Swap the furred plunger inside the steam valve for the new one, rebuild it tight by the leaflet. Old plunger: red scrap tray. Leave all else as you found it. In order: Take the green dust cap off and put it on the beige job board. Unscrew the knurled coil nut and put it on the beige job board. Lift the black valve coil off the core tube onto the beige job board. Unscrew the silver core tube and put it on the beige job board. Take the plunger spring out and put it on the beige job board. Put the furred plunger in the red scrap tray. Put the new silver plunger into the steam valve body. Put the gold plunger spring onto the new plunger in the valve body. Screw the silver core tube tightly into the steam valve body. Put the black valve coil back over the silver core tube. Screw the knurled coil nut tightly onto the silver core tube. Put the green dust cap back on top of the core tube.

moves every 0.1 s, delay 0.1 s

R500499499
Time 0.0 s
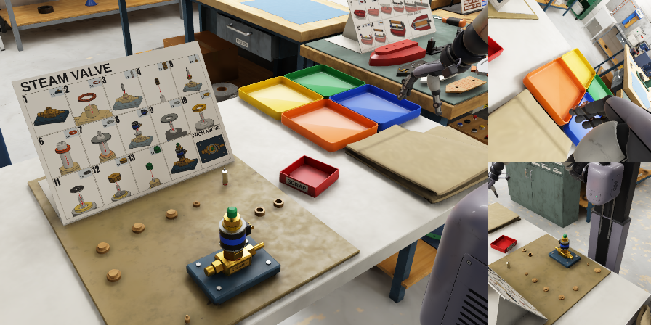C533 R598618497500600500441500581080t513490603i518589604m503589605r489590602e601536418

R500496499
R500489499e500491500
R499480499e500482500
R499472499e500474500
R499471499e501472501
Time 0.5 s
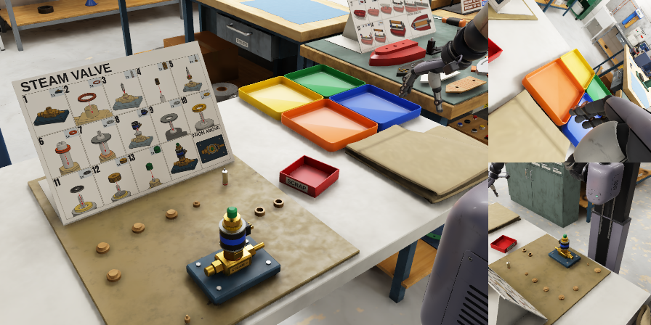C533 R598616498500600500441500581080t513490603i518589604m503589605r489590602e601534418

R500476499e501475501
R500485499
hold
hold
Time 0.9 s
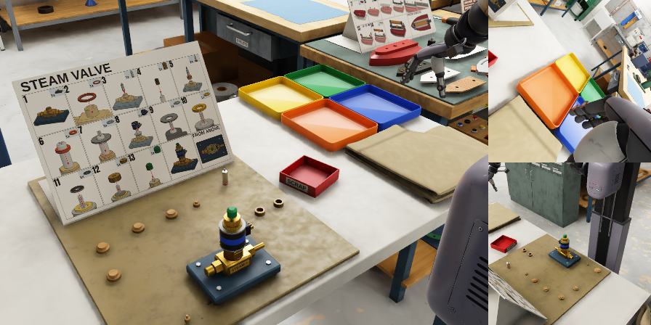C533 R598608497500600500441500581080t513490603i518589604m503589605r489590602e601526418

R499498499
hold
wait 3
Rr500495501
Ri501500500m501500500r500472498
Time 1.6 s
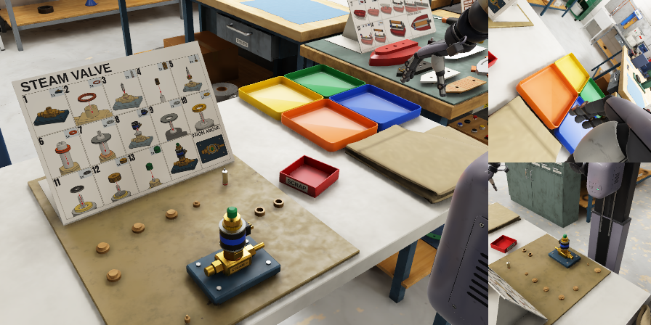C533 R598607498500600500441500581080t513490603i518589604m503589605r489590602e601526418

Ri502500500m502500500r501448478
Rr502454460
Rr501475459
Rr501494477
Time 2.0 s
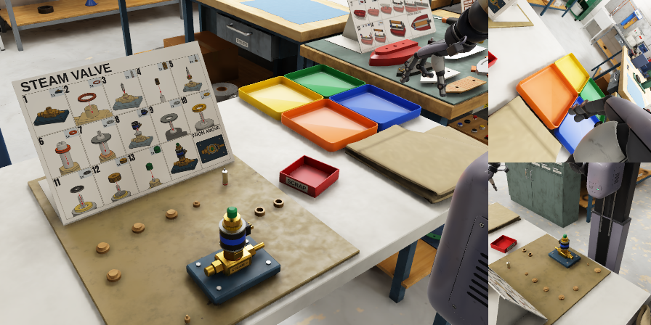C533 R598607498500600500441500581080t513490603i520589604m505589605r491534566e601526418

hold
Rr500500495
R498499497t500507501i500490501m500493500
R493499493500502500500t500512501i500485501m500488500
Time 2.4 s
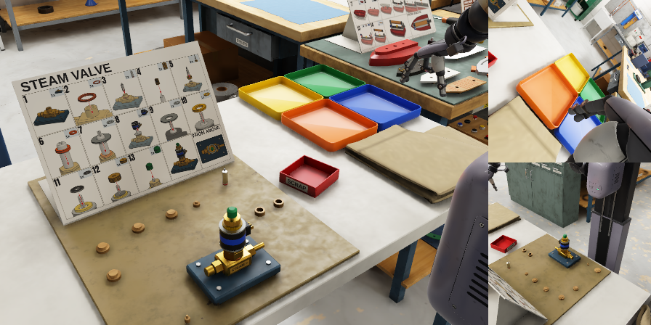C533 R598607498500600500441500581080t513490603i520588604m505589605r492534557e601526418

R485499486500503500500t500512501i500487500m500488500
R474500476500504500500t500512500i500489500m500488500
R464500467500504500500t500512500i500488500m500488500
R455501458500504500500t500513500i500488500m500488500
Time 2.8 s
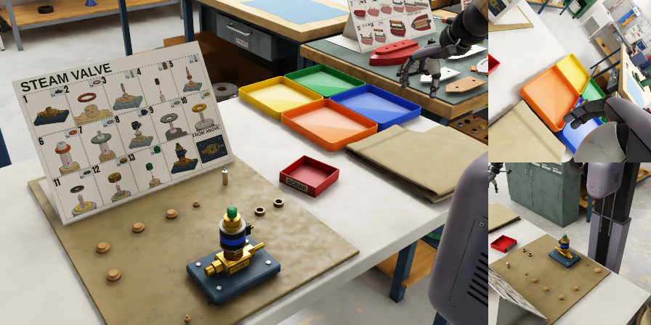C533 R591608492500600500444500583051t513507605i520569605m505572605r491534555e599521414

R450502453500504500500t500512500i500495500m500489500e487476473
R447503451500504500500t500504500i500496500m500495500
R447504450500504500500t500503500m500496500
R446504450500504500500t500503499i500497499m500497499
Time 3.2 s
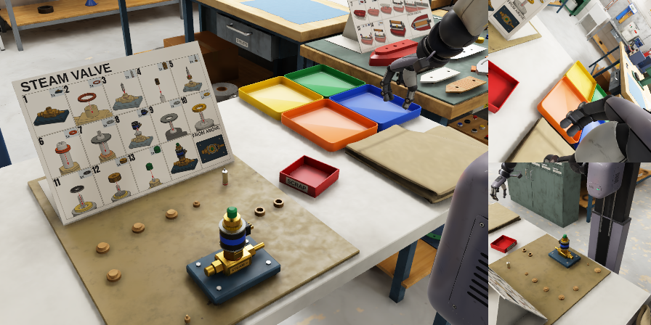C533 R575609477500600500448500585033t513516605i520561605m505562605r491534555e596514405

R447504450499504500500t502522494i499488497m500488496r500500499
R446504450499504500500t500505499i500497499m500497499r501500500
R446503450499504500500t500496501i501503501m500503501r500500501
R446502450500504500500r500500501
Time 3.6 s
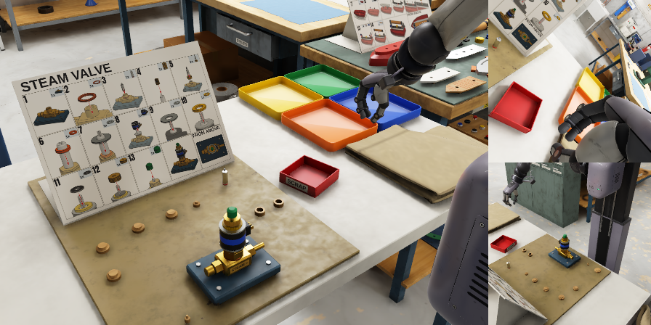C533 R560610463500600500452500588015t513527602i519555604m505555603r492534555e601512402

R446501451500504500500m500503501
R445501451500504500500i500501500e475500500
R445502451500504500500
R446503450500504500500
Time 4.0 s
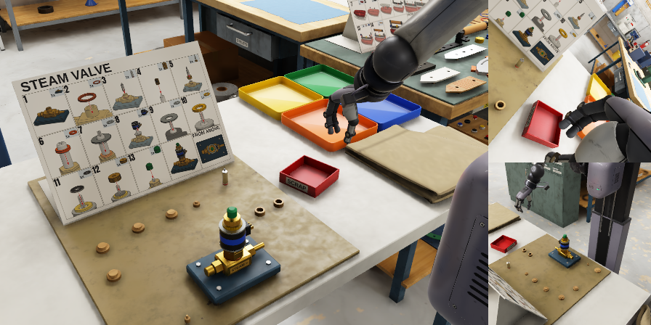C533 R543611447500600500456500590029t513519604i520560605m505560605r492534556e600512403

R446502450500504500500
R446502450500504500500
R445502450500504500500
R446501450500504500500
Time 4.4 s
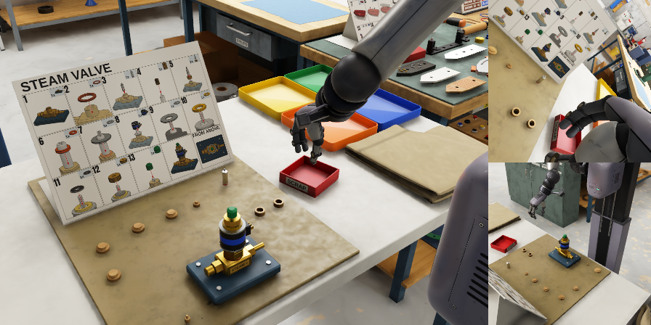C533 R525611432500600500460500592029t513519604i520560605m505560605r492534556e586512399

R446501450500504500500
R446501450500504500500
R448501452499504501500
R453501456499504501500
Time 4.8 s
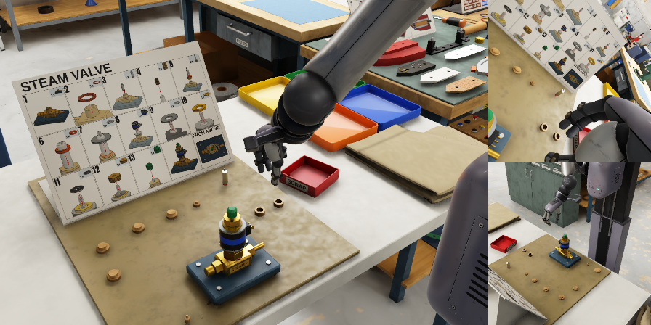C533 R506612414501600500465500594029t513519604i520560605m505560605r492534556e567515392

R462502464499504501500
R474503474500504500500
R484503484500503500500e486509497
hold
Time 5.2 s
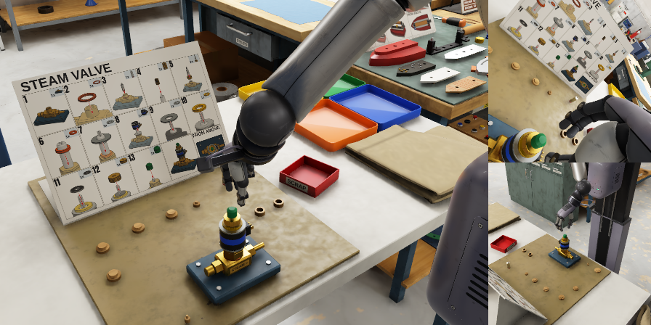C533 R496613404500600500470500595029t513519604i520560605m505560605r492534556e559518388

hold
hold
hold
hold
R499503503
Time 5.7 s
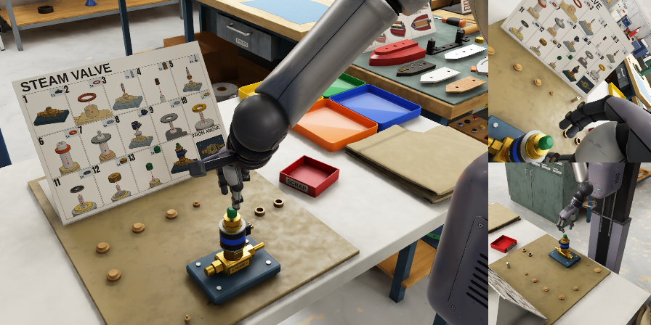C533 R495613403500600500470500595029t513519604i520560605m505560605r492534556e558519389

R498506506
R498512507
R499515505e493510508
R500516502e494511511
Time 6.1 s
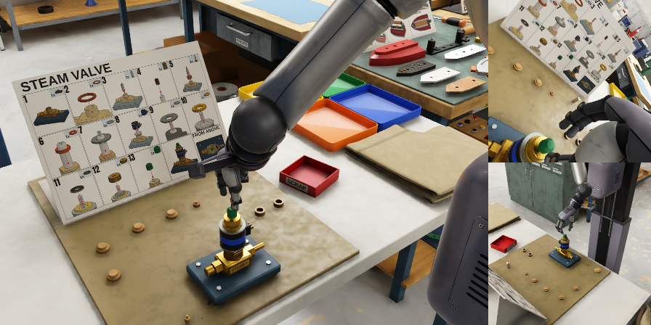C533 R494615405500600500470500595029t513519604i520560605m505560605r492534556e557520389

R500514500e495511512
R500511500
R500508499
R500505499
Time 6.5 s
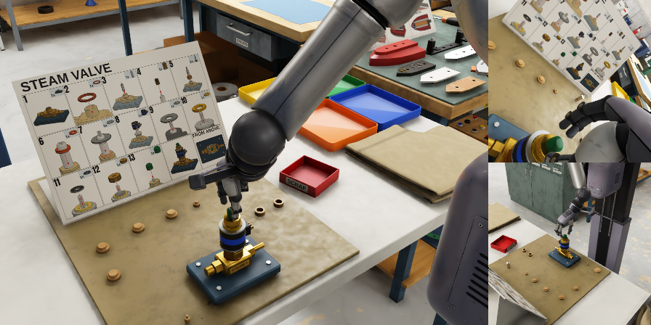C533 R494620406500600500470500595029t513519604i520560605m505560605r492534556e555524393

R500503499
hold
hold
hold
Rt500509500i500492500m500492500
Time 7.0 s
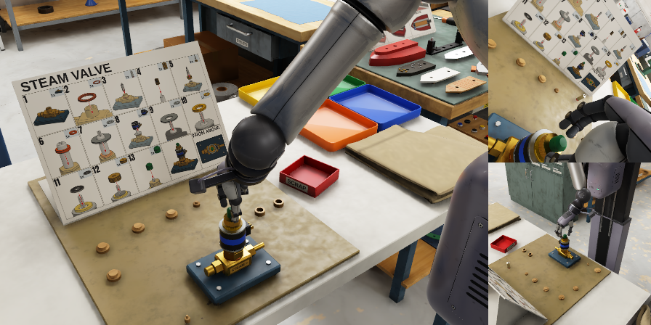C533 R494621405500600500470500595029t513519604i520560605m505560605r492534556e555525393

Rt500512500i500489500m500489500
Rt500507500i500493500m500494500
Rt500505498i499498499m500498499r500500499
Rt501512496i499497499m500497498r500500497
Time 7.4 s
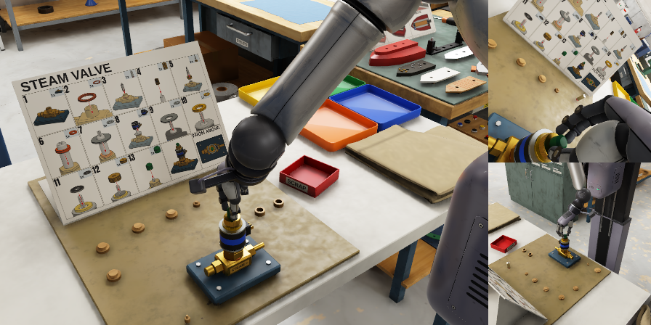C533 R494621405500600500470500595013t513526605i520551605m505552605r492534555e555525393

R500500500t502519492i499494497m500493496
R500499500i499493497
R500497501t502519493i499492497m499492497r500500498
R500495501r500500498
R500491501r500500498
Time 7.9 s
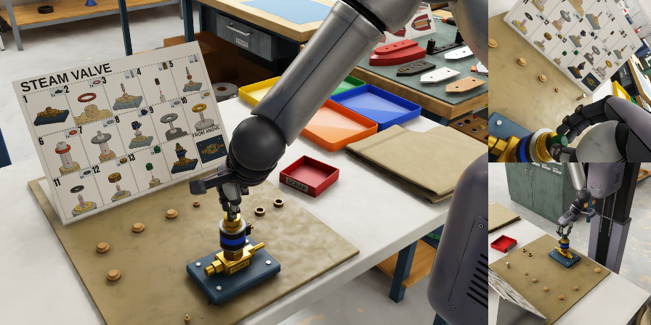C533 R494621405500600500470500595009t513529603i520550604m505551604r492534552e555525393

R500489501r500500498
R500487500t501518493r500500498
R500490500
Rt501517493r500501498
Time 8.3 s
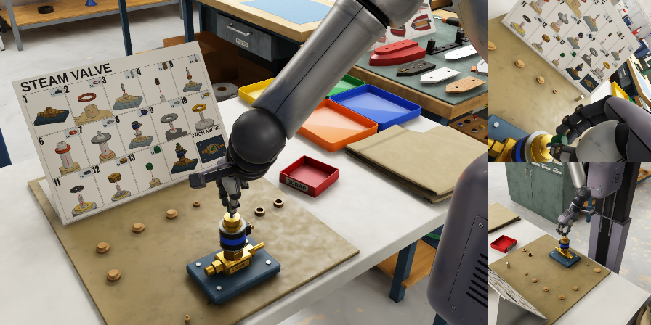C533 R494618405500600500470500595008t513529604i520550604m504551604r492534549e557523393

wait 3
Rr500501499
hold
R496498497
R491498493
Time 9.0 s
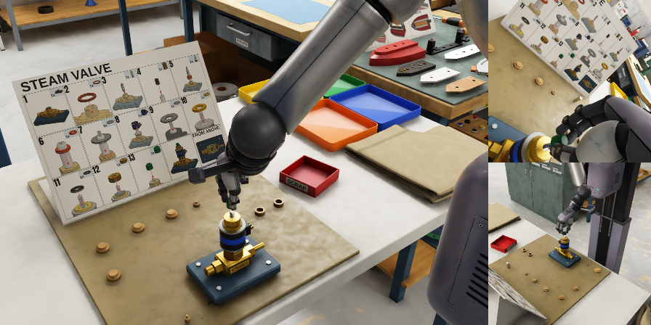C533 R494617405500600500470500595008t513529604i520550604m504551604r492536547e557523393

R480502485
R471509479e478523501
R463520473e470539507
R458530471e466553511
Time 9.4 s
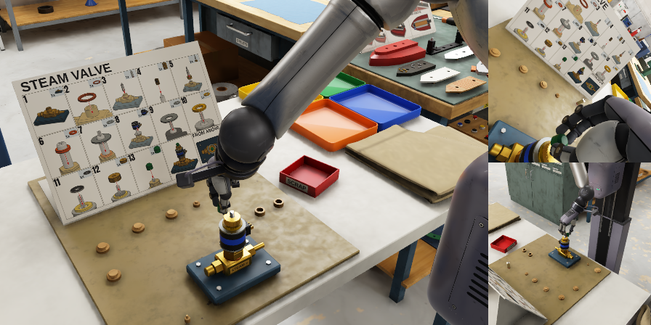C533 R489618402500600500470500595008t513529604i520550604m504551604r492536547e553525392

R459540472e464565510
R462547473e467570506
R467553476e472575503
R473556480e478575499
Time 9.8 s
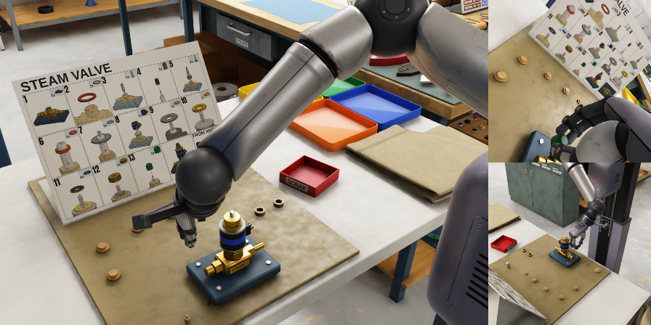C533 R475631392501600500470501595008t513529604i520550604m504551604r492536547e540550395

R481553486e486571499
R489548491e492559498
R495537495
R498527498e500530499
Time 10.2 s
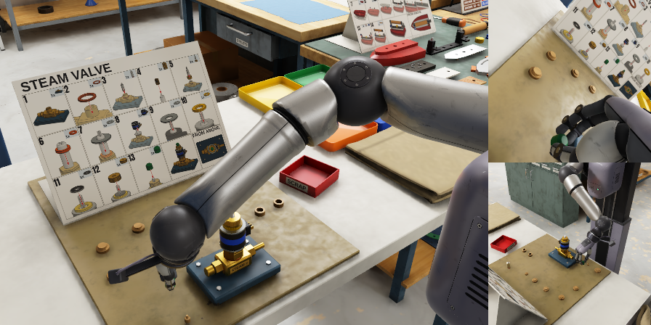C533 R468648388501600500470501595008t513529604i520550604m504551604r492536547e536570394

R500517499e501522501
R500512500t500516494i498492497m501491496e502518502
R501507500e501514502
R500504500t500513496i499494498m500493497e502510502
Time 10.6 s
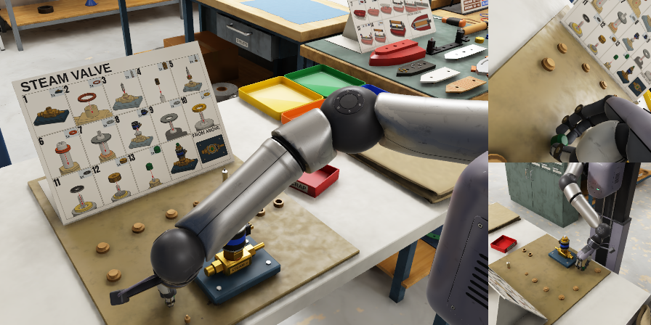C533 R468654387500600500470500595008t513529604i520550604m505551604r492536547e536576395

Rt500505499i500498500m499498499e503507503
Rt501500500i500501500m499501500
Rt500499499i500502500m499502500
Rt500498499i500504500m499503500
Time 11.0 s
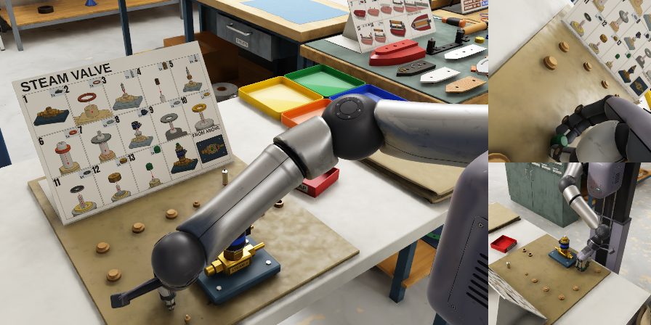C533 R468655387500600500470500595011t513528604i520551605m505551604r492536547e537578395

Rt500497500i500504500m500504500
Rt500492500i500507500m500507500r500499504
Rt500493501m501505501
Ri500504501m501504501r500499505
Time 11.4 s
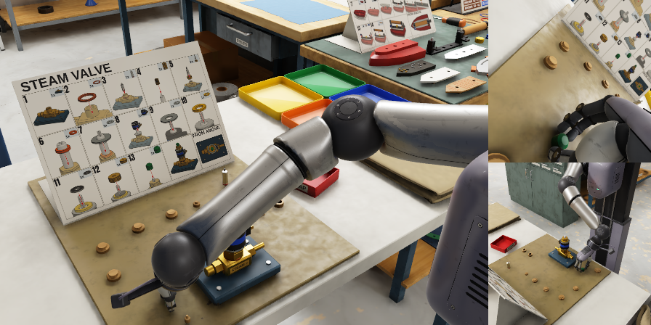C533 R468655387500600500470500595023t513522604i520557605m504558605r492535549e537579395

Rr500499505
hold
hold
Rr500500501
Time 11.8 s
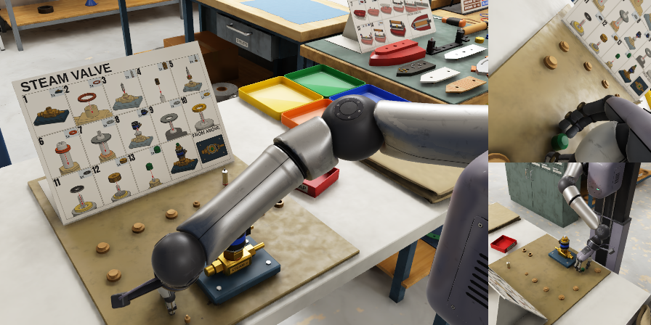C533 R468655387500600500470500595029t513519605i520560606m505560605r492534555e537579395

hold
R501499499
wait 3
R500494499t500495500i500505500m500505500e502502503
R501487500e505501508
R503475501e507494513
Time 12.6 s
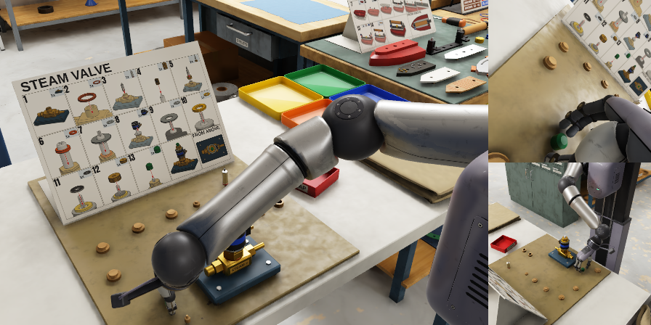C533 R468653387500600500470500595035t513516605i520564606m505564606r492534555e538579396

R507464505i500501500m500501500e510485519
R514453510
R522446515
R529444519
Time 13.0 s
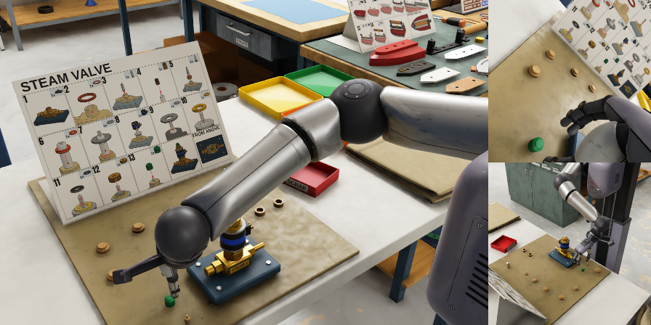C533 R471643389500600500470500595038t513514605i520565606m505565606r492534555e540575401

R534445522
R539450525e535461533
R542456527
R541467527
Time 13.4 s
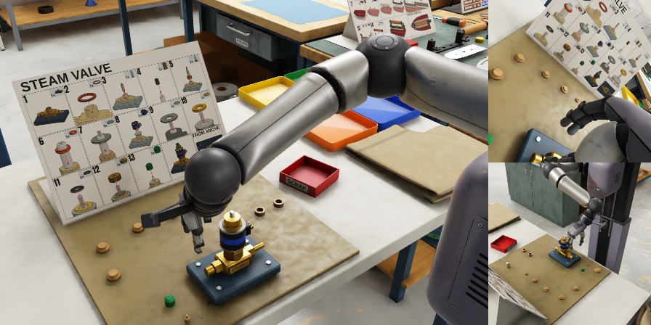C533 R483624398500600500470500595038t513514605i520565606m505565606r492534555e552560415

R538477525
R528488519
R519496512
hold
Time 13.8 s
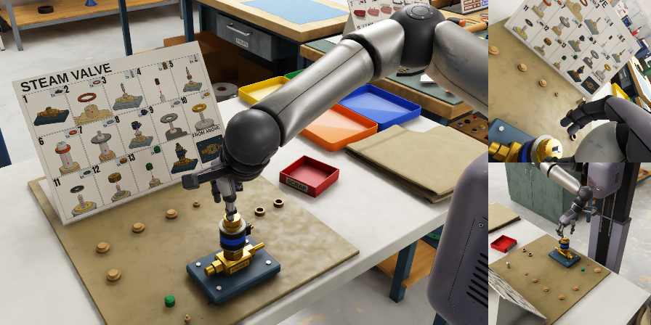C533 R493618404500600500470500595038t513514605i520565606m505565606r492534555e561555421

hold
R501500500
hold
hold
R500505499
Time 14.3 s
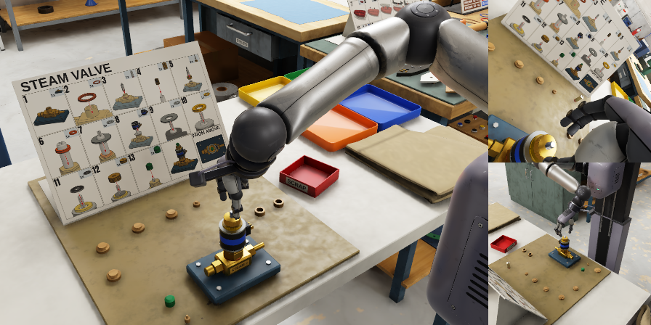C533 R494618405500600500470500595038t513514605i520565606m505565606r492534555e564555422

R500510499
R500514499
R500515500
R500513500
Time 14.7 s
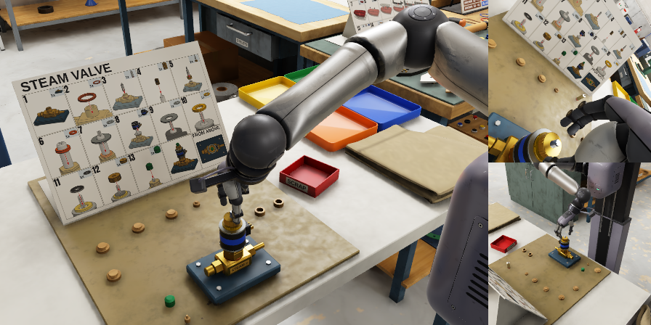C533 R494622405500600500470500595038t513514605i520565606m505565606r492534555e563556422

R500510499
R500506499
R500504499
hold
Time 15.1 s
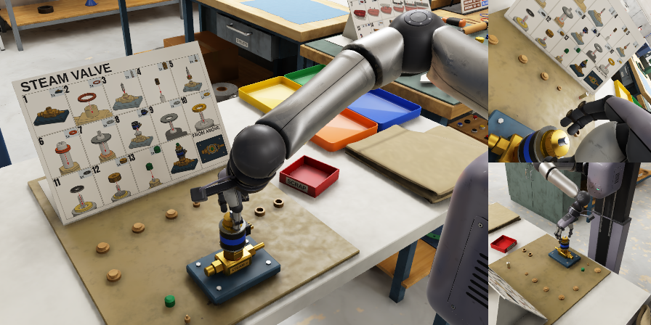C533 R494625406500600500470500595038t513514605i520565606m505565606r492534555e562558422

hold
hold
Rt500509500i500491500m500491500
Rt500504500i500498500m500498500
Rt501514498i499493499m500493498r500500499
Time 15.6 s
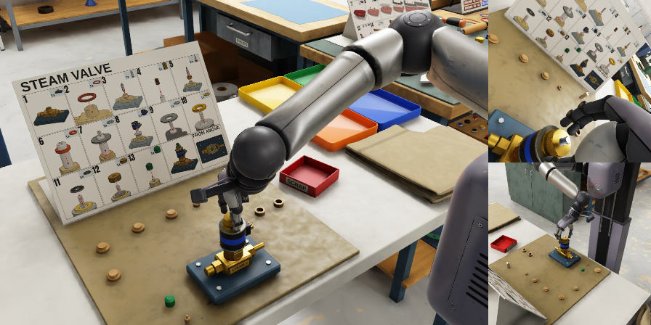C533 R494625406500600500470500595030t513518605i520560606m505561606r492534555e562558422

Rt500504500i500493500m500494500r500500501
Rt500498500i500494500m500495500
Rt499500500i500499500m500501500r500500501
Rt501514497i499495498m500496498r500500499
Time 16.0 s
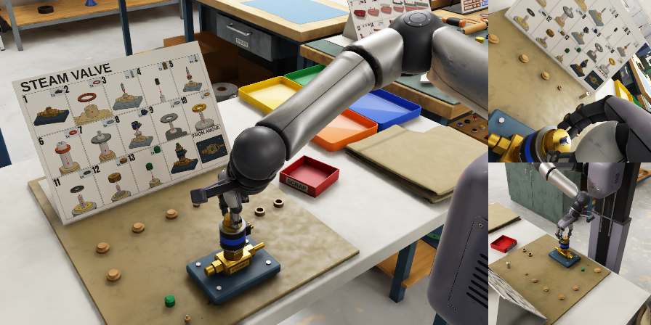C533 R494625405500600500470500595023t513520605i520556606m505556606r492534556e562558422

Rt502526492i498490497m500491496r500500497
Rt503527490i498489496m499489496
Rt503527490i498487496m499488496r500500498
R500499500500491500500t503527489i498486495m499487495r500500498
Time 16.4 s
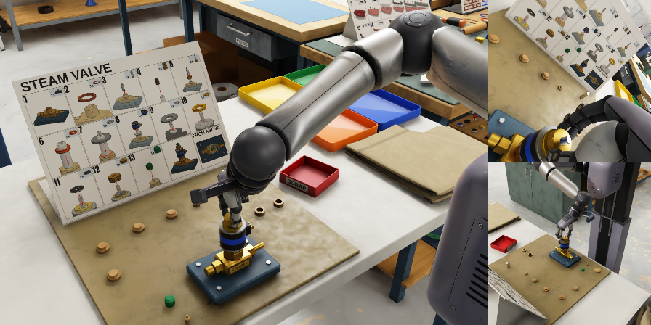C533 R494625405500600500470500595019t513523604i520555605m505556605r492534553e562558422

R501499500500473500500t503529487i498485495m500486494r500500498e520498511
R501499500500457500500t503530487r500500498
R501499501500446500500r500500498
R500499500500442500500r500500498
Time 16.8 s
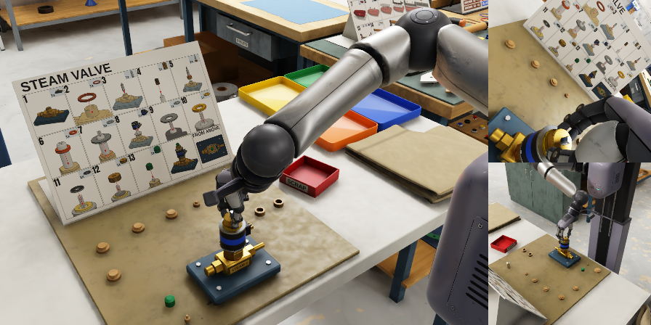C533 R494625405500600500444500583018t515524604i519555605m504555604r492534551e570557426

R500499500500441500500e540500515
R500499500500441501500t499529487r500501498
R501500500499442501500
R500499500500451501500
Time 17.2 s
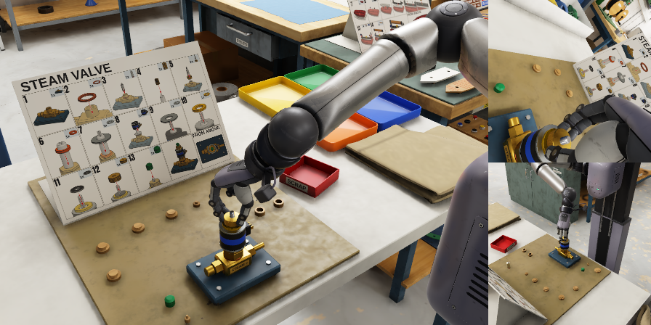C533 R494625405501600500408501539018t516524604i520555605m505555604r492534549e579556430

R500499500500467501500
Rt498516495i499491498m500492498
Rt500502500i500499500m500499500
R500499499500507500500t500499500i500501500m500501500e502506502
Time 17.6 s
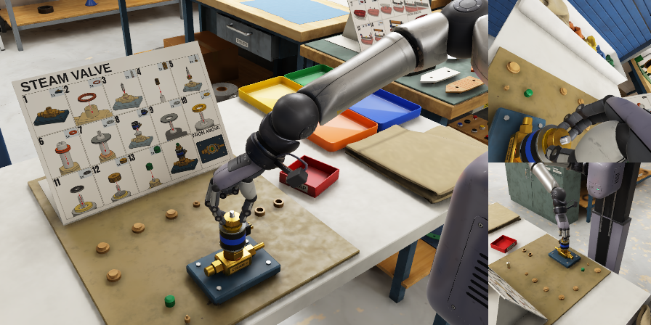C533 R495625405500600500400500496019t516524604i520556606m504555605r492535548e584555431

R500500499500526499500t500498500i500502500m500502500
R500500499500544500500t500497499i500503499m500503499e488509499
R499499499500559500500t499493500i499506500m500507500r500499502
R499499499501568501500t498493500i499507500m500508500r500499504
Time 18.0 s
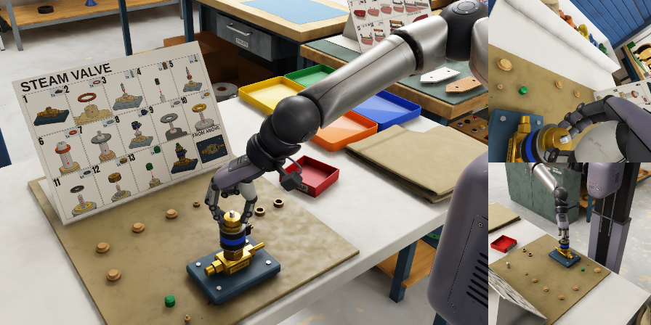C533 R495625406502600500401502517024t516521604i520559606m504558605r492535548e582556431

R499498499501572501500i500504500m501504500r500499505e453504483
R499498499502574501500t498498500i500501500r500500505
R499499499501574501500
R500499498501574500500i500499500r500500502
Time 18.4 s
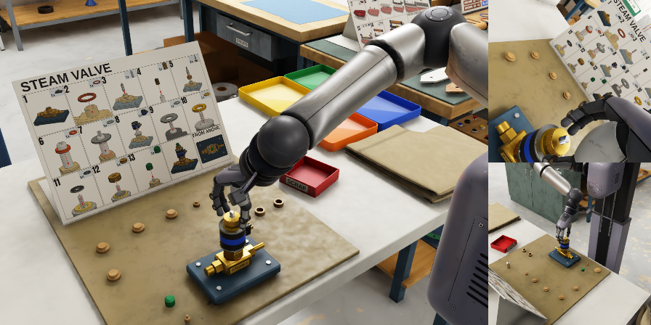C533 R495625406501600499441501580037t514515604i520565605m505564605r492534553e570558426

R500500498501574499500t499500500e450501465
R501500497501574499500e453488459
R500499498501574499500e457488458
R500498498501574500500e465493462
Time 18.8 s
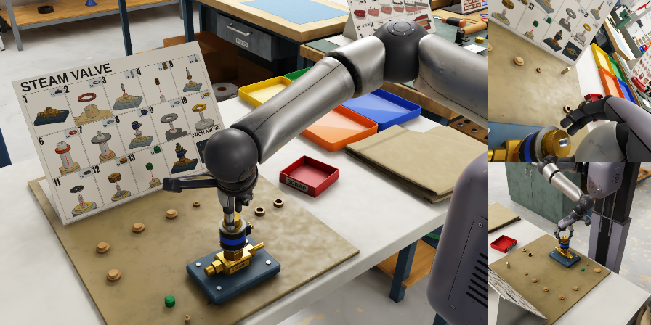C533 R495626406500600499519501598036t513515604i520564605m505564605r492534555e554559416

R499497498501574500500
R500498499501574500500
R500499499500573500500
R501500499500573500500
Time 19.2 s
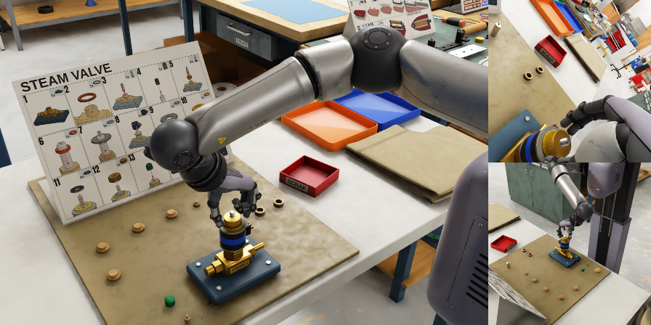C533 R494625406500600500590500543036t513515604i520564605m505564605r492534555e543562404

R500499499500573500500
R501499499500573500500
R501500500500574500500
R501500500500574500500t500504500i500495500m500497500
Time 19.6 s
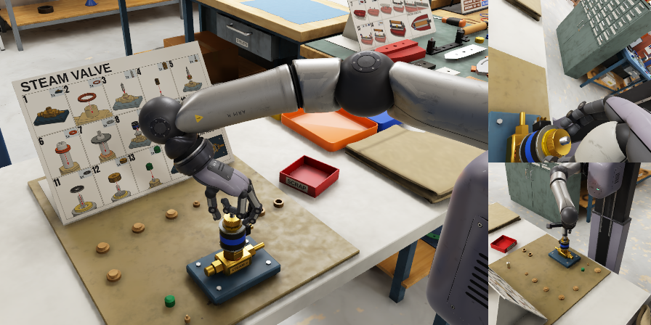C533 R494625405500600500596500473036t513515604i520564605m505564605r492534555e542567405

R501499501500574499500t500511500i500489500m500489500
R501499500499570499500t500508499i500496499m500497500
R501498499499551500500t500501500i500497500m500499500
R500498499499529500500t500501499i500497499m500498499
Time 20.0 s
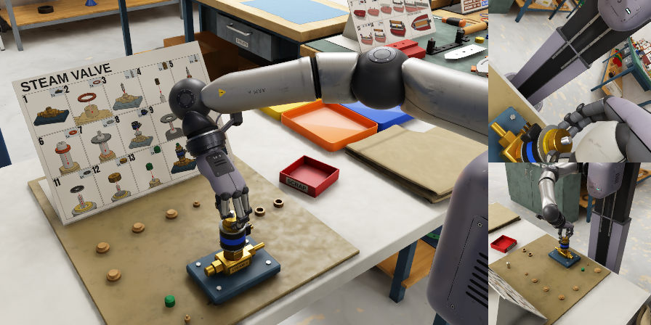C533 R494625406500600501547500412023t513522604i520557606m506558605r492534555e552568416

Rt501513497i499491498m499492498r500500499
Rt503525492i498486496m499487496r500500497
Rt503529489i498484495m499486495
hold
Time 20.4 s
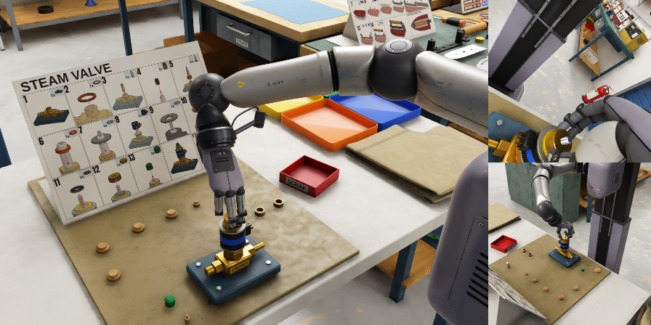C533 R495625406501600500523499403020t513523604i520556605m505556605r492534554e557568420

R500499498501487501500t502526490r500500498
R499500498501466501500t502524491i498486496m500489496r500500498
R499500498501445500500t501522492i498487496r500500498
R499500498500432500500t501521492i498488496m500490496r500500498
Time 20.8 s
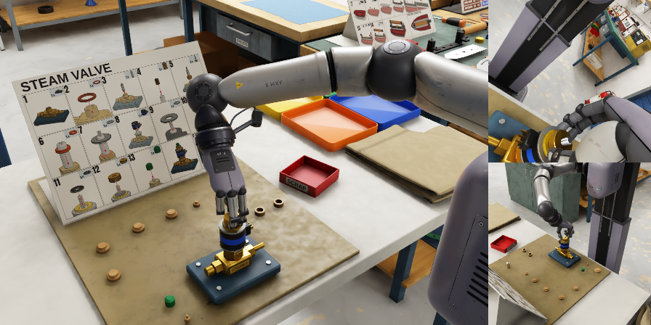C533 R495625406500600500534500406019t513524604i520554605m504556605r492534551e555568418

R499499498500427499500r500500498
R500499498500426499500t501520493i498489497r500501498
R500499498500425499500m501491497
R500499498500425499500
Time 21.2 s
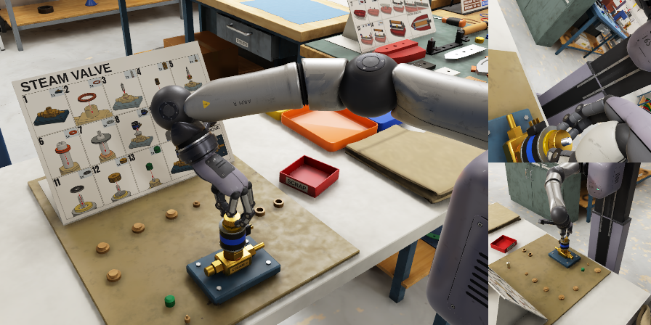C533 R494625406499600500589501455019t513523604i520554605m504556604r492534549e544568407

R500499498500425499500t500520493r500501499
R501499499501425500500
R501500499501426500500
R501500499500426500500i498490496r500501499
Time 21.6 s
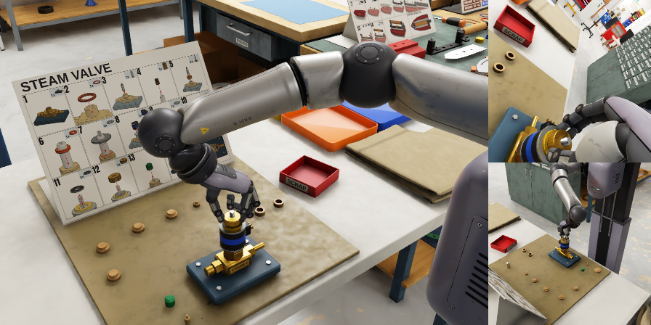C533 R494625406500600500594500535019t513523604i520554606m506556605r492535547e543562405

R502499499500426499500
R502499499500425499500
R502499500500425500500
R502499500500426500500
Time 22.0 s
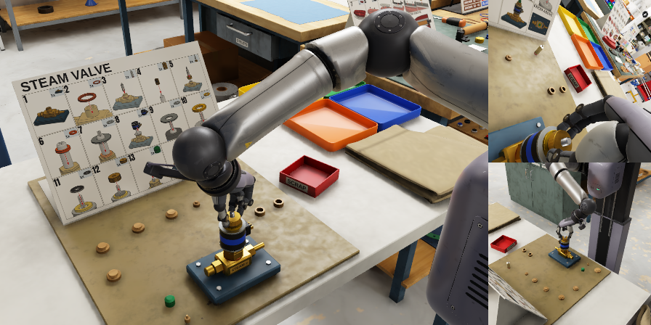C533 R494625405500600500538500593019t513523604i520554605m506556605r492536546e549552410

R502499500500426500500
R502499500500426500500
R502499500500426500500
R502499501500426500500
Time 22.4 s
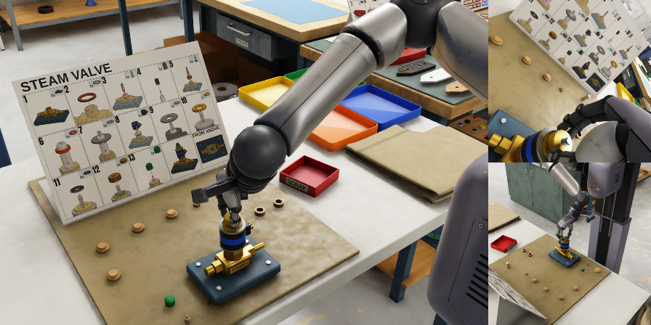C533 R494625405500600499449501586019t513523604i520554605m506556605r492536546e566545420

R502499501500430501500
R502500501500438501500
R502500500500445501500e516483498
R501499501500456501500e501475488
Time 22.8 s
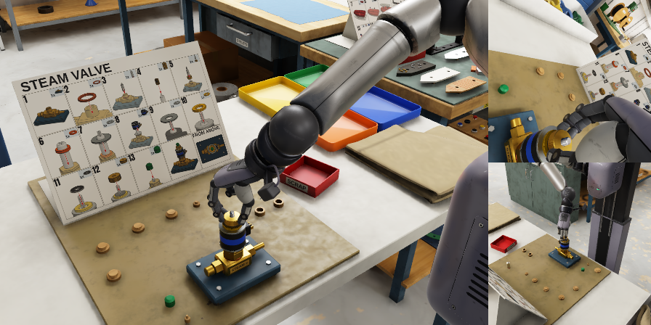C533 R494625405501600500404501527019t513523604i520554605m506556605r492536546e577543425

R500499502500472501500
Rt500511497i499494499m500494498
R499499502500495501500t500501500i500499500m500499500
R500500501500504500500t500499500i500501500m500501500
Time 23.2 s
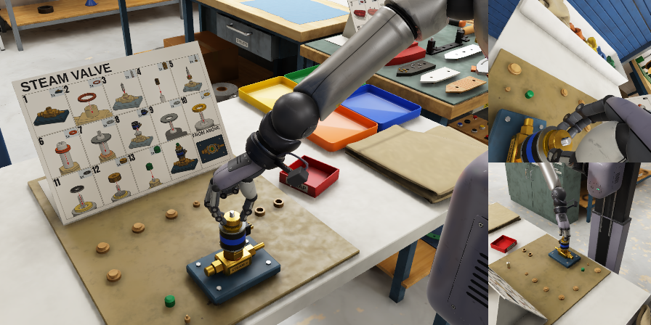C533 R495625405500600500400500496020t513523604i520555605m506557605r492536546e577538422

R500500501500517500500t500498500i500502500m500503500e500503501
R500500500501529499500t500497500i500504500m500504500
R499499500501537500500t500494500i500506500m500506500r500499502
R499499500501547501500i499506500m500504500r500498505
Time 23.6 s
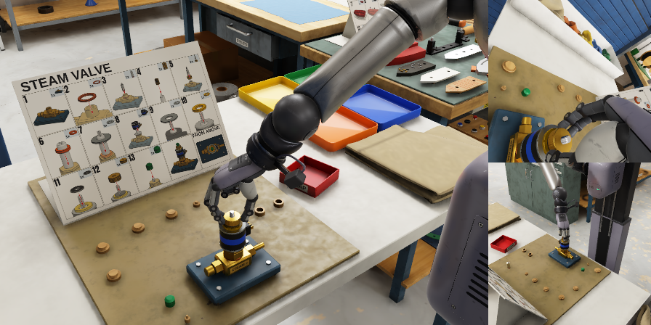C533 R495625405501600500400501509025t513521604i521558605m506560605r492536546e576538422

R499499500501558501500r500498506e475507492
R499499499500567501500m499500500r500498505
R499499499500572501500t499499500r500499504
R499499499501574500500r500500503
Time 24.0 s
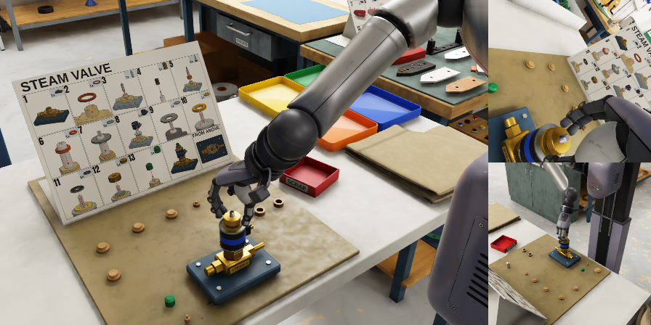C533 R495625406501600500422501562035t513516604i520564605m506564605r492534552e570540420

R500500499501575500500
R500499498501575499500
R501500497500574500500
R501500497500574499500
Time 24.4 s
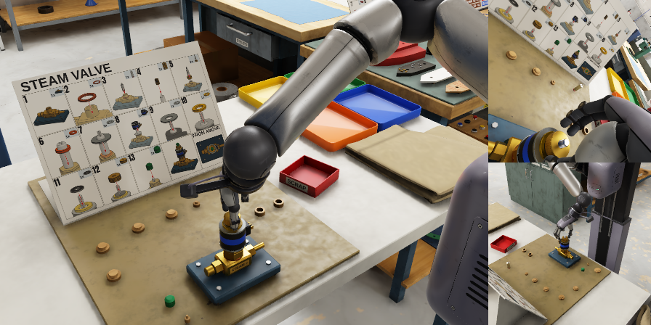C533 R494625406500600500504500600036t512515604i520564605m505563605r492534555e552545409

R501500498500574499500
R500500498500574499500
R500499499500573500500
R500499499501573500500
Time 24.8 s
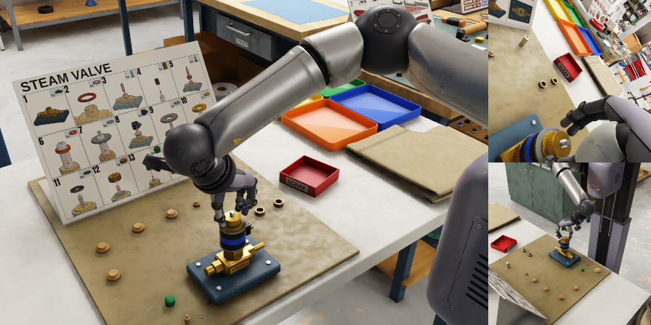C533 R494625406500600500576500565036t512515604i520564605m505563605r492534555e544555404

R501499499501573500500
R501500499500573500500
R501500499500573500500
R501500500500574500500
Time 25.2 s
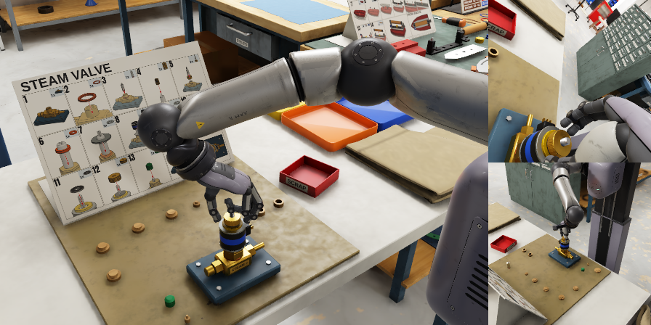C533 R494625405499600500599501489036t512515604i520564605m505563605r492534555e542564404

R501500501500574499500t500501500i500498500m500498500
R501499501500574499500t500510500i500490500m500490500
R501499500499573500500t500504500i500498500m500498500e542496543
R501498499499558500500t501500500i500498500m500499500
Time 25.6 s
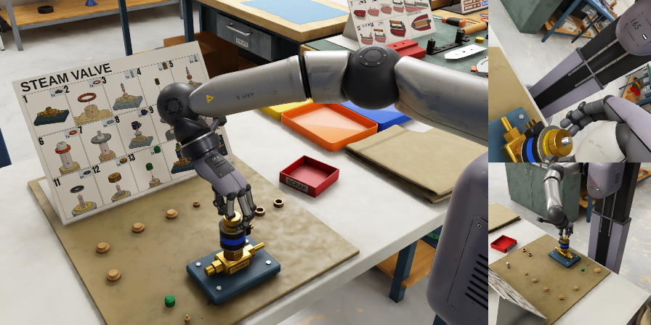C533 R494625406500600501567500426030t512518604i520561606m505560605r492534555e547566410

R500498499499536500500t500504500i500495500m500499500
R500498499t500504500i500494500m500499500
Ri500497500
Rt500503499i500496499m500497499
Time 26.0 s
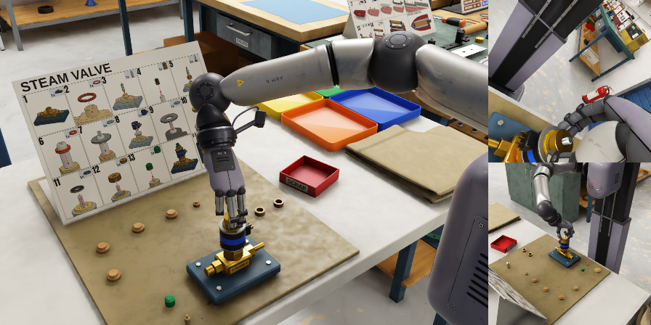C533 R495625406501600500522500402023t513522605i520557606m505559606r492534555e557564419

Rt501511497i499492498m500493498r500500498
R500499499500493500500t502519494i498488496m500490496
R500500499501472501500t502519493i498488496r500500497
R500500499501450501500t501513496i498491497m500494498
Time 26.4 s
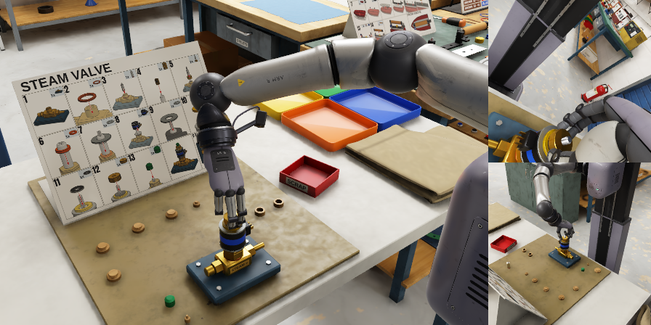C533 R495625406500600499523499403021t513523604i520556606m505557605r492534554e557564419

R500499499501435500500r500500498
R500499499500429499500t501513496i498490497r500500498
R500499499500427499500t502516495m500493498r500500498
R500499499500426499500t502518494i499488496m500492497r500500498
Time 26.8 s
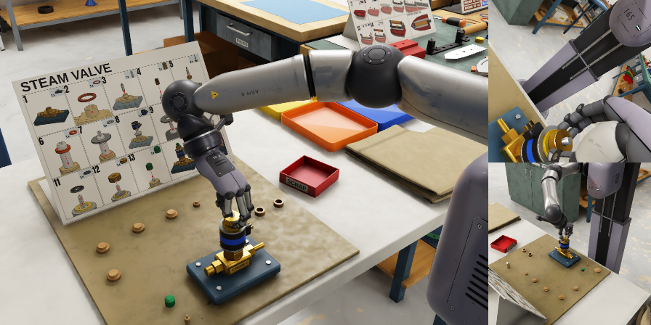C533 R494625406500600500581500441020t513523604i520556605m505557605r492534551e544567407

R501499499500426500500t502519494i499488497r500500498
R501499499500426500500t501514496i499491498m500495498r500500498
R501499500500426500500t501515495r500501498
R501499500500426500500t501518494i498490497m500494498
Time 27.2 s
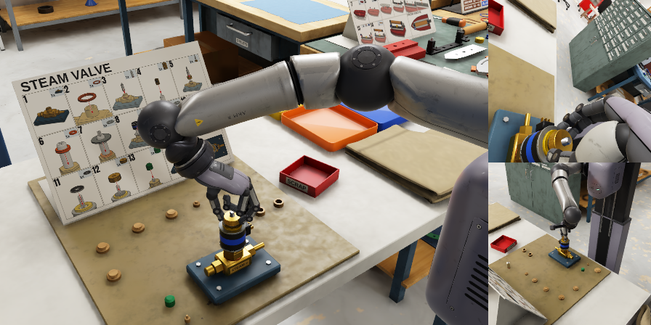C533 R494625406500600500598500519020t513523604i521555606m505556605r492534548e542560404

R502499500500426500500t501520493i498489496m500493497
R502499500500426500500m500493498r500501499
R502499500500426500500t501521493
R502499500500427500500i498490497
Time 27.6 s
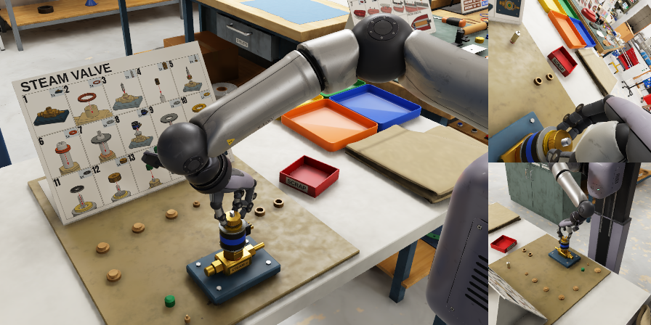C533 R494625406500600500561500580020t513523604i520554605m504556604r492535547e547553406

R502499500500427500500
R502499501500427500500
R502499501500426500500
R502499501500426500500
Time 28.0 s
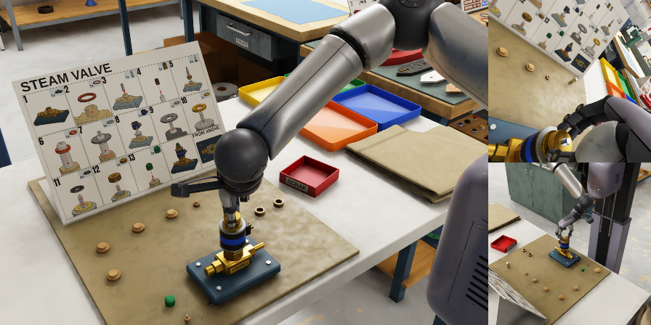C533 R494625405500600500473500596020t514522604i520555605m504555605r492536547e561543416

R502499501500426500500
R502499501500430500500
R501499501500439500500
R501499501499449500500
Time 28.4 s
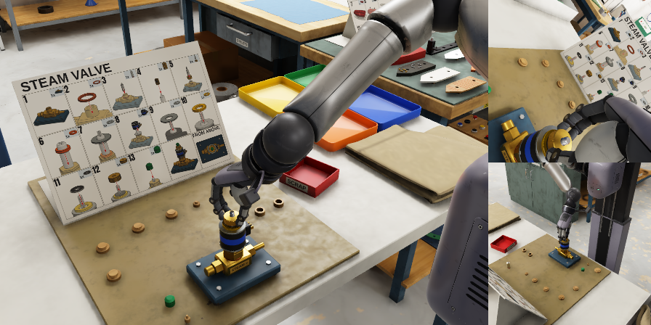C533 R494625405501600501412501547020t514523604i520556605m504556605r492536547e574541422

R501500501499456500500e507482494
R500499502499466501500t498519493i498487496
R499499502499479501500
Rt499509497i499493498m501496498
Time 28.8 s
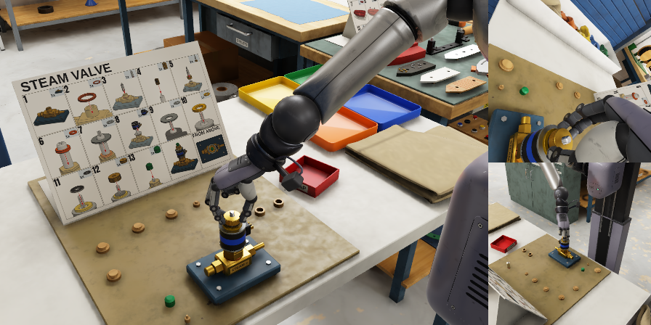C533 R495625405501600501400501500019t514525604i520556606m504557605r492536547e576536421

R499499502499497501500t501500500i499500500m500499500
R500499502499506500500t501499500i500502500m500501500e503504503
R500499501499518500500t500498500i500503500m499503500e503507505
R500500500500530500500t500497500i500503500m500504500
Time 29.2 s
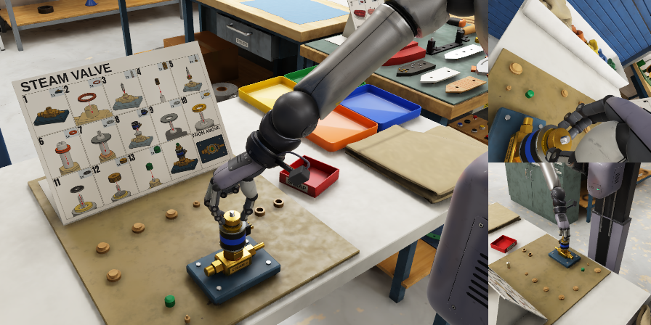C533 R495625406500600500400500497023t515522604i520559606m504558605r492536547e576537421

R499499500500537501500t499494500i500506500m500506500r500499502
R498499499500547501500t499494500i500504499m501504500r500499504
R498498500500558501500r500499506
R499499499501567500500
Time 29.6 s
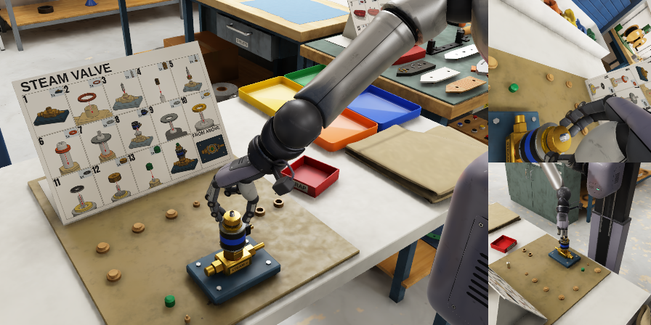C533 R495625406501600500405501532033t514518604i520564606m504563605r492535549e575539422

R499499499501572500500t499499500r500499504e455506477
R499499498501574500500r500499503
R500499498501574500500r500500502
R501500498501574500500
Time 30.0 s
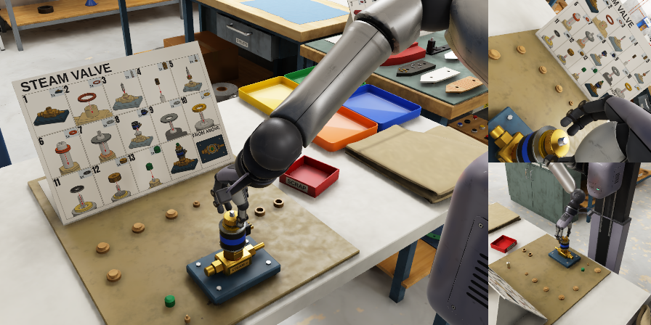C533 R494625406500600499463501593035t513516604i520564605m505563605r492533555e559542413

R501500498500574500500
R500500498500574500500
R500500498500574499500
R500499498500574499500
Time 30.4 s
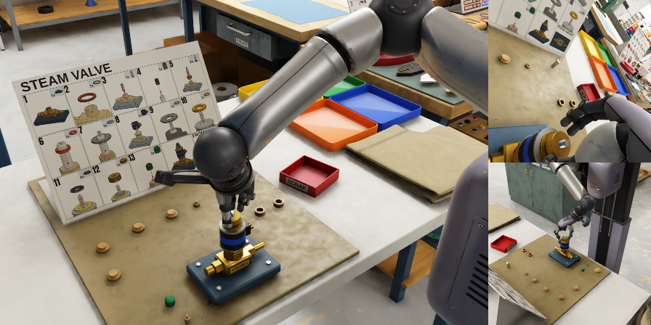C533 R494625406499600500534501594036t513516604i520564605m505564605r492534555e550547408

R501499498500574499500
R501499498500574500500
R501500499500573500500
R500500500500573500500
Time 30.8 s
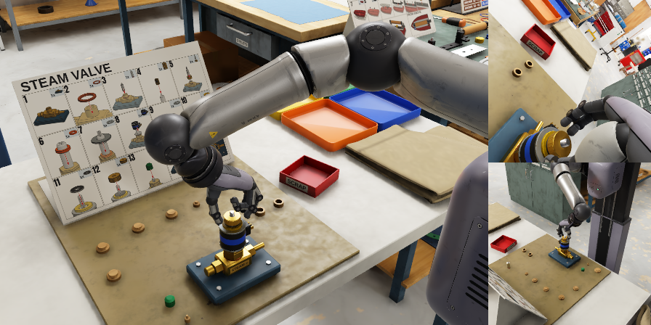C533 R494625406500600500592500538036t513516604i520564605m505564605r492534555e543557403

R500500500500573499500
R500499500500574499500
R501499500500574499500t500501500i500499500m500499500
R501499500500574500500t500509500i500491500m500490500
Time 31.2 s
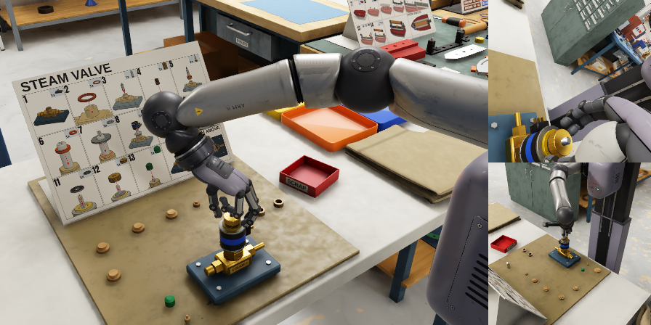C533 R494625406500600500586500450035t513516604i520564605m505563605r492534555e544566407

R501499500500573500500t500503500i499500500m500499500
R501498499500558500500t500499500i499500500m500499500
R501498499499536500500t500503500i500496500m500499500
Rt500503500i500496500m500499500
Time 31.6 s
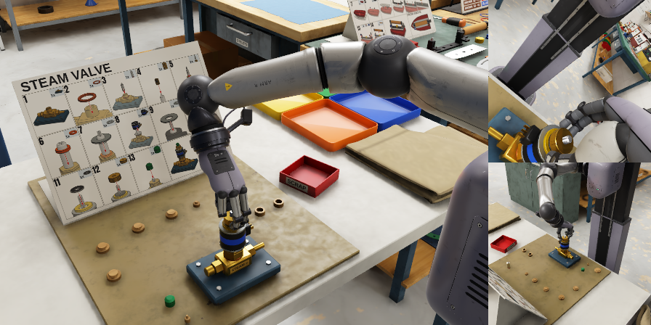C533 R495625406500600500529500404030t513519604i520562605m505560605r492534555e556564419

Ri500496500m500501500
Rt500504500i500496500m500501500
Ri500501500
R500499499501493500500t500501500i499500500m500499500
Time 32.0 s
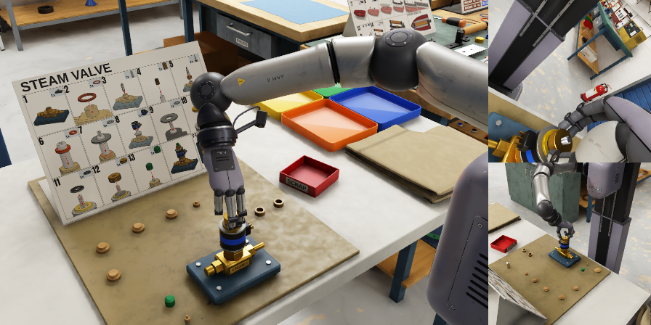C533 R495625406500600499521499402024t513522604i520557605m505560605r492534555e557563420

R500500499501472500500t500506498i499497499m500496499r500500499
R500500499501450500500t501507498i499494499m500495498r500500497
R499500498500435500500t501508498i500494499m500495498
R499499498500428499500t500509497i500494498m500494498
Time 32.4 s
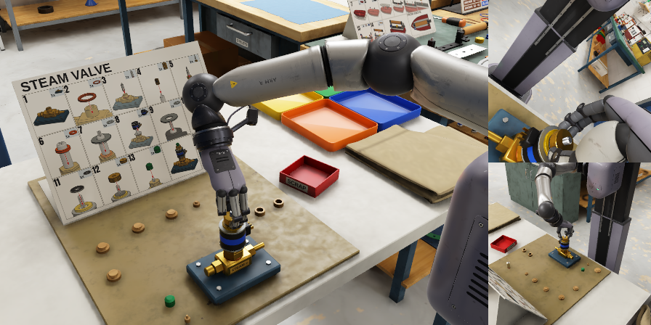C533 R495625406499600500551500414020t514525604i519556605m505559605r492534553e549566413

R500499498500426499500t499512496i499494498r500500498
R501498498500425499500t499514496i499493498m500493498r500500498
R501498498500426500500t499516495i499493498m500493498r500500498
R501498498501425500500t499518494i499492498m500493498r500500498
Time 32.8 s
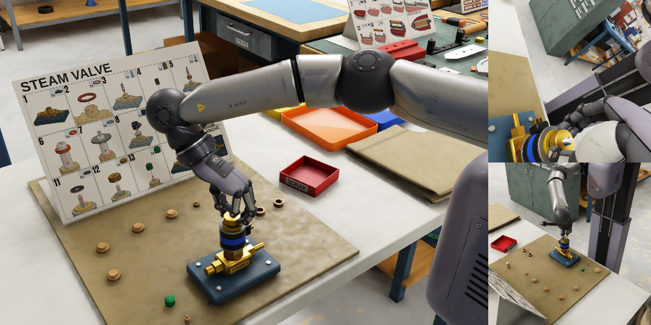C533 R494625406500600500597500478019t514524604i520555604m505557604r492534551e542564404

R501498499501425500500i499493498r500500498
R502498499501425499500r500500498
R502499499500425499500r500501498
R503499499500425499500
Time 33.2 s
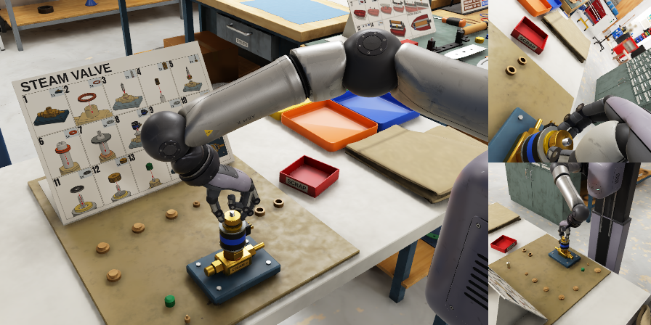C533 R494625406500600500583500556018t514524604i520554604m505557604r492534548e544555405

R503499500500425500500
R503499500500426500500
R503499501500426500500r499501499
R503499501500425500500
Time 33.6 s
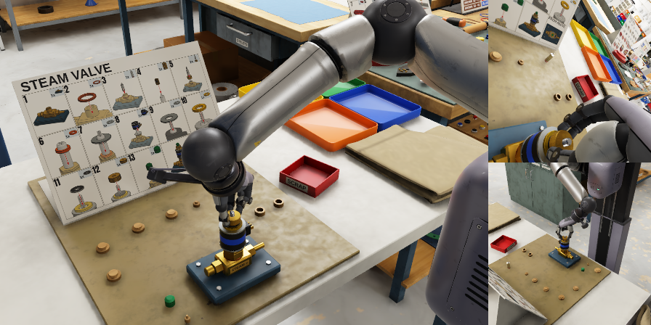C533 R494625405500600500515500599018t514524604i520554604m505556604r492535547e553546411

R503499502500425500500
R503499502500425500500
R503499502500425500500
R502499502501428501500t497519493m500495498
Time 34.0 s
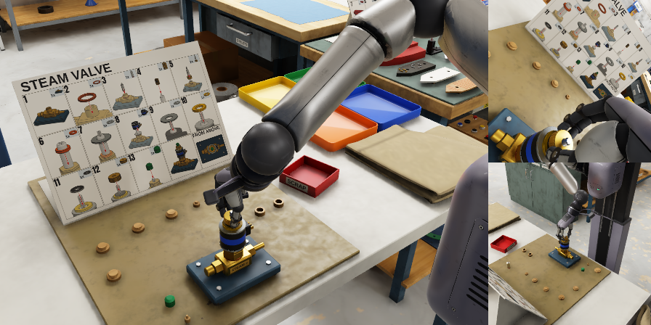C533 R494625405501600499437501578018t515524604i520554604m505556604r491536547e568541420

R502499502501438501500
R502499502500447501500
R501499502500454500500
R500498503500465501500t496517494m500493498
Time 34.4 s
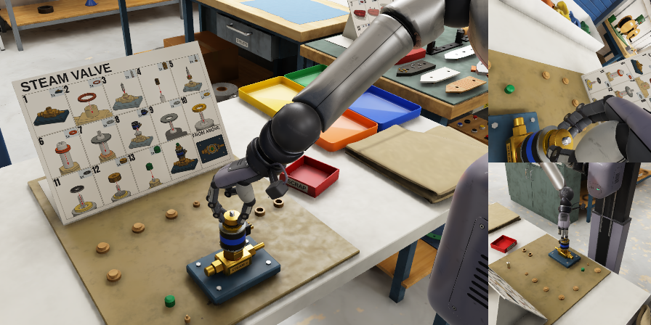C533 R495625405501600500402501520018t515525604i520555605m505557605r491536547e576539422

R499498503500479502500t496516495
Rt498508498i500496499m500496499
R499499503500497501500t501500500i500501500m499500500
R500499503500506500500t501499500i500502500m500502500
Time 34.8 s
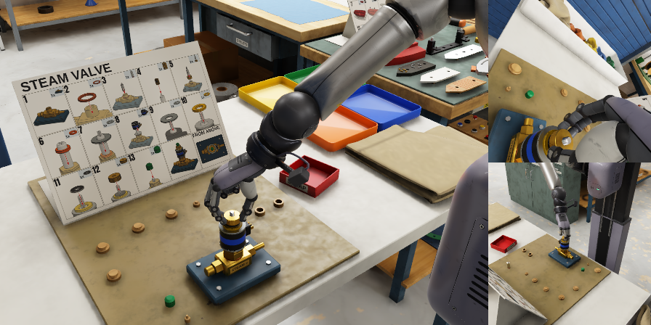C533 R495625405500600500400500496019t514525604i520555605m506558605r491536547e577537421

R500500502500518499500t500498500i500503500m500503500e499502501
R500500500500530500500t499497500i500503500m500504500
R499499500500537500500t498493500i499505500m500504500r500499502
R499499499500547501500i499505500r500499504
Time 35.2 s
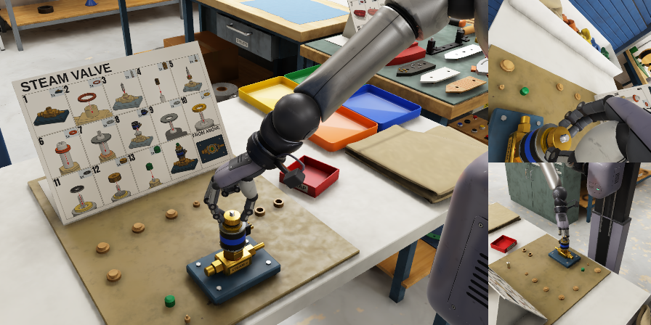C533 R495625406501600500401501516027t515521604i521560605m505561605r491536547e576539422

R499498499500558501500t498495500i499503500r500500505
R499499498501568501500r501499505
R499499499501573501500r501499504e455506477
R499499499501574500500r500499503
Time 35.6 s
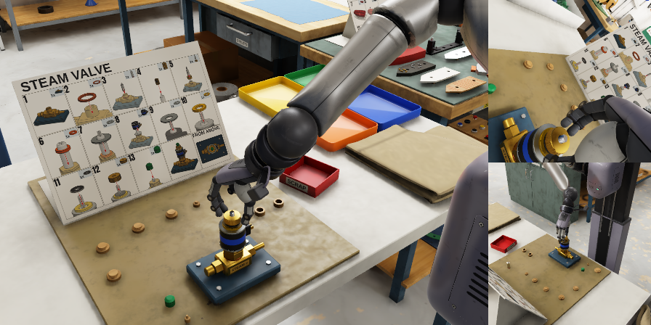C533 R495625406500600499423501564035t513516604i520564605m505563605r491535552e570539419

R500499498501574500500
R501500498500574499500r500500502
R501500497500574499500r500500501
R501500497500574499500
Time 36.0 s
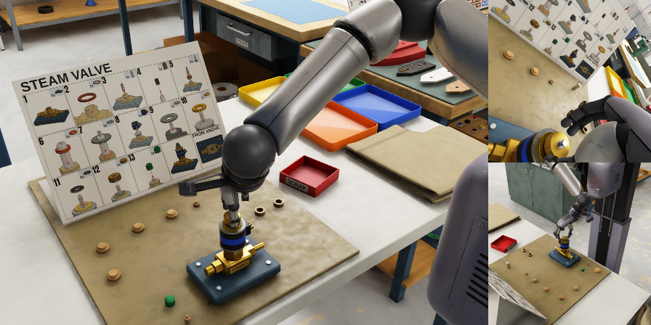C533 R494624406500600500505500600036t513515604i519564605m505563605r492534555e552545409

R501500497500574499500
R501500498500574500500
R500499498500574500500
R500499499500573500500
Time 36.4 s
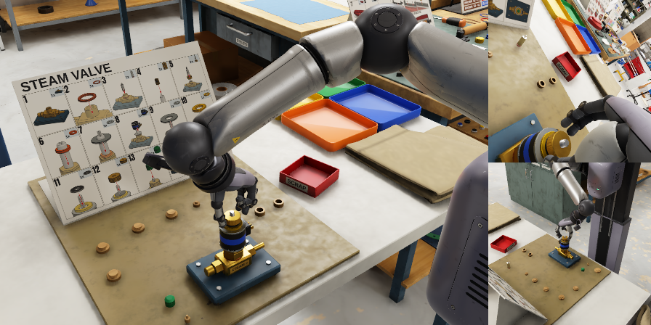C533 R495625406500600500571500571036t513515604i519564605m505563605r491534555e545552405

R500499499500573499500
R500500500500573499500
R501500500500574499500
R501500500501574500500
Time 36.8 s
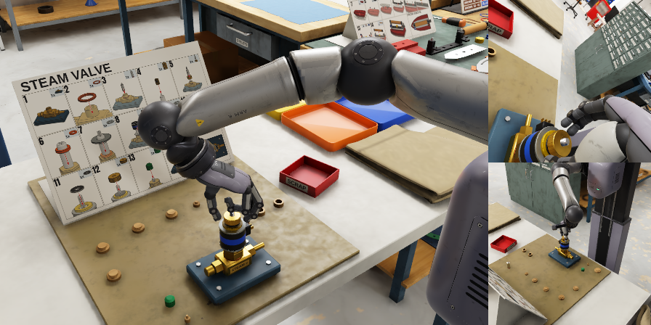C533 R494625406500600499600500497036t513515604i519564605m505563605r491534555e541562403

R501499500501574500500t500502500i500499500m500498500
R501499500500574500500t500510500i500490500m500490500
R501499500499572500500t500504500i500499500m500499500
R501498499499556500500t499500500i501500500m500499500
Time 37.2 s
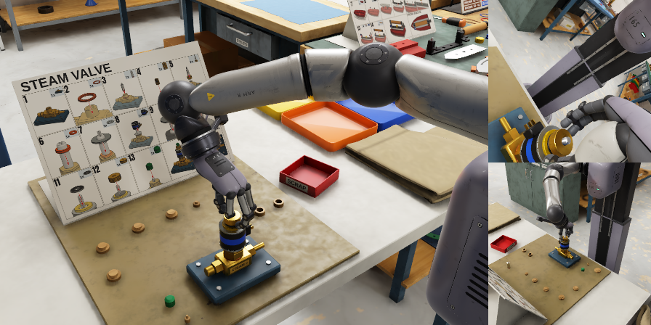C533 R494625406500600501565501424030t513518604i519561605m505560605r491534555e548565411

R500498499499533500500t500503500i500496500
Rt500503500i500496500m500499500
R499499499500504500500t500504500i500496500
Rt500501500i500499500m500499500
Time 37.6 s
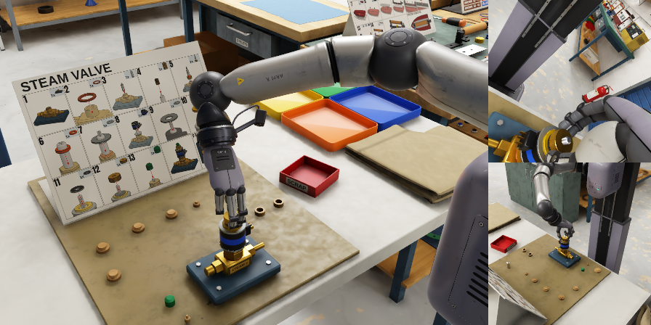C533 R495625406500600500522500402024t513522604i520558605m505560605r491534555e557563419

R500499499t500507498i500497499m500496499r500500499
Rt500509498i499495499r500500497
R500499499500491500500t500509498m500496499
R500499499500470500500t500511497i499494498m500495498
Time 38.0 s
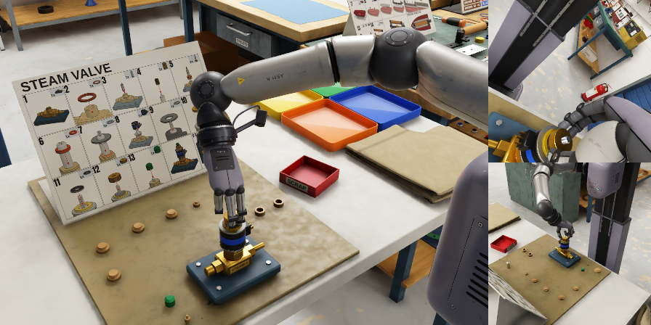C533 R495625406500600500522500403021t513524604i520557605m505558605r491534553e557563419

R500500499500448500500t501512496i499493498m500494498r500500498
R500499498501434500500t501513496i499493498r500500498
R500499498500428500500t501514496i499491498m500492498r500500498
R501499498500427500500t501516495i499490498m500491497r500500498
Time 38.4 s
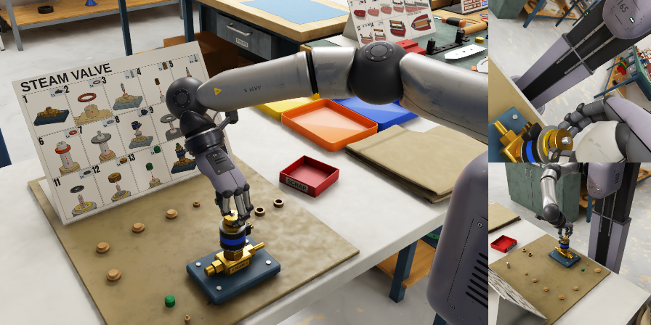C533 R494625406499600500568500427020t513524604i520556605m505558605r491534551e548565412

R501499498500426499500t501519494r500500498
R501499499501426499500t501520493r500501498
R501499499501425499500r500501498
R502499499501425500500
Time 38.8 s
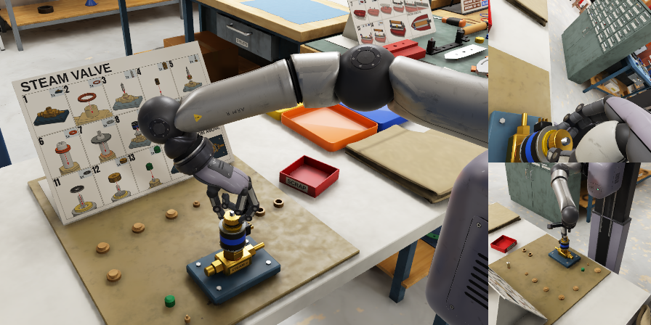C533 R494625406500600500600500500019t513524604i520555605m505557605r491535549e542564403

R502499499500425500500
R502499500500426500500r500501499
R502499500500426500500
R503499501500426500500
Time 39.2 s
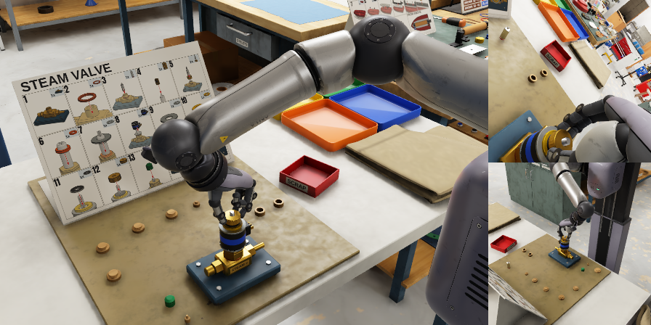C533 R494625405500600500560500580019t513524604i520555605m506556605r491536547e546552406

R503499501500425500500
R503499501500425500500
R502499501500425500500
R502499501500426500500
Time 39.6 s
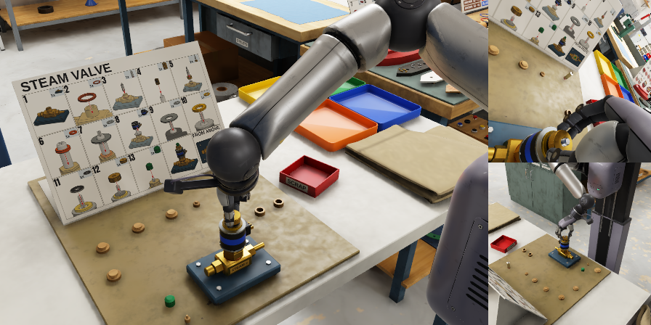C533 R494624405500600500492500600019t514523604i520554605m506556604r491536547e554545411

R502499501500426500500
R502499502500425500500
R502499502500429501500
R502499502499438501500e537498516
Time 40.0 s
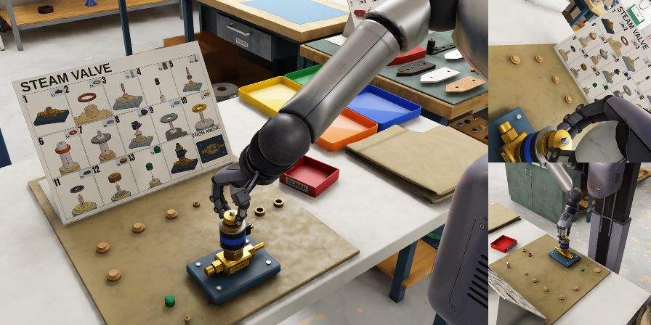C533 R494624405501600500416501554019t515523604i520555605m506556604r491536547e572541421

R502500501499448501500t498521493m499494498e521492505
R501500501499455500500
R500499502500467501500
R499499502500480501500t498517494
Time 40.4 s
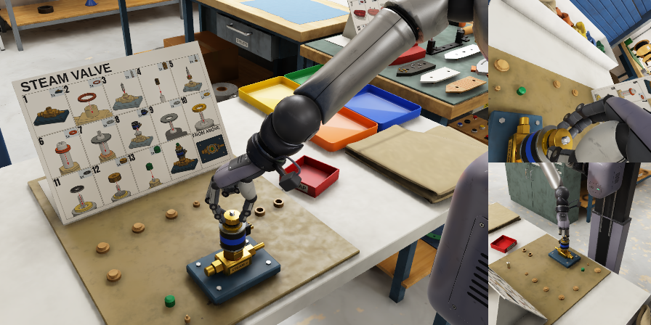C533 R495624405502600500400502507019t514525604i520556605m505557605r491536547e577539422

Rt499508498i499496499m500497499
Rt501500500i500501500m501500500
R500500502499508500500t500499500i500502500m500502500e502501501
R500500501499520500500t500498500i500503500m500503500
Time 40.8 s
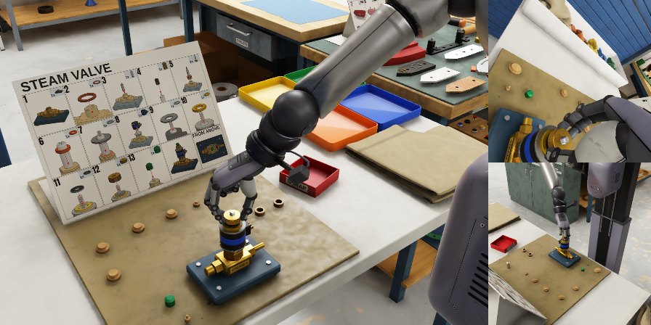C533 R495624405501600501400501495022t516522605i520557606m505557605r491536547e576537421

R500500500499531500500t499497500i500503500m500504500
R499499499500538501500t498493500i500506500m500505500r500499503e495508502
R499499498501548501500r500499504
R499499499501560501500t498496500i500503500r500499504
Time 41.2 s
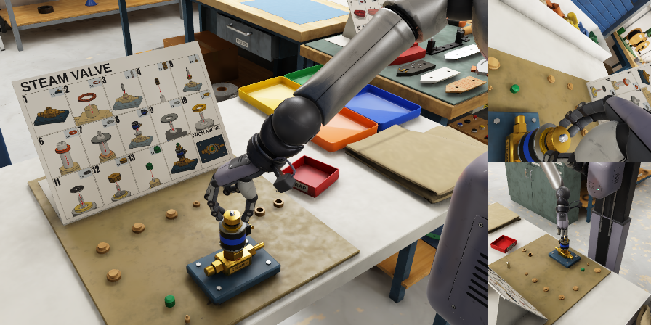C533 R495625406501600500404501528032t515518605i520563606m505562605r491535548e576538421

R499498499501568501500r500499505
R499499499501573501500i499499500r500499504
R500499498501574500500r500499503
R501499498500574500500r500500502
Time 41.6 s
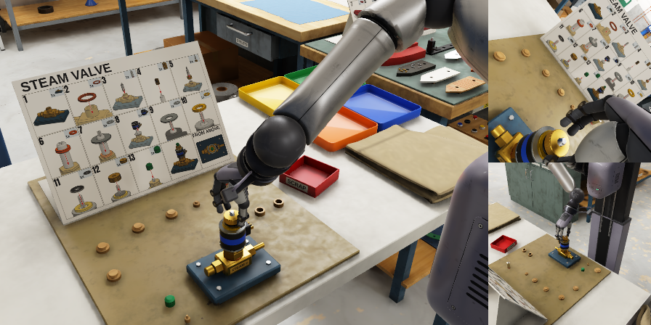C533 R494624406500600500457500590036t513515605i520564606m505564605r492534554e562540414

R501500498500574499500
R501500498500574499500
R500500497500574499500
R500499497500574500500
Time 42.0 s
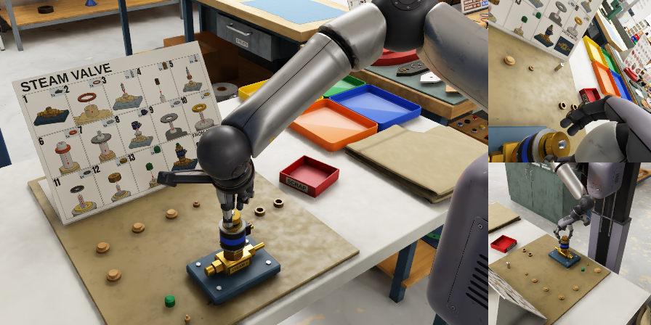C533 R494624406500600500538500593036t513515605i519563606m505564605r491534555e549547406

R501500498500574500500
R501500499500574500500
R501500499500574499500
R500499499500573499500
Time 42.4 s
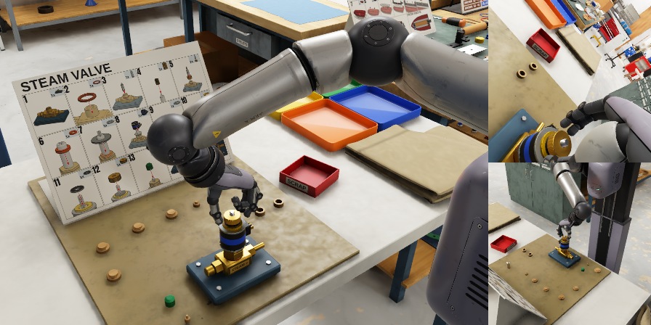C533 R494624406499600500594501534036t513515605i520563606m505564605r491534555e542557403

R500499499500573499500
R500499500500573500500
R501500500500574500500
R501499500500574500500t500504500i500496500m500497501
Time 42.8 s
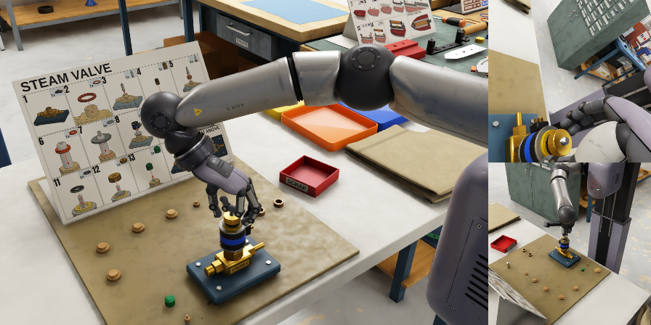C533 R494624406499600500593500464036t513515605i519563606m505564605r491534555e542564403

R501499500500574499500t500510500i500494500m500490501e535501540
R501498500500571499500t499505500i500494500m500490500
R501498499499553499500t499504500i500494500m500494500
R500498499499531500500t500502499i500498499m500496498
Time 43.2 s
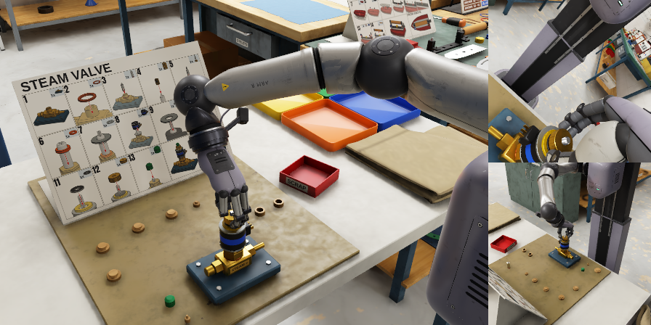C533 R495625406500600500539500408023t513522605i520558606m505558606r491534555e551564415

Rt501510497i500495498m500493497r500500499
Rt502518494i499492497m500489495r500500497
Rt502520494i499490498m499487495
Ri499491498
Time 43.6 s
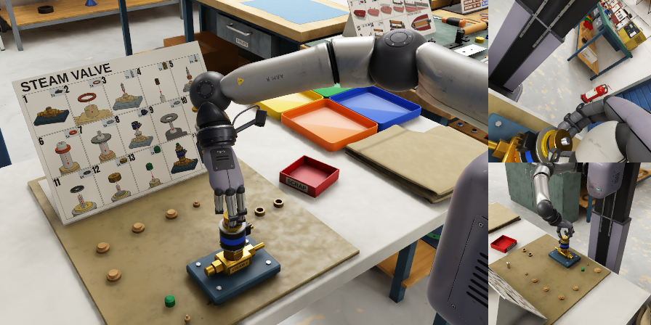C533 R495624406501600499521499402019t513524604i520555605m506557606r492534553e557564419

R500499499501490501500r500500498
R499499499501468501500r500500498
R499499499501446501500t500518494r500500498
R499499499501433500500t499512496i499494498m501490496r500500498
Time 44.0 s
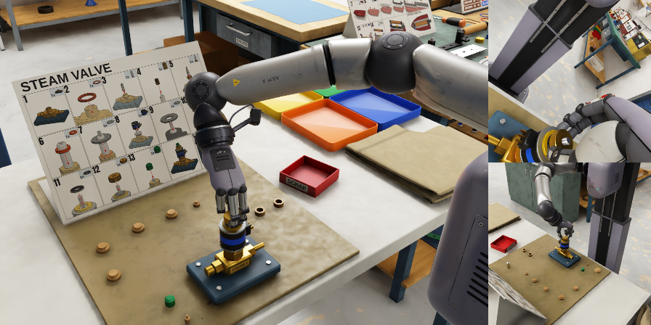C533 R495624406500600500546500411018t515525604i520555605m504557606r492534551e552565415

R500499499500427500500t498513496m501489496r500500498
R500499499500426499500t498515495i498493498r500501498
R500499499501425499500t498518494i498492498m500488495r500501498
R500499499501425499500
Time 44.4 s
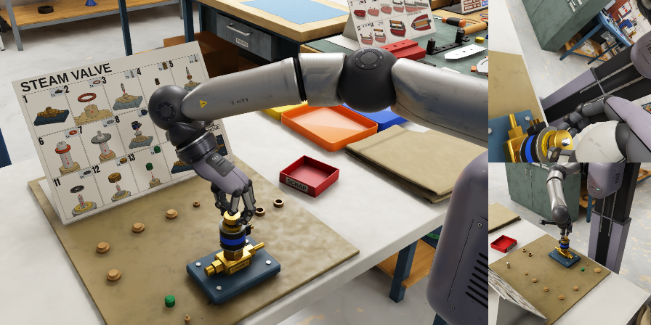C533 R494624406499600499592500462018t514524604i520554605m506556606r491535549e544566406

R501499499501425500500m499488495r500501499
R501499499500425500500r500501499
R502499499500425500500
R502499499501425499500
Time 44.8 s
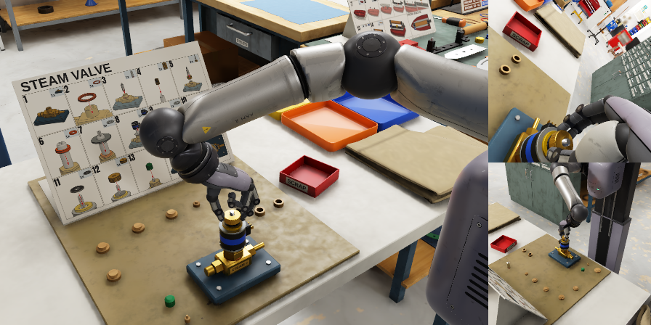C533 R494624406499600499586501551018t514524604i519554605m505556605r491536547e544557404

R502499499501425499500
R502499499501425499500
R503499500500425500500
R503499500500425500500
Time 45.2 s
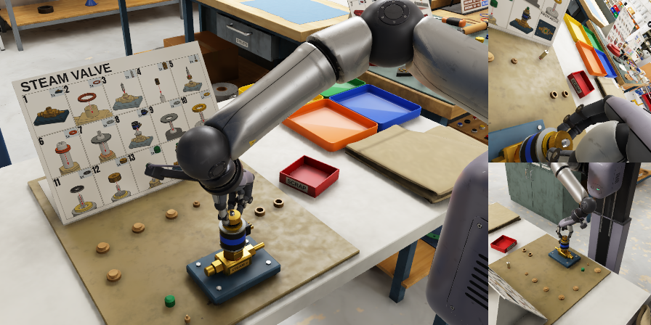C533 R494624406500600500521500598018t514523604i519553605m505555605r491536547e551547409

R503499500500425500500t498520493i500494498m500490496
R503499501500425500500
R503499501500425500500
R503499501500425500500
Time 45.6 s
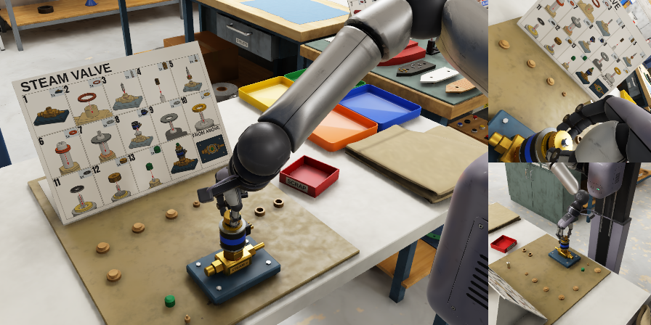C533 R494624405500600499451501587018t514523604i520553605m505555605r491536547e561543416

R503499502501430500500t496520493
R502499502501439501500
R502499502500448501500
R502499502500455500500
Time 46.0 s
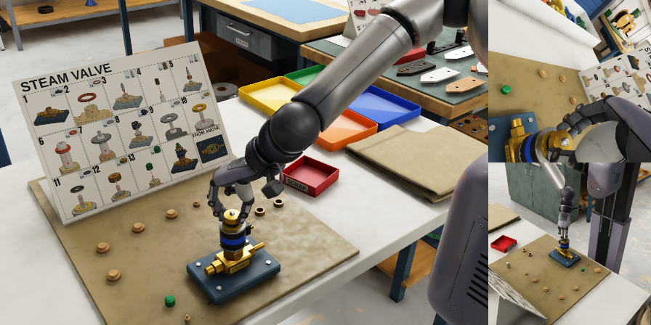C533 R494624405501600500405501531018t514524604i521554605m505556605r491536547e575541423

R501499503500468501500e501486492
R500499503500481501500t497516494i498494498m500490496
Rt498507498i499497499m500496499
Rt500499500i500501500m500501500
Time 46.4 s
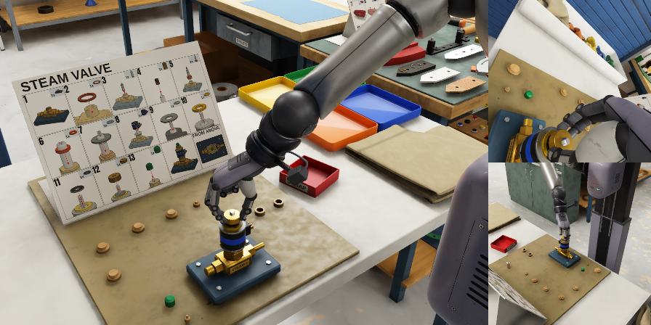C533 R495624405501600500400501497019t514524604i520555605m505557606r491536547e576537421

R500499502501508500500t500498500i501502500m500502500e501501501
R501500502501521500500t499497500i500503500m500503500
R501500500500531500500t499497500i500503500m500504500
R500499500500539501500t499494500i499506500m500506500r500499503
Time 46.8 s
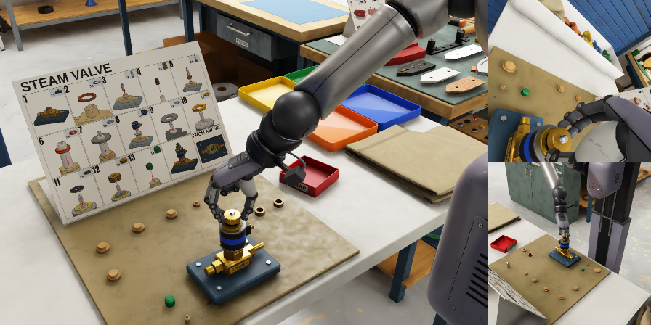C533 R495624406501600500401501513026t514521604i521559605m505560606r491536547e576537421

R499498499500549501500i499506500m500504499r500498505e484507497
R499499499501559501500i499504500r500498506
R499499499501567501500i500501500r500499505
R499499499501570500500i500499500
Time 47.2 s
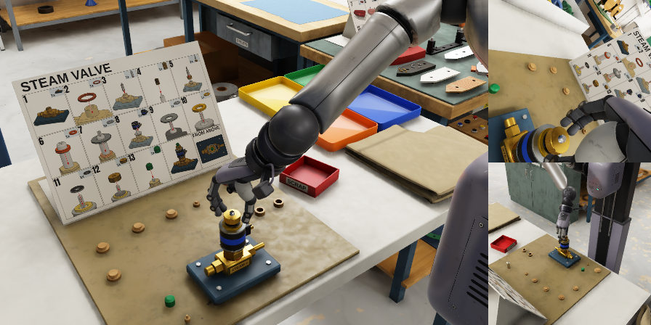C533 R495624406500600499425501566035t513516604i520564605m505564605r492534553e569539419

R500499498501571500500r500500502
R500499498501572500500
R501500497500572500500
R501500498500572499500
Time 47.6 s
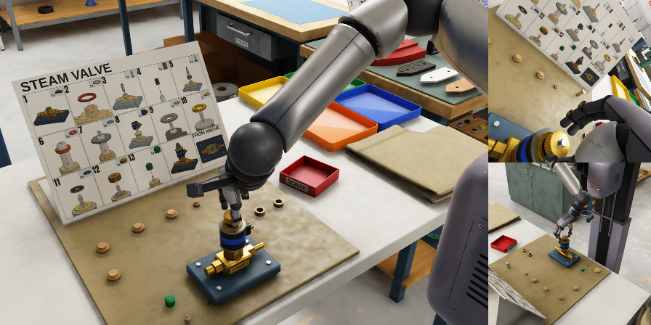C533 R494624406500600500485500599035t513516604i520564605m505564605r492534555e558541412

R500500498500571499500
R500499498500570499500
R500499498500570500500
R501499498500570500500
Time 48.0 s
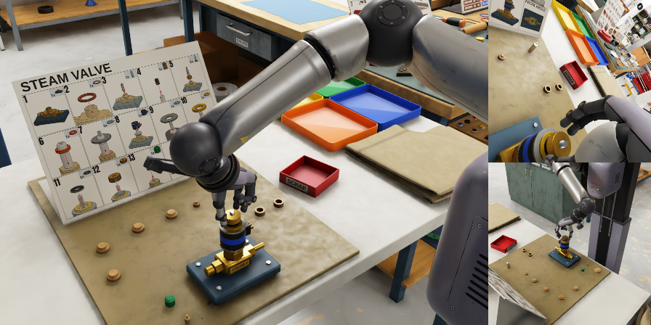C533 R494624406500600500560500580035t513516604i520563605m505564605r492534555e547548405

R501500499501571500500
R501500499500571499500
R500500500500571499500
R500499499500570500500t500504500i500495500m500496500
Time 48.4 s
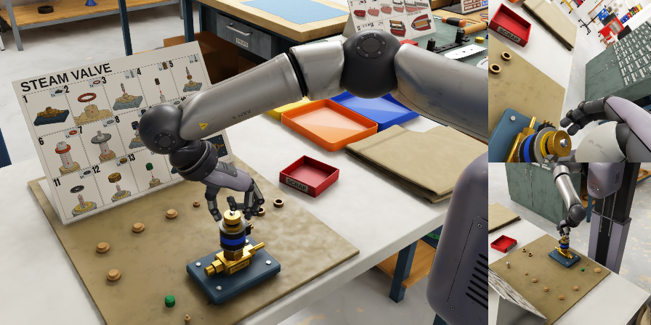C533 R494624406500600500599500513035t513516604i520563605m505564605r492534555e542558402

R500499500500570500500t500508500i500492500m500492500
R501499500500565499500t500506500i499498500m500498500
R501499500500547499500t499502500i500497500m500498500
Rt500498500i500495500m500496500
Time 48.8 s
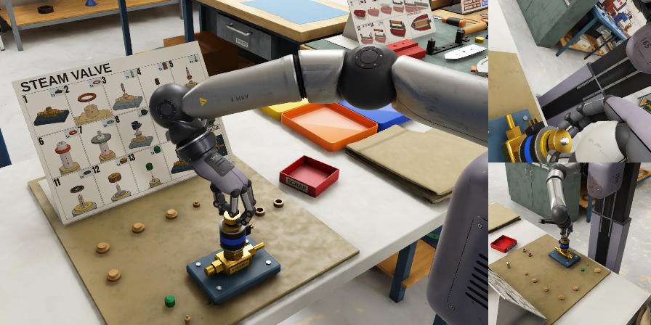C533 R494624406500600500577500436025t513521604i520558605m505559605r492534555e545565408

Ri500495500
Rt500499500i500498500m501500500
Rt500509499i499497499m500497499r500500499
Rt501517496i499493498m500494497r500500498
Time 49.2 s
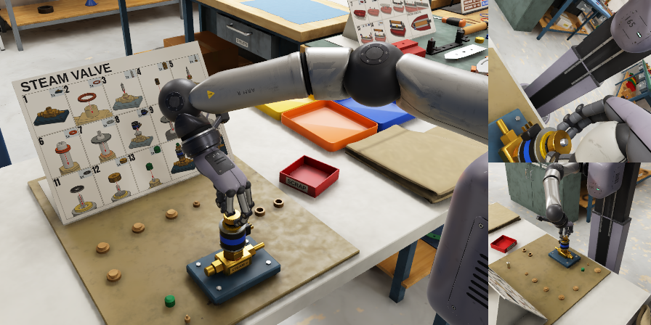C533 R495624406500600500571500430024t513520604i520555606m506557605r492534555e546565409

Rt502520494i499491497m499491497
R500499499500487500500t501510497i499494498m499495498r500500498
R500499499500467500500t501508498i499495498r500500498
R500499499500448500500t500507498m500496498r500500498
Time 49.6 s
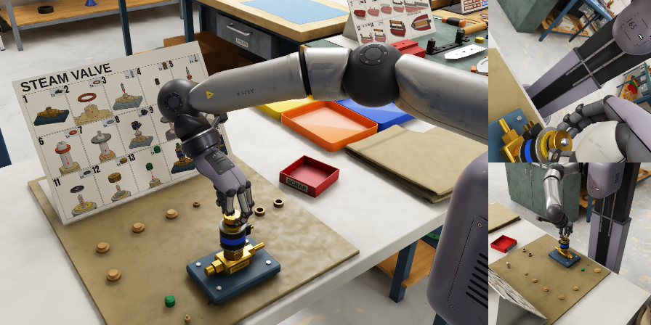C533 R495624406500600500576500434019t513524604i520554605m505557605r492534553e546565409

R500499499500437500500t500506499i499496499r500500498
R500499499500433500500i499497499m501497499r500500498
R501499499500432500500t499507498i499496499r500500498
R501499499500432500500t499506498i500497499r500501498
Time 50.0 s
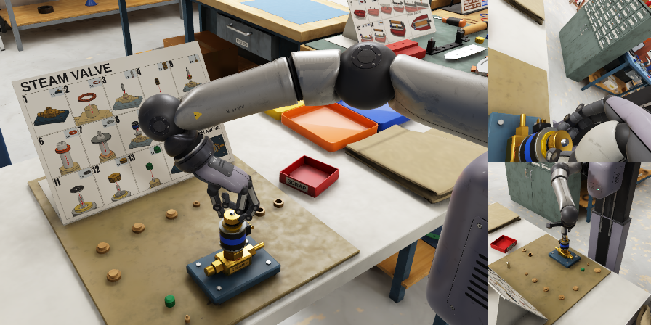C533 R494624406500600500600500496020t514523604i520555605m505556604r492534550e542563403

R501499499500432500500r500501498
R501499499500432500500t499508498i500497499
R501499499500433500500t499510498r500501499
R502499499500433500500r500501499
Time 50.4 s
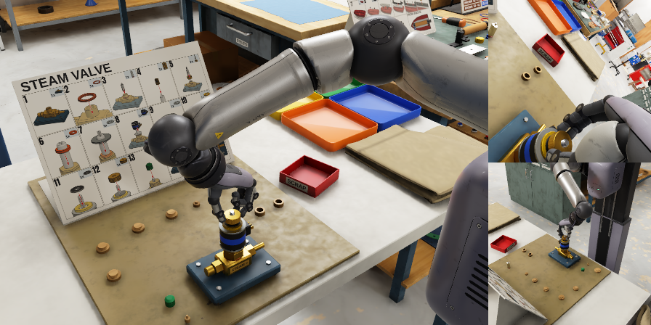C533 R494624406500600500575500566020t514522604i520554604m506556604r492535548e544554404

R502499499500433500500
R502499500500432500500t498510497r500501499
R502499500500432500500
R502499500500445500500
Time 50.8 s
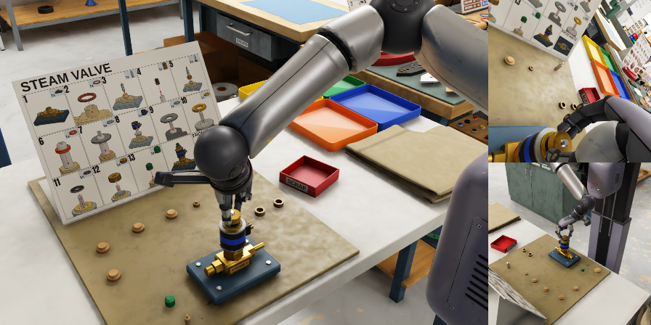C533 R494624406500600500500500600020t513522604i520554604m506556604r491536547e554543410

R503499500500466500500
R502498501
R502496501
R502493501t498509498i499496499
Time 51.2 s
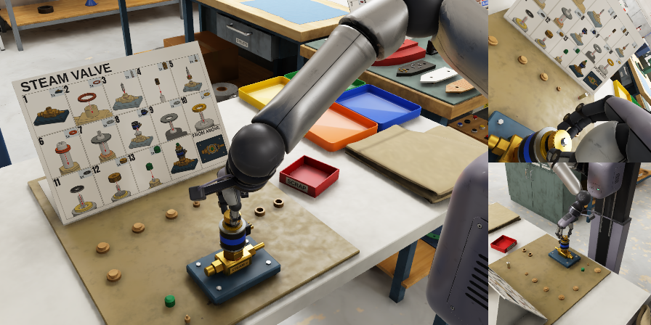C533 R494624405500600500469500595020t513523604i520554605m506557605r492536547e559541413

R502489501
R502485501t498510498i499495499m499495499
R502483501
R502485501
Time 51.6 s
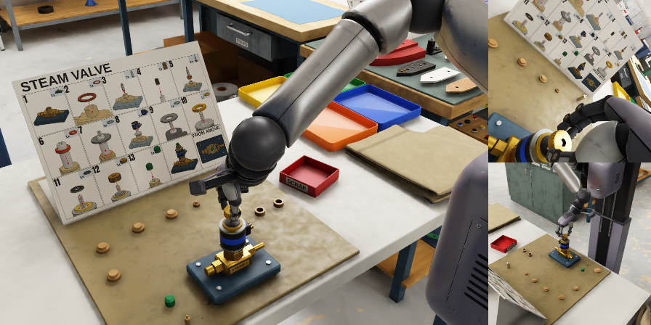C533 R494621405500600500469500595020t513523604i520554605m505557605r492536547e560540413

hold
Rt501508498i499497500m500496499
Rt501506499i500498500
hold
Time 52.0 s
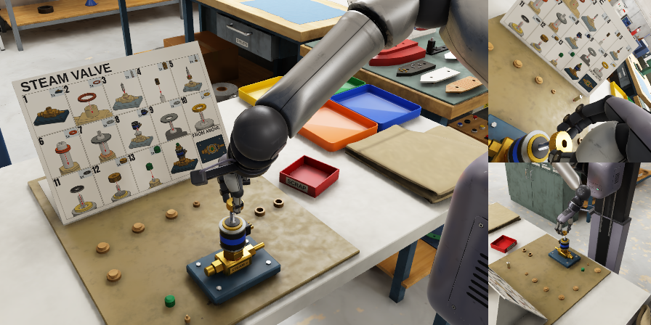C533 R495618406500600500470500595020t511523604i520554605m505557605r492536547e561538413

hold
R496496500t501507498
R491494500
R479498499
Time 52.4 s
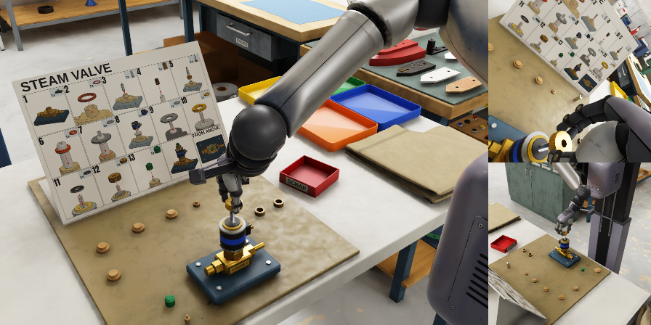C533 R494617406500600500470500596020t512523604i520554605m505557605r492536547e561538413

R467506499
R457520499
R453533500
R455544500t501508498i499497499m500496498
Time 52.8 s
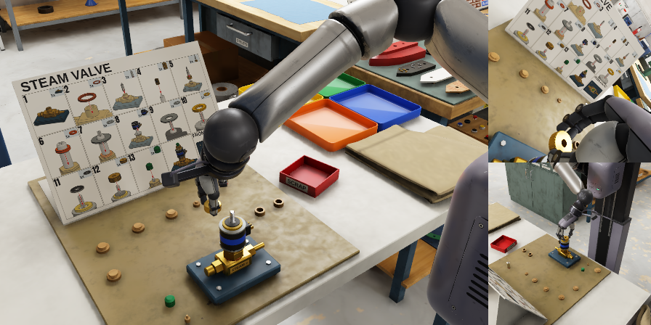C533 R484620406500600500471501596020t512523604i520554605m505557605r492536547e555542410

R459551500t501509498i499496499m500495498
R463555499t501510498
R467556499e475559481
R473552499e482560485
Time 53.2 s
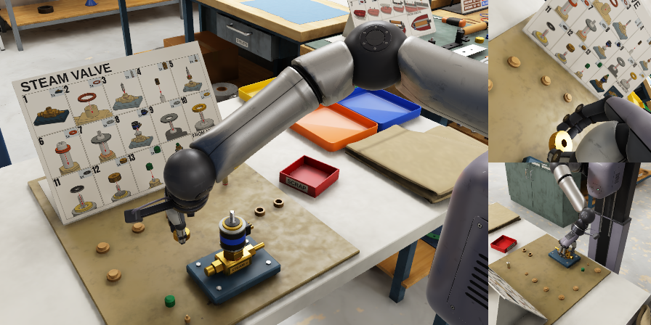C533 R470637406501600499471501596019t512523604i520554605m505557605r492536547e544556404

R480546499e489555486
R488535499e494542489
R494526499e498529492
R499517500e500519497
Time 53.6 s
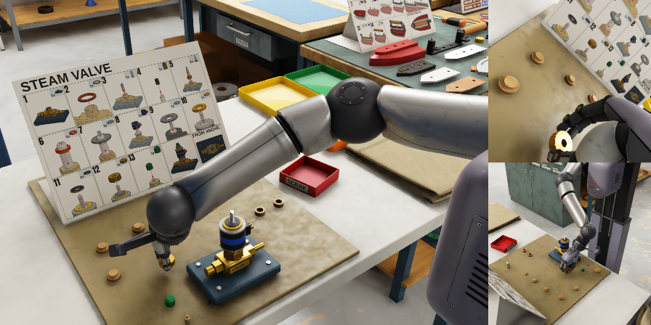C533 R464652406501600500471501596019t512523604i520554605m505557605r492536547e538576398

R500511500t501506498i499497499m500496499e501514499
R500507500
Rt501505499i499498499m500497499
R501502499t500502500i500499500m500499500
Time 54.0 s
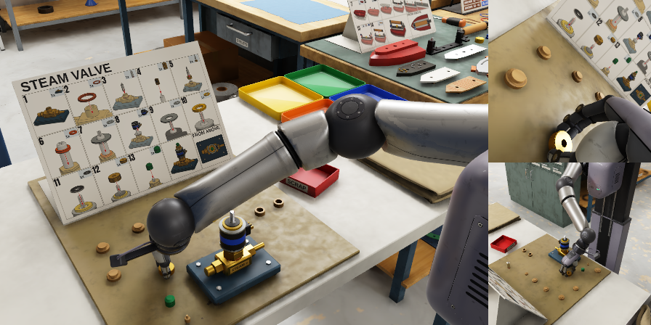C533 R463655406500600500471500596020t512523604i520554605m505557605r492536547e538579398

R501501499t499500500i500501500m500501500
Rt500499500i500502500m500503500
Rt500497500i500503500m500504500
Rt500496500i500505500m500505500
Rt500491500i500510500m500507500r500499504
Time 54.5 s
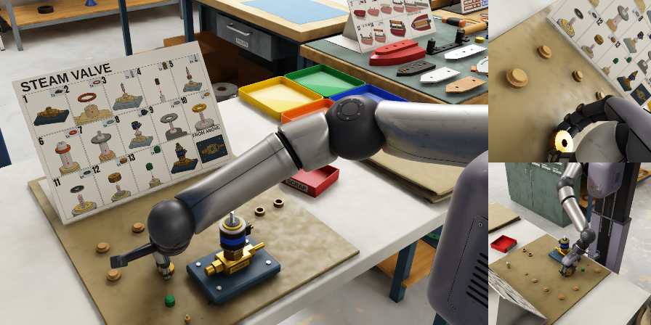C533 R463655406500600500471500596024t512521604i520556605m505560605r492536547e539580398

Rt500490500i500511500m500507500r500497505
Rt500491500i500510500m500506500r500498506
Rt500495500m500505500r500499505
Rt500501500
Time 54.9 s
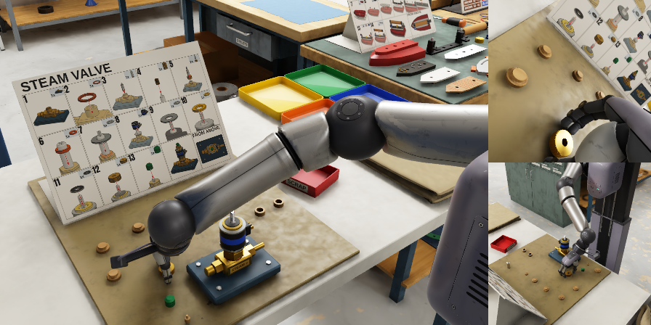C533 R464655406500600500471500596041t512512604i520566605m505566605r492534552e539580398

Rt500504500i500501500m500500501r500500502
Rt501509499i500497500m500496500
Rt501512499i500494500m500494500r500500498
Rt501511499i500494500m500494499
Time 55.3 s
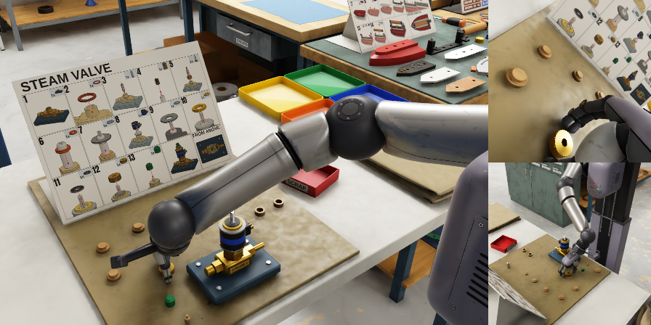C533 R464655406500600500471500596040t513515604i520568605m505567605r492534555e539580398

Rt500495501i500499500m500498500r500500501
hold
hold
R500495499t499491500i500503500m500504500
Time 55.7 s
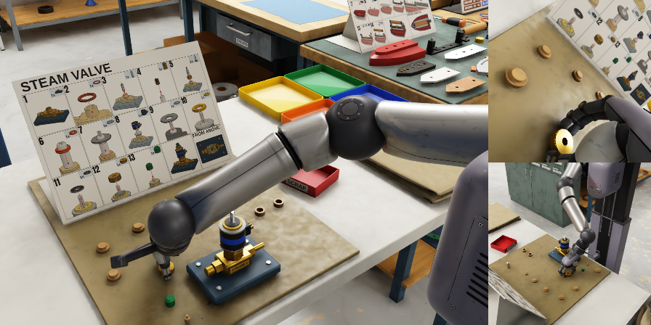C533 R464655406500600500471500596033t513518604i520564605m505564605r492534555e539580398

R501488499t499481499i500511500m500512500
R506478499i500511500
R513468500t500492500
R523460500t500500501
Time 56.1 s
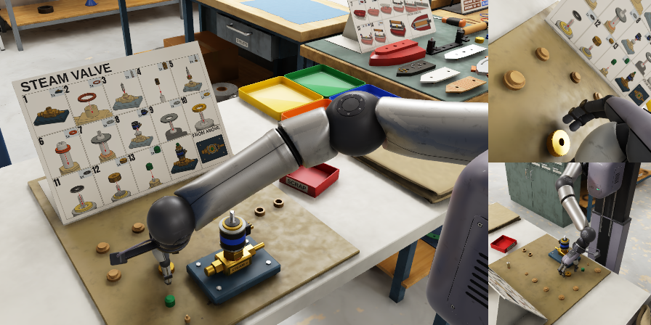C533 R464653406500600500470500596057t512503604i520573605m505573605r492534555e539578399

R533454499
R539451499
R543449498
R544449499
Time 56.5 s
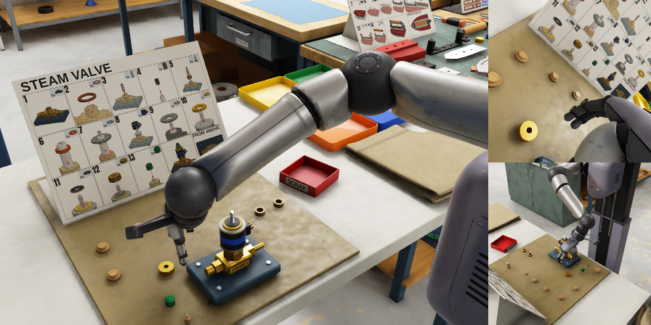C533 R472639406500600500470500596060t512502605i520576605m505575605r492534555e545565408

R544451498
R542458498
R538467498
R529480499
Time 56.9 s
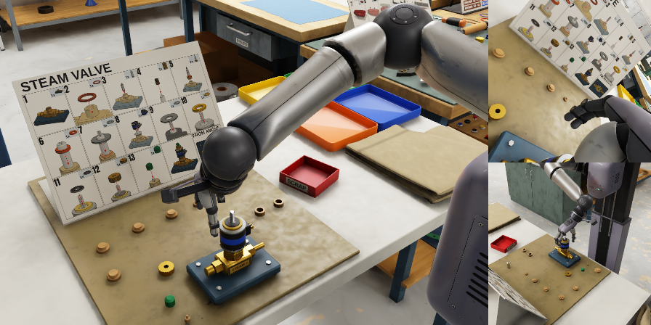C533 R488622405499600500470500596060t512503605i520576605m505576605r492534555e559550417

R519490499e515494508
R510497499
hold
hold
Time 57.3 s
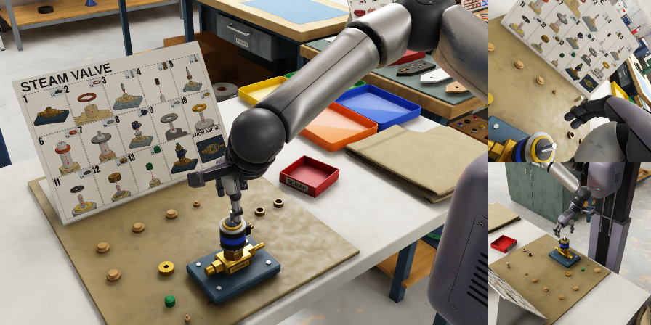C533 R494619405500600500470500596060t512503605i520576605m505576605r492534555e562548419

hold
R500505500
R500512500
R500523500
R500530499
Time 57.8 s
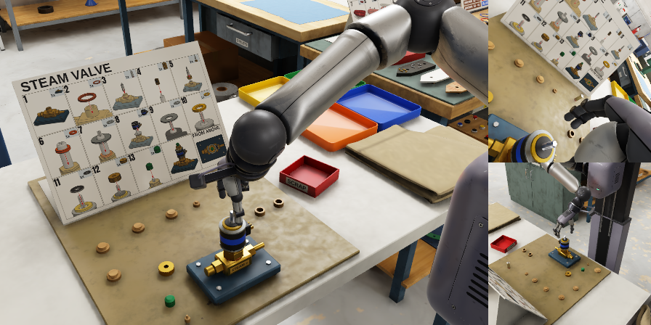C533 R494621406500600500471500596060t512503605i520576605m505576605r492534555e562550420

R500530499
R500525499
R500517499
R500512499
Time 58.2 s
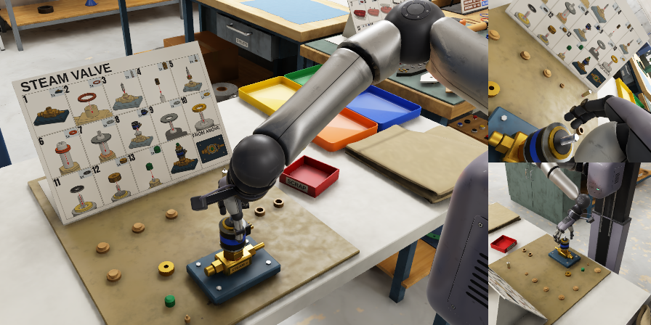C533 R494630406500600500470500596060t512503605i520576605m505576605r492534555e560554419

R500507499
R500504499
R500502499
hold
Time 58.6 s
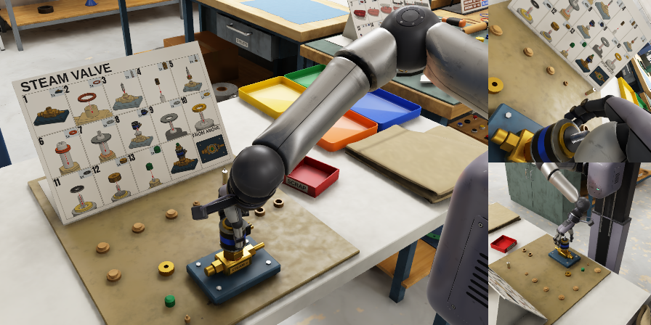C533 R494633406500600500471500596060t512503605i520576605m505576605r492534555e559555419

hold
Rt500502499i500495500m500496500
Rt500510499i500487500m500488500
Rt500511499i500487500m500488500
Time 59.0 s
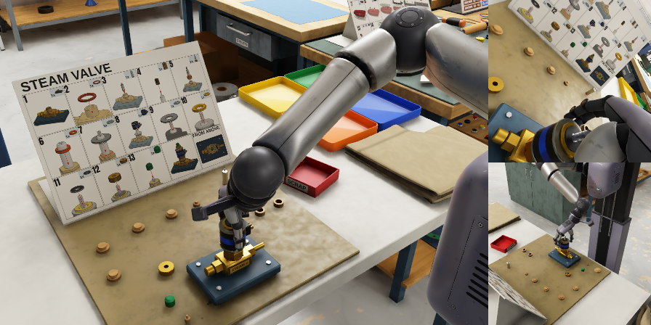C533 R494633405500600500471500596056t512504605i520573605m505573605r492534555e559556419

Rt500512500i500495500m500490500
Rt500504500
Ri500498500m500499500
Rt501509499i500494500m500496499r500500498
Rt501515498i499491499m500493498
Rt501516498r500500497
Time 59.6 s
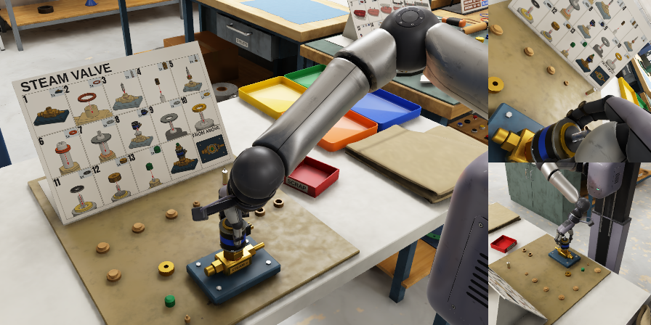C533 R494633405500600500471500596038t512513604i520564605m505564605r492534555e559555419

R500496499t501518497i499490499m500491498
R500492500i499490498r500500498
R500484500r500500498
R500477500r500500498
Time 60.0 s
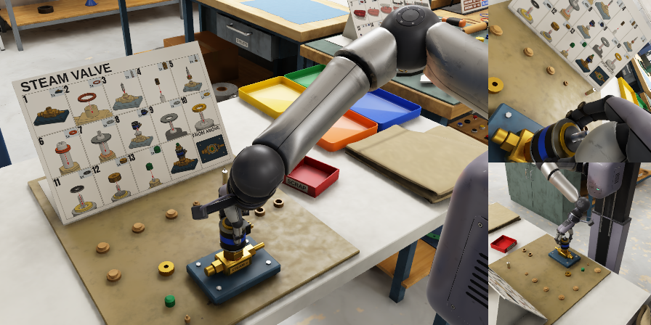C533 R494631406500600500470500596037t512513605i520563605m505563605r492534551e559554419

R500470499
R501467499r500500498
R500466499
R500469499e508489501
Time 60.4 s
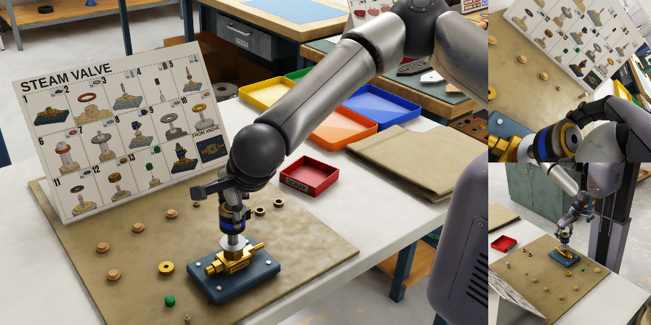C533 R494623406500600500471500596037t512513605i520563605m505563605r492534550e561551419

R500475499t502518496r500501498e506491500
R500482499
R500489499
hold
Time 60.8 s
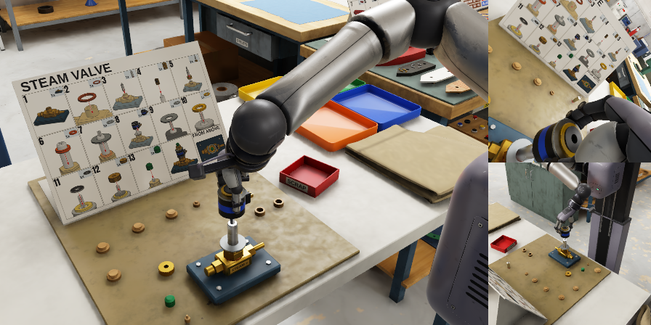C533 R494615406500600500470500596037t512513604i520563605m505563605r492535547e563547419

R500497499r500501499
hold
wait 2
R497496503
R493494508
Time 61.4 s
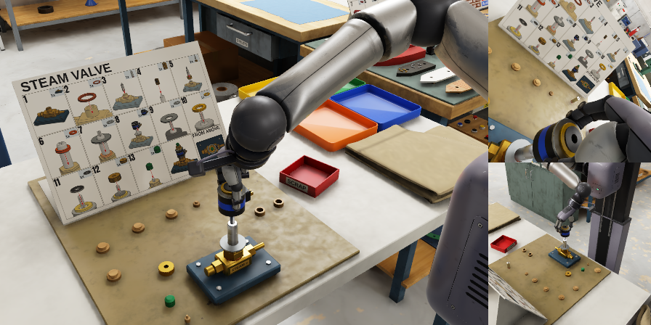C533 R494615406500600500471500596037t512513604i520563605m505563605r492536546e564546419

R484494518
R476497527
R469509534
R466521538
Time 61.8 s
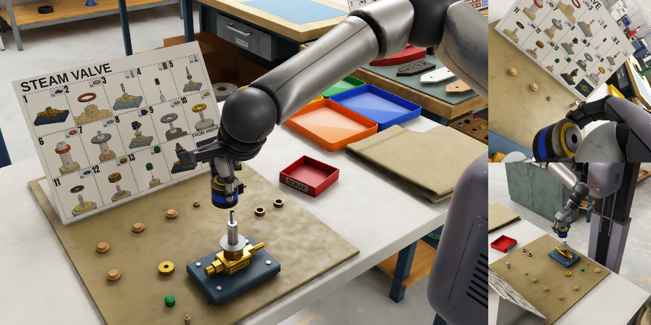C533 R489613412500600500471500596037t512513604i520563605m505563605r492536546e562548419

R468537536
R473548531
R480558523
R485561516
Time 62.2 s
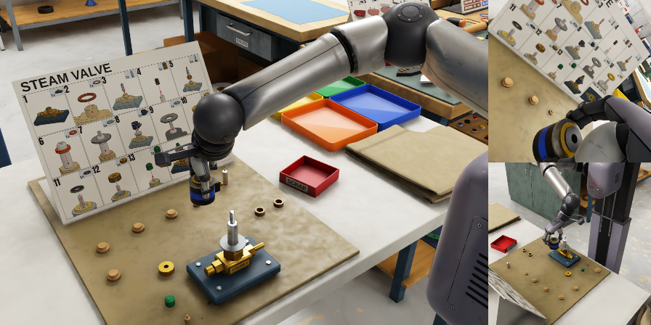C533 R480623422501600499471501596037t512514604i520563605m505563605r492536546e557555418

R491558510
R495551505
R498540501
R499530500
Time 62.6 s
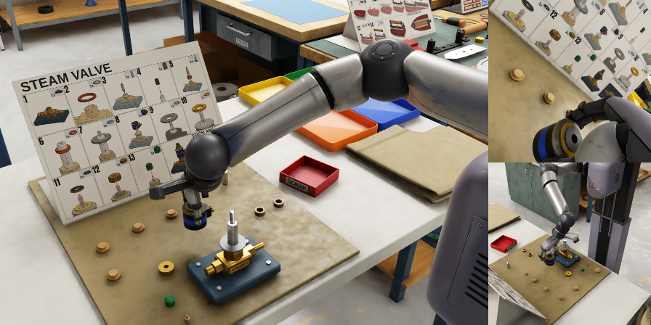C533 R476642427501600500471501596037t512514604i520563605m505563605r492536546e552567415

R500520499e498517498
R501513499
R501507499
R501504499t501514498i499493499m500493498
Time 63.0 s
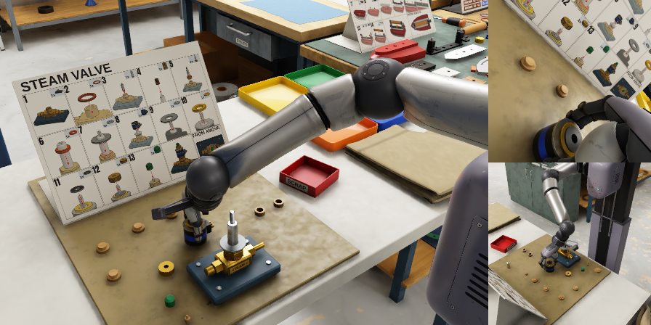C533 R475651427500600500470500596037t512514604i520563605m505563605r492536546e550573414

Rt500505500i500498500m500498500
Rt500499500i500501500m500501500
Rt500498500i500502500m500502500
Rt500497500i500503500m500503500
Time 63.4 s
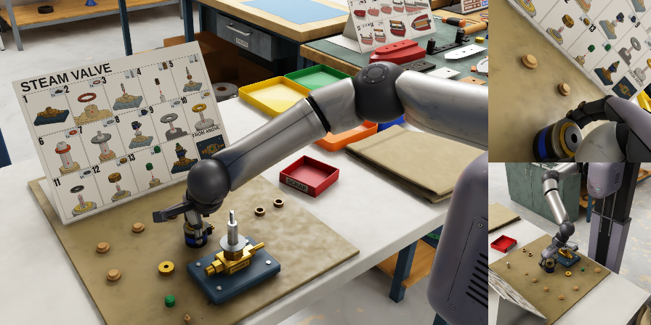C533 R476652427500600500471500596039t512512605i520564606m505564606r492536546e550574414

R500500499t500496500i500504500m500504500
Rt500491500i500510500m500511500r500499504
Rt500493500r500498506
Rr500498507
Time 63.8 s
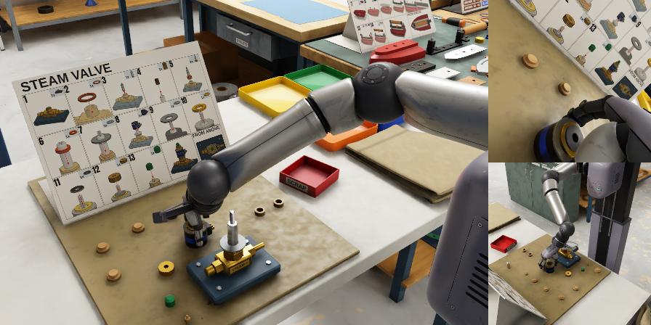C533 R476652427500600500471500596054t512506605i520572606m505572606r492535549e550574414

hold
Rr500500503
hold
hold
R500493499
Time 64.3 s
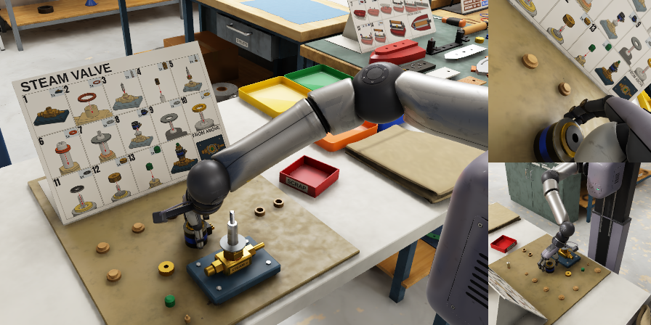C533 R476652427500600500471500596060t512503605i520575606m505576606r492534555e550574414

R500486499
R500475499
R502466498t500504500i500497500m500496500
R506455493t500512500i500489500m500488500
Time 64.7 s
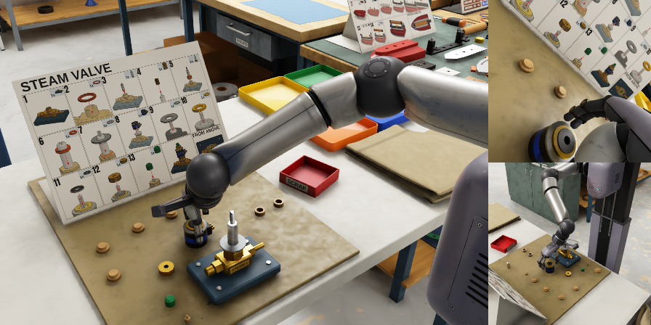C533 R476646427500600500471500596059t512503605i520575606m505575606r492534555e551570415

R511447486m500488500
R518442478t500511500i500489500m500489500
R524442471t501503499i500499499m500498499
R531447465t500501500i500497500m500497500
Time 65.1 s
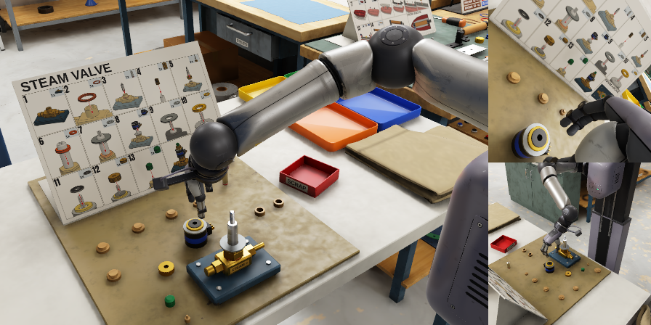C533 R480629421500600500470500596034t512516604i520563605m505562605r492534555e556558418

R534454461t500501500i500497500m500498500
R534469460t500508499i499493499m500494499r500500499
R531483464t500502500i500499500m500498500r500500501e512486503
R523497473i500501500m500501500e506495502
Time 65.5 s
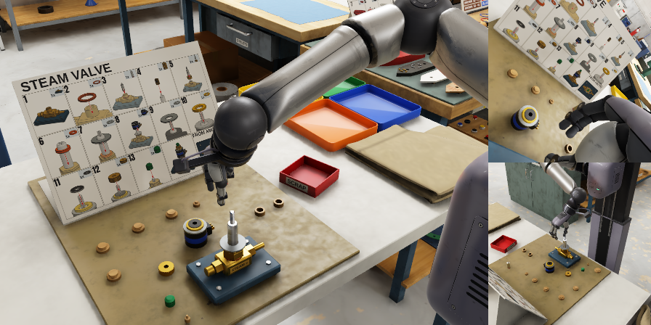C533 R490617411499600500470500596027t513519604i520559605m505559605r492534555e561549419

R514505483r500500501
R506506492t500499500
hold
hold
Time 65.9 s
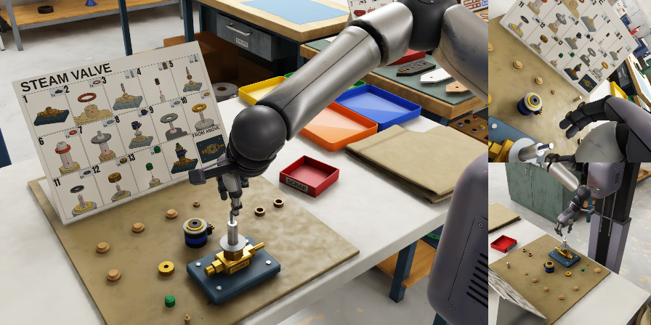C533 R494618406500600500471500596030t512518604i520561605m505561605r492534556e563548420

hold
hold
R500505499
R501512499
R501521499
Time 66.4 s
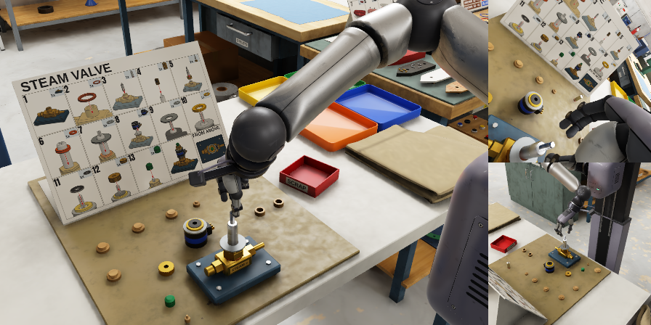C533 R494619406500600500471500596030t512518604i520561605m505561605r492534556e563548420

R501528499
R500528499
R500523499
R500516499
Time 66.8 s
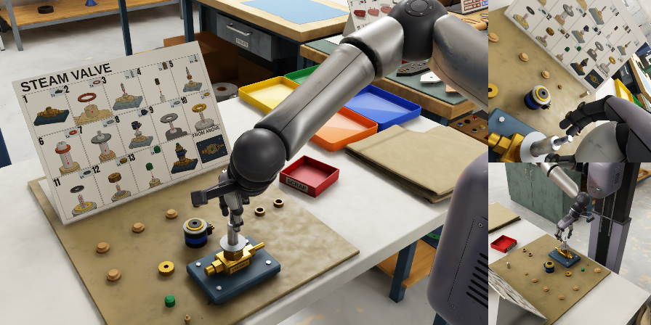C533 R495627405500600500471500596030t512518604i520561605m505561605r492534556e561552420

R500510499
R500507499
R500504499
hold
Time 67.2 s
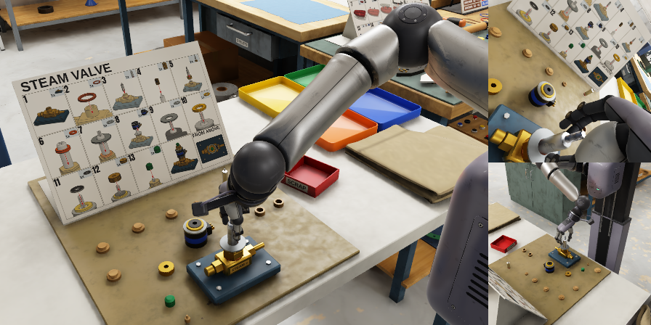C533 R495631405500600500471500596030t512518604i520561605m505561605r492534556e559555419

hold
hold
Rt500508500i500492500m500492500
Rt500512500i500488500m500488500
Rt500509500i500491500m500492500
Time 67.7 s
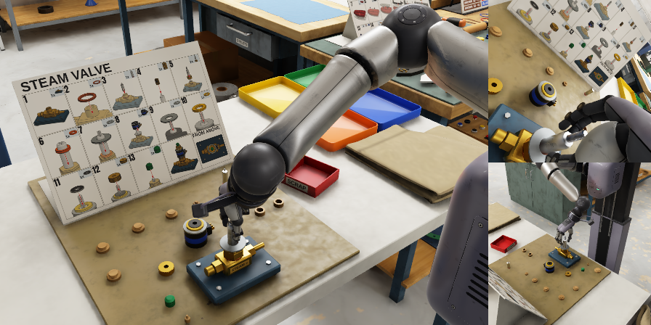C533 R495631405500600500471500596023t512521604i520557605m505557606r492534556e559555419

Rt501507499i499497499m500497499r500500499
Rt502515494i499494497m500494496r500500497
Rt503525489i498489495m499489494
R500500500500488500500t503525489i498488495
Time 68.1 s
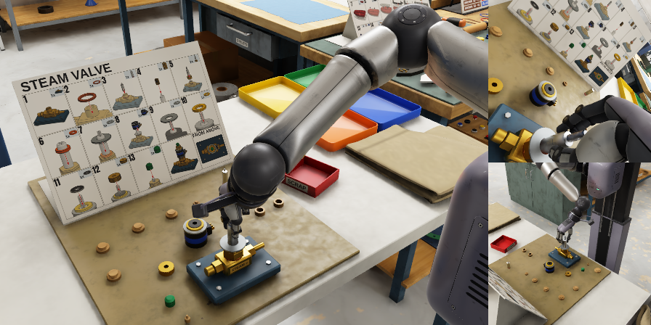C533 R495631405500600500470500596011t513528604i520552605m505551604r492534554e559555419

R500499500500466500500i498487495m499489495r500500498
R500499501500445500500r500500498e537494520
R500499500500432500500r500500498
R500499500500439501500t501524489r500500498
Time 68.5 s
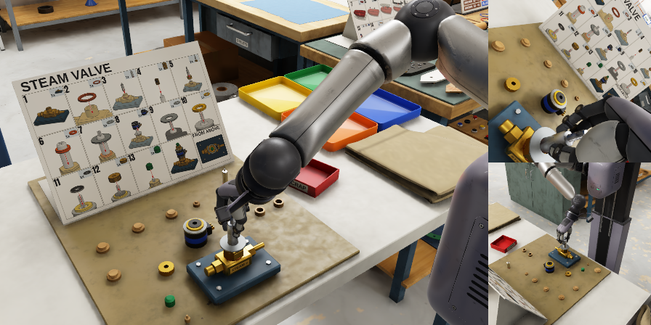C533 R495632405501600500438501579009t515528604i520551604m504549604r492534551e565553422

R499499499500459501500
R499499499t499513495i499494498m500496498
R499499499500492500500t500499500i500499500m500499500r500500501
R499499499500510500500t500498500i500501500m500501500
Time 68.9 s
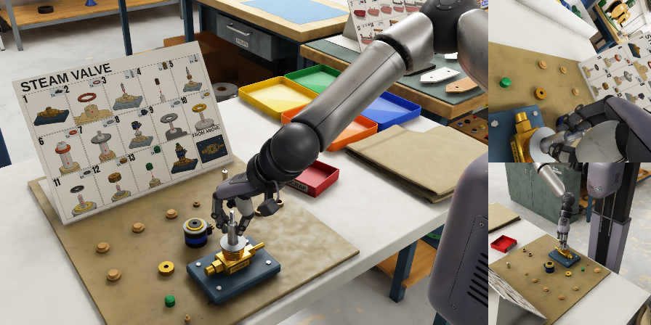C533 R495631405500600500410500544010t515528604i520551605m504549604r492534550e575552427

R499499499500533500500t500498500i500503500m500503500
R500500498500555500500t500497500i500504500m500504500e464508485
R500500498501568500500t499495500i500505500m500506500r500500501
R500500498501574500500m501506500r500500503
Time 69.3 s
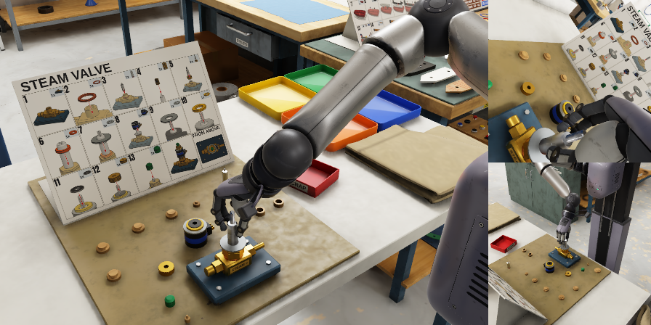C533 R494631406500600499439501579019t515523604i521556605m504554604r492534551e566553423

R500499499501575499500t498497500m501504501r500500503
R500499498501575499500m501503501r500500503
R501499498501575499500
R501500498501575499500e466519471
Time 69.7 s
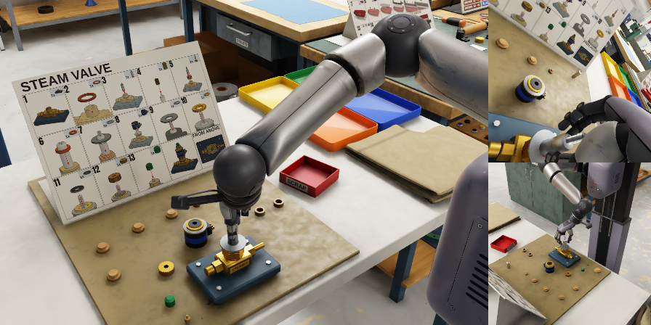C533 R494631406500600499518501598025t513520604i521558605m505558605r492534555e552559415

R501500498501575499500r500500501e470514470
R500499498500574500500
R500499498501574500500
R500499499500574500500
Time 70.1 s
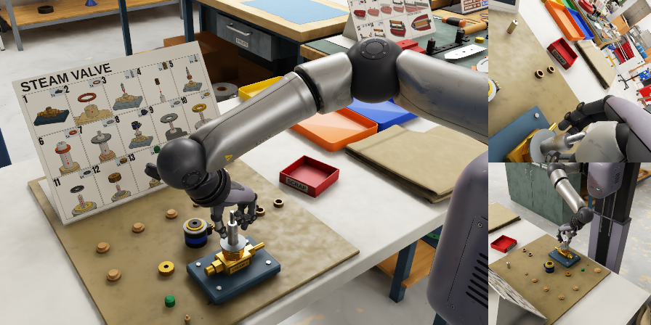C533 R494631405500600500579500561025t513520604i521558605m505559605r492534555e545563408

R501499499500574500500i499501500
R501499500500574500500
R501499500500574500500
R501499500500574499500
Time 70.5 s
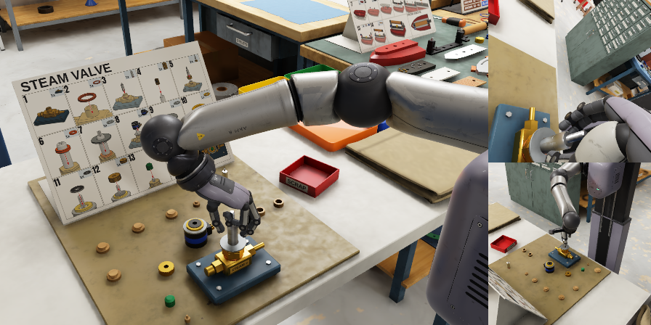C533 R494631405499600500596501473026t513520604i520559605m505559605r492534556e542572405

R500500500500574499500
R500500500500575499500t500507500i500493500m500492500
R500499500500575500500t500502500i500499500m500499500
R501498499500563500500t501511498i500496499m500495498r500500498
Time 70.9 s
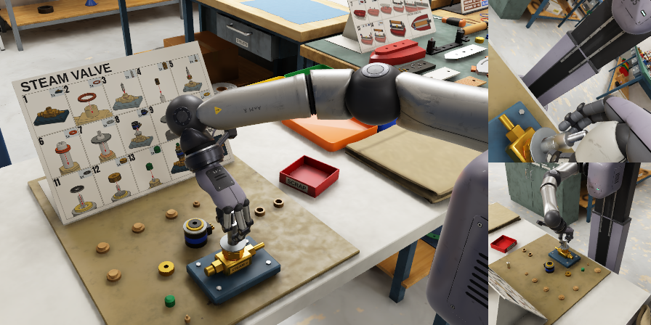C533 R494632405500600500554500416019t513523604i520556605m505555605r492534556e548574412

R501497499499540500500t500503500i500496500m500495500r501500500
Ri500497501m500496501r500500501
Rt499496501i500498501m500502501r500500501
Ri500496500
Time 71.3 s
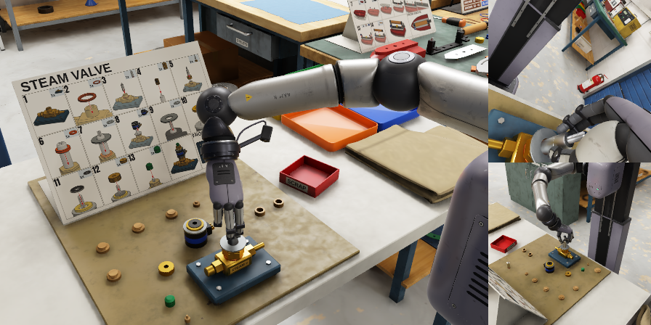C533 R494631405500600500511500401015t513525604i520553605m505553606r492534556e560573422

Rt501510497i500496498m500494497r500500499
R501500499500496500500t502520494i499492497m499488496r500500497
R501500500501478500500t502518494
R500500499501456500500t502517494i498492497
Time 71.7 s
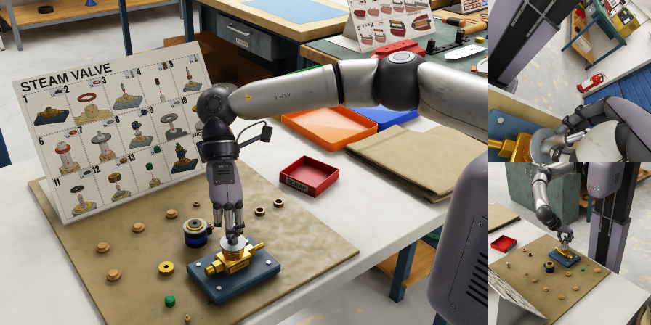C533 R494631406500600499513499401010t513527604i520550605m505551605r492534554e560573422

R500500498501438500500m500491496r500500498
R500500498500430500500t500518493i499491497r500500498
R500500499500427500500t500521491i499490496m500490495r500500498
R501499499500426500500t499523490i498489496m500489495r500500498
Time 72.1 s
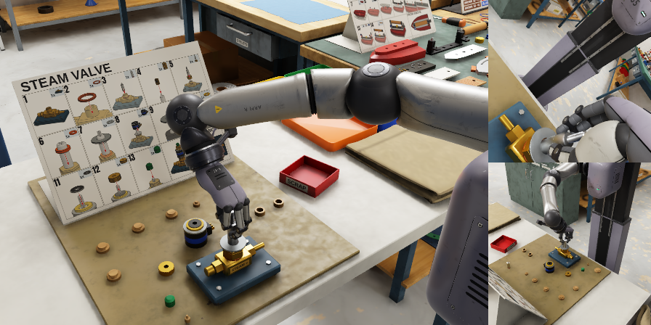C533 R494631405499600500577500436009t515528604i520550605m504550604r492534551e546573409

R501499499500426499500t499524489i498488495r500500498
R501499499501426499500r500500498
R501499499501426499500r500501498
R501499499501426500500
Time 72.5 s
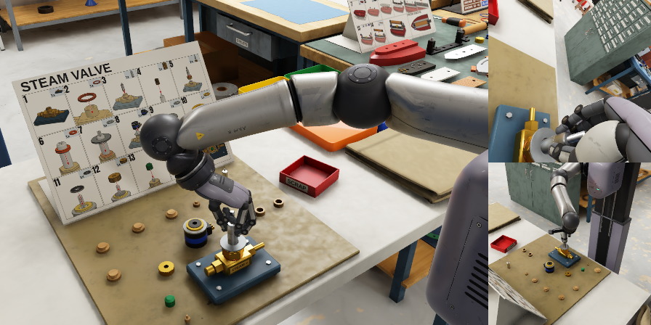C533 R494631405500600500600500502009t515528604i521550604m504550605r492534549e542571404

R501499499500427500500
R501499499500427500500
R502499500500427500500t498523490i497490496m501488494r500501499
R501499500500427500500
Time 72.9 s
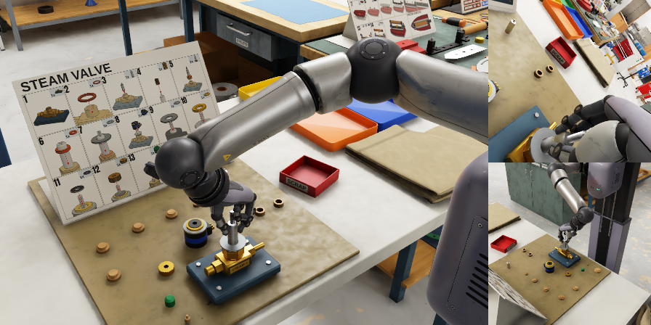C533 R494631405500600500559500581009t515528604i520549604m504550605r492535548e546560409

R501500500500427500500
R501500500500427500500
R501500500500427500500
R501499500500427500500
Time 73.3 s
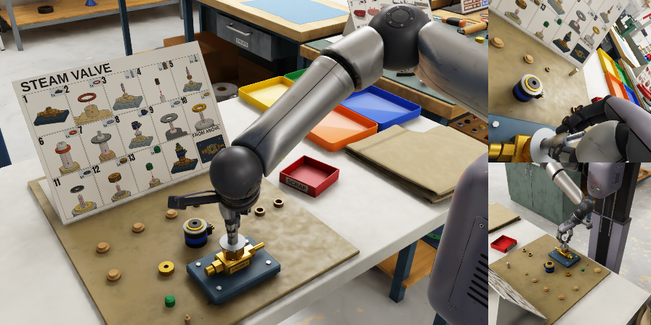C533 R494631405500600500492500600010t514527604i520550604m506550605r492536547e553553414

R501500500500427500500
R501500500499427500500t498525489
R501500500499427500500
R501500499499430500500
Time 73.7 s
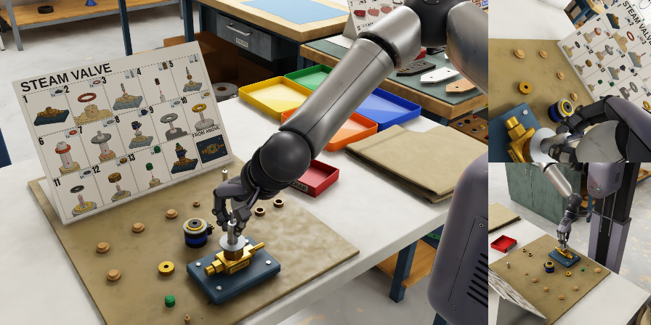C533 R494631405500600500422500562010t514528604i520550604m506551605r492536547e567548422

R501499500500449501500e519488503
R500499500500471501500t499518492i499492497m499490495
Rt500506498i500497499m499496498
R500500500500500500500t501499500i500501500m500501500
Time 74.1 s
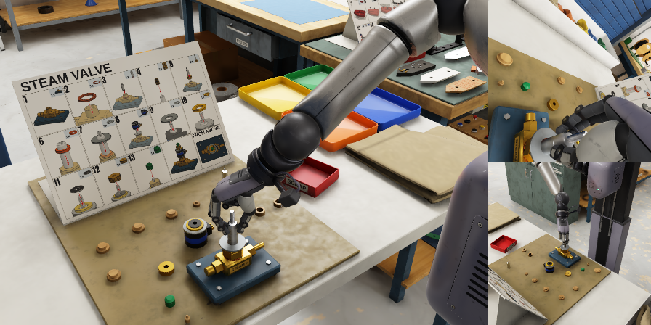C533 R495631405500600500401500512010t512528604i520550604m506551605r492536547e575544424

R500500500500522499500t501498500i499502500m500502500
R500500500500544499500t500497500i499503500m501503500e488515501
R499500500500563500500t500496500i500504500m500504500
R499499500500571501500t500494500i500506500m500506500r500499504
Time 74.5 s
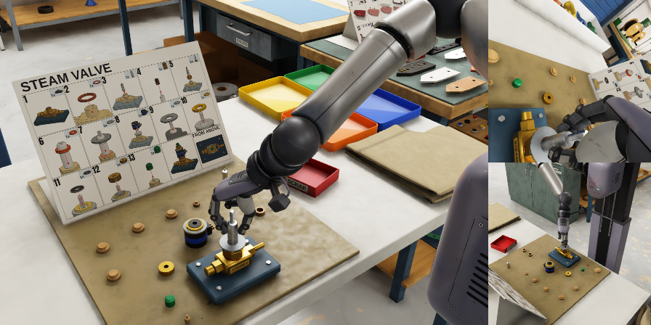C533 R495631405501600500407501537016t513525604i520553605m506554605r492536547e574545424

R499498499501573501500i500507500m499504500
R500498498501573501500i500503500r500499505
R500499498501573500500r500499505
R500499498501573500500t500500501i500499501e458522474
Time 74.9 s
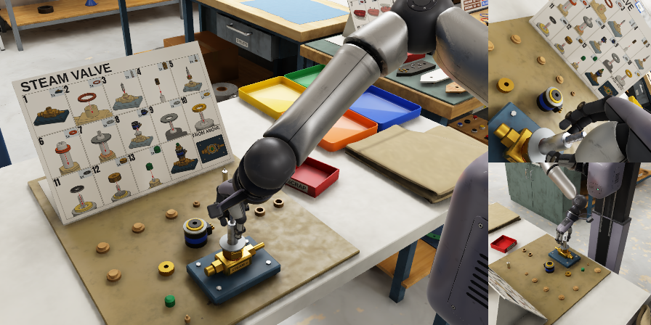C533 R494631406500600499463501593026t513520604i520559605m505559605r492534552e562549419

R500500498501574499500
R500500498500574499500r500500501
R501500498500573499500
R501499498500573500500
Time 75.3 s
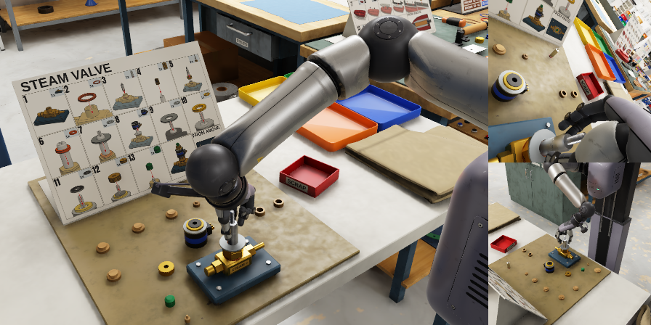C533 R494631406500600499543501590026t513520605i520559606m505559605r492534555e549556411

R501499498501572500500
R500499499501573500500
R500500499500573499500
R500500500500573499500
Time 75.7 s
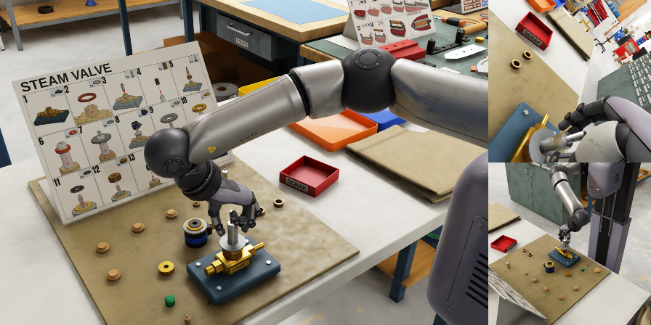C533 R494631405500600500598500520026t513520605i520559606m505559605r492534555e542568404

R501500500500572500500
R501499500500572500500
R501499500500573500500
R501499500500573500500t500505500i500494500m500496501
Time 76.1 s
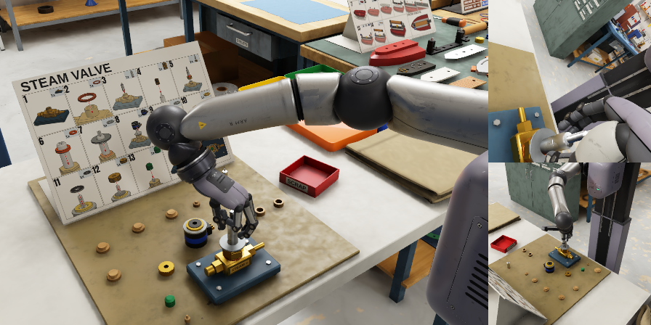C533 R494631405499600500588501452026t513520605i520559606m505559605r492534555e543572406

R501499500500574499500t500506500m500490501
R501499499500570500500t500506500i500493500m500495500
R501498499499551500500t500505499i500494499m500494499
Rt500502499i500498499m500497499
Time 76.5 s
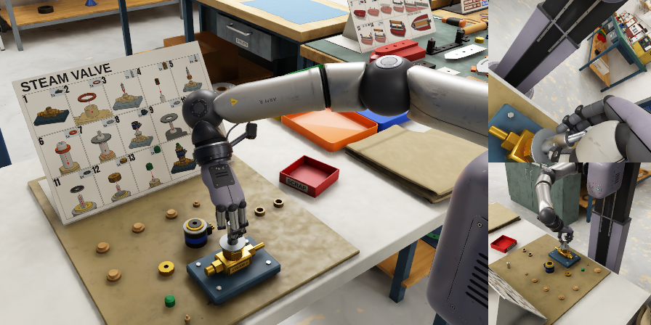C533 R495631406500600501520500402013t513526605i520551606m505553606r492534555e558573421

Rt501511496i499495498m500492497r500500499
R499499498500503500500t502521492i498491497m499488494r500500497
Rt503527488i498488495m499485492
hold
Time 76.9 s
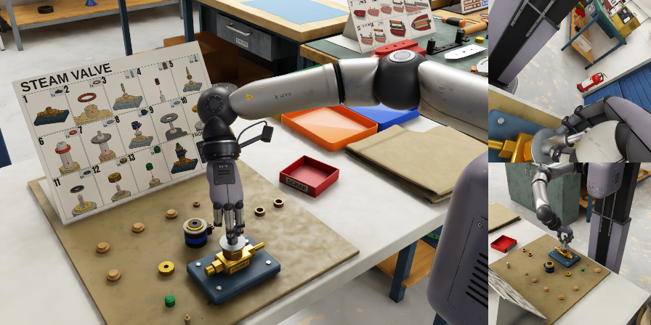C533 R495631406500600500511500401010t513528604i520549605m505551605r492534553e560573422

Rr500500498
R500499499500488500500t502518493i498494498m499489495r500500498
R500499499500466500500t501515495i498495499m499491496r500500498
R500499499500445500500r500500498
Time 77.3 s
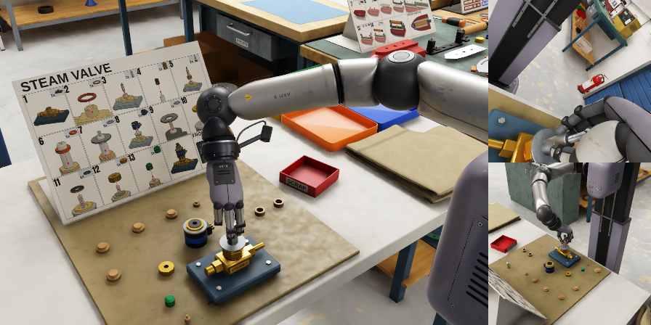C533 R495631406500600500522500402010t513528604i520550605m505551605r492534551e558573420

R499499498501432500500t501514495i499494498r500500498
R500499498500428500500t500515495i499492497m500490496r500501498
R500499498500427500500t499516494
R501498498500427500500t498517494i498492497
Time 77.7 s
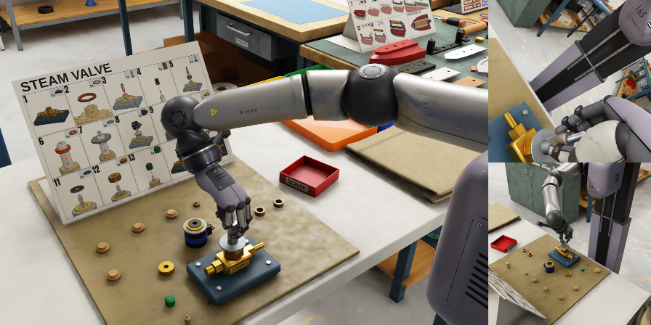C533 R494631406500600500583500444009t516528604i520549605m504550605r492535548e544573408

R500498499501426500500t497517494r500501499
R501498499501426500500t496517494
R501499499501426500500
R501499499501426499500
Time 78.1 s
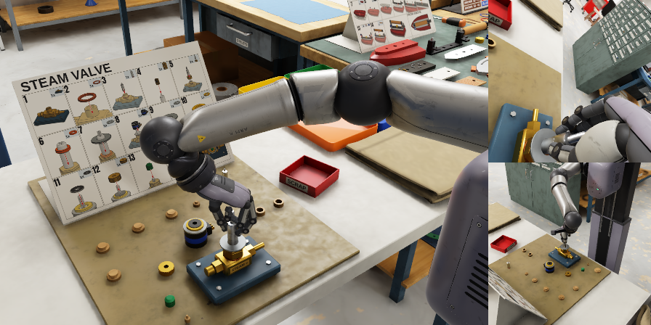C533 R494631406499600500599501512009t516528604i520550605m504550605r492536547e542570404

R501499499500426499500
R501499499500426499500t495516494r499501499
R501499499500427500500
R502499499500427500500
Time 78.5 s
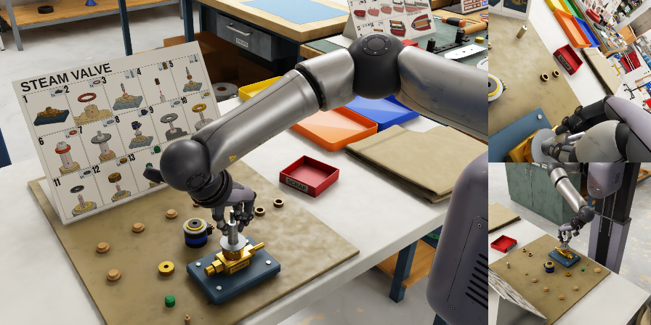C533 R494631405500600500559500581009t515528604i520550605m504550605r491536547e545561408

R502499499500427500500
R502499500500427500500
R502499500500427500500
R502499500500427500500
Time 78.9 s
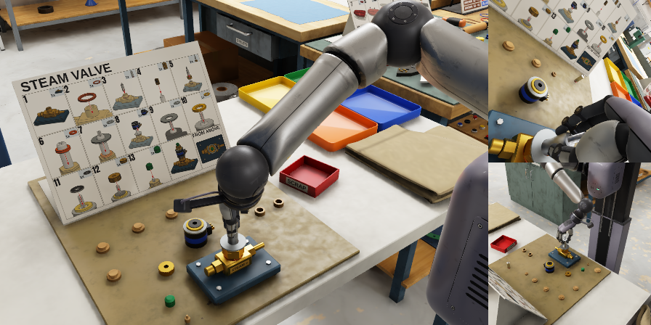C533 R494631405500600500481500598009t515528604i520549605m504550605r491537546e555552415

R502499500500427500500t494516494i499493498e549490527
R502499500499427500500
R502499500499426500500
R501499501500438501500
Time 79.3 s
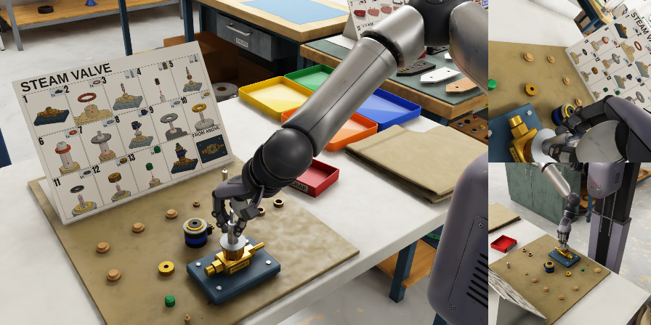C533 R494631405501600500411501545009t514528604i520549605m504551606r491537546e572547424

R501498501500460501500
Rt498508498i499497499m501495498e507496501
Rt501500500i499500500m500499500
R500499501499511500500t501499500i500502500m500501500
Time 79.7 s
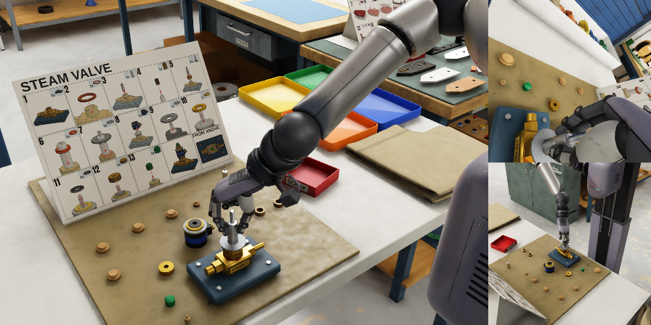C533 R495631405500600501401500512010t513528604i520550605m505551606r491537546e575544425

R500500501499533500500t500498500i500502500m499503500
R500500500500554500500t499497500i500503500m499504500
R499499500501567501500t499494500i500507500m500507500r500499502
R499498499501572501500i500507499m501505499r501498505e458511482
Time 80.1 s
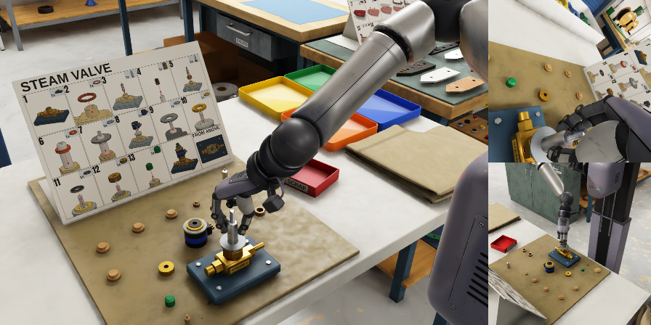C533 R495631406501600499411501546017t514525605i520554606m504555606r491537546e574547425

R499498499501574501500i500504500r501498506
R500499498501574500500r500498505
R500499498501574500500m501500500r500499504
R500499497501574499500r500500503
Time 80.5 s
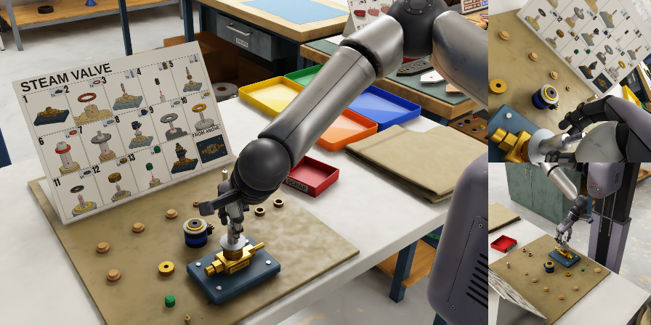C533 R494631406500600499473501596026t513520605i520559606m505559605r492534553e560550419

R500499498500573499500t499500500
R501499498500573499500
R501500498500573500500
R501500498501573500500
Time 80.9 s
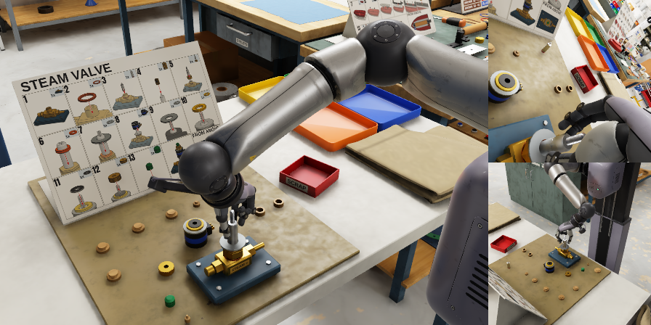C533 R494631406500600499561501580026t512520605i520559606m505559605r492534555e546560409

R501500498501573500500e481525482
R500499499500572499500
R500499499500572500500
R500499499500572500500
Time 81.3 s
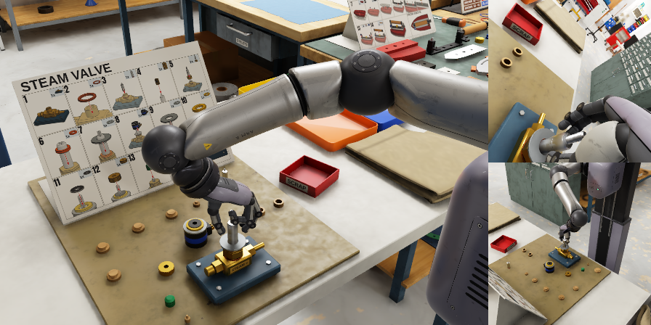C533 R494631405500600500599500511026t512520605i520559606m505559605r492534555e542568404

R501499500500573500500
R501499500500573500500
R501499500500573500500
R501499500500573499500t500505500i500494500m500492500
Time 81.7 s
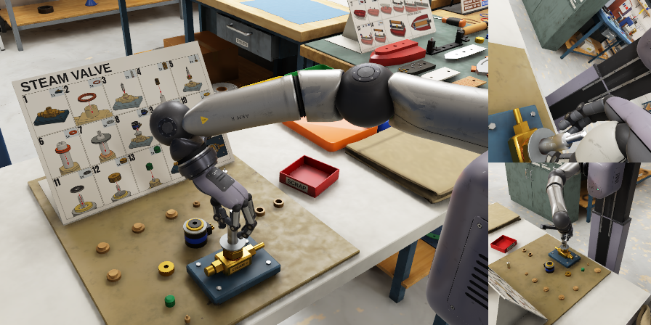C533 R494631405499600500576501435026t512520605i520559606m505559605r492534555e546572409

R501499500500573499500m500490500
R500498499499562500500t500505500i500493500m500495500
R500498499499540500500t500504500i500494500m500496500
R500498499t500504500m500499500
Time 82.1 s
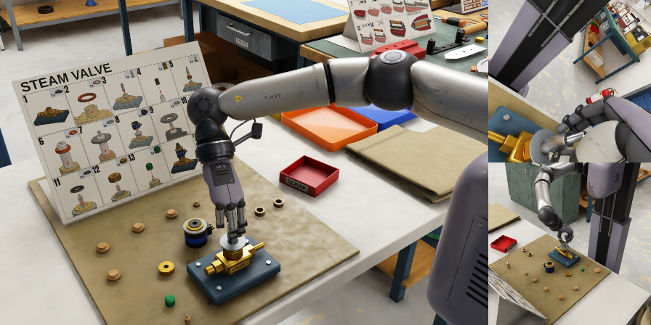C533 R495631405500600500520500402015t512525605i520552606m506552606r492534555e556572419

Rt500501499m500498499
Rt501508497i499496498m499495497r500500499
Rt502514495i498493497m499492496r500500497
R500499499500496500500
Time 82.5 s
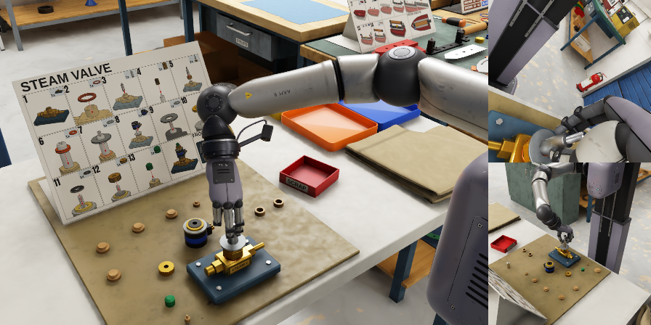C533 R495631405500600500511500401011t512527604i520550605m505551605r492534554e560571422

R500499499501477500500
R500499499501455501500t502512497r500500498
R500499499501438501500r500500498
R500499499500430500500t500511497m500494498r500500498
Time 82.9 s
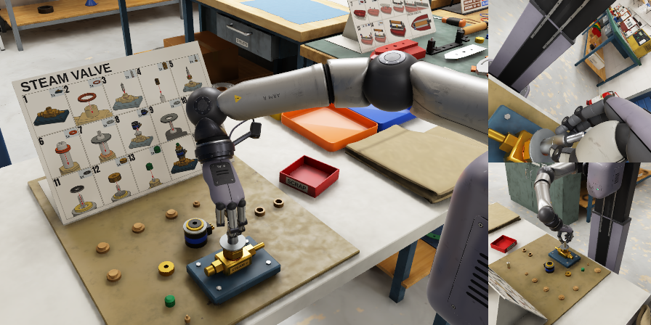C533 R494631406499600500547501411010t514527604i520550605m505550605r492534551e552572416

R500499499500428499500t499512496i499492497r500500498
R501499499500427499500t498514495i499491497m500493497r500500498
R501499499500427499500t498516494r500501498
R501498499500427500500t498517494i498491497m500492497r500501498
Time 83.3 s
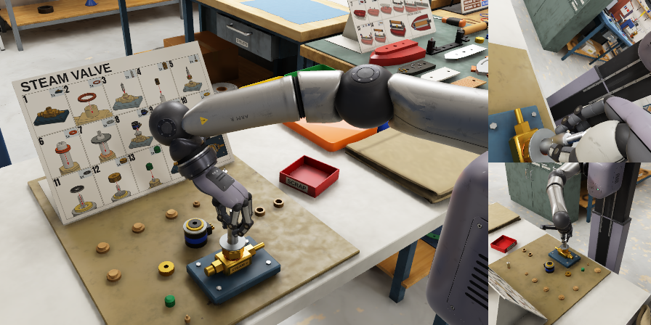C533 R494631405500600500596500472010t514527604i521549605m505550605r492534549e542571405

R501498499500427500500
R501499499500427500500t498515495i498492497m500493497r500501499
R501499499500427500500t498517494i498491497
R501499499501427500500
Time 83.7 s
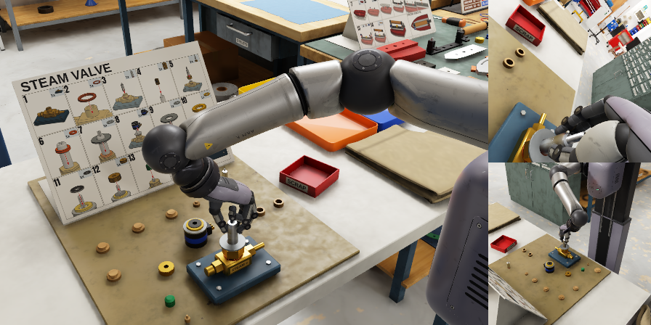C533 R494631405500600500586500551010t514527604i520549605m504550605r492536547e543564406

R501499499500427500500
R501499499500427500500
R501499499500427499500
R501499499500427499500
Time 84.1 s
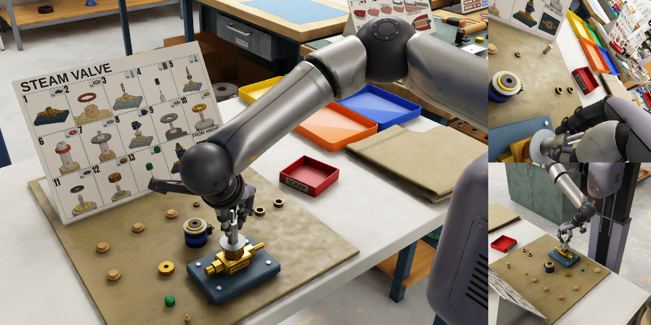C533 R494631405500600500532500595010t513527604i520549605m504550605r492536547e548556410

R501499500500427500500
R501499500500427500500
R501499500499427500500
R501499500499427500500
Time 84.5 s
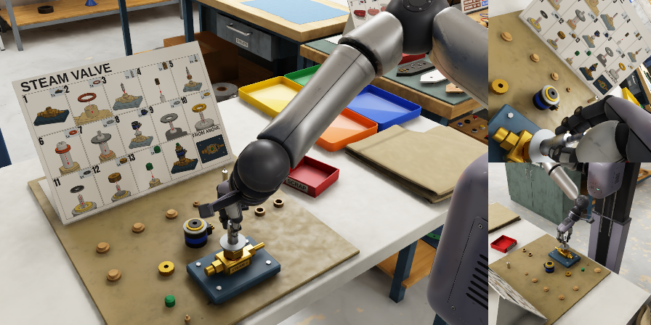C533 R494631405500600500452500588010t513527604i520549605m504550605r492536547e560549417

R501499500499427500500t497517494
R501499500500431500500
R501498500500450501500
R500498501500472501500t498512495i499493497m500494497
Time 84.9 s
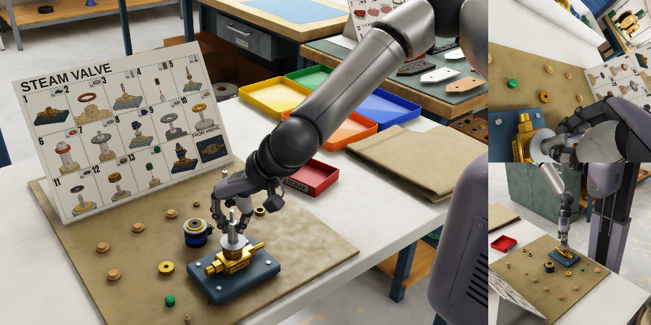C533 R495631405501600500404501527010t512528604i520550606m504551605r492536547e573545424

R500499501499489501500t500504499i500498499m500497499
R500499501499500501500t501499500i500501500m500500499
R500499500500522500500t501498500i499502500m500502500
R500499500500545500500t500497500i499503500m500503500
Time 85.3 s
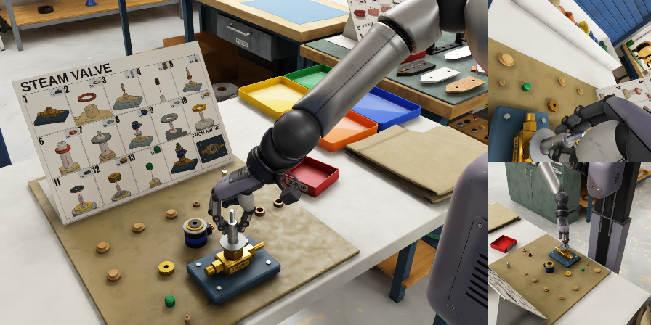C533 R495630405500600500401500513012t513526604i521551606m504552605r492536547e575543423

R500499500500563500500t500496500i500504500m500504500
R499499500500571501500t500495500i500507500m500506500r500499504e463511486
R499499499501573501500
R499499498501573500500i500503500m501502500r500499505
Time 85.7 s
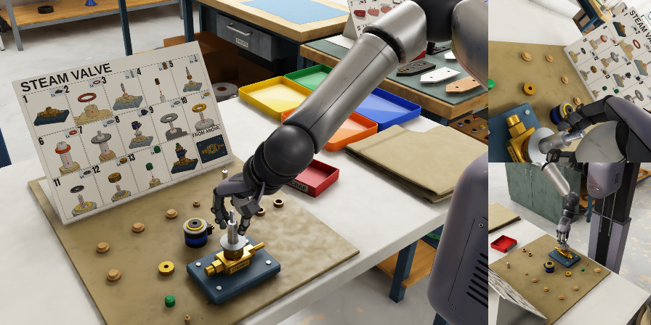C533 R495630406500600499437501578024t513521604i520559606m504558606r492535550e565547421

R500500498501573500500r500499504
R500500498501573500500r500499504
R501500498501574499500
R500499498500574499500
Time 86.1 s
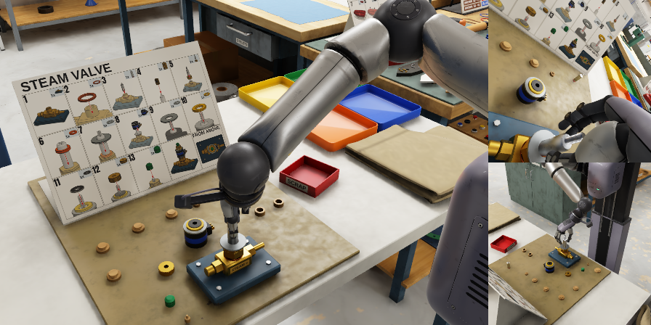C533 R494630406499600500513500599026t513521604i520559606m505559605r492534555e552552412

R500499497500573499500
R500499498500573500500
R501500498500572500500
R501500499500573500500
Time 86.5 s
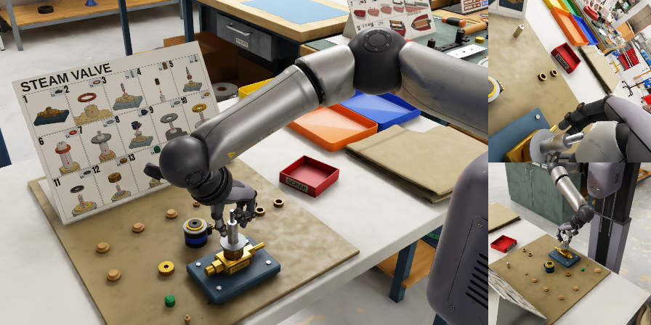C533 R494630405500600500582500557026t513520604i520559606m505558605r492534555e544562406

R501500499500573500500
R500500499500573499500
R500500499500572499500
R501500500500572499500
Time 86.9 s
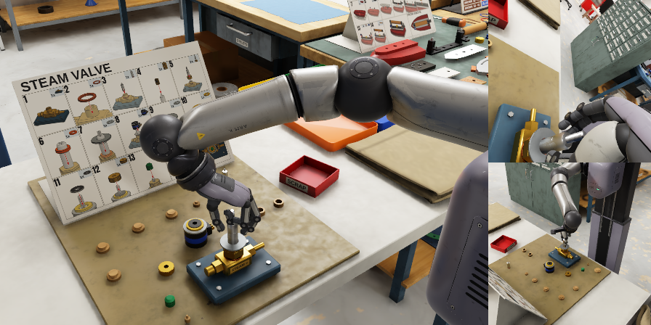C533 R494631405500600500598500480026t513520604i520559606m505558605r492534555e542570404

R501500500501573500500
R501499501500573500500t500503501i500494500m500495500
R501499500500573500500t500510501
R501498500499570500500t500505500i500493500m500494500
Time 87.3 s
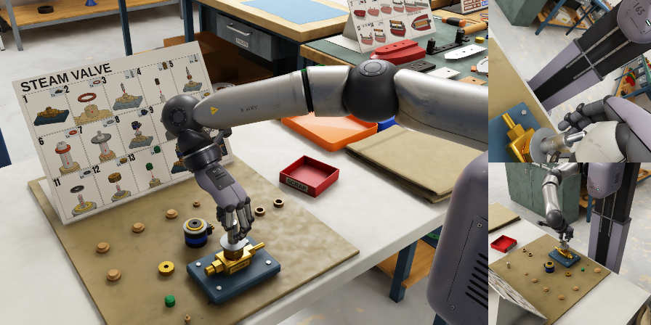C533 R494631405500600500561501421022t513522605i520556606m505556606r492534555e547572411

R501498499499551500500t500507500i500494500m500494500
R500497498499529500500t500505498i499497499m500498499
R500498498t501512496i499495498m500495497r500500498
Rt502518493i498493497m499492495
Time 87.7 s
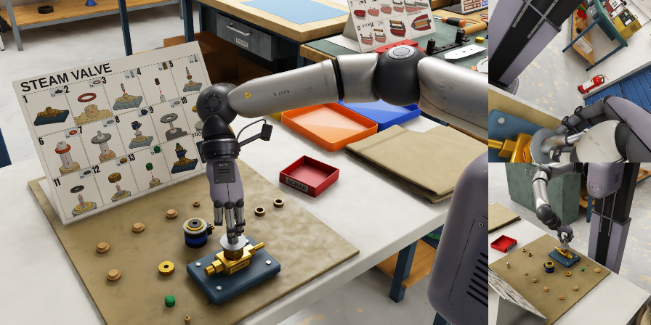C533 R495631406500600500511500401012t512527605i520551605m506552605r492534555e560571422

Rt503520493m499492496r500500497
Ri499492497m499491496
R500499498501487500500r500500498
R500499498501466500500r500500498
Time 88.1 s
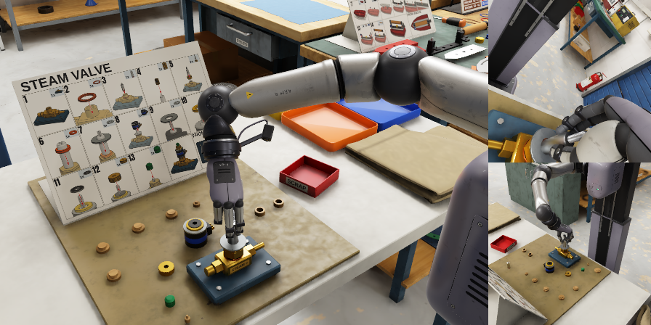C533 R495631406500600500512500401010t512528604i520550605m505552605r492534552e560571422

R499499498501445500500r500500498
R500499498500433500500
R500499498500428500500t499518493r500500498
R501498498500427499500
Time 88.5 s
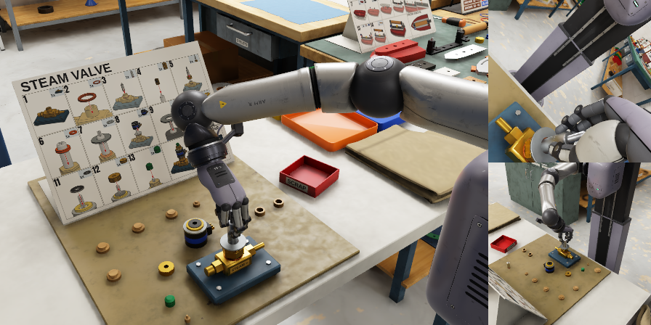C533 R494631406499600500562501422009t516529605i521550605m504551605r492534550e550572414

R501498498500426499500
R501498498500426499500t497518493m501493497r500501499
R501498498500426499500
R502498499501426500500
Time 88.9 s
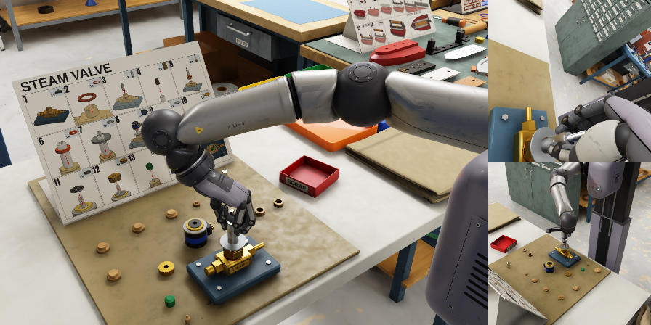C533 R494631405500600500600500501009t515529605i521550605m505551605r492535548e542569404

R502498499501426500500
R502499500501426500500t496518493r500501499
R502499500500426499500
R502498500500426499500
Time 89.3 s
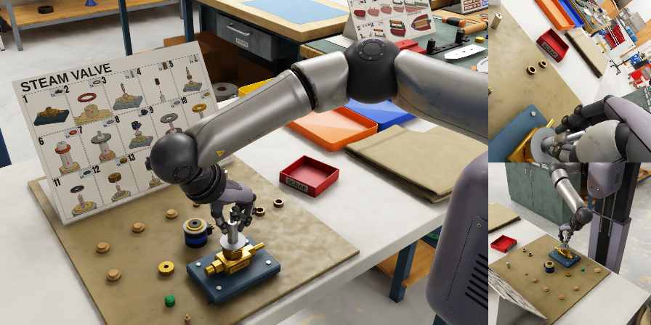C533 R494631405499600500568500574009t514529605i521550605m505551605r492536547e545560407

R502498500500426499500
R502498500500426500500
R502498501500426500500
R502498501500426500500
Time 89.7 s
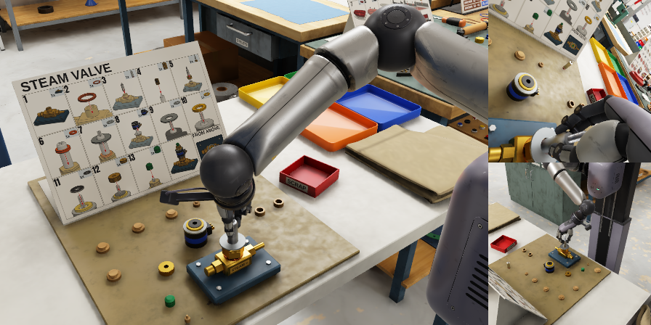C533 R494631405500600499493501600009t514529605i521550605m505552605r492536547e554551414

R501498501500426500500
R501499501500426500500e549491527
R501499501500426501500
R501499501500426501500
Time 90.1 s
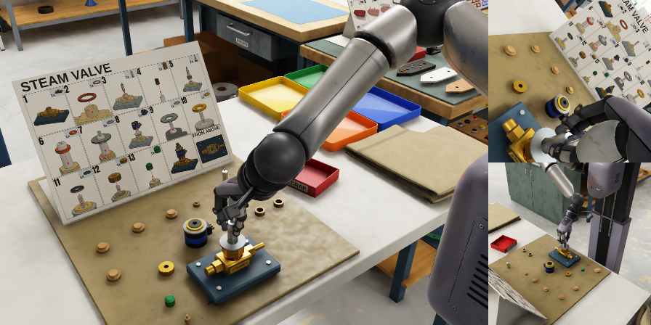C533 R494631405501600499422501563009t514529605i521550605m505552605r492536547e569547422

R501498501500438501500
R500498501501459501500
Rt498509497i499497499m500496498
Rt501500500i500499500m500499500
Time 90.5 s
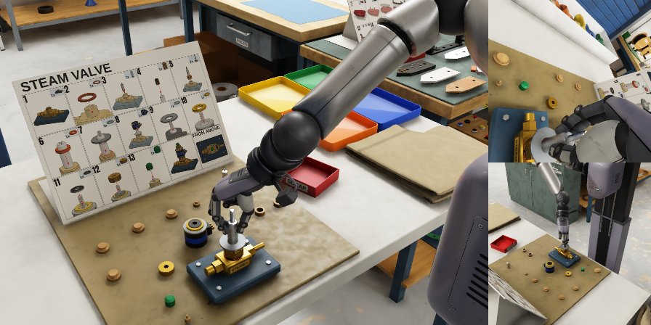C533 R495631405501600500401501513010t514529605i521550605m505552605r492536547e575543424

R500499500500509500500t500498500i500501500m500501500
R500499500500533500500t500498500i500502500m500503500e494512503
R500500499500554500500t499497500i500504500m500504500
R499499500500567501500t499493500i500507500m500507500r500499502
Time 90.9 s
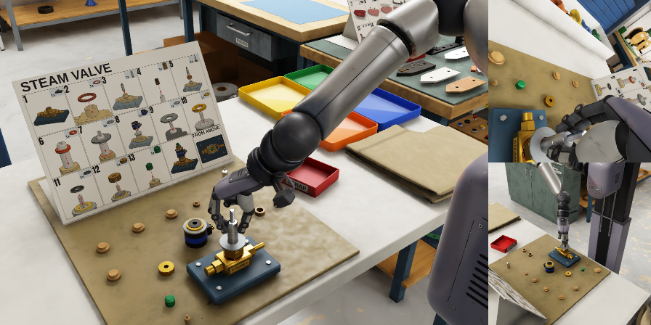C533 R495631405501600500408501538016t514526605i521553605m505555605r492536547e574546424

R499499499501572501500t499494500i499507500m500504500r500499504
R499499499501573501500i499503500r500499504
R500499498501574500500r500499505
R500499498501573500500r500499504e456520474
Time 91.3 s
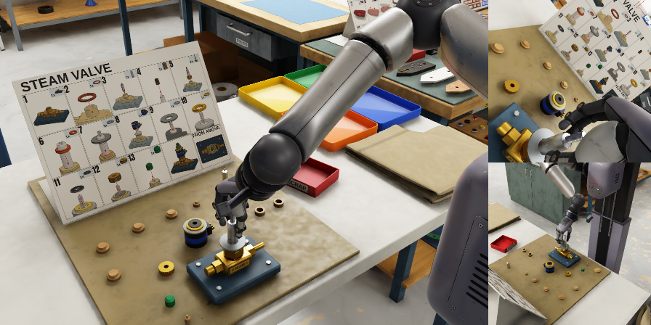C533 R494630406500600499454501589026t513520605i520559605m505559605r492534551e564548420

R501499498501573499500t499500500r500500503
R501500498501573499500r500500502
R501500498500573499500
R500500498500573499500
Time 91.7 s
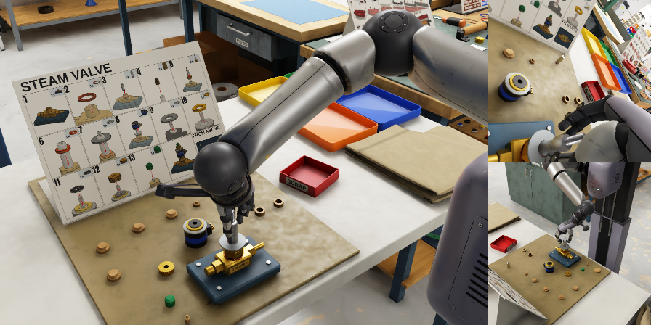C533 R494630406500600500534500594026t513520605i520558605m505559605r492534555e551554412

R500499498500573500500
R500499498500573500500
R501499499500573500500
R501499499500573499500
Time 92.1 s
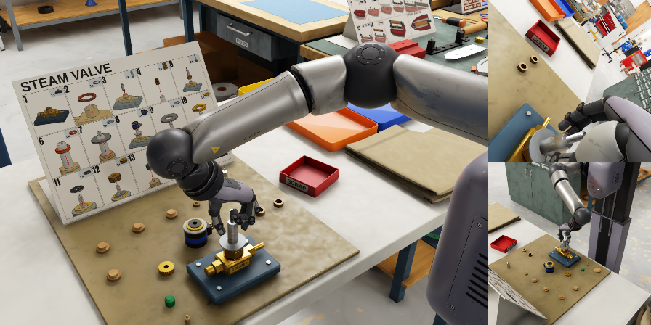C533 R494630405500600500592501540026t513520605i520558605m505559605r492534555e543564406

R501500500500573499500
R500500500500572499500
R501500500501572500500
R501499500501573500500
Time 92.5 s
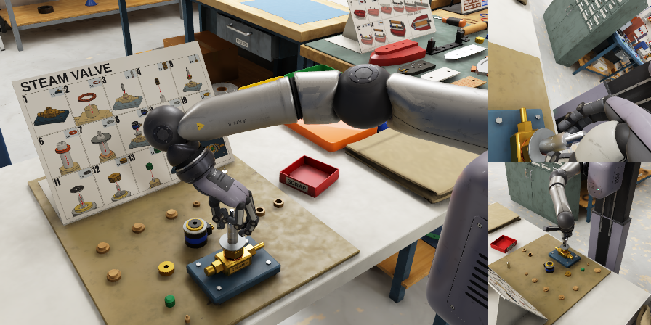C533 R494630405500600500592500461026t513520605i520558605m505559605r492534555e542571405

R501499500500573500500t500507500i500492500m500492500
R501499500499574500500i500490500m500490500
R501498499499561500500i500495500m500495500
R501498499499540500500t500504500i500498500m500498500
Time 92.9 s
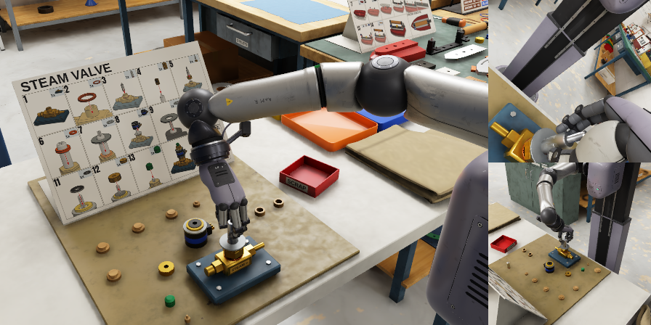C533 R495631406500600500526500404014t512525605i520551606m506552606r492534555e557572420

Rt501508498i499497499m500497498
Rt501514495i498494497m499493496r500500498
R499499498t502518493i498492497m499490495
Rt501511496i499495498m499493497r500500497
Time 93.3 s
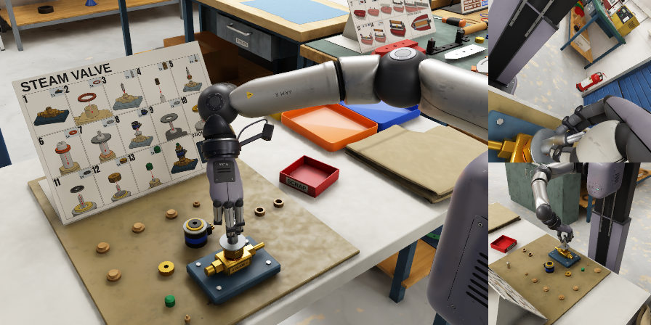C533 R495630406500600500510500401011t512528604i520550605m505552605r492534554e561572422

R499498498500496500500t502513495i499494498m500492497
R499498498501477500500t502515495i499493498r500500498
R499499499501455500500t502517494r500500498
R500499498501438500500i499492497m500492496r500500498
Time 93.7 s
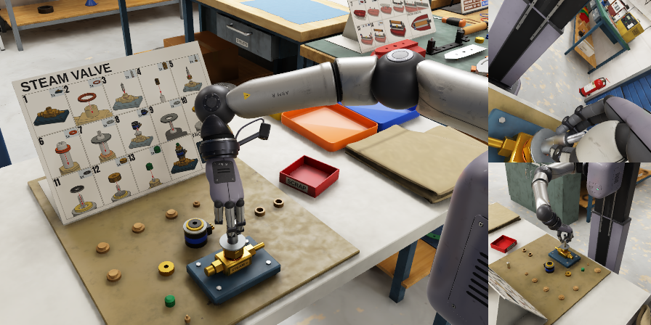C533 R494630406500600500529500404010t514528604i520550605m505551605r492534551e556572419

R500499498500430500500t499513495i499493497m500493497r500500498
R501498498500427500500t498515494i498492497r500500498
R501498499500426499500t498516494m499493497r500501498
R501498499501426499500
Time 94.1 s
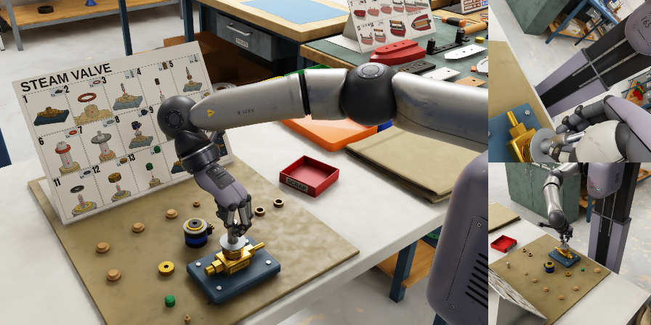C533 R494631406499600500588501453010t515528604i519550605m505551605r492534549e544572407

R501498499501426499500r500501499
R501498499501426500500
R501498499500426499500
R501498499500427499500t497516494r499501499
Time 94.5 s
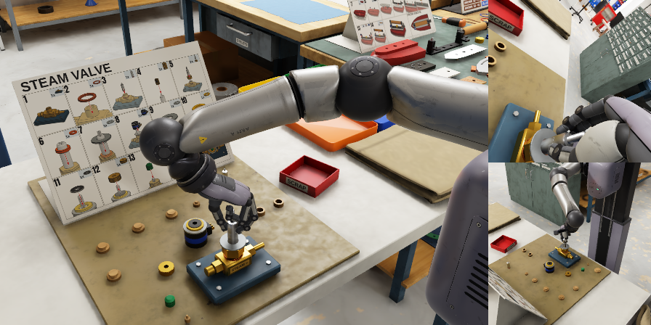C533 R494630406499600500598501522010t515528604i519550605m505550604r492535548e542568404

R501498499500427499500
R501498499500427500500
R502498499500426500500
R502498499500427500500
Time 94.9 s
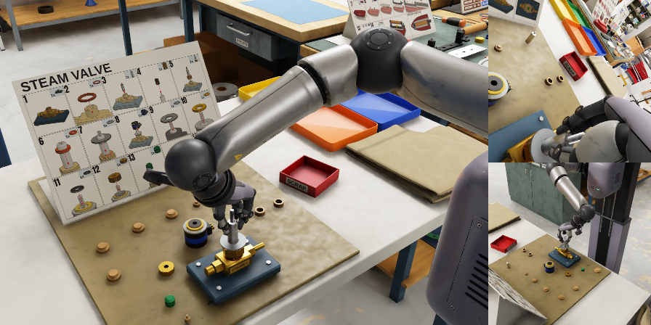C533 R494630405500600500551500586010t514528604i519550605m504551604r491536547e546559408

R502498499500427500500
R502498500500427500500t496516494
R502498500500427500500
R502498500500427500500
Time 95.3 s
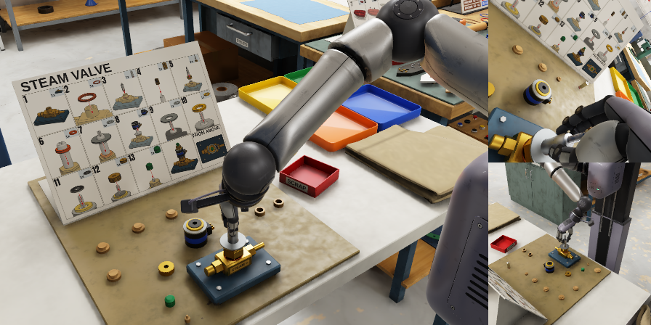C533 R494630405500600500472500596010t514528604i519550605m504551604r491536547e556551416

R502498500500427500500
R502498500499427500500e546494521
R502498501499431501500
R501498501499449501500
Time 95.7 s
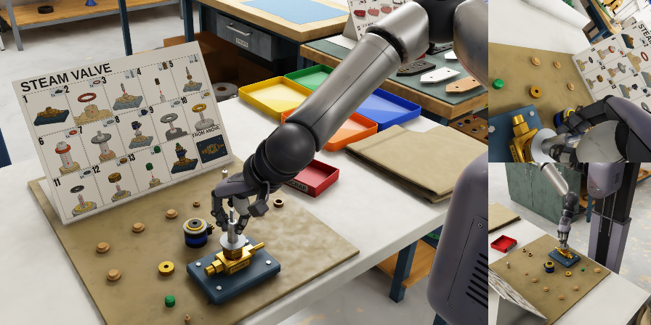C533 R494630405502600500411501545010t513528604i519550605m504551605r491536547e571547423

R500498501500471502500t497512496i500494498m500494498
Rt499504499i500498499m500498499
R500498501500501501500t500499500i500501500m500501500
R500499501500521500500t500498500i499502500m500502500
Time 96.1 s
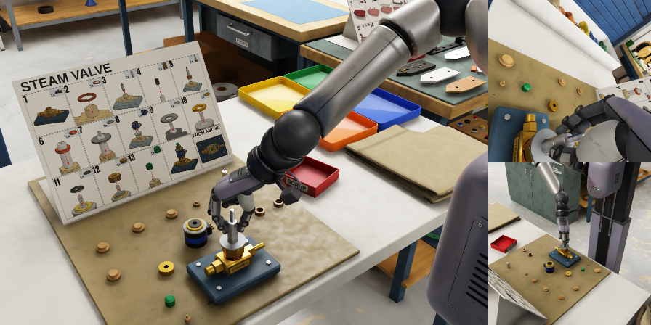C533 R495630405500600500401500512012t513527604i520551605m504552605r491536547e576545425

R500499501500543499500t500497500i499503500m500503500
R499500500500561500500t500496500i499504500m500504500
R499499499500569501500t500495500i500505500m500504500r500499504
R499499498501571501500r501498505e457511481
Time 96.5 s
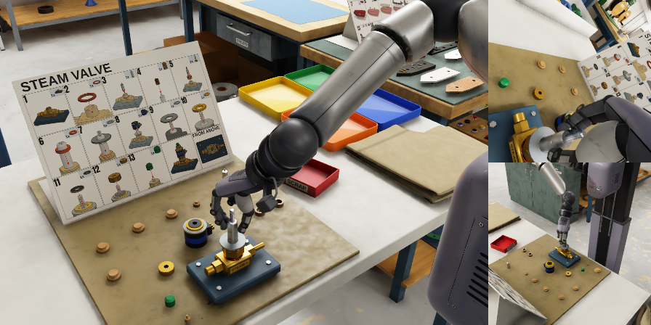C533 R495630406501600499421501562021t513523604i519556605m504556605r491536548e570547423

R500499498501571500500m501502500r501498506
R500500499501571500500r500499504
R501500498501571500500t500499500r500500503
R501500498501571500500r500500502
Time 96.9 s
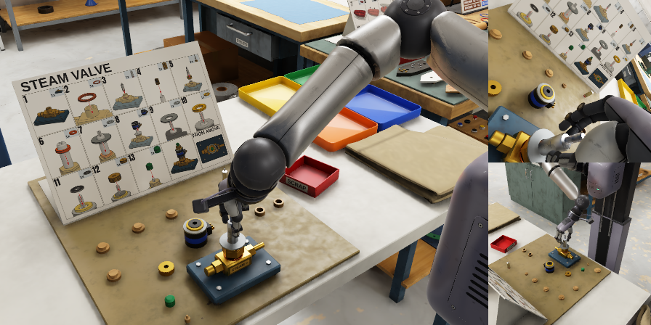C533 R494630406500600500489500599025t513521604i519558605m505558605r492534554e556552416

R500499497500571499500
R500499498500571499500
R500499498500570499500
R501500499500570500500
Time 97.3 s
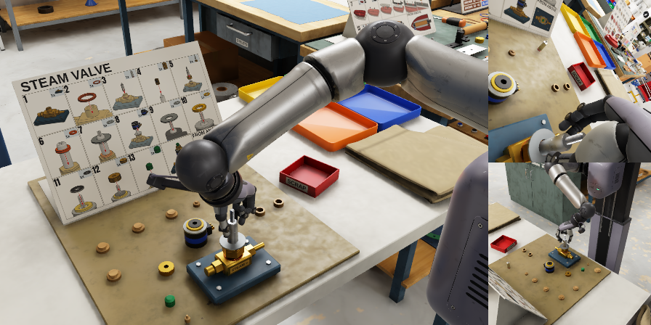C533 R494630406500600500563500577025t512520604i519558605m505558605r492534555e546560408

R501500499500570500500
R501500499500570500500
R500500499500570500500
R500499499500570499500
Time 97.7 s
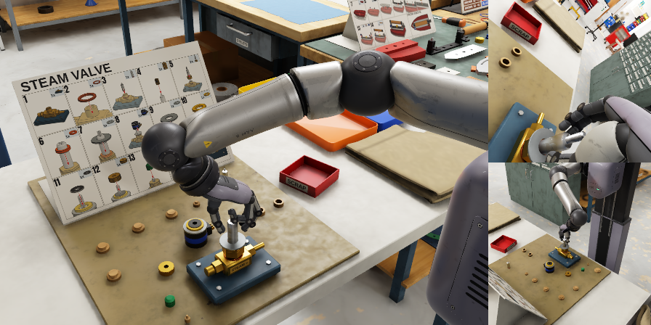C533 R494630405500600499600501510025t512520604i519558605m505558605r492534555e542568404

R500499500500571499500t500504500i501497500m500496500
R501499500500571499500t500508500i501492500m500492500
R501500500501567500500t500505499i500498499m500498499
R501499500500549499500t500502500i500498500m500498500
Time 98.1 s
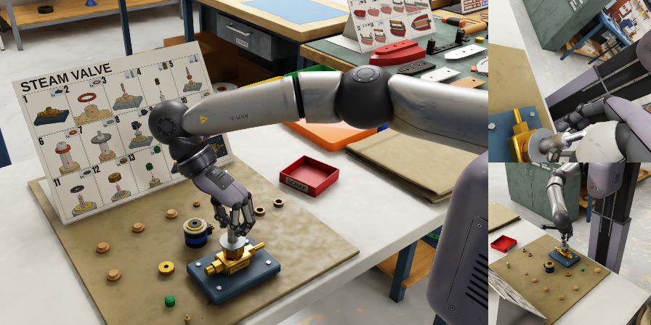C533 R494630405500600500577500437015t512525604i520553605m505553605r492534555e545573409

Ri500499500
Rt501508498i499495499m500495499r500500499
Rt502515495i499492498m499493497r500500497
Rt502517494i499492498m499492497
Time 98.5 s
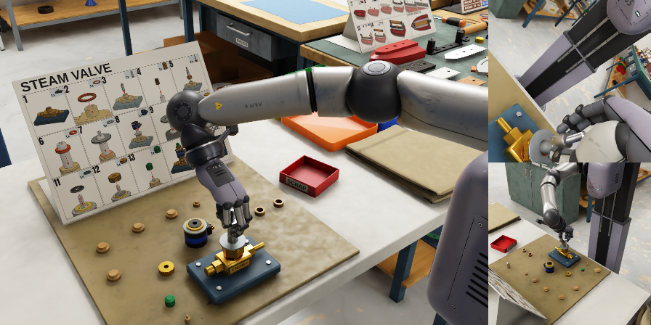C533 R494630405501600500560499420012t513526604i520551605m505552605r492534555e549573412

hold
R501499498501490501500t501510497i499496499m500496499r500500498
R501499498501471501500r500500498
R500499498501453501500r500500498
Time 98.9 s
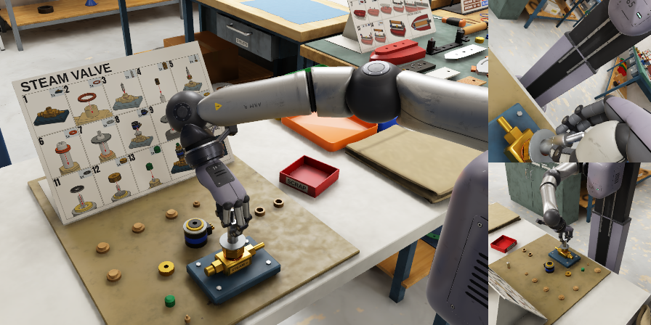C533 R494630406500600500564500423011t513527604i520550605m505551605r492534551e548573412

R500499498500442500500t500511497r500500498
R500499499500439499500t499513496i499495498m500496498r500500498
R501499499500438499500t498514495i499494498m500495498r500501498
R501499499501437499500t498516494i499493497m500494497
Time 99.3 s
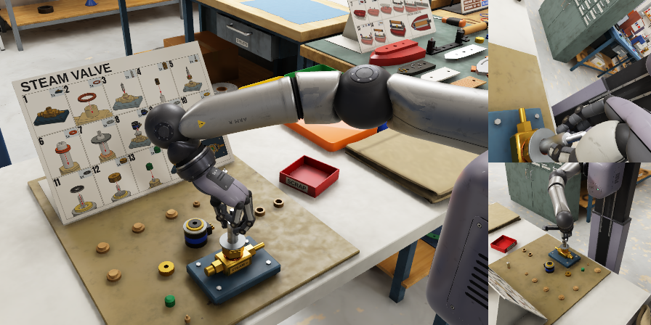C533 R494630405500600500596500474011t514527604i520551605m505550604r492534549e543572405

R501499499501437500500r500501499
R501499499500437500500r500501499
R501499499500437500500
R501499499500448500500
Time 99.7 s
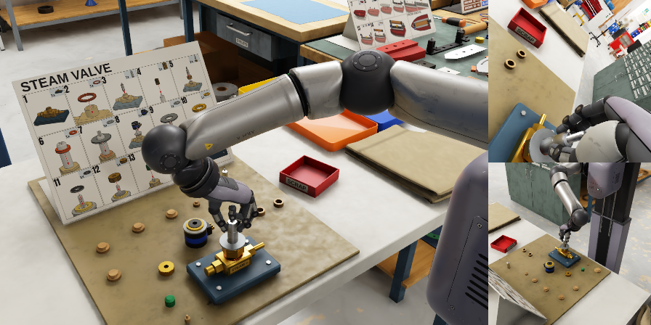C533 R494630405500600500591500542010t514528604i520551604m505550604r492535547e543566405

R501499500500466500500
Rt499508498i499496499m500497499
R501499500500494500500t500501500i500500501m500500501
R501499500500509500500t500499500i500502500m500502500
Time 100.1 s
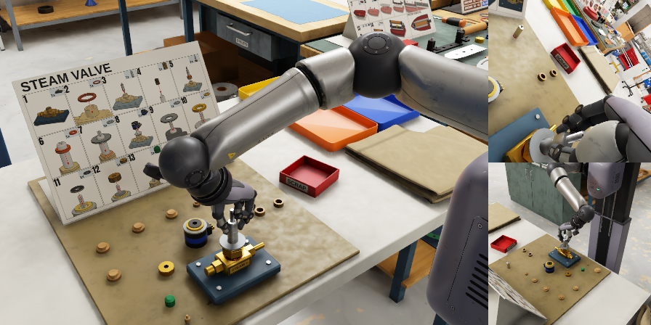C533 R494630405500600500568500573012t514527604i520551605m505551605r492535547e545561408

R501499500500529500500t500498500i500503500m500503500
R501500499500547500500t500497499i500504499m500504499e488514488
R500500499500558500500i500503500m500504500
R500500499500561500500t500498500
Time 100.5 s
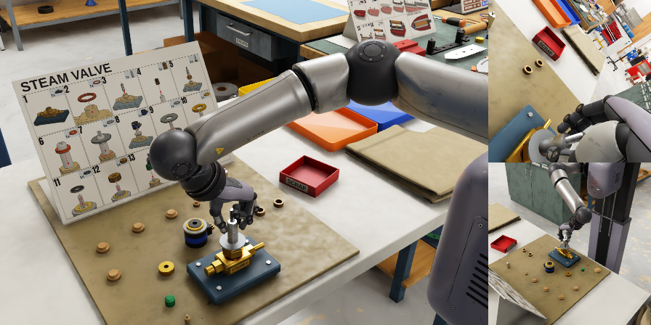C533 R494630405500600500591500541019t514523604i520555604m505555604r492535547e543564405

R500499499500563500500i500501500m500502500r500499501
R501499499500563500500t499498501i500502501m500502501r500499504
R501499499500563499500r500498505
R501500500500562499500t499505501i500497501m501497501r500499507
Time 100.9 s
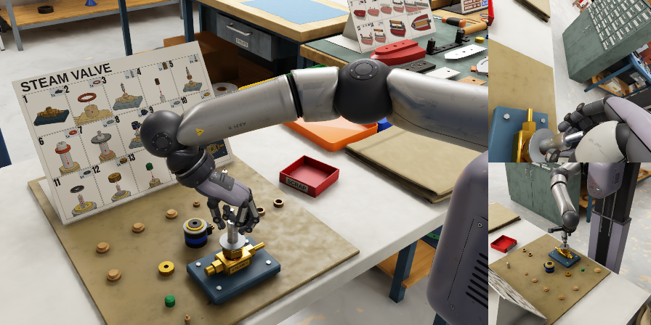C533 R494630405499600500598501481023t514521604i520557605m505557605r492534550e542569404

R500500500500562500500t499505500i500495500m501495500
R500500500500552500500t499506500i500494500m500495500
R501498499500534500500t500505500i500494500m500495500
Rt500505498i500498499m500498499
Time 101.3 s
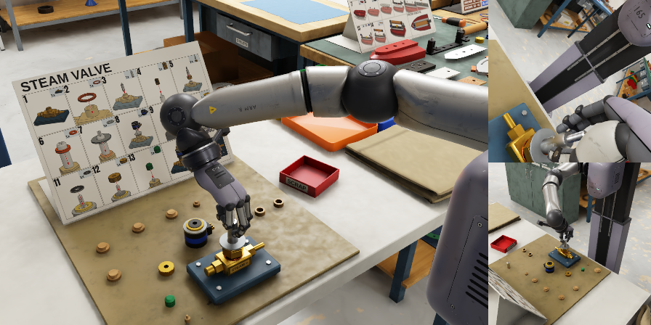C533 R494630406500600500564500423013t512526605i520552606m505553606r492534555e548572412

Rt502512496i499496498m500496498r500500498
R500499499t502519493i499494497m499493496
Rt502519493i499493497r500500497
Ri499492497m500492496
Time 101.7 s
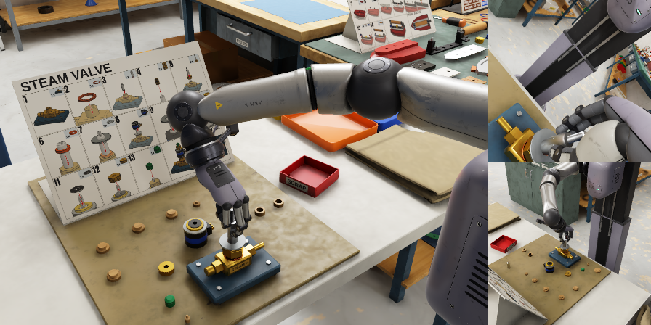C533 R494630406500600500560500420010t512528604i520550605m505551605r492534553e549572413

R501499498500496500500t502514495i499494498m500494497r500500498
R501499498500477500500m500494498r500500498
R501499498500455500500r500500498
R500498498500437500500t501514496i499495499r500500498
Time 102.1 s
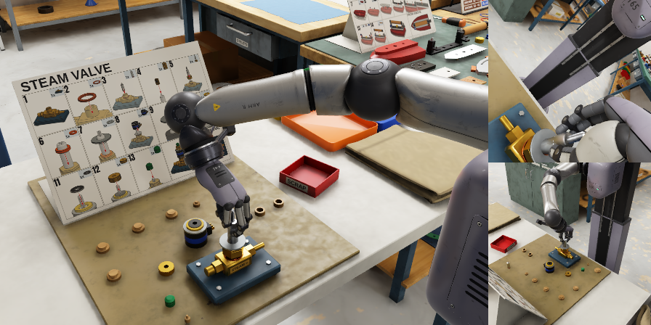C533 R494630406500600500569500427010t513528604i520550605m505551605r492534551e548572412

R500498498500429500500t500513496m500496498r500500498
R501498499500427500500r500501498
R501499499500426499500t498512496
R501499500501426499500m500497499r500501499
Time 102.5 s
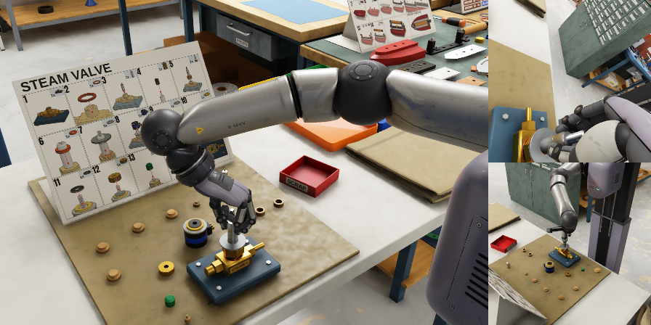C533 R494630405499600500600501495010t515528604i521551605m505551604r492534549e542570404

R501499500501426499500r500501499e510468507
R502499500500426500500
R502499500500427500500
R502499500500427500500
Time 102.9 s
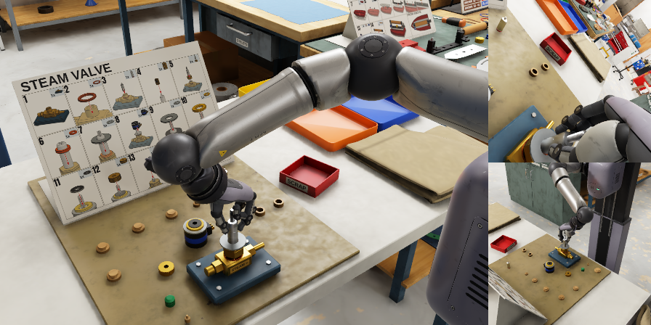C533 R494630405500600500571500570010t514528604i521551605m505551605r492535548e544561406

R501499500500427500500t498511496r500501499
R501499499500427499500
R501499498500431499500
R501499498500450500500t501510497i498496498m501494497
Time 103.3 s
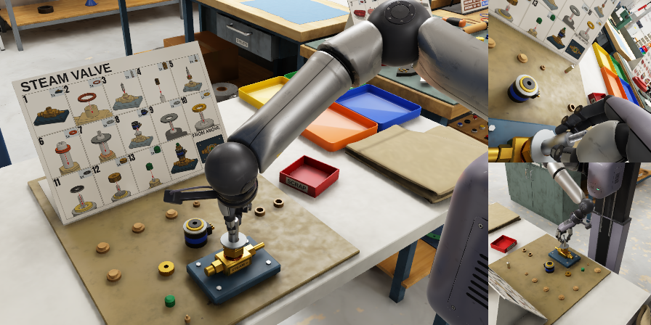C533 R494630406500600500498500600010t511529604i521550605m505553605r492536547e552551412

R501498498500472500500
R500497499500489500500
R499496499
R499493499
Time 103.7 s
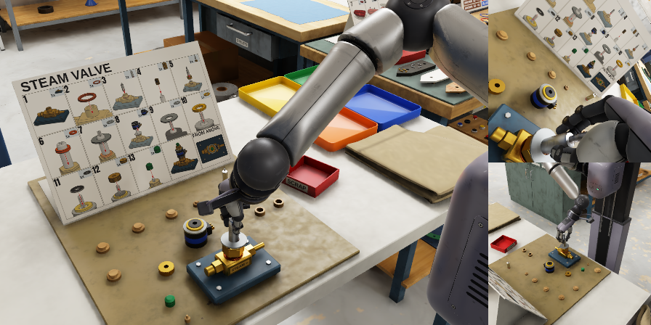C533 R495630405500600500464500593011t511528604i520551605m506553605r492536547e559547416

R500490499
R501484499
R501478499
R500474499
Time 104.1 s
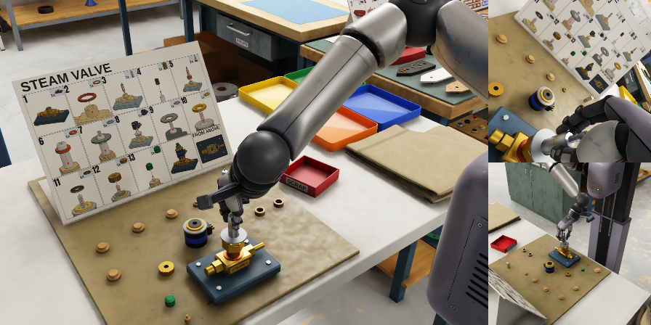C533 R495626405500600500464500593011t511528604i520551605m506553605r492536547e561545416

R500472499
R500477499
R500483499
R500490499t503510497m499494498
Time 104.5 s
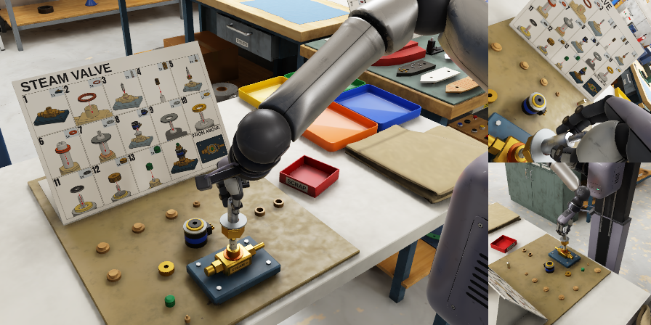C533 R495618405500600500464500593011t511528604i520551605m506553605r492536547e563541416

hold
hold
hold
hold
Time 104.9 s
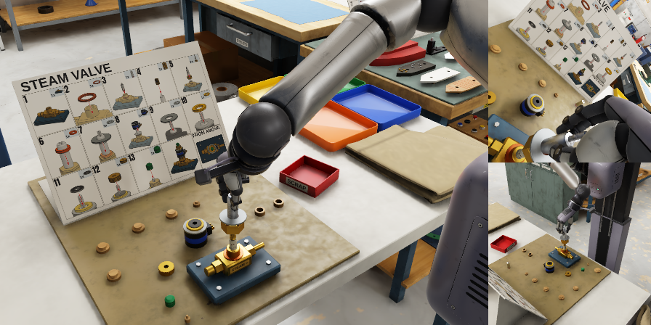C533 R494617405500600500464500593011t513528604i519551605m505552605r492536547e563540416

R504496502500501500500
R509493505
R520494512500502500500
R531500519
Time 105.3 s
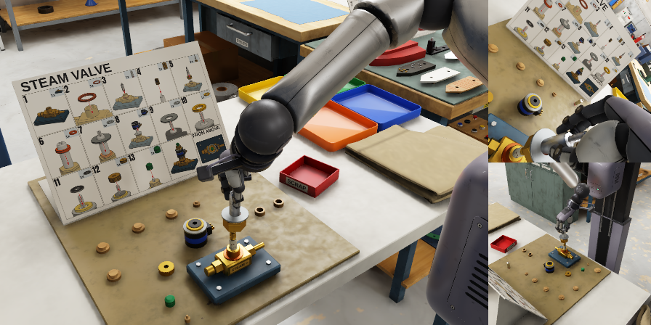C533 R496616406500600500465500594011t513528604i519551605m505552605r492536547e564540416

R542512526500502500500e536503520
R547524529500502500500e538509522
R545538528500502500500e532517522
R539546524t500510497e523522518
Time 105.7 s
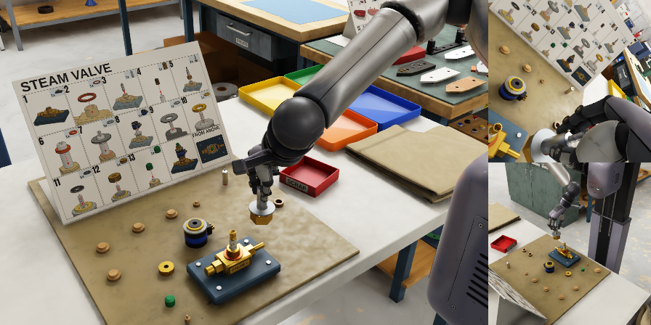C533 R509620415500600500467500594011t513528604i519551605m505552605r492536547e575540422

R528550516500502499500
R517547509
R508539504500502500500
R503529501500502500500
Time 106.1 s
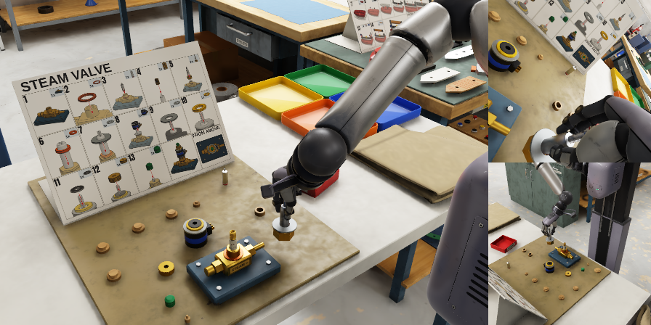C533 R518636420501600500469501595011t512528604i519551605m505552605r492536547e580547427

R501519500
R500512499501502500500
R500506499
R500504499t500508498i500496499m500495498
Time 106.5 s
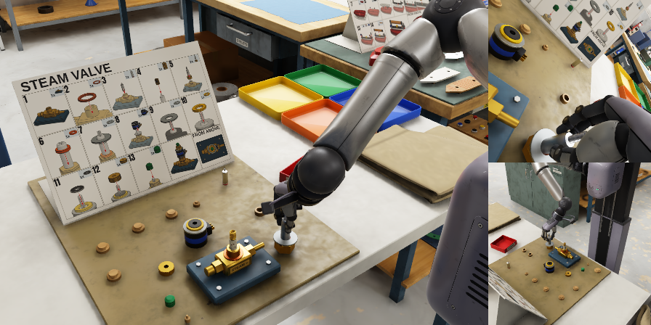C533 R518643421500600500471500596011t512528604i519551605m505552605r492536547e576552428

R500502499500500500500t500503500i500499500m500498500
Rt500499500i500501500m500501500
Rt500498500i499503500m500503500
Rt500497500i500504500m500504500
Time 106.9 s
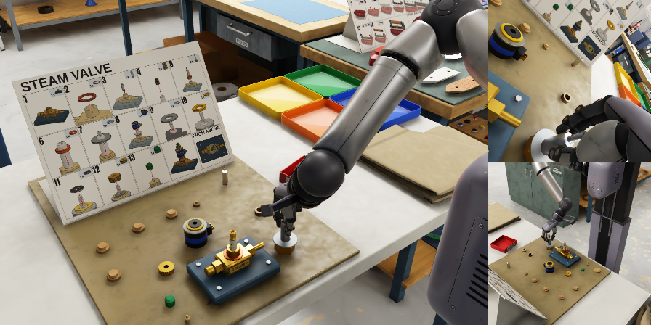C533 R518643421500600500471500596013t512526605i520552605m505553605r492536547e576552428

Rt500496500i500504500m500505500
Rt500493500i500506500m500506500r500499504
Ri500505500r500497505
Rr500498506
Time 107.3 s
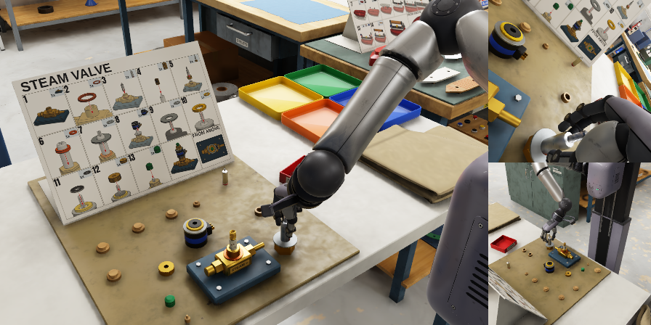C533 R518644421500600500471500596025t512521605i520558605m505559605r492536549e576553428

Ri500502500r500499505
hold
Rr500500502
hold
hold
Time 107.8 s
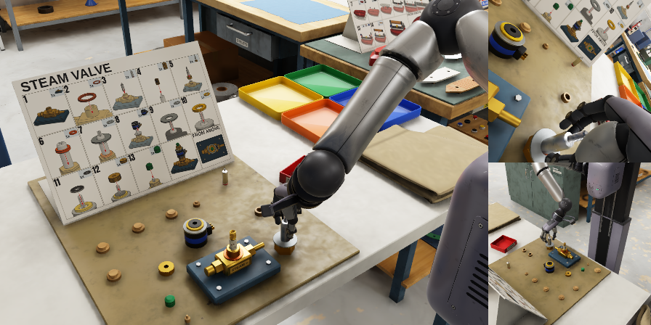C533 R518644421500600500471500596029t512518605i520560605m505560605r492534555e576553428

R500494499
R500487499
R500477499
R499470499t500504500i500497500m500496500
R498467498t501504499i500499500m500499499e512482498
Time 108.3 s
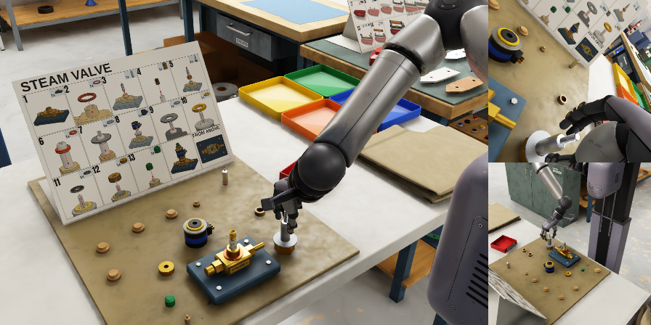C533 R518638421500600500471500596028t512519605i520560605m505560605r492534555e578549427

R495467495t501509498i500497500m500497499r500500499
R485471489t500501500i500501500m501500500r500500501
R473475482t500503500i500499500m500498500r500500499
R459482474t500497501i500498500m500499501r500500501
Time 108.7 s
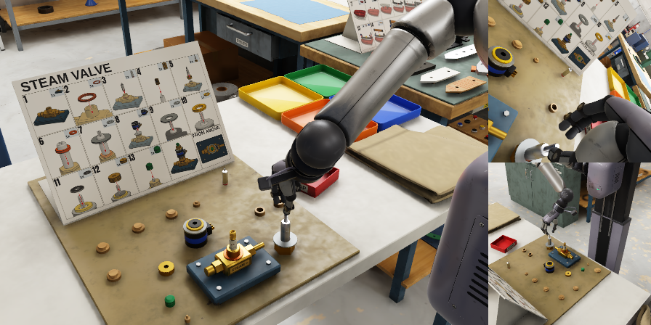C533 R516629419500600500471500596022t513524604i520559605m505558605r492534555e580545426

R451489468t500501500i500499500m500499500
R451496468t500498500i500499500
R456501471
R468504479
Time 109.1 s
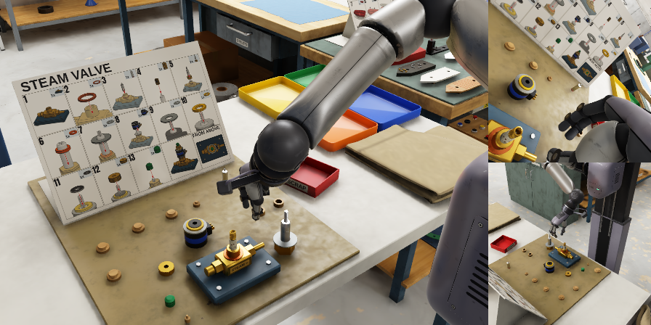C533 R499626409501600500471500596021t513523604i520557605m505557605r492534556e564545419

R480505486
hold
hold
R499500498
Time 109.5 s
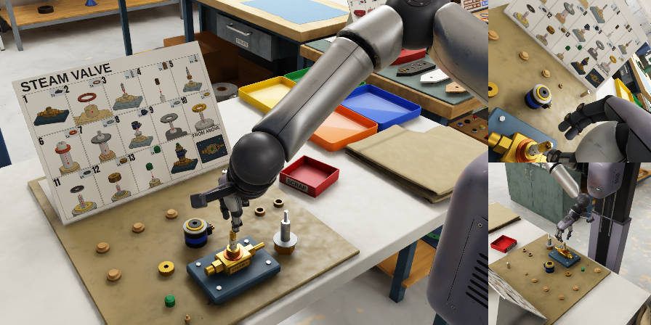C533 R494627406501600500471500596022t513522604i520557605m505557605r492534556e559546416

hold
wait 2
R500504500
R500508500
R500512499
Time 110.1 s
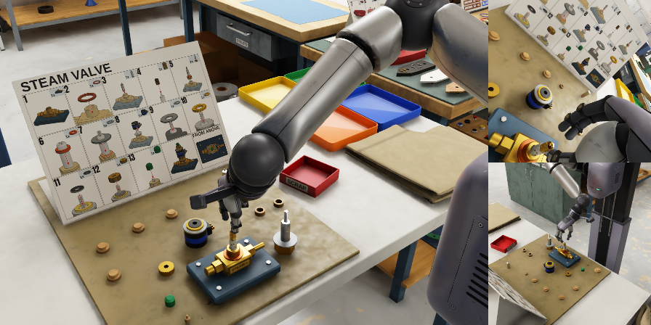C533 R494629405500600500471500596022t513522604i520557605m505557605r492534556e558547416

R500513499
R500511499
R500509500
R500505499
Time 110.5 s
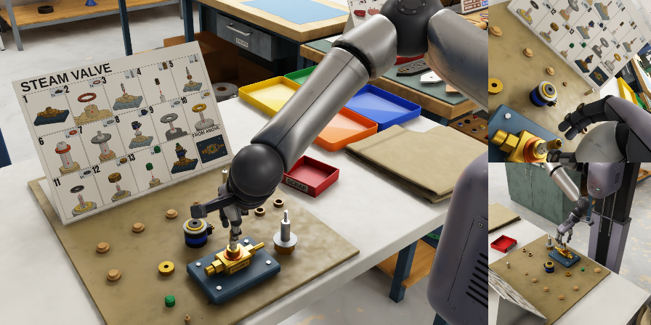C533 R494632406500600500471500596022t513522604i520557605m505557605r492534556e557549416

R500504499
Re501504502
hold
hold
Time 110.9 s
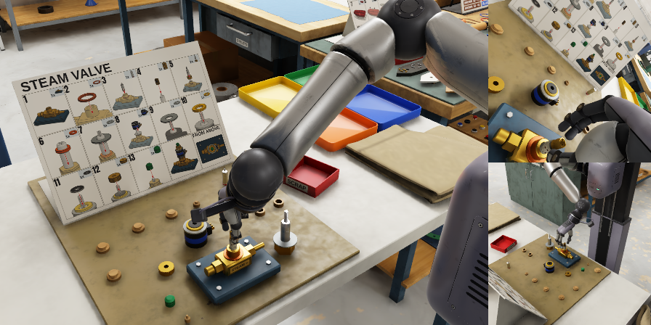C533 R494634405500600500471500596022t513522604i520557605m505557605r492534556e557550416

Rt500503500i500497500m500497500
Rt500504500i500496500m500496500
hold
Rt500503500i500496500m500496500
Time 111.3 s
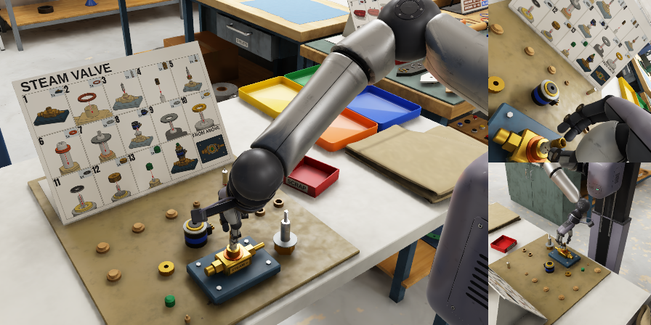C533 R494634405500600500471500596015t513525604i520554605m505553605r492534556e557551416

Rt500503500i500496500m500496500
Rt500503500i500496500m500496500
Rt500503500i500496500m500496500
Rt500503500i500496500m500496500
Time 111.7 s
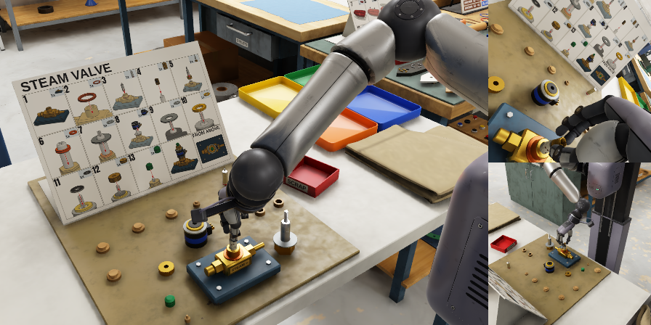C533 R494634405500600500471500596007t513529604i520549605m505549605r492534556e557551416

Rt500503500i500496500m500496500
Rt500499500i500495500m500499500
Rt500502500i500499500
Rt500506498i500499499m500498499r500500498
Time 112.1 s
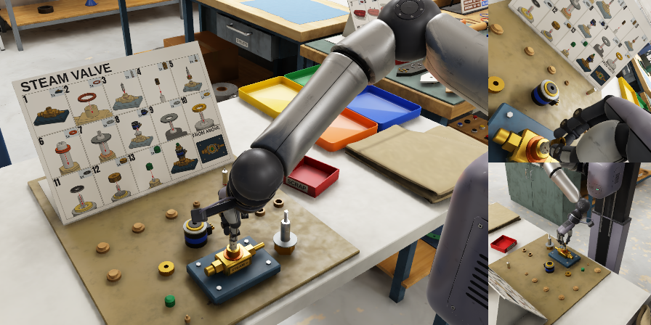C533 R494634405500600500471500596005t513528605i520546606m505547605r492534556e557551416

Rt500506498i500500499m500499499
Ri499498499m500497499r500500497
R500499499t500504499
R500496499i499497499r500500498
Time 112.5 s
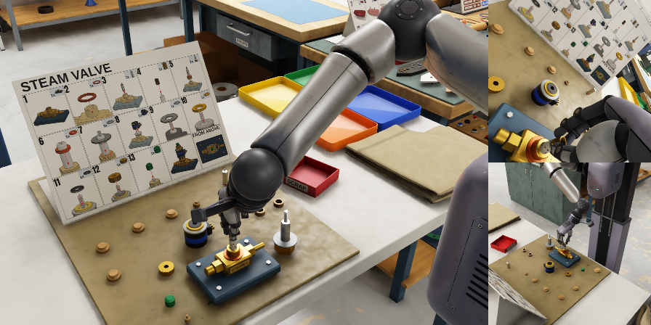C533 R494634405500600500471500596004t513530604i520547605m505547605r492534553e557551416

R500492499r500501498
R501489499
R501489500
R501492500
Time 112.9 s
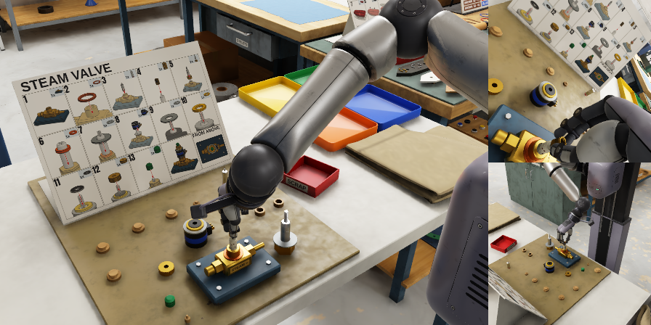C533 R494631405500600500471500596004t513530604i520546605m505546605r492535551e557550416

hold
hold
hold
R504498500
R511497501
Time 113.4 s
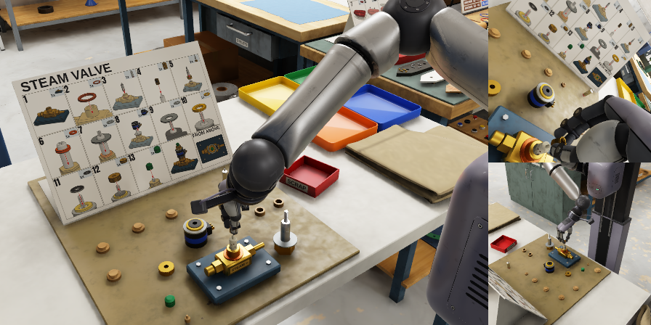C533 R495630406500600500471500596004t513530604i520546605m505546605r492535551e558548416

R524498505
R536500508t501505499
R549505511
R557510512
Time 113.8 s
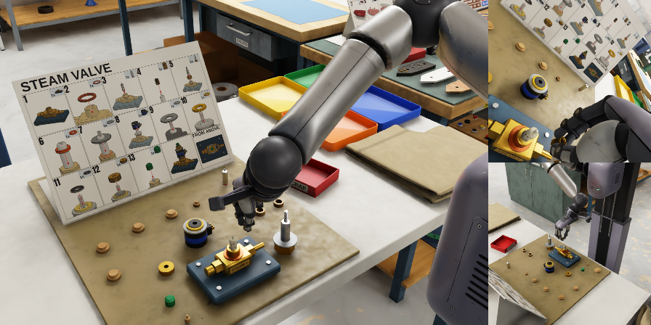C533 R502630407500600500471500596004t513530604i520546605m505546605r492535551e562547419

R561518513r500500499
R560523513e540505520
R555531511e532514518
R547536509e525520516
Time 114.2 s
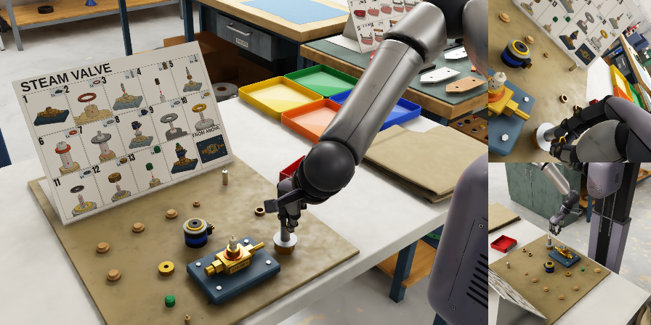C533 R523637413500600500471500596004t513530604i520546605m505546605r492535550e578547426

R534539506
R520538504
R510532501
R503525500
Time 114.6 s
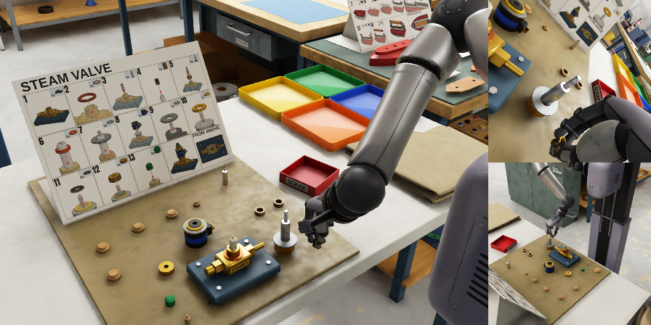C533 R532649415500600500471500596004t513530604i520546605m505546605r492535550e580554429

R501517499
R500511499
R500506499
R500504499t500504499i500498500
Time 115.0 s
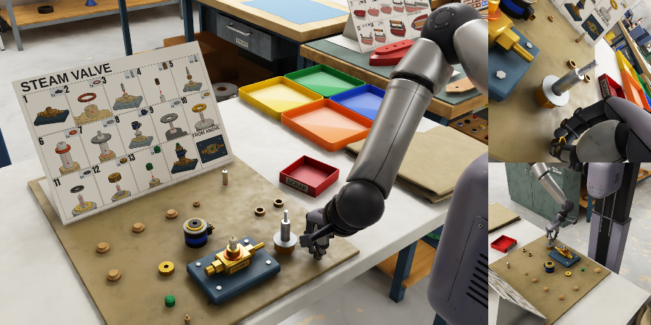C533 R533653415500600500471500596004t513530604i520546605m505546605r492535550e578557430

Rt500501500i500499500m500499500
Rt500499500i500501500m500501500
Rt500498500i500502500m500502500
Rt500497500i500504500m500504500
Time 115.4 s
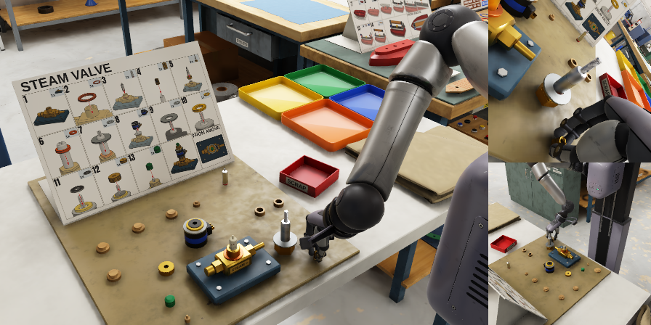C533 R533654415500600500471500596006t513528605i520548606m505547605r492535550e578558430

Rt500496500i500505500m500505500
Rt500494500i500508500m500508500r500499502
Rr500499504
Rr500499504
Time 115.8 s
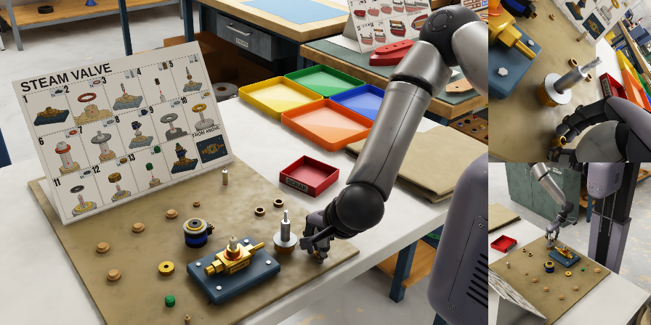C533 R533654415500600500471500596017t513524605i520554606m505554605r492534551e578558430

Rr500500503
Rr500500502
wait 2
R499493499t500499500i500502500m500502500
R499484499
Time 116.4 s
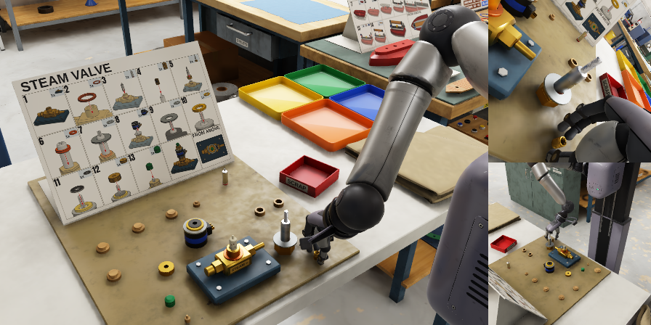C533 R533654415500600500471500596022t513522605i520557606m505556605r492534555e578558430

R498469499
R495456498e515470496
R487446496e513465493
R476444494
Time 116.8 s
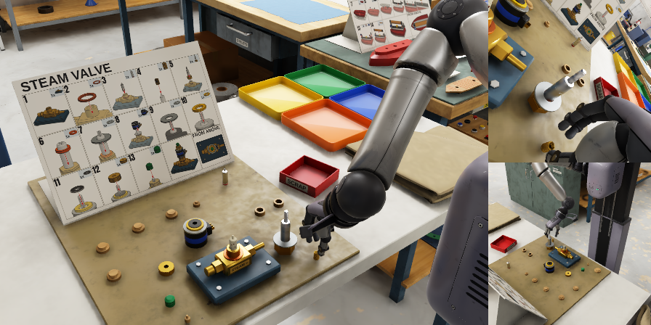C533 R532647415500600500471500596024t513521605i520558606m506558605r492534555e580552429

R462452491
R449464487
R438479484
R432491483
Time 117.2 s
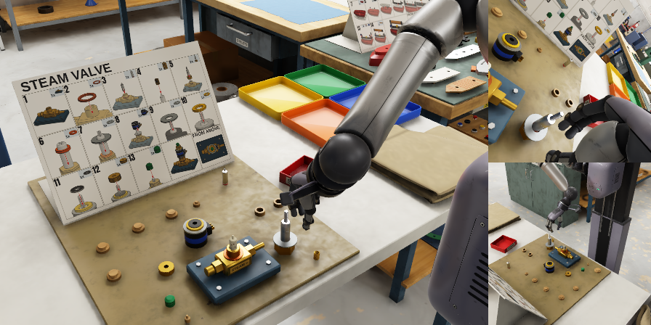C533 R520630412500600500471500596025t513521605i520558606m506558605r492534555e575542423

R434501484
R442506485
R457508489
R473507492
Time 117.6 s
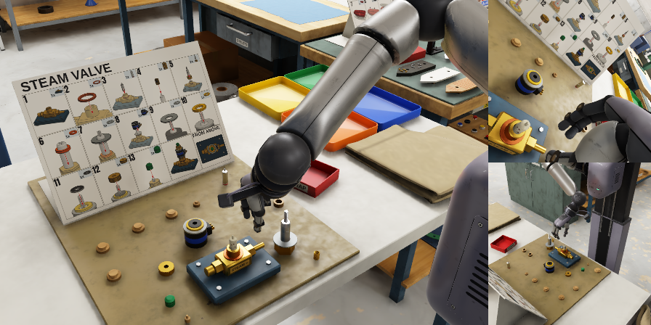C533 R499630407501600500471500596025t513521605i520558606m506558605r492534555e560546417

R486505496
hold
hold
hold
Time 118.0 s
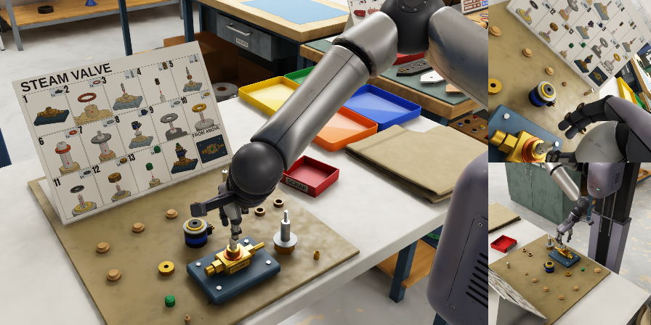C533 R494631406500600500471500596025t513521605i520558606m506558605r492534555e557548415

hold
R501505499
R501510498e498509502
R501514498
R501515499
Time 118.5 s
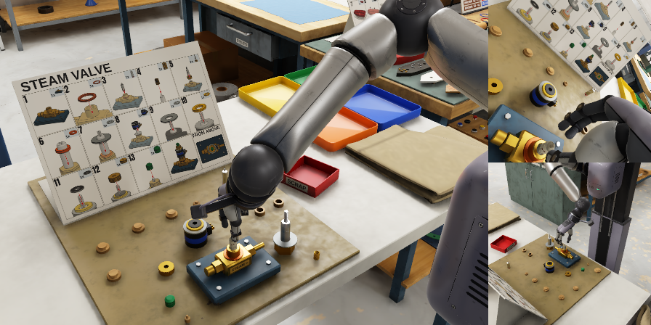C533 R494633406500600500471500596025t513521605i520558606m506558605r492534555e557549415

R500512499
R500510499
R500506499
R500504500
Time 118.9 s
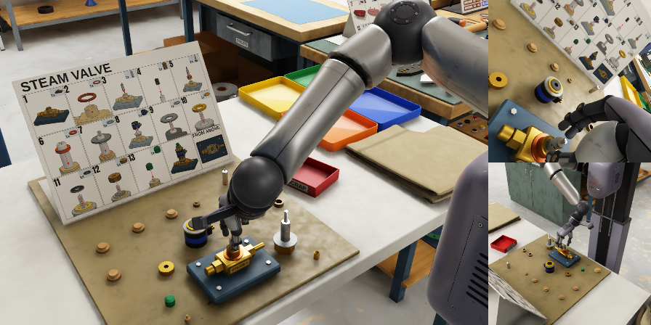C533 R494637405500600500471500596025t513521605i520558606m506558605r492534555e556552416

hold
hold
hold
Rt500506500i500494500m500495500
hold
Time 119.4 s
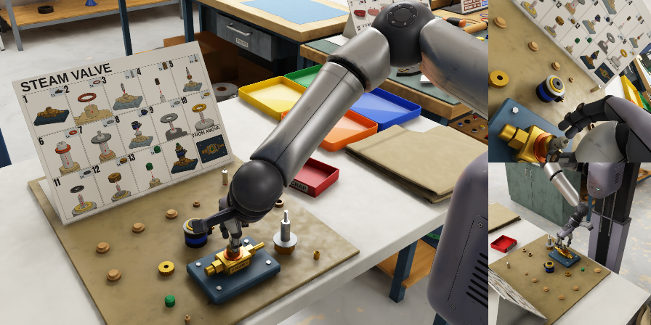C533 R494638406500600500471500596024t513521605i520558606m506558605r492534555e555553416

Ri500494500m500495500
Rt500505500i500494500m500494500
Rt500505500i500494500m500495500
Rt500505500i500493500m500494500
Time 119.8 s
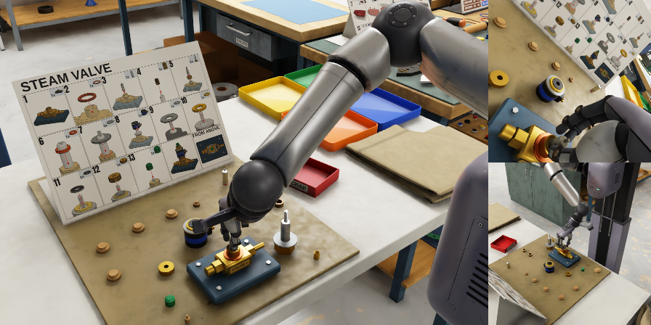C533 R494638406500600500471500596010t513528605i520550606m506551606r492534555e555553416

Rt499500500i500493500m500494500
Rt500504499i499497499m500498499
Rt501510497i499497498m499498498r500500498
hold
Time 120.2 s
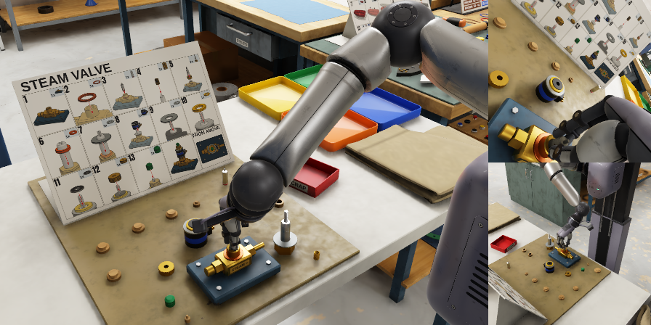C533 R494638406500600500471500596006t513527605i521545606m506548606r492534555e555553416

Rt501511496i499496498m500496498r500500497
Rt500509497m500494498
Rt500506498i499496499m500495498r500500498
Rr500500498
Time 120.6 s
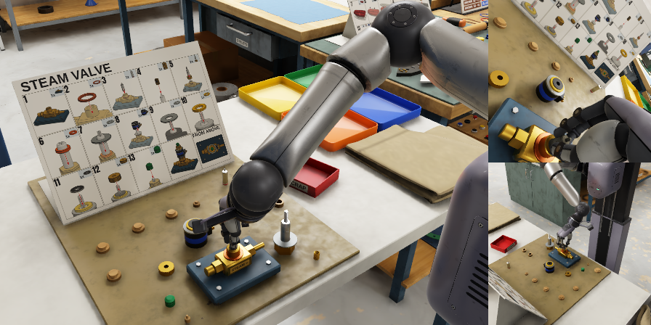C533 R494638405500600500471500596005t513530604i520546605m505549606r492534552e555553416

R500498499r500501498
R500495499
R500491499
R501486499
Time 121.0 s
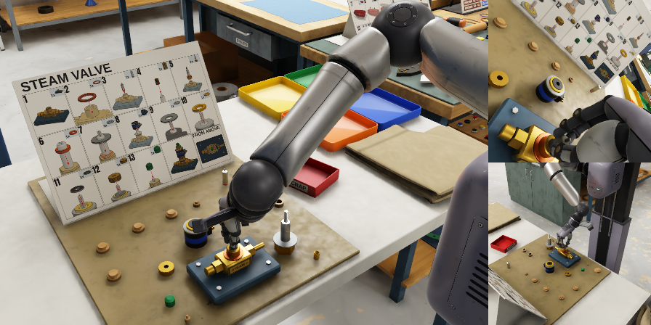C533 R494638405500600500471500596005t513530605i520546606m505549606r492534550e555552416

R501485499
R500486499
R500490499
hold
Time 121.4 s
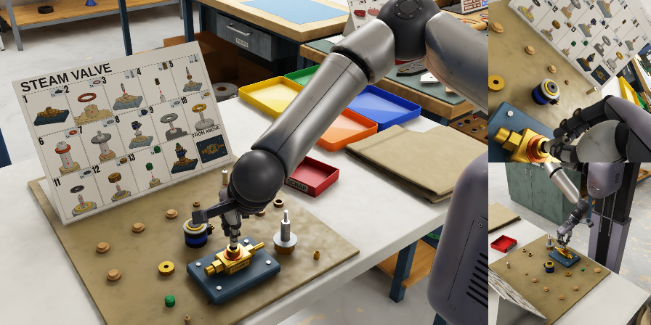C533 R494633405500600500471500596005t513530605i520546606m505549606r492535550e557549416

hold
hold
hold
R502497503
R506494509
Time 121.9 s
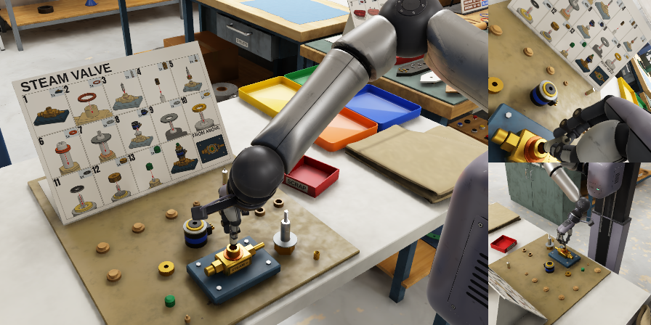C533 R494632406500600500471500596005t513530605i520546606m505549606r492535550e557549416

R512493521499500501500
R519493532
R526496544
R530497552
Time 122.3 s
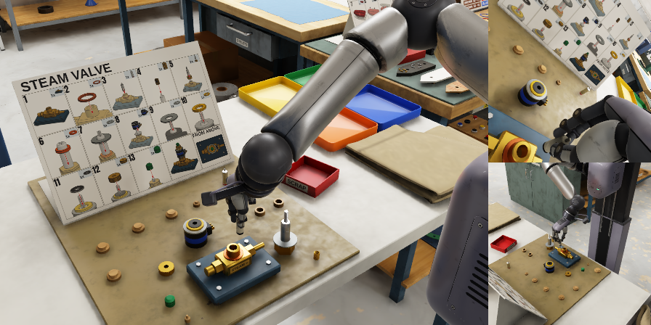C533 R499630414499600499471501596005t513530605i520546606m505549606r492535550e565547420

R533500557
R534502558t500508498e548502520
R534504559499500500500m500495498
R534506558r500501499
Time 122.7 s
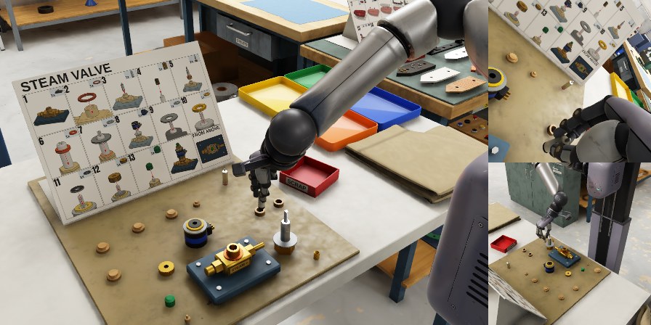C533 R508631431499600499471501596005t513530605i520546606m505549606r492535550e576546425

R534507559t501509498i499496499
R534509558500501501500
R534510558r500500499
R534512558500500501500
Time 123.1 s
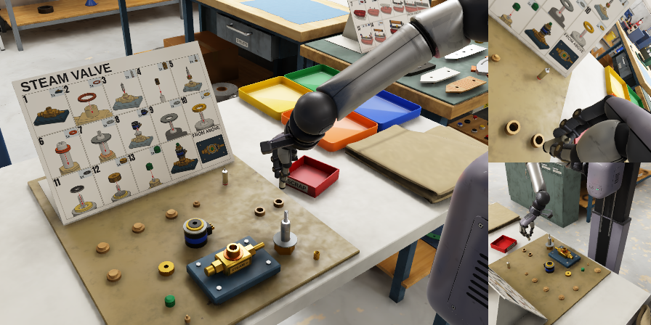C533 R521634453498600498471502596005t513530605i521546606m505549606r492536549e592549430

R534514557
R533515556e524516505
R530514552500500501500
R526512546
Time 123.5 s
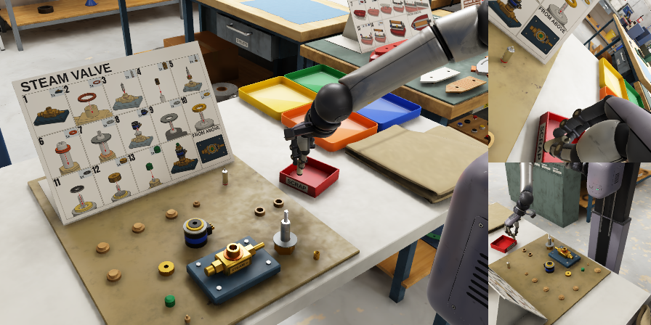C533 R531639471498600497471502596005t513530605i521546606m505549606r492535548e600554432

R520509535
R514505524500500500500
R508502512
hold
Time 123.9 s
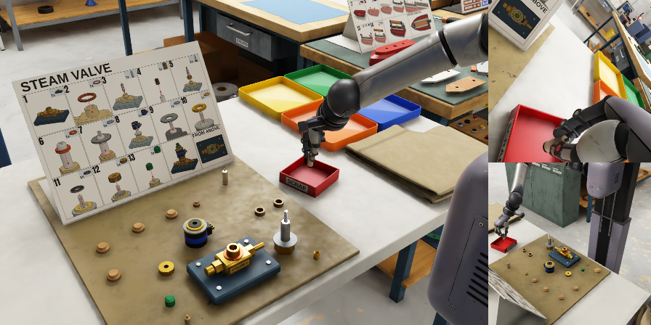C533 R536641480497600497471503596005t513530605i521546606m505549606r492535548e602556433

R501499501
hold
hold
hold
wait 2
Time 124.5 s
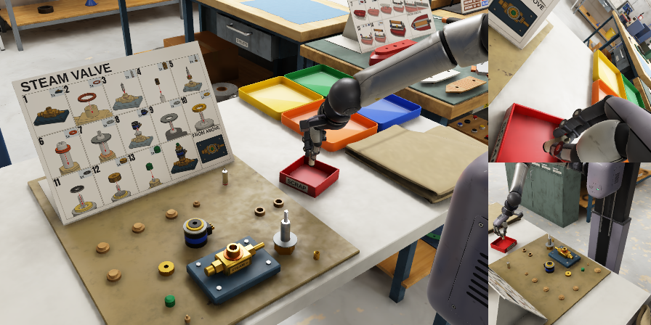C533 R537642481498600497471503596005t513530605i521546606m505549606r492535548e603556433

R499498498
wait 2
R499505498499500499500
R499512498
R499518498499500498500
R500520498500500497500
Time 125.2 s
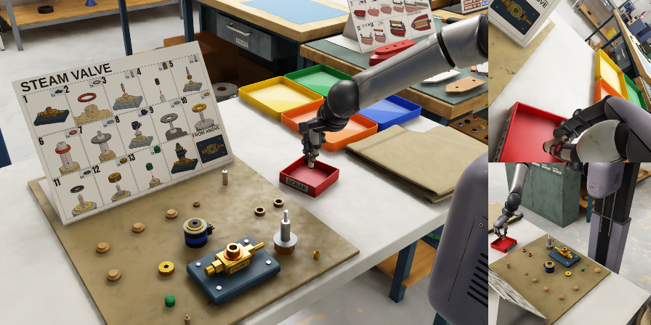C533 R537644481499600496471504595005t513530605i521546606m505549606r492535548e601558433

R500517498500500497500
R500513498500500497500t500509497i498495498
R500508498
R500505499t500507498i499496498m500496498
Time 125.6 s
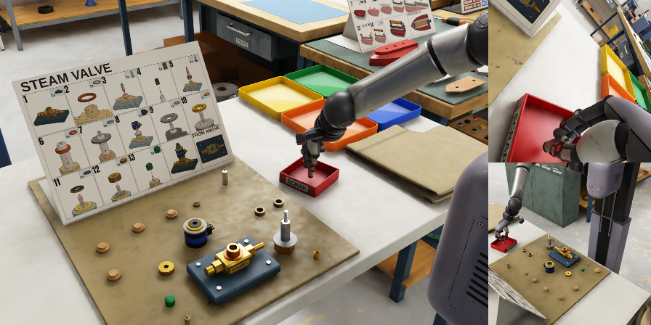C533 R537649481501600495471505595005t513530605i520546606m505549606r492535548e598560433

Rt500502500i500499500m500499500
Rt500499500i501501500m500501500
Rt500498500i500502500m500502500
Rt500497500i500504500m500503500
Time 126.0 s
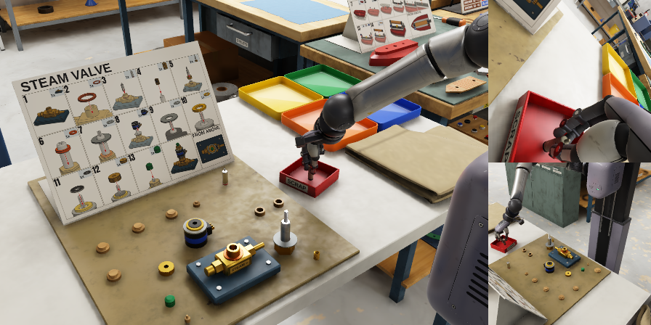C533 R537650481502600495471505595008t513528605i521547606m505550606r492535548e598560433

Rt500496500i500505500m500504500
Rt500492499i500511499m500509499r500499503
Rt500494499m500506499r500499505
Ri499506500
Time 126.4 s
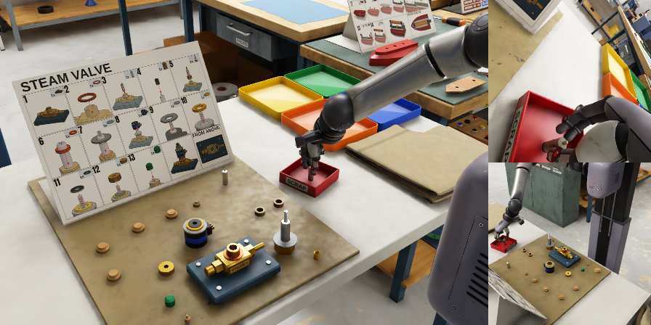C533 R537650481502600495471505595020t513523605i521555605m506557605r492535550e598560433

Rr500499504
hold
hold
R500494498r500500501
R500488498501500500500
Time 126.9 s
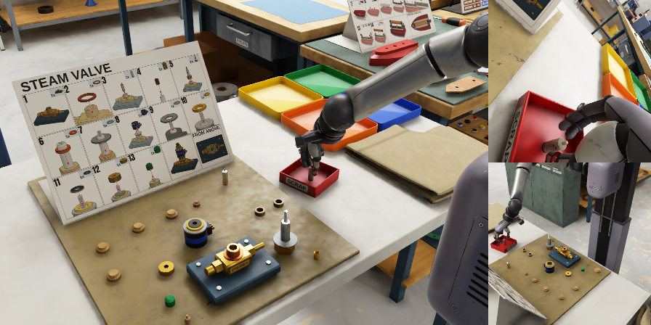C533 R537650481502600495471505595025t513520604i520559606m506558605r492533555e598560433

R498480498
R494477498
R482476497501500500500
R469479495501500500500
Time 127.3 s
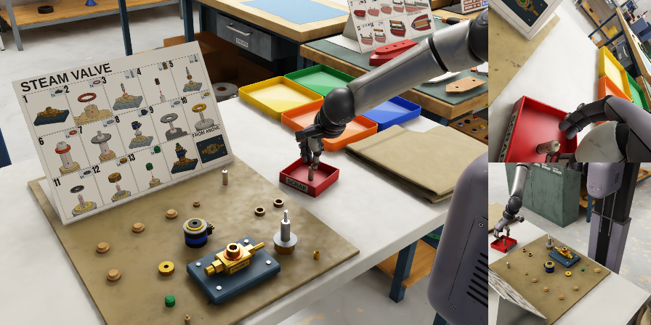C533 R536645481502600496471504596025t513520604i520559606m506558605r492534555e598557433

R453483493
R442488491501500501500e457507497
R435494490501500501500
R433498489502500501500
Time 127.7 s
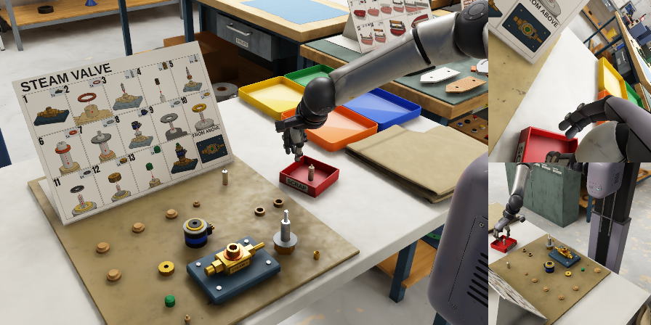C533 R521640479502600497471503596025t513520604i520559606m506558605r492534555e586557432

R432501489
R434503489
R440505490501500501500
R449506491
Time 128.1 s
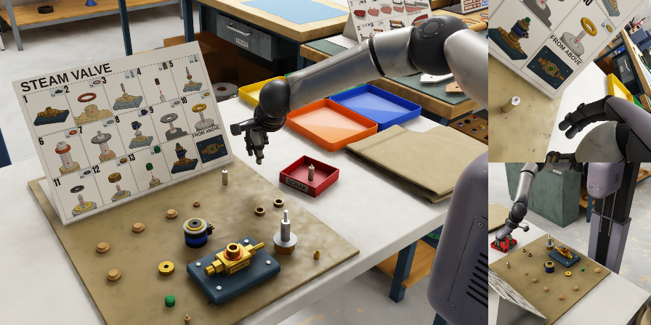C533 R503640476501600498471502596025t513520604i520559606m506558605r492534555e572562428

R463506493502500501500
R476505495
hold
R496501499501500501500
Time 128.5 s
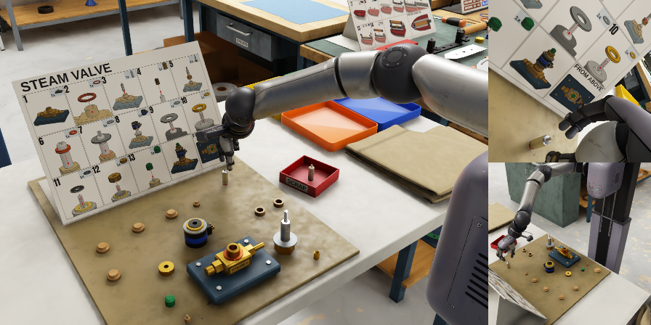C533 R489642474501600499471501596025t513520604i520559606m506558605r492534555e560570422

R499500499
hold
hold
hold
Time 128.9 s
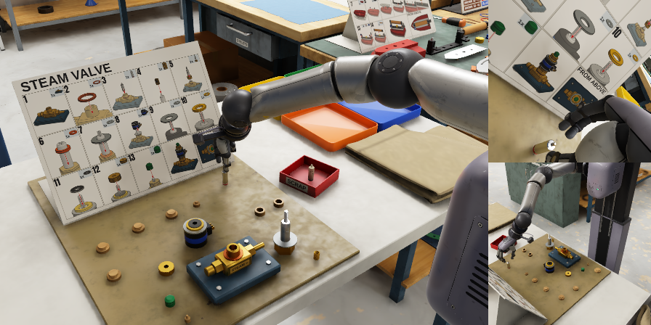C533 R487643474500600500471500596025t513520604i520559606m506558605r492534555e558571421

hold
hold
R501498500
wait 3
R501504500
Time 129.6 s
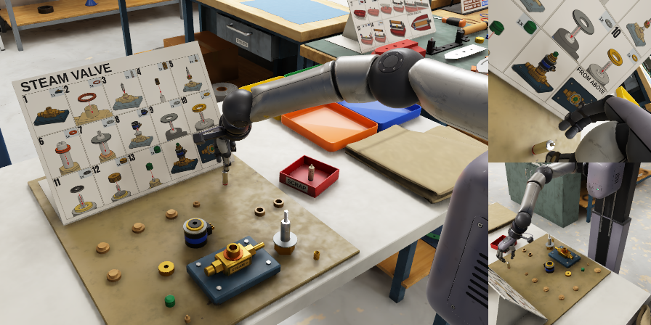C533 R488643474500600500471500596025t513520604i520559606m506558605r492534555e559571421

R501509501
R501514501
R500515500
R500513500
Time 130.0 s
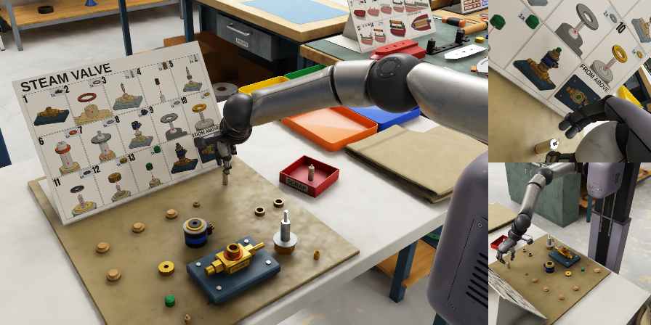C533 R488646475500600500471500596025t513520604i520559606m506558605r492534555e558573421

R500509499
R501506499
R500503499
R500502499
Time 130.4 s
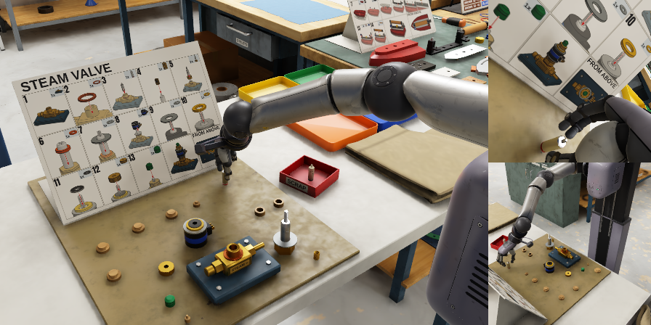C533 R488649475500600500471500596025t513520604i520559606m506558605r492534555e557577420

hold
hold
Rt500504500i500495500m500496500
Rt500505500i500494500m500495500
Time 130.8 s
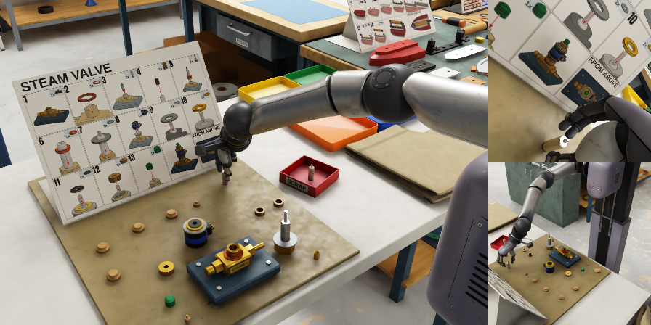C533 R488650475500600500471500596024t513521604i520558606m506558605r492534555e557577420

Rt500505500i500494500m500495500
Rt500504500i500494500m500495500
Rt500504500i500494500m500495500
Rt500504500i500494500m500495500
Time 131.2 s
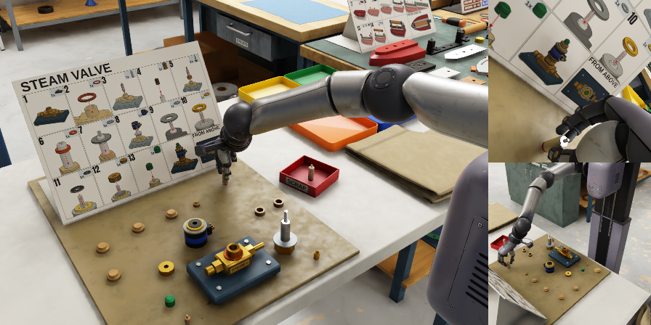C533 R488650475500600500471500596011t513527604i520550606m506551605r492534555e557577420

Rt500504500i500493499m500495500
Rt500499500i500498499m500495500
Rt500502499i500497499m500499499
Rt501508498i499497499m500499499r500500499
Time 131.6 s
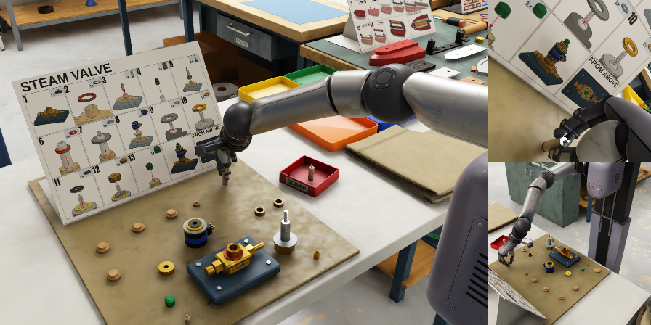C533 R488650475500600500471500596008t512526605i520546606m506547606r492534555e557577420

Rt501509498r500500497
Rt501507498
R500497499t500505499i499496499m499498499
R500493499r500500498
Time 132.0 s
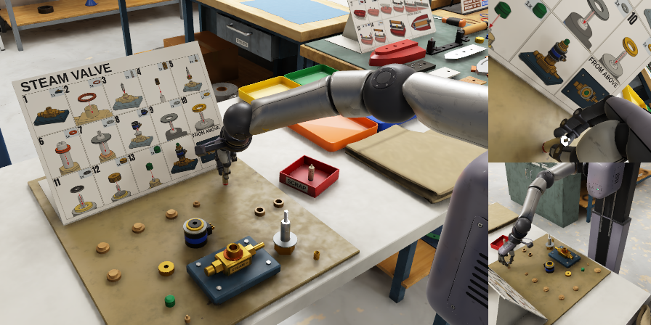C533 R488650475500600500471500596006t513529604i520547606m505548605r492534553e557577420

R500489499m500497499
R500485499
R500484499t501506498r500501499
R501488499
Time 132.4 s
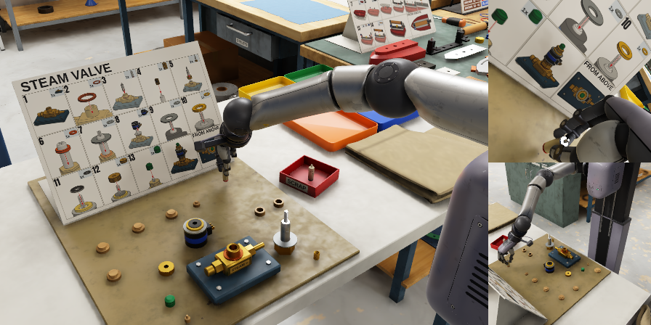C533 R488646475500600500471500596006t512528605i520546606m506548605r492534551e558574420

R501493499r500501499
hold
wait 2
R500497494
R501495487
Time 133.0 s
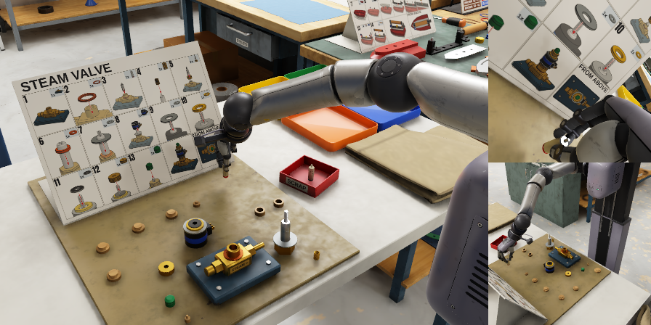C533 R488645475500600500471500596006t512528604i520546606m506548605r492535550e558573421

R502492475
R503489463
R504486450
R505484442
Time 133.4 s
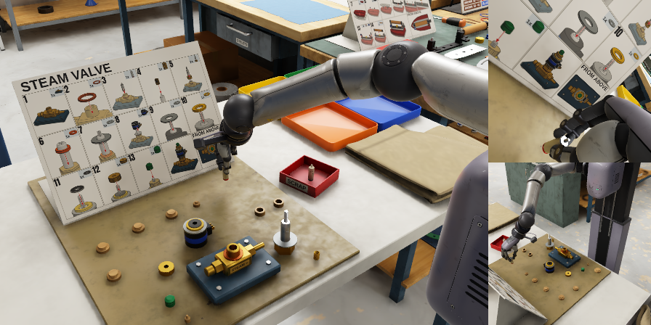C533 R488642467500600500471500596006t512528604i520546606m506548605r492535550e561565423

R505483436t502507498m499497498r500500499
R506483434i499496498
R506484433r500501499
R506485432
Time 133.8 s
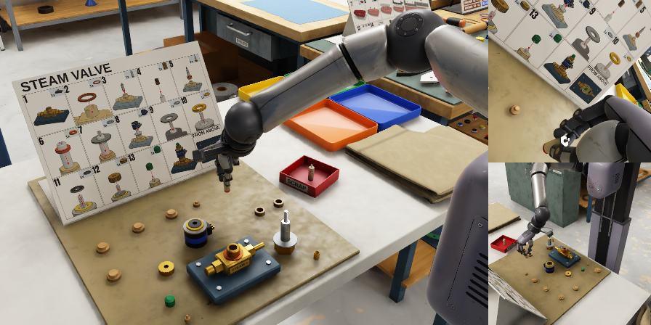C533 R490638450500600500471499596005t513528604i520546606m505547605r492535549e563556422

R505486432
R505487432
R505489433
R505491435
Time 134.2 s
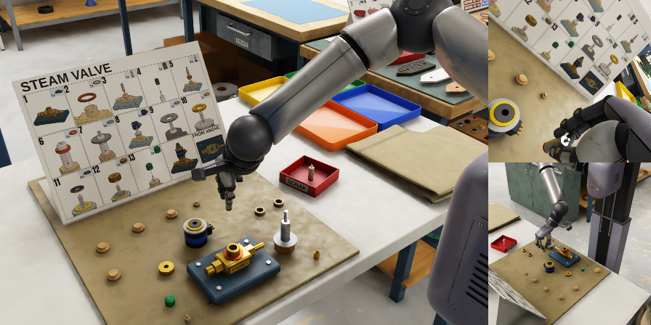C533 R492633426500600500471499596005t513529604i520546605m505547605r492536549e560546417

R504495443
R503498454e488498489
R503503469
R502506482
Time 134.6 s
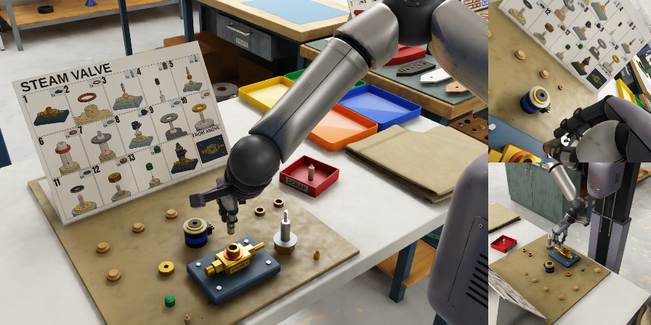C533 R493631408500600500471499596005t513529604i520546605m505547605r492536549e556545413

hold
R500503497
hold
Rt500507498i499495499r500500499
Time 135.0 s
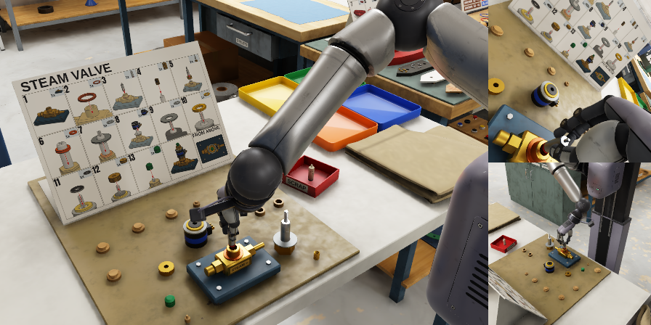C533 R494633405500600500471500596005t513529604i520546605m505547605r492536549e555546412

hold
hold
hold
hold
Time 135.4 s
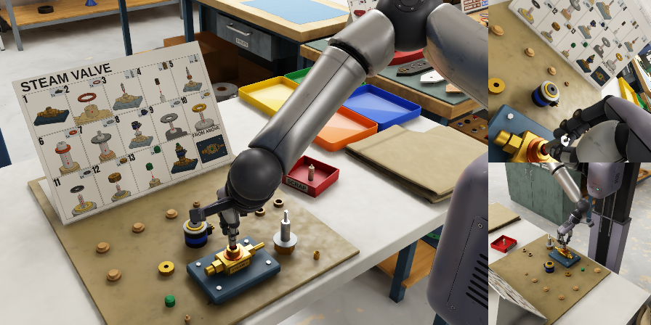C533 R494633405500600500471500596005t512529604i520546606m505547605r492536548e555546412

R501500500
R501501500
R501503500
R501505499
R500506499
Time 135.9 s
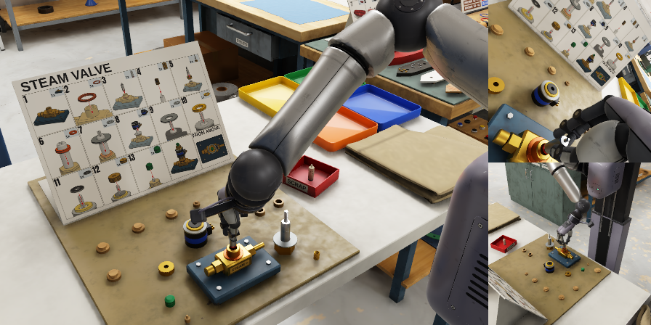C533 R494634406500600500471500596005t512529604i520546606m505547605r492536548e555546412

R500507499
R500508499
R500508499
R500507499
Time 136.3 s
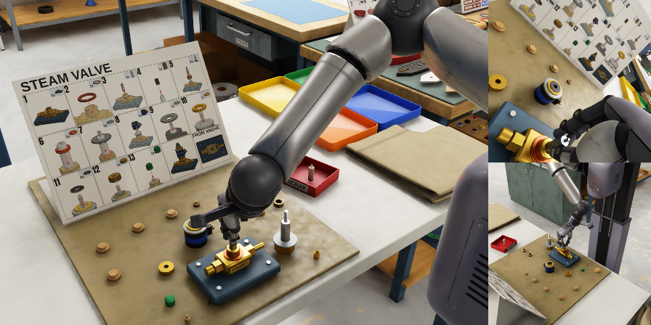C533 R494637406500600500471500596005t512529604i520546606m505547605r492536548e554548412

R500505499
hold
hold
hold
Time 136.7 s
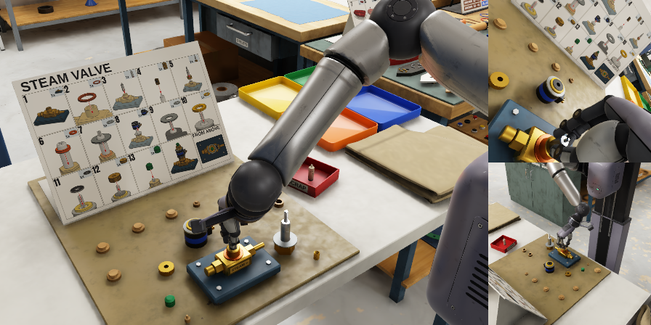C533 R494638405500600500471500596005t512529604i520546606m505547605r492536548e553549412

hold
hold
R500500499
R500501499
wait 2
Rt500505499m500499500
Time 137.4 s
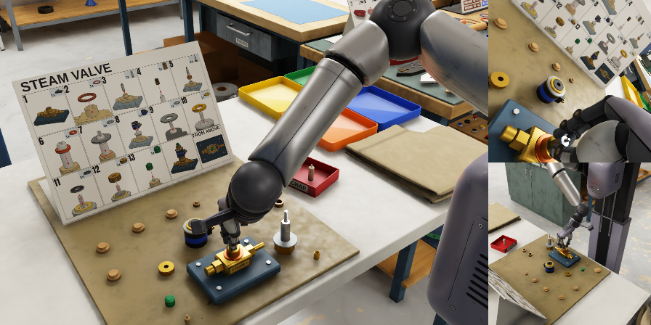C533 R494638405500600500471500596005t512529604i520546606m505547605r492536548e553549412

Rt500502500i500499500
Rt500499500i500501500m500501500
Rt500498500i500503500m500502500
R500500500t500497500i500504500m500504500
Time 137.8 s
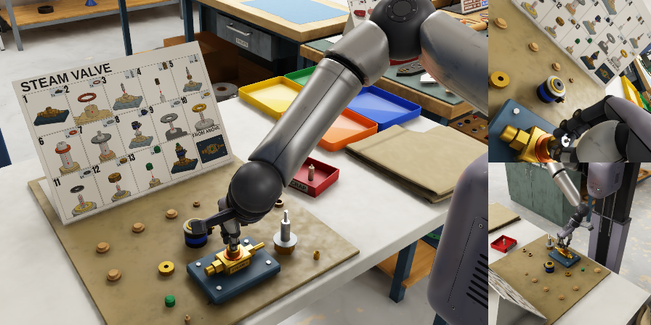C533 R494639405500600500471500596008t512527605i520547606m505548605r492536548e553549412

Rt500496500i500505500m500505500
Rt501493500i500511500m500508500r500499503
Rt501496500i500509499r500499504
Rr500499505
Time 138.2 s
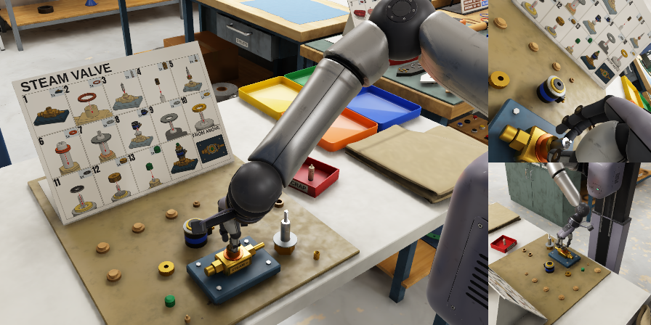C533 R494639406500600500471500596020t512522605i520555606m505555605r492535549e553549412

Rr500499504
Rr500499503
Rm501501500
R500498499r500500501
R500494499i500499500r500500501
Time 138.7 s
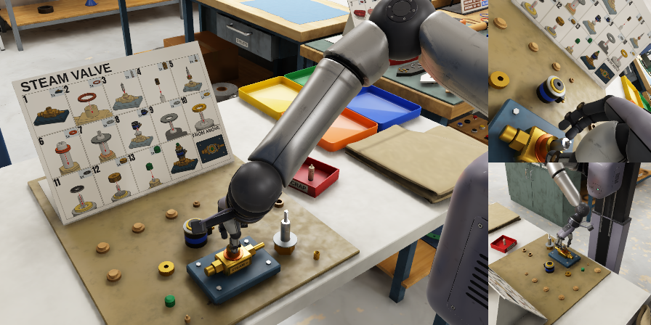C533 R494639406500600500471500596025t513521605i520559605m505558605r492534555e553549412

R501487499
R503479500
R506472501t500501500i500501500
R517470503t500506499i499499500m500498500r500500499
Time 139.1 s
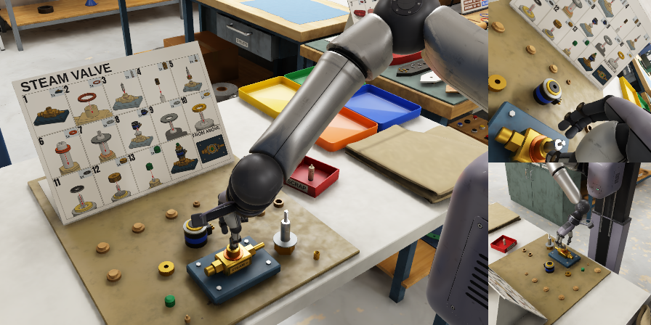C533 R494634406500600500471500596024t513521605i520558605m506558605r492534555e555547412

R530473506t500501500i500499500r499500500
R546482509t500504499i500498500
R557493512t500498500i500499500r500500501
R562506513
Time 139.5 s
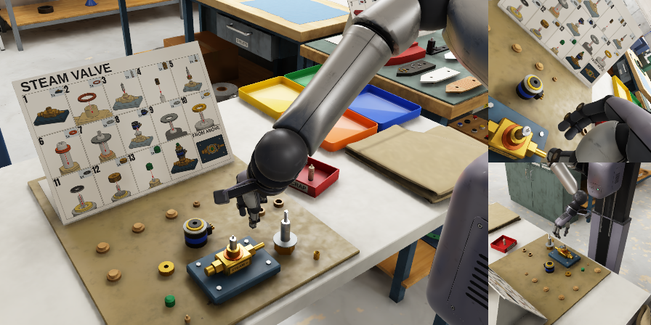C533 R504627408500600500471500596019t513524604i520557605m506556605r491534555e563539415

R563517513
R559528512e533509520
R552536511
R539542507
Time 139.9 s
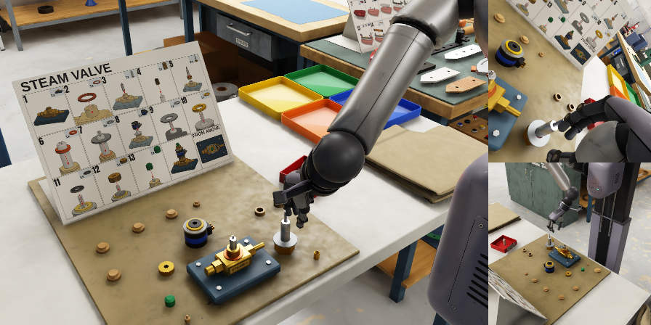C533 R526634413499600500471500596021t512522604i520556605m506556605r492534556e578539423

R526543504
R513537501
R506527500
R502516500
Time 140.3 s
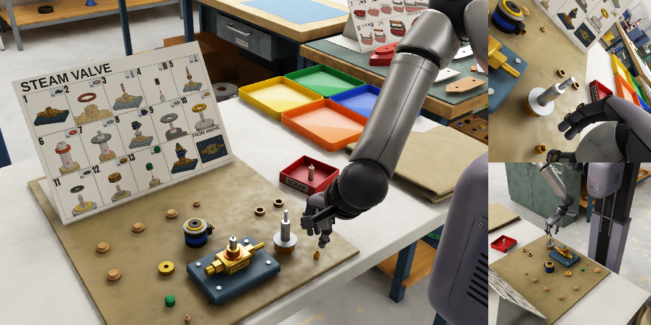C533 R533646414500600500471500596021t512522604i520556605m506556605r492534556e577547426

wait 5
R499499499
hold
R498499499
hold
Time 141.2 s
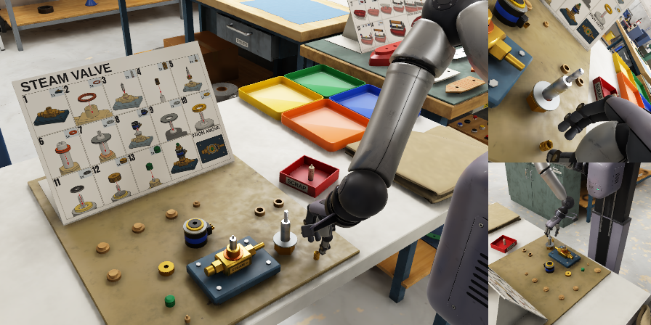C533 R533648415500600500471500596021t512522604i520556605m506556605r492534556e576548426

hold
hold
R500504499
R500508499
R500512499
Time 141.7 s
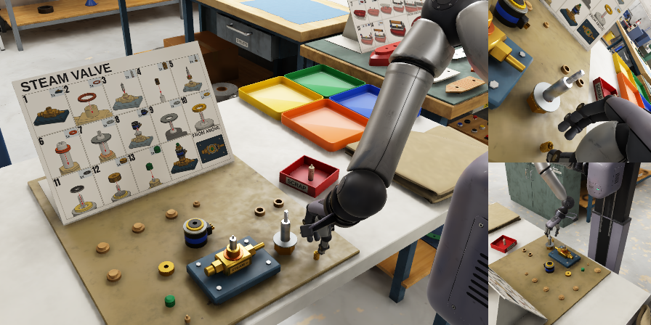C533 R532649414500600500471500596021t512522604i520556605m506556605r492534556e575549426

R500513499
R500511500
R500508499
R500505500
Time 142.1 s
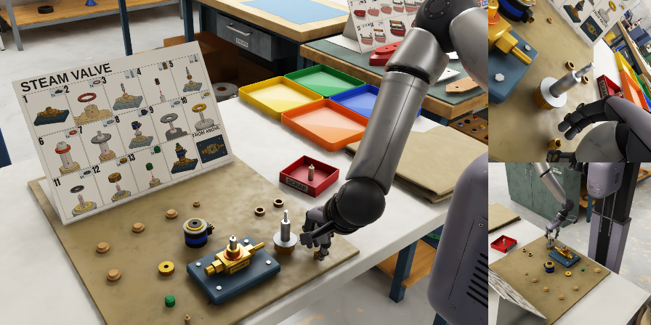C533 R533652414500600500471500596021t512522604i520556605m506556605r492534556e574552427

R500503499
R500502499
hold
hold
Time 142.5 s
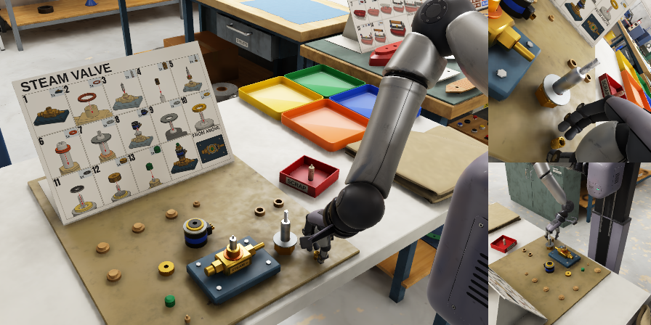C533 R533654414500600500471500596021t512522604i520556605m506556605r492534556e573553427

Rt500503500i500497500m500496500
Rt500504500i500496500
Rt500504500i500496500m500495500
Rt500504500i500496500m500495500
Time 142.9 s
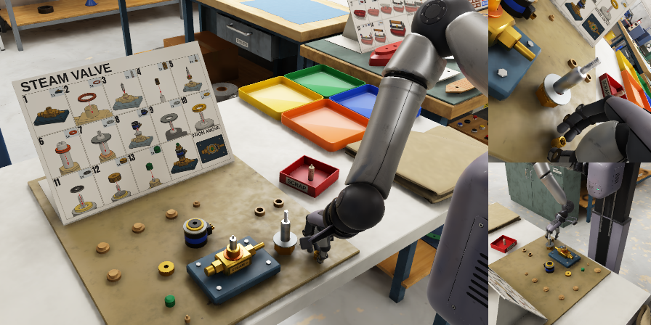C533 R533654414500600500471500596015t513525604i520554605m506553605r492534556e573553427

Rt500503500i500496500m500495500
Rt500503500i500496500m500495500
Rt500504500i500495500m500495500
Ri500495500m500495500
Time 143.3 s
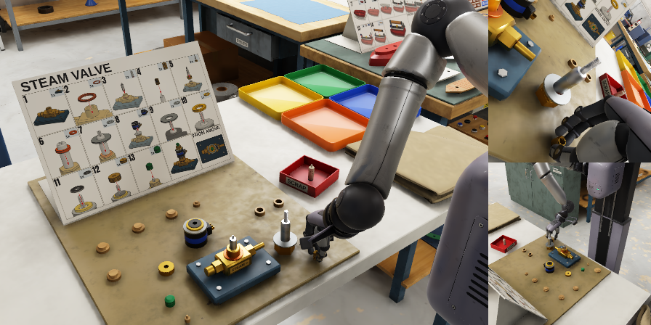C533 R533654414500600500471500596006t513529604i520548605m506547605r492534556e573553427

Rt500499500i500495500m499500500
Rt500503499i500499499m499498499r500500499
Rt501506498i499499499r500500498
Ri499500499r500500497
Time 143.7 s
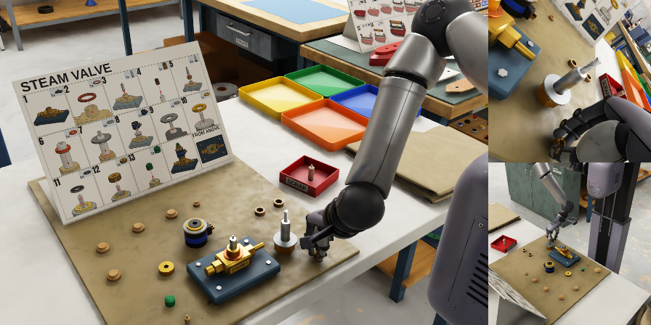C533 R533654414500600500471500596004t513528604i520546605m505545605r492534555e573553427

R500498499i499498500m500498499
R500494499t500504499i500497499r500500498
R500490499r500501498
R500486499
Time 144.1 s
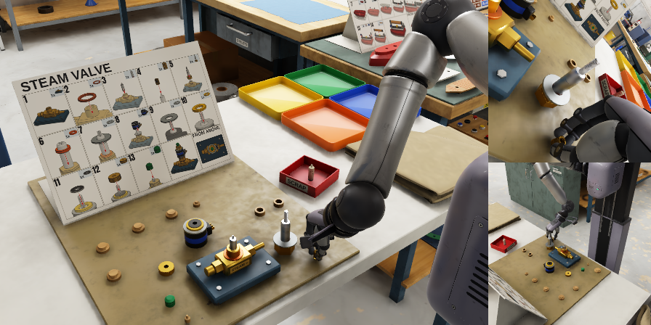C533 R533653414500600500471500596003t513530604i520547606m505545605r492534552e573553427

R500485499
hold
hold
hold
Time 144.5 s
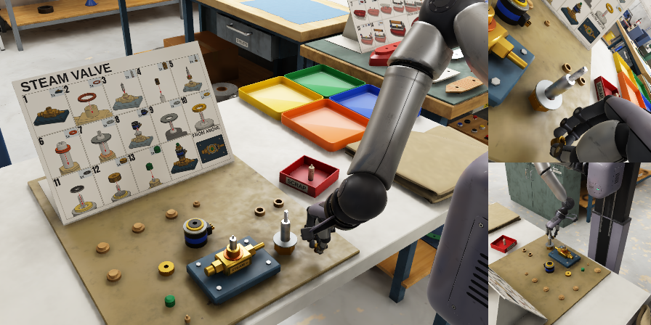C533 R533649414500600500471500596003t513530604i520546605m505545605r492535551e575549426

hold
R499494499
R497487499
R490476497e505485496
R481468495e503481493
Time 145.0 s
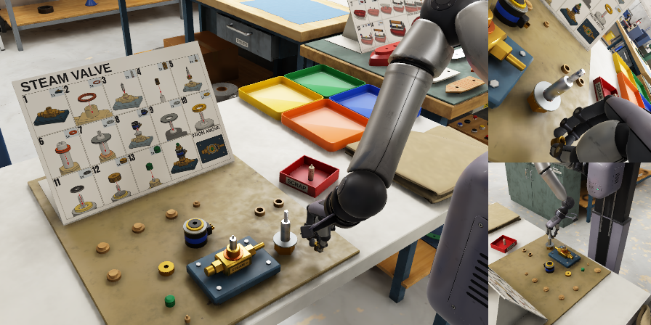C533 R532647414500600500471500596003t513530604i520546605m505545605r492535551e576546426

R469463492
R457461490
R448464488
R442468486
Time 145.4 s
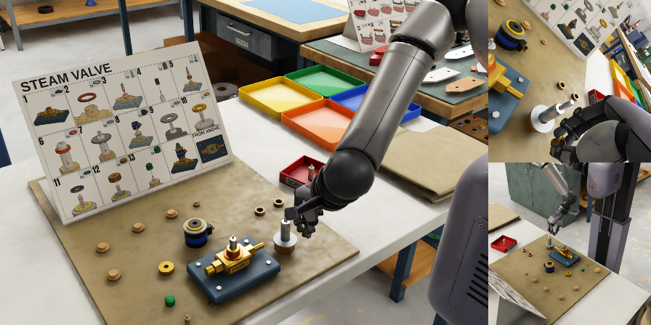C533 R524637413500600500471500596003t513530604i520546605m505545605r492535551e575541423

R440476486
R441484486
R448494487t501505499i499498499m500497499r500500499
R458501489
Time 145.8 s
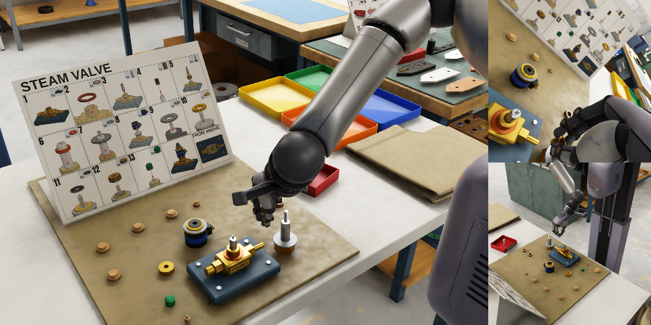C533 R503628408500600500471500596003t513530604i520546605m505545605r492535551e562540415

R472507493
R485509496m500498499
R494507498
R499504499
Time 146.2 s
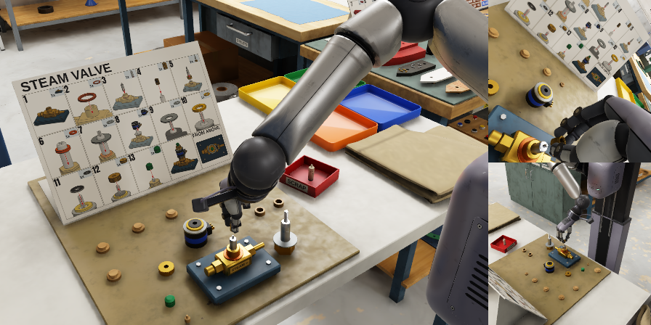C533 R494630406500600500471500596003t513530604i520547605m505545605r492535550e556544412

hold
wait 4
R501500499
hold
R501502498
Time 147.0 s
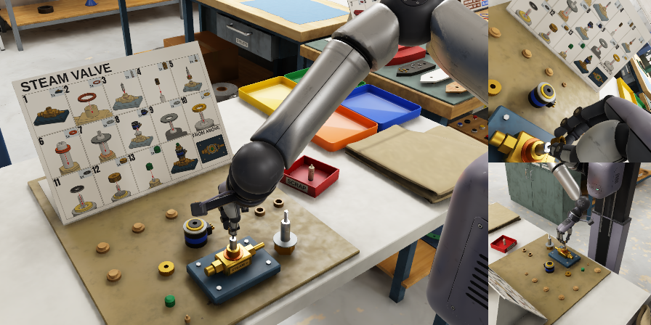C533 R494631406500600500471500596003t513530604i520547605m505545605r492535550e556544412

R501503499
R501504499
R500504499
R500504499t499504499
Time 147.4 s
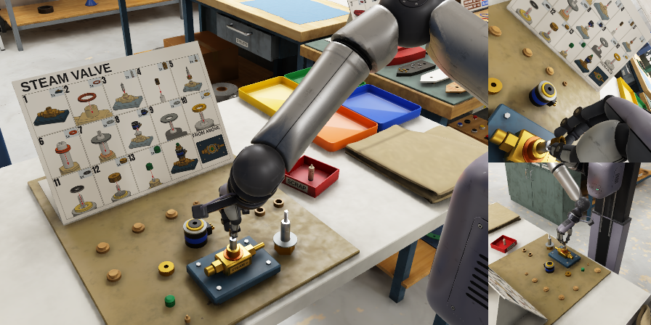C533 R495632406500600500471500596003t513530604i520547605m505545605r492535550e556544412

R500504499
hold
R500502499
hold
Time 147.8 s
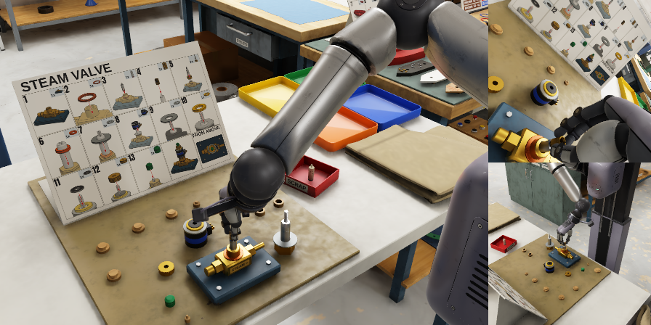C533 R494633405500600500471500596003t512530604i520547605m505545605r492535550e555545412

hold
hold
Rt500504499i500498500m500499499
Rt500501500i500499500m500499500
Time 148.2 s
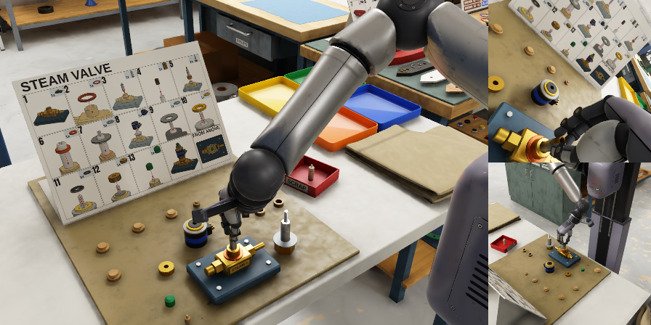C533 R494634405500600500471500596004t512530604i520547605m505545605r492535550e555545412

Rt500499500i500501500m500501500
Rt500498500i500502500m500502500
Rt500497500i500504500m500504500
Rt500496500i500505500m500505500
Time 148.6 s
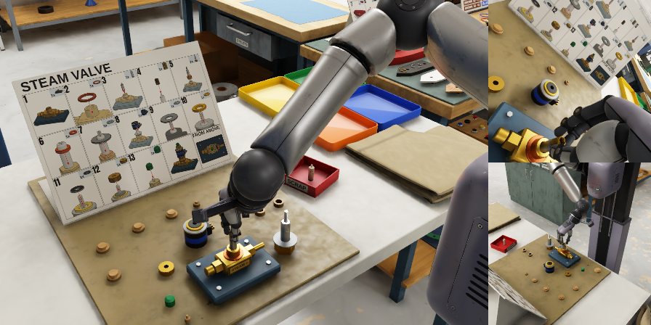C533 R494634405500600500471500596008t512527605i520549605m505547605r492535550e555545412

Rt500494500i500507500m500509500r500499502
Ri500506500r500499504
hold
Rt500499500m500502500r500500503
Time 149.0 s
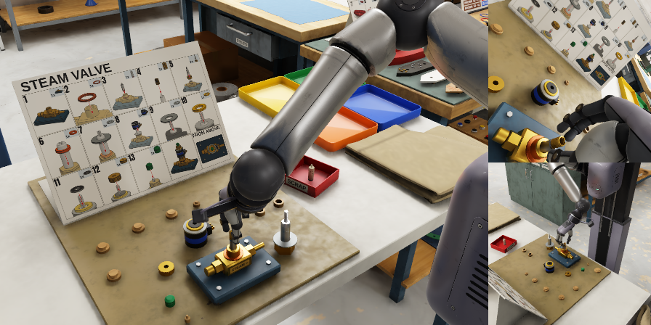C533 R494634405500600500471500596020t512522605i520555605m505555605r492534553e555545412

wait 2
Rt500497500i500504500m500504500
R500495500t500496500
R501491500
R505488502
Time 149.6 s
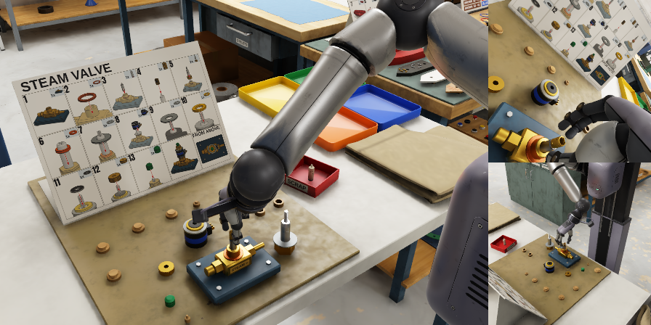C533 R494633405500600500471500596027t512520605i520559605m505559605r492534555e555545412

R511489506
R521491513
R531494519
R541497526e537491521
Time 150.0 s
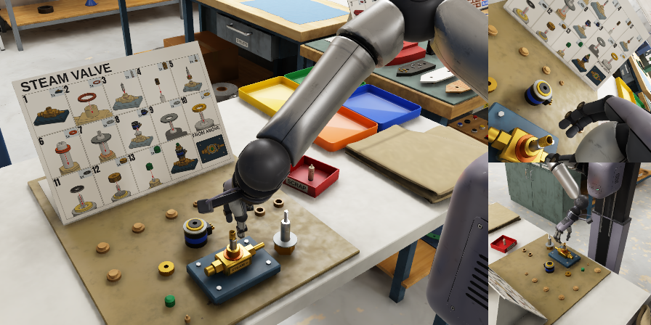C533 R497630407500600500471500596030t512518605i520560605m505560605r492534555e559542414

R546499529
R545500528
R539501524
R528502516
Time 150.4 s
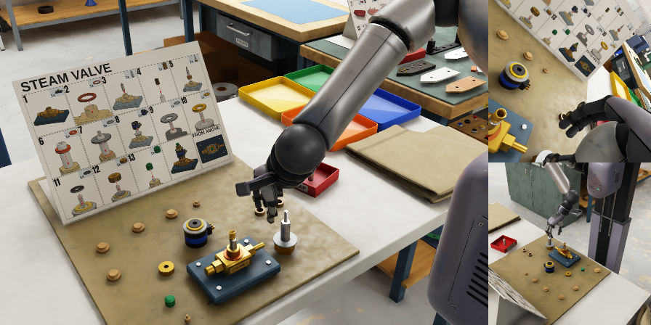C533 R511630416500600500471500596030t512518605i520560605m505560605r492534555e571539420

R517504510
R508503505
hold
hold
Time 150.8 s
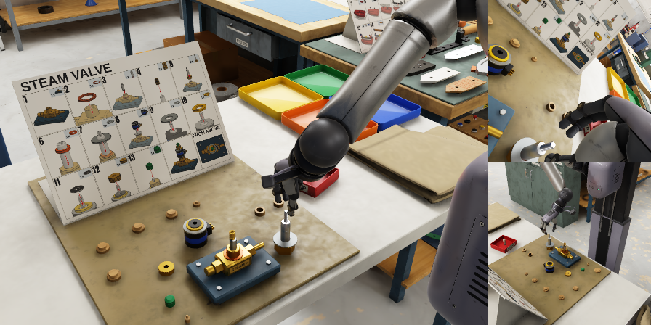C533 R518631421500600500471500596030t512518605i520560605m505560605r492534555e578538423

hold
R500505498
R500511497
R500521498
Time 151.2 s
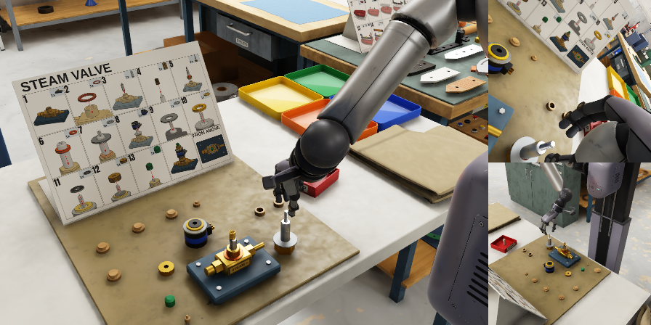C533 R518632421500600500471500596030t512518605i520560605m505560605r492534555e578539423

R500527498
R500527499
R500522499
R500515499
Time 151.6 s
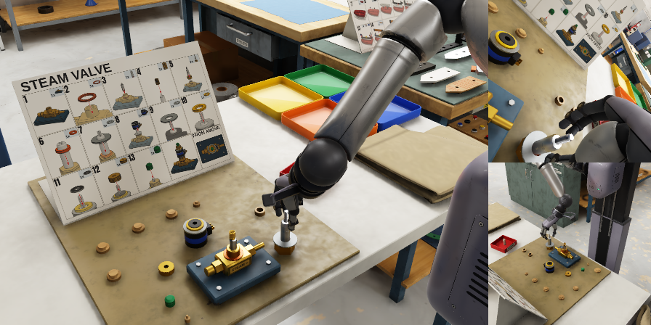C533 R518639421500600500471500596030t512518605i520560605m505560605r492534555e575543424

R500510499
R500506499
R500504499
hold
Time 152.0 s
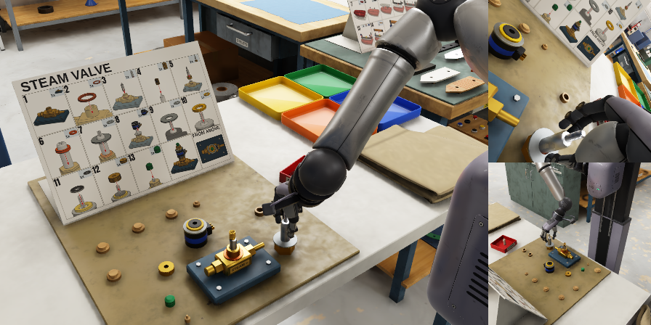C533 R519643421500600500471500596030t512518605i520560605m505560605r492534555e573546424

hold
hold
Rt500510500i500491500m500491500
Rt501504500i499498500m500499500
Rt501509498i499497499m500497499r500500499
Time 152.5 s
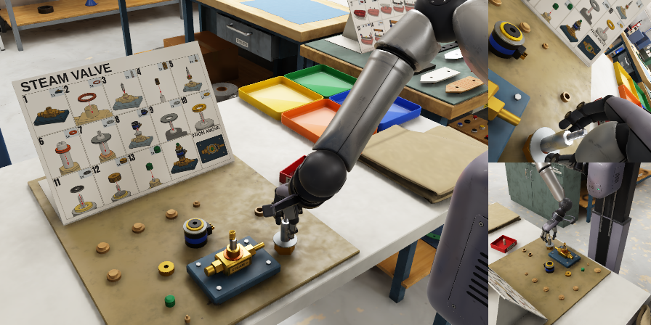C533 R519644421500600500471500596021t512522605i521556606m505556606r492534555e572547424

Rt500505500i500494500m500494500r500500501
Rt500503500i500496500m500495500
Rt500500501i500496500m500495500r500500501
Rt500502499i499498499m500499499
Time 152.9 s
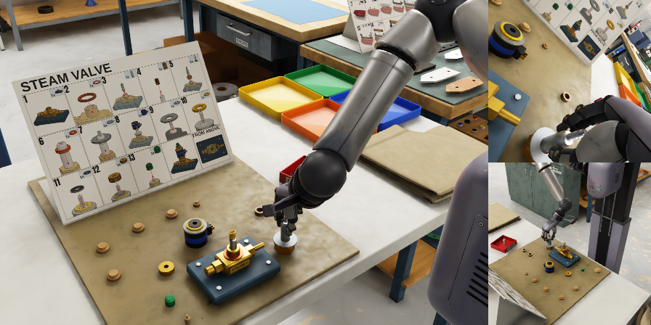C533 R519643421500600500471500596014t513526605i520553606m505552606r492534556e572547424

Rt501507498i499497499m500498499r500500498
Rt501511496i499495498m500497498
Rm500496498r500500497
R500497499t500507498i500496499m500497499
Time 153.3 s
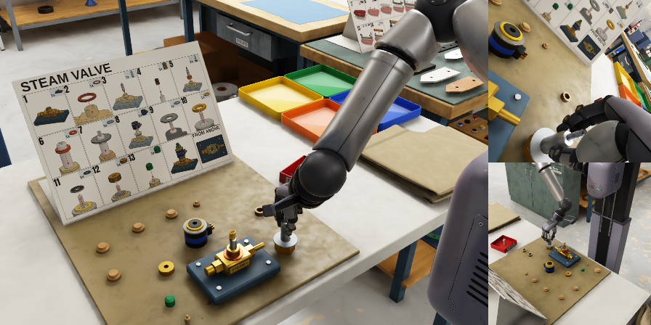C533 R519644421500600500471500596011t513528604i520553605m505552605r492534554e572547424

R499492499r500500498
R500487499i499495499r500500498
R500484499r500500498
R500486499
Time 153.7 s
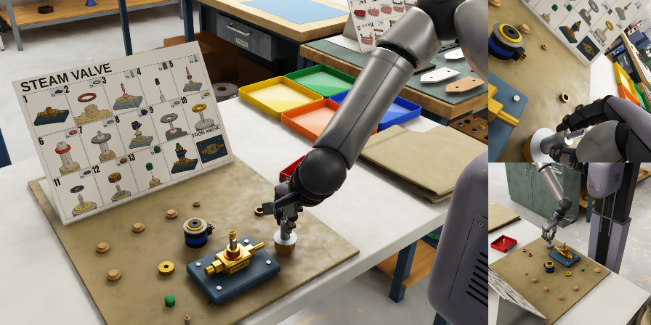C533 R519641421500600500471500596012t512528604i520553605m505552605r492534551e574545424

Rt501508498r500500498
Rt501509497i499495498m500496498r500500498
Rt501510497i499494498r500501498
Rr500501498
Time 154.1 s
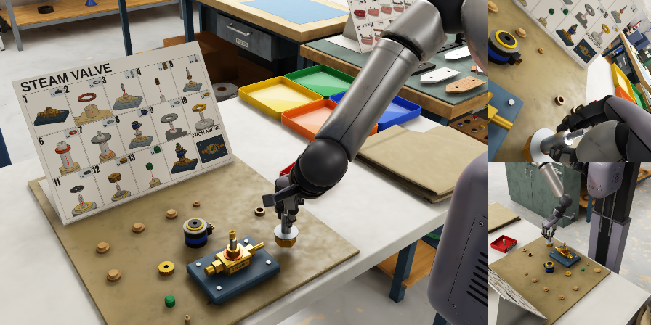C533 R519639421500600500471500596011t512528604i520552605m505551605r492534549e574543424

R500498499
R500497499r500501499
R500492499e505499501
R498486498
R493473495
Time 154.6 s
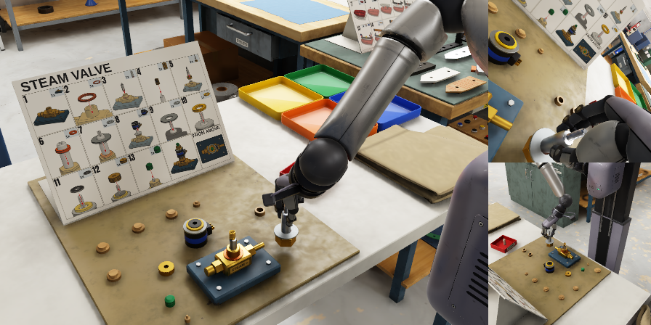C533 R518638421500600500471500596011t512528604i520552605m506551605r492536547e575543424

R487462491
R476454484
R466451477
R457456472
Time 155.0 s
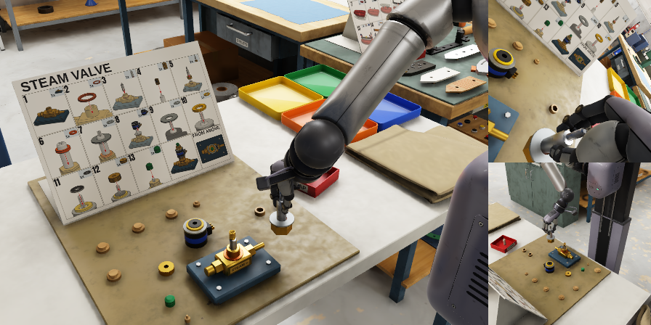C533 R515628419500600500471500596011t512528604i520552605m506551605r492536547e576538421

R452464468
R455479470
R461491474
R474503482
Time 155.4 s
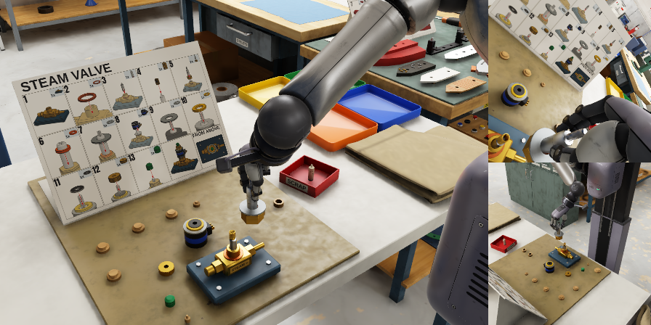C533 R499616409500600500471500596011t512528604i520552605m506551605r492536547e565534413

R486508490
R495507495
hold
R500501499
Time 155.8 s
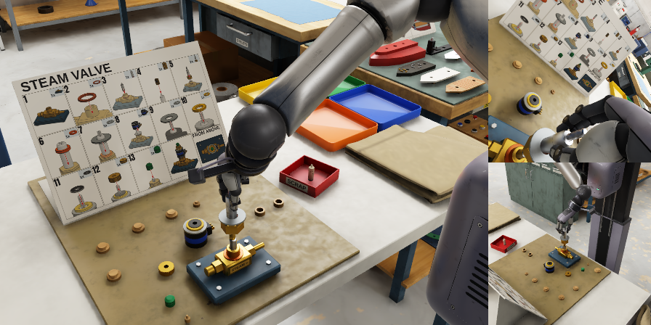C533 R494618405500600500471500596011t512528604i520552605m506551605r492536547e561535411

hold
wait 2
R501499499
R501500498
R501503498
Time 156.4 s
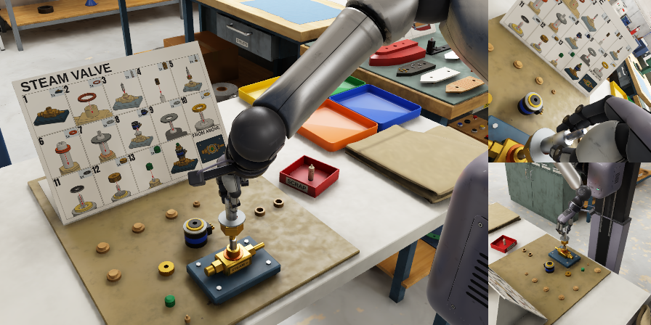C533 R494618405500600500471500596011t512528604i520552605m506551605r492536547e560536411

R500506499
R500510499
R500512499
R500510499
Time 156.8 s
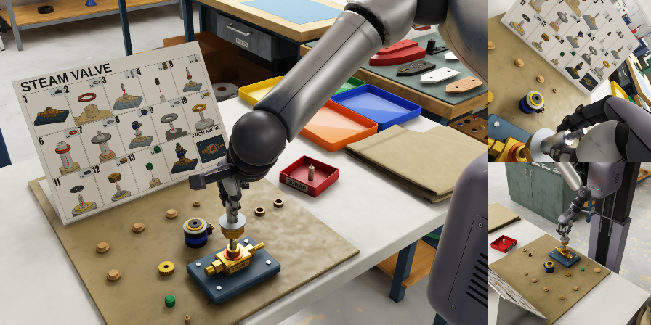C533 R494620405500600500471500596011t512528604i520552605m506551605r492536547e560537411

R500507499
R500504499
R501503499
R501503499
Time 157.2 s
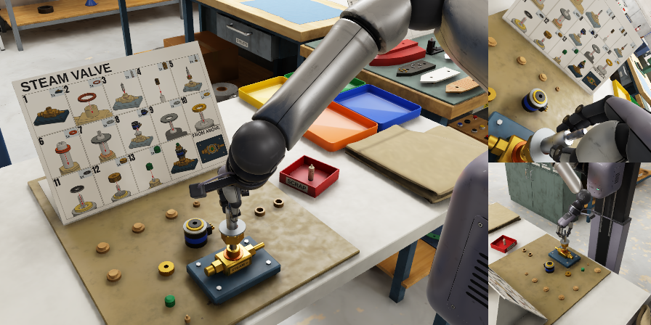C533 R494623405500600500471500596011t512528604i520552605m506551605r492536547e558538411

R500503499
hold
hold
Rt502510497m499497499
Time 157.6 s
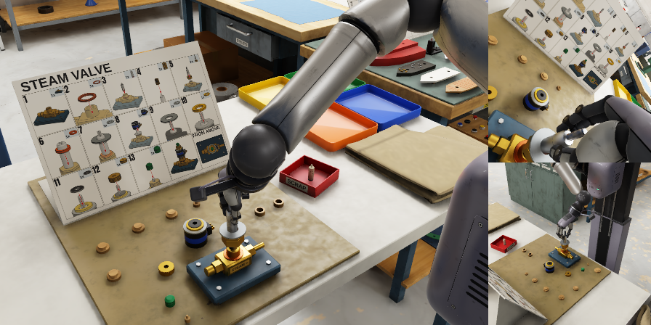C533 R494624405500600500471500596011t512528604i520552605m506551605r492536547e558539411

hold
hold
R501502500
R501505500500499500500
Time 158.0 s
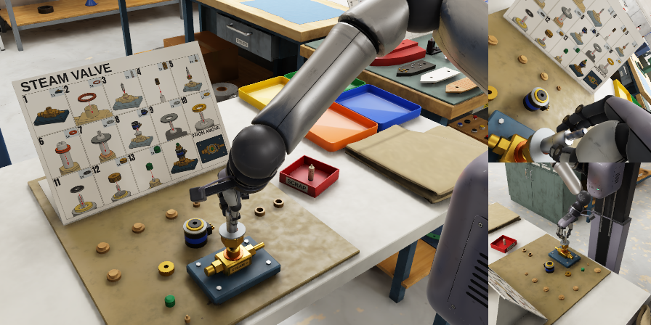C533 R494624405500600500471500596011t513528604i520553605m505551605r492536547e558539411

R501506500500492500500
R501505499500485500500
R501503499500479500500
R501502499500476500500
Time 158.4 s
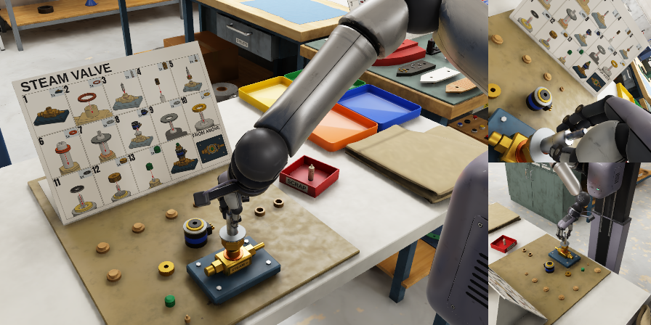C533 R495626405500600500462500592011t513528604i520553605m505551605r492536547e560539412

R500502499500475500500
R500502500500475500500
R500503499500475500500
R500502499500475500500e516503512
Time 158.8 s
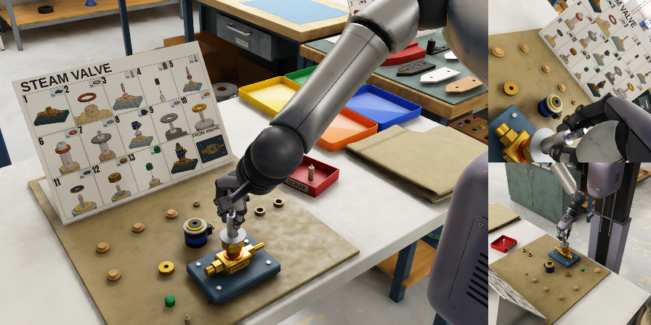C533 R494627405500600500438500578011t513528604i520553605m505551605r492536547e564539416

R500502499500475500500
R500502499500477500500
R501501500500483500500
R500500499
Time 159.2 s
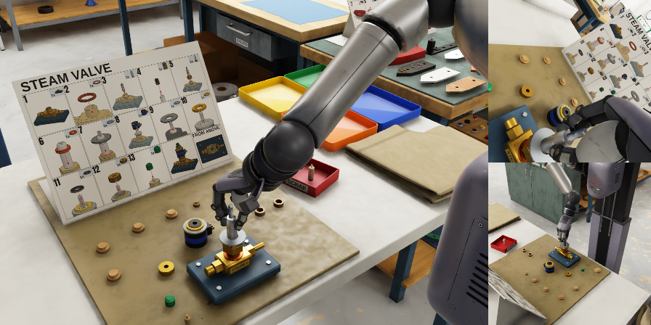C533 R495628405500600500419500559011t513528604i520553605m505551605r492536547e568539419

hold
hold
Rt500510497
hold
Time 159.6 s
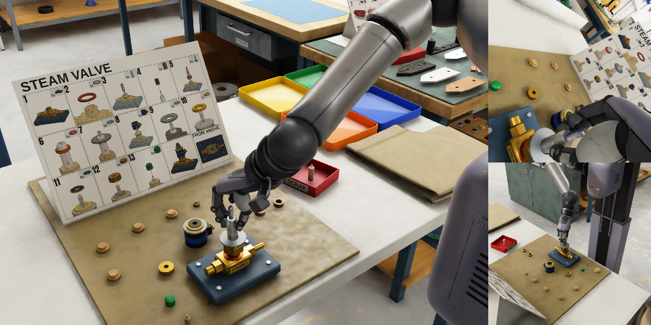C533 R495629405500600500416500554011t513528604i520553605m505551605r492536547e569539419

R500501499
R500503499
R500505499
R500505499
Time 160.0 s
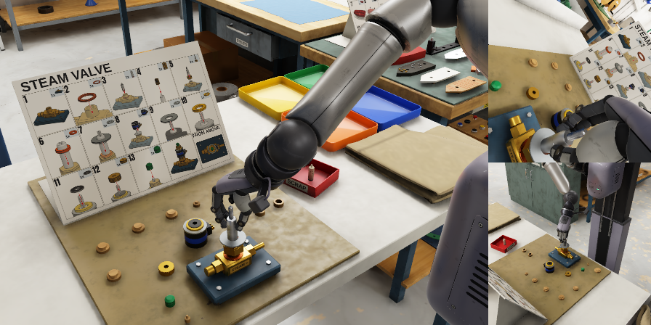C533 R495629405500600500416500555011t512528604i520552605m505551605r492536547e569540419

R500504499
hold
R500501499
hold
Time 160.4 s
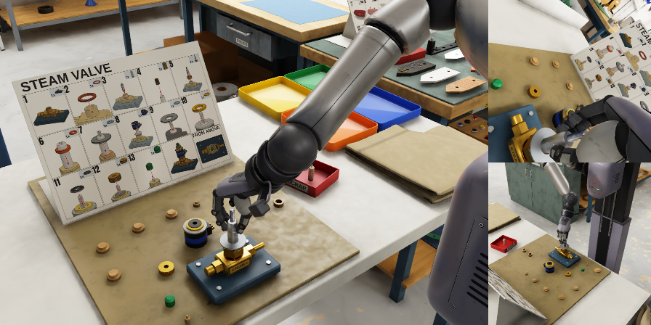C533 R495630405500600500416500555011t512528604i520552605m505551605r492536547e568541419

hold
Rt502513496i499494498r500501500
R500500499500503500500t503517494i499492497m500495498
R499500499500522500500i499491497m500494498
R499500499500544500500
R499500500500561500500t503517494
R499500500500569500500
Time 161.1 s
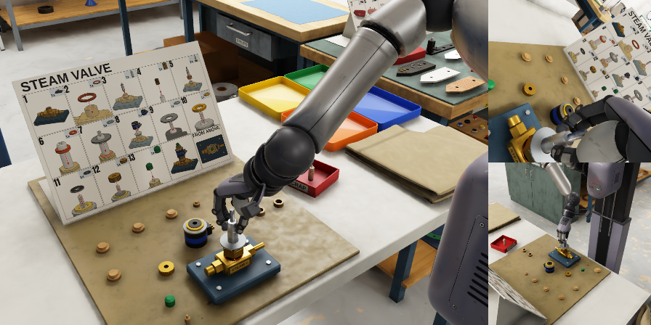C533 R495630405500600500428500569010t511529604i520551605m505551605r492536547e565541418

R499500500501571500500
R500500500501572500500
R500500500501572500500
R501500500500572500500t506518493
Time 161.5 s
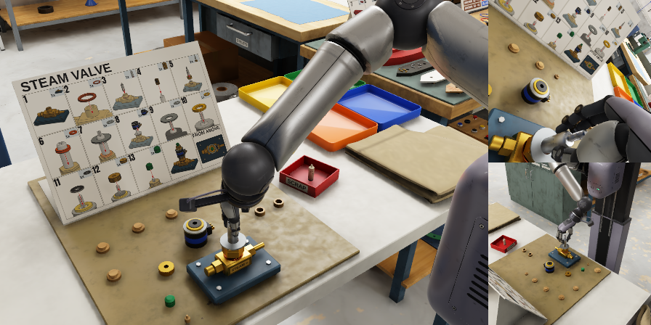C533 R494630405500600500496500600009t510528604i520551605m505551605r492537547e552545410

R501500500500572499500
R501500500500572499500
R501500500500572499500
R501500500500572500500
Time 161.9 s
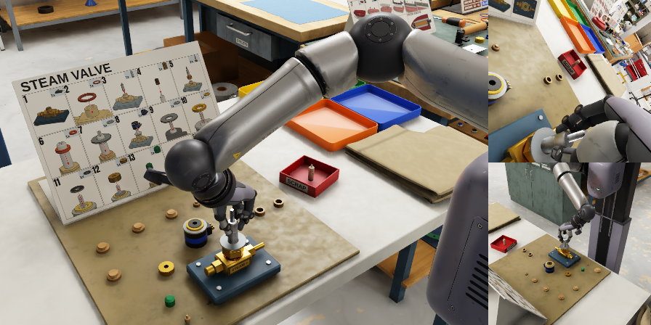C533 R494631405500600500569500573009t511529604i521551605m505551605r492537547e544555404

R502500500500572500500
R502500500500571500500
R502500500500572500500t507517493
R502500499500572500500
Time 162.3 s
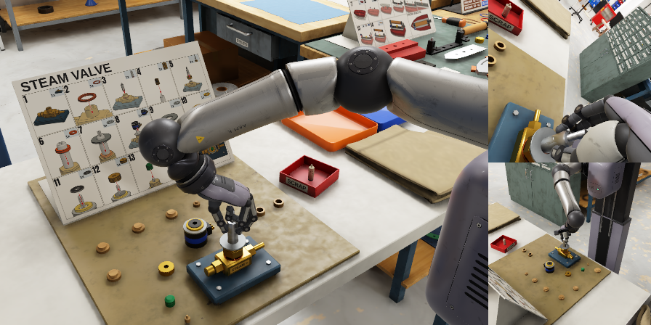C533 R494631405500600500600500492009t511529604i521551605m505551605r492537547e541567403

R502500499500572500500
R502500499499572500500
R502500499499572500500
R502500499499569500500
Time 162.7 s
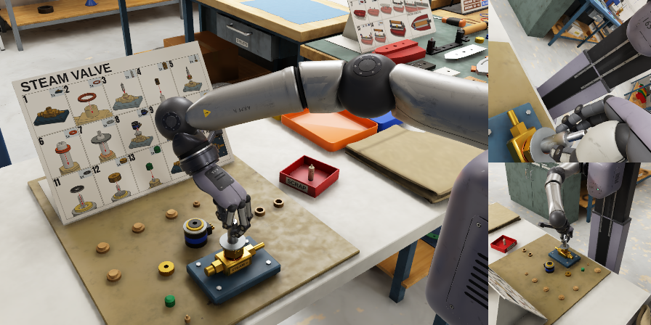C533 R494631405499600501565501424010t512528604i521551605m505550605r492537547e549568412

R502499499499551499500
R502500498t504514495i498494498m500497499
R501500498499512500500t502505499i499498500m500499500
R501500498500501500500t500499500i500501500m500501500
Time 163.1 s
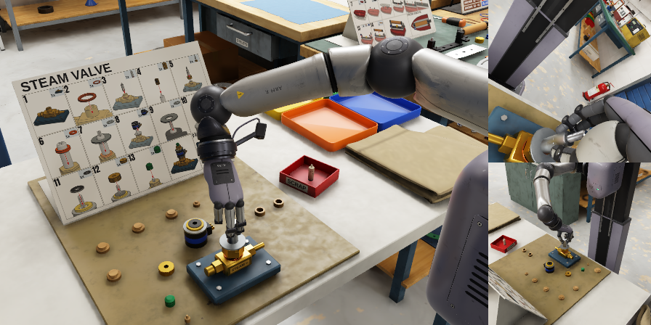C533 R494631406500600500518500402010t512528604i520551605m504550605r492537547e557566420

R501500498500481500500t501498500i501502500m500502500
R501500499500459500500t501498500i501504500m500504500
R500500499500441500500t501497500i500505500m500504500
R499500499500434500500t501495500i500505500m500506500r500498503
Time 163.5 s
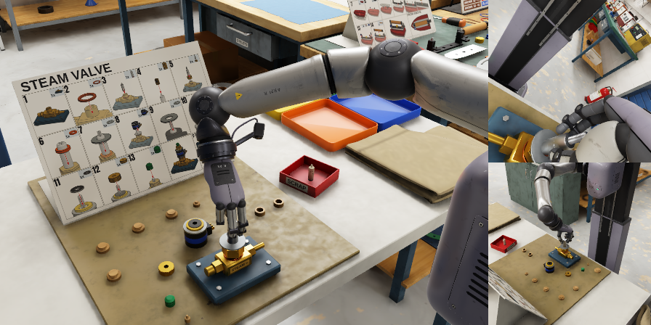C533 R495631406500600500540500408016t512524604i521554605m504553605r492537547e551568414

R499499498500431500500i499504500m501504500r500499504
R500499499500431500500m501503500r500499504
R501498499500431500500t500499500r500499505
R501498500501431500500
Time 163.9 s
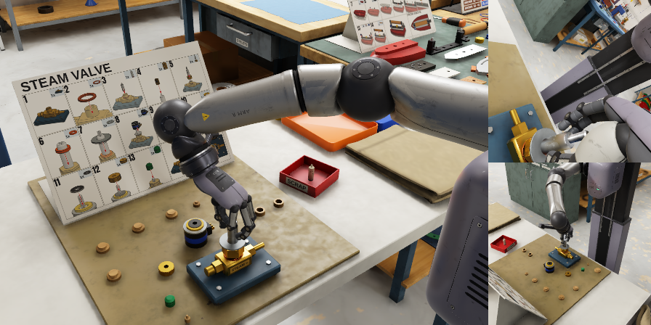C533 R494631405499600500592500460025t513520604i520558605m505558605r492535551e542569404

R500499500501431499500r500499503
R500499499501431500500
R500499499501431499500
R501499500500431500500e511466507
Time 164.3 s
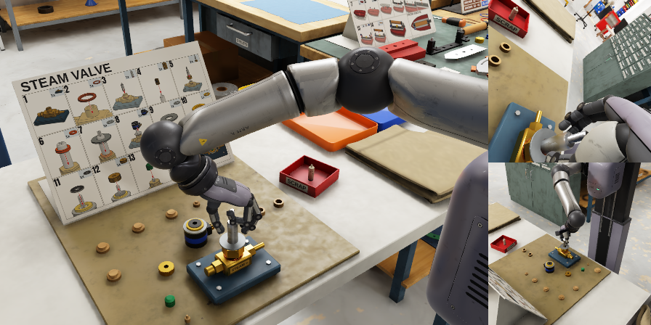C533 R494631405500600500596500527026t513520604i520558605m505559605r492534555e541563403

R501499500500431500500
R501499500500431500500
R501499499500431500500
R501499498500431499500
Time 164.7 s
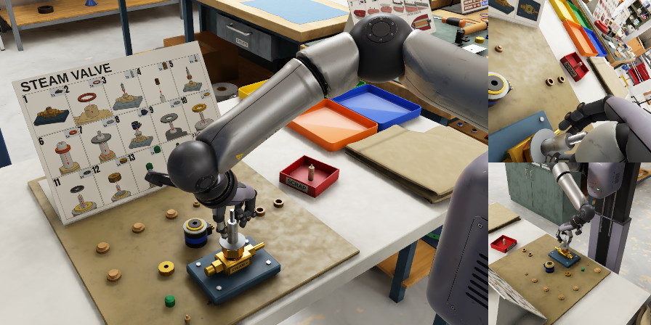C533 R494631406499600500542500591026t513520604i520558605m505559605r492534555e548550407

R501499498500432499500
R500499498500432500500
R500499499500432500500
R501499499500431500500t500503500i500497500m500496500
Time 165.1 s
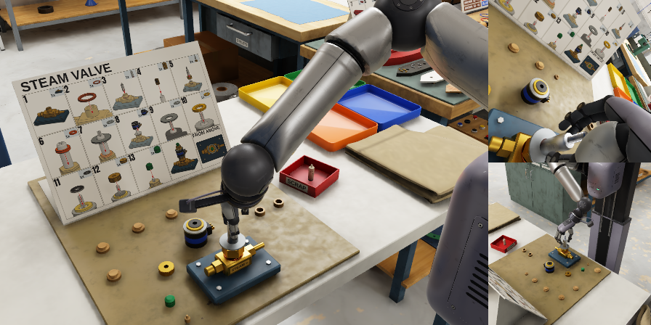C533 R494631406500600500476500597026t513520604i520558605m505559605r492534555e555544412

R501499499500431500500t500510500i500490500m500490500
R501500499500435500500t500504500i500499500m500498500e538495520
R501499499500453501500t500501500i500499500m500498500
R500499500500474501500t500501500i500499500m500499500
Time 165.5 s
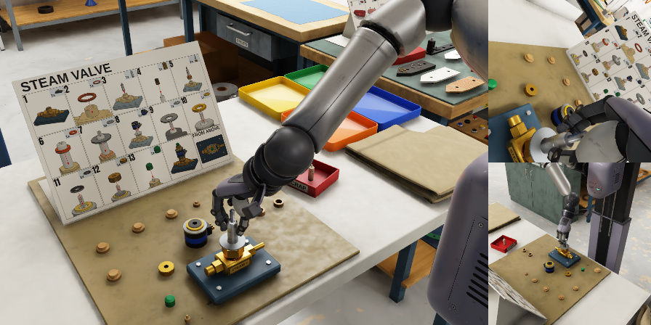C533 R495631405501600500411500546016t513525604i520554605m505553605r492534555e570541420

Rt501508498i499494499m500494498r500500499
Rt501515496i499491498m499492497r500500497
Rt501516494i499491497m499492496
Rm500493497
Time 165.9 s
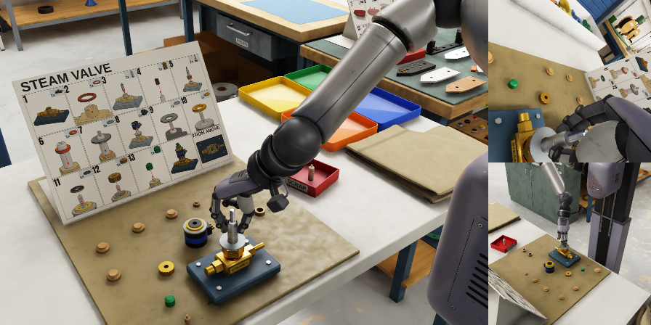C533 R495631405500600500405500533011t513527604i520551605m505550605r492534554e572540421

R500500499500512500500t502516494i498492497r500500498
R499500499500534499500r500500498
R499500499500556499500r500500498
R499500499500569500500m499493497r500500498
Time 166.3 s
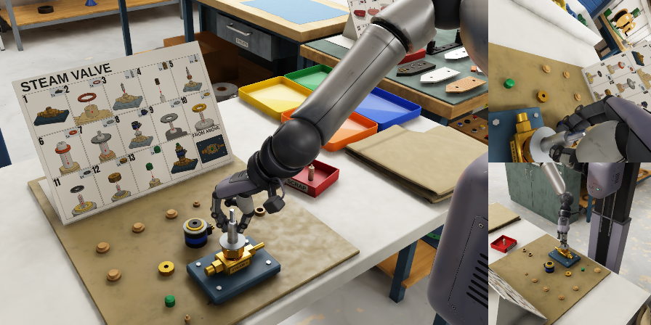C533 R495631406500600500410500543010t512527604i520551605m506550604r492534551e570541420

R500500499500574500500e457513477
R500500500501575500500t503517494r500501498
R500500500501575500500
R500500500501575500500
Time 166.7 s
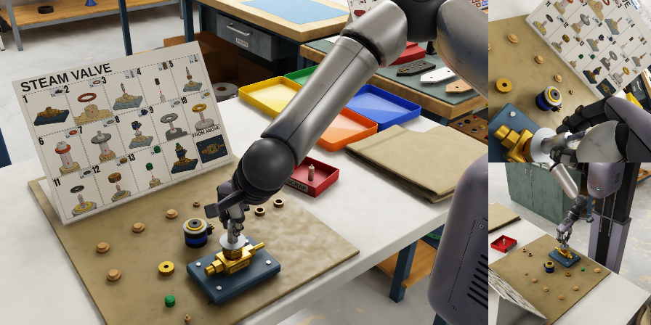C533 R494631405500600499476500597010t511527604i519550604m505549604r492534549e554546411

R500500500500575500500
R500500500500575500500t504517494i499493498m500494498r500501499
R500500500500575500500
R500500500500576500500
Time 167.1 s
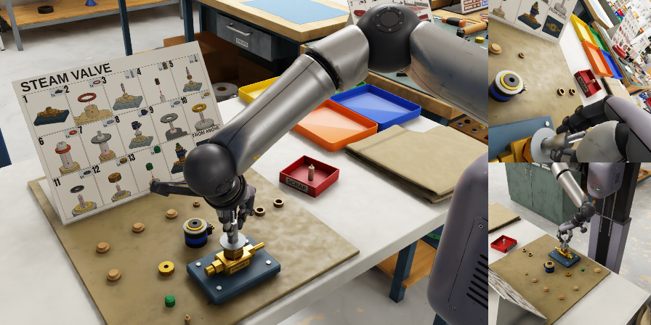C533 R494631405500600500556500583010t511527604i519550605m505550605r492535548e545555405

R500500500500576500500
R501500500500575500500
R501500500500575500500
R501500500499575500500
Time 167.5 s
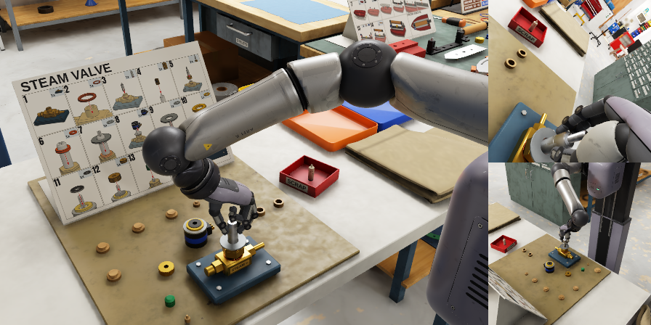C533 R494631405500600500597500524010t511527604i520550605m505550605r492536547e541563403

R501500500499575500500t506517494m500493497r500501500
R501500500499575500500
R501500500500575500500
R501500500500575500500
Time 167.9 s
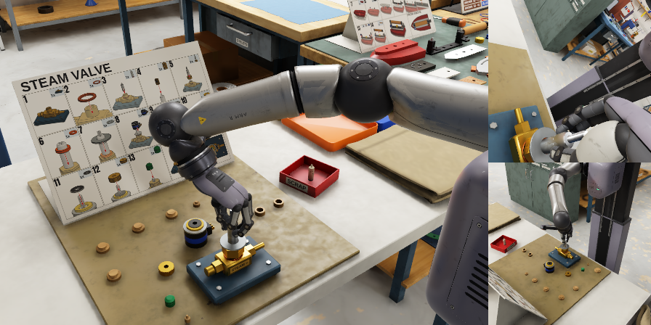C533 R494631405500600500577501436010t512527604i520550605m505550605r492536547e546569410

R501500500499563500500
R501500500499542500500
Rt503509498i499496499m500496499
Rt501500500i500499500m500499500
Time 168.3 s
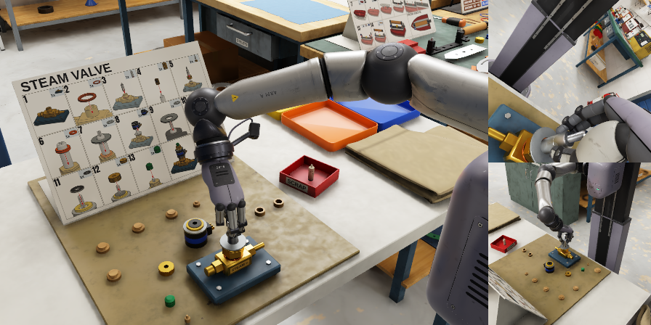C533 R494631405500600500526500404010t512527604i520550605m505550605r492537547e555568419

R501500500500491500500t500498500i500501500m500501500
R501500500500469500500t500497500i500503500m500503500
R500500500500449500500t500497500i500504500m500504500
R499500499500437500500t501496500i500506500m500506500r500499502
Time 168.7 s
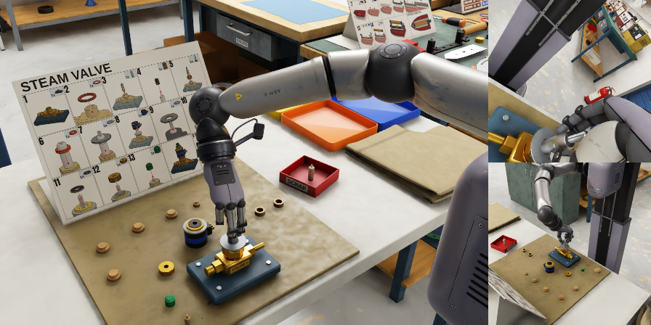C533 R495631406500600500530500405015t511525604i520552605m505552605r492537547e555568418

R499499498500433500500m500506499r500499504
R500498498500432500500m500504500r500499504
R501498498501432500500t501499500r500499505
R501498499501432500500i500501500r500499504
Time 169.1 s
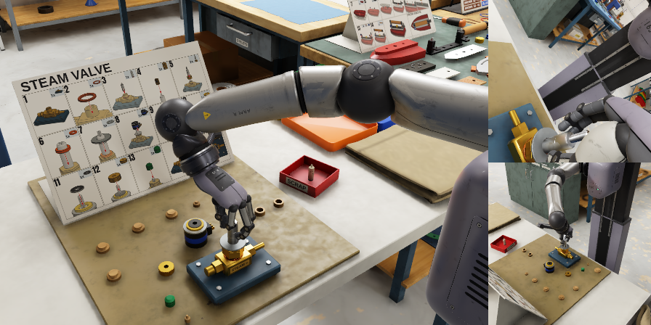C533 R494631406500600499585500447024t512521604i520558605m505559605r492535551e543570406

R500499499501432500500r500499503
R500499499500432500500r500499502e501472498
R500499499500432500500
R501499499500432500500
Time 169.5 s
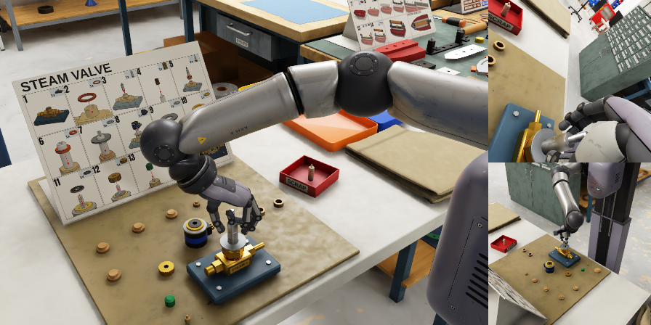C533 R494631406499600500595501530025t513521604i520559605m505559605r492534555e542562403

R501499499500432500500
R501499500500432500500
R501499499500432500500
R501499499500432500500
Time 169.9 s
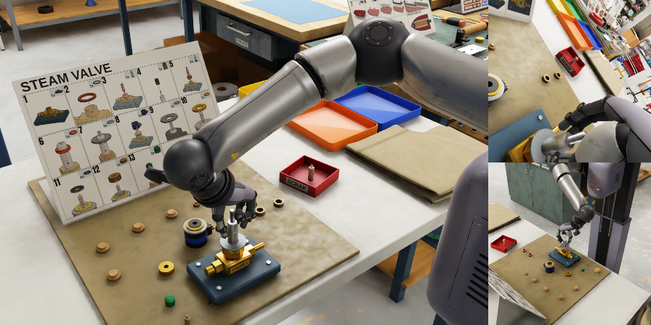C533 R494631406499600500557500582025t513521604i520559605m505559605r492534555e545554406

R501499498500432500500
R501499498500432500500
R501499499500433500500
R500499499500433500500
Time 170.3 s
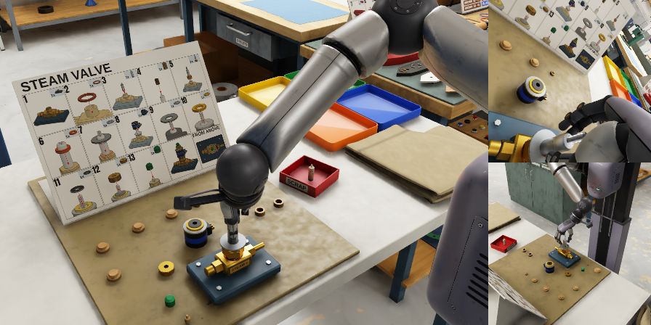C533 R494631406500600500474500597025t513521604i520559605m505559605r492534555e558544414

R500499499500433500500t500507500i500492500m500492500
R500499498500432500500t500501500i500499500m500499500
R501499499500443501500t500508499i500496499m500496499r500500499
R501499499500463501500t500503500i500495500m500495500r499500500
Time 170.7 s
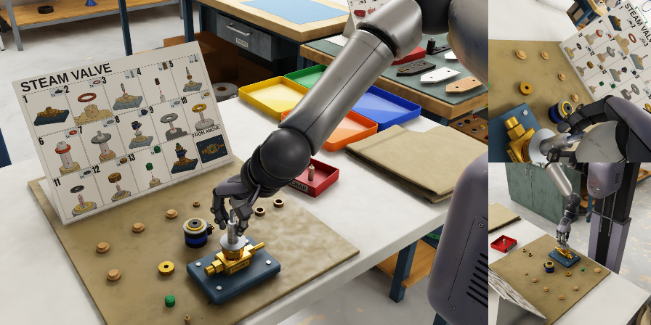C533 R494631405501600500415501553019t513524604i520555605m505556605r492534555e570541420

Ri500496500m500496500r500500501
Rt500496500i500499500m500496500r500500501
Rt500503499i499498499m500499499
Rt501511497i499495498m500496498r500500498
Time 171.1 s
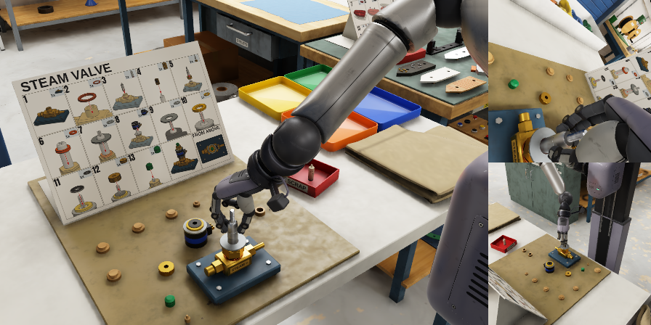C533 R495631405500600500405500532015t513525604i520553605m505551605r492534556e572540421

Rt501513497i499494499m500496498
Rt501511497i499494498m500495498r500500497
R499499500500513500500i499493498
R499500500500535500500m500494498r500500498e485507496
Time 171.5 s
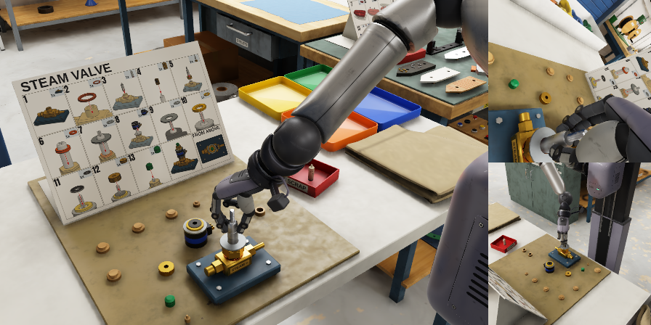C533 R495631405500600500405500533011t513528604i520552605m505551605r492534553e572540421

R499500499500556500500m500495498r500500498
R499500499501569500500r500500498
R499500500501573500500t502512496r500500498
R500500500501575499500t503514495i499493498m500495498r500500498
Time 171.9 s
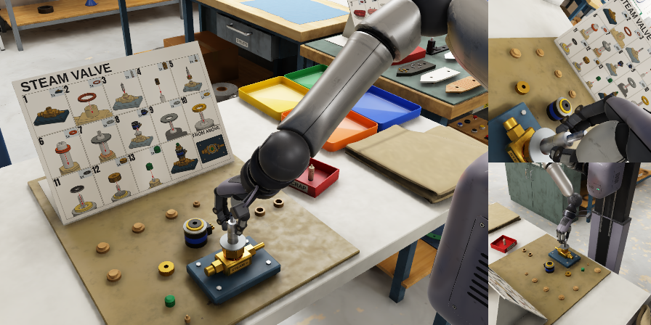C533 R494631405500600499448500585010t511527604i520550605m505550604r492534551e561543416

R500500500501575499500t504517495m500494498r500500498
R500500500501575499500t505518494r500501498
R500500500501575500500
R500500500500575500500m499494497r500501499
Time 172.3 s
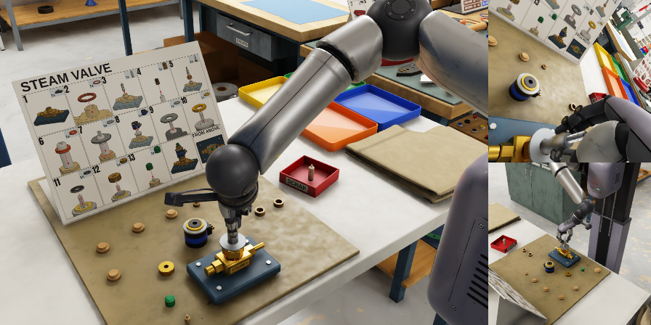C533 R494631405500600500528500596010t511527604i520550605m505550605r492534548e549550408

R500500500500575500500
R500500500500575500500
R500500500500575500500t506518493i498493497r500501499
R500500500500575500500
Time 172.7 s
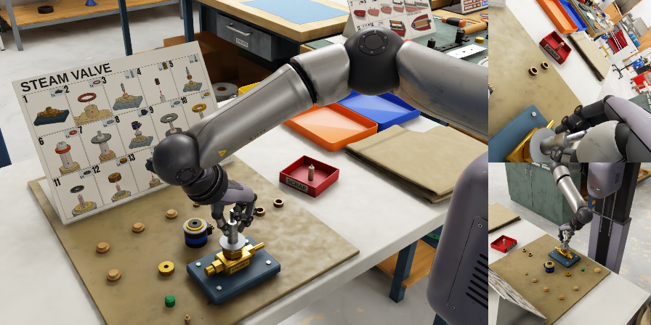C533 R494631405500600500590500544009t511528604i520550605m504550604r492535547e542561403

R500500501500575500500
R501500501500575500500t506517494i498492497
R501500501500575500500
R501500501500575500500
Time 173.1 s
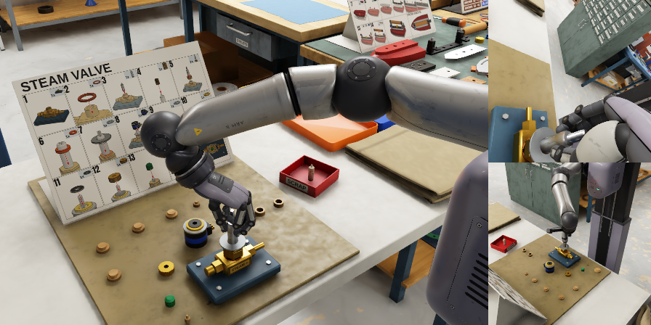C533 R494631405500600500596500473009t512528604i520551605m504550604r492536547e541568403

R501500501499576500500
R501500501499576500500
R501499500499564500500
R501499500499542500500
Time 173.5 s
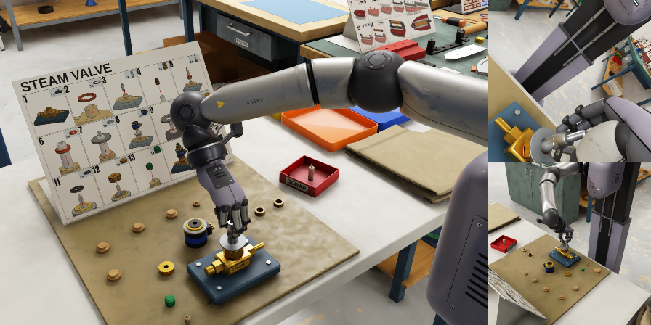C533 R494631405500600501545501411009t512528604i520551605m504550604r492536547e549569413

Rt503509498i499495499m500497499
R501500499500508500500t501500500i501500500m500499500
R501500499500491501500t500499500i500502500m500501500
R501500500500470501500t501498500i500503500m500503500
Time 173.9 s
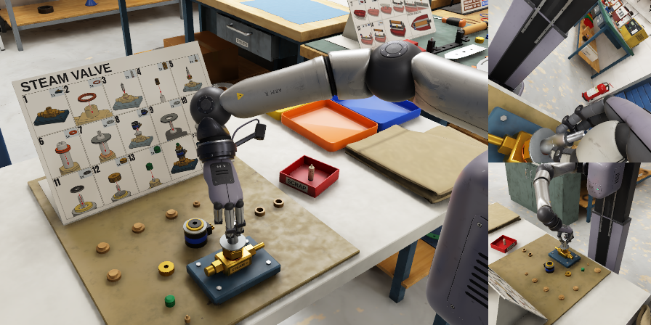C533 R494631405501600500520500402012t511526604i520551605m504550605r492536547e556568419

R500500500500449501500t501497500i499504500m500504500
R500499499500438500500t501495500i500505500m500506500r500499502
R500499498501433500500i500504500m501506500r500499504
R500498498501432500500i500503500m501504500r500499504
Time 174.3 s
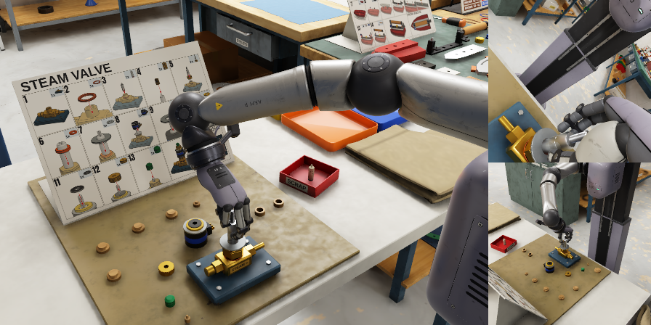C533 R494631406500600500567500426021t512522604i520556605m504556605r492535548e548570412

R500499499501432500500r500499505
R500498499501432500500r500499504
R500499499501432499500r500499504
R500499499500432499500r500500502
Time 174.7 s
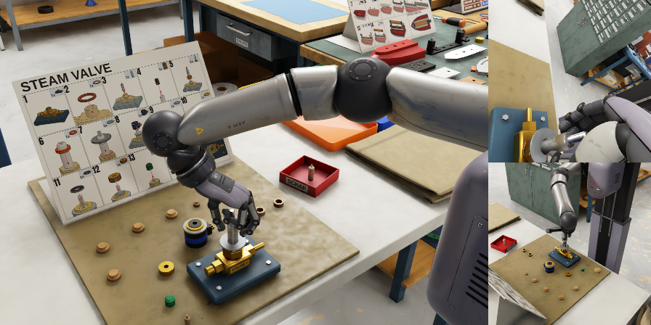C533 R494631406499600500600501492025t512521604i520558605m505559605r492534554e541568404

R500499500500432499500
R501499500500432500500
R501499500500432500500
R501499499500432500500
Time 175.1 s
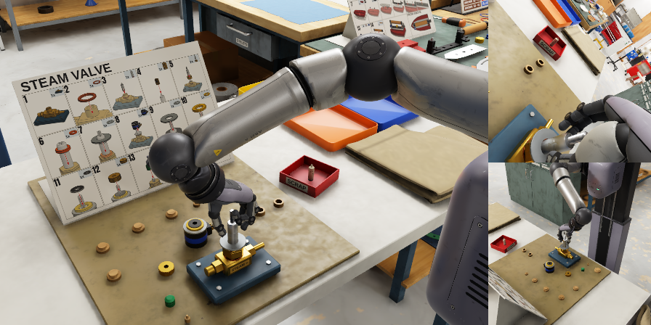C533 R494631406500600500578500563025t512521604i520558605m505559605r492534555e543560404

R501499499500432500500
R501499498500432500500
R501499498500432500500
R501499498500432500500
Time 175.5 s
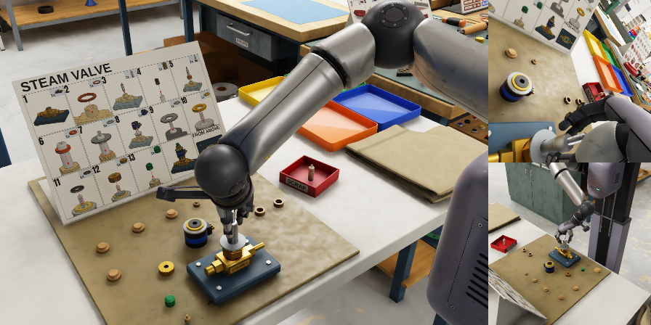C533 R494631406500600500512500599025t512521604i520558605m505559605r492534555e550551409

R500499499500433500500
R501499499500433500500
R501499499500432500500t501507500i500492500m500493500
R501499498500432500500t501502500i500499500m500499500
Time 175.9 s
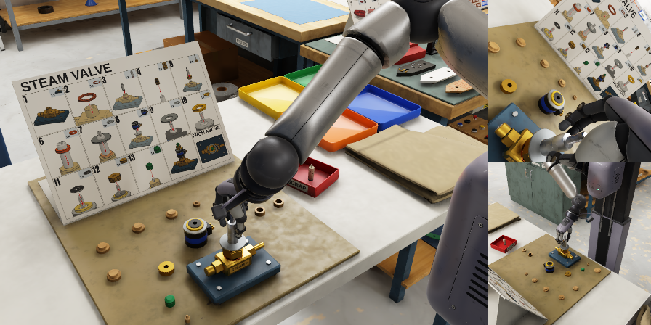C533 R494631406500600500441500581025t512521604i520558605m505558605r492534555e561544417

R501499499500443500500t501508498i500497499m500497499r500500499
R500499500500464501500t500503500i500495500m500496500r500500501
Ri500496501m500496501r500500501
R499499500t499496501i500499501m500497501
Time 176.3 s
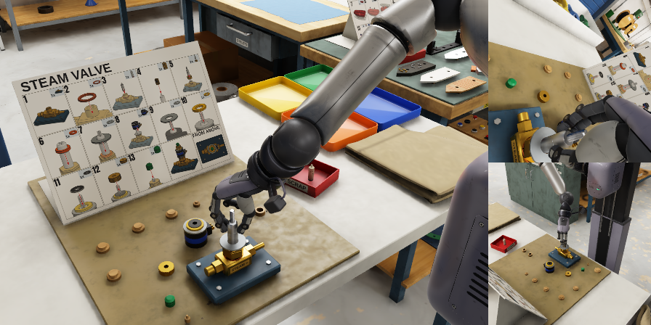C533 R495631406500600500406500533014t513526604i520553606m505552605r492534556e572542422

R499500499500499500500t500501500i500498499m500500499
R500500499t501508498i499495498m500497498r500500498
R500500499500504500500t501515495i499492497m500494497
R500500499500523499500t501517494i498491497m500493497r500500497
R499499499500546499500
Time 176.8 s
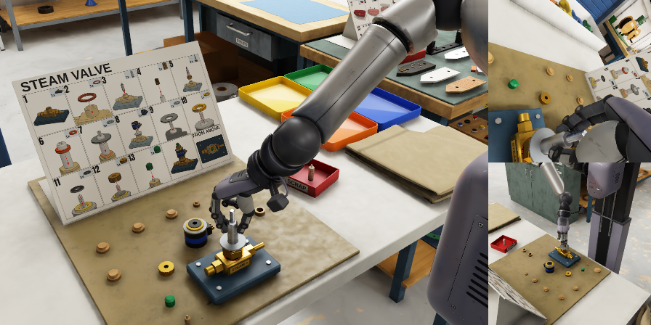C533 R495631406500600500406500534011t513527604i520551605m505550604r492534554e572542422

R499499499500564500500t501513496m500495498r500500498
R499499500501572500500t503510497i499493498m500496499r500500498
R500499500501574500500t504513496r500500498e457515476
R500499500501575500500t505515495i499493498m499495498r500500498
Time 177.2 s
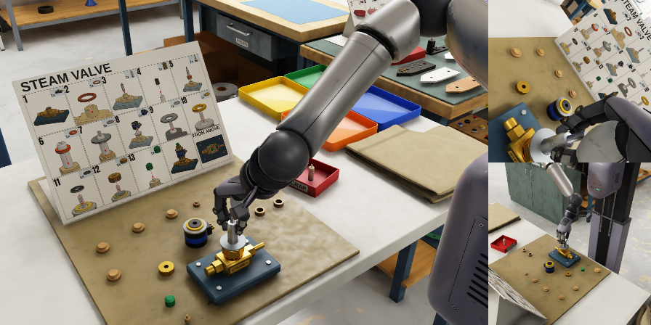C533 R494631405500600499439501579010t510527604i520550605m506550604r492534552e563543417

R500500500501575500500t505517494i498493497m499494497r500500498
R500500500501575500500r500500498
R500499500500575500500m500495498r500501498
R500499500500575500500t506518494
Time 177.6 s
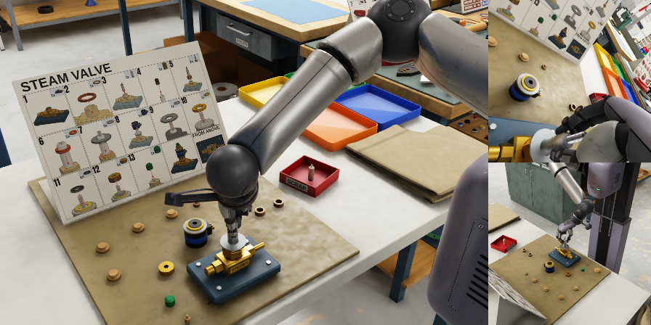C533 R494631406500600500518500598010t510527604i519549605m505549604r492534549e550550409

R500499500500575500500
R500500500500575500500
R500500500500575500500t506517494r500501499
R500500500500575500500
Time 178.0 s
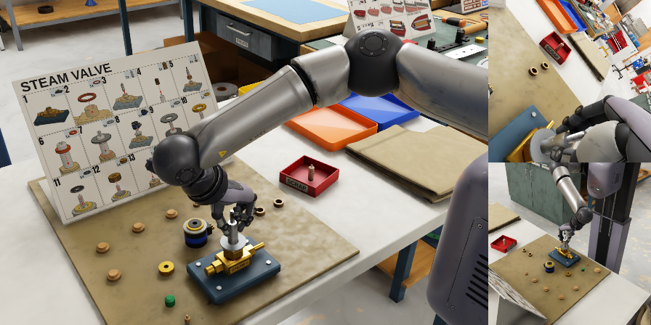C533 R494631405500600500590500544010t511527604i519550605m505550604r492535548e542563403

R500500500500575500500
R501500500500575500500
R501500501500575500500
R501500501500575500500
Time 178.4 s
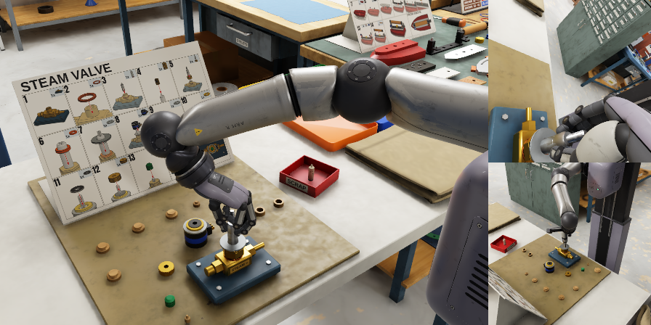C533 R494631405500600500596500473010t511527604i519551605m505550604r492536547e541569404

R501500501500575500500
R501499500500572500500
R501499500499553500500
R501499500499531500500t505512496i499493498m500495498
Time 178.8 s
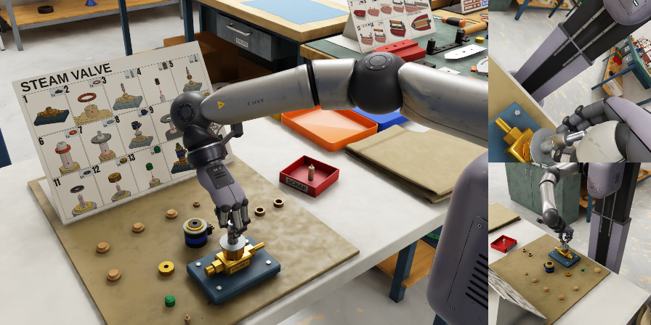C533 R494631405500600501537501407010t511528604i519551605m505550604r492536547e554569418

Rt502504499i500498499m500498499
R501499499500500501500t500499500i500501500m500501500
R501500499500480501500t500498500i500502500m500502500
R501500500500459501500t500497500i500503500m500503500
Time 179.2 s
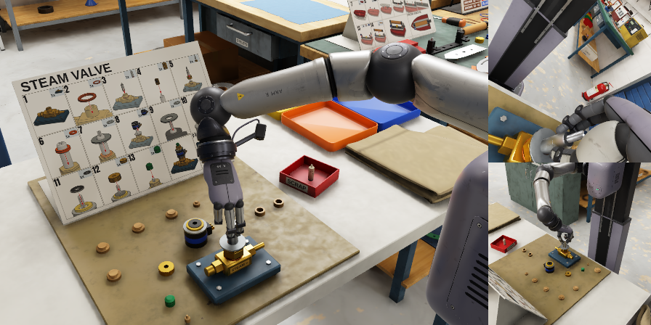C533 R494631405501600500521500402012t511526604i520551605m505551604r492536547e557569420

R500500499501442500500t501496500i500504500m500504500
R499499499501435500500t501495500i500505500m500505500r500499504
R499499498501432500500m500505500
R500499498500432500500t501498500r500499505
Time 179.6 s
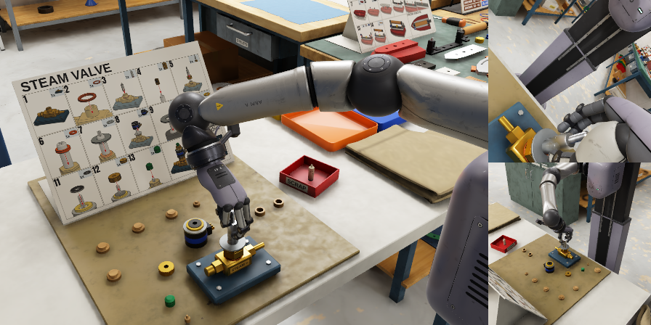C533 R494631406500600500573500432022t512521604i520557605m505557605r492535549e545571408

R501499499500431500500i500501500r500499504
R501499499501431499500m500500501r500499504
R500499499501432499500
R500499499501432499500
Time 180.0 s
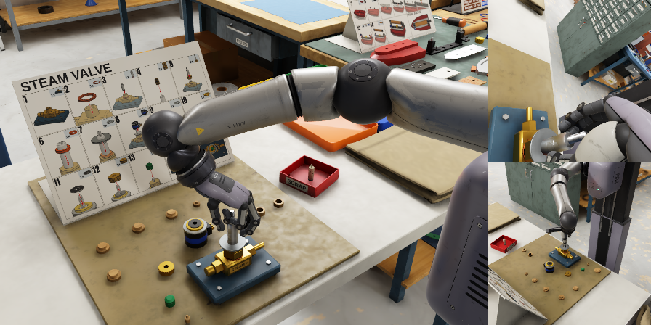C533 R494631406500600500600500502026t512520604i520558605m505559605r492534554e541566403

R500499499500432500500e509468506
R501499500500432500500
R501499500500432500500
R501499499500432500500
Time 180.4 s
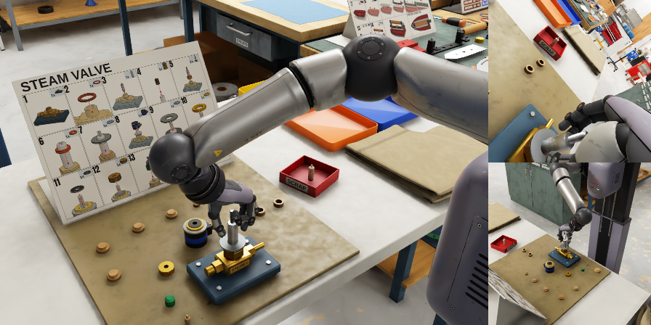C533 R494631406500600500571500570025t512520604i520558605m505559605r492534555e545556406

R501499499500432500500
R501499499500432499500
R501499499500433499500
R501499498500433500500
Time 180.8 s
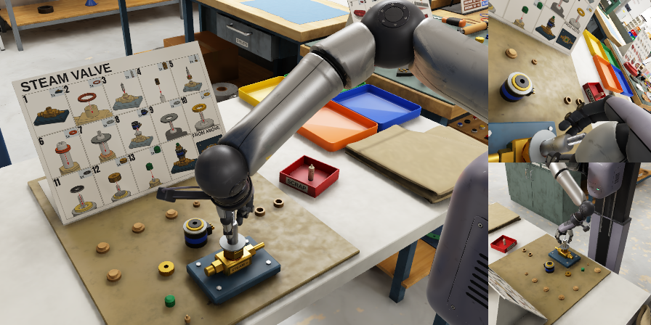C533 R494631406500600500512500599025t512520604i520558605m505559605r492534555e551549410

R501500498500433500500
R501500498500432500500t500503501i500497501m500495500
R501499499500432500500t500510501i500490501
R501499499500435500500i500495500m500494500e538495519
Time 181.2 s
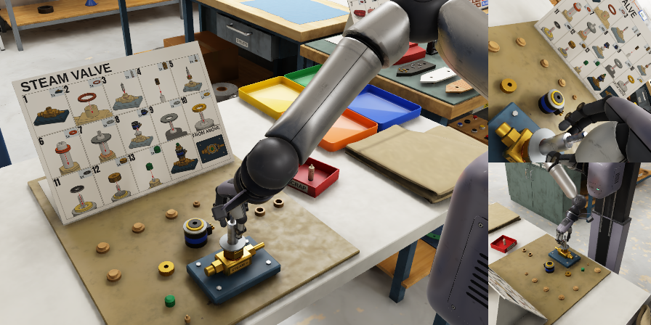C533 R494631406500600500441500581024t512521604i520558605m505558606r492534555e562544417

R500499499500453501500t500506500i500494500m500494500
R500499500t500504498i500495498m500498499
R499499500t501510496i499491497m500497497r500500499
Rt501516494i498489496m500495497r500500497
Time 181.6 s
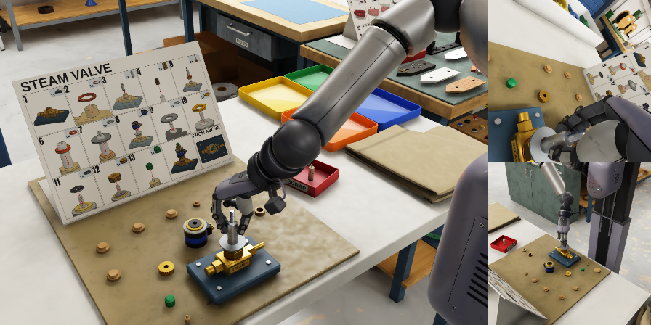C533 R495631405500600500406500534012t513527605i520552606m505552606r492534555e572542422

R500499500500500500500t501517494m500495498
hold
Rm500495498r500500498
R499499500500513500500t501517494i498490497r500500498
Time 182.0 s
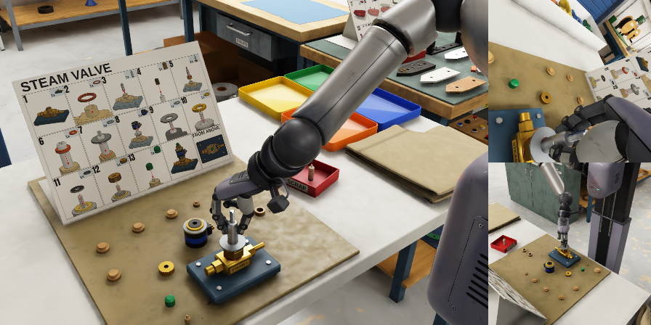C533 R495631405500600500405500532010t513528604i521551606m505551604r492534552e572542422

R499499500500535499500t501518493i498489496m500494497r500500498
R499499500500556499500m500494498r500500498
R499499500500568500500r500500498
R500499500501573500500t504519494r500501498e457513477
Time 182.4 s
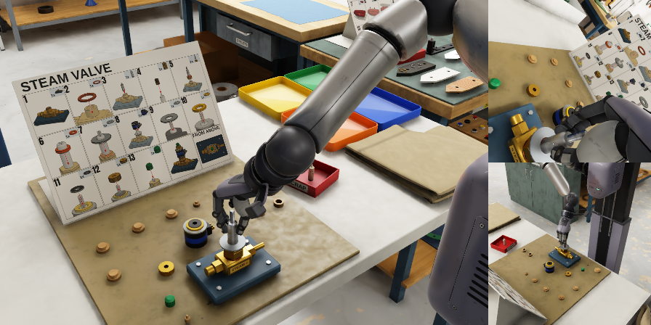C533 R495631405501600499424501565009t510528604i521549605m506551604r492534550e568543420

R500499500501575500500
R500500500501576500500t507519493i497492497r500501499
R501500500501576500500
R501500500501575500500
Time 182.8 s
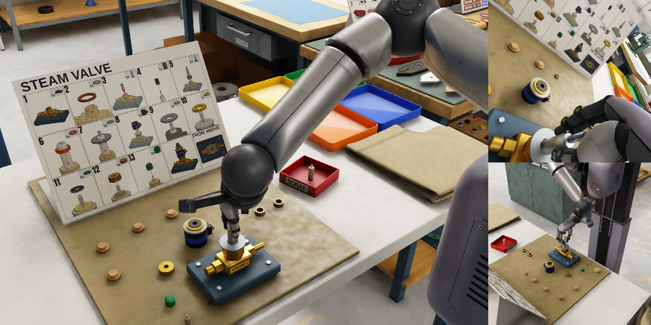C533 R494631405500600500497500600009t509527604i520548605m506550605r492535548e555548413

R501500500500575500500t508520493r500501499
R501500500500575499500
R501500500500575500500
R501500500500575500500t509520493
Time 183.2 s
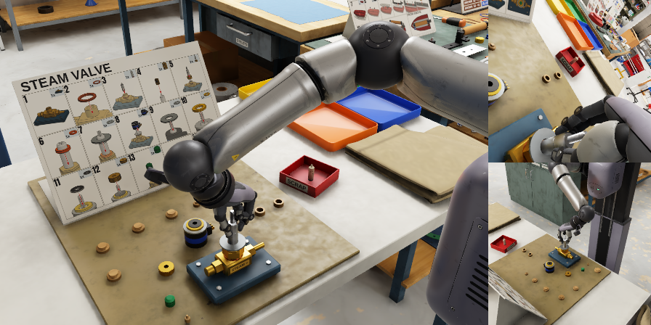C533 R494631405500600500579500562010t509527604i520549605m506550605r492536547e543559405

R501500500500575500500
R501500500499576500500
R501500500499576500500
R501500500499576500500
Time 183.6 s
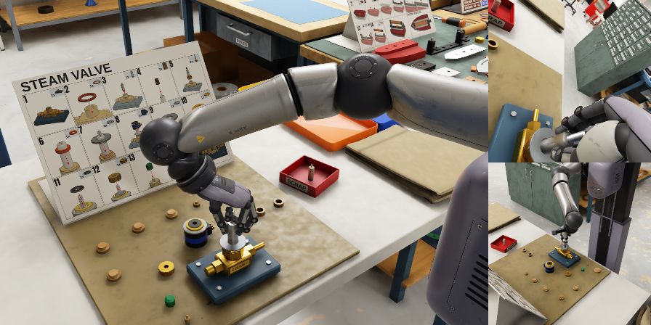C533 R494631405499600500599501483010t511528604i520550605m506551605r492536547e541569404

R501500500500575500500t509520492i498490496
R501500500500575500500
R501500500499576500500
R501500500499564500500
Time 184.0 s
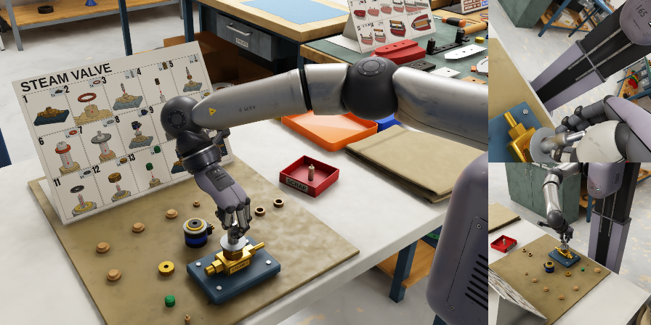C533 R494631405499600501555501416010t512528604i520550605m506551605r492536547e550570413

R501499500498542500500
R501499500499521500500t504510497i499494498m500497498
Rt500499500i500499500m500499500
R501500499500492500500t500498500i500501500m500501500
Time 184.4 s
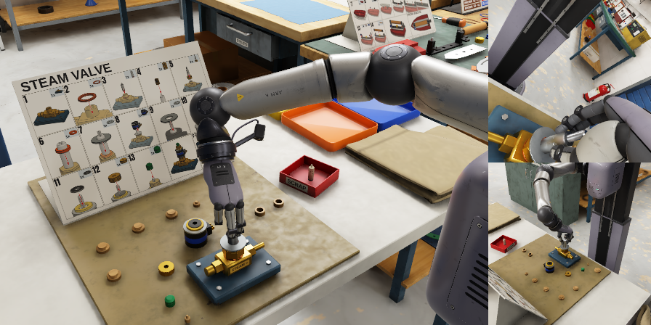C533 R494631406500600500521500402011t511527604i521551605m506551605r492536547e557569420

R501500499500469500500t500497500i500503500m500503500
R500500499500449500500t501497500i500504500m500504500
R499500499500437500500t501494500i500507500m500507500r500499502
R499499498500434500500m500506500r500499504
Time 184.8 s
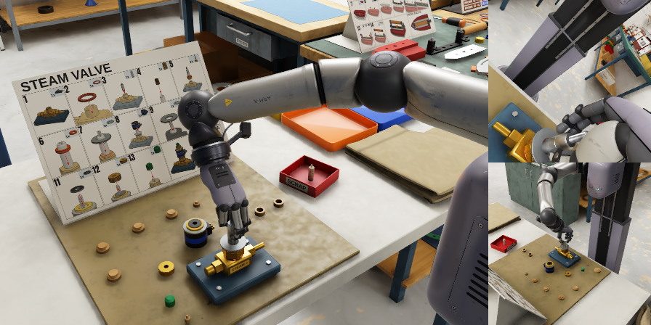C533 R495631406500600500552500415018t512524605i521554606m506555605r492536547e552570415

R500499498500432500500i499503500m500503500r500499505
R501498498500432500500r500499505
R501498499501432499500m500499500r500499504
R500499499501432499500r500499503
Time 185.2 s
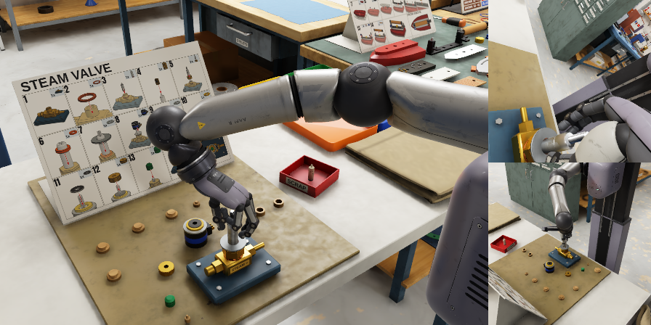C533 R494631406499600499596501473026t512520604i520558606m506559605r492534553e542571405

R500499499501432499500t501500500r500500502
R500499499500432500500
R501499499500432500500
R501499499500432500500
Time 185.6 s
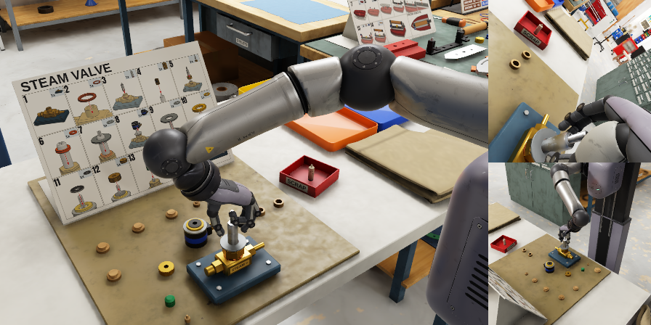C533 R494631406500600500588500547026t513519604i520558606m506559605r492534555e542564404

R501499499500432500500e518467513
R501499499500432500500
R501499499500432500500
R501499498500432499500
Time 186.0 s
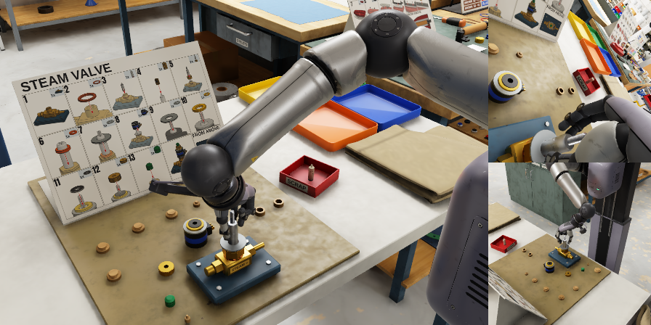C533 R494631406500600500522500598026t513519604i520558606m506559605r492534555e550551410

R501499499500432499500
R501499499500433500500
R501499499500433500500
R501499498500433500500t500508500i500494500m500492500
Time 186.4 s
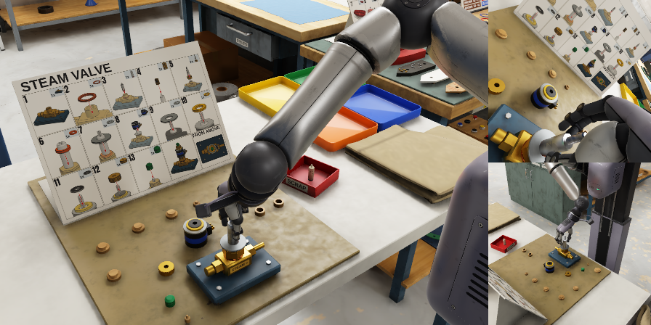C533 R494631406500600500449500586026t513519604i520558606m506559605r492534555e561545417

R501499498500432500500t500511500m500490500e541494521
R500499499500443500500t500505500i500494500m500495500
R500499500500463501500t500502500i500494500m500496500
Rt500506498i500496499m499497499
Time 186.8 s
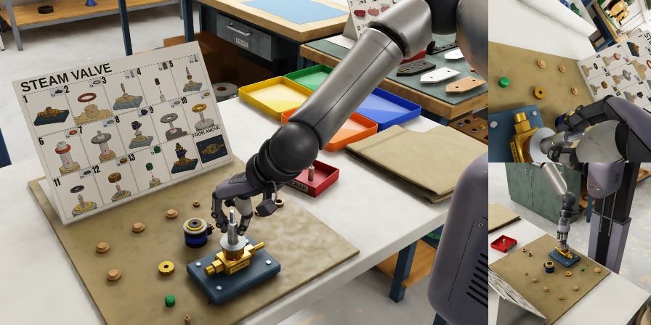C533 R495631406500600501407500537013t513526605i520553606m506551606r492534555e572543422

Rt501513495i499494497m499494497r500500497
hold
Rt501514496i499493498m500495498
R499498499500504500500r500500498
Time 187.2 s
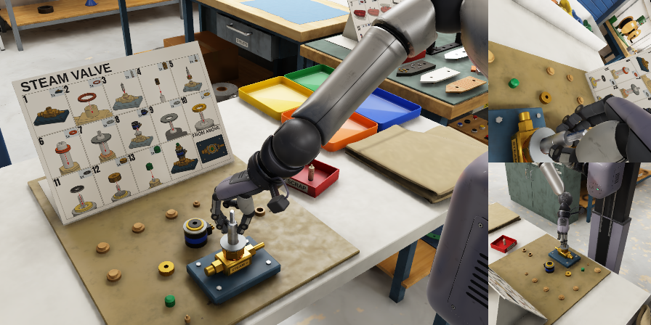C533 R495631406500600500405500532011t513527604i520552605m505550605r492534553e573543422

R499499499500524500500t500513496i499492498r500500498
R499499499500546499500m500495498r500500498
R499499499500564500500
R499499499500572500500t503515495m500494497r500500498e458511479
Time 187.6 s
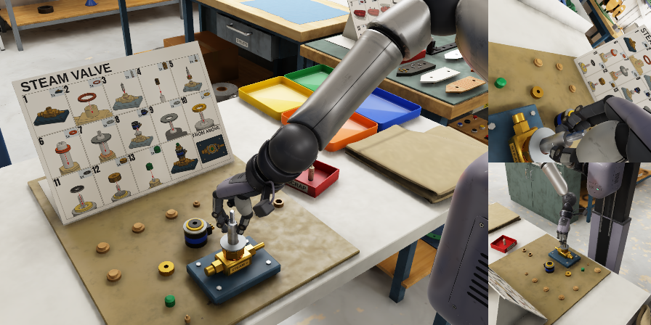C533 R495631406500600500418501558010t511527604i521551605m505550605r492534551e570543421

R499499500501574500500t504517494i498492497m500493497
R500499500501575500500t506519493m500492496r500501498
R500499500501575500500
R500499499501576500500r500501499
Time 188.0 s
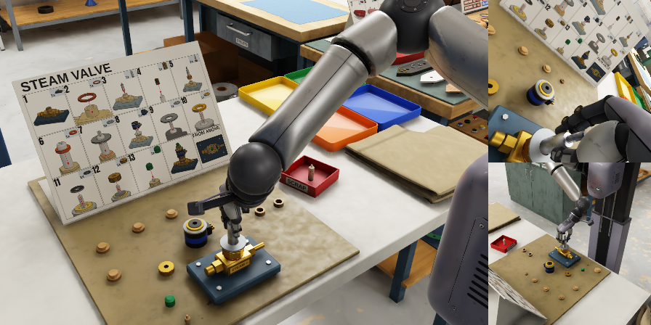C533 R495631406500600500496500600010t510527604i520549605m506549605r492535548e553549412

R500499499500576500500m499493497r500501499
R499499500500576500500
R499499500500575500500
R500499500500575500500t507519493
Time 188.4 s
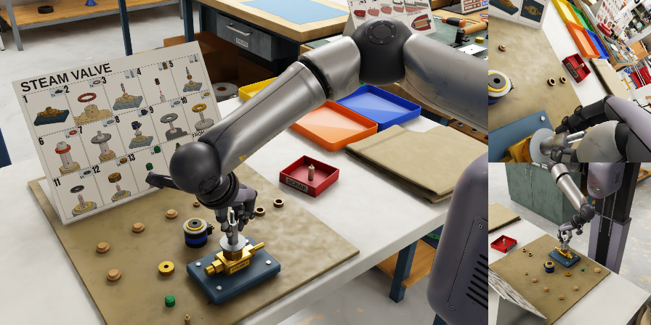C533 R494631405500600500564500577010t510527604i520550605m505550605r492536547e546556407

R500499500500575500500
R500499500500575500500
R500499501500575500500
R501500501500576500500
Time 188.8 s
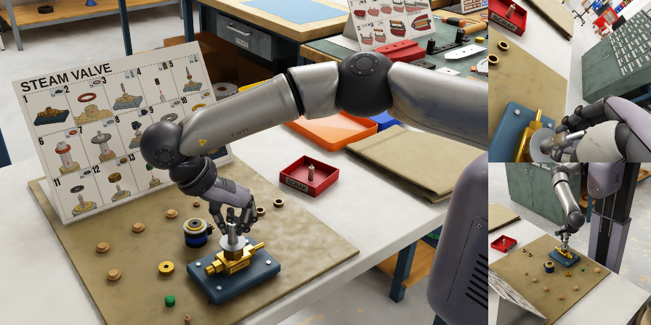C533 R494631405499600500600501504010t511528604i520550605m505550605r492536547e541566403

R501500501500576500500t508519493i498491497m500491496
R501500501500576500500
R501499501499576500500
R501499501499572500500
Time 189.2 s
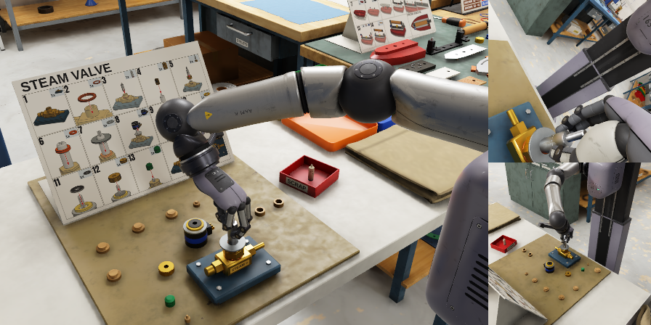C533 R494631405499600501571501429010t512527604i520551605m506550605r492536547e545571408

R502499501499553499500
R502499501499531499500t504514495i498493497m499494497
R502499500t502505499i499497499m500498499
R502499500500501500500t500499500i500501500m500501500
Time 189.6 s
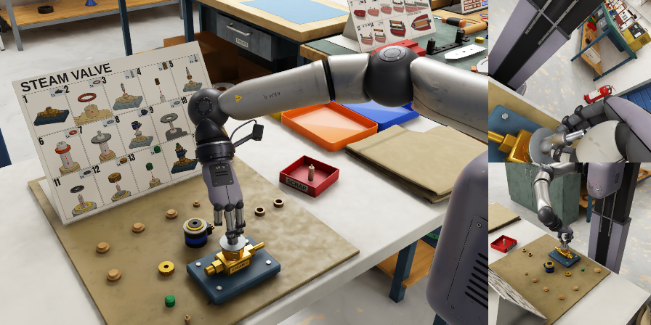C533 R494631405500600500522500403010t512527604i520551605m505550605r492536547e556570419

R502499500500481501500t501498500i500502500m501502500
R501500500500459501500t501497500i500503500m500503500
R500500499500442500500t501496500i500504500m500504500
R500500499500435500500t500495500i500506500m500506500r500499504
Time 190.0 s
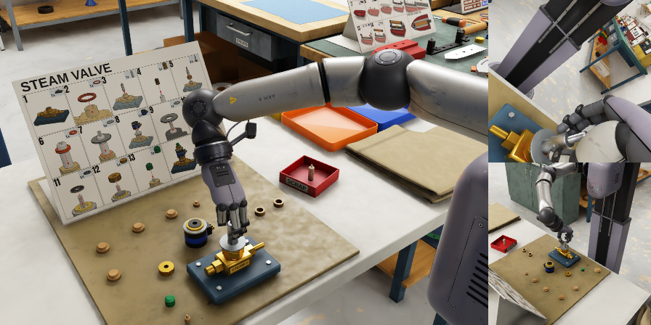C533 R495631406499600500545500410016t513524604i520554605m506553605r492536547e554570417

R500499498500433499500m500507500r500498505
R500498499500432500500m500503500r500498505
R500498499501432500500r500499504
R500498499501432500500r500500503
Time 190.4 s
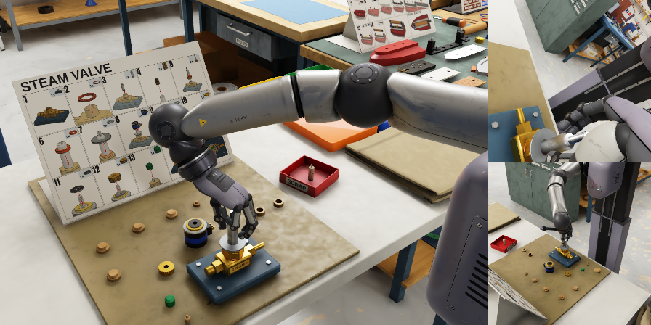C533 R494631406499600499596500473026t512520604i520559605m506559605r492533553e542570404

R500499499501432500500
R501499499500432500500
R501499499500432500500r500500501
R501499499500432500500
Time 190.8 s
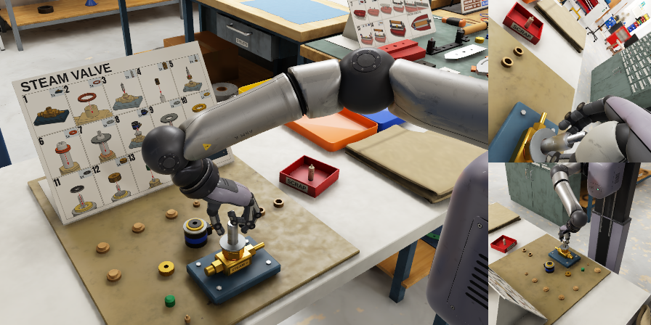C533 R494631406499600500588501547026t512520604i520559605m506559605r492534555e543563405

R501499499500432500500
R501499499501432499500
R501499499500432499500
R501499499500432500500
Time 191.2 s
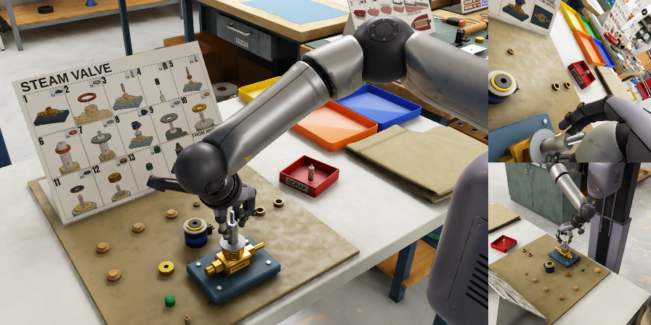C533 R494631406500600500531500595026t512520604i520559605m506559605r492534556e549553409

R501499499500432500500
R501499499500432500500
R501499498500433500500
R500499498500433500500t500504500i500496500m500496500
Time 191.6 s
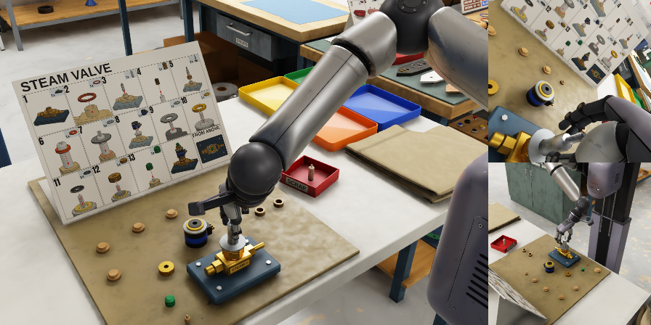C533 R494631406500600500465500594026t512520604i520559605m506559605r492534556e557548415

R500499498500432500500t500510500i500490500m500495500
R501499499500435500500t500505500i500494500m500495500
R501499499500453500500t500504500i500495500m500495500
R500499500500474501500t500499500i500499500m500495500
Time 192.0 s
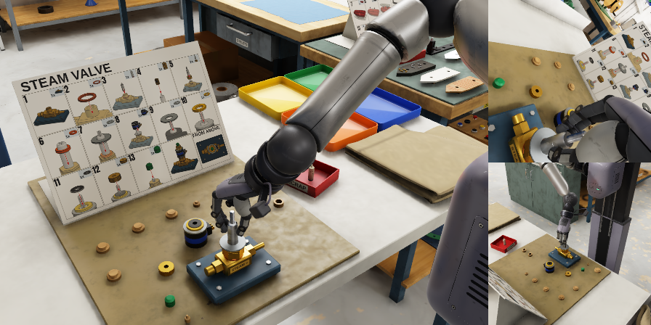C533 R495631405500600500408500540014t513526605i520553606m506553605r492534556e572543422

Rt500504499i499497499m500499499
Rt501510497i499494498m499497498r500500498
Rt502516494i498492497m499495497
Rt502516494r500500497
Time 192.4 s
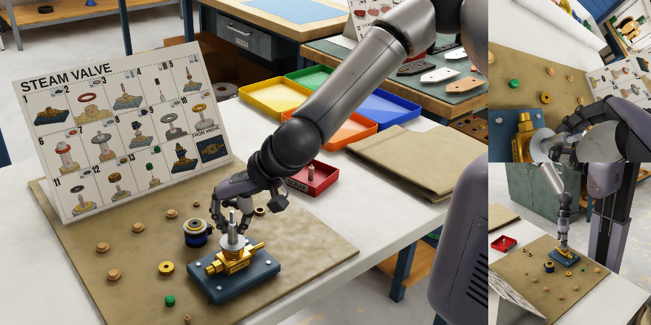C533 R495631405500600500405500532011t513527604i520551605m505551605r492534554e573543423

R499499500500511500500t502521492i498489496m500492496
R499499500500530500500t502522491i498488495m500491496r500500498
R499499500500548500500t502523490i498487495r500500498
R499499500500559500500t504525489i498487495m499490496r500500498
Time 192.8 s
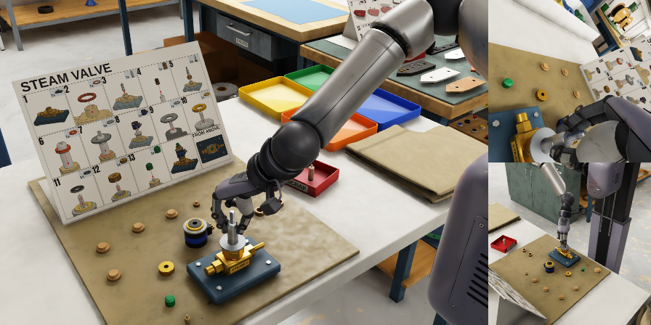C533 R495631405500600500416500554010t511528604i520550605m505550604r492534552e569544422

R499499500500563500500r500500498e462510481
R500499500501565500500r500500498
R500499500501565500500
R500499500501565499500t508525489m501492496r500501498
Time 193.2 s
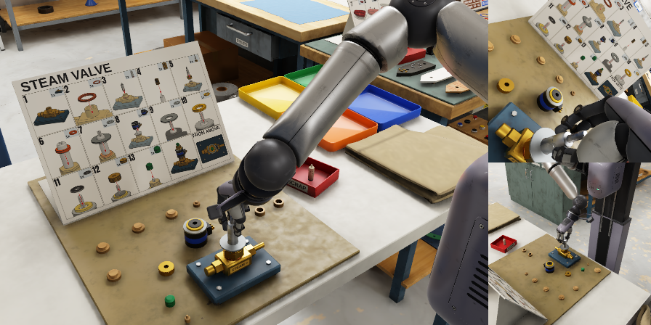C533 R494631405500600500471500596008t509528604i521549605m504549604r492534549e557547415

R500499501500565499500
R500499501500565500500
R500499501500565500500
R500499501500565500500t509526488r500501499
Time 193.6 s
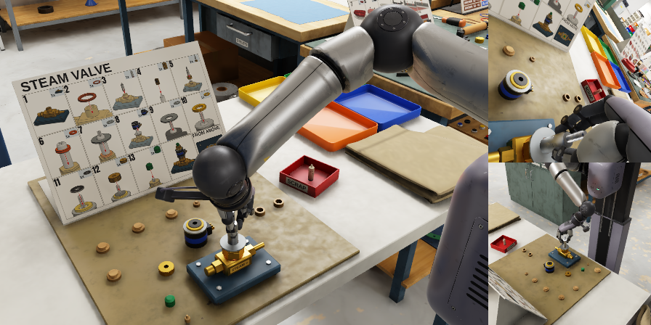C533 R494631405500600500542500591008t509528604i521549605m505550604r492535548e548554408

R500499501500565500500
R500499501500564500500
R500499501500554500500
R501499501500535500500
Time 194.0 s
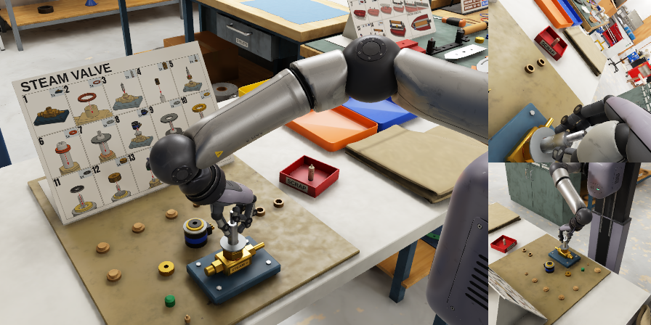C533 R494631405500600500590500543008t508529603i521549605m505551604r492536547e542563404

Rt511525488i496488495m499490495
hold
hold
Rt514525488
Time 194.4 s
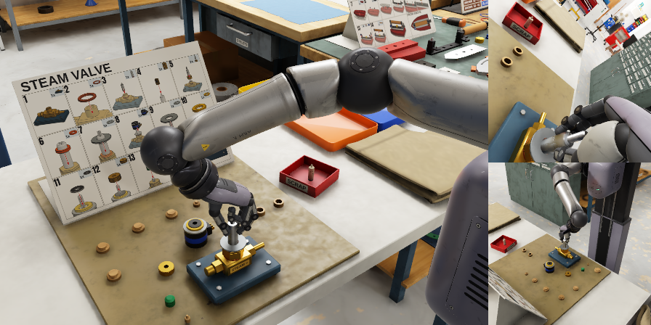C533 R494631405500600500596500529008t507529603i520549605m504550604r492536547e542565403

Rt511520492i498491496m500492496
Rt504507498i499497499m500497499
Rt500499500i500501500m500501500
Rt500498500i500502500m500502500
Rt500498500i500503500m500504500
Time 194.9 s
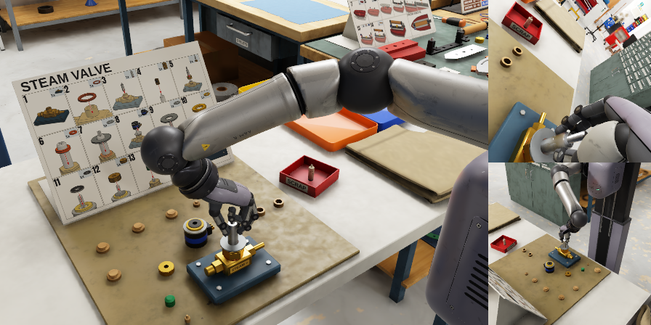C533 R494631405500600500596500529011t507527604i521550605m504551604r492536547e542565404

Rt501497500i500504500m500505500
Rt504491500i500508500m500508500r500499504
Rt505491501m501506501
Rt504495501i500505501r500500505
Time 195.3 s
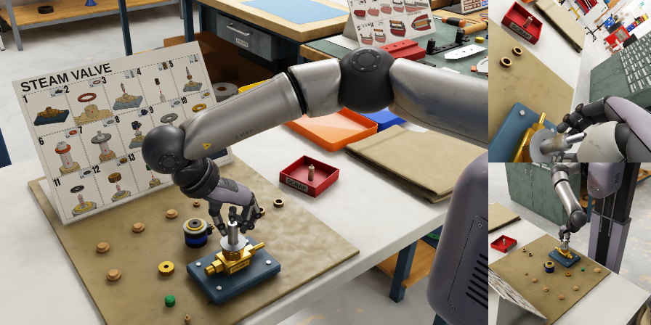C533 R495631406500600500596500529020t508523604i521555605m504556604r492535548e542565404

Rr500499505
Rt501501500
Rt501501500i499501500r500499503
R500499499500499500500t501497500i499504500m500504500
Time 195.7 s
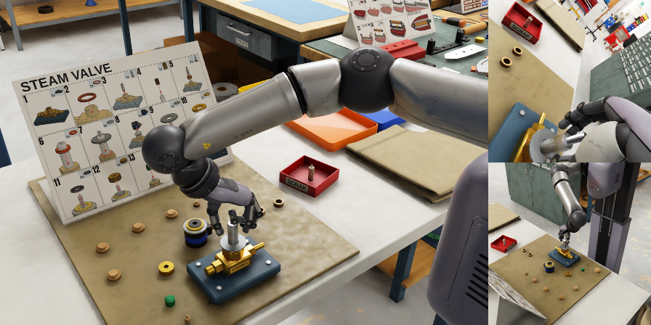C533 R494631406500600500596500529030t512518604i521560606m505560605r492534554e542565404

R500496499500492500500t501489500i500512500m500512500
R500492499500484500500t500486500i500514500m500515500
R500486499501478500500
R501480499501476500500t500494500
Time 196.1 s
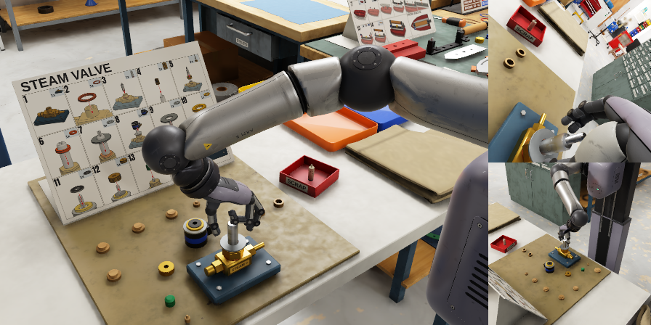C533 R494630406500600500593500536048t513509605i520570606m505570605r492534555e542563404

R501476499500475500500
R500474499500475500500
R499477500500474500500
R498480502500474500500
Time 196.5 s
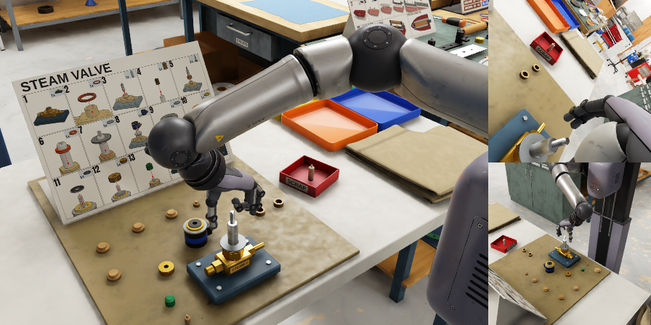C533 R494623406500600500578500563059t513503605i520575606m505576605r492534555e545554406

R495486507500474500500
R490491512500475500500
R484499519500475500500
R478506524500475500500
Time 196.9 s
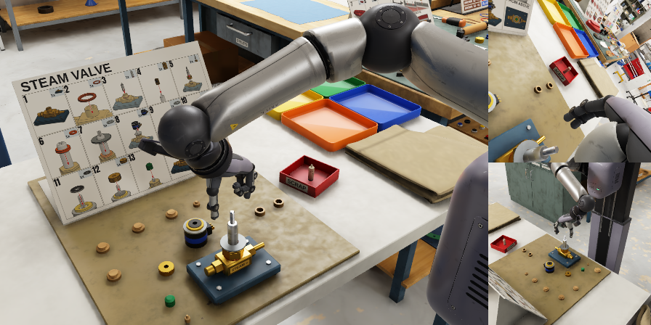C533 R493619407500600500560500580059t513503605i520575606m505576605r492534555e547551407

R475515528500475500500
R474522530500475500500
R475529529501474500500
R477533526501474500500
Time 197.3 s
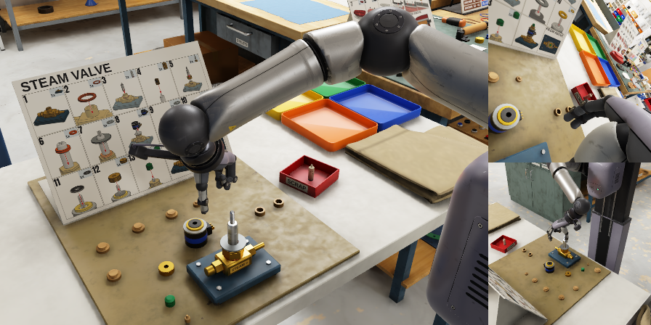C533 R484623417501600499532500595059t513503605i520575606m505576605r492534555e547555408

R480535523501474501500
R483535519500475501500
R487533515500475501500
R491529511500475501500
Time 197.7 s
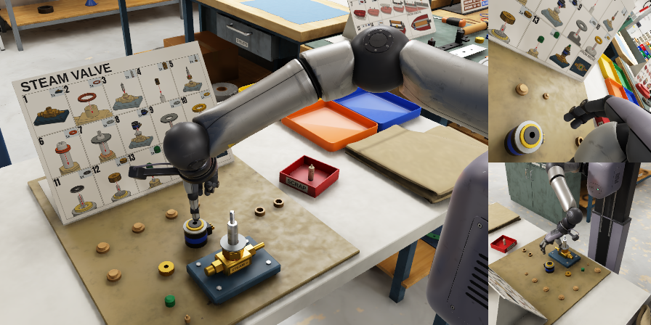C533 R478634425501600500504500600059t513503605i520575606m505576605r492534555e547561409

R494521507500475501500
R497515503500476500500
R499508500500482500500
hold
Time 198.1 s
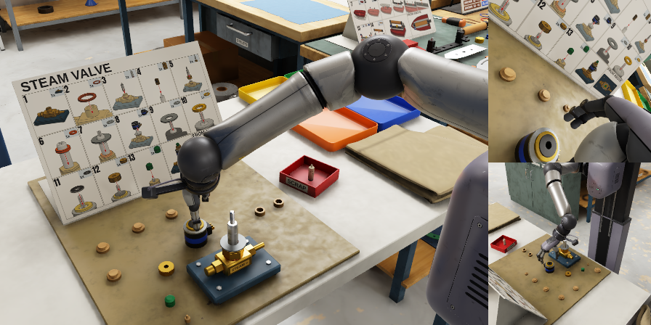C533 R476642427500600500476500597059t513503605i520575606m505576605r492534555e549563412

hold
hold
hold
R500506499
R500512498
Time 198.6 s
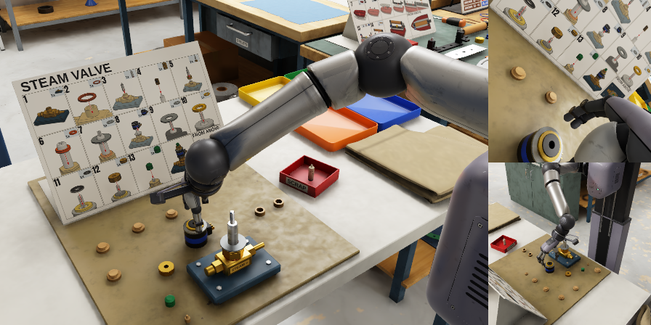C533 R476642427500600500471500596059t513503605i520575606m505576605r492534555e550563413

R500519498
R500521498
R500518499
R500514498
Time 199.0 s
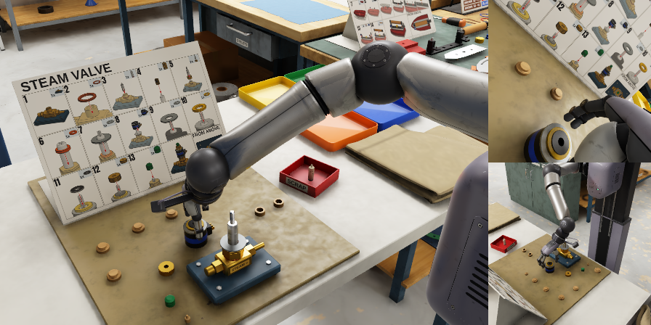C533 R476648427500600500471500596059t513503605i520575606m505576605r492534555e548567412

R500509499
hold
hold
hold
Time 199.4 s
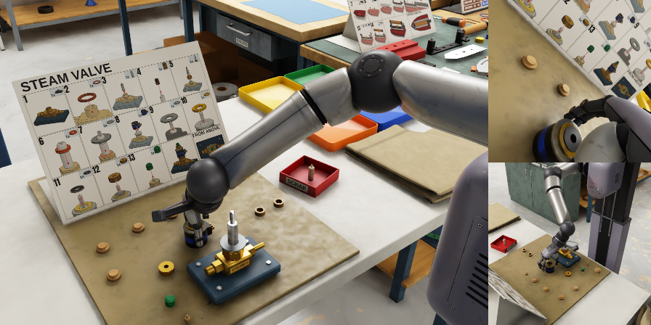C533 R476651427500600500471500596059t513503605i520575606m505576605r492534555e548569411

R501500499t500504500i500497500m500496500
Rt500511500i500490500m500488500
Rt500511500i500490500m500488500
Rt500511500i500489500m500489500
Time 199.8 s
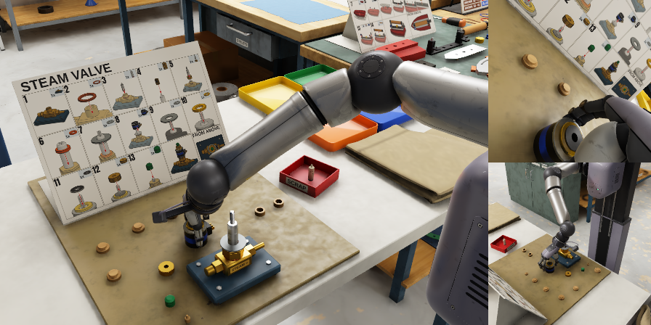C533 R476652427500600500471500596042t513511605i520567606m505566605r492534555e548569412

Rt500503500i500495500m500495500
R500499499i500498499m500499499
Rt501508499i499496499m500496499r500500498
Rt501515497i499493499m500493498
R500498499t501517497i499492499m500492498r500500497
R500494499t501518496i499489498m500490497
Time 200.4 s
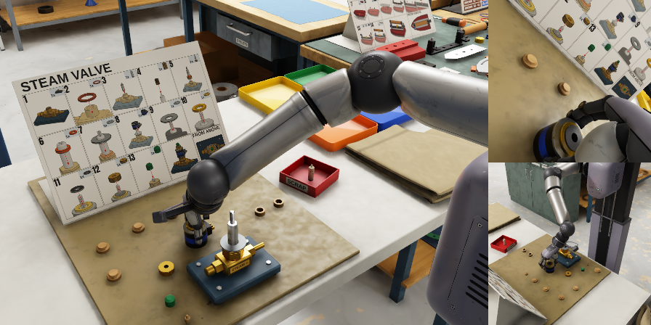C533 R476652427500600500471500596037t513514605i520564605m505564605r492534554e548569412

R500489499r500500498
R500485500r500500498
R500484499r500500498
R500487500
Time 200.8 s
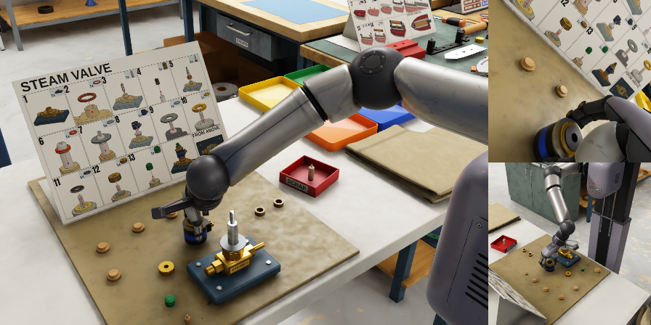C533 R476649427500600500471500596036t512514604i520564605m505563605r492534551e548567412

Rr500500498
hold
hold
Rr500501498
hold
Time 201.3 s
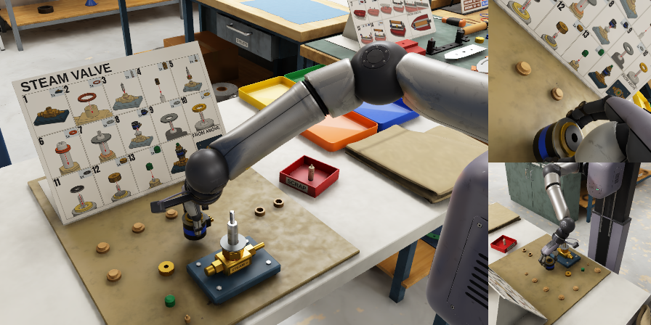C533 R475647427500600500471500596036t512514604i520564605m505563605r492534548e549566412

hold
hold
R501499498r499501500
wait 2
R501498499
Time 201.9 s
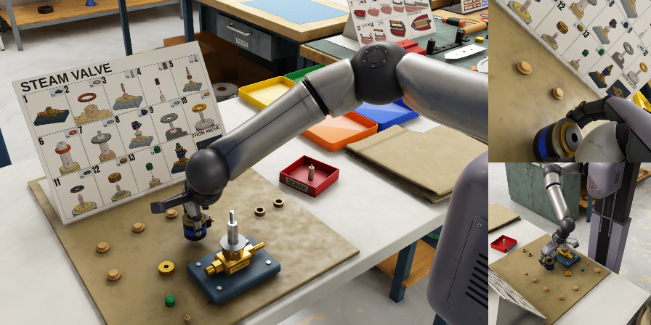C533 R476647427500600500471500596036t512514604i520564605m505563605r491536547e549566412

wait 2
R501492499
R501485499
R502472498
R503460496
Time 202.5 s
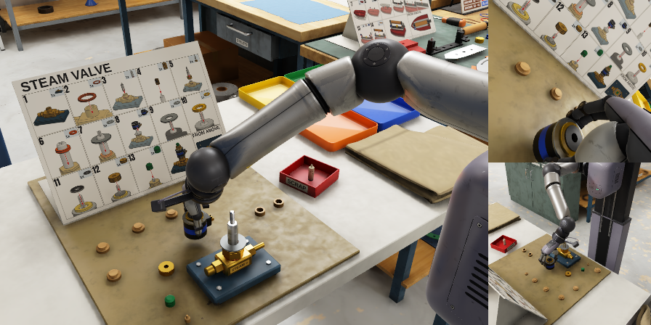C533 R476645427500600500471500596036t512514604i520564605m505563605r491536547e549564412

R507448491
R513441485
R520440477
R526443470
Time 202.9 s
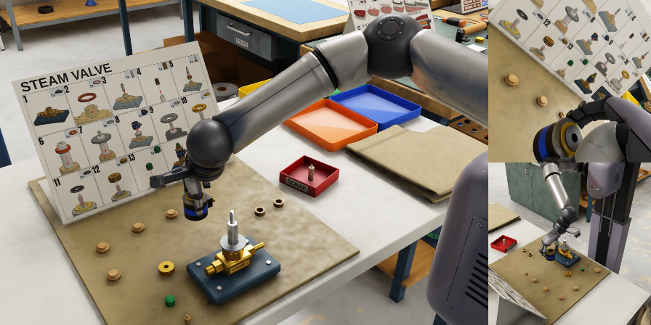C533 R478628424500600500471500596036t512514604i520564605m505563605r491536547e554551414

R532453463e524463502
R535463458e523468501
R534479460e517478501
R529491466t503518497r500501499
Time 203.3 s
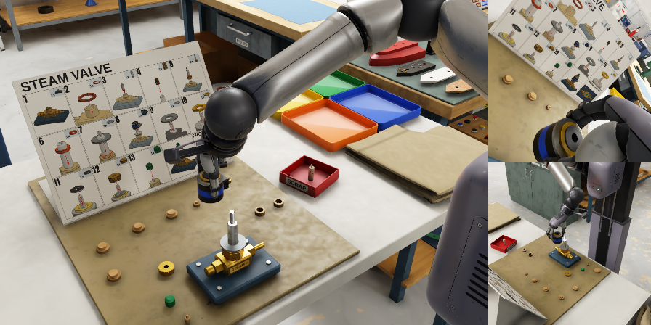C533 R487615414500600500471500596036t512514604i520564605m505563605r491536547e560542415

R520503477
R511509487
R504508494
hold
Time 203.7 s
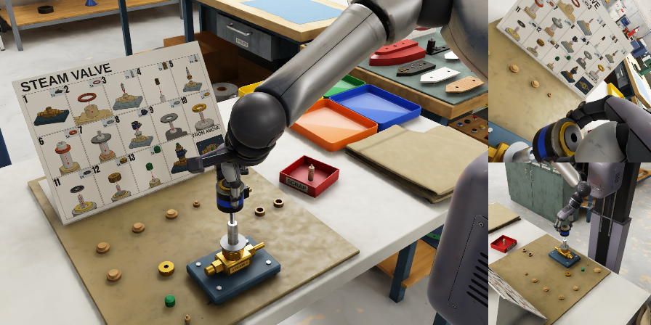C533 R494614406500600500471500596036t514514605i520563605m505563605r491537546e563538415

hold
Rt500518496m499492498
hold
hold
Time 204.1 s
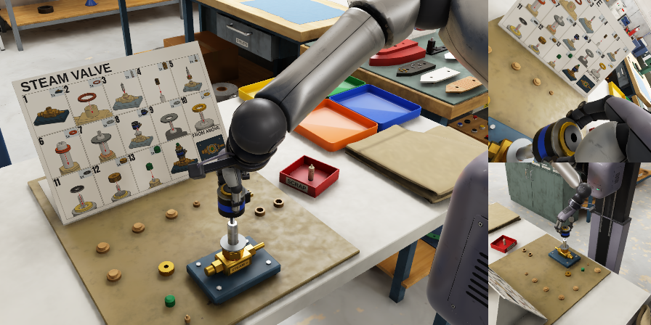C533 R494615405500600500471500596036t514514605i520564605m505563605r491537546e562539415

R501499500
R501500500
R501503500
R501506499
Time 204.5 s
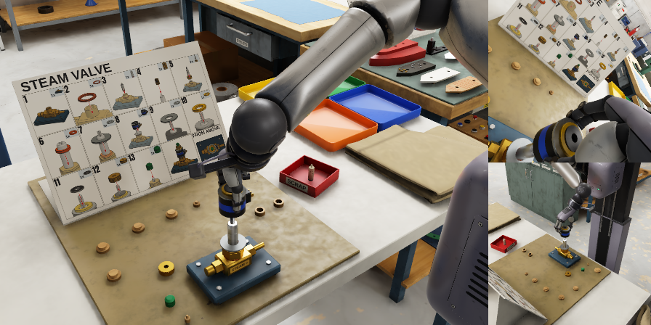C533 R495615406500600500471500596036t513514605i520564605m504563605r491537546e562539415

R500511499
R500515499
R500515499
R500513499
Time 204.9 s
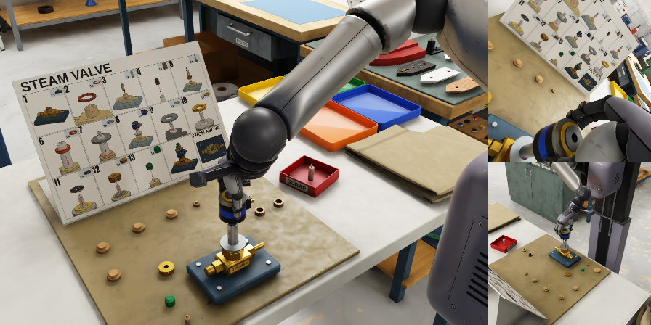C533 R495620406500600500471500596036t513514605i520564605m504563605r491537546e561541415

R500509499
R501506499
R501503499
R500503499
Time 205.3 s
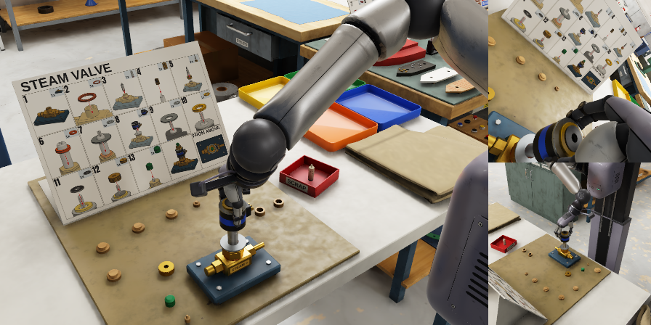C533 R495623406500600500471500596036t513514605i520564605m504563605r491537546e560542415

R500504499
R500506499
R500507499
R500508499
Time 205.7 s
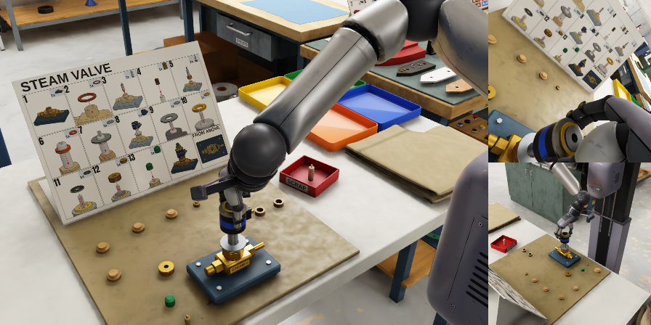C533 R495624406500600500471500596036t513514605i520564605m504563605r491537546e560543415

R500508499
R500507499
R500508499
R500509499
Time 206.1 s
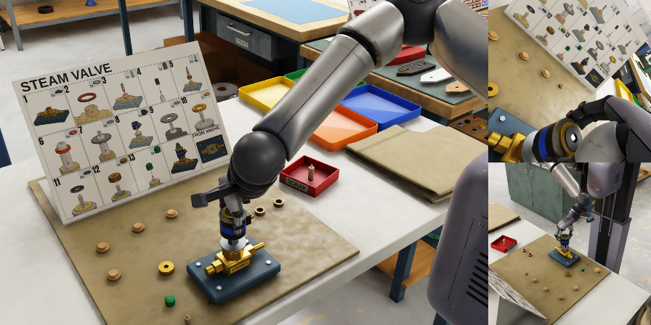C533 R495627406500600500471500596036t513514605i520564605m504563605r491537546e559545415

R501511499
R501511499
R501509500t500518496m501491498
R500507500
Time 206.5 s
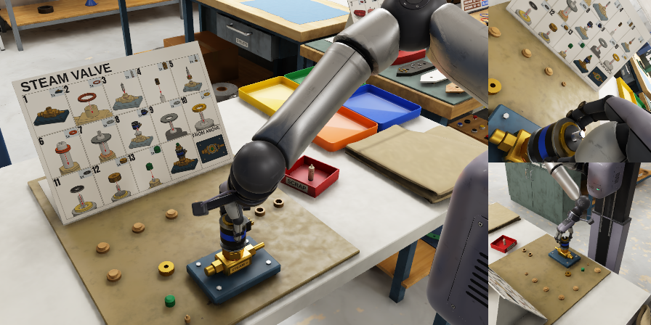C533 R495631405500600500471500596036t513514605i520564605m504563605r491537546e557547415

R500504500
R500502499
hold
hold
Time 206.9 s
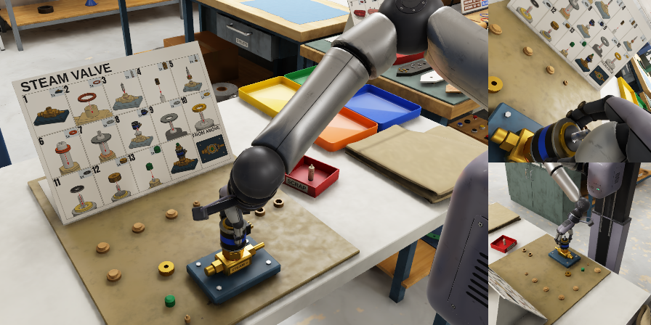C533 R495633406500600500471500596036t512514604i520563605m506563605r491537546e557548415

hold
R501500499t500509499i500495500m500496499
Rt501500500i500499500m500499500
Rt500498500i500501500m500501500
Rt500498500i500503500m500503500
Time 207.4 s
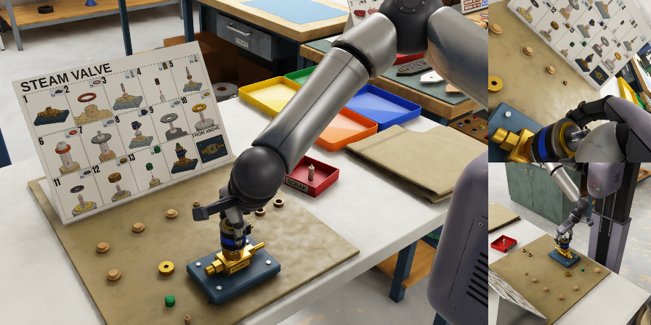C533 R495633406500600500471500596039t512512605i520564606m506563605r491537546e557548415

R500500499t500497500i500504500m500504500
Rt500493500i500508500m500508500r500499502
Rt500491500i500509500m500510500r500498505
Rt500494500r501498506
Rr501498505
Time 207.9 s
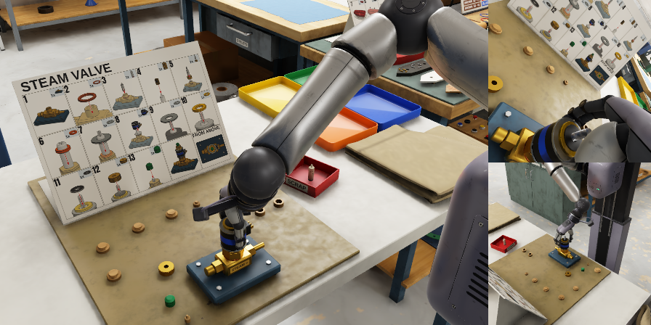C533 R495633406500600500471500596056t512504605i520574606m506573606r491535550e557548415

Rr500499504
Rt501500500
Rr500500502
R500496499
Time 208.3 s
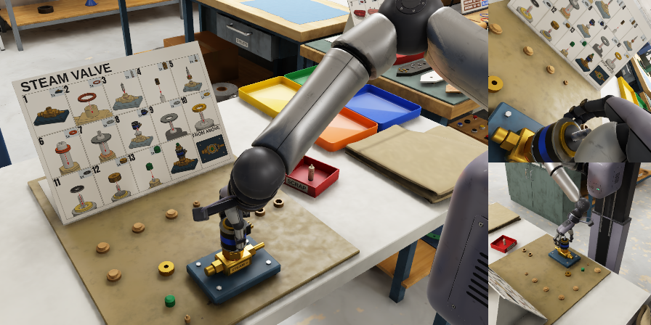C533 R495633406500600500471500596060t513503605i520575606m506576605r491533555e557548415

R500490499
R500480499
R500471499
R499468500t500508500i499493500m500492500
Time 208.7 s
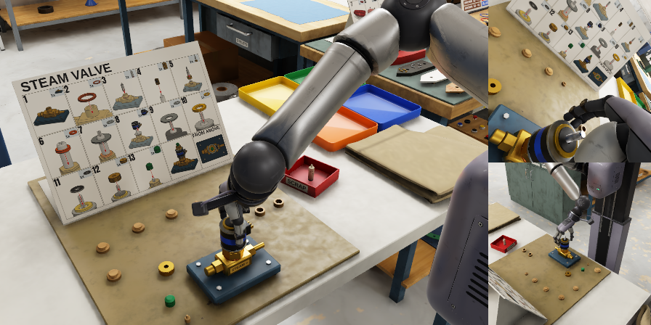C533 R495628406500600500471500596060t513503605i520575606m506576605r492534555e558545415

R497471500t500502500i499500500m500499500
R490482500t500507500i499497500m500497499r500500499
R478496500t500504500i500496500m500495500r500501500
R464512501i500497500m500495500r500500501
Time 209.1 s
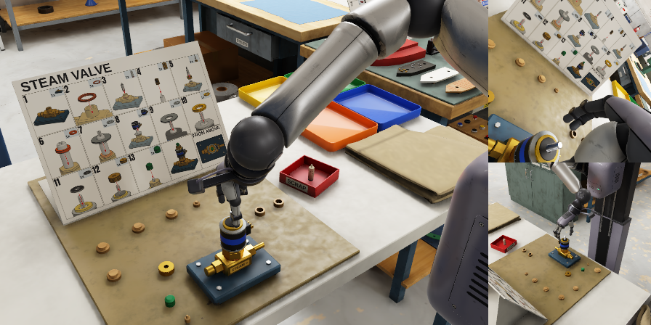C533 R492621406500600500471500596048t513510605i519571606m506571605r492534555e559542414

R452526502t500504500i501496500m500495500r500500501
R446537502i500496500m500496500
R444544502i500496500
R449547501t500505499i500497499m500497499r500500499
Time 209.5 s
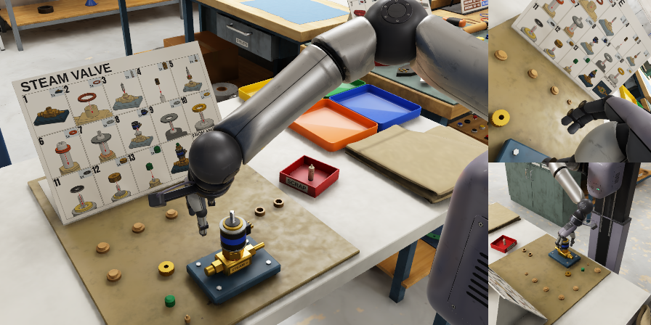C533 R476631407501600500471501596040t513513605i520566606m506565605r492534556e547553407

R458549501t500501500i500499500m499500500e472554473
R471544500e481551480
R484536500m500501500
R493524500r500500501
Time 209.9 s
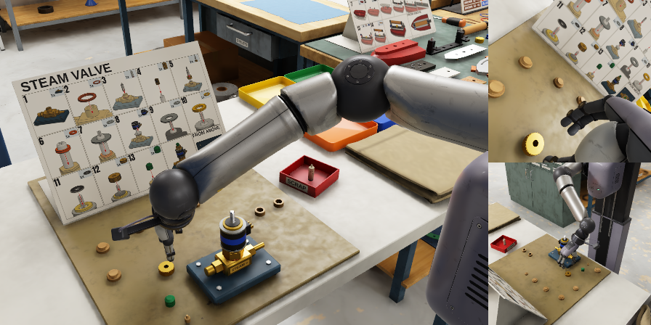C533 R465644407501600500471501596038t513514605i520565606m505565605r492534555e540567401

hold
hold
hold
hold
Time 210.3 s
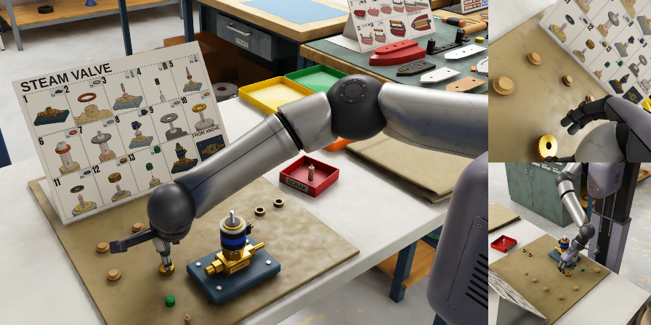C533 R464649407500600500471500596038t513514605i520565606m505565605r492534556e538573399

R500504499
R500509498
R500513498e500513498
R501513498e501516500
R501511498e502516501
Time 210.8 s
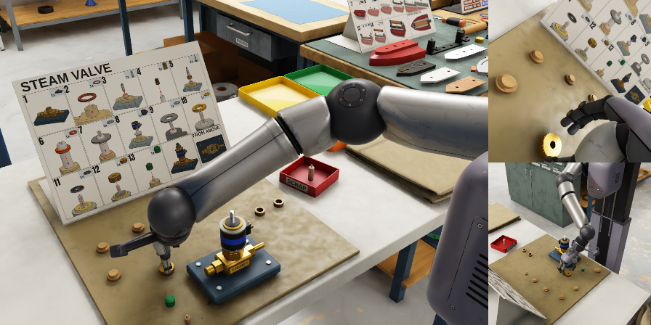C533 R464651407500600500471500596038t513514605i520565606m505565605r492534556e538575398

R501508499
R500506500
hold
hold
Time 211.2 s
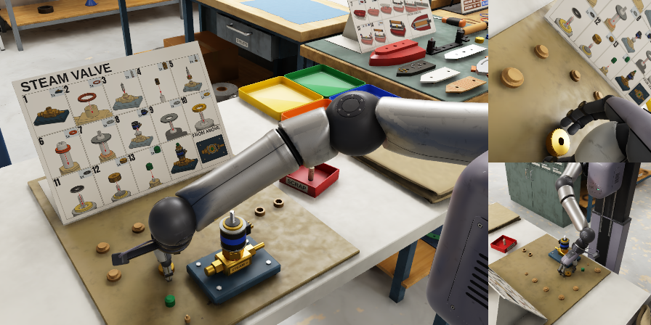C533 R464655407500600500471500596038t513514605i520565606m505565605r492534556e539579398

R501500499
Rt500504500i500495500m500497501
Rt500511500i500488500m500489501
Rt500504500i500495500m500496501
R500496499t500507499i500495499m500497499r500500499
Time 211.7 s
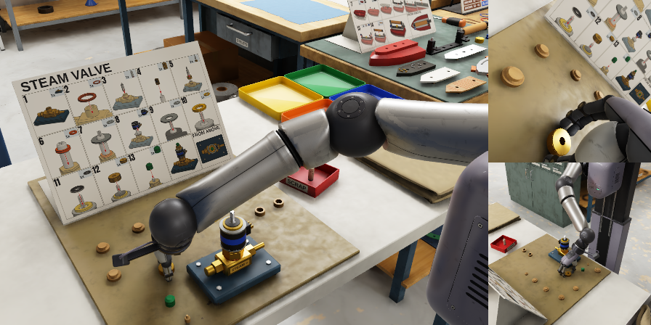C533 R464655407500600500471500596026t513520605i520559606m505559606r492534556e539579398

R500491499t500510497i499495498m500496498r500500497
R500486499t501513497i499493498m500493498
R501484500t500507499i500495499m500495499
R501488500r500500498
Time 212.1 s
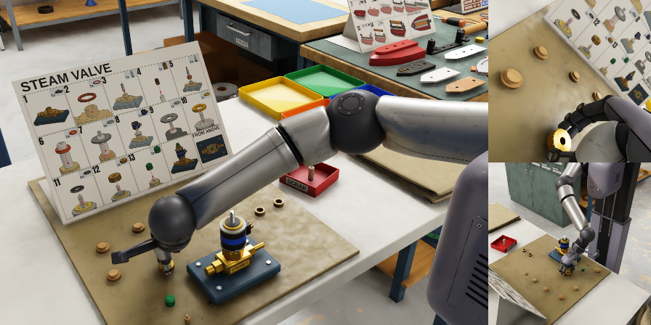C533 R464653406500600500471500596020t513524604i520557605m505557605r492534553e539577399

Rr500500498
R500497499t501508498i499497500m500497499r500500498
hold
Ri499497499r500500498
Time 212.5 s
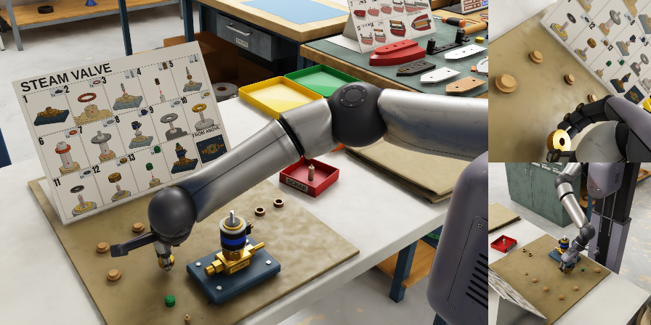C533 R464650407500600500471500596021t513523605i520556605m505557605r492534551e539576400

hold
R502497499
R505493499t501507498r500501498
R510483499
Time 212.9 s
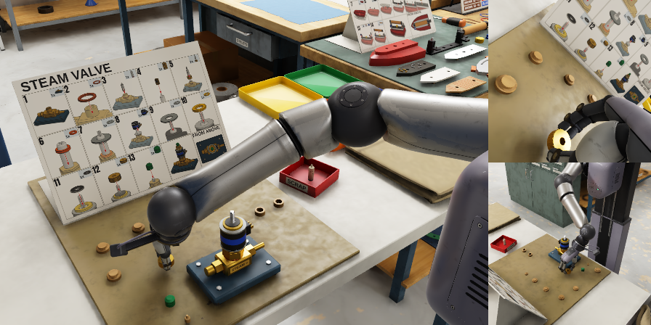C533 R464650407500600500471500596021t513524604i520556605m506557605r492534549e539576400

R515472499
R521460499
R526450498r500501499
R532444498t500508498i499496499m500496498
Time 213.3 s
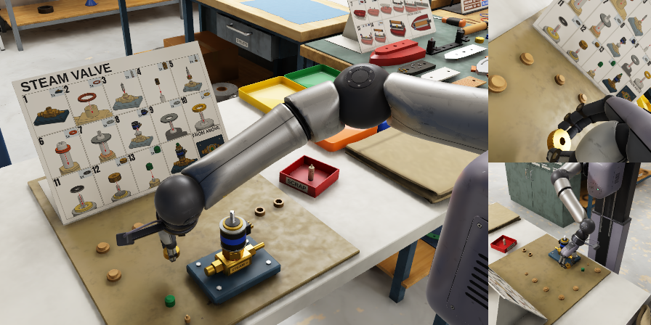C533 R468643406500600500471500596021t513524604i520557605m506557605r492535548e542569404

R536443497t500509498i499495499m500495498
R541446497t501510497e534461524
R545453497
R545465497
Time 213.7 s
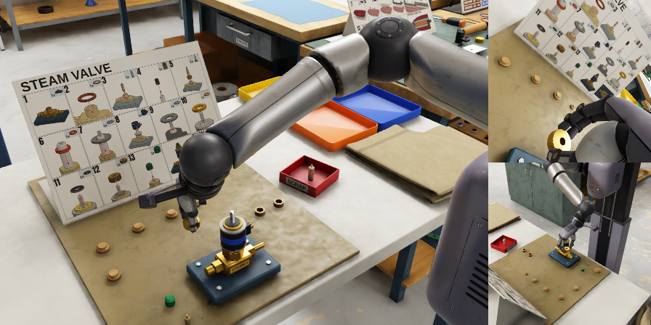C533 R479626406500600500471500596020t513524604i520556605m506557605r492536547e551555412

R541479497
R532493497
R520503498
R509507499t500508498
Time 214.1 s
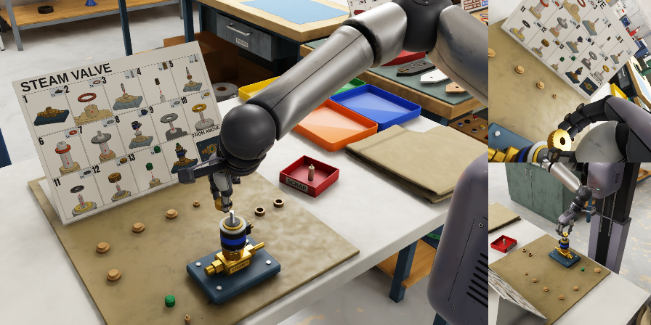C533 R492617405500600500471500596020t513524604i520556605m506557605r492536547e561548418

R503506499t500506499i500496499m499497499
hold
Ri500497499
Rt500507498
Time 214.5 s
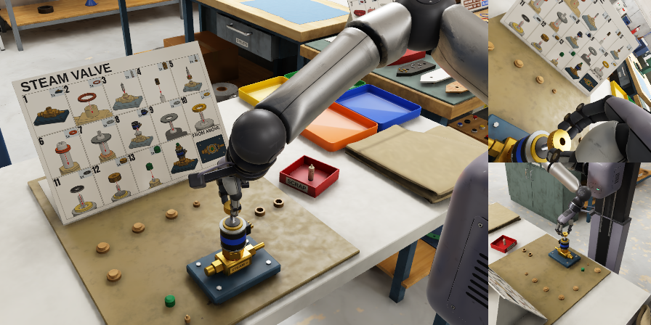C533 R494619405500600500471500596021t513523604i520556605m505557605r492536547e562548419

hold
hold
hold
R500500500
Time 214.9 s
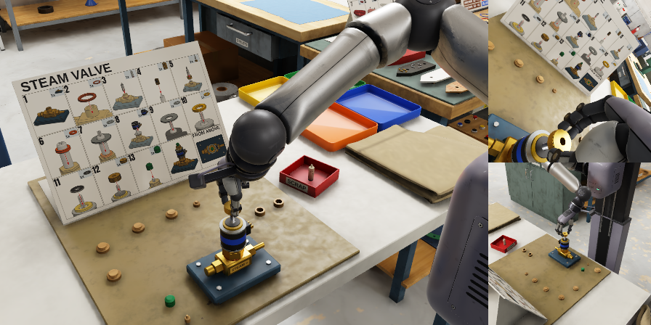C533 R494619405500600500471500596021t513524604i520556605m505557605r492536547e562548419

R500501500
R500503500
R500504499
R500505499
hold
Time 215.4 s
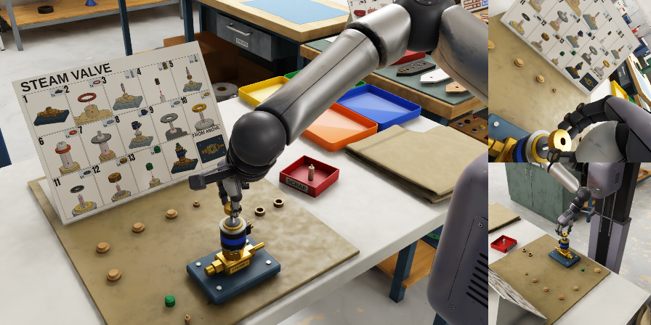C533 R494620405500600500471500596020t513524604i520556605m505557605r492536547e562548419

R499504499t500508499i499496500m501495499
Rt501509498i499496499
Rt501510498i499495499m500494498
R500502499
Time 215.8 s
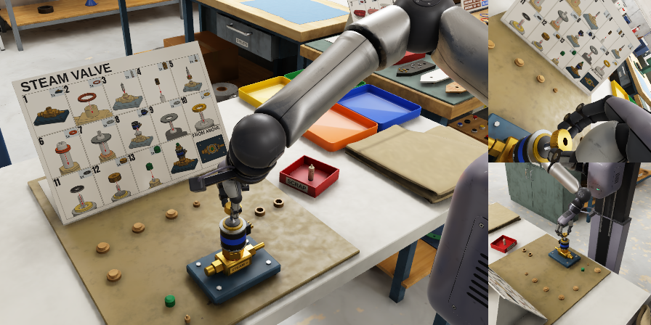C533 R494620405500600500471500596020t512524604i520555605m505558605r492536547e562549419

Ri499496499
hold
R499501498
R498501498
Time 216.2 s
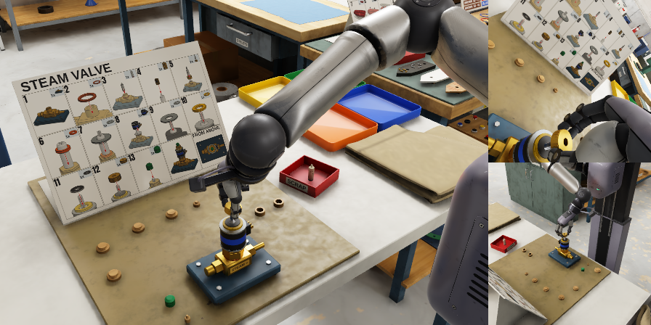C533 R494620405500600500471500596020t512524604i520555605m505557605r492536547e562549419

R497501497
hold
R499500497t501508498i500497500m500495499
Rt501507498i500498500m500496499
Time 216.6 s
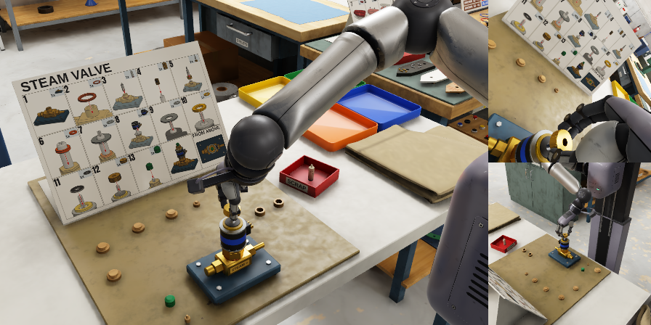C533 R494621405500600500471500596020t512524604i519555605m505557605r492536547e561549419

R502499498
R501500499
R500501499
hold
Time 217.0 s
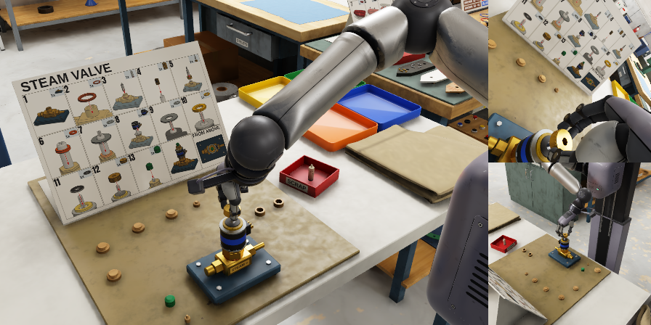C533 R494621405500600500471500596020t513524604i520556606m505558605r492536547e561549419

hold
hold
R500504499t500508498i499496499m500495498
R500507499t501512496i499494498m500492497
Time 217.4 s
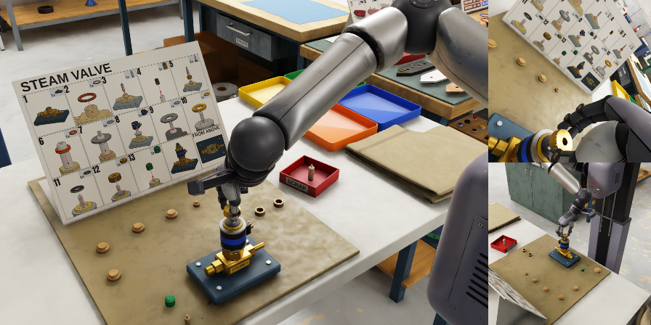C533 R494621405500600500471500596020t513524604i520556606m505558605r492536547e561549419

R500509499t501513496i499493498
R500508499t501514496
R500506499
hold
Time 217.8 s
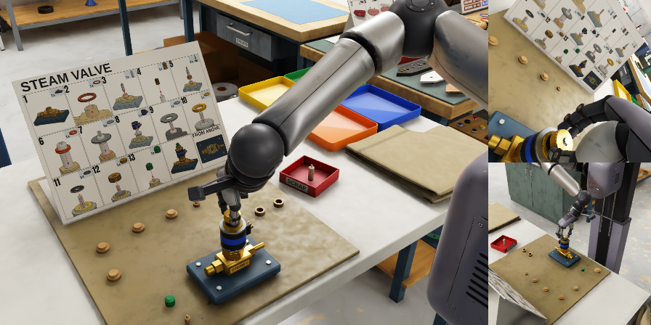C533 R494624405500600500471500596019t513525604i520555605m505557605r492536547e560550419

hold
R500501499500504500500t501516495i499493498m500491498
R500501499500523500500t501518494i499492497m500490497
R500501499500545500500t502520493i499491497
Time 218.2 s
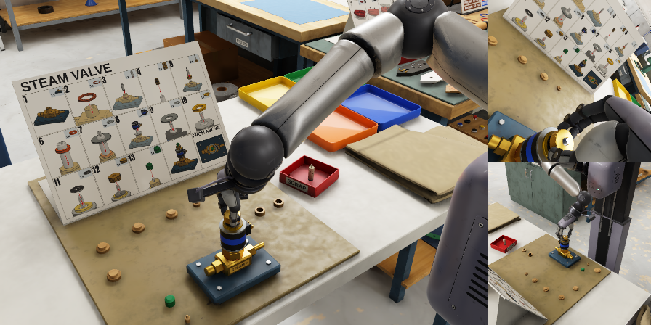C533 R494624405500600500473500596019t513525604i520555605m505557605r492536547e560551419

R500501499500564500500
R500501498500572500500m500490497e464518472
R501501498500575500500e467514470
R501501497500575500500e471514471
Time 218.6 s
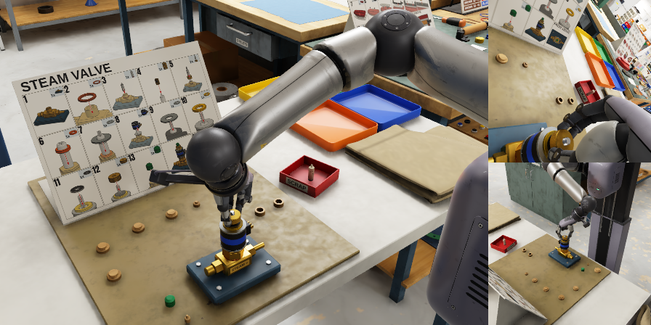C533 R494624405500600500538500593018t513525604i520554605m505557605r492536547e551555412

R501500497500575500500
R501500497500575500500
R500500496499575500500
R500501496499575500500
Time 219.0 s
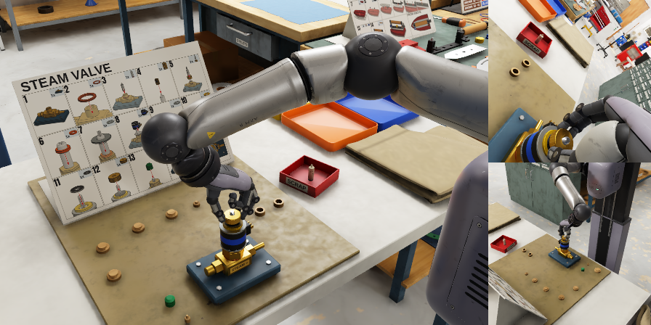C533 R494624406500600501594500534018t514525604i520555605m505557605r492536547e543560405

R500501496499575500500
R500501496500575500500
R500501496500575500500
R499501496499575500500t498520493
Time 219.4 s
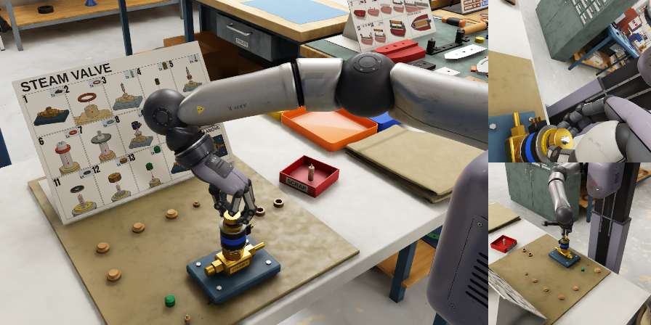C533 R494625406499600501584501445018t515525604i520555605m505556605r492536547e544568407

R499500496499576500500
R499500496498572500500
R498500495498553500500
R498500495499531500500t499516495i499493499m500493498
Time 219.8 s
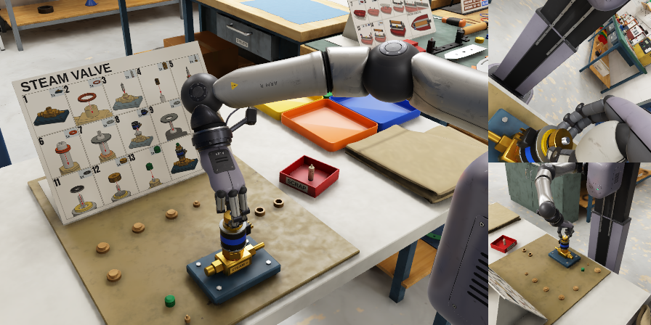C533 R495625406500600501521501402018t514524604i520554605m505556605r492536547e558567420

Rt500506499i500498500m500498500
R497500496500501500500t501500500i500501500m500501500
R497501497500480500500t500499500i500503500m500503500
R498501497499459500500t500499499i500504500m500504500
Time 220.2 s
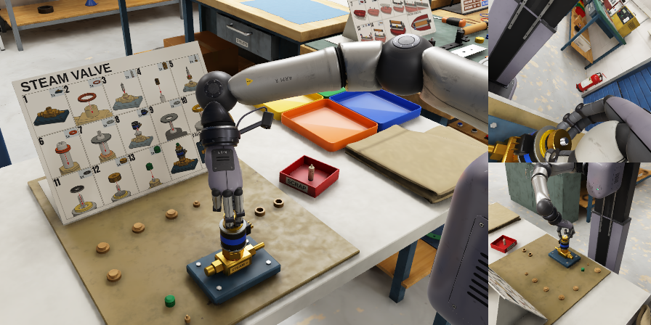C533 R494625405500600501512501401022t515521605i521555605m505556605r492536547e560566422

R499500497500442500500t499498499i500505500m500505500
R500499498500434500500t498494499i500506500m500505500r500499504
R501499498500431499500t498494500
R501498499500431499500t498496500i499503500r500499505
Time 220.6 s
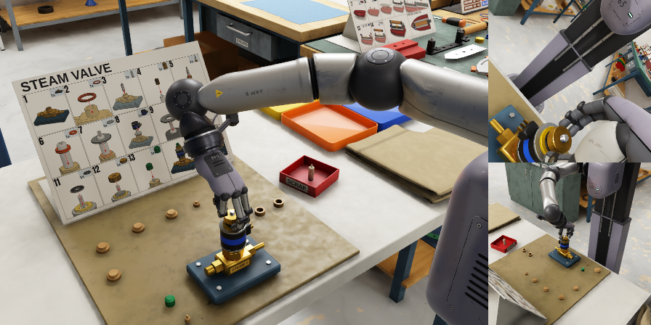C533 R494625405499600500573501432034t514516604i521562605m505563605r492535550e546569410

R501498499500431499500r500499505
R500498499500431499500
R501499499501431499500
R501499500501431500500r500500501
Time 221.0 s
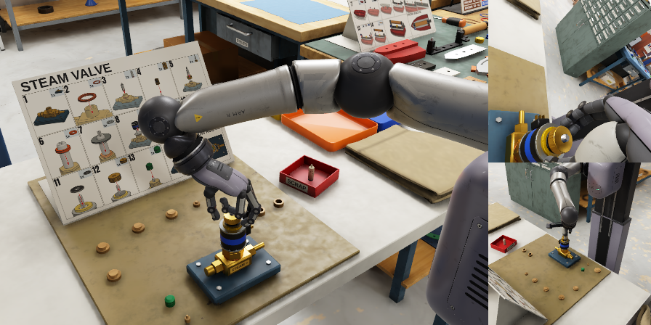C533 R494625405500600500600500492036t513515604i520563605m505563605r492534554e542567404

R501499500501431500500
R501499500500431500500
R501499500500431499500
R501499500500432499500
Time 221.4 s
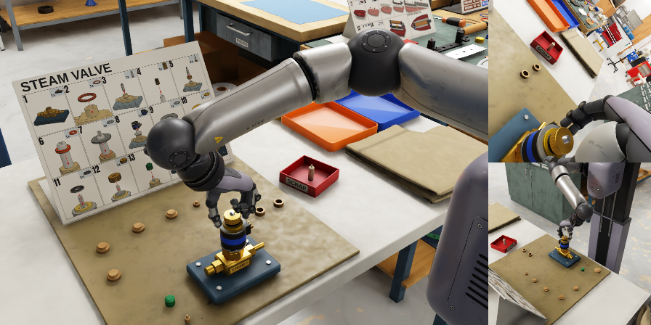C533 R494625405499600500577500564036t513515604i520563605m505563605r492534555e544559406

R501499499500432500500
R501499499500432500500
R501499499500431500500
R501499499500431500500
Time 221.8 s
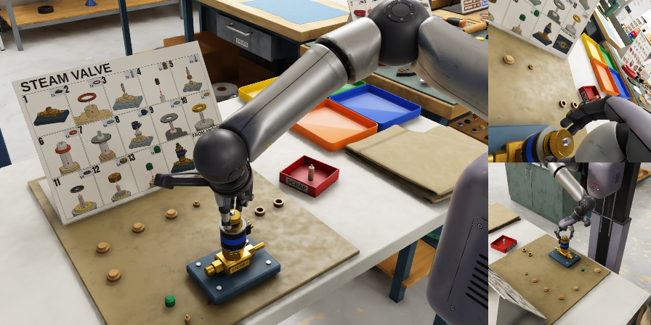C533 R494625405500600500511500599036t513515604i520563605m505563605r492534555e552551411

R501499499500432500500
R501499499500432500500
R501499499500432500500e548497526
R501499499500432500500t500504500i500496500m500497500
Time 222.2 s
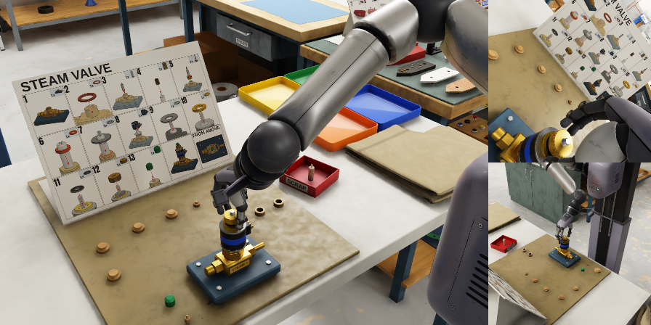C533 R494625405500600500439500579036t513515604i520563605m505563605r492534555e565545419

R501500499500433500500t500511500i500490500m500490500
R501500499500436500500t500505500i500498500m500498500e524487504
R500499500500453501500t500502500i500497500m500497500
R499498500500473501500t500503500i500499500m500501500e502486494
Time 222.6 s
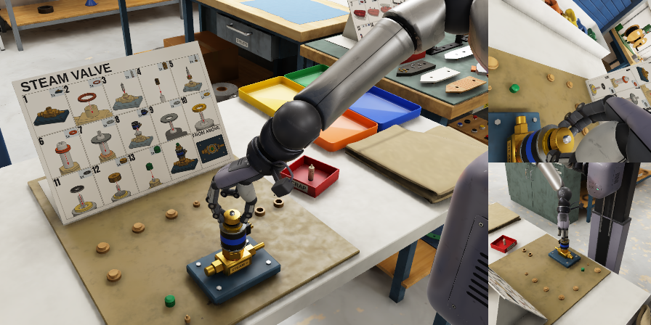C533 R495625405502600500402501517025t513521604i520559605m505559605r492534555e577544425

Rt500503500i500499500
Rt500504500i500501500
R499499500t500505499i500496499m500497499
Rt501510497i499493498m500494498r500500498
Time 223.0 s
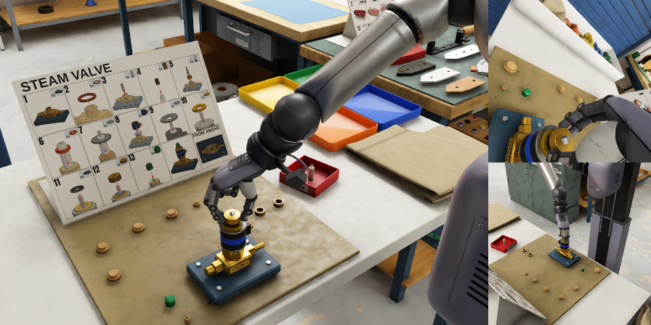C533 R495625405500600500400500502022t513523604i520558605m505558605r492534555e578540423

Rt501508498i499494499m500495499
R500500499499507500500t501511497i499494499m500495499r500500497e502506504
R500500499500524500500t501514496i499494499m500495498e501514507
R500499499500542500500r500500498
R499499500500557500500t502515496i499492498m499493498r500500498
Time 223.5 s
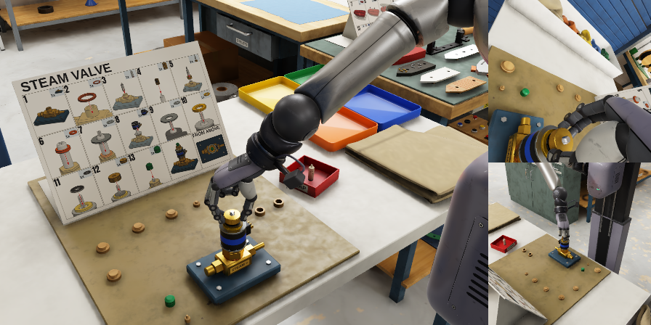C533 R495625405501600500400501509021t512524604i520557605m506557605r492534552e578542424

R499499500501567501500t502516495i499491498m499491498r500500498
R499499500501572501500t502518494i498490497m499490497r500500498
R499499500501574501500t502520493i498490497r500500498
R499499500501575500500r500501498
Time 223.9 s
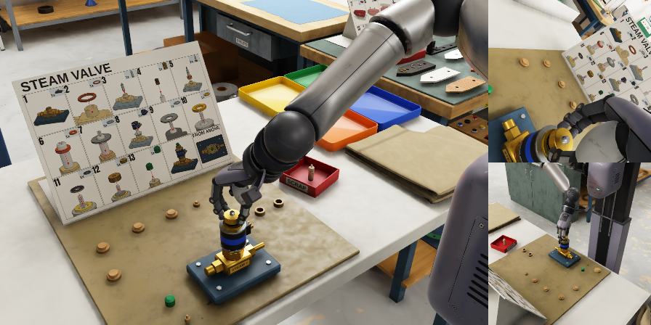C533 R495625405500600499436501576020t513524604i520556605m505556605r492534550e565544419

R500499500501575500500
R500499500501575500500
R500499500501575500500
R500499500500575500500r499501499
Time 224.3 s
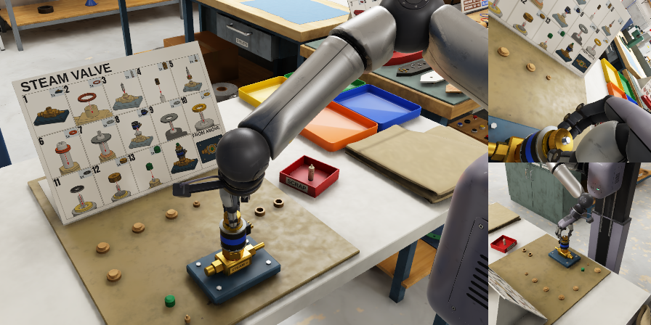C533 R494625405500600500503500600020t512523604i520555605m504556605r492535548e554547412

R501499500500575499500
R501499500500575500500
R501499500500575500500
R501499500500575500500
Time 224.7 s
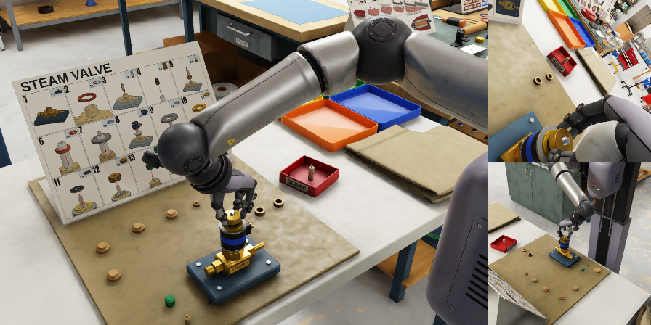C533 R494625405500600500576500565019t512524604i520555605m504556605r491536547e545556406

R501499500499575500500
R501499499499575500500
R501500499500575500500
R501500499500575500500
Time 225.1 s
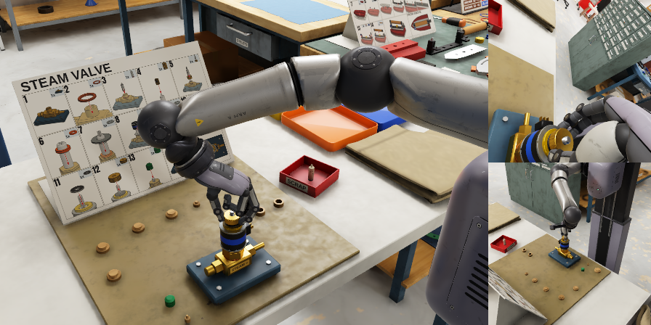C533 R494625405499600500597501477019t512524604i520556605m504556605r491536547e543567405

R501499499500575499500
R501499499500575500500
R500499499499573500500
R500499499499557500500e541496534
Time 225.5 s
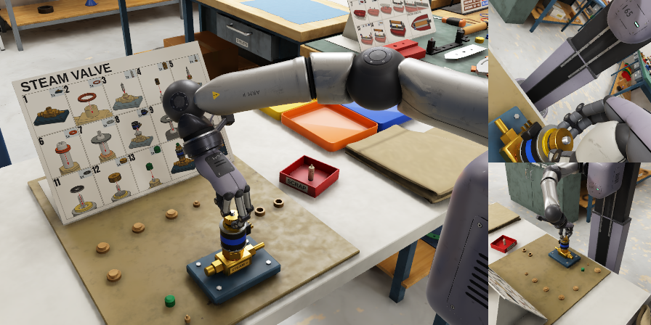C533 R494625406500600501557501418019t512524604i520556605m504556605r491536547e550567413

R500499499499534500500t503517494i499492498m501493497
R500499499500515500500t501507498i499496499m500497499
R500499499500504500500t500499500i500501500m499500500
R500499499500484500500t500498500i500502500m499501500
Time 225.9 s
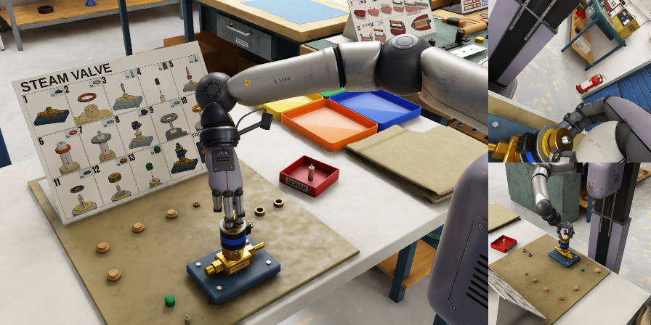C533 R494625406500600500511500401020t512524604i520556605m505557605r491536547e560566422

R500499499500462500500t500497500i500503500m500503500
R500500498500444500500t500496500i500504500m500504500
R499500498500435500500t501494500i500505500m501506500r500499503
R500499498500432500500m501504500r500499504
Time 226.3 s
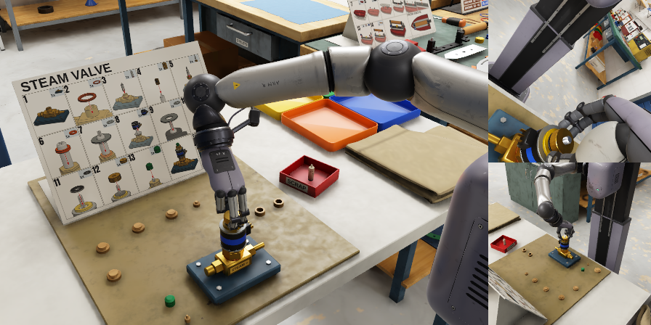C533 R494625406500600500540500408027t511520604i520560605m504560605r491536547e554568417

R500498498501431500500r501499504
R501498499501431500500r501499505
R501498499501431500500
R500499499501431499500r500500503
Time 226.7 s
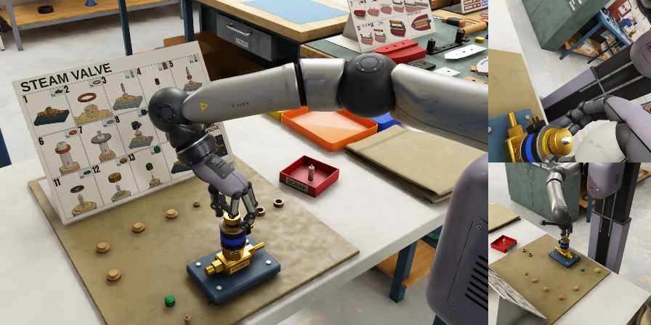C533 R494625406499600500595501470035t512516604i520563605m505564605r492534553e543567405

R500499499501431499500r500500502
R500499499501431499500i499500500
R501499500500431500500
R501499499500432500500
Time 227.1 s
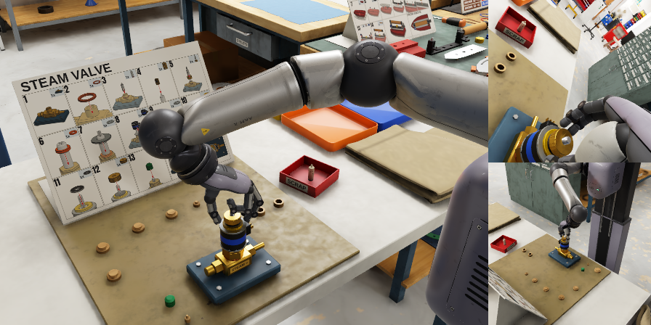C533 R494625406500600500593500536035t512516604i520563605m505564605r492534555e543562405

R501499499500432500500
R501499499500432500500
R501499499500431499500
R501499499500432499500
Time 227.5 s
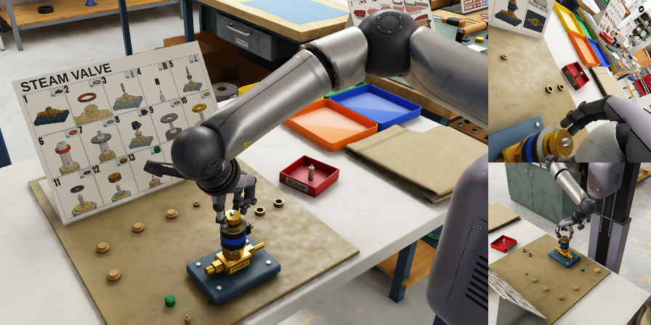C533 R494625406500600500533500594035t512516604i520563605m505564605r492534556e552551411

R501499499500432500500
R501499499500432500500
R501499498500431500500
R501499498500431500500
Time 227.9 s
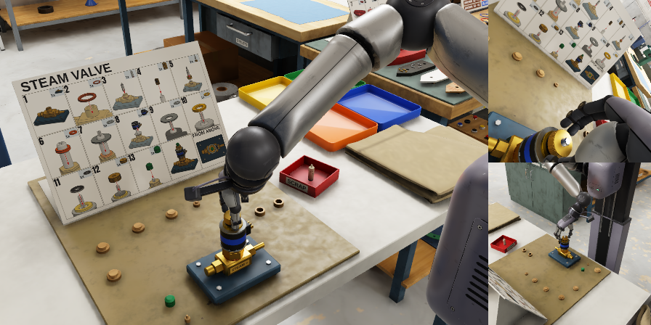C533 R494625406500600500459500591035t512516604i520563605m505564605r492534556e564545419

R500499498500432500500t500502500i500498500m500498500
R500499499500433500500t500510500i500490500m500489500e540500519
R500499499499435500500t500504500i500498500m500498500e527490507
R500498500499449501500i500498500m500498500e513483498
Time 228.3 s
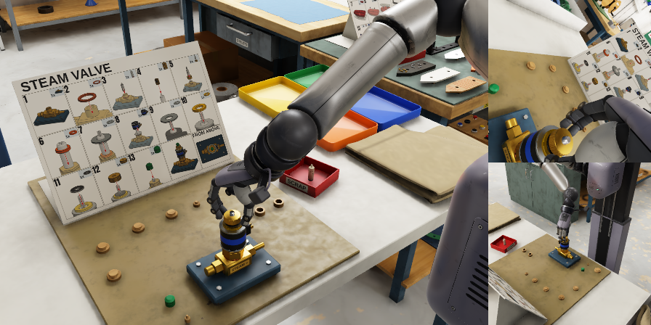C533 R495625405501600500407501537025t512521604i520558605m505558605r492534556e577544425

R499498501499469502500t500503500i500499500m500499500
Rt500503500i500499500m500499500
Rt500503500
Rt500503499i500497499m500497499
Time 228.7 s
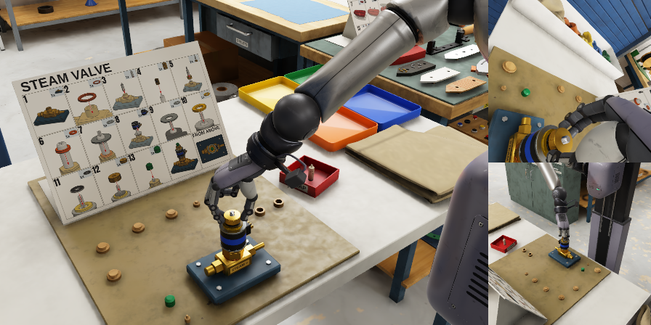C533 R495625405500600500400500502023t513522604i520558606m505558606r492534556e578540423

Rt501509498i500494499m500494498r500500498
R499500499500504499500
R500500499500520499500t501511498i499494499r500500497e501512506
R500500499500538499500t501513496i499494498m500496498
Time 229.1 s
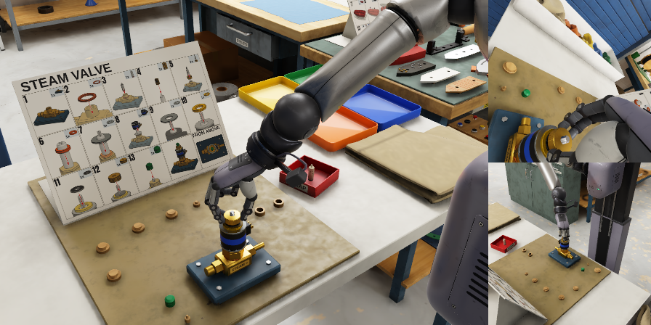C533 R495625406500600500400500503021t513523604i520557605m505556605r492534554e578540424

R499499499501555500500t501514496i499493498m500495498r500500498
R499499500501566501500t503515495i499492498m500493498r500500498
R498499499502572501500t503516495i498491498m500492498r500500498
R498499500501574501500t503518493i498490497m500492497r500500498
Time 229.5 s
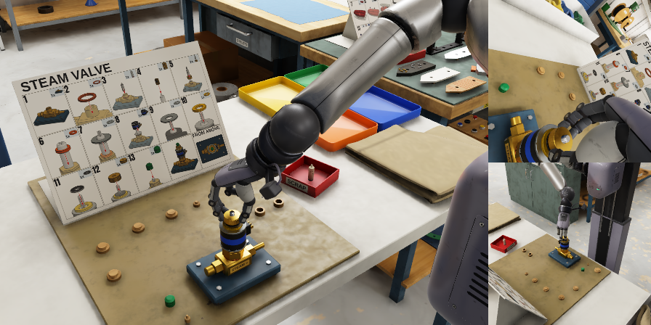C533 R495625405501600499419501558019t512524604i520557605m505556605r492534551e570543421

R499499500501575500500t503519493r500500498
R499499500501575500500r500500498
R499499500501575500500t504520493i499492498m500494498r500501498
R499499500501575500500
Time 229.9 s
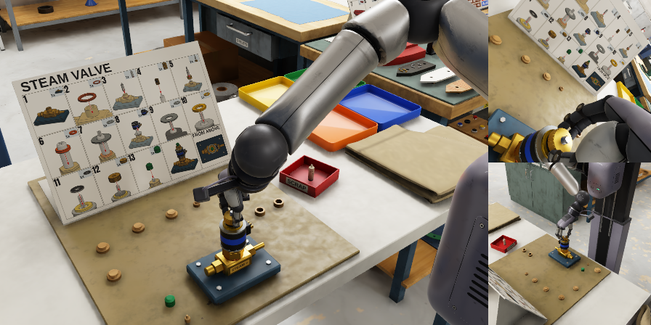C533 R495625405500600499478501598019t511523604i520555605m505554604r492534549e558545415

R500499500501575499500
R500499500500576499500
R500499500500576499500t505520493r499501499
R500499500500575500500
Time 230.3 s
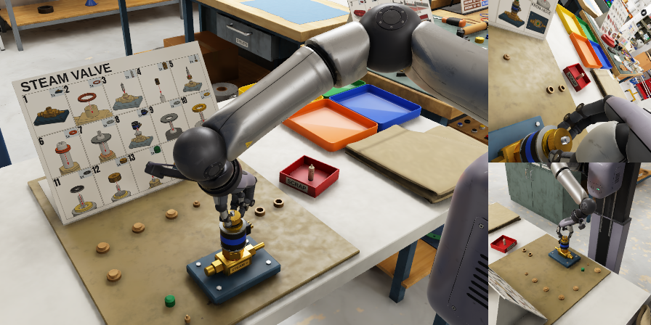C533 R494625405500600500566500575019t511524604i520556605m505555605r492535548e545555406

R500499500500575500500
R500499501500575500500
R501499501500575500500
R501499501500575500500
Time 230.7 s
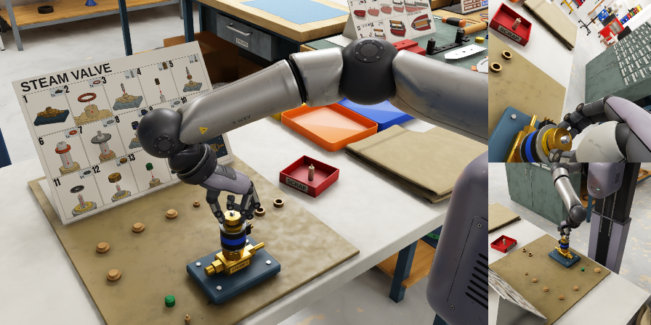C533 R494625405500600500600500502019t512524604i520556605m505555605r491536547e542564403

R501499501500575500500
R501499500499576500500
R501499500499576501500
R501499500499576501500t506519494i498491497e550498547
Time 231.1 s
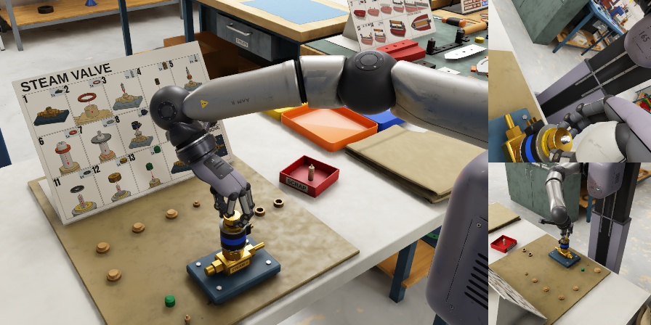C533 R494625405500600501576501435019t512524604i520556605m505555605r491536547e545567409

R501499500499562501500
R501499499499539500500
R501499499499519500500t502509498i500495499m500497499
Rt499500500i501500500m501500500
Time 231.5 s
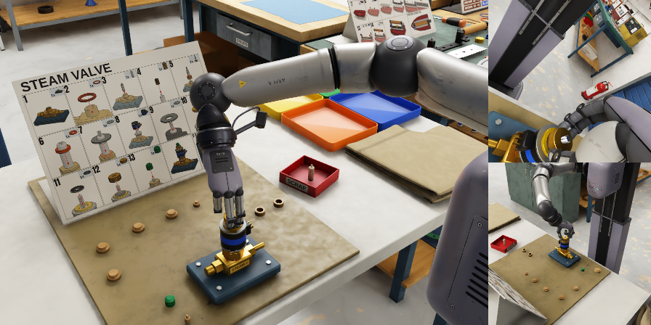C533 R494625406500600501516501401019t512524604i520556605m505555605r491536547e559566421

R501499499500489501500t500499500i500502500m500502500
R501499499500467501500t500498500i500503500m500503500
R500499499500447501500t501497500i500504500m500504500
R499499499500436500500t501494500i500506500m500506500r500499502
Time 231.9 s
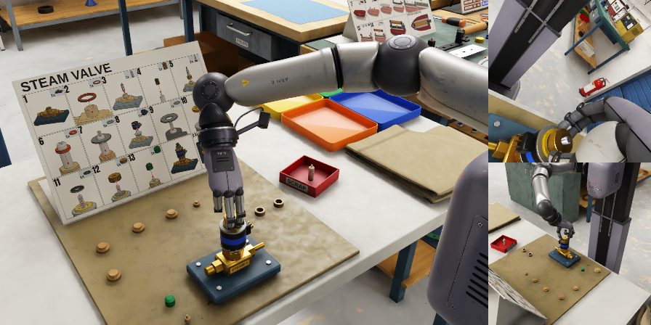C533 R495625406500600501529500404025t512521604i520559605m505559605r491536547e554567418

R499499499500432500500i500504500r501498505
R500499498500431500500m500503500r501498506
R500499498500431500500
R500498499500431499500r500500504
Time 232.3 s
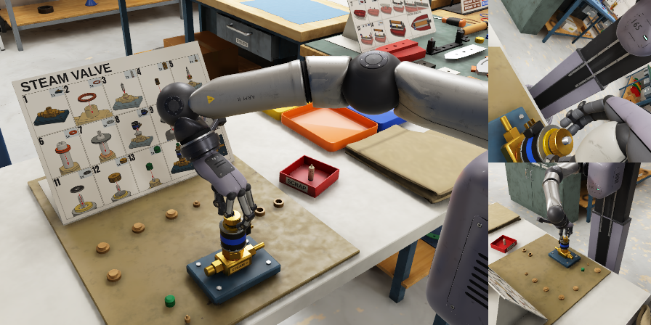C533 R494625406499600500581501441034t512516604i520563605m505564605r492534551e545568408

R500498499500432499500
R500499499501432499500
R500499499500432500500
R501499500500431500500
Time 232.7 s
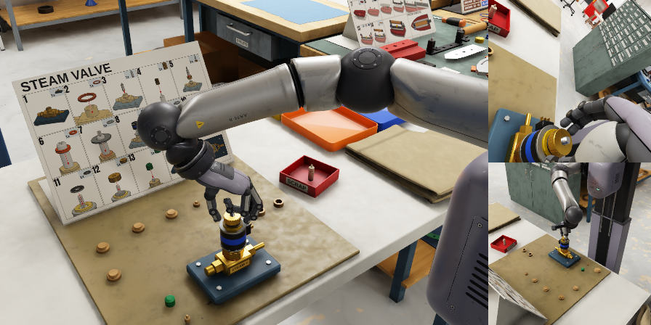C533 R494625405500600500597500523035t512516604i520563605m505564605r492534555e543562404

R501499500500431500500
R501499499500431500500
R501499499500432500500
R501499499500432500500
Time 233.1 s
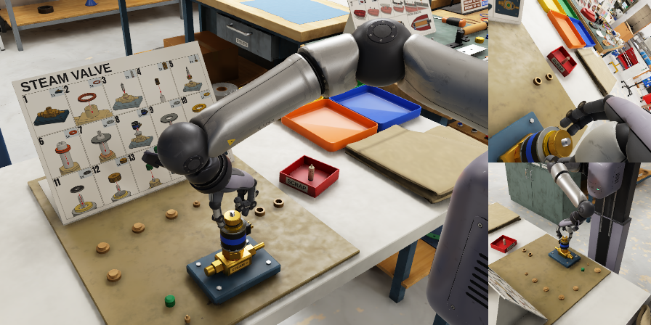C533 R494625406500600500554500584035t512516604i520563605m505564605r492534555e549553409

R501499499500432500500
R501499498500432500500
R501499498500432500500
R501499498500432500500
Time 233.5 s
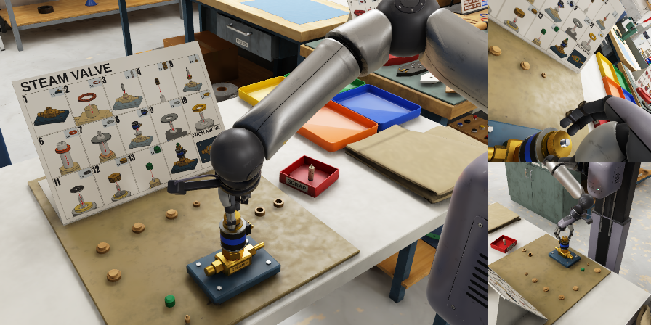C533 R494625406500600500481500598035t512516604i520563605m505564605r492534555e560546416

R501499498500431500500
R501499499500431500500m500499500
R501499499500433500500t500509500i500491500m500491500
R501500499500435500500t500503500i500499500m500499500
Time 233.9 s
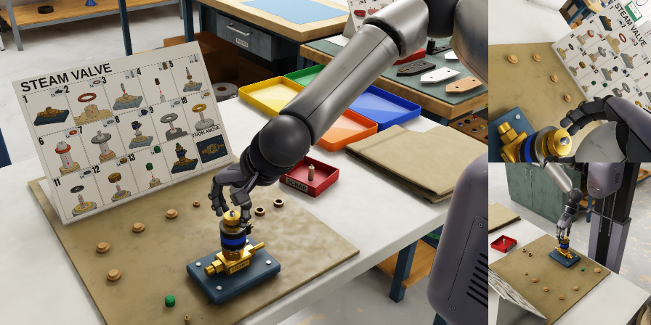C533 R494625405501600500424501565035t512516604i520563605m505564605r492534555e571544422

R499499500500445501500t500501500i500499500m500498500e514483497
R498498500500465501500t500503500i499500500
R497497501500483502500i499500500m500499500
R498498500
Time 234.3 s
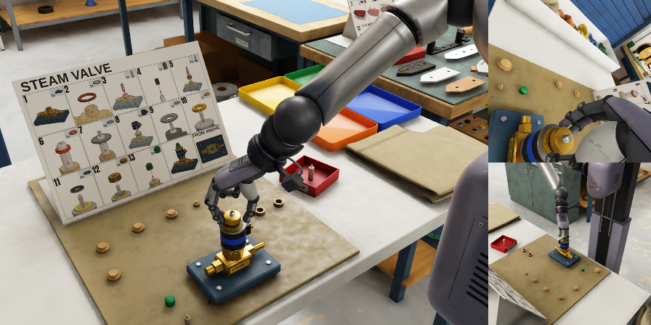C533 R495625405500600500400500504026t512521604i520560605m505560605r492534555e577539423

Ri500498500m500499500
Rt501510498i500494499m500495499r500500499
Rt502518495i499491498m500491497r500500497
R499500499500504499500t502520493i499491497m500491496
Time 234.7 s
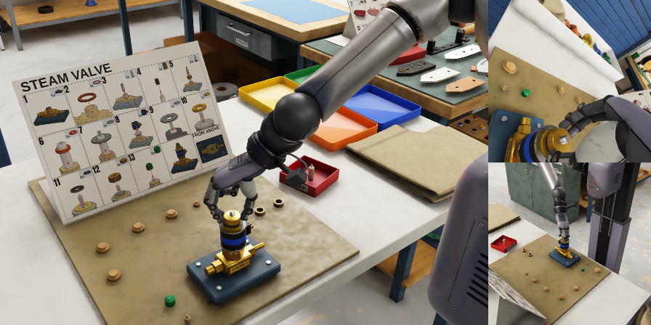C533 R495625406500600500400500501022t513523604i520557605m505557605r492534555e577539423

R500500498500520499500t502521493i499490497m499492497e500512506
R499500498500537499500t502520493r500500498
R499499499500553500500r500500498
R499499499501564501500t504519494r500500498
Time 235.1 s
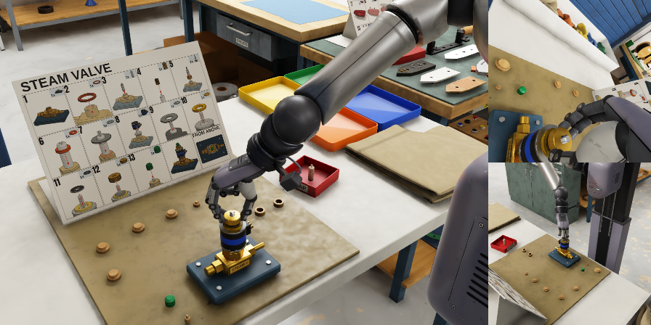C533 R495625405501600500403502524019t511524604i520556605m505556604r492534551e576542424

R498499499501571501500r500500498
R498499500501574501500
R499499500501575501500t504520493r500501498
R499499500501575500500
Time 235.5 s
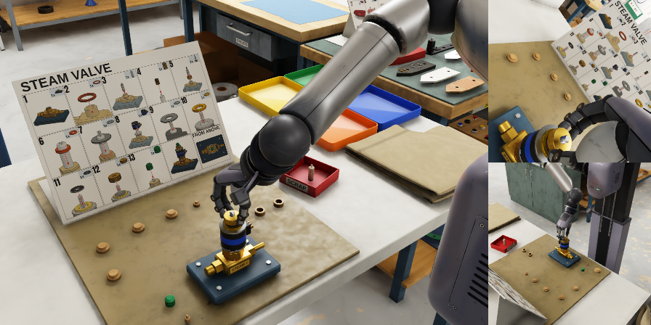C533 R495625405501600499439501579019t512524604i520556605m504555604r492534549e566542419

R499499500501575500500
R499499500501575499500
R499500500501575499500r500501499
R499499500501575499500
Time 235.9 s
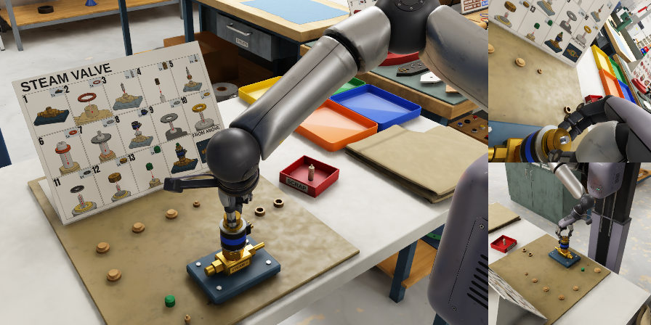C533 R495625405499600499517501598019t511523604i520556604m504555604r492535548e552547410

R500499501500575499500
R500499501500575500500
R500500501500575500500
R501500501500575500500
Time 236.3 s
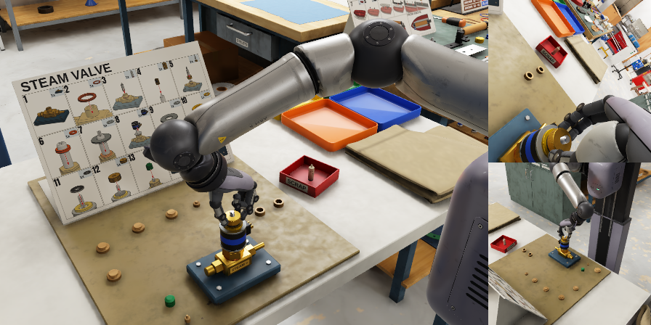C533 R494625405500600500590500544019t511524604i520556605m504555604r492536547e542559404

R501500501500575500500
R501500501500575500500
R501500501499576500500
R501500500499576500500
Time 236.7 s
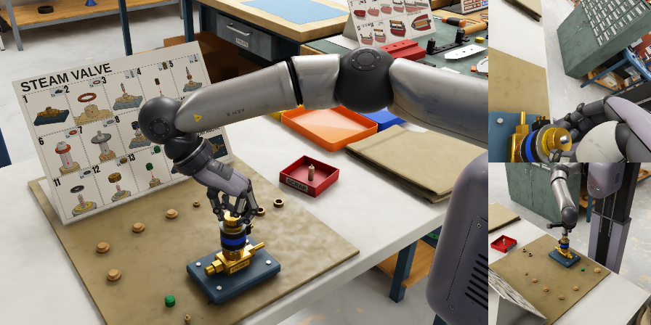C533 R494625405500600501596501474019t512524604i520556605m504555604r492536547e542565404

R501499500499576500500
R501499500499576500500e550498546
R502499500499563500500
R502499499498542500500
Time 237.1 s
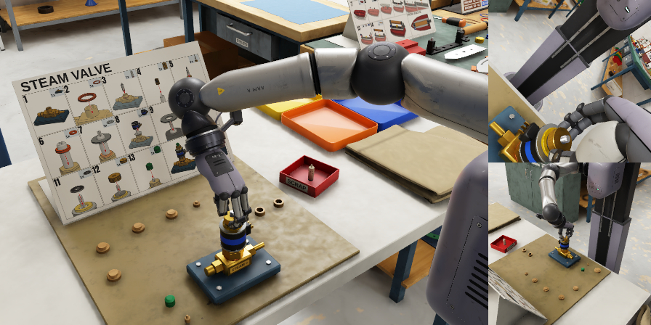C533 R494625406500600501545501411019t512524604i520556605m504555604r492536547e552566415

R501499499t503510497i499495499m500496499
Rt501500500i501500500m500499500
R501499498500491501500t501498500i500501500m500501500
R501500499500469501500t501498500i500503500m500503500
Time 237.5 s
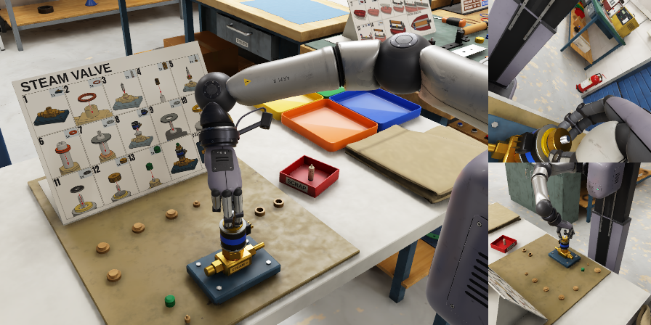C533 R494625406501600500511500401021t511523604i520557605m504556605r492536547e560566422

R500500499500449501500t501497500i500504500m500504500
R500500499500437500500t501494500i500506500m500506500r500499502
R499499498500433500500i500503500m501507500r500499504
R500499498500432500500i500502500m501503500r500498505
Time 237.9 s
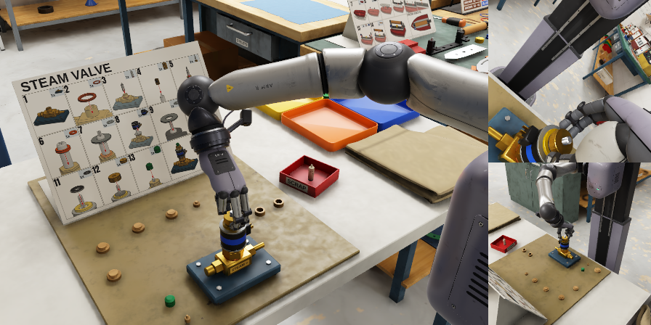C533 R494625406500600500559500419031t512518604i520562605m504561605r492535548e548568412

R500498498501431500500r500499505
R500498499501431500500r500499504
R500498499501431500500r500500503
R501499500501431499500
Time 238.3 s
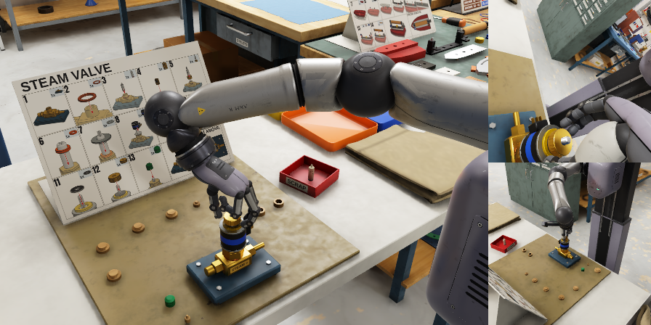C533 R494625405499600500596501474035t512515604i520563605m505563605r492534554e543567405

R501499500501431499500
R501499500500431499500
R500499499500432500500
R500499499500432500500
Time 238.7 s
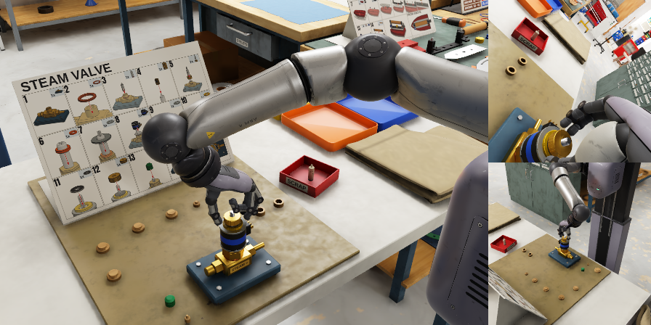C533 R494625406500600500582500557035t512515604i520563605m505563605r492534555e545557406

R501499499500432500500
R501499499500432500500
R501499498500432500500i500501500
R501499498500432500500
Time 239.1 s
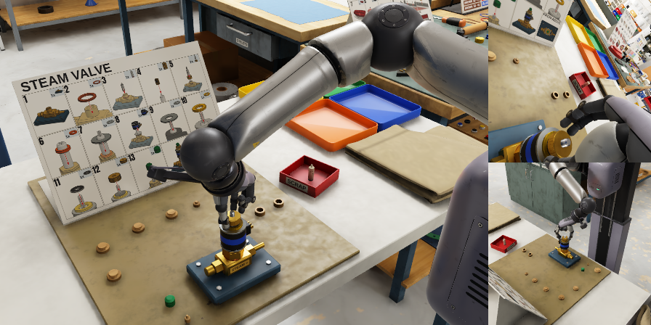C533 R494625406500600500530500595035t512515604i520563605m505563605r492534555e551551410

R501500498500431500500
R501500499500431500500
R501499499500431500500
R501499499500432500500
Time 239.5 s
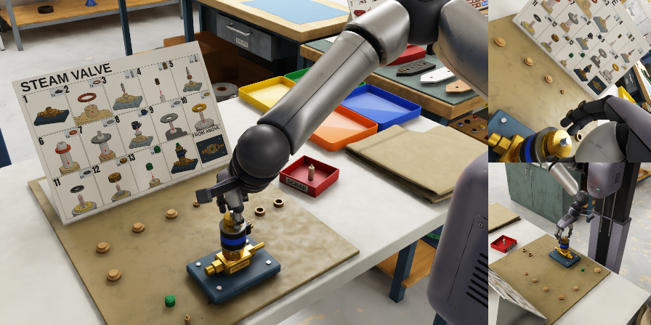C533 R494625406500600500455500589036t512515604i520564605m505563605r492534555e563545418

R501499499500433500500t501508500i500493500m500493500
R501500499500435500500t501502500i500500501m500500501
R499499500500444501500i500500501m500500501e514482496
R498498500500463501500t500503500i500495500m500495500
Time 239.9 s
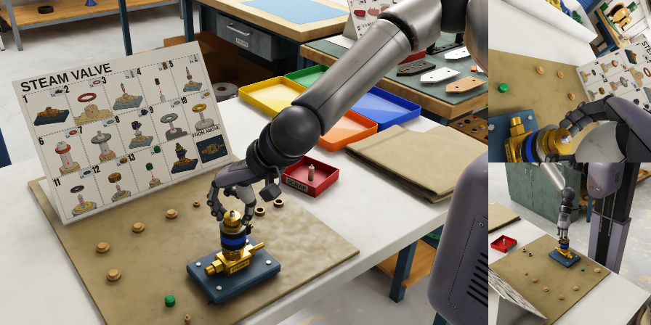C533 R495625405501600500406501534028t513519604i520560605m505560605r492534555e576543424

Rm500494500
R498498500500494501500i500493499m500494499
Rt500504500i500496500m500499500
Rt500506499m500497499
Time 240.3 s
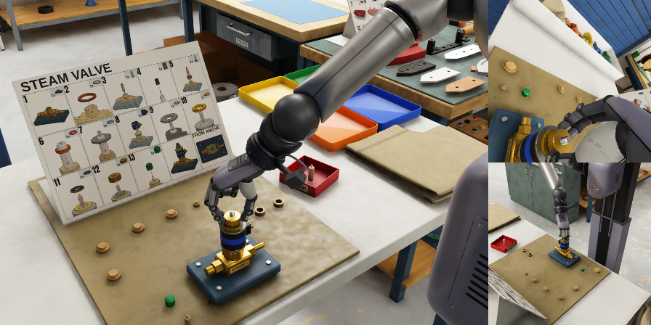C533 R494625405500600500400500502023t513521604i520556605m505556605r492534555e577538422

R500500499500501500500t501514496i499494498m500493497r500500498
R500500499500515499500t502521493i498490497m499490496e502511507
R500500499500533499500r500500497
R500499500500551500500t501520493i498489496m500489496
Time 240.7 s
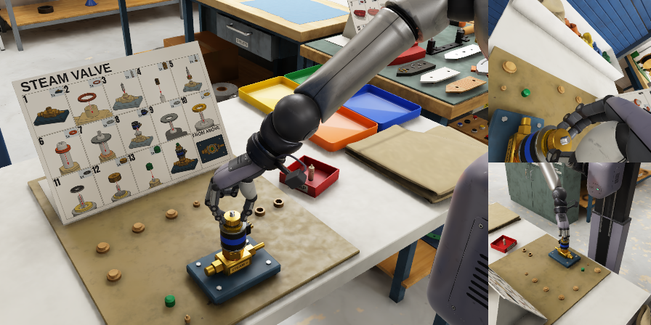C533 R495625405500600500400500505020t513523604i520555605m505556605r492534554e577539422

R499499500500563501500r500500498
R499499500501570501500i498489497m500489496r500500498
R500499500501573501500
R500499500501575500500r500500498
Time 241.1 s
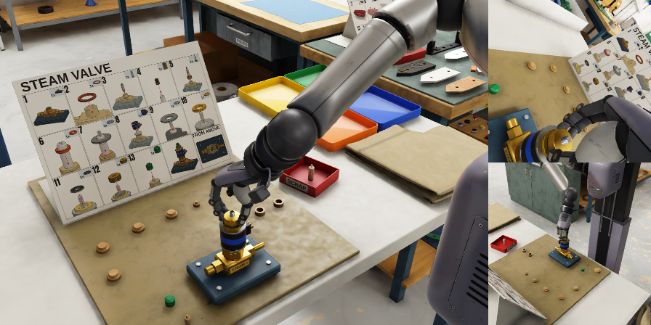C533 R494625405501600499421501562019t512523604i520554605m506555605r492534551e570542421

R500499500501575500500
R501499500501575500500t502521493r500500498
R501499500501575500500
R501499499501575500500
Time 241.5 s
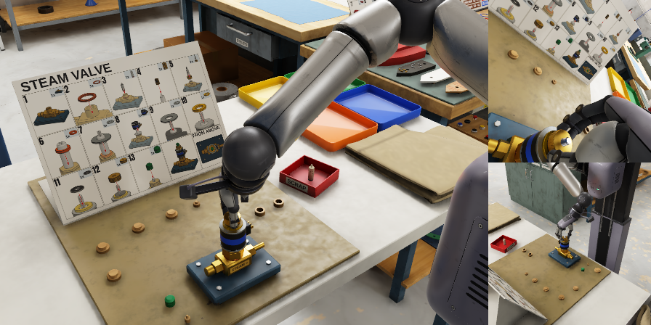C533 R494625405500600499493501600019t512522604i520554605m505555605r492534549e555545412

R501500499501574499500t503521493i499491497r500501499
R501500499500574499500
R501500499500574500500
R501499499500574500500
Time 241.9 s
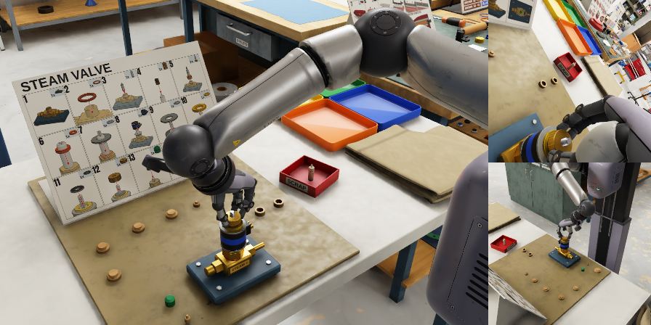C533 R494625406500600500577500564019t512522604i520553605m505555605r492535548e544556404

R500499499500574500500t504521493r500501499
R500499499500574500500
R500500499500574500500
R500500499500575500500
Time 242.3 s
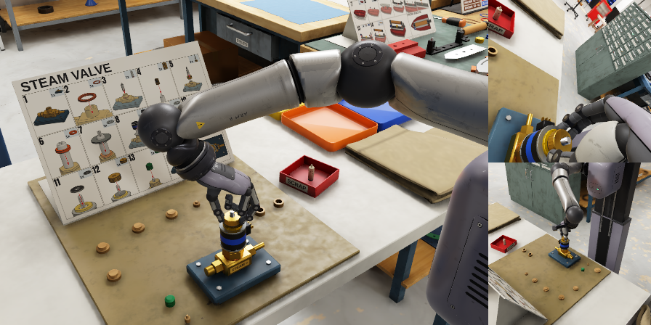C533 R494625405499600500599500487019t513523604i521554605m505555605r492536547e542565404

R500500500500575499500
R500499500500575499500
R500499500500575499500e545498544
R500499499500566500500
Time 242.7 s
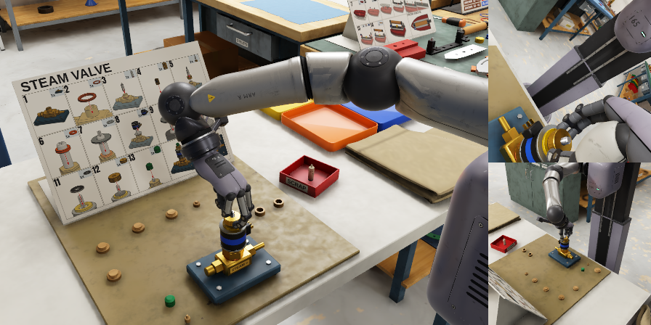C533 R494625405500600500565500424019t513523604i521554605m505555605r492536547e548567411

R500499499499545500500
R500499499499524500500t501513496i499494498m500494498
R500499499500509500500t500502500i500499500m500499500
R500499499501495500500t500499500i500501500m500501500
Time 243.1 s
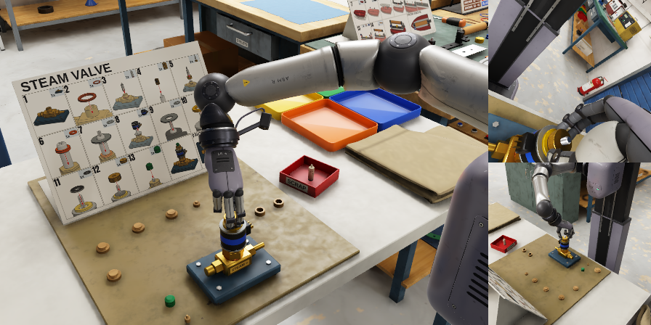C533 R494625405500600500512499401019t513523604i521554605m505555605r492536547e559565421

R500500499501473501500t500498500i500502500m500502500
R500500499500452500500t501497500i500504500m500503500
R499500499500438500500t500494500i500507500m500506500r500499501
R500499498500433499500i499507500m500507500r500499504
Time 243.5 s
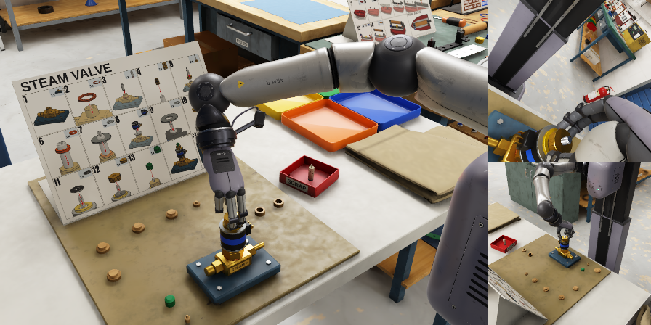C533 R495625406500600500532500405025t513520604i521557605m505558606r492536547e555566418

R500499498500432500500m500504500r500498505
R501499498500431500500i499502500r500498505
R501499499501431500500r500499505
R501499500501431499500
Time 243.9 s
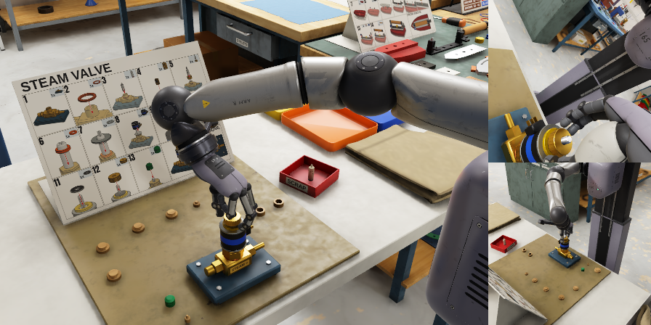C533 R494625405499600499588500452036t513515604i520564605m505564606r492533552e544568407

R500499500501431499500r500501502
R500498499501431499500
R500499499500431500500
R501499499500432500500
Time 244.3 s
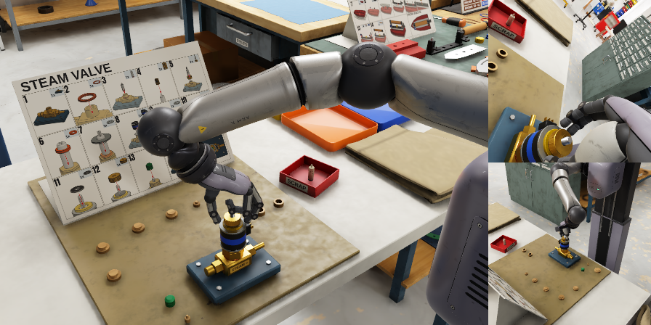C533 R494625406500600500593500536036t513515604i520564605m505564606r492534555e543560405

R501499499500432500500
R501499499500432500500
R501499499500431500500
R501499499500431500500
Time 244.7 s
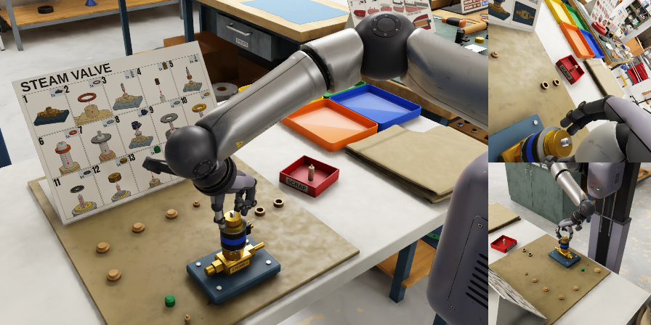C533 R494625406500600500542500591036t513515604i520564605m505564606r492534555e550551410

R501499499500432500500
R501499499500432500500
R501499498500432500500
R501499498500432500500
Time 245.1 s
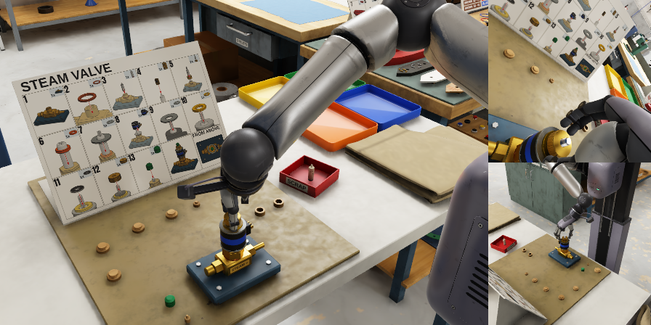C533 R494625406500600500477500597036t513515604i520564605m505564606r492534555e558545415

R500499498500432500500
R501500499500432500500t500507500i500493500m500493500
R501500499500432500500t500502500i500498500m500498500
R500499499500439500500i500498500m500498500e516481497
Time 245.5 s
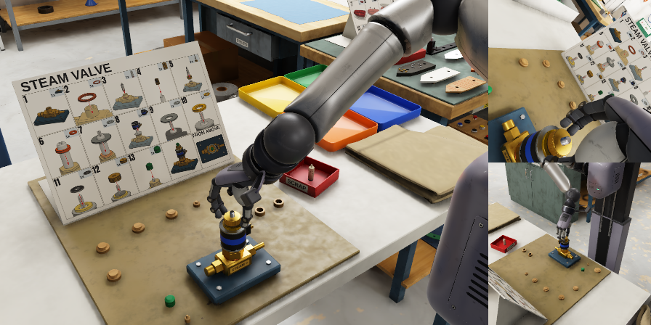C533 R494625405501600500416501554034t513516604i520563606m505562606r492534555e572543422

R499498500500459501500t500504500i500494500m500494500
R497497501t500504500i500494500m500494500
R498498500t500504500i500500499m500500499
Rt500504500i500502499
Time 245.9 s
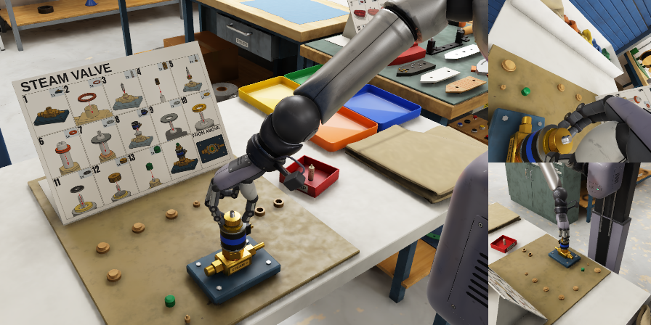C533 R495625405501600500400501503024t513520604i520557606m505558606r492534555e576538422

Rt500505499i500495499m500495498
Rt501511497i499491499m500491498r500500498
R500500499500513500500t501512496i499490498m500490498e501506504
R500500499500531500500t501514496r500500497
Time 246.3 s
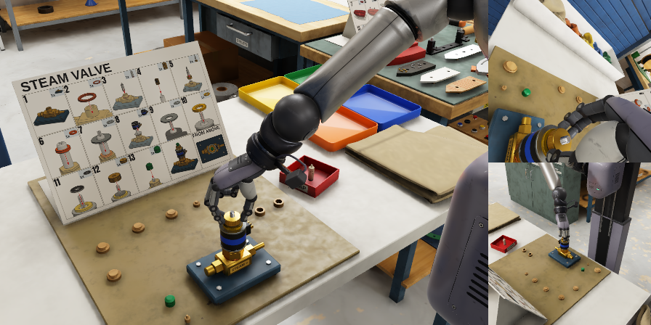C533 R494625405500600500400500502021t513522604i520556605m506557605r492534555e576538422

R500500500500549500500t501515496
R500500500500561501500t501516495i498491498m499491497r500500498
R500500500501568501500t502518494i498490497m499490496r500500498e465507486
R500500499501571501500t502520493m499489496r500500498
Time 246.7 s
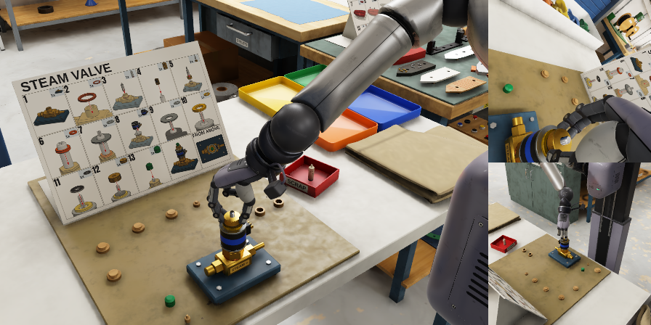C533 R494625405501600499410501543020t513523604i520555605m506556605r492534552e573540422

R500500500501572500500r500500498
R500499500501571500500r500500498
R500500499501571500500r500501498
R500500499501571500500
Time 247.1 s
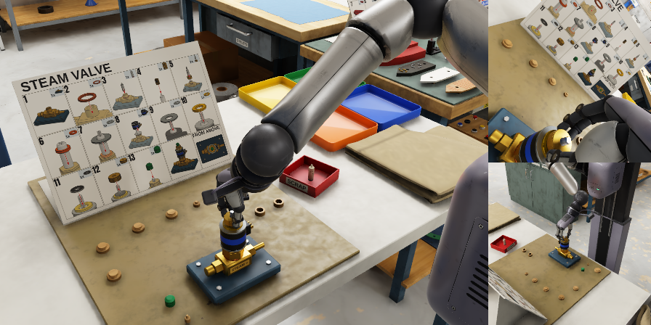C533 R494625406500600500477500597019t513522604i520554605m505555605r492534549e556544413

R500500499500571500500
R500500499500571500500r499501499
R500500499500571500500
R500500499500571500500
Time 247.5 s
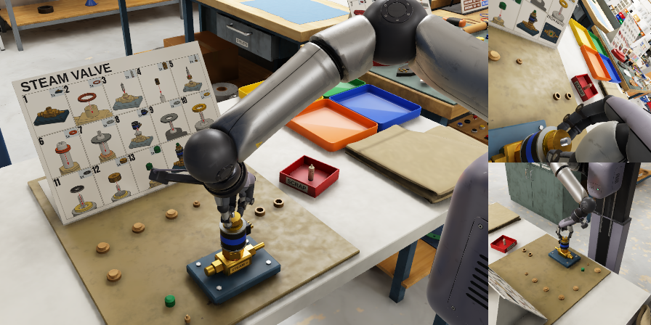C533 R494625406500600500544500590019t513522604i520554605m505555605r492535548e548550407

R500500499500571500500
R500500499500571500500
R500500499500563500500
R500500499500543500500
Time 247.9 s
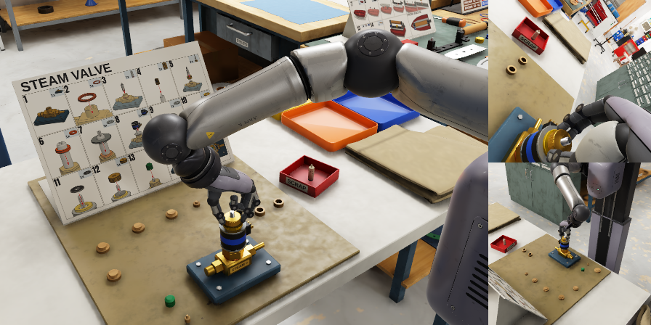C533 R494625406500600500598500521019t513523604i520554605m505555605r491536547e542562403

Rt501512497i499494499m500494498
R500499499500508500500t500502500i500499500m500499500
R500499499500494500500t500499500i500501500m500501500
R500500499500472500500t500498500i500502500m500502500
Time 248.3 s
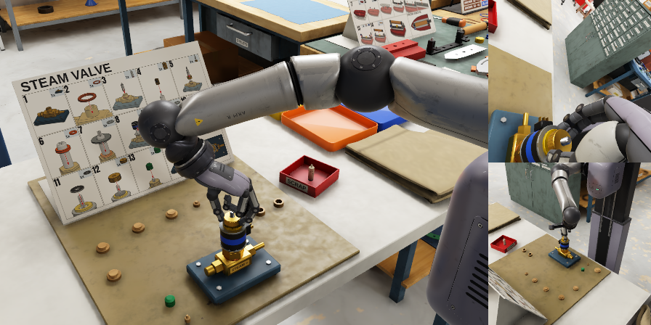C533 R494625405500600500600500494021t513522604i520555605m505556605r491536547e541564403

R500500499500450500500t500497500i500503500m500503500
R500500499500436500500t500494500i500506500m500506500r500499501
R500499500500430500500i500506500m500506500r500499504
R501498500500429500500r501498505
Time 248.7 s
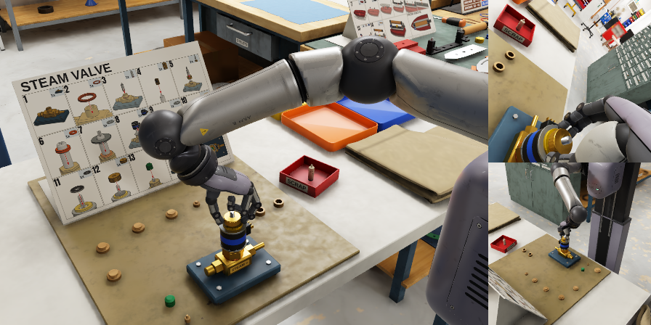C533 R494626405500600500594500535028t512518604i520559605m505560606r491536547e542560403

R501498500500429500500r501499505
R501499499500429500500r500499504
R501499499500429500500r500500503
R501499498500429500500
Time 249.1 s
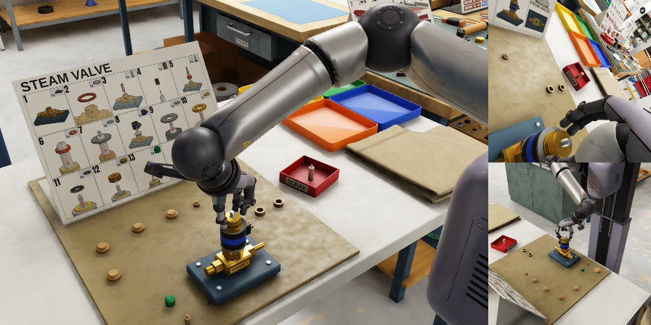C533 R494625406500600500541500591036t513515604i520563605m505564605r492534553e549550408

R501499498500429500500
R501499498500429500500
R501499499500428500500
R501499499500428500500
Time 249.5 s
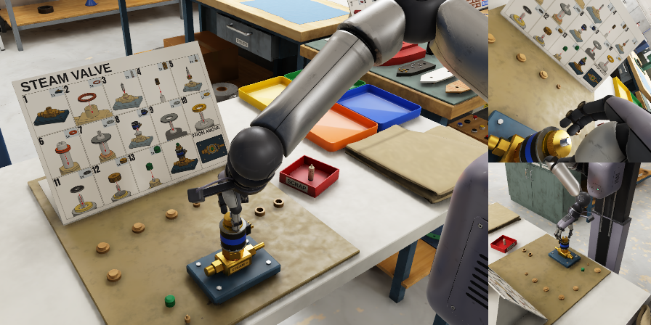C533 R494626406500600500454500589036t513515604i520563605m505564605r492534555e564542417

R501499499500430500500t500507500i500495500m500493500
R501500499500432500500t500511500m500489500
R500500499499438501500t500507500i500495500m500494500e516482498
R499499500499457501500t500504500i500494500m500498500
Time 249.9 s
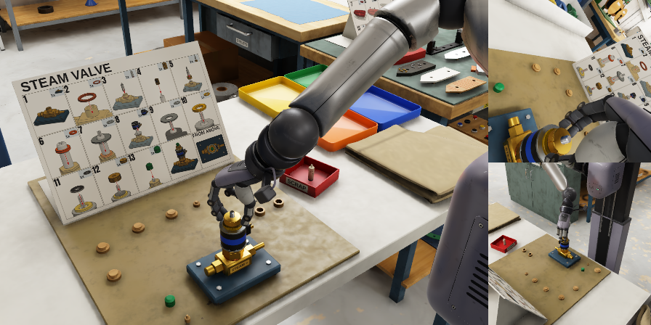C533 R495626405501600500408501539026t513520604i520559605m505558606r492534555e574541422

R498498499499477502500t500502499i499497499m500496498
R498498499500492501500t501510497i499494498m500492497r500500499
Rt502518494i499491497m500490496r500500497
Rt501516495i499493498m500492497
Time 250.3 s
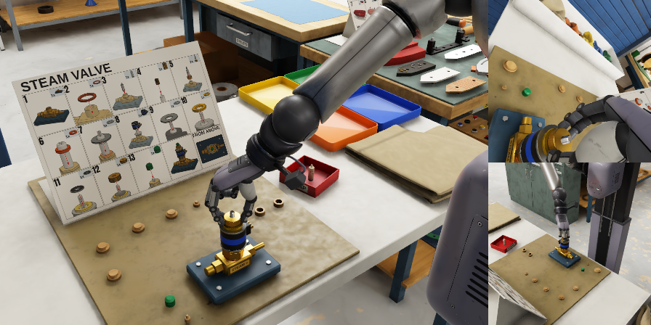C533 R495626405500600500400500502021t513523604i520557605m505556605r492534555e575536420

Rt501514496i499494499
Rr500500498
Rr500500498
hold
R499497499r500500498
hold
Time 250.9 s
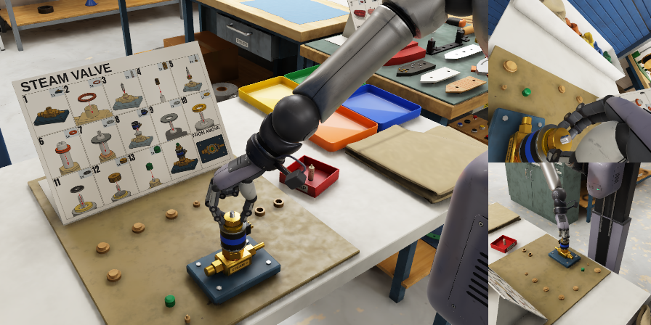C533 R495626406500600500400500502020t513523604i520557605m505555605r492534550e575536420

hold
Rt501515495r500501498
R499498498t501517494i499493498m500493497
Rt501519494i499492498m500492497
Rt501520493i499491497m500491497r500501499
R499498498500509500500e503505504
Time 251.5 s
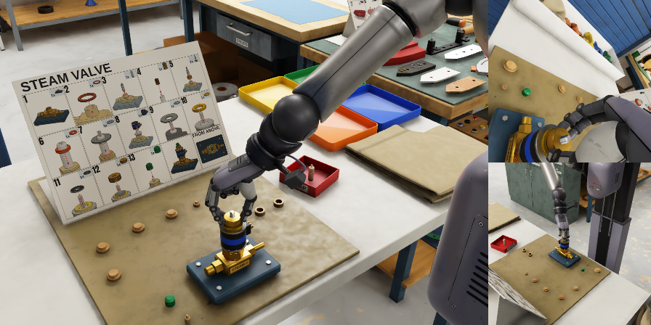C533 R494626406500600500400500502020t513523604i520557605m505555605r492535547e575536420

R499499498500527500500
R499498498500545500500
R499498498501557501500e483510498
R499498499501561501500
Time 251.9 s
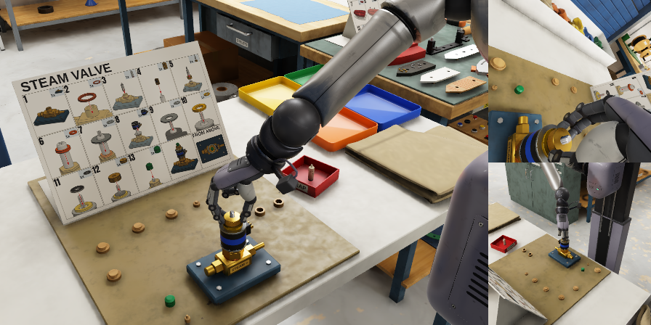C533 R494626406501600499403501524019t511524604i521556605m505555605r492536547e575538421

R499498499501563501500
R499498499501563500500t506520493i498493498r500501500
R499498499501563500500
R499498499501563500500
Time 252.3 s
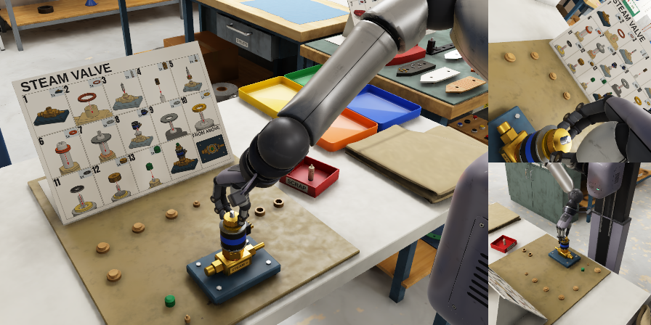C533 R494626406500600499439501580018t509523604i520555604m506554605r492536547e565540417

R499498499501563500500
R499498499501564500500t508521493
R499498499501564500500
R499498499500555499500t511521493m499491496
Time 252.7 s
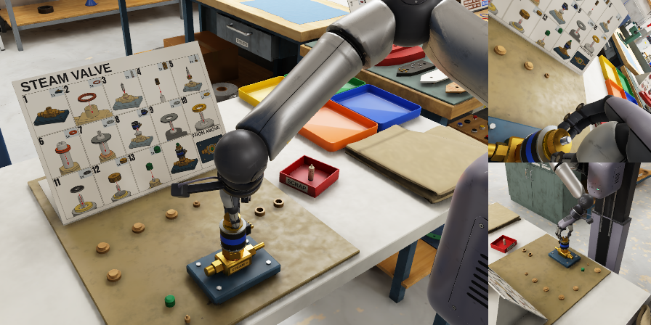C533 R494626405500600500513500599018t507524604i520555604m506555605r492537547e551546408

R499498499500536499500
hold
Rt514520493
hold
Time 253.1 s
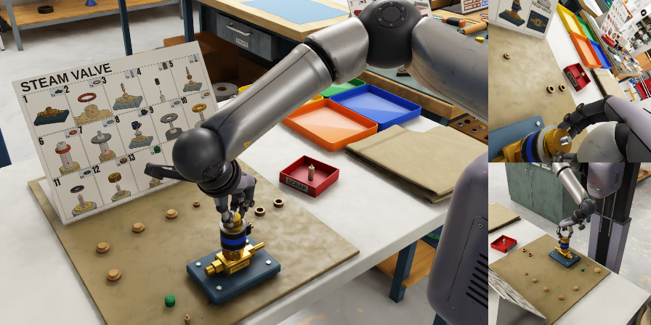C533 R494625405500600500550500587018t507524604i520555605m505555606r492537547e547549405

hold
Rt508511497i499496499m500494498
Rt500501500i500499500m500499500
Rt500499500i500501500m500501500
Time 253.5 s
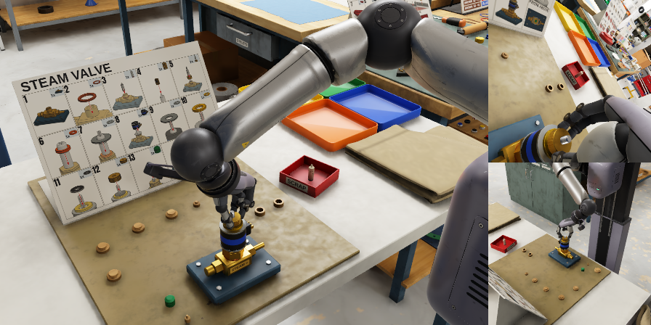C533 R494625405500600500551500586019t507524604i520556605m505556606r492537547e547549405

Rt500497500i500502500m500502500
R500499500500501500500t501497500i500504500m500503500
Rt502492500i500507500m500507499r500499502
Rt504492500i500507500m500507499r500498505
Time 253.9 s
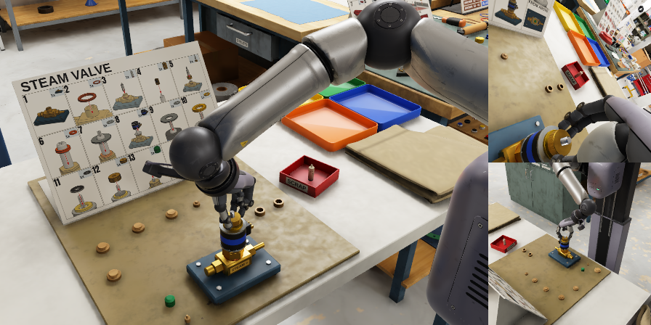C533 R494625405500600500551500586028t507519604i520560605m505560606r492536547e547549405

Rt505494500i500504500r500498505
Rm500502500r500499505
Rr500499504
hold
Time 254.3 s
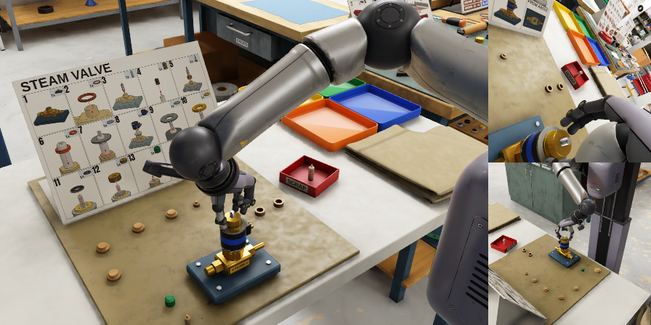C533 R494625405500600500552500586038t511514604i520564605m505565605r492534554e547549405

Rt501500501
R500497499500497500500r500500501
R500492499500492500500
R500484499500487500500
R499477498500483500500
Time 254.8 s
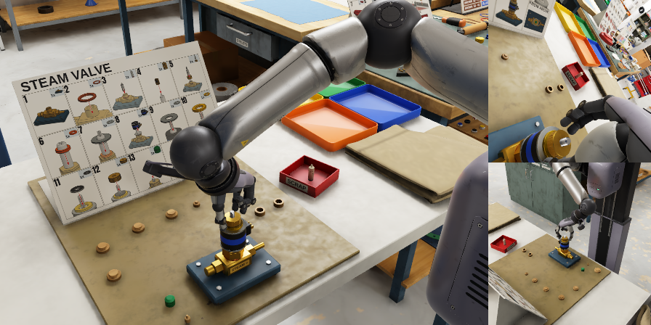C533 R494625406500600500549500587038t512513605i520564605m505565605r492534555e547549405

R494475495500482500500t500501500
R486479490500481500500t501507499i499498500m500497499r500500499
R476490483500481500500t500503500m500497500r499500500
R466505477500481500500t500504499m500498500r499500500
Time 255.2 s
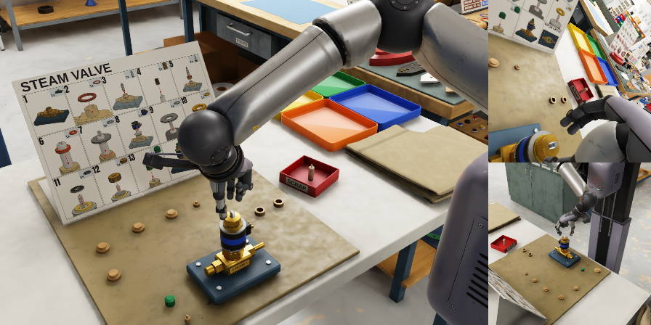C533 R493618404500600500532500595036t513515605i520564605m505565605r492534555e550544406

R461521474500481500500t501511498i500494500m500494499r500500498
R460535473500481500500t500501500i500500501m500499500r501500500
R462545474500481501500t500507499i500496500m500496499r501500499e474544483
R466552476500481501500t499495501i500501500m500500501r500500501e479555489
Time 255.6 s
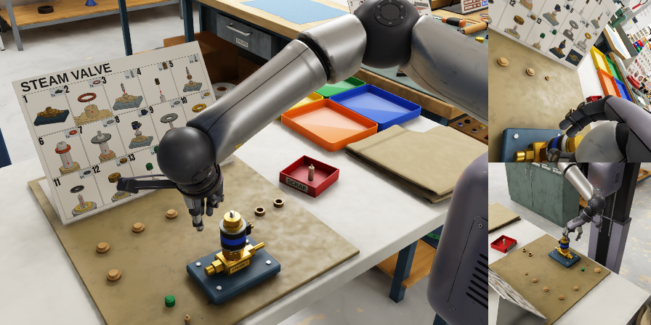C533 R481622397501600500511500599024t513523603i520560605m505560604r491534554e543548399

R470554479500482501500m500500501e484561492
R476551483500482501500i500501500r500500501e490558495
R482544487500482501500
R489534491500481501500e502537504
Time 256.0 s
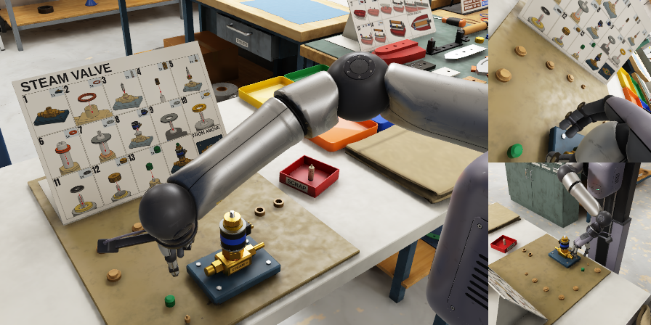C533 R470640390501600500488500599028t512519604i520560605m506560605r492534555e537570395

R495523495500484501500e504526507
R499512498500489501500e504517508
hold
hold
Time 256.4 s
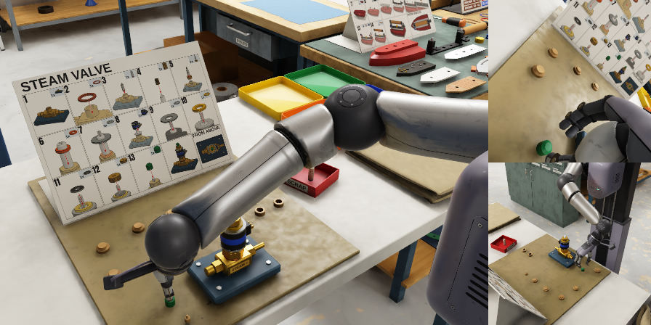C533 R468648388500600500472500596029t512519604i520560605m506560605r492534555e538576397

hold
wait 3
R501500501
hold
hold
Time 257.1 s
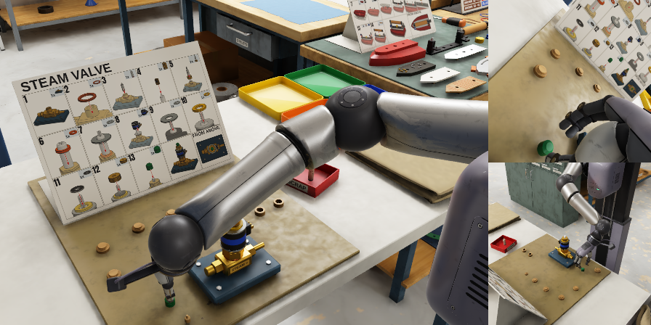C533 R468648388500600500471500596029t512519604i520560605m506560605r492534555e538576398

hold
R501504499
R502509498
R502514498
R502515498
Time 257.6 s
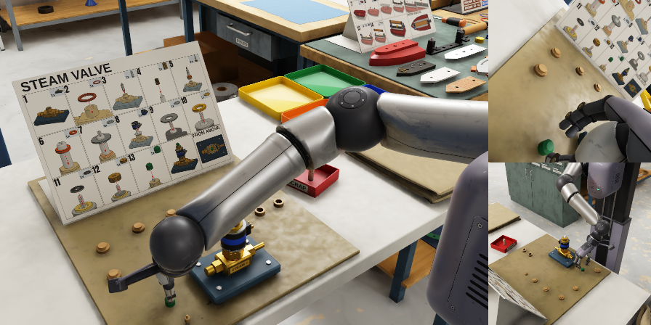C533 R468650388500600500471500596029t512519604i520560605m506560605r492534555e538577397

R501513499
R500509499
R500506499
R500504499
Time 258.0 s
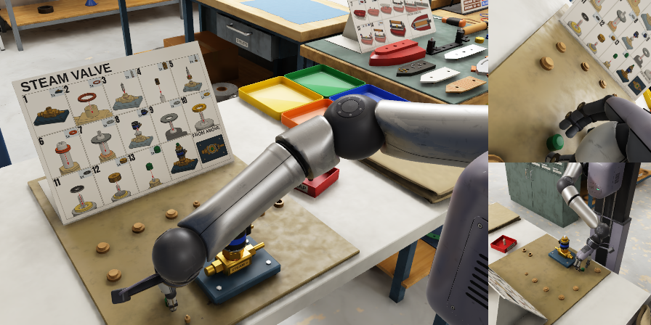C533 R468654388500600500471500596029t512519604i520560605m506560605r492534555e538579397

hold
hold
hold
Rt500509500i500492500m500491500
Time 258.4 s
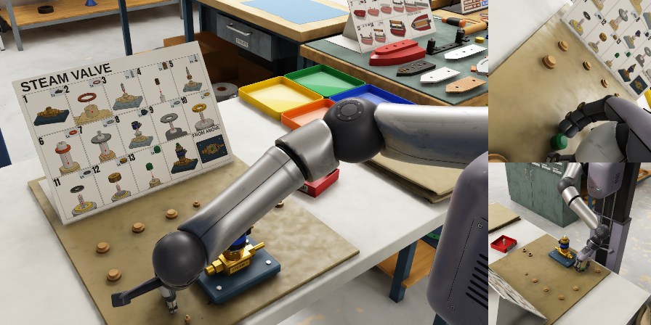C533 R468655388500600500471500596029t512519604i520560605m506560605r492534555e538580396

Rt500512500i500488500m500488500
Rt501503500i500497500m500498499
Rt501509498i499496499m500496498r500500499
Rt502516494i499493497m499493496r500500497
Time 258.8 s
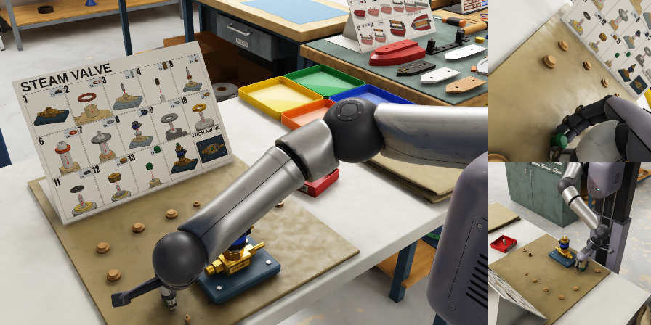C533 R468655388500600500471500596014t512526605i520553605m506553605r492534555e538580396

Rt502521492i499490496m499489496
R501497500i499490497
R501492500t502517493r500500498
R501488500i498491497r500500498
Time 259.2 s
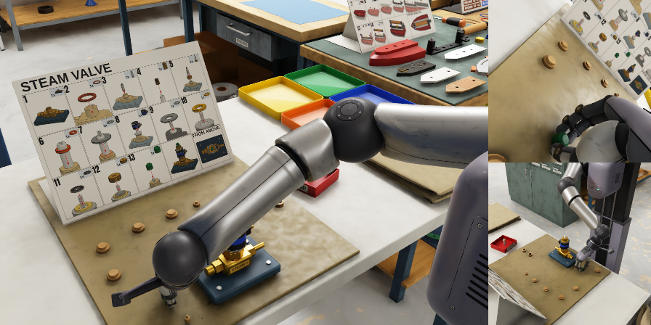C533 R468654388500600500471500596008t513530603i520551605m505551604r492534552e538580397

R500485499t501517493r500500498
R500486499r500500498
hold
Rr500501498
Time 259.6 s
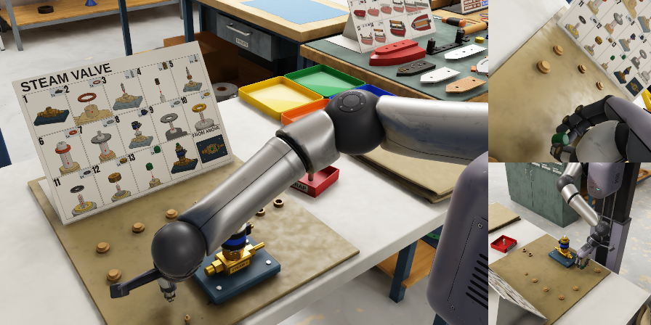C533 R468650388500600500471500596008t513530603i520551605m505551605r492534550e538577397

hold
hold
R503495502
R506489504r500501499
R511478507
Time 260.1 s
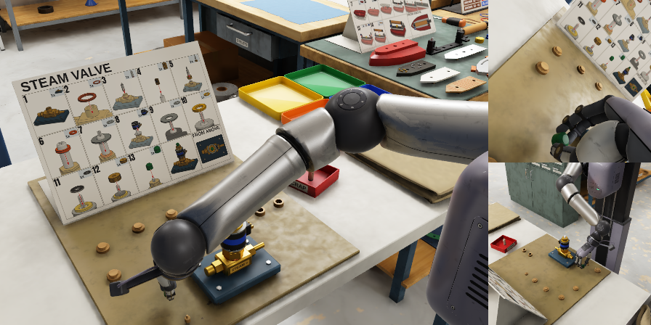C533 R469649388500600500471500596008t513530603i520551605m505551605r492535548e539576399

R516467509
R521455512
R525447515
R529443518e528466531
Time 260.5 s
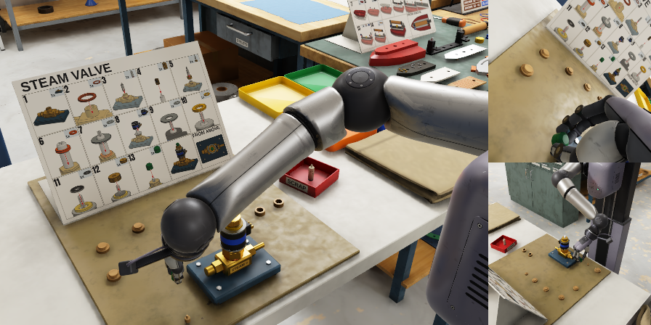C533 R473641391500600500471500596008t513530603i520551605m505551605r492536547e542570404

R533444520e533466531
R537451523e538469531
R540459524e541471529
R538473523e538481525
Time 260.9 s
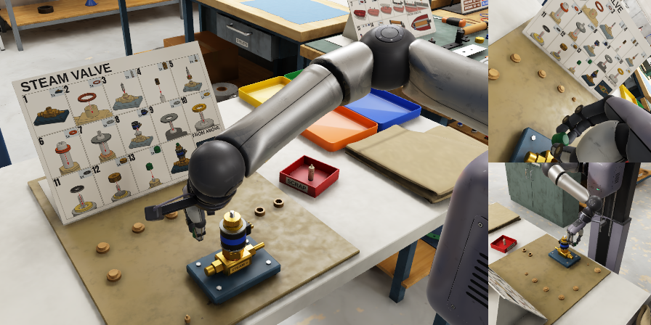C533 R484621398499600500471500596008t513530603i520551605m505551605r492536547e555556416

R533486519
R522499513
R512507507
hold
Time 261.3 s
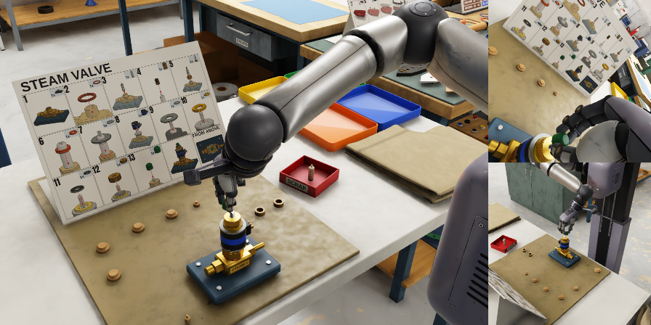C533 R494617404500600500471500596008t513530603i520551605m505551605r492536547e563554422

R501505500t500516494
hold
hold
hold
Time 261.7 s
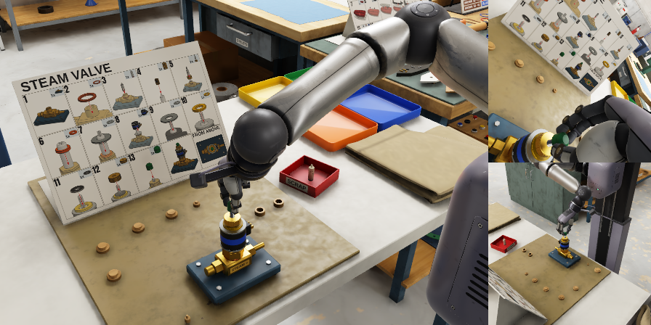C533 R495619405500600500471500596009t512529604i520551605m505551605r492536547e563555422

hold
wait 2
R499499498
hold
hold
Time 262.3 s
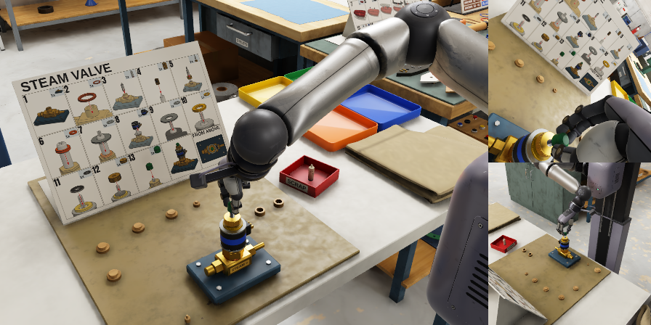C533 R495619405500600500471500596009t512529604i520551605m505551605r492536547e563555422

hold
hold
R500500500t502517494
R499501500
R499502500
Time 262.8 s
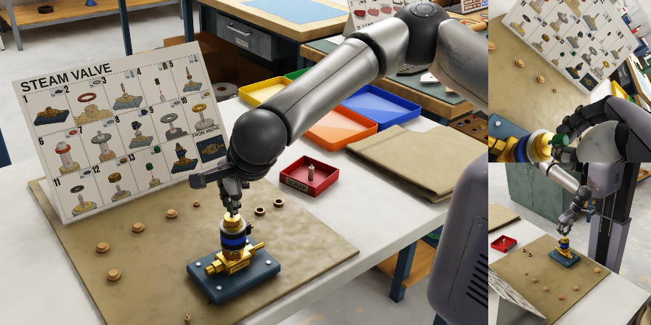C533 R495619404500600500471500596009t512529604i520551605m505551605r492536547e563555422

R500503499
R500504499
R500505499
R500504499
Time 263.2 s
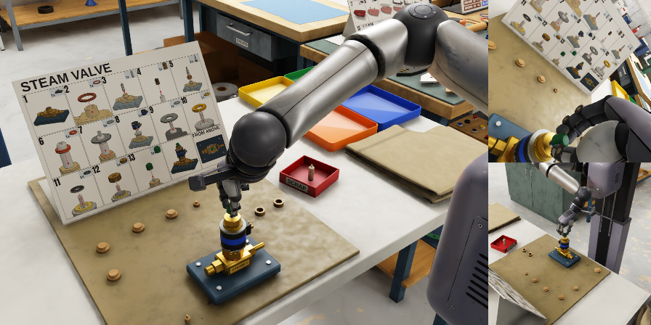C533 R494620405500600500471500596009t512529604i520551605m505551605r492536547e563555422

R500503499
hold
Rt503517493i498491497m500490495
hold
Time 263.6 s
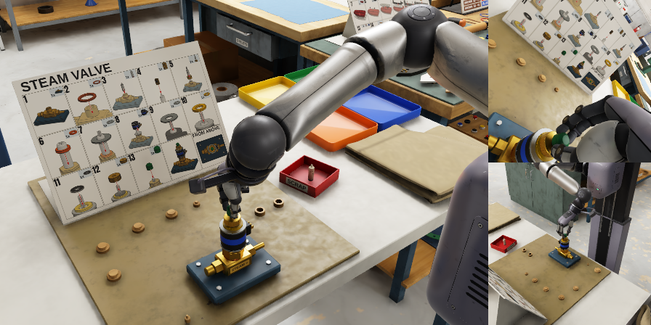C533 R494621405500600500471500596009t512529604i520551605m505551605r492536547e563556422

hold
R500501499t504523489i498487495m500487493
R500504499t504525488i498486494m500486493
R500506499
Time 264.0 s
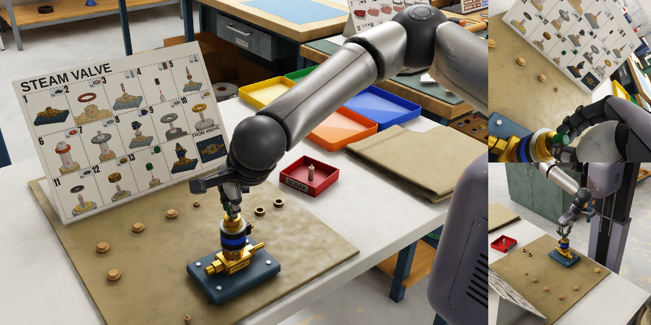C533 R495621405500600500471500596008t513530603i519551605m506551605r492536547e563556422

R499507498m498486493
R499506498
R499507498
hold
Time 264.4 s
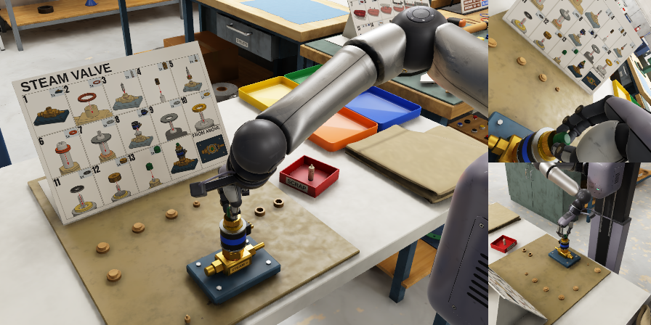C533 R494622405500600500471500596007t512531603i519551605m505550604r492536547e562556422

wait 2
R500502499
R500500499
R500498499
R500497499
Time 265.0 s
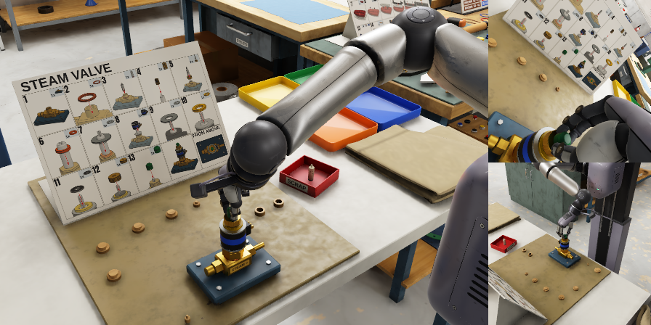C533 R494623405500600500471500596007t512531603i519551604m504550604r492536547e562556422

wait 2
Rt502519492i499490496m500490495
Rt501507498i500496499m500496498
Rt500499500i500501500m500501500
Rt500498500i499502500m500502500
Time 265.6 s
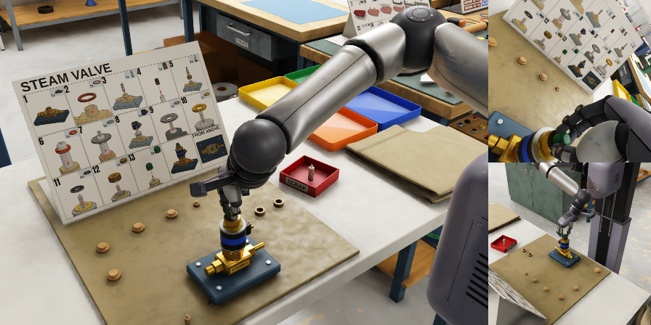C533 R495622405500600500471500596009t512529604i520552605m504551604r492536547e563556422

Rt500497500i499503500m500503500
Rt500497500i499504500m500504500
Rt500491500i500508500m500508500r500499504
hold
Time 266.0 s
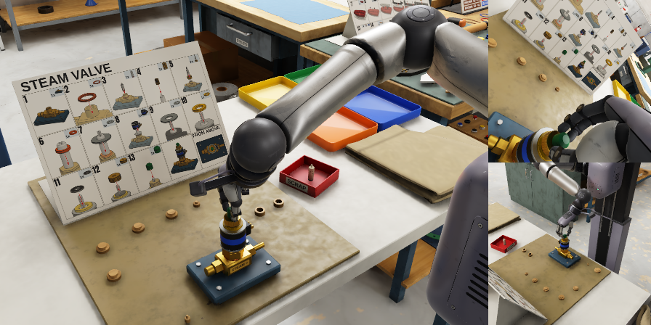C533 R494622405500600500471500596016t512526604i519556605m504555605r492536547e563556422

Ri501503500m501504500r500499505
Rt500498501r500499504
Rr500499504
hold
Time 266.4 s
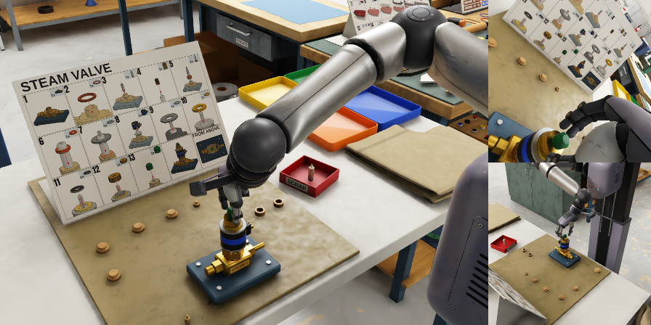C533 R494622405500600500471500596029t512519605i520560605m505560605r492534554e563556422

R500498499t501495500i500504501m500505501
R500493499t501487500i500513501m500513501
R500484498t500485499i500515500m500515500
R505470497t500489500
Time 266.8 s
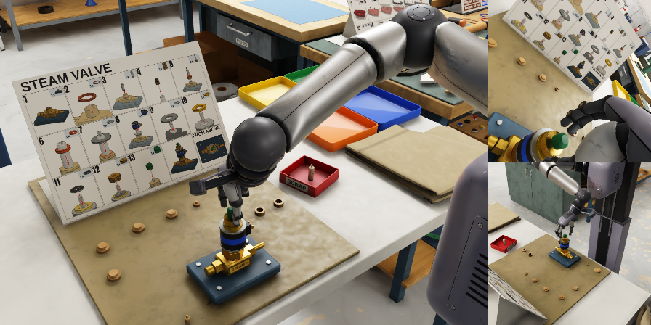C533 R494621405500600500471500596045t513511605i520568606m505568606r492533555e563556422

R511457495e513481502
R520449493
R525449491
R525460491
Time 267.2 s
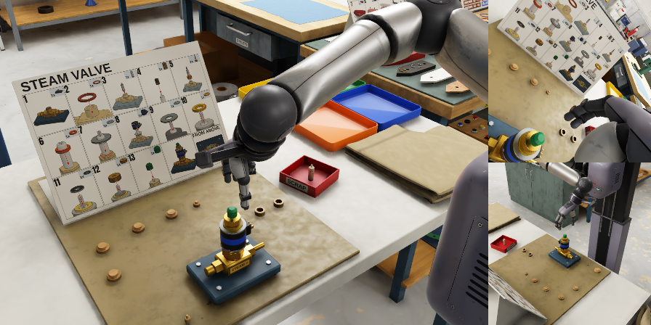C533 R498608403500600500471500596060t513503605i520576605m505576605r492533555e566550422

R521473493
R513486495
hold
hold
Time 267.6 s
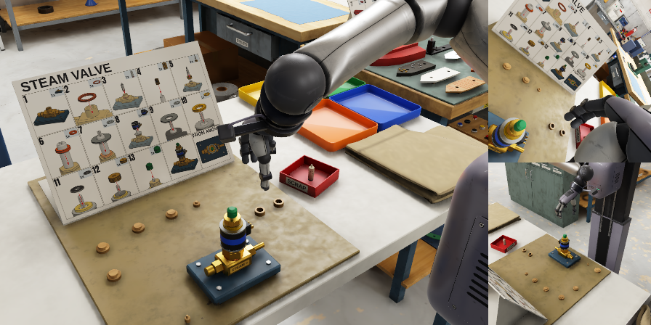C533 R505599401500600500471500596060t513503605i520576605m505576605r492533555e572544423

hold
hold
hold
hold
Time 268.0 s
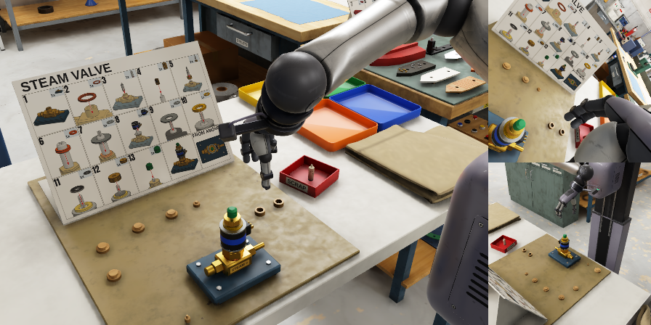C533 R505599401500600500471500596060t513503605i520576605m505576605r492533555e573544423

hold
hold
hold
hold
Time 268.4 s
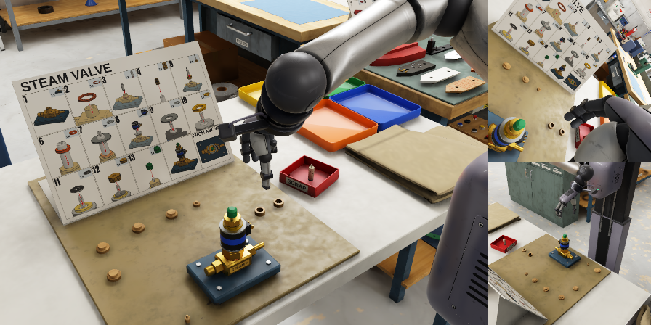C533 R505599401500600500471500596060t513503605i520576605m506576605r492533555e573544423

done
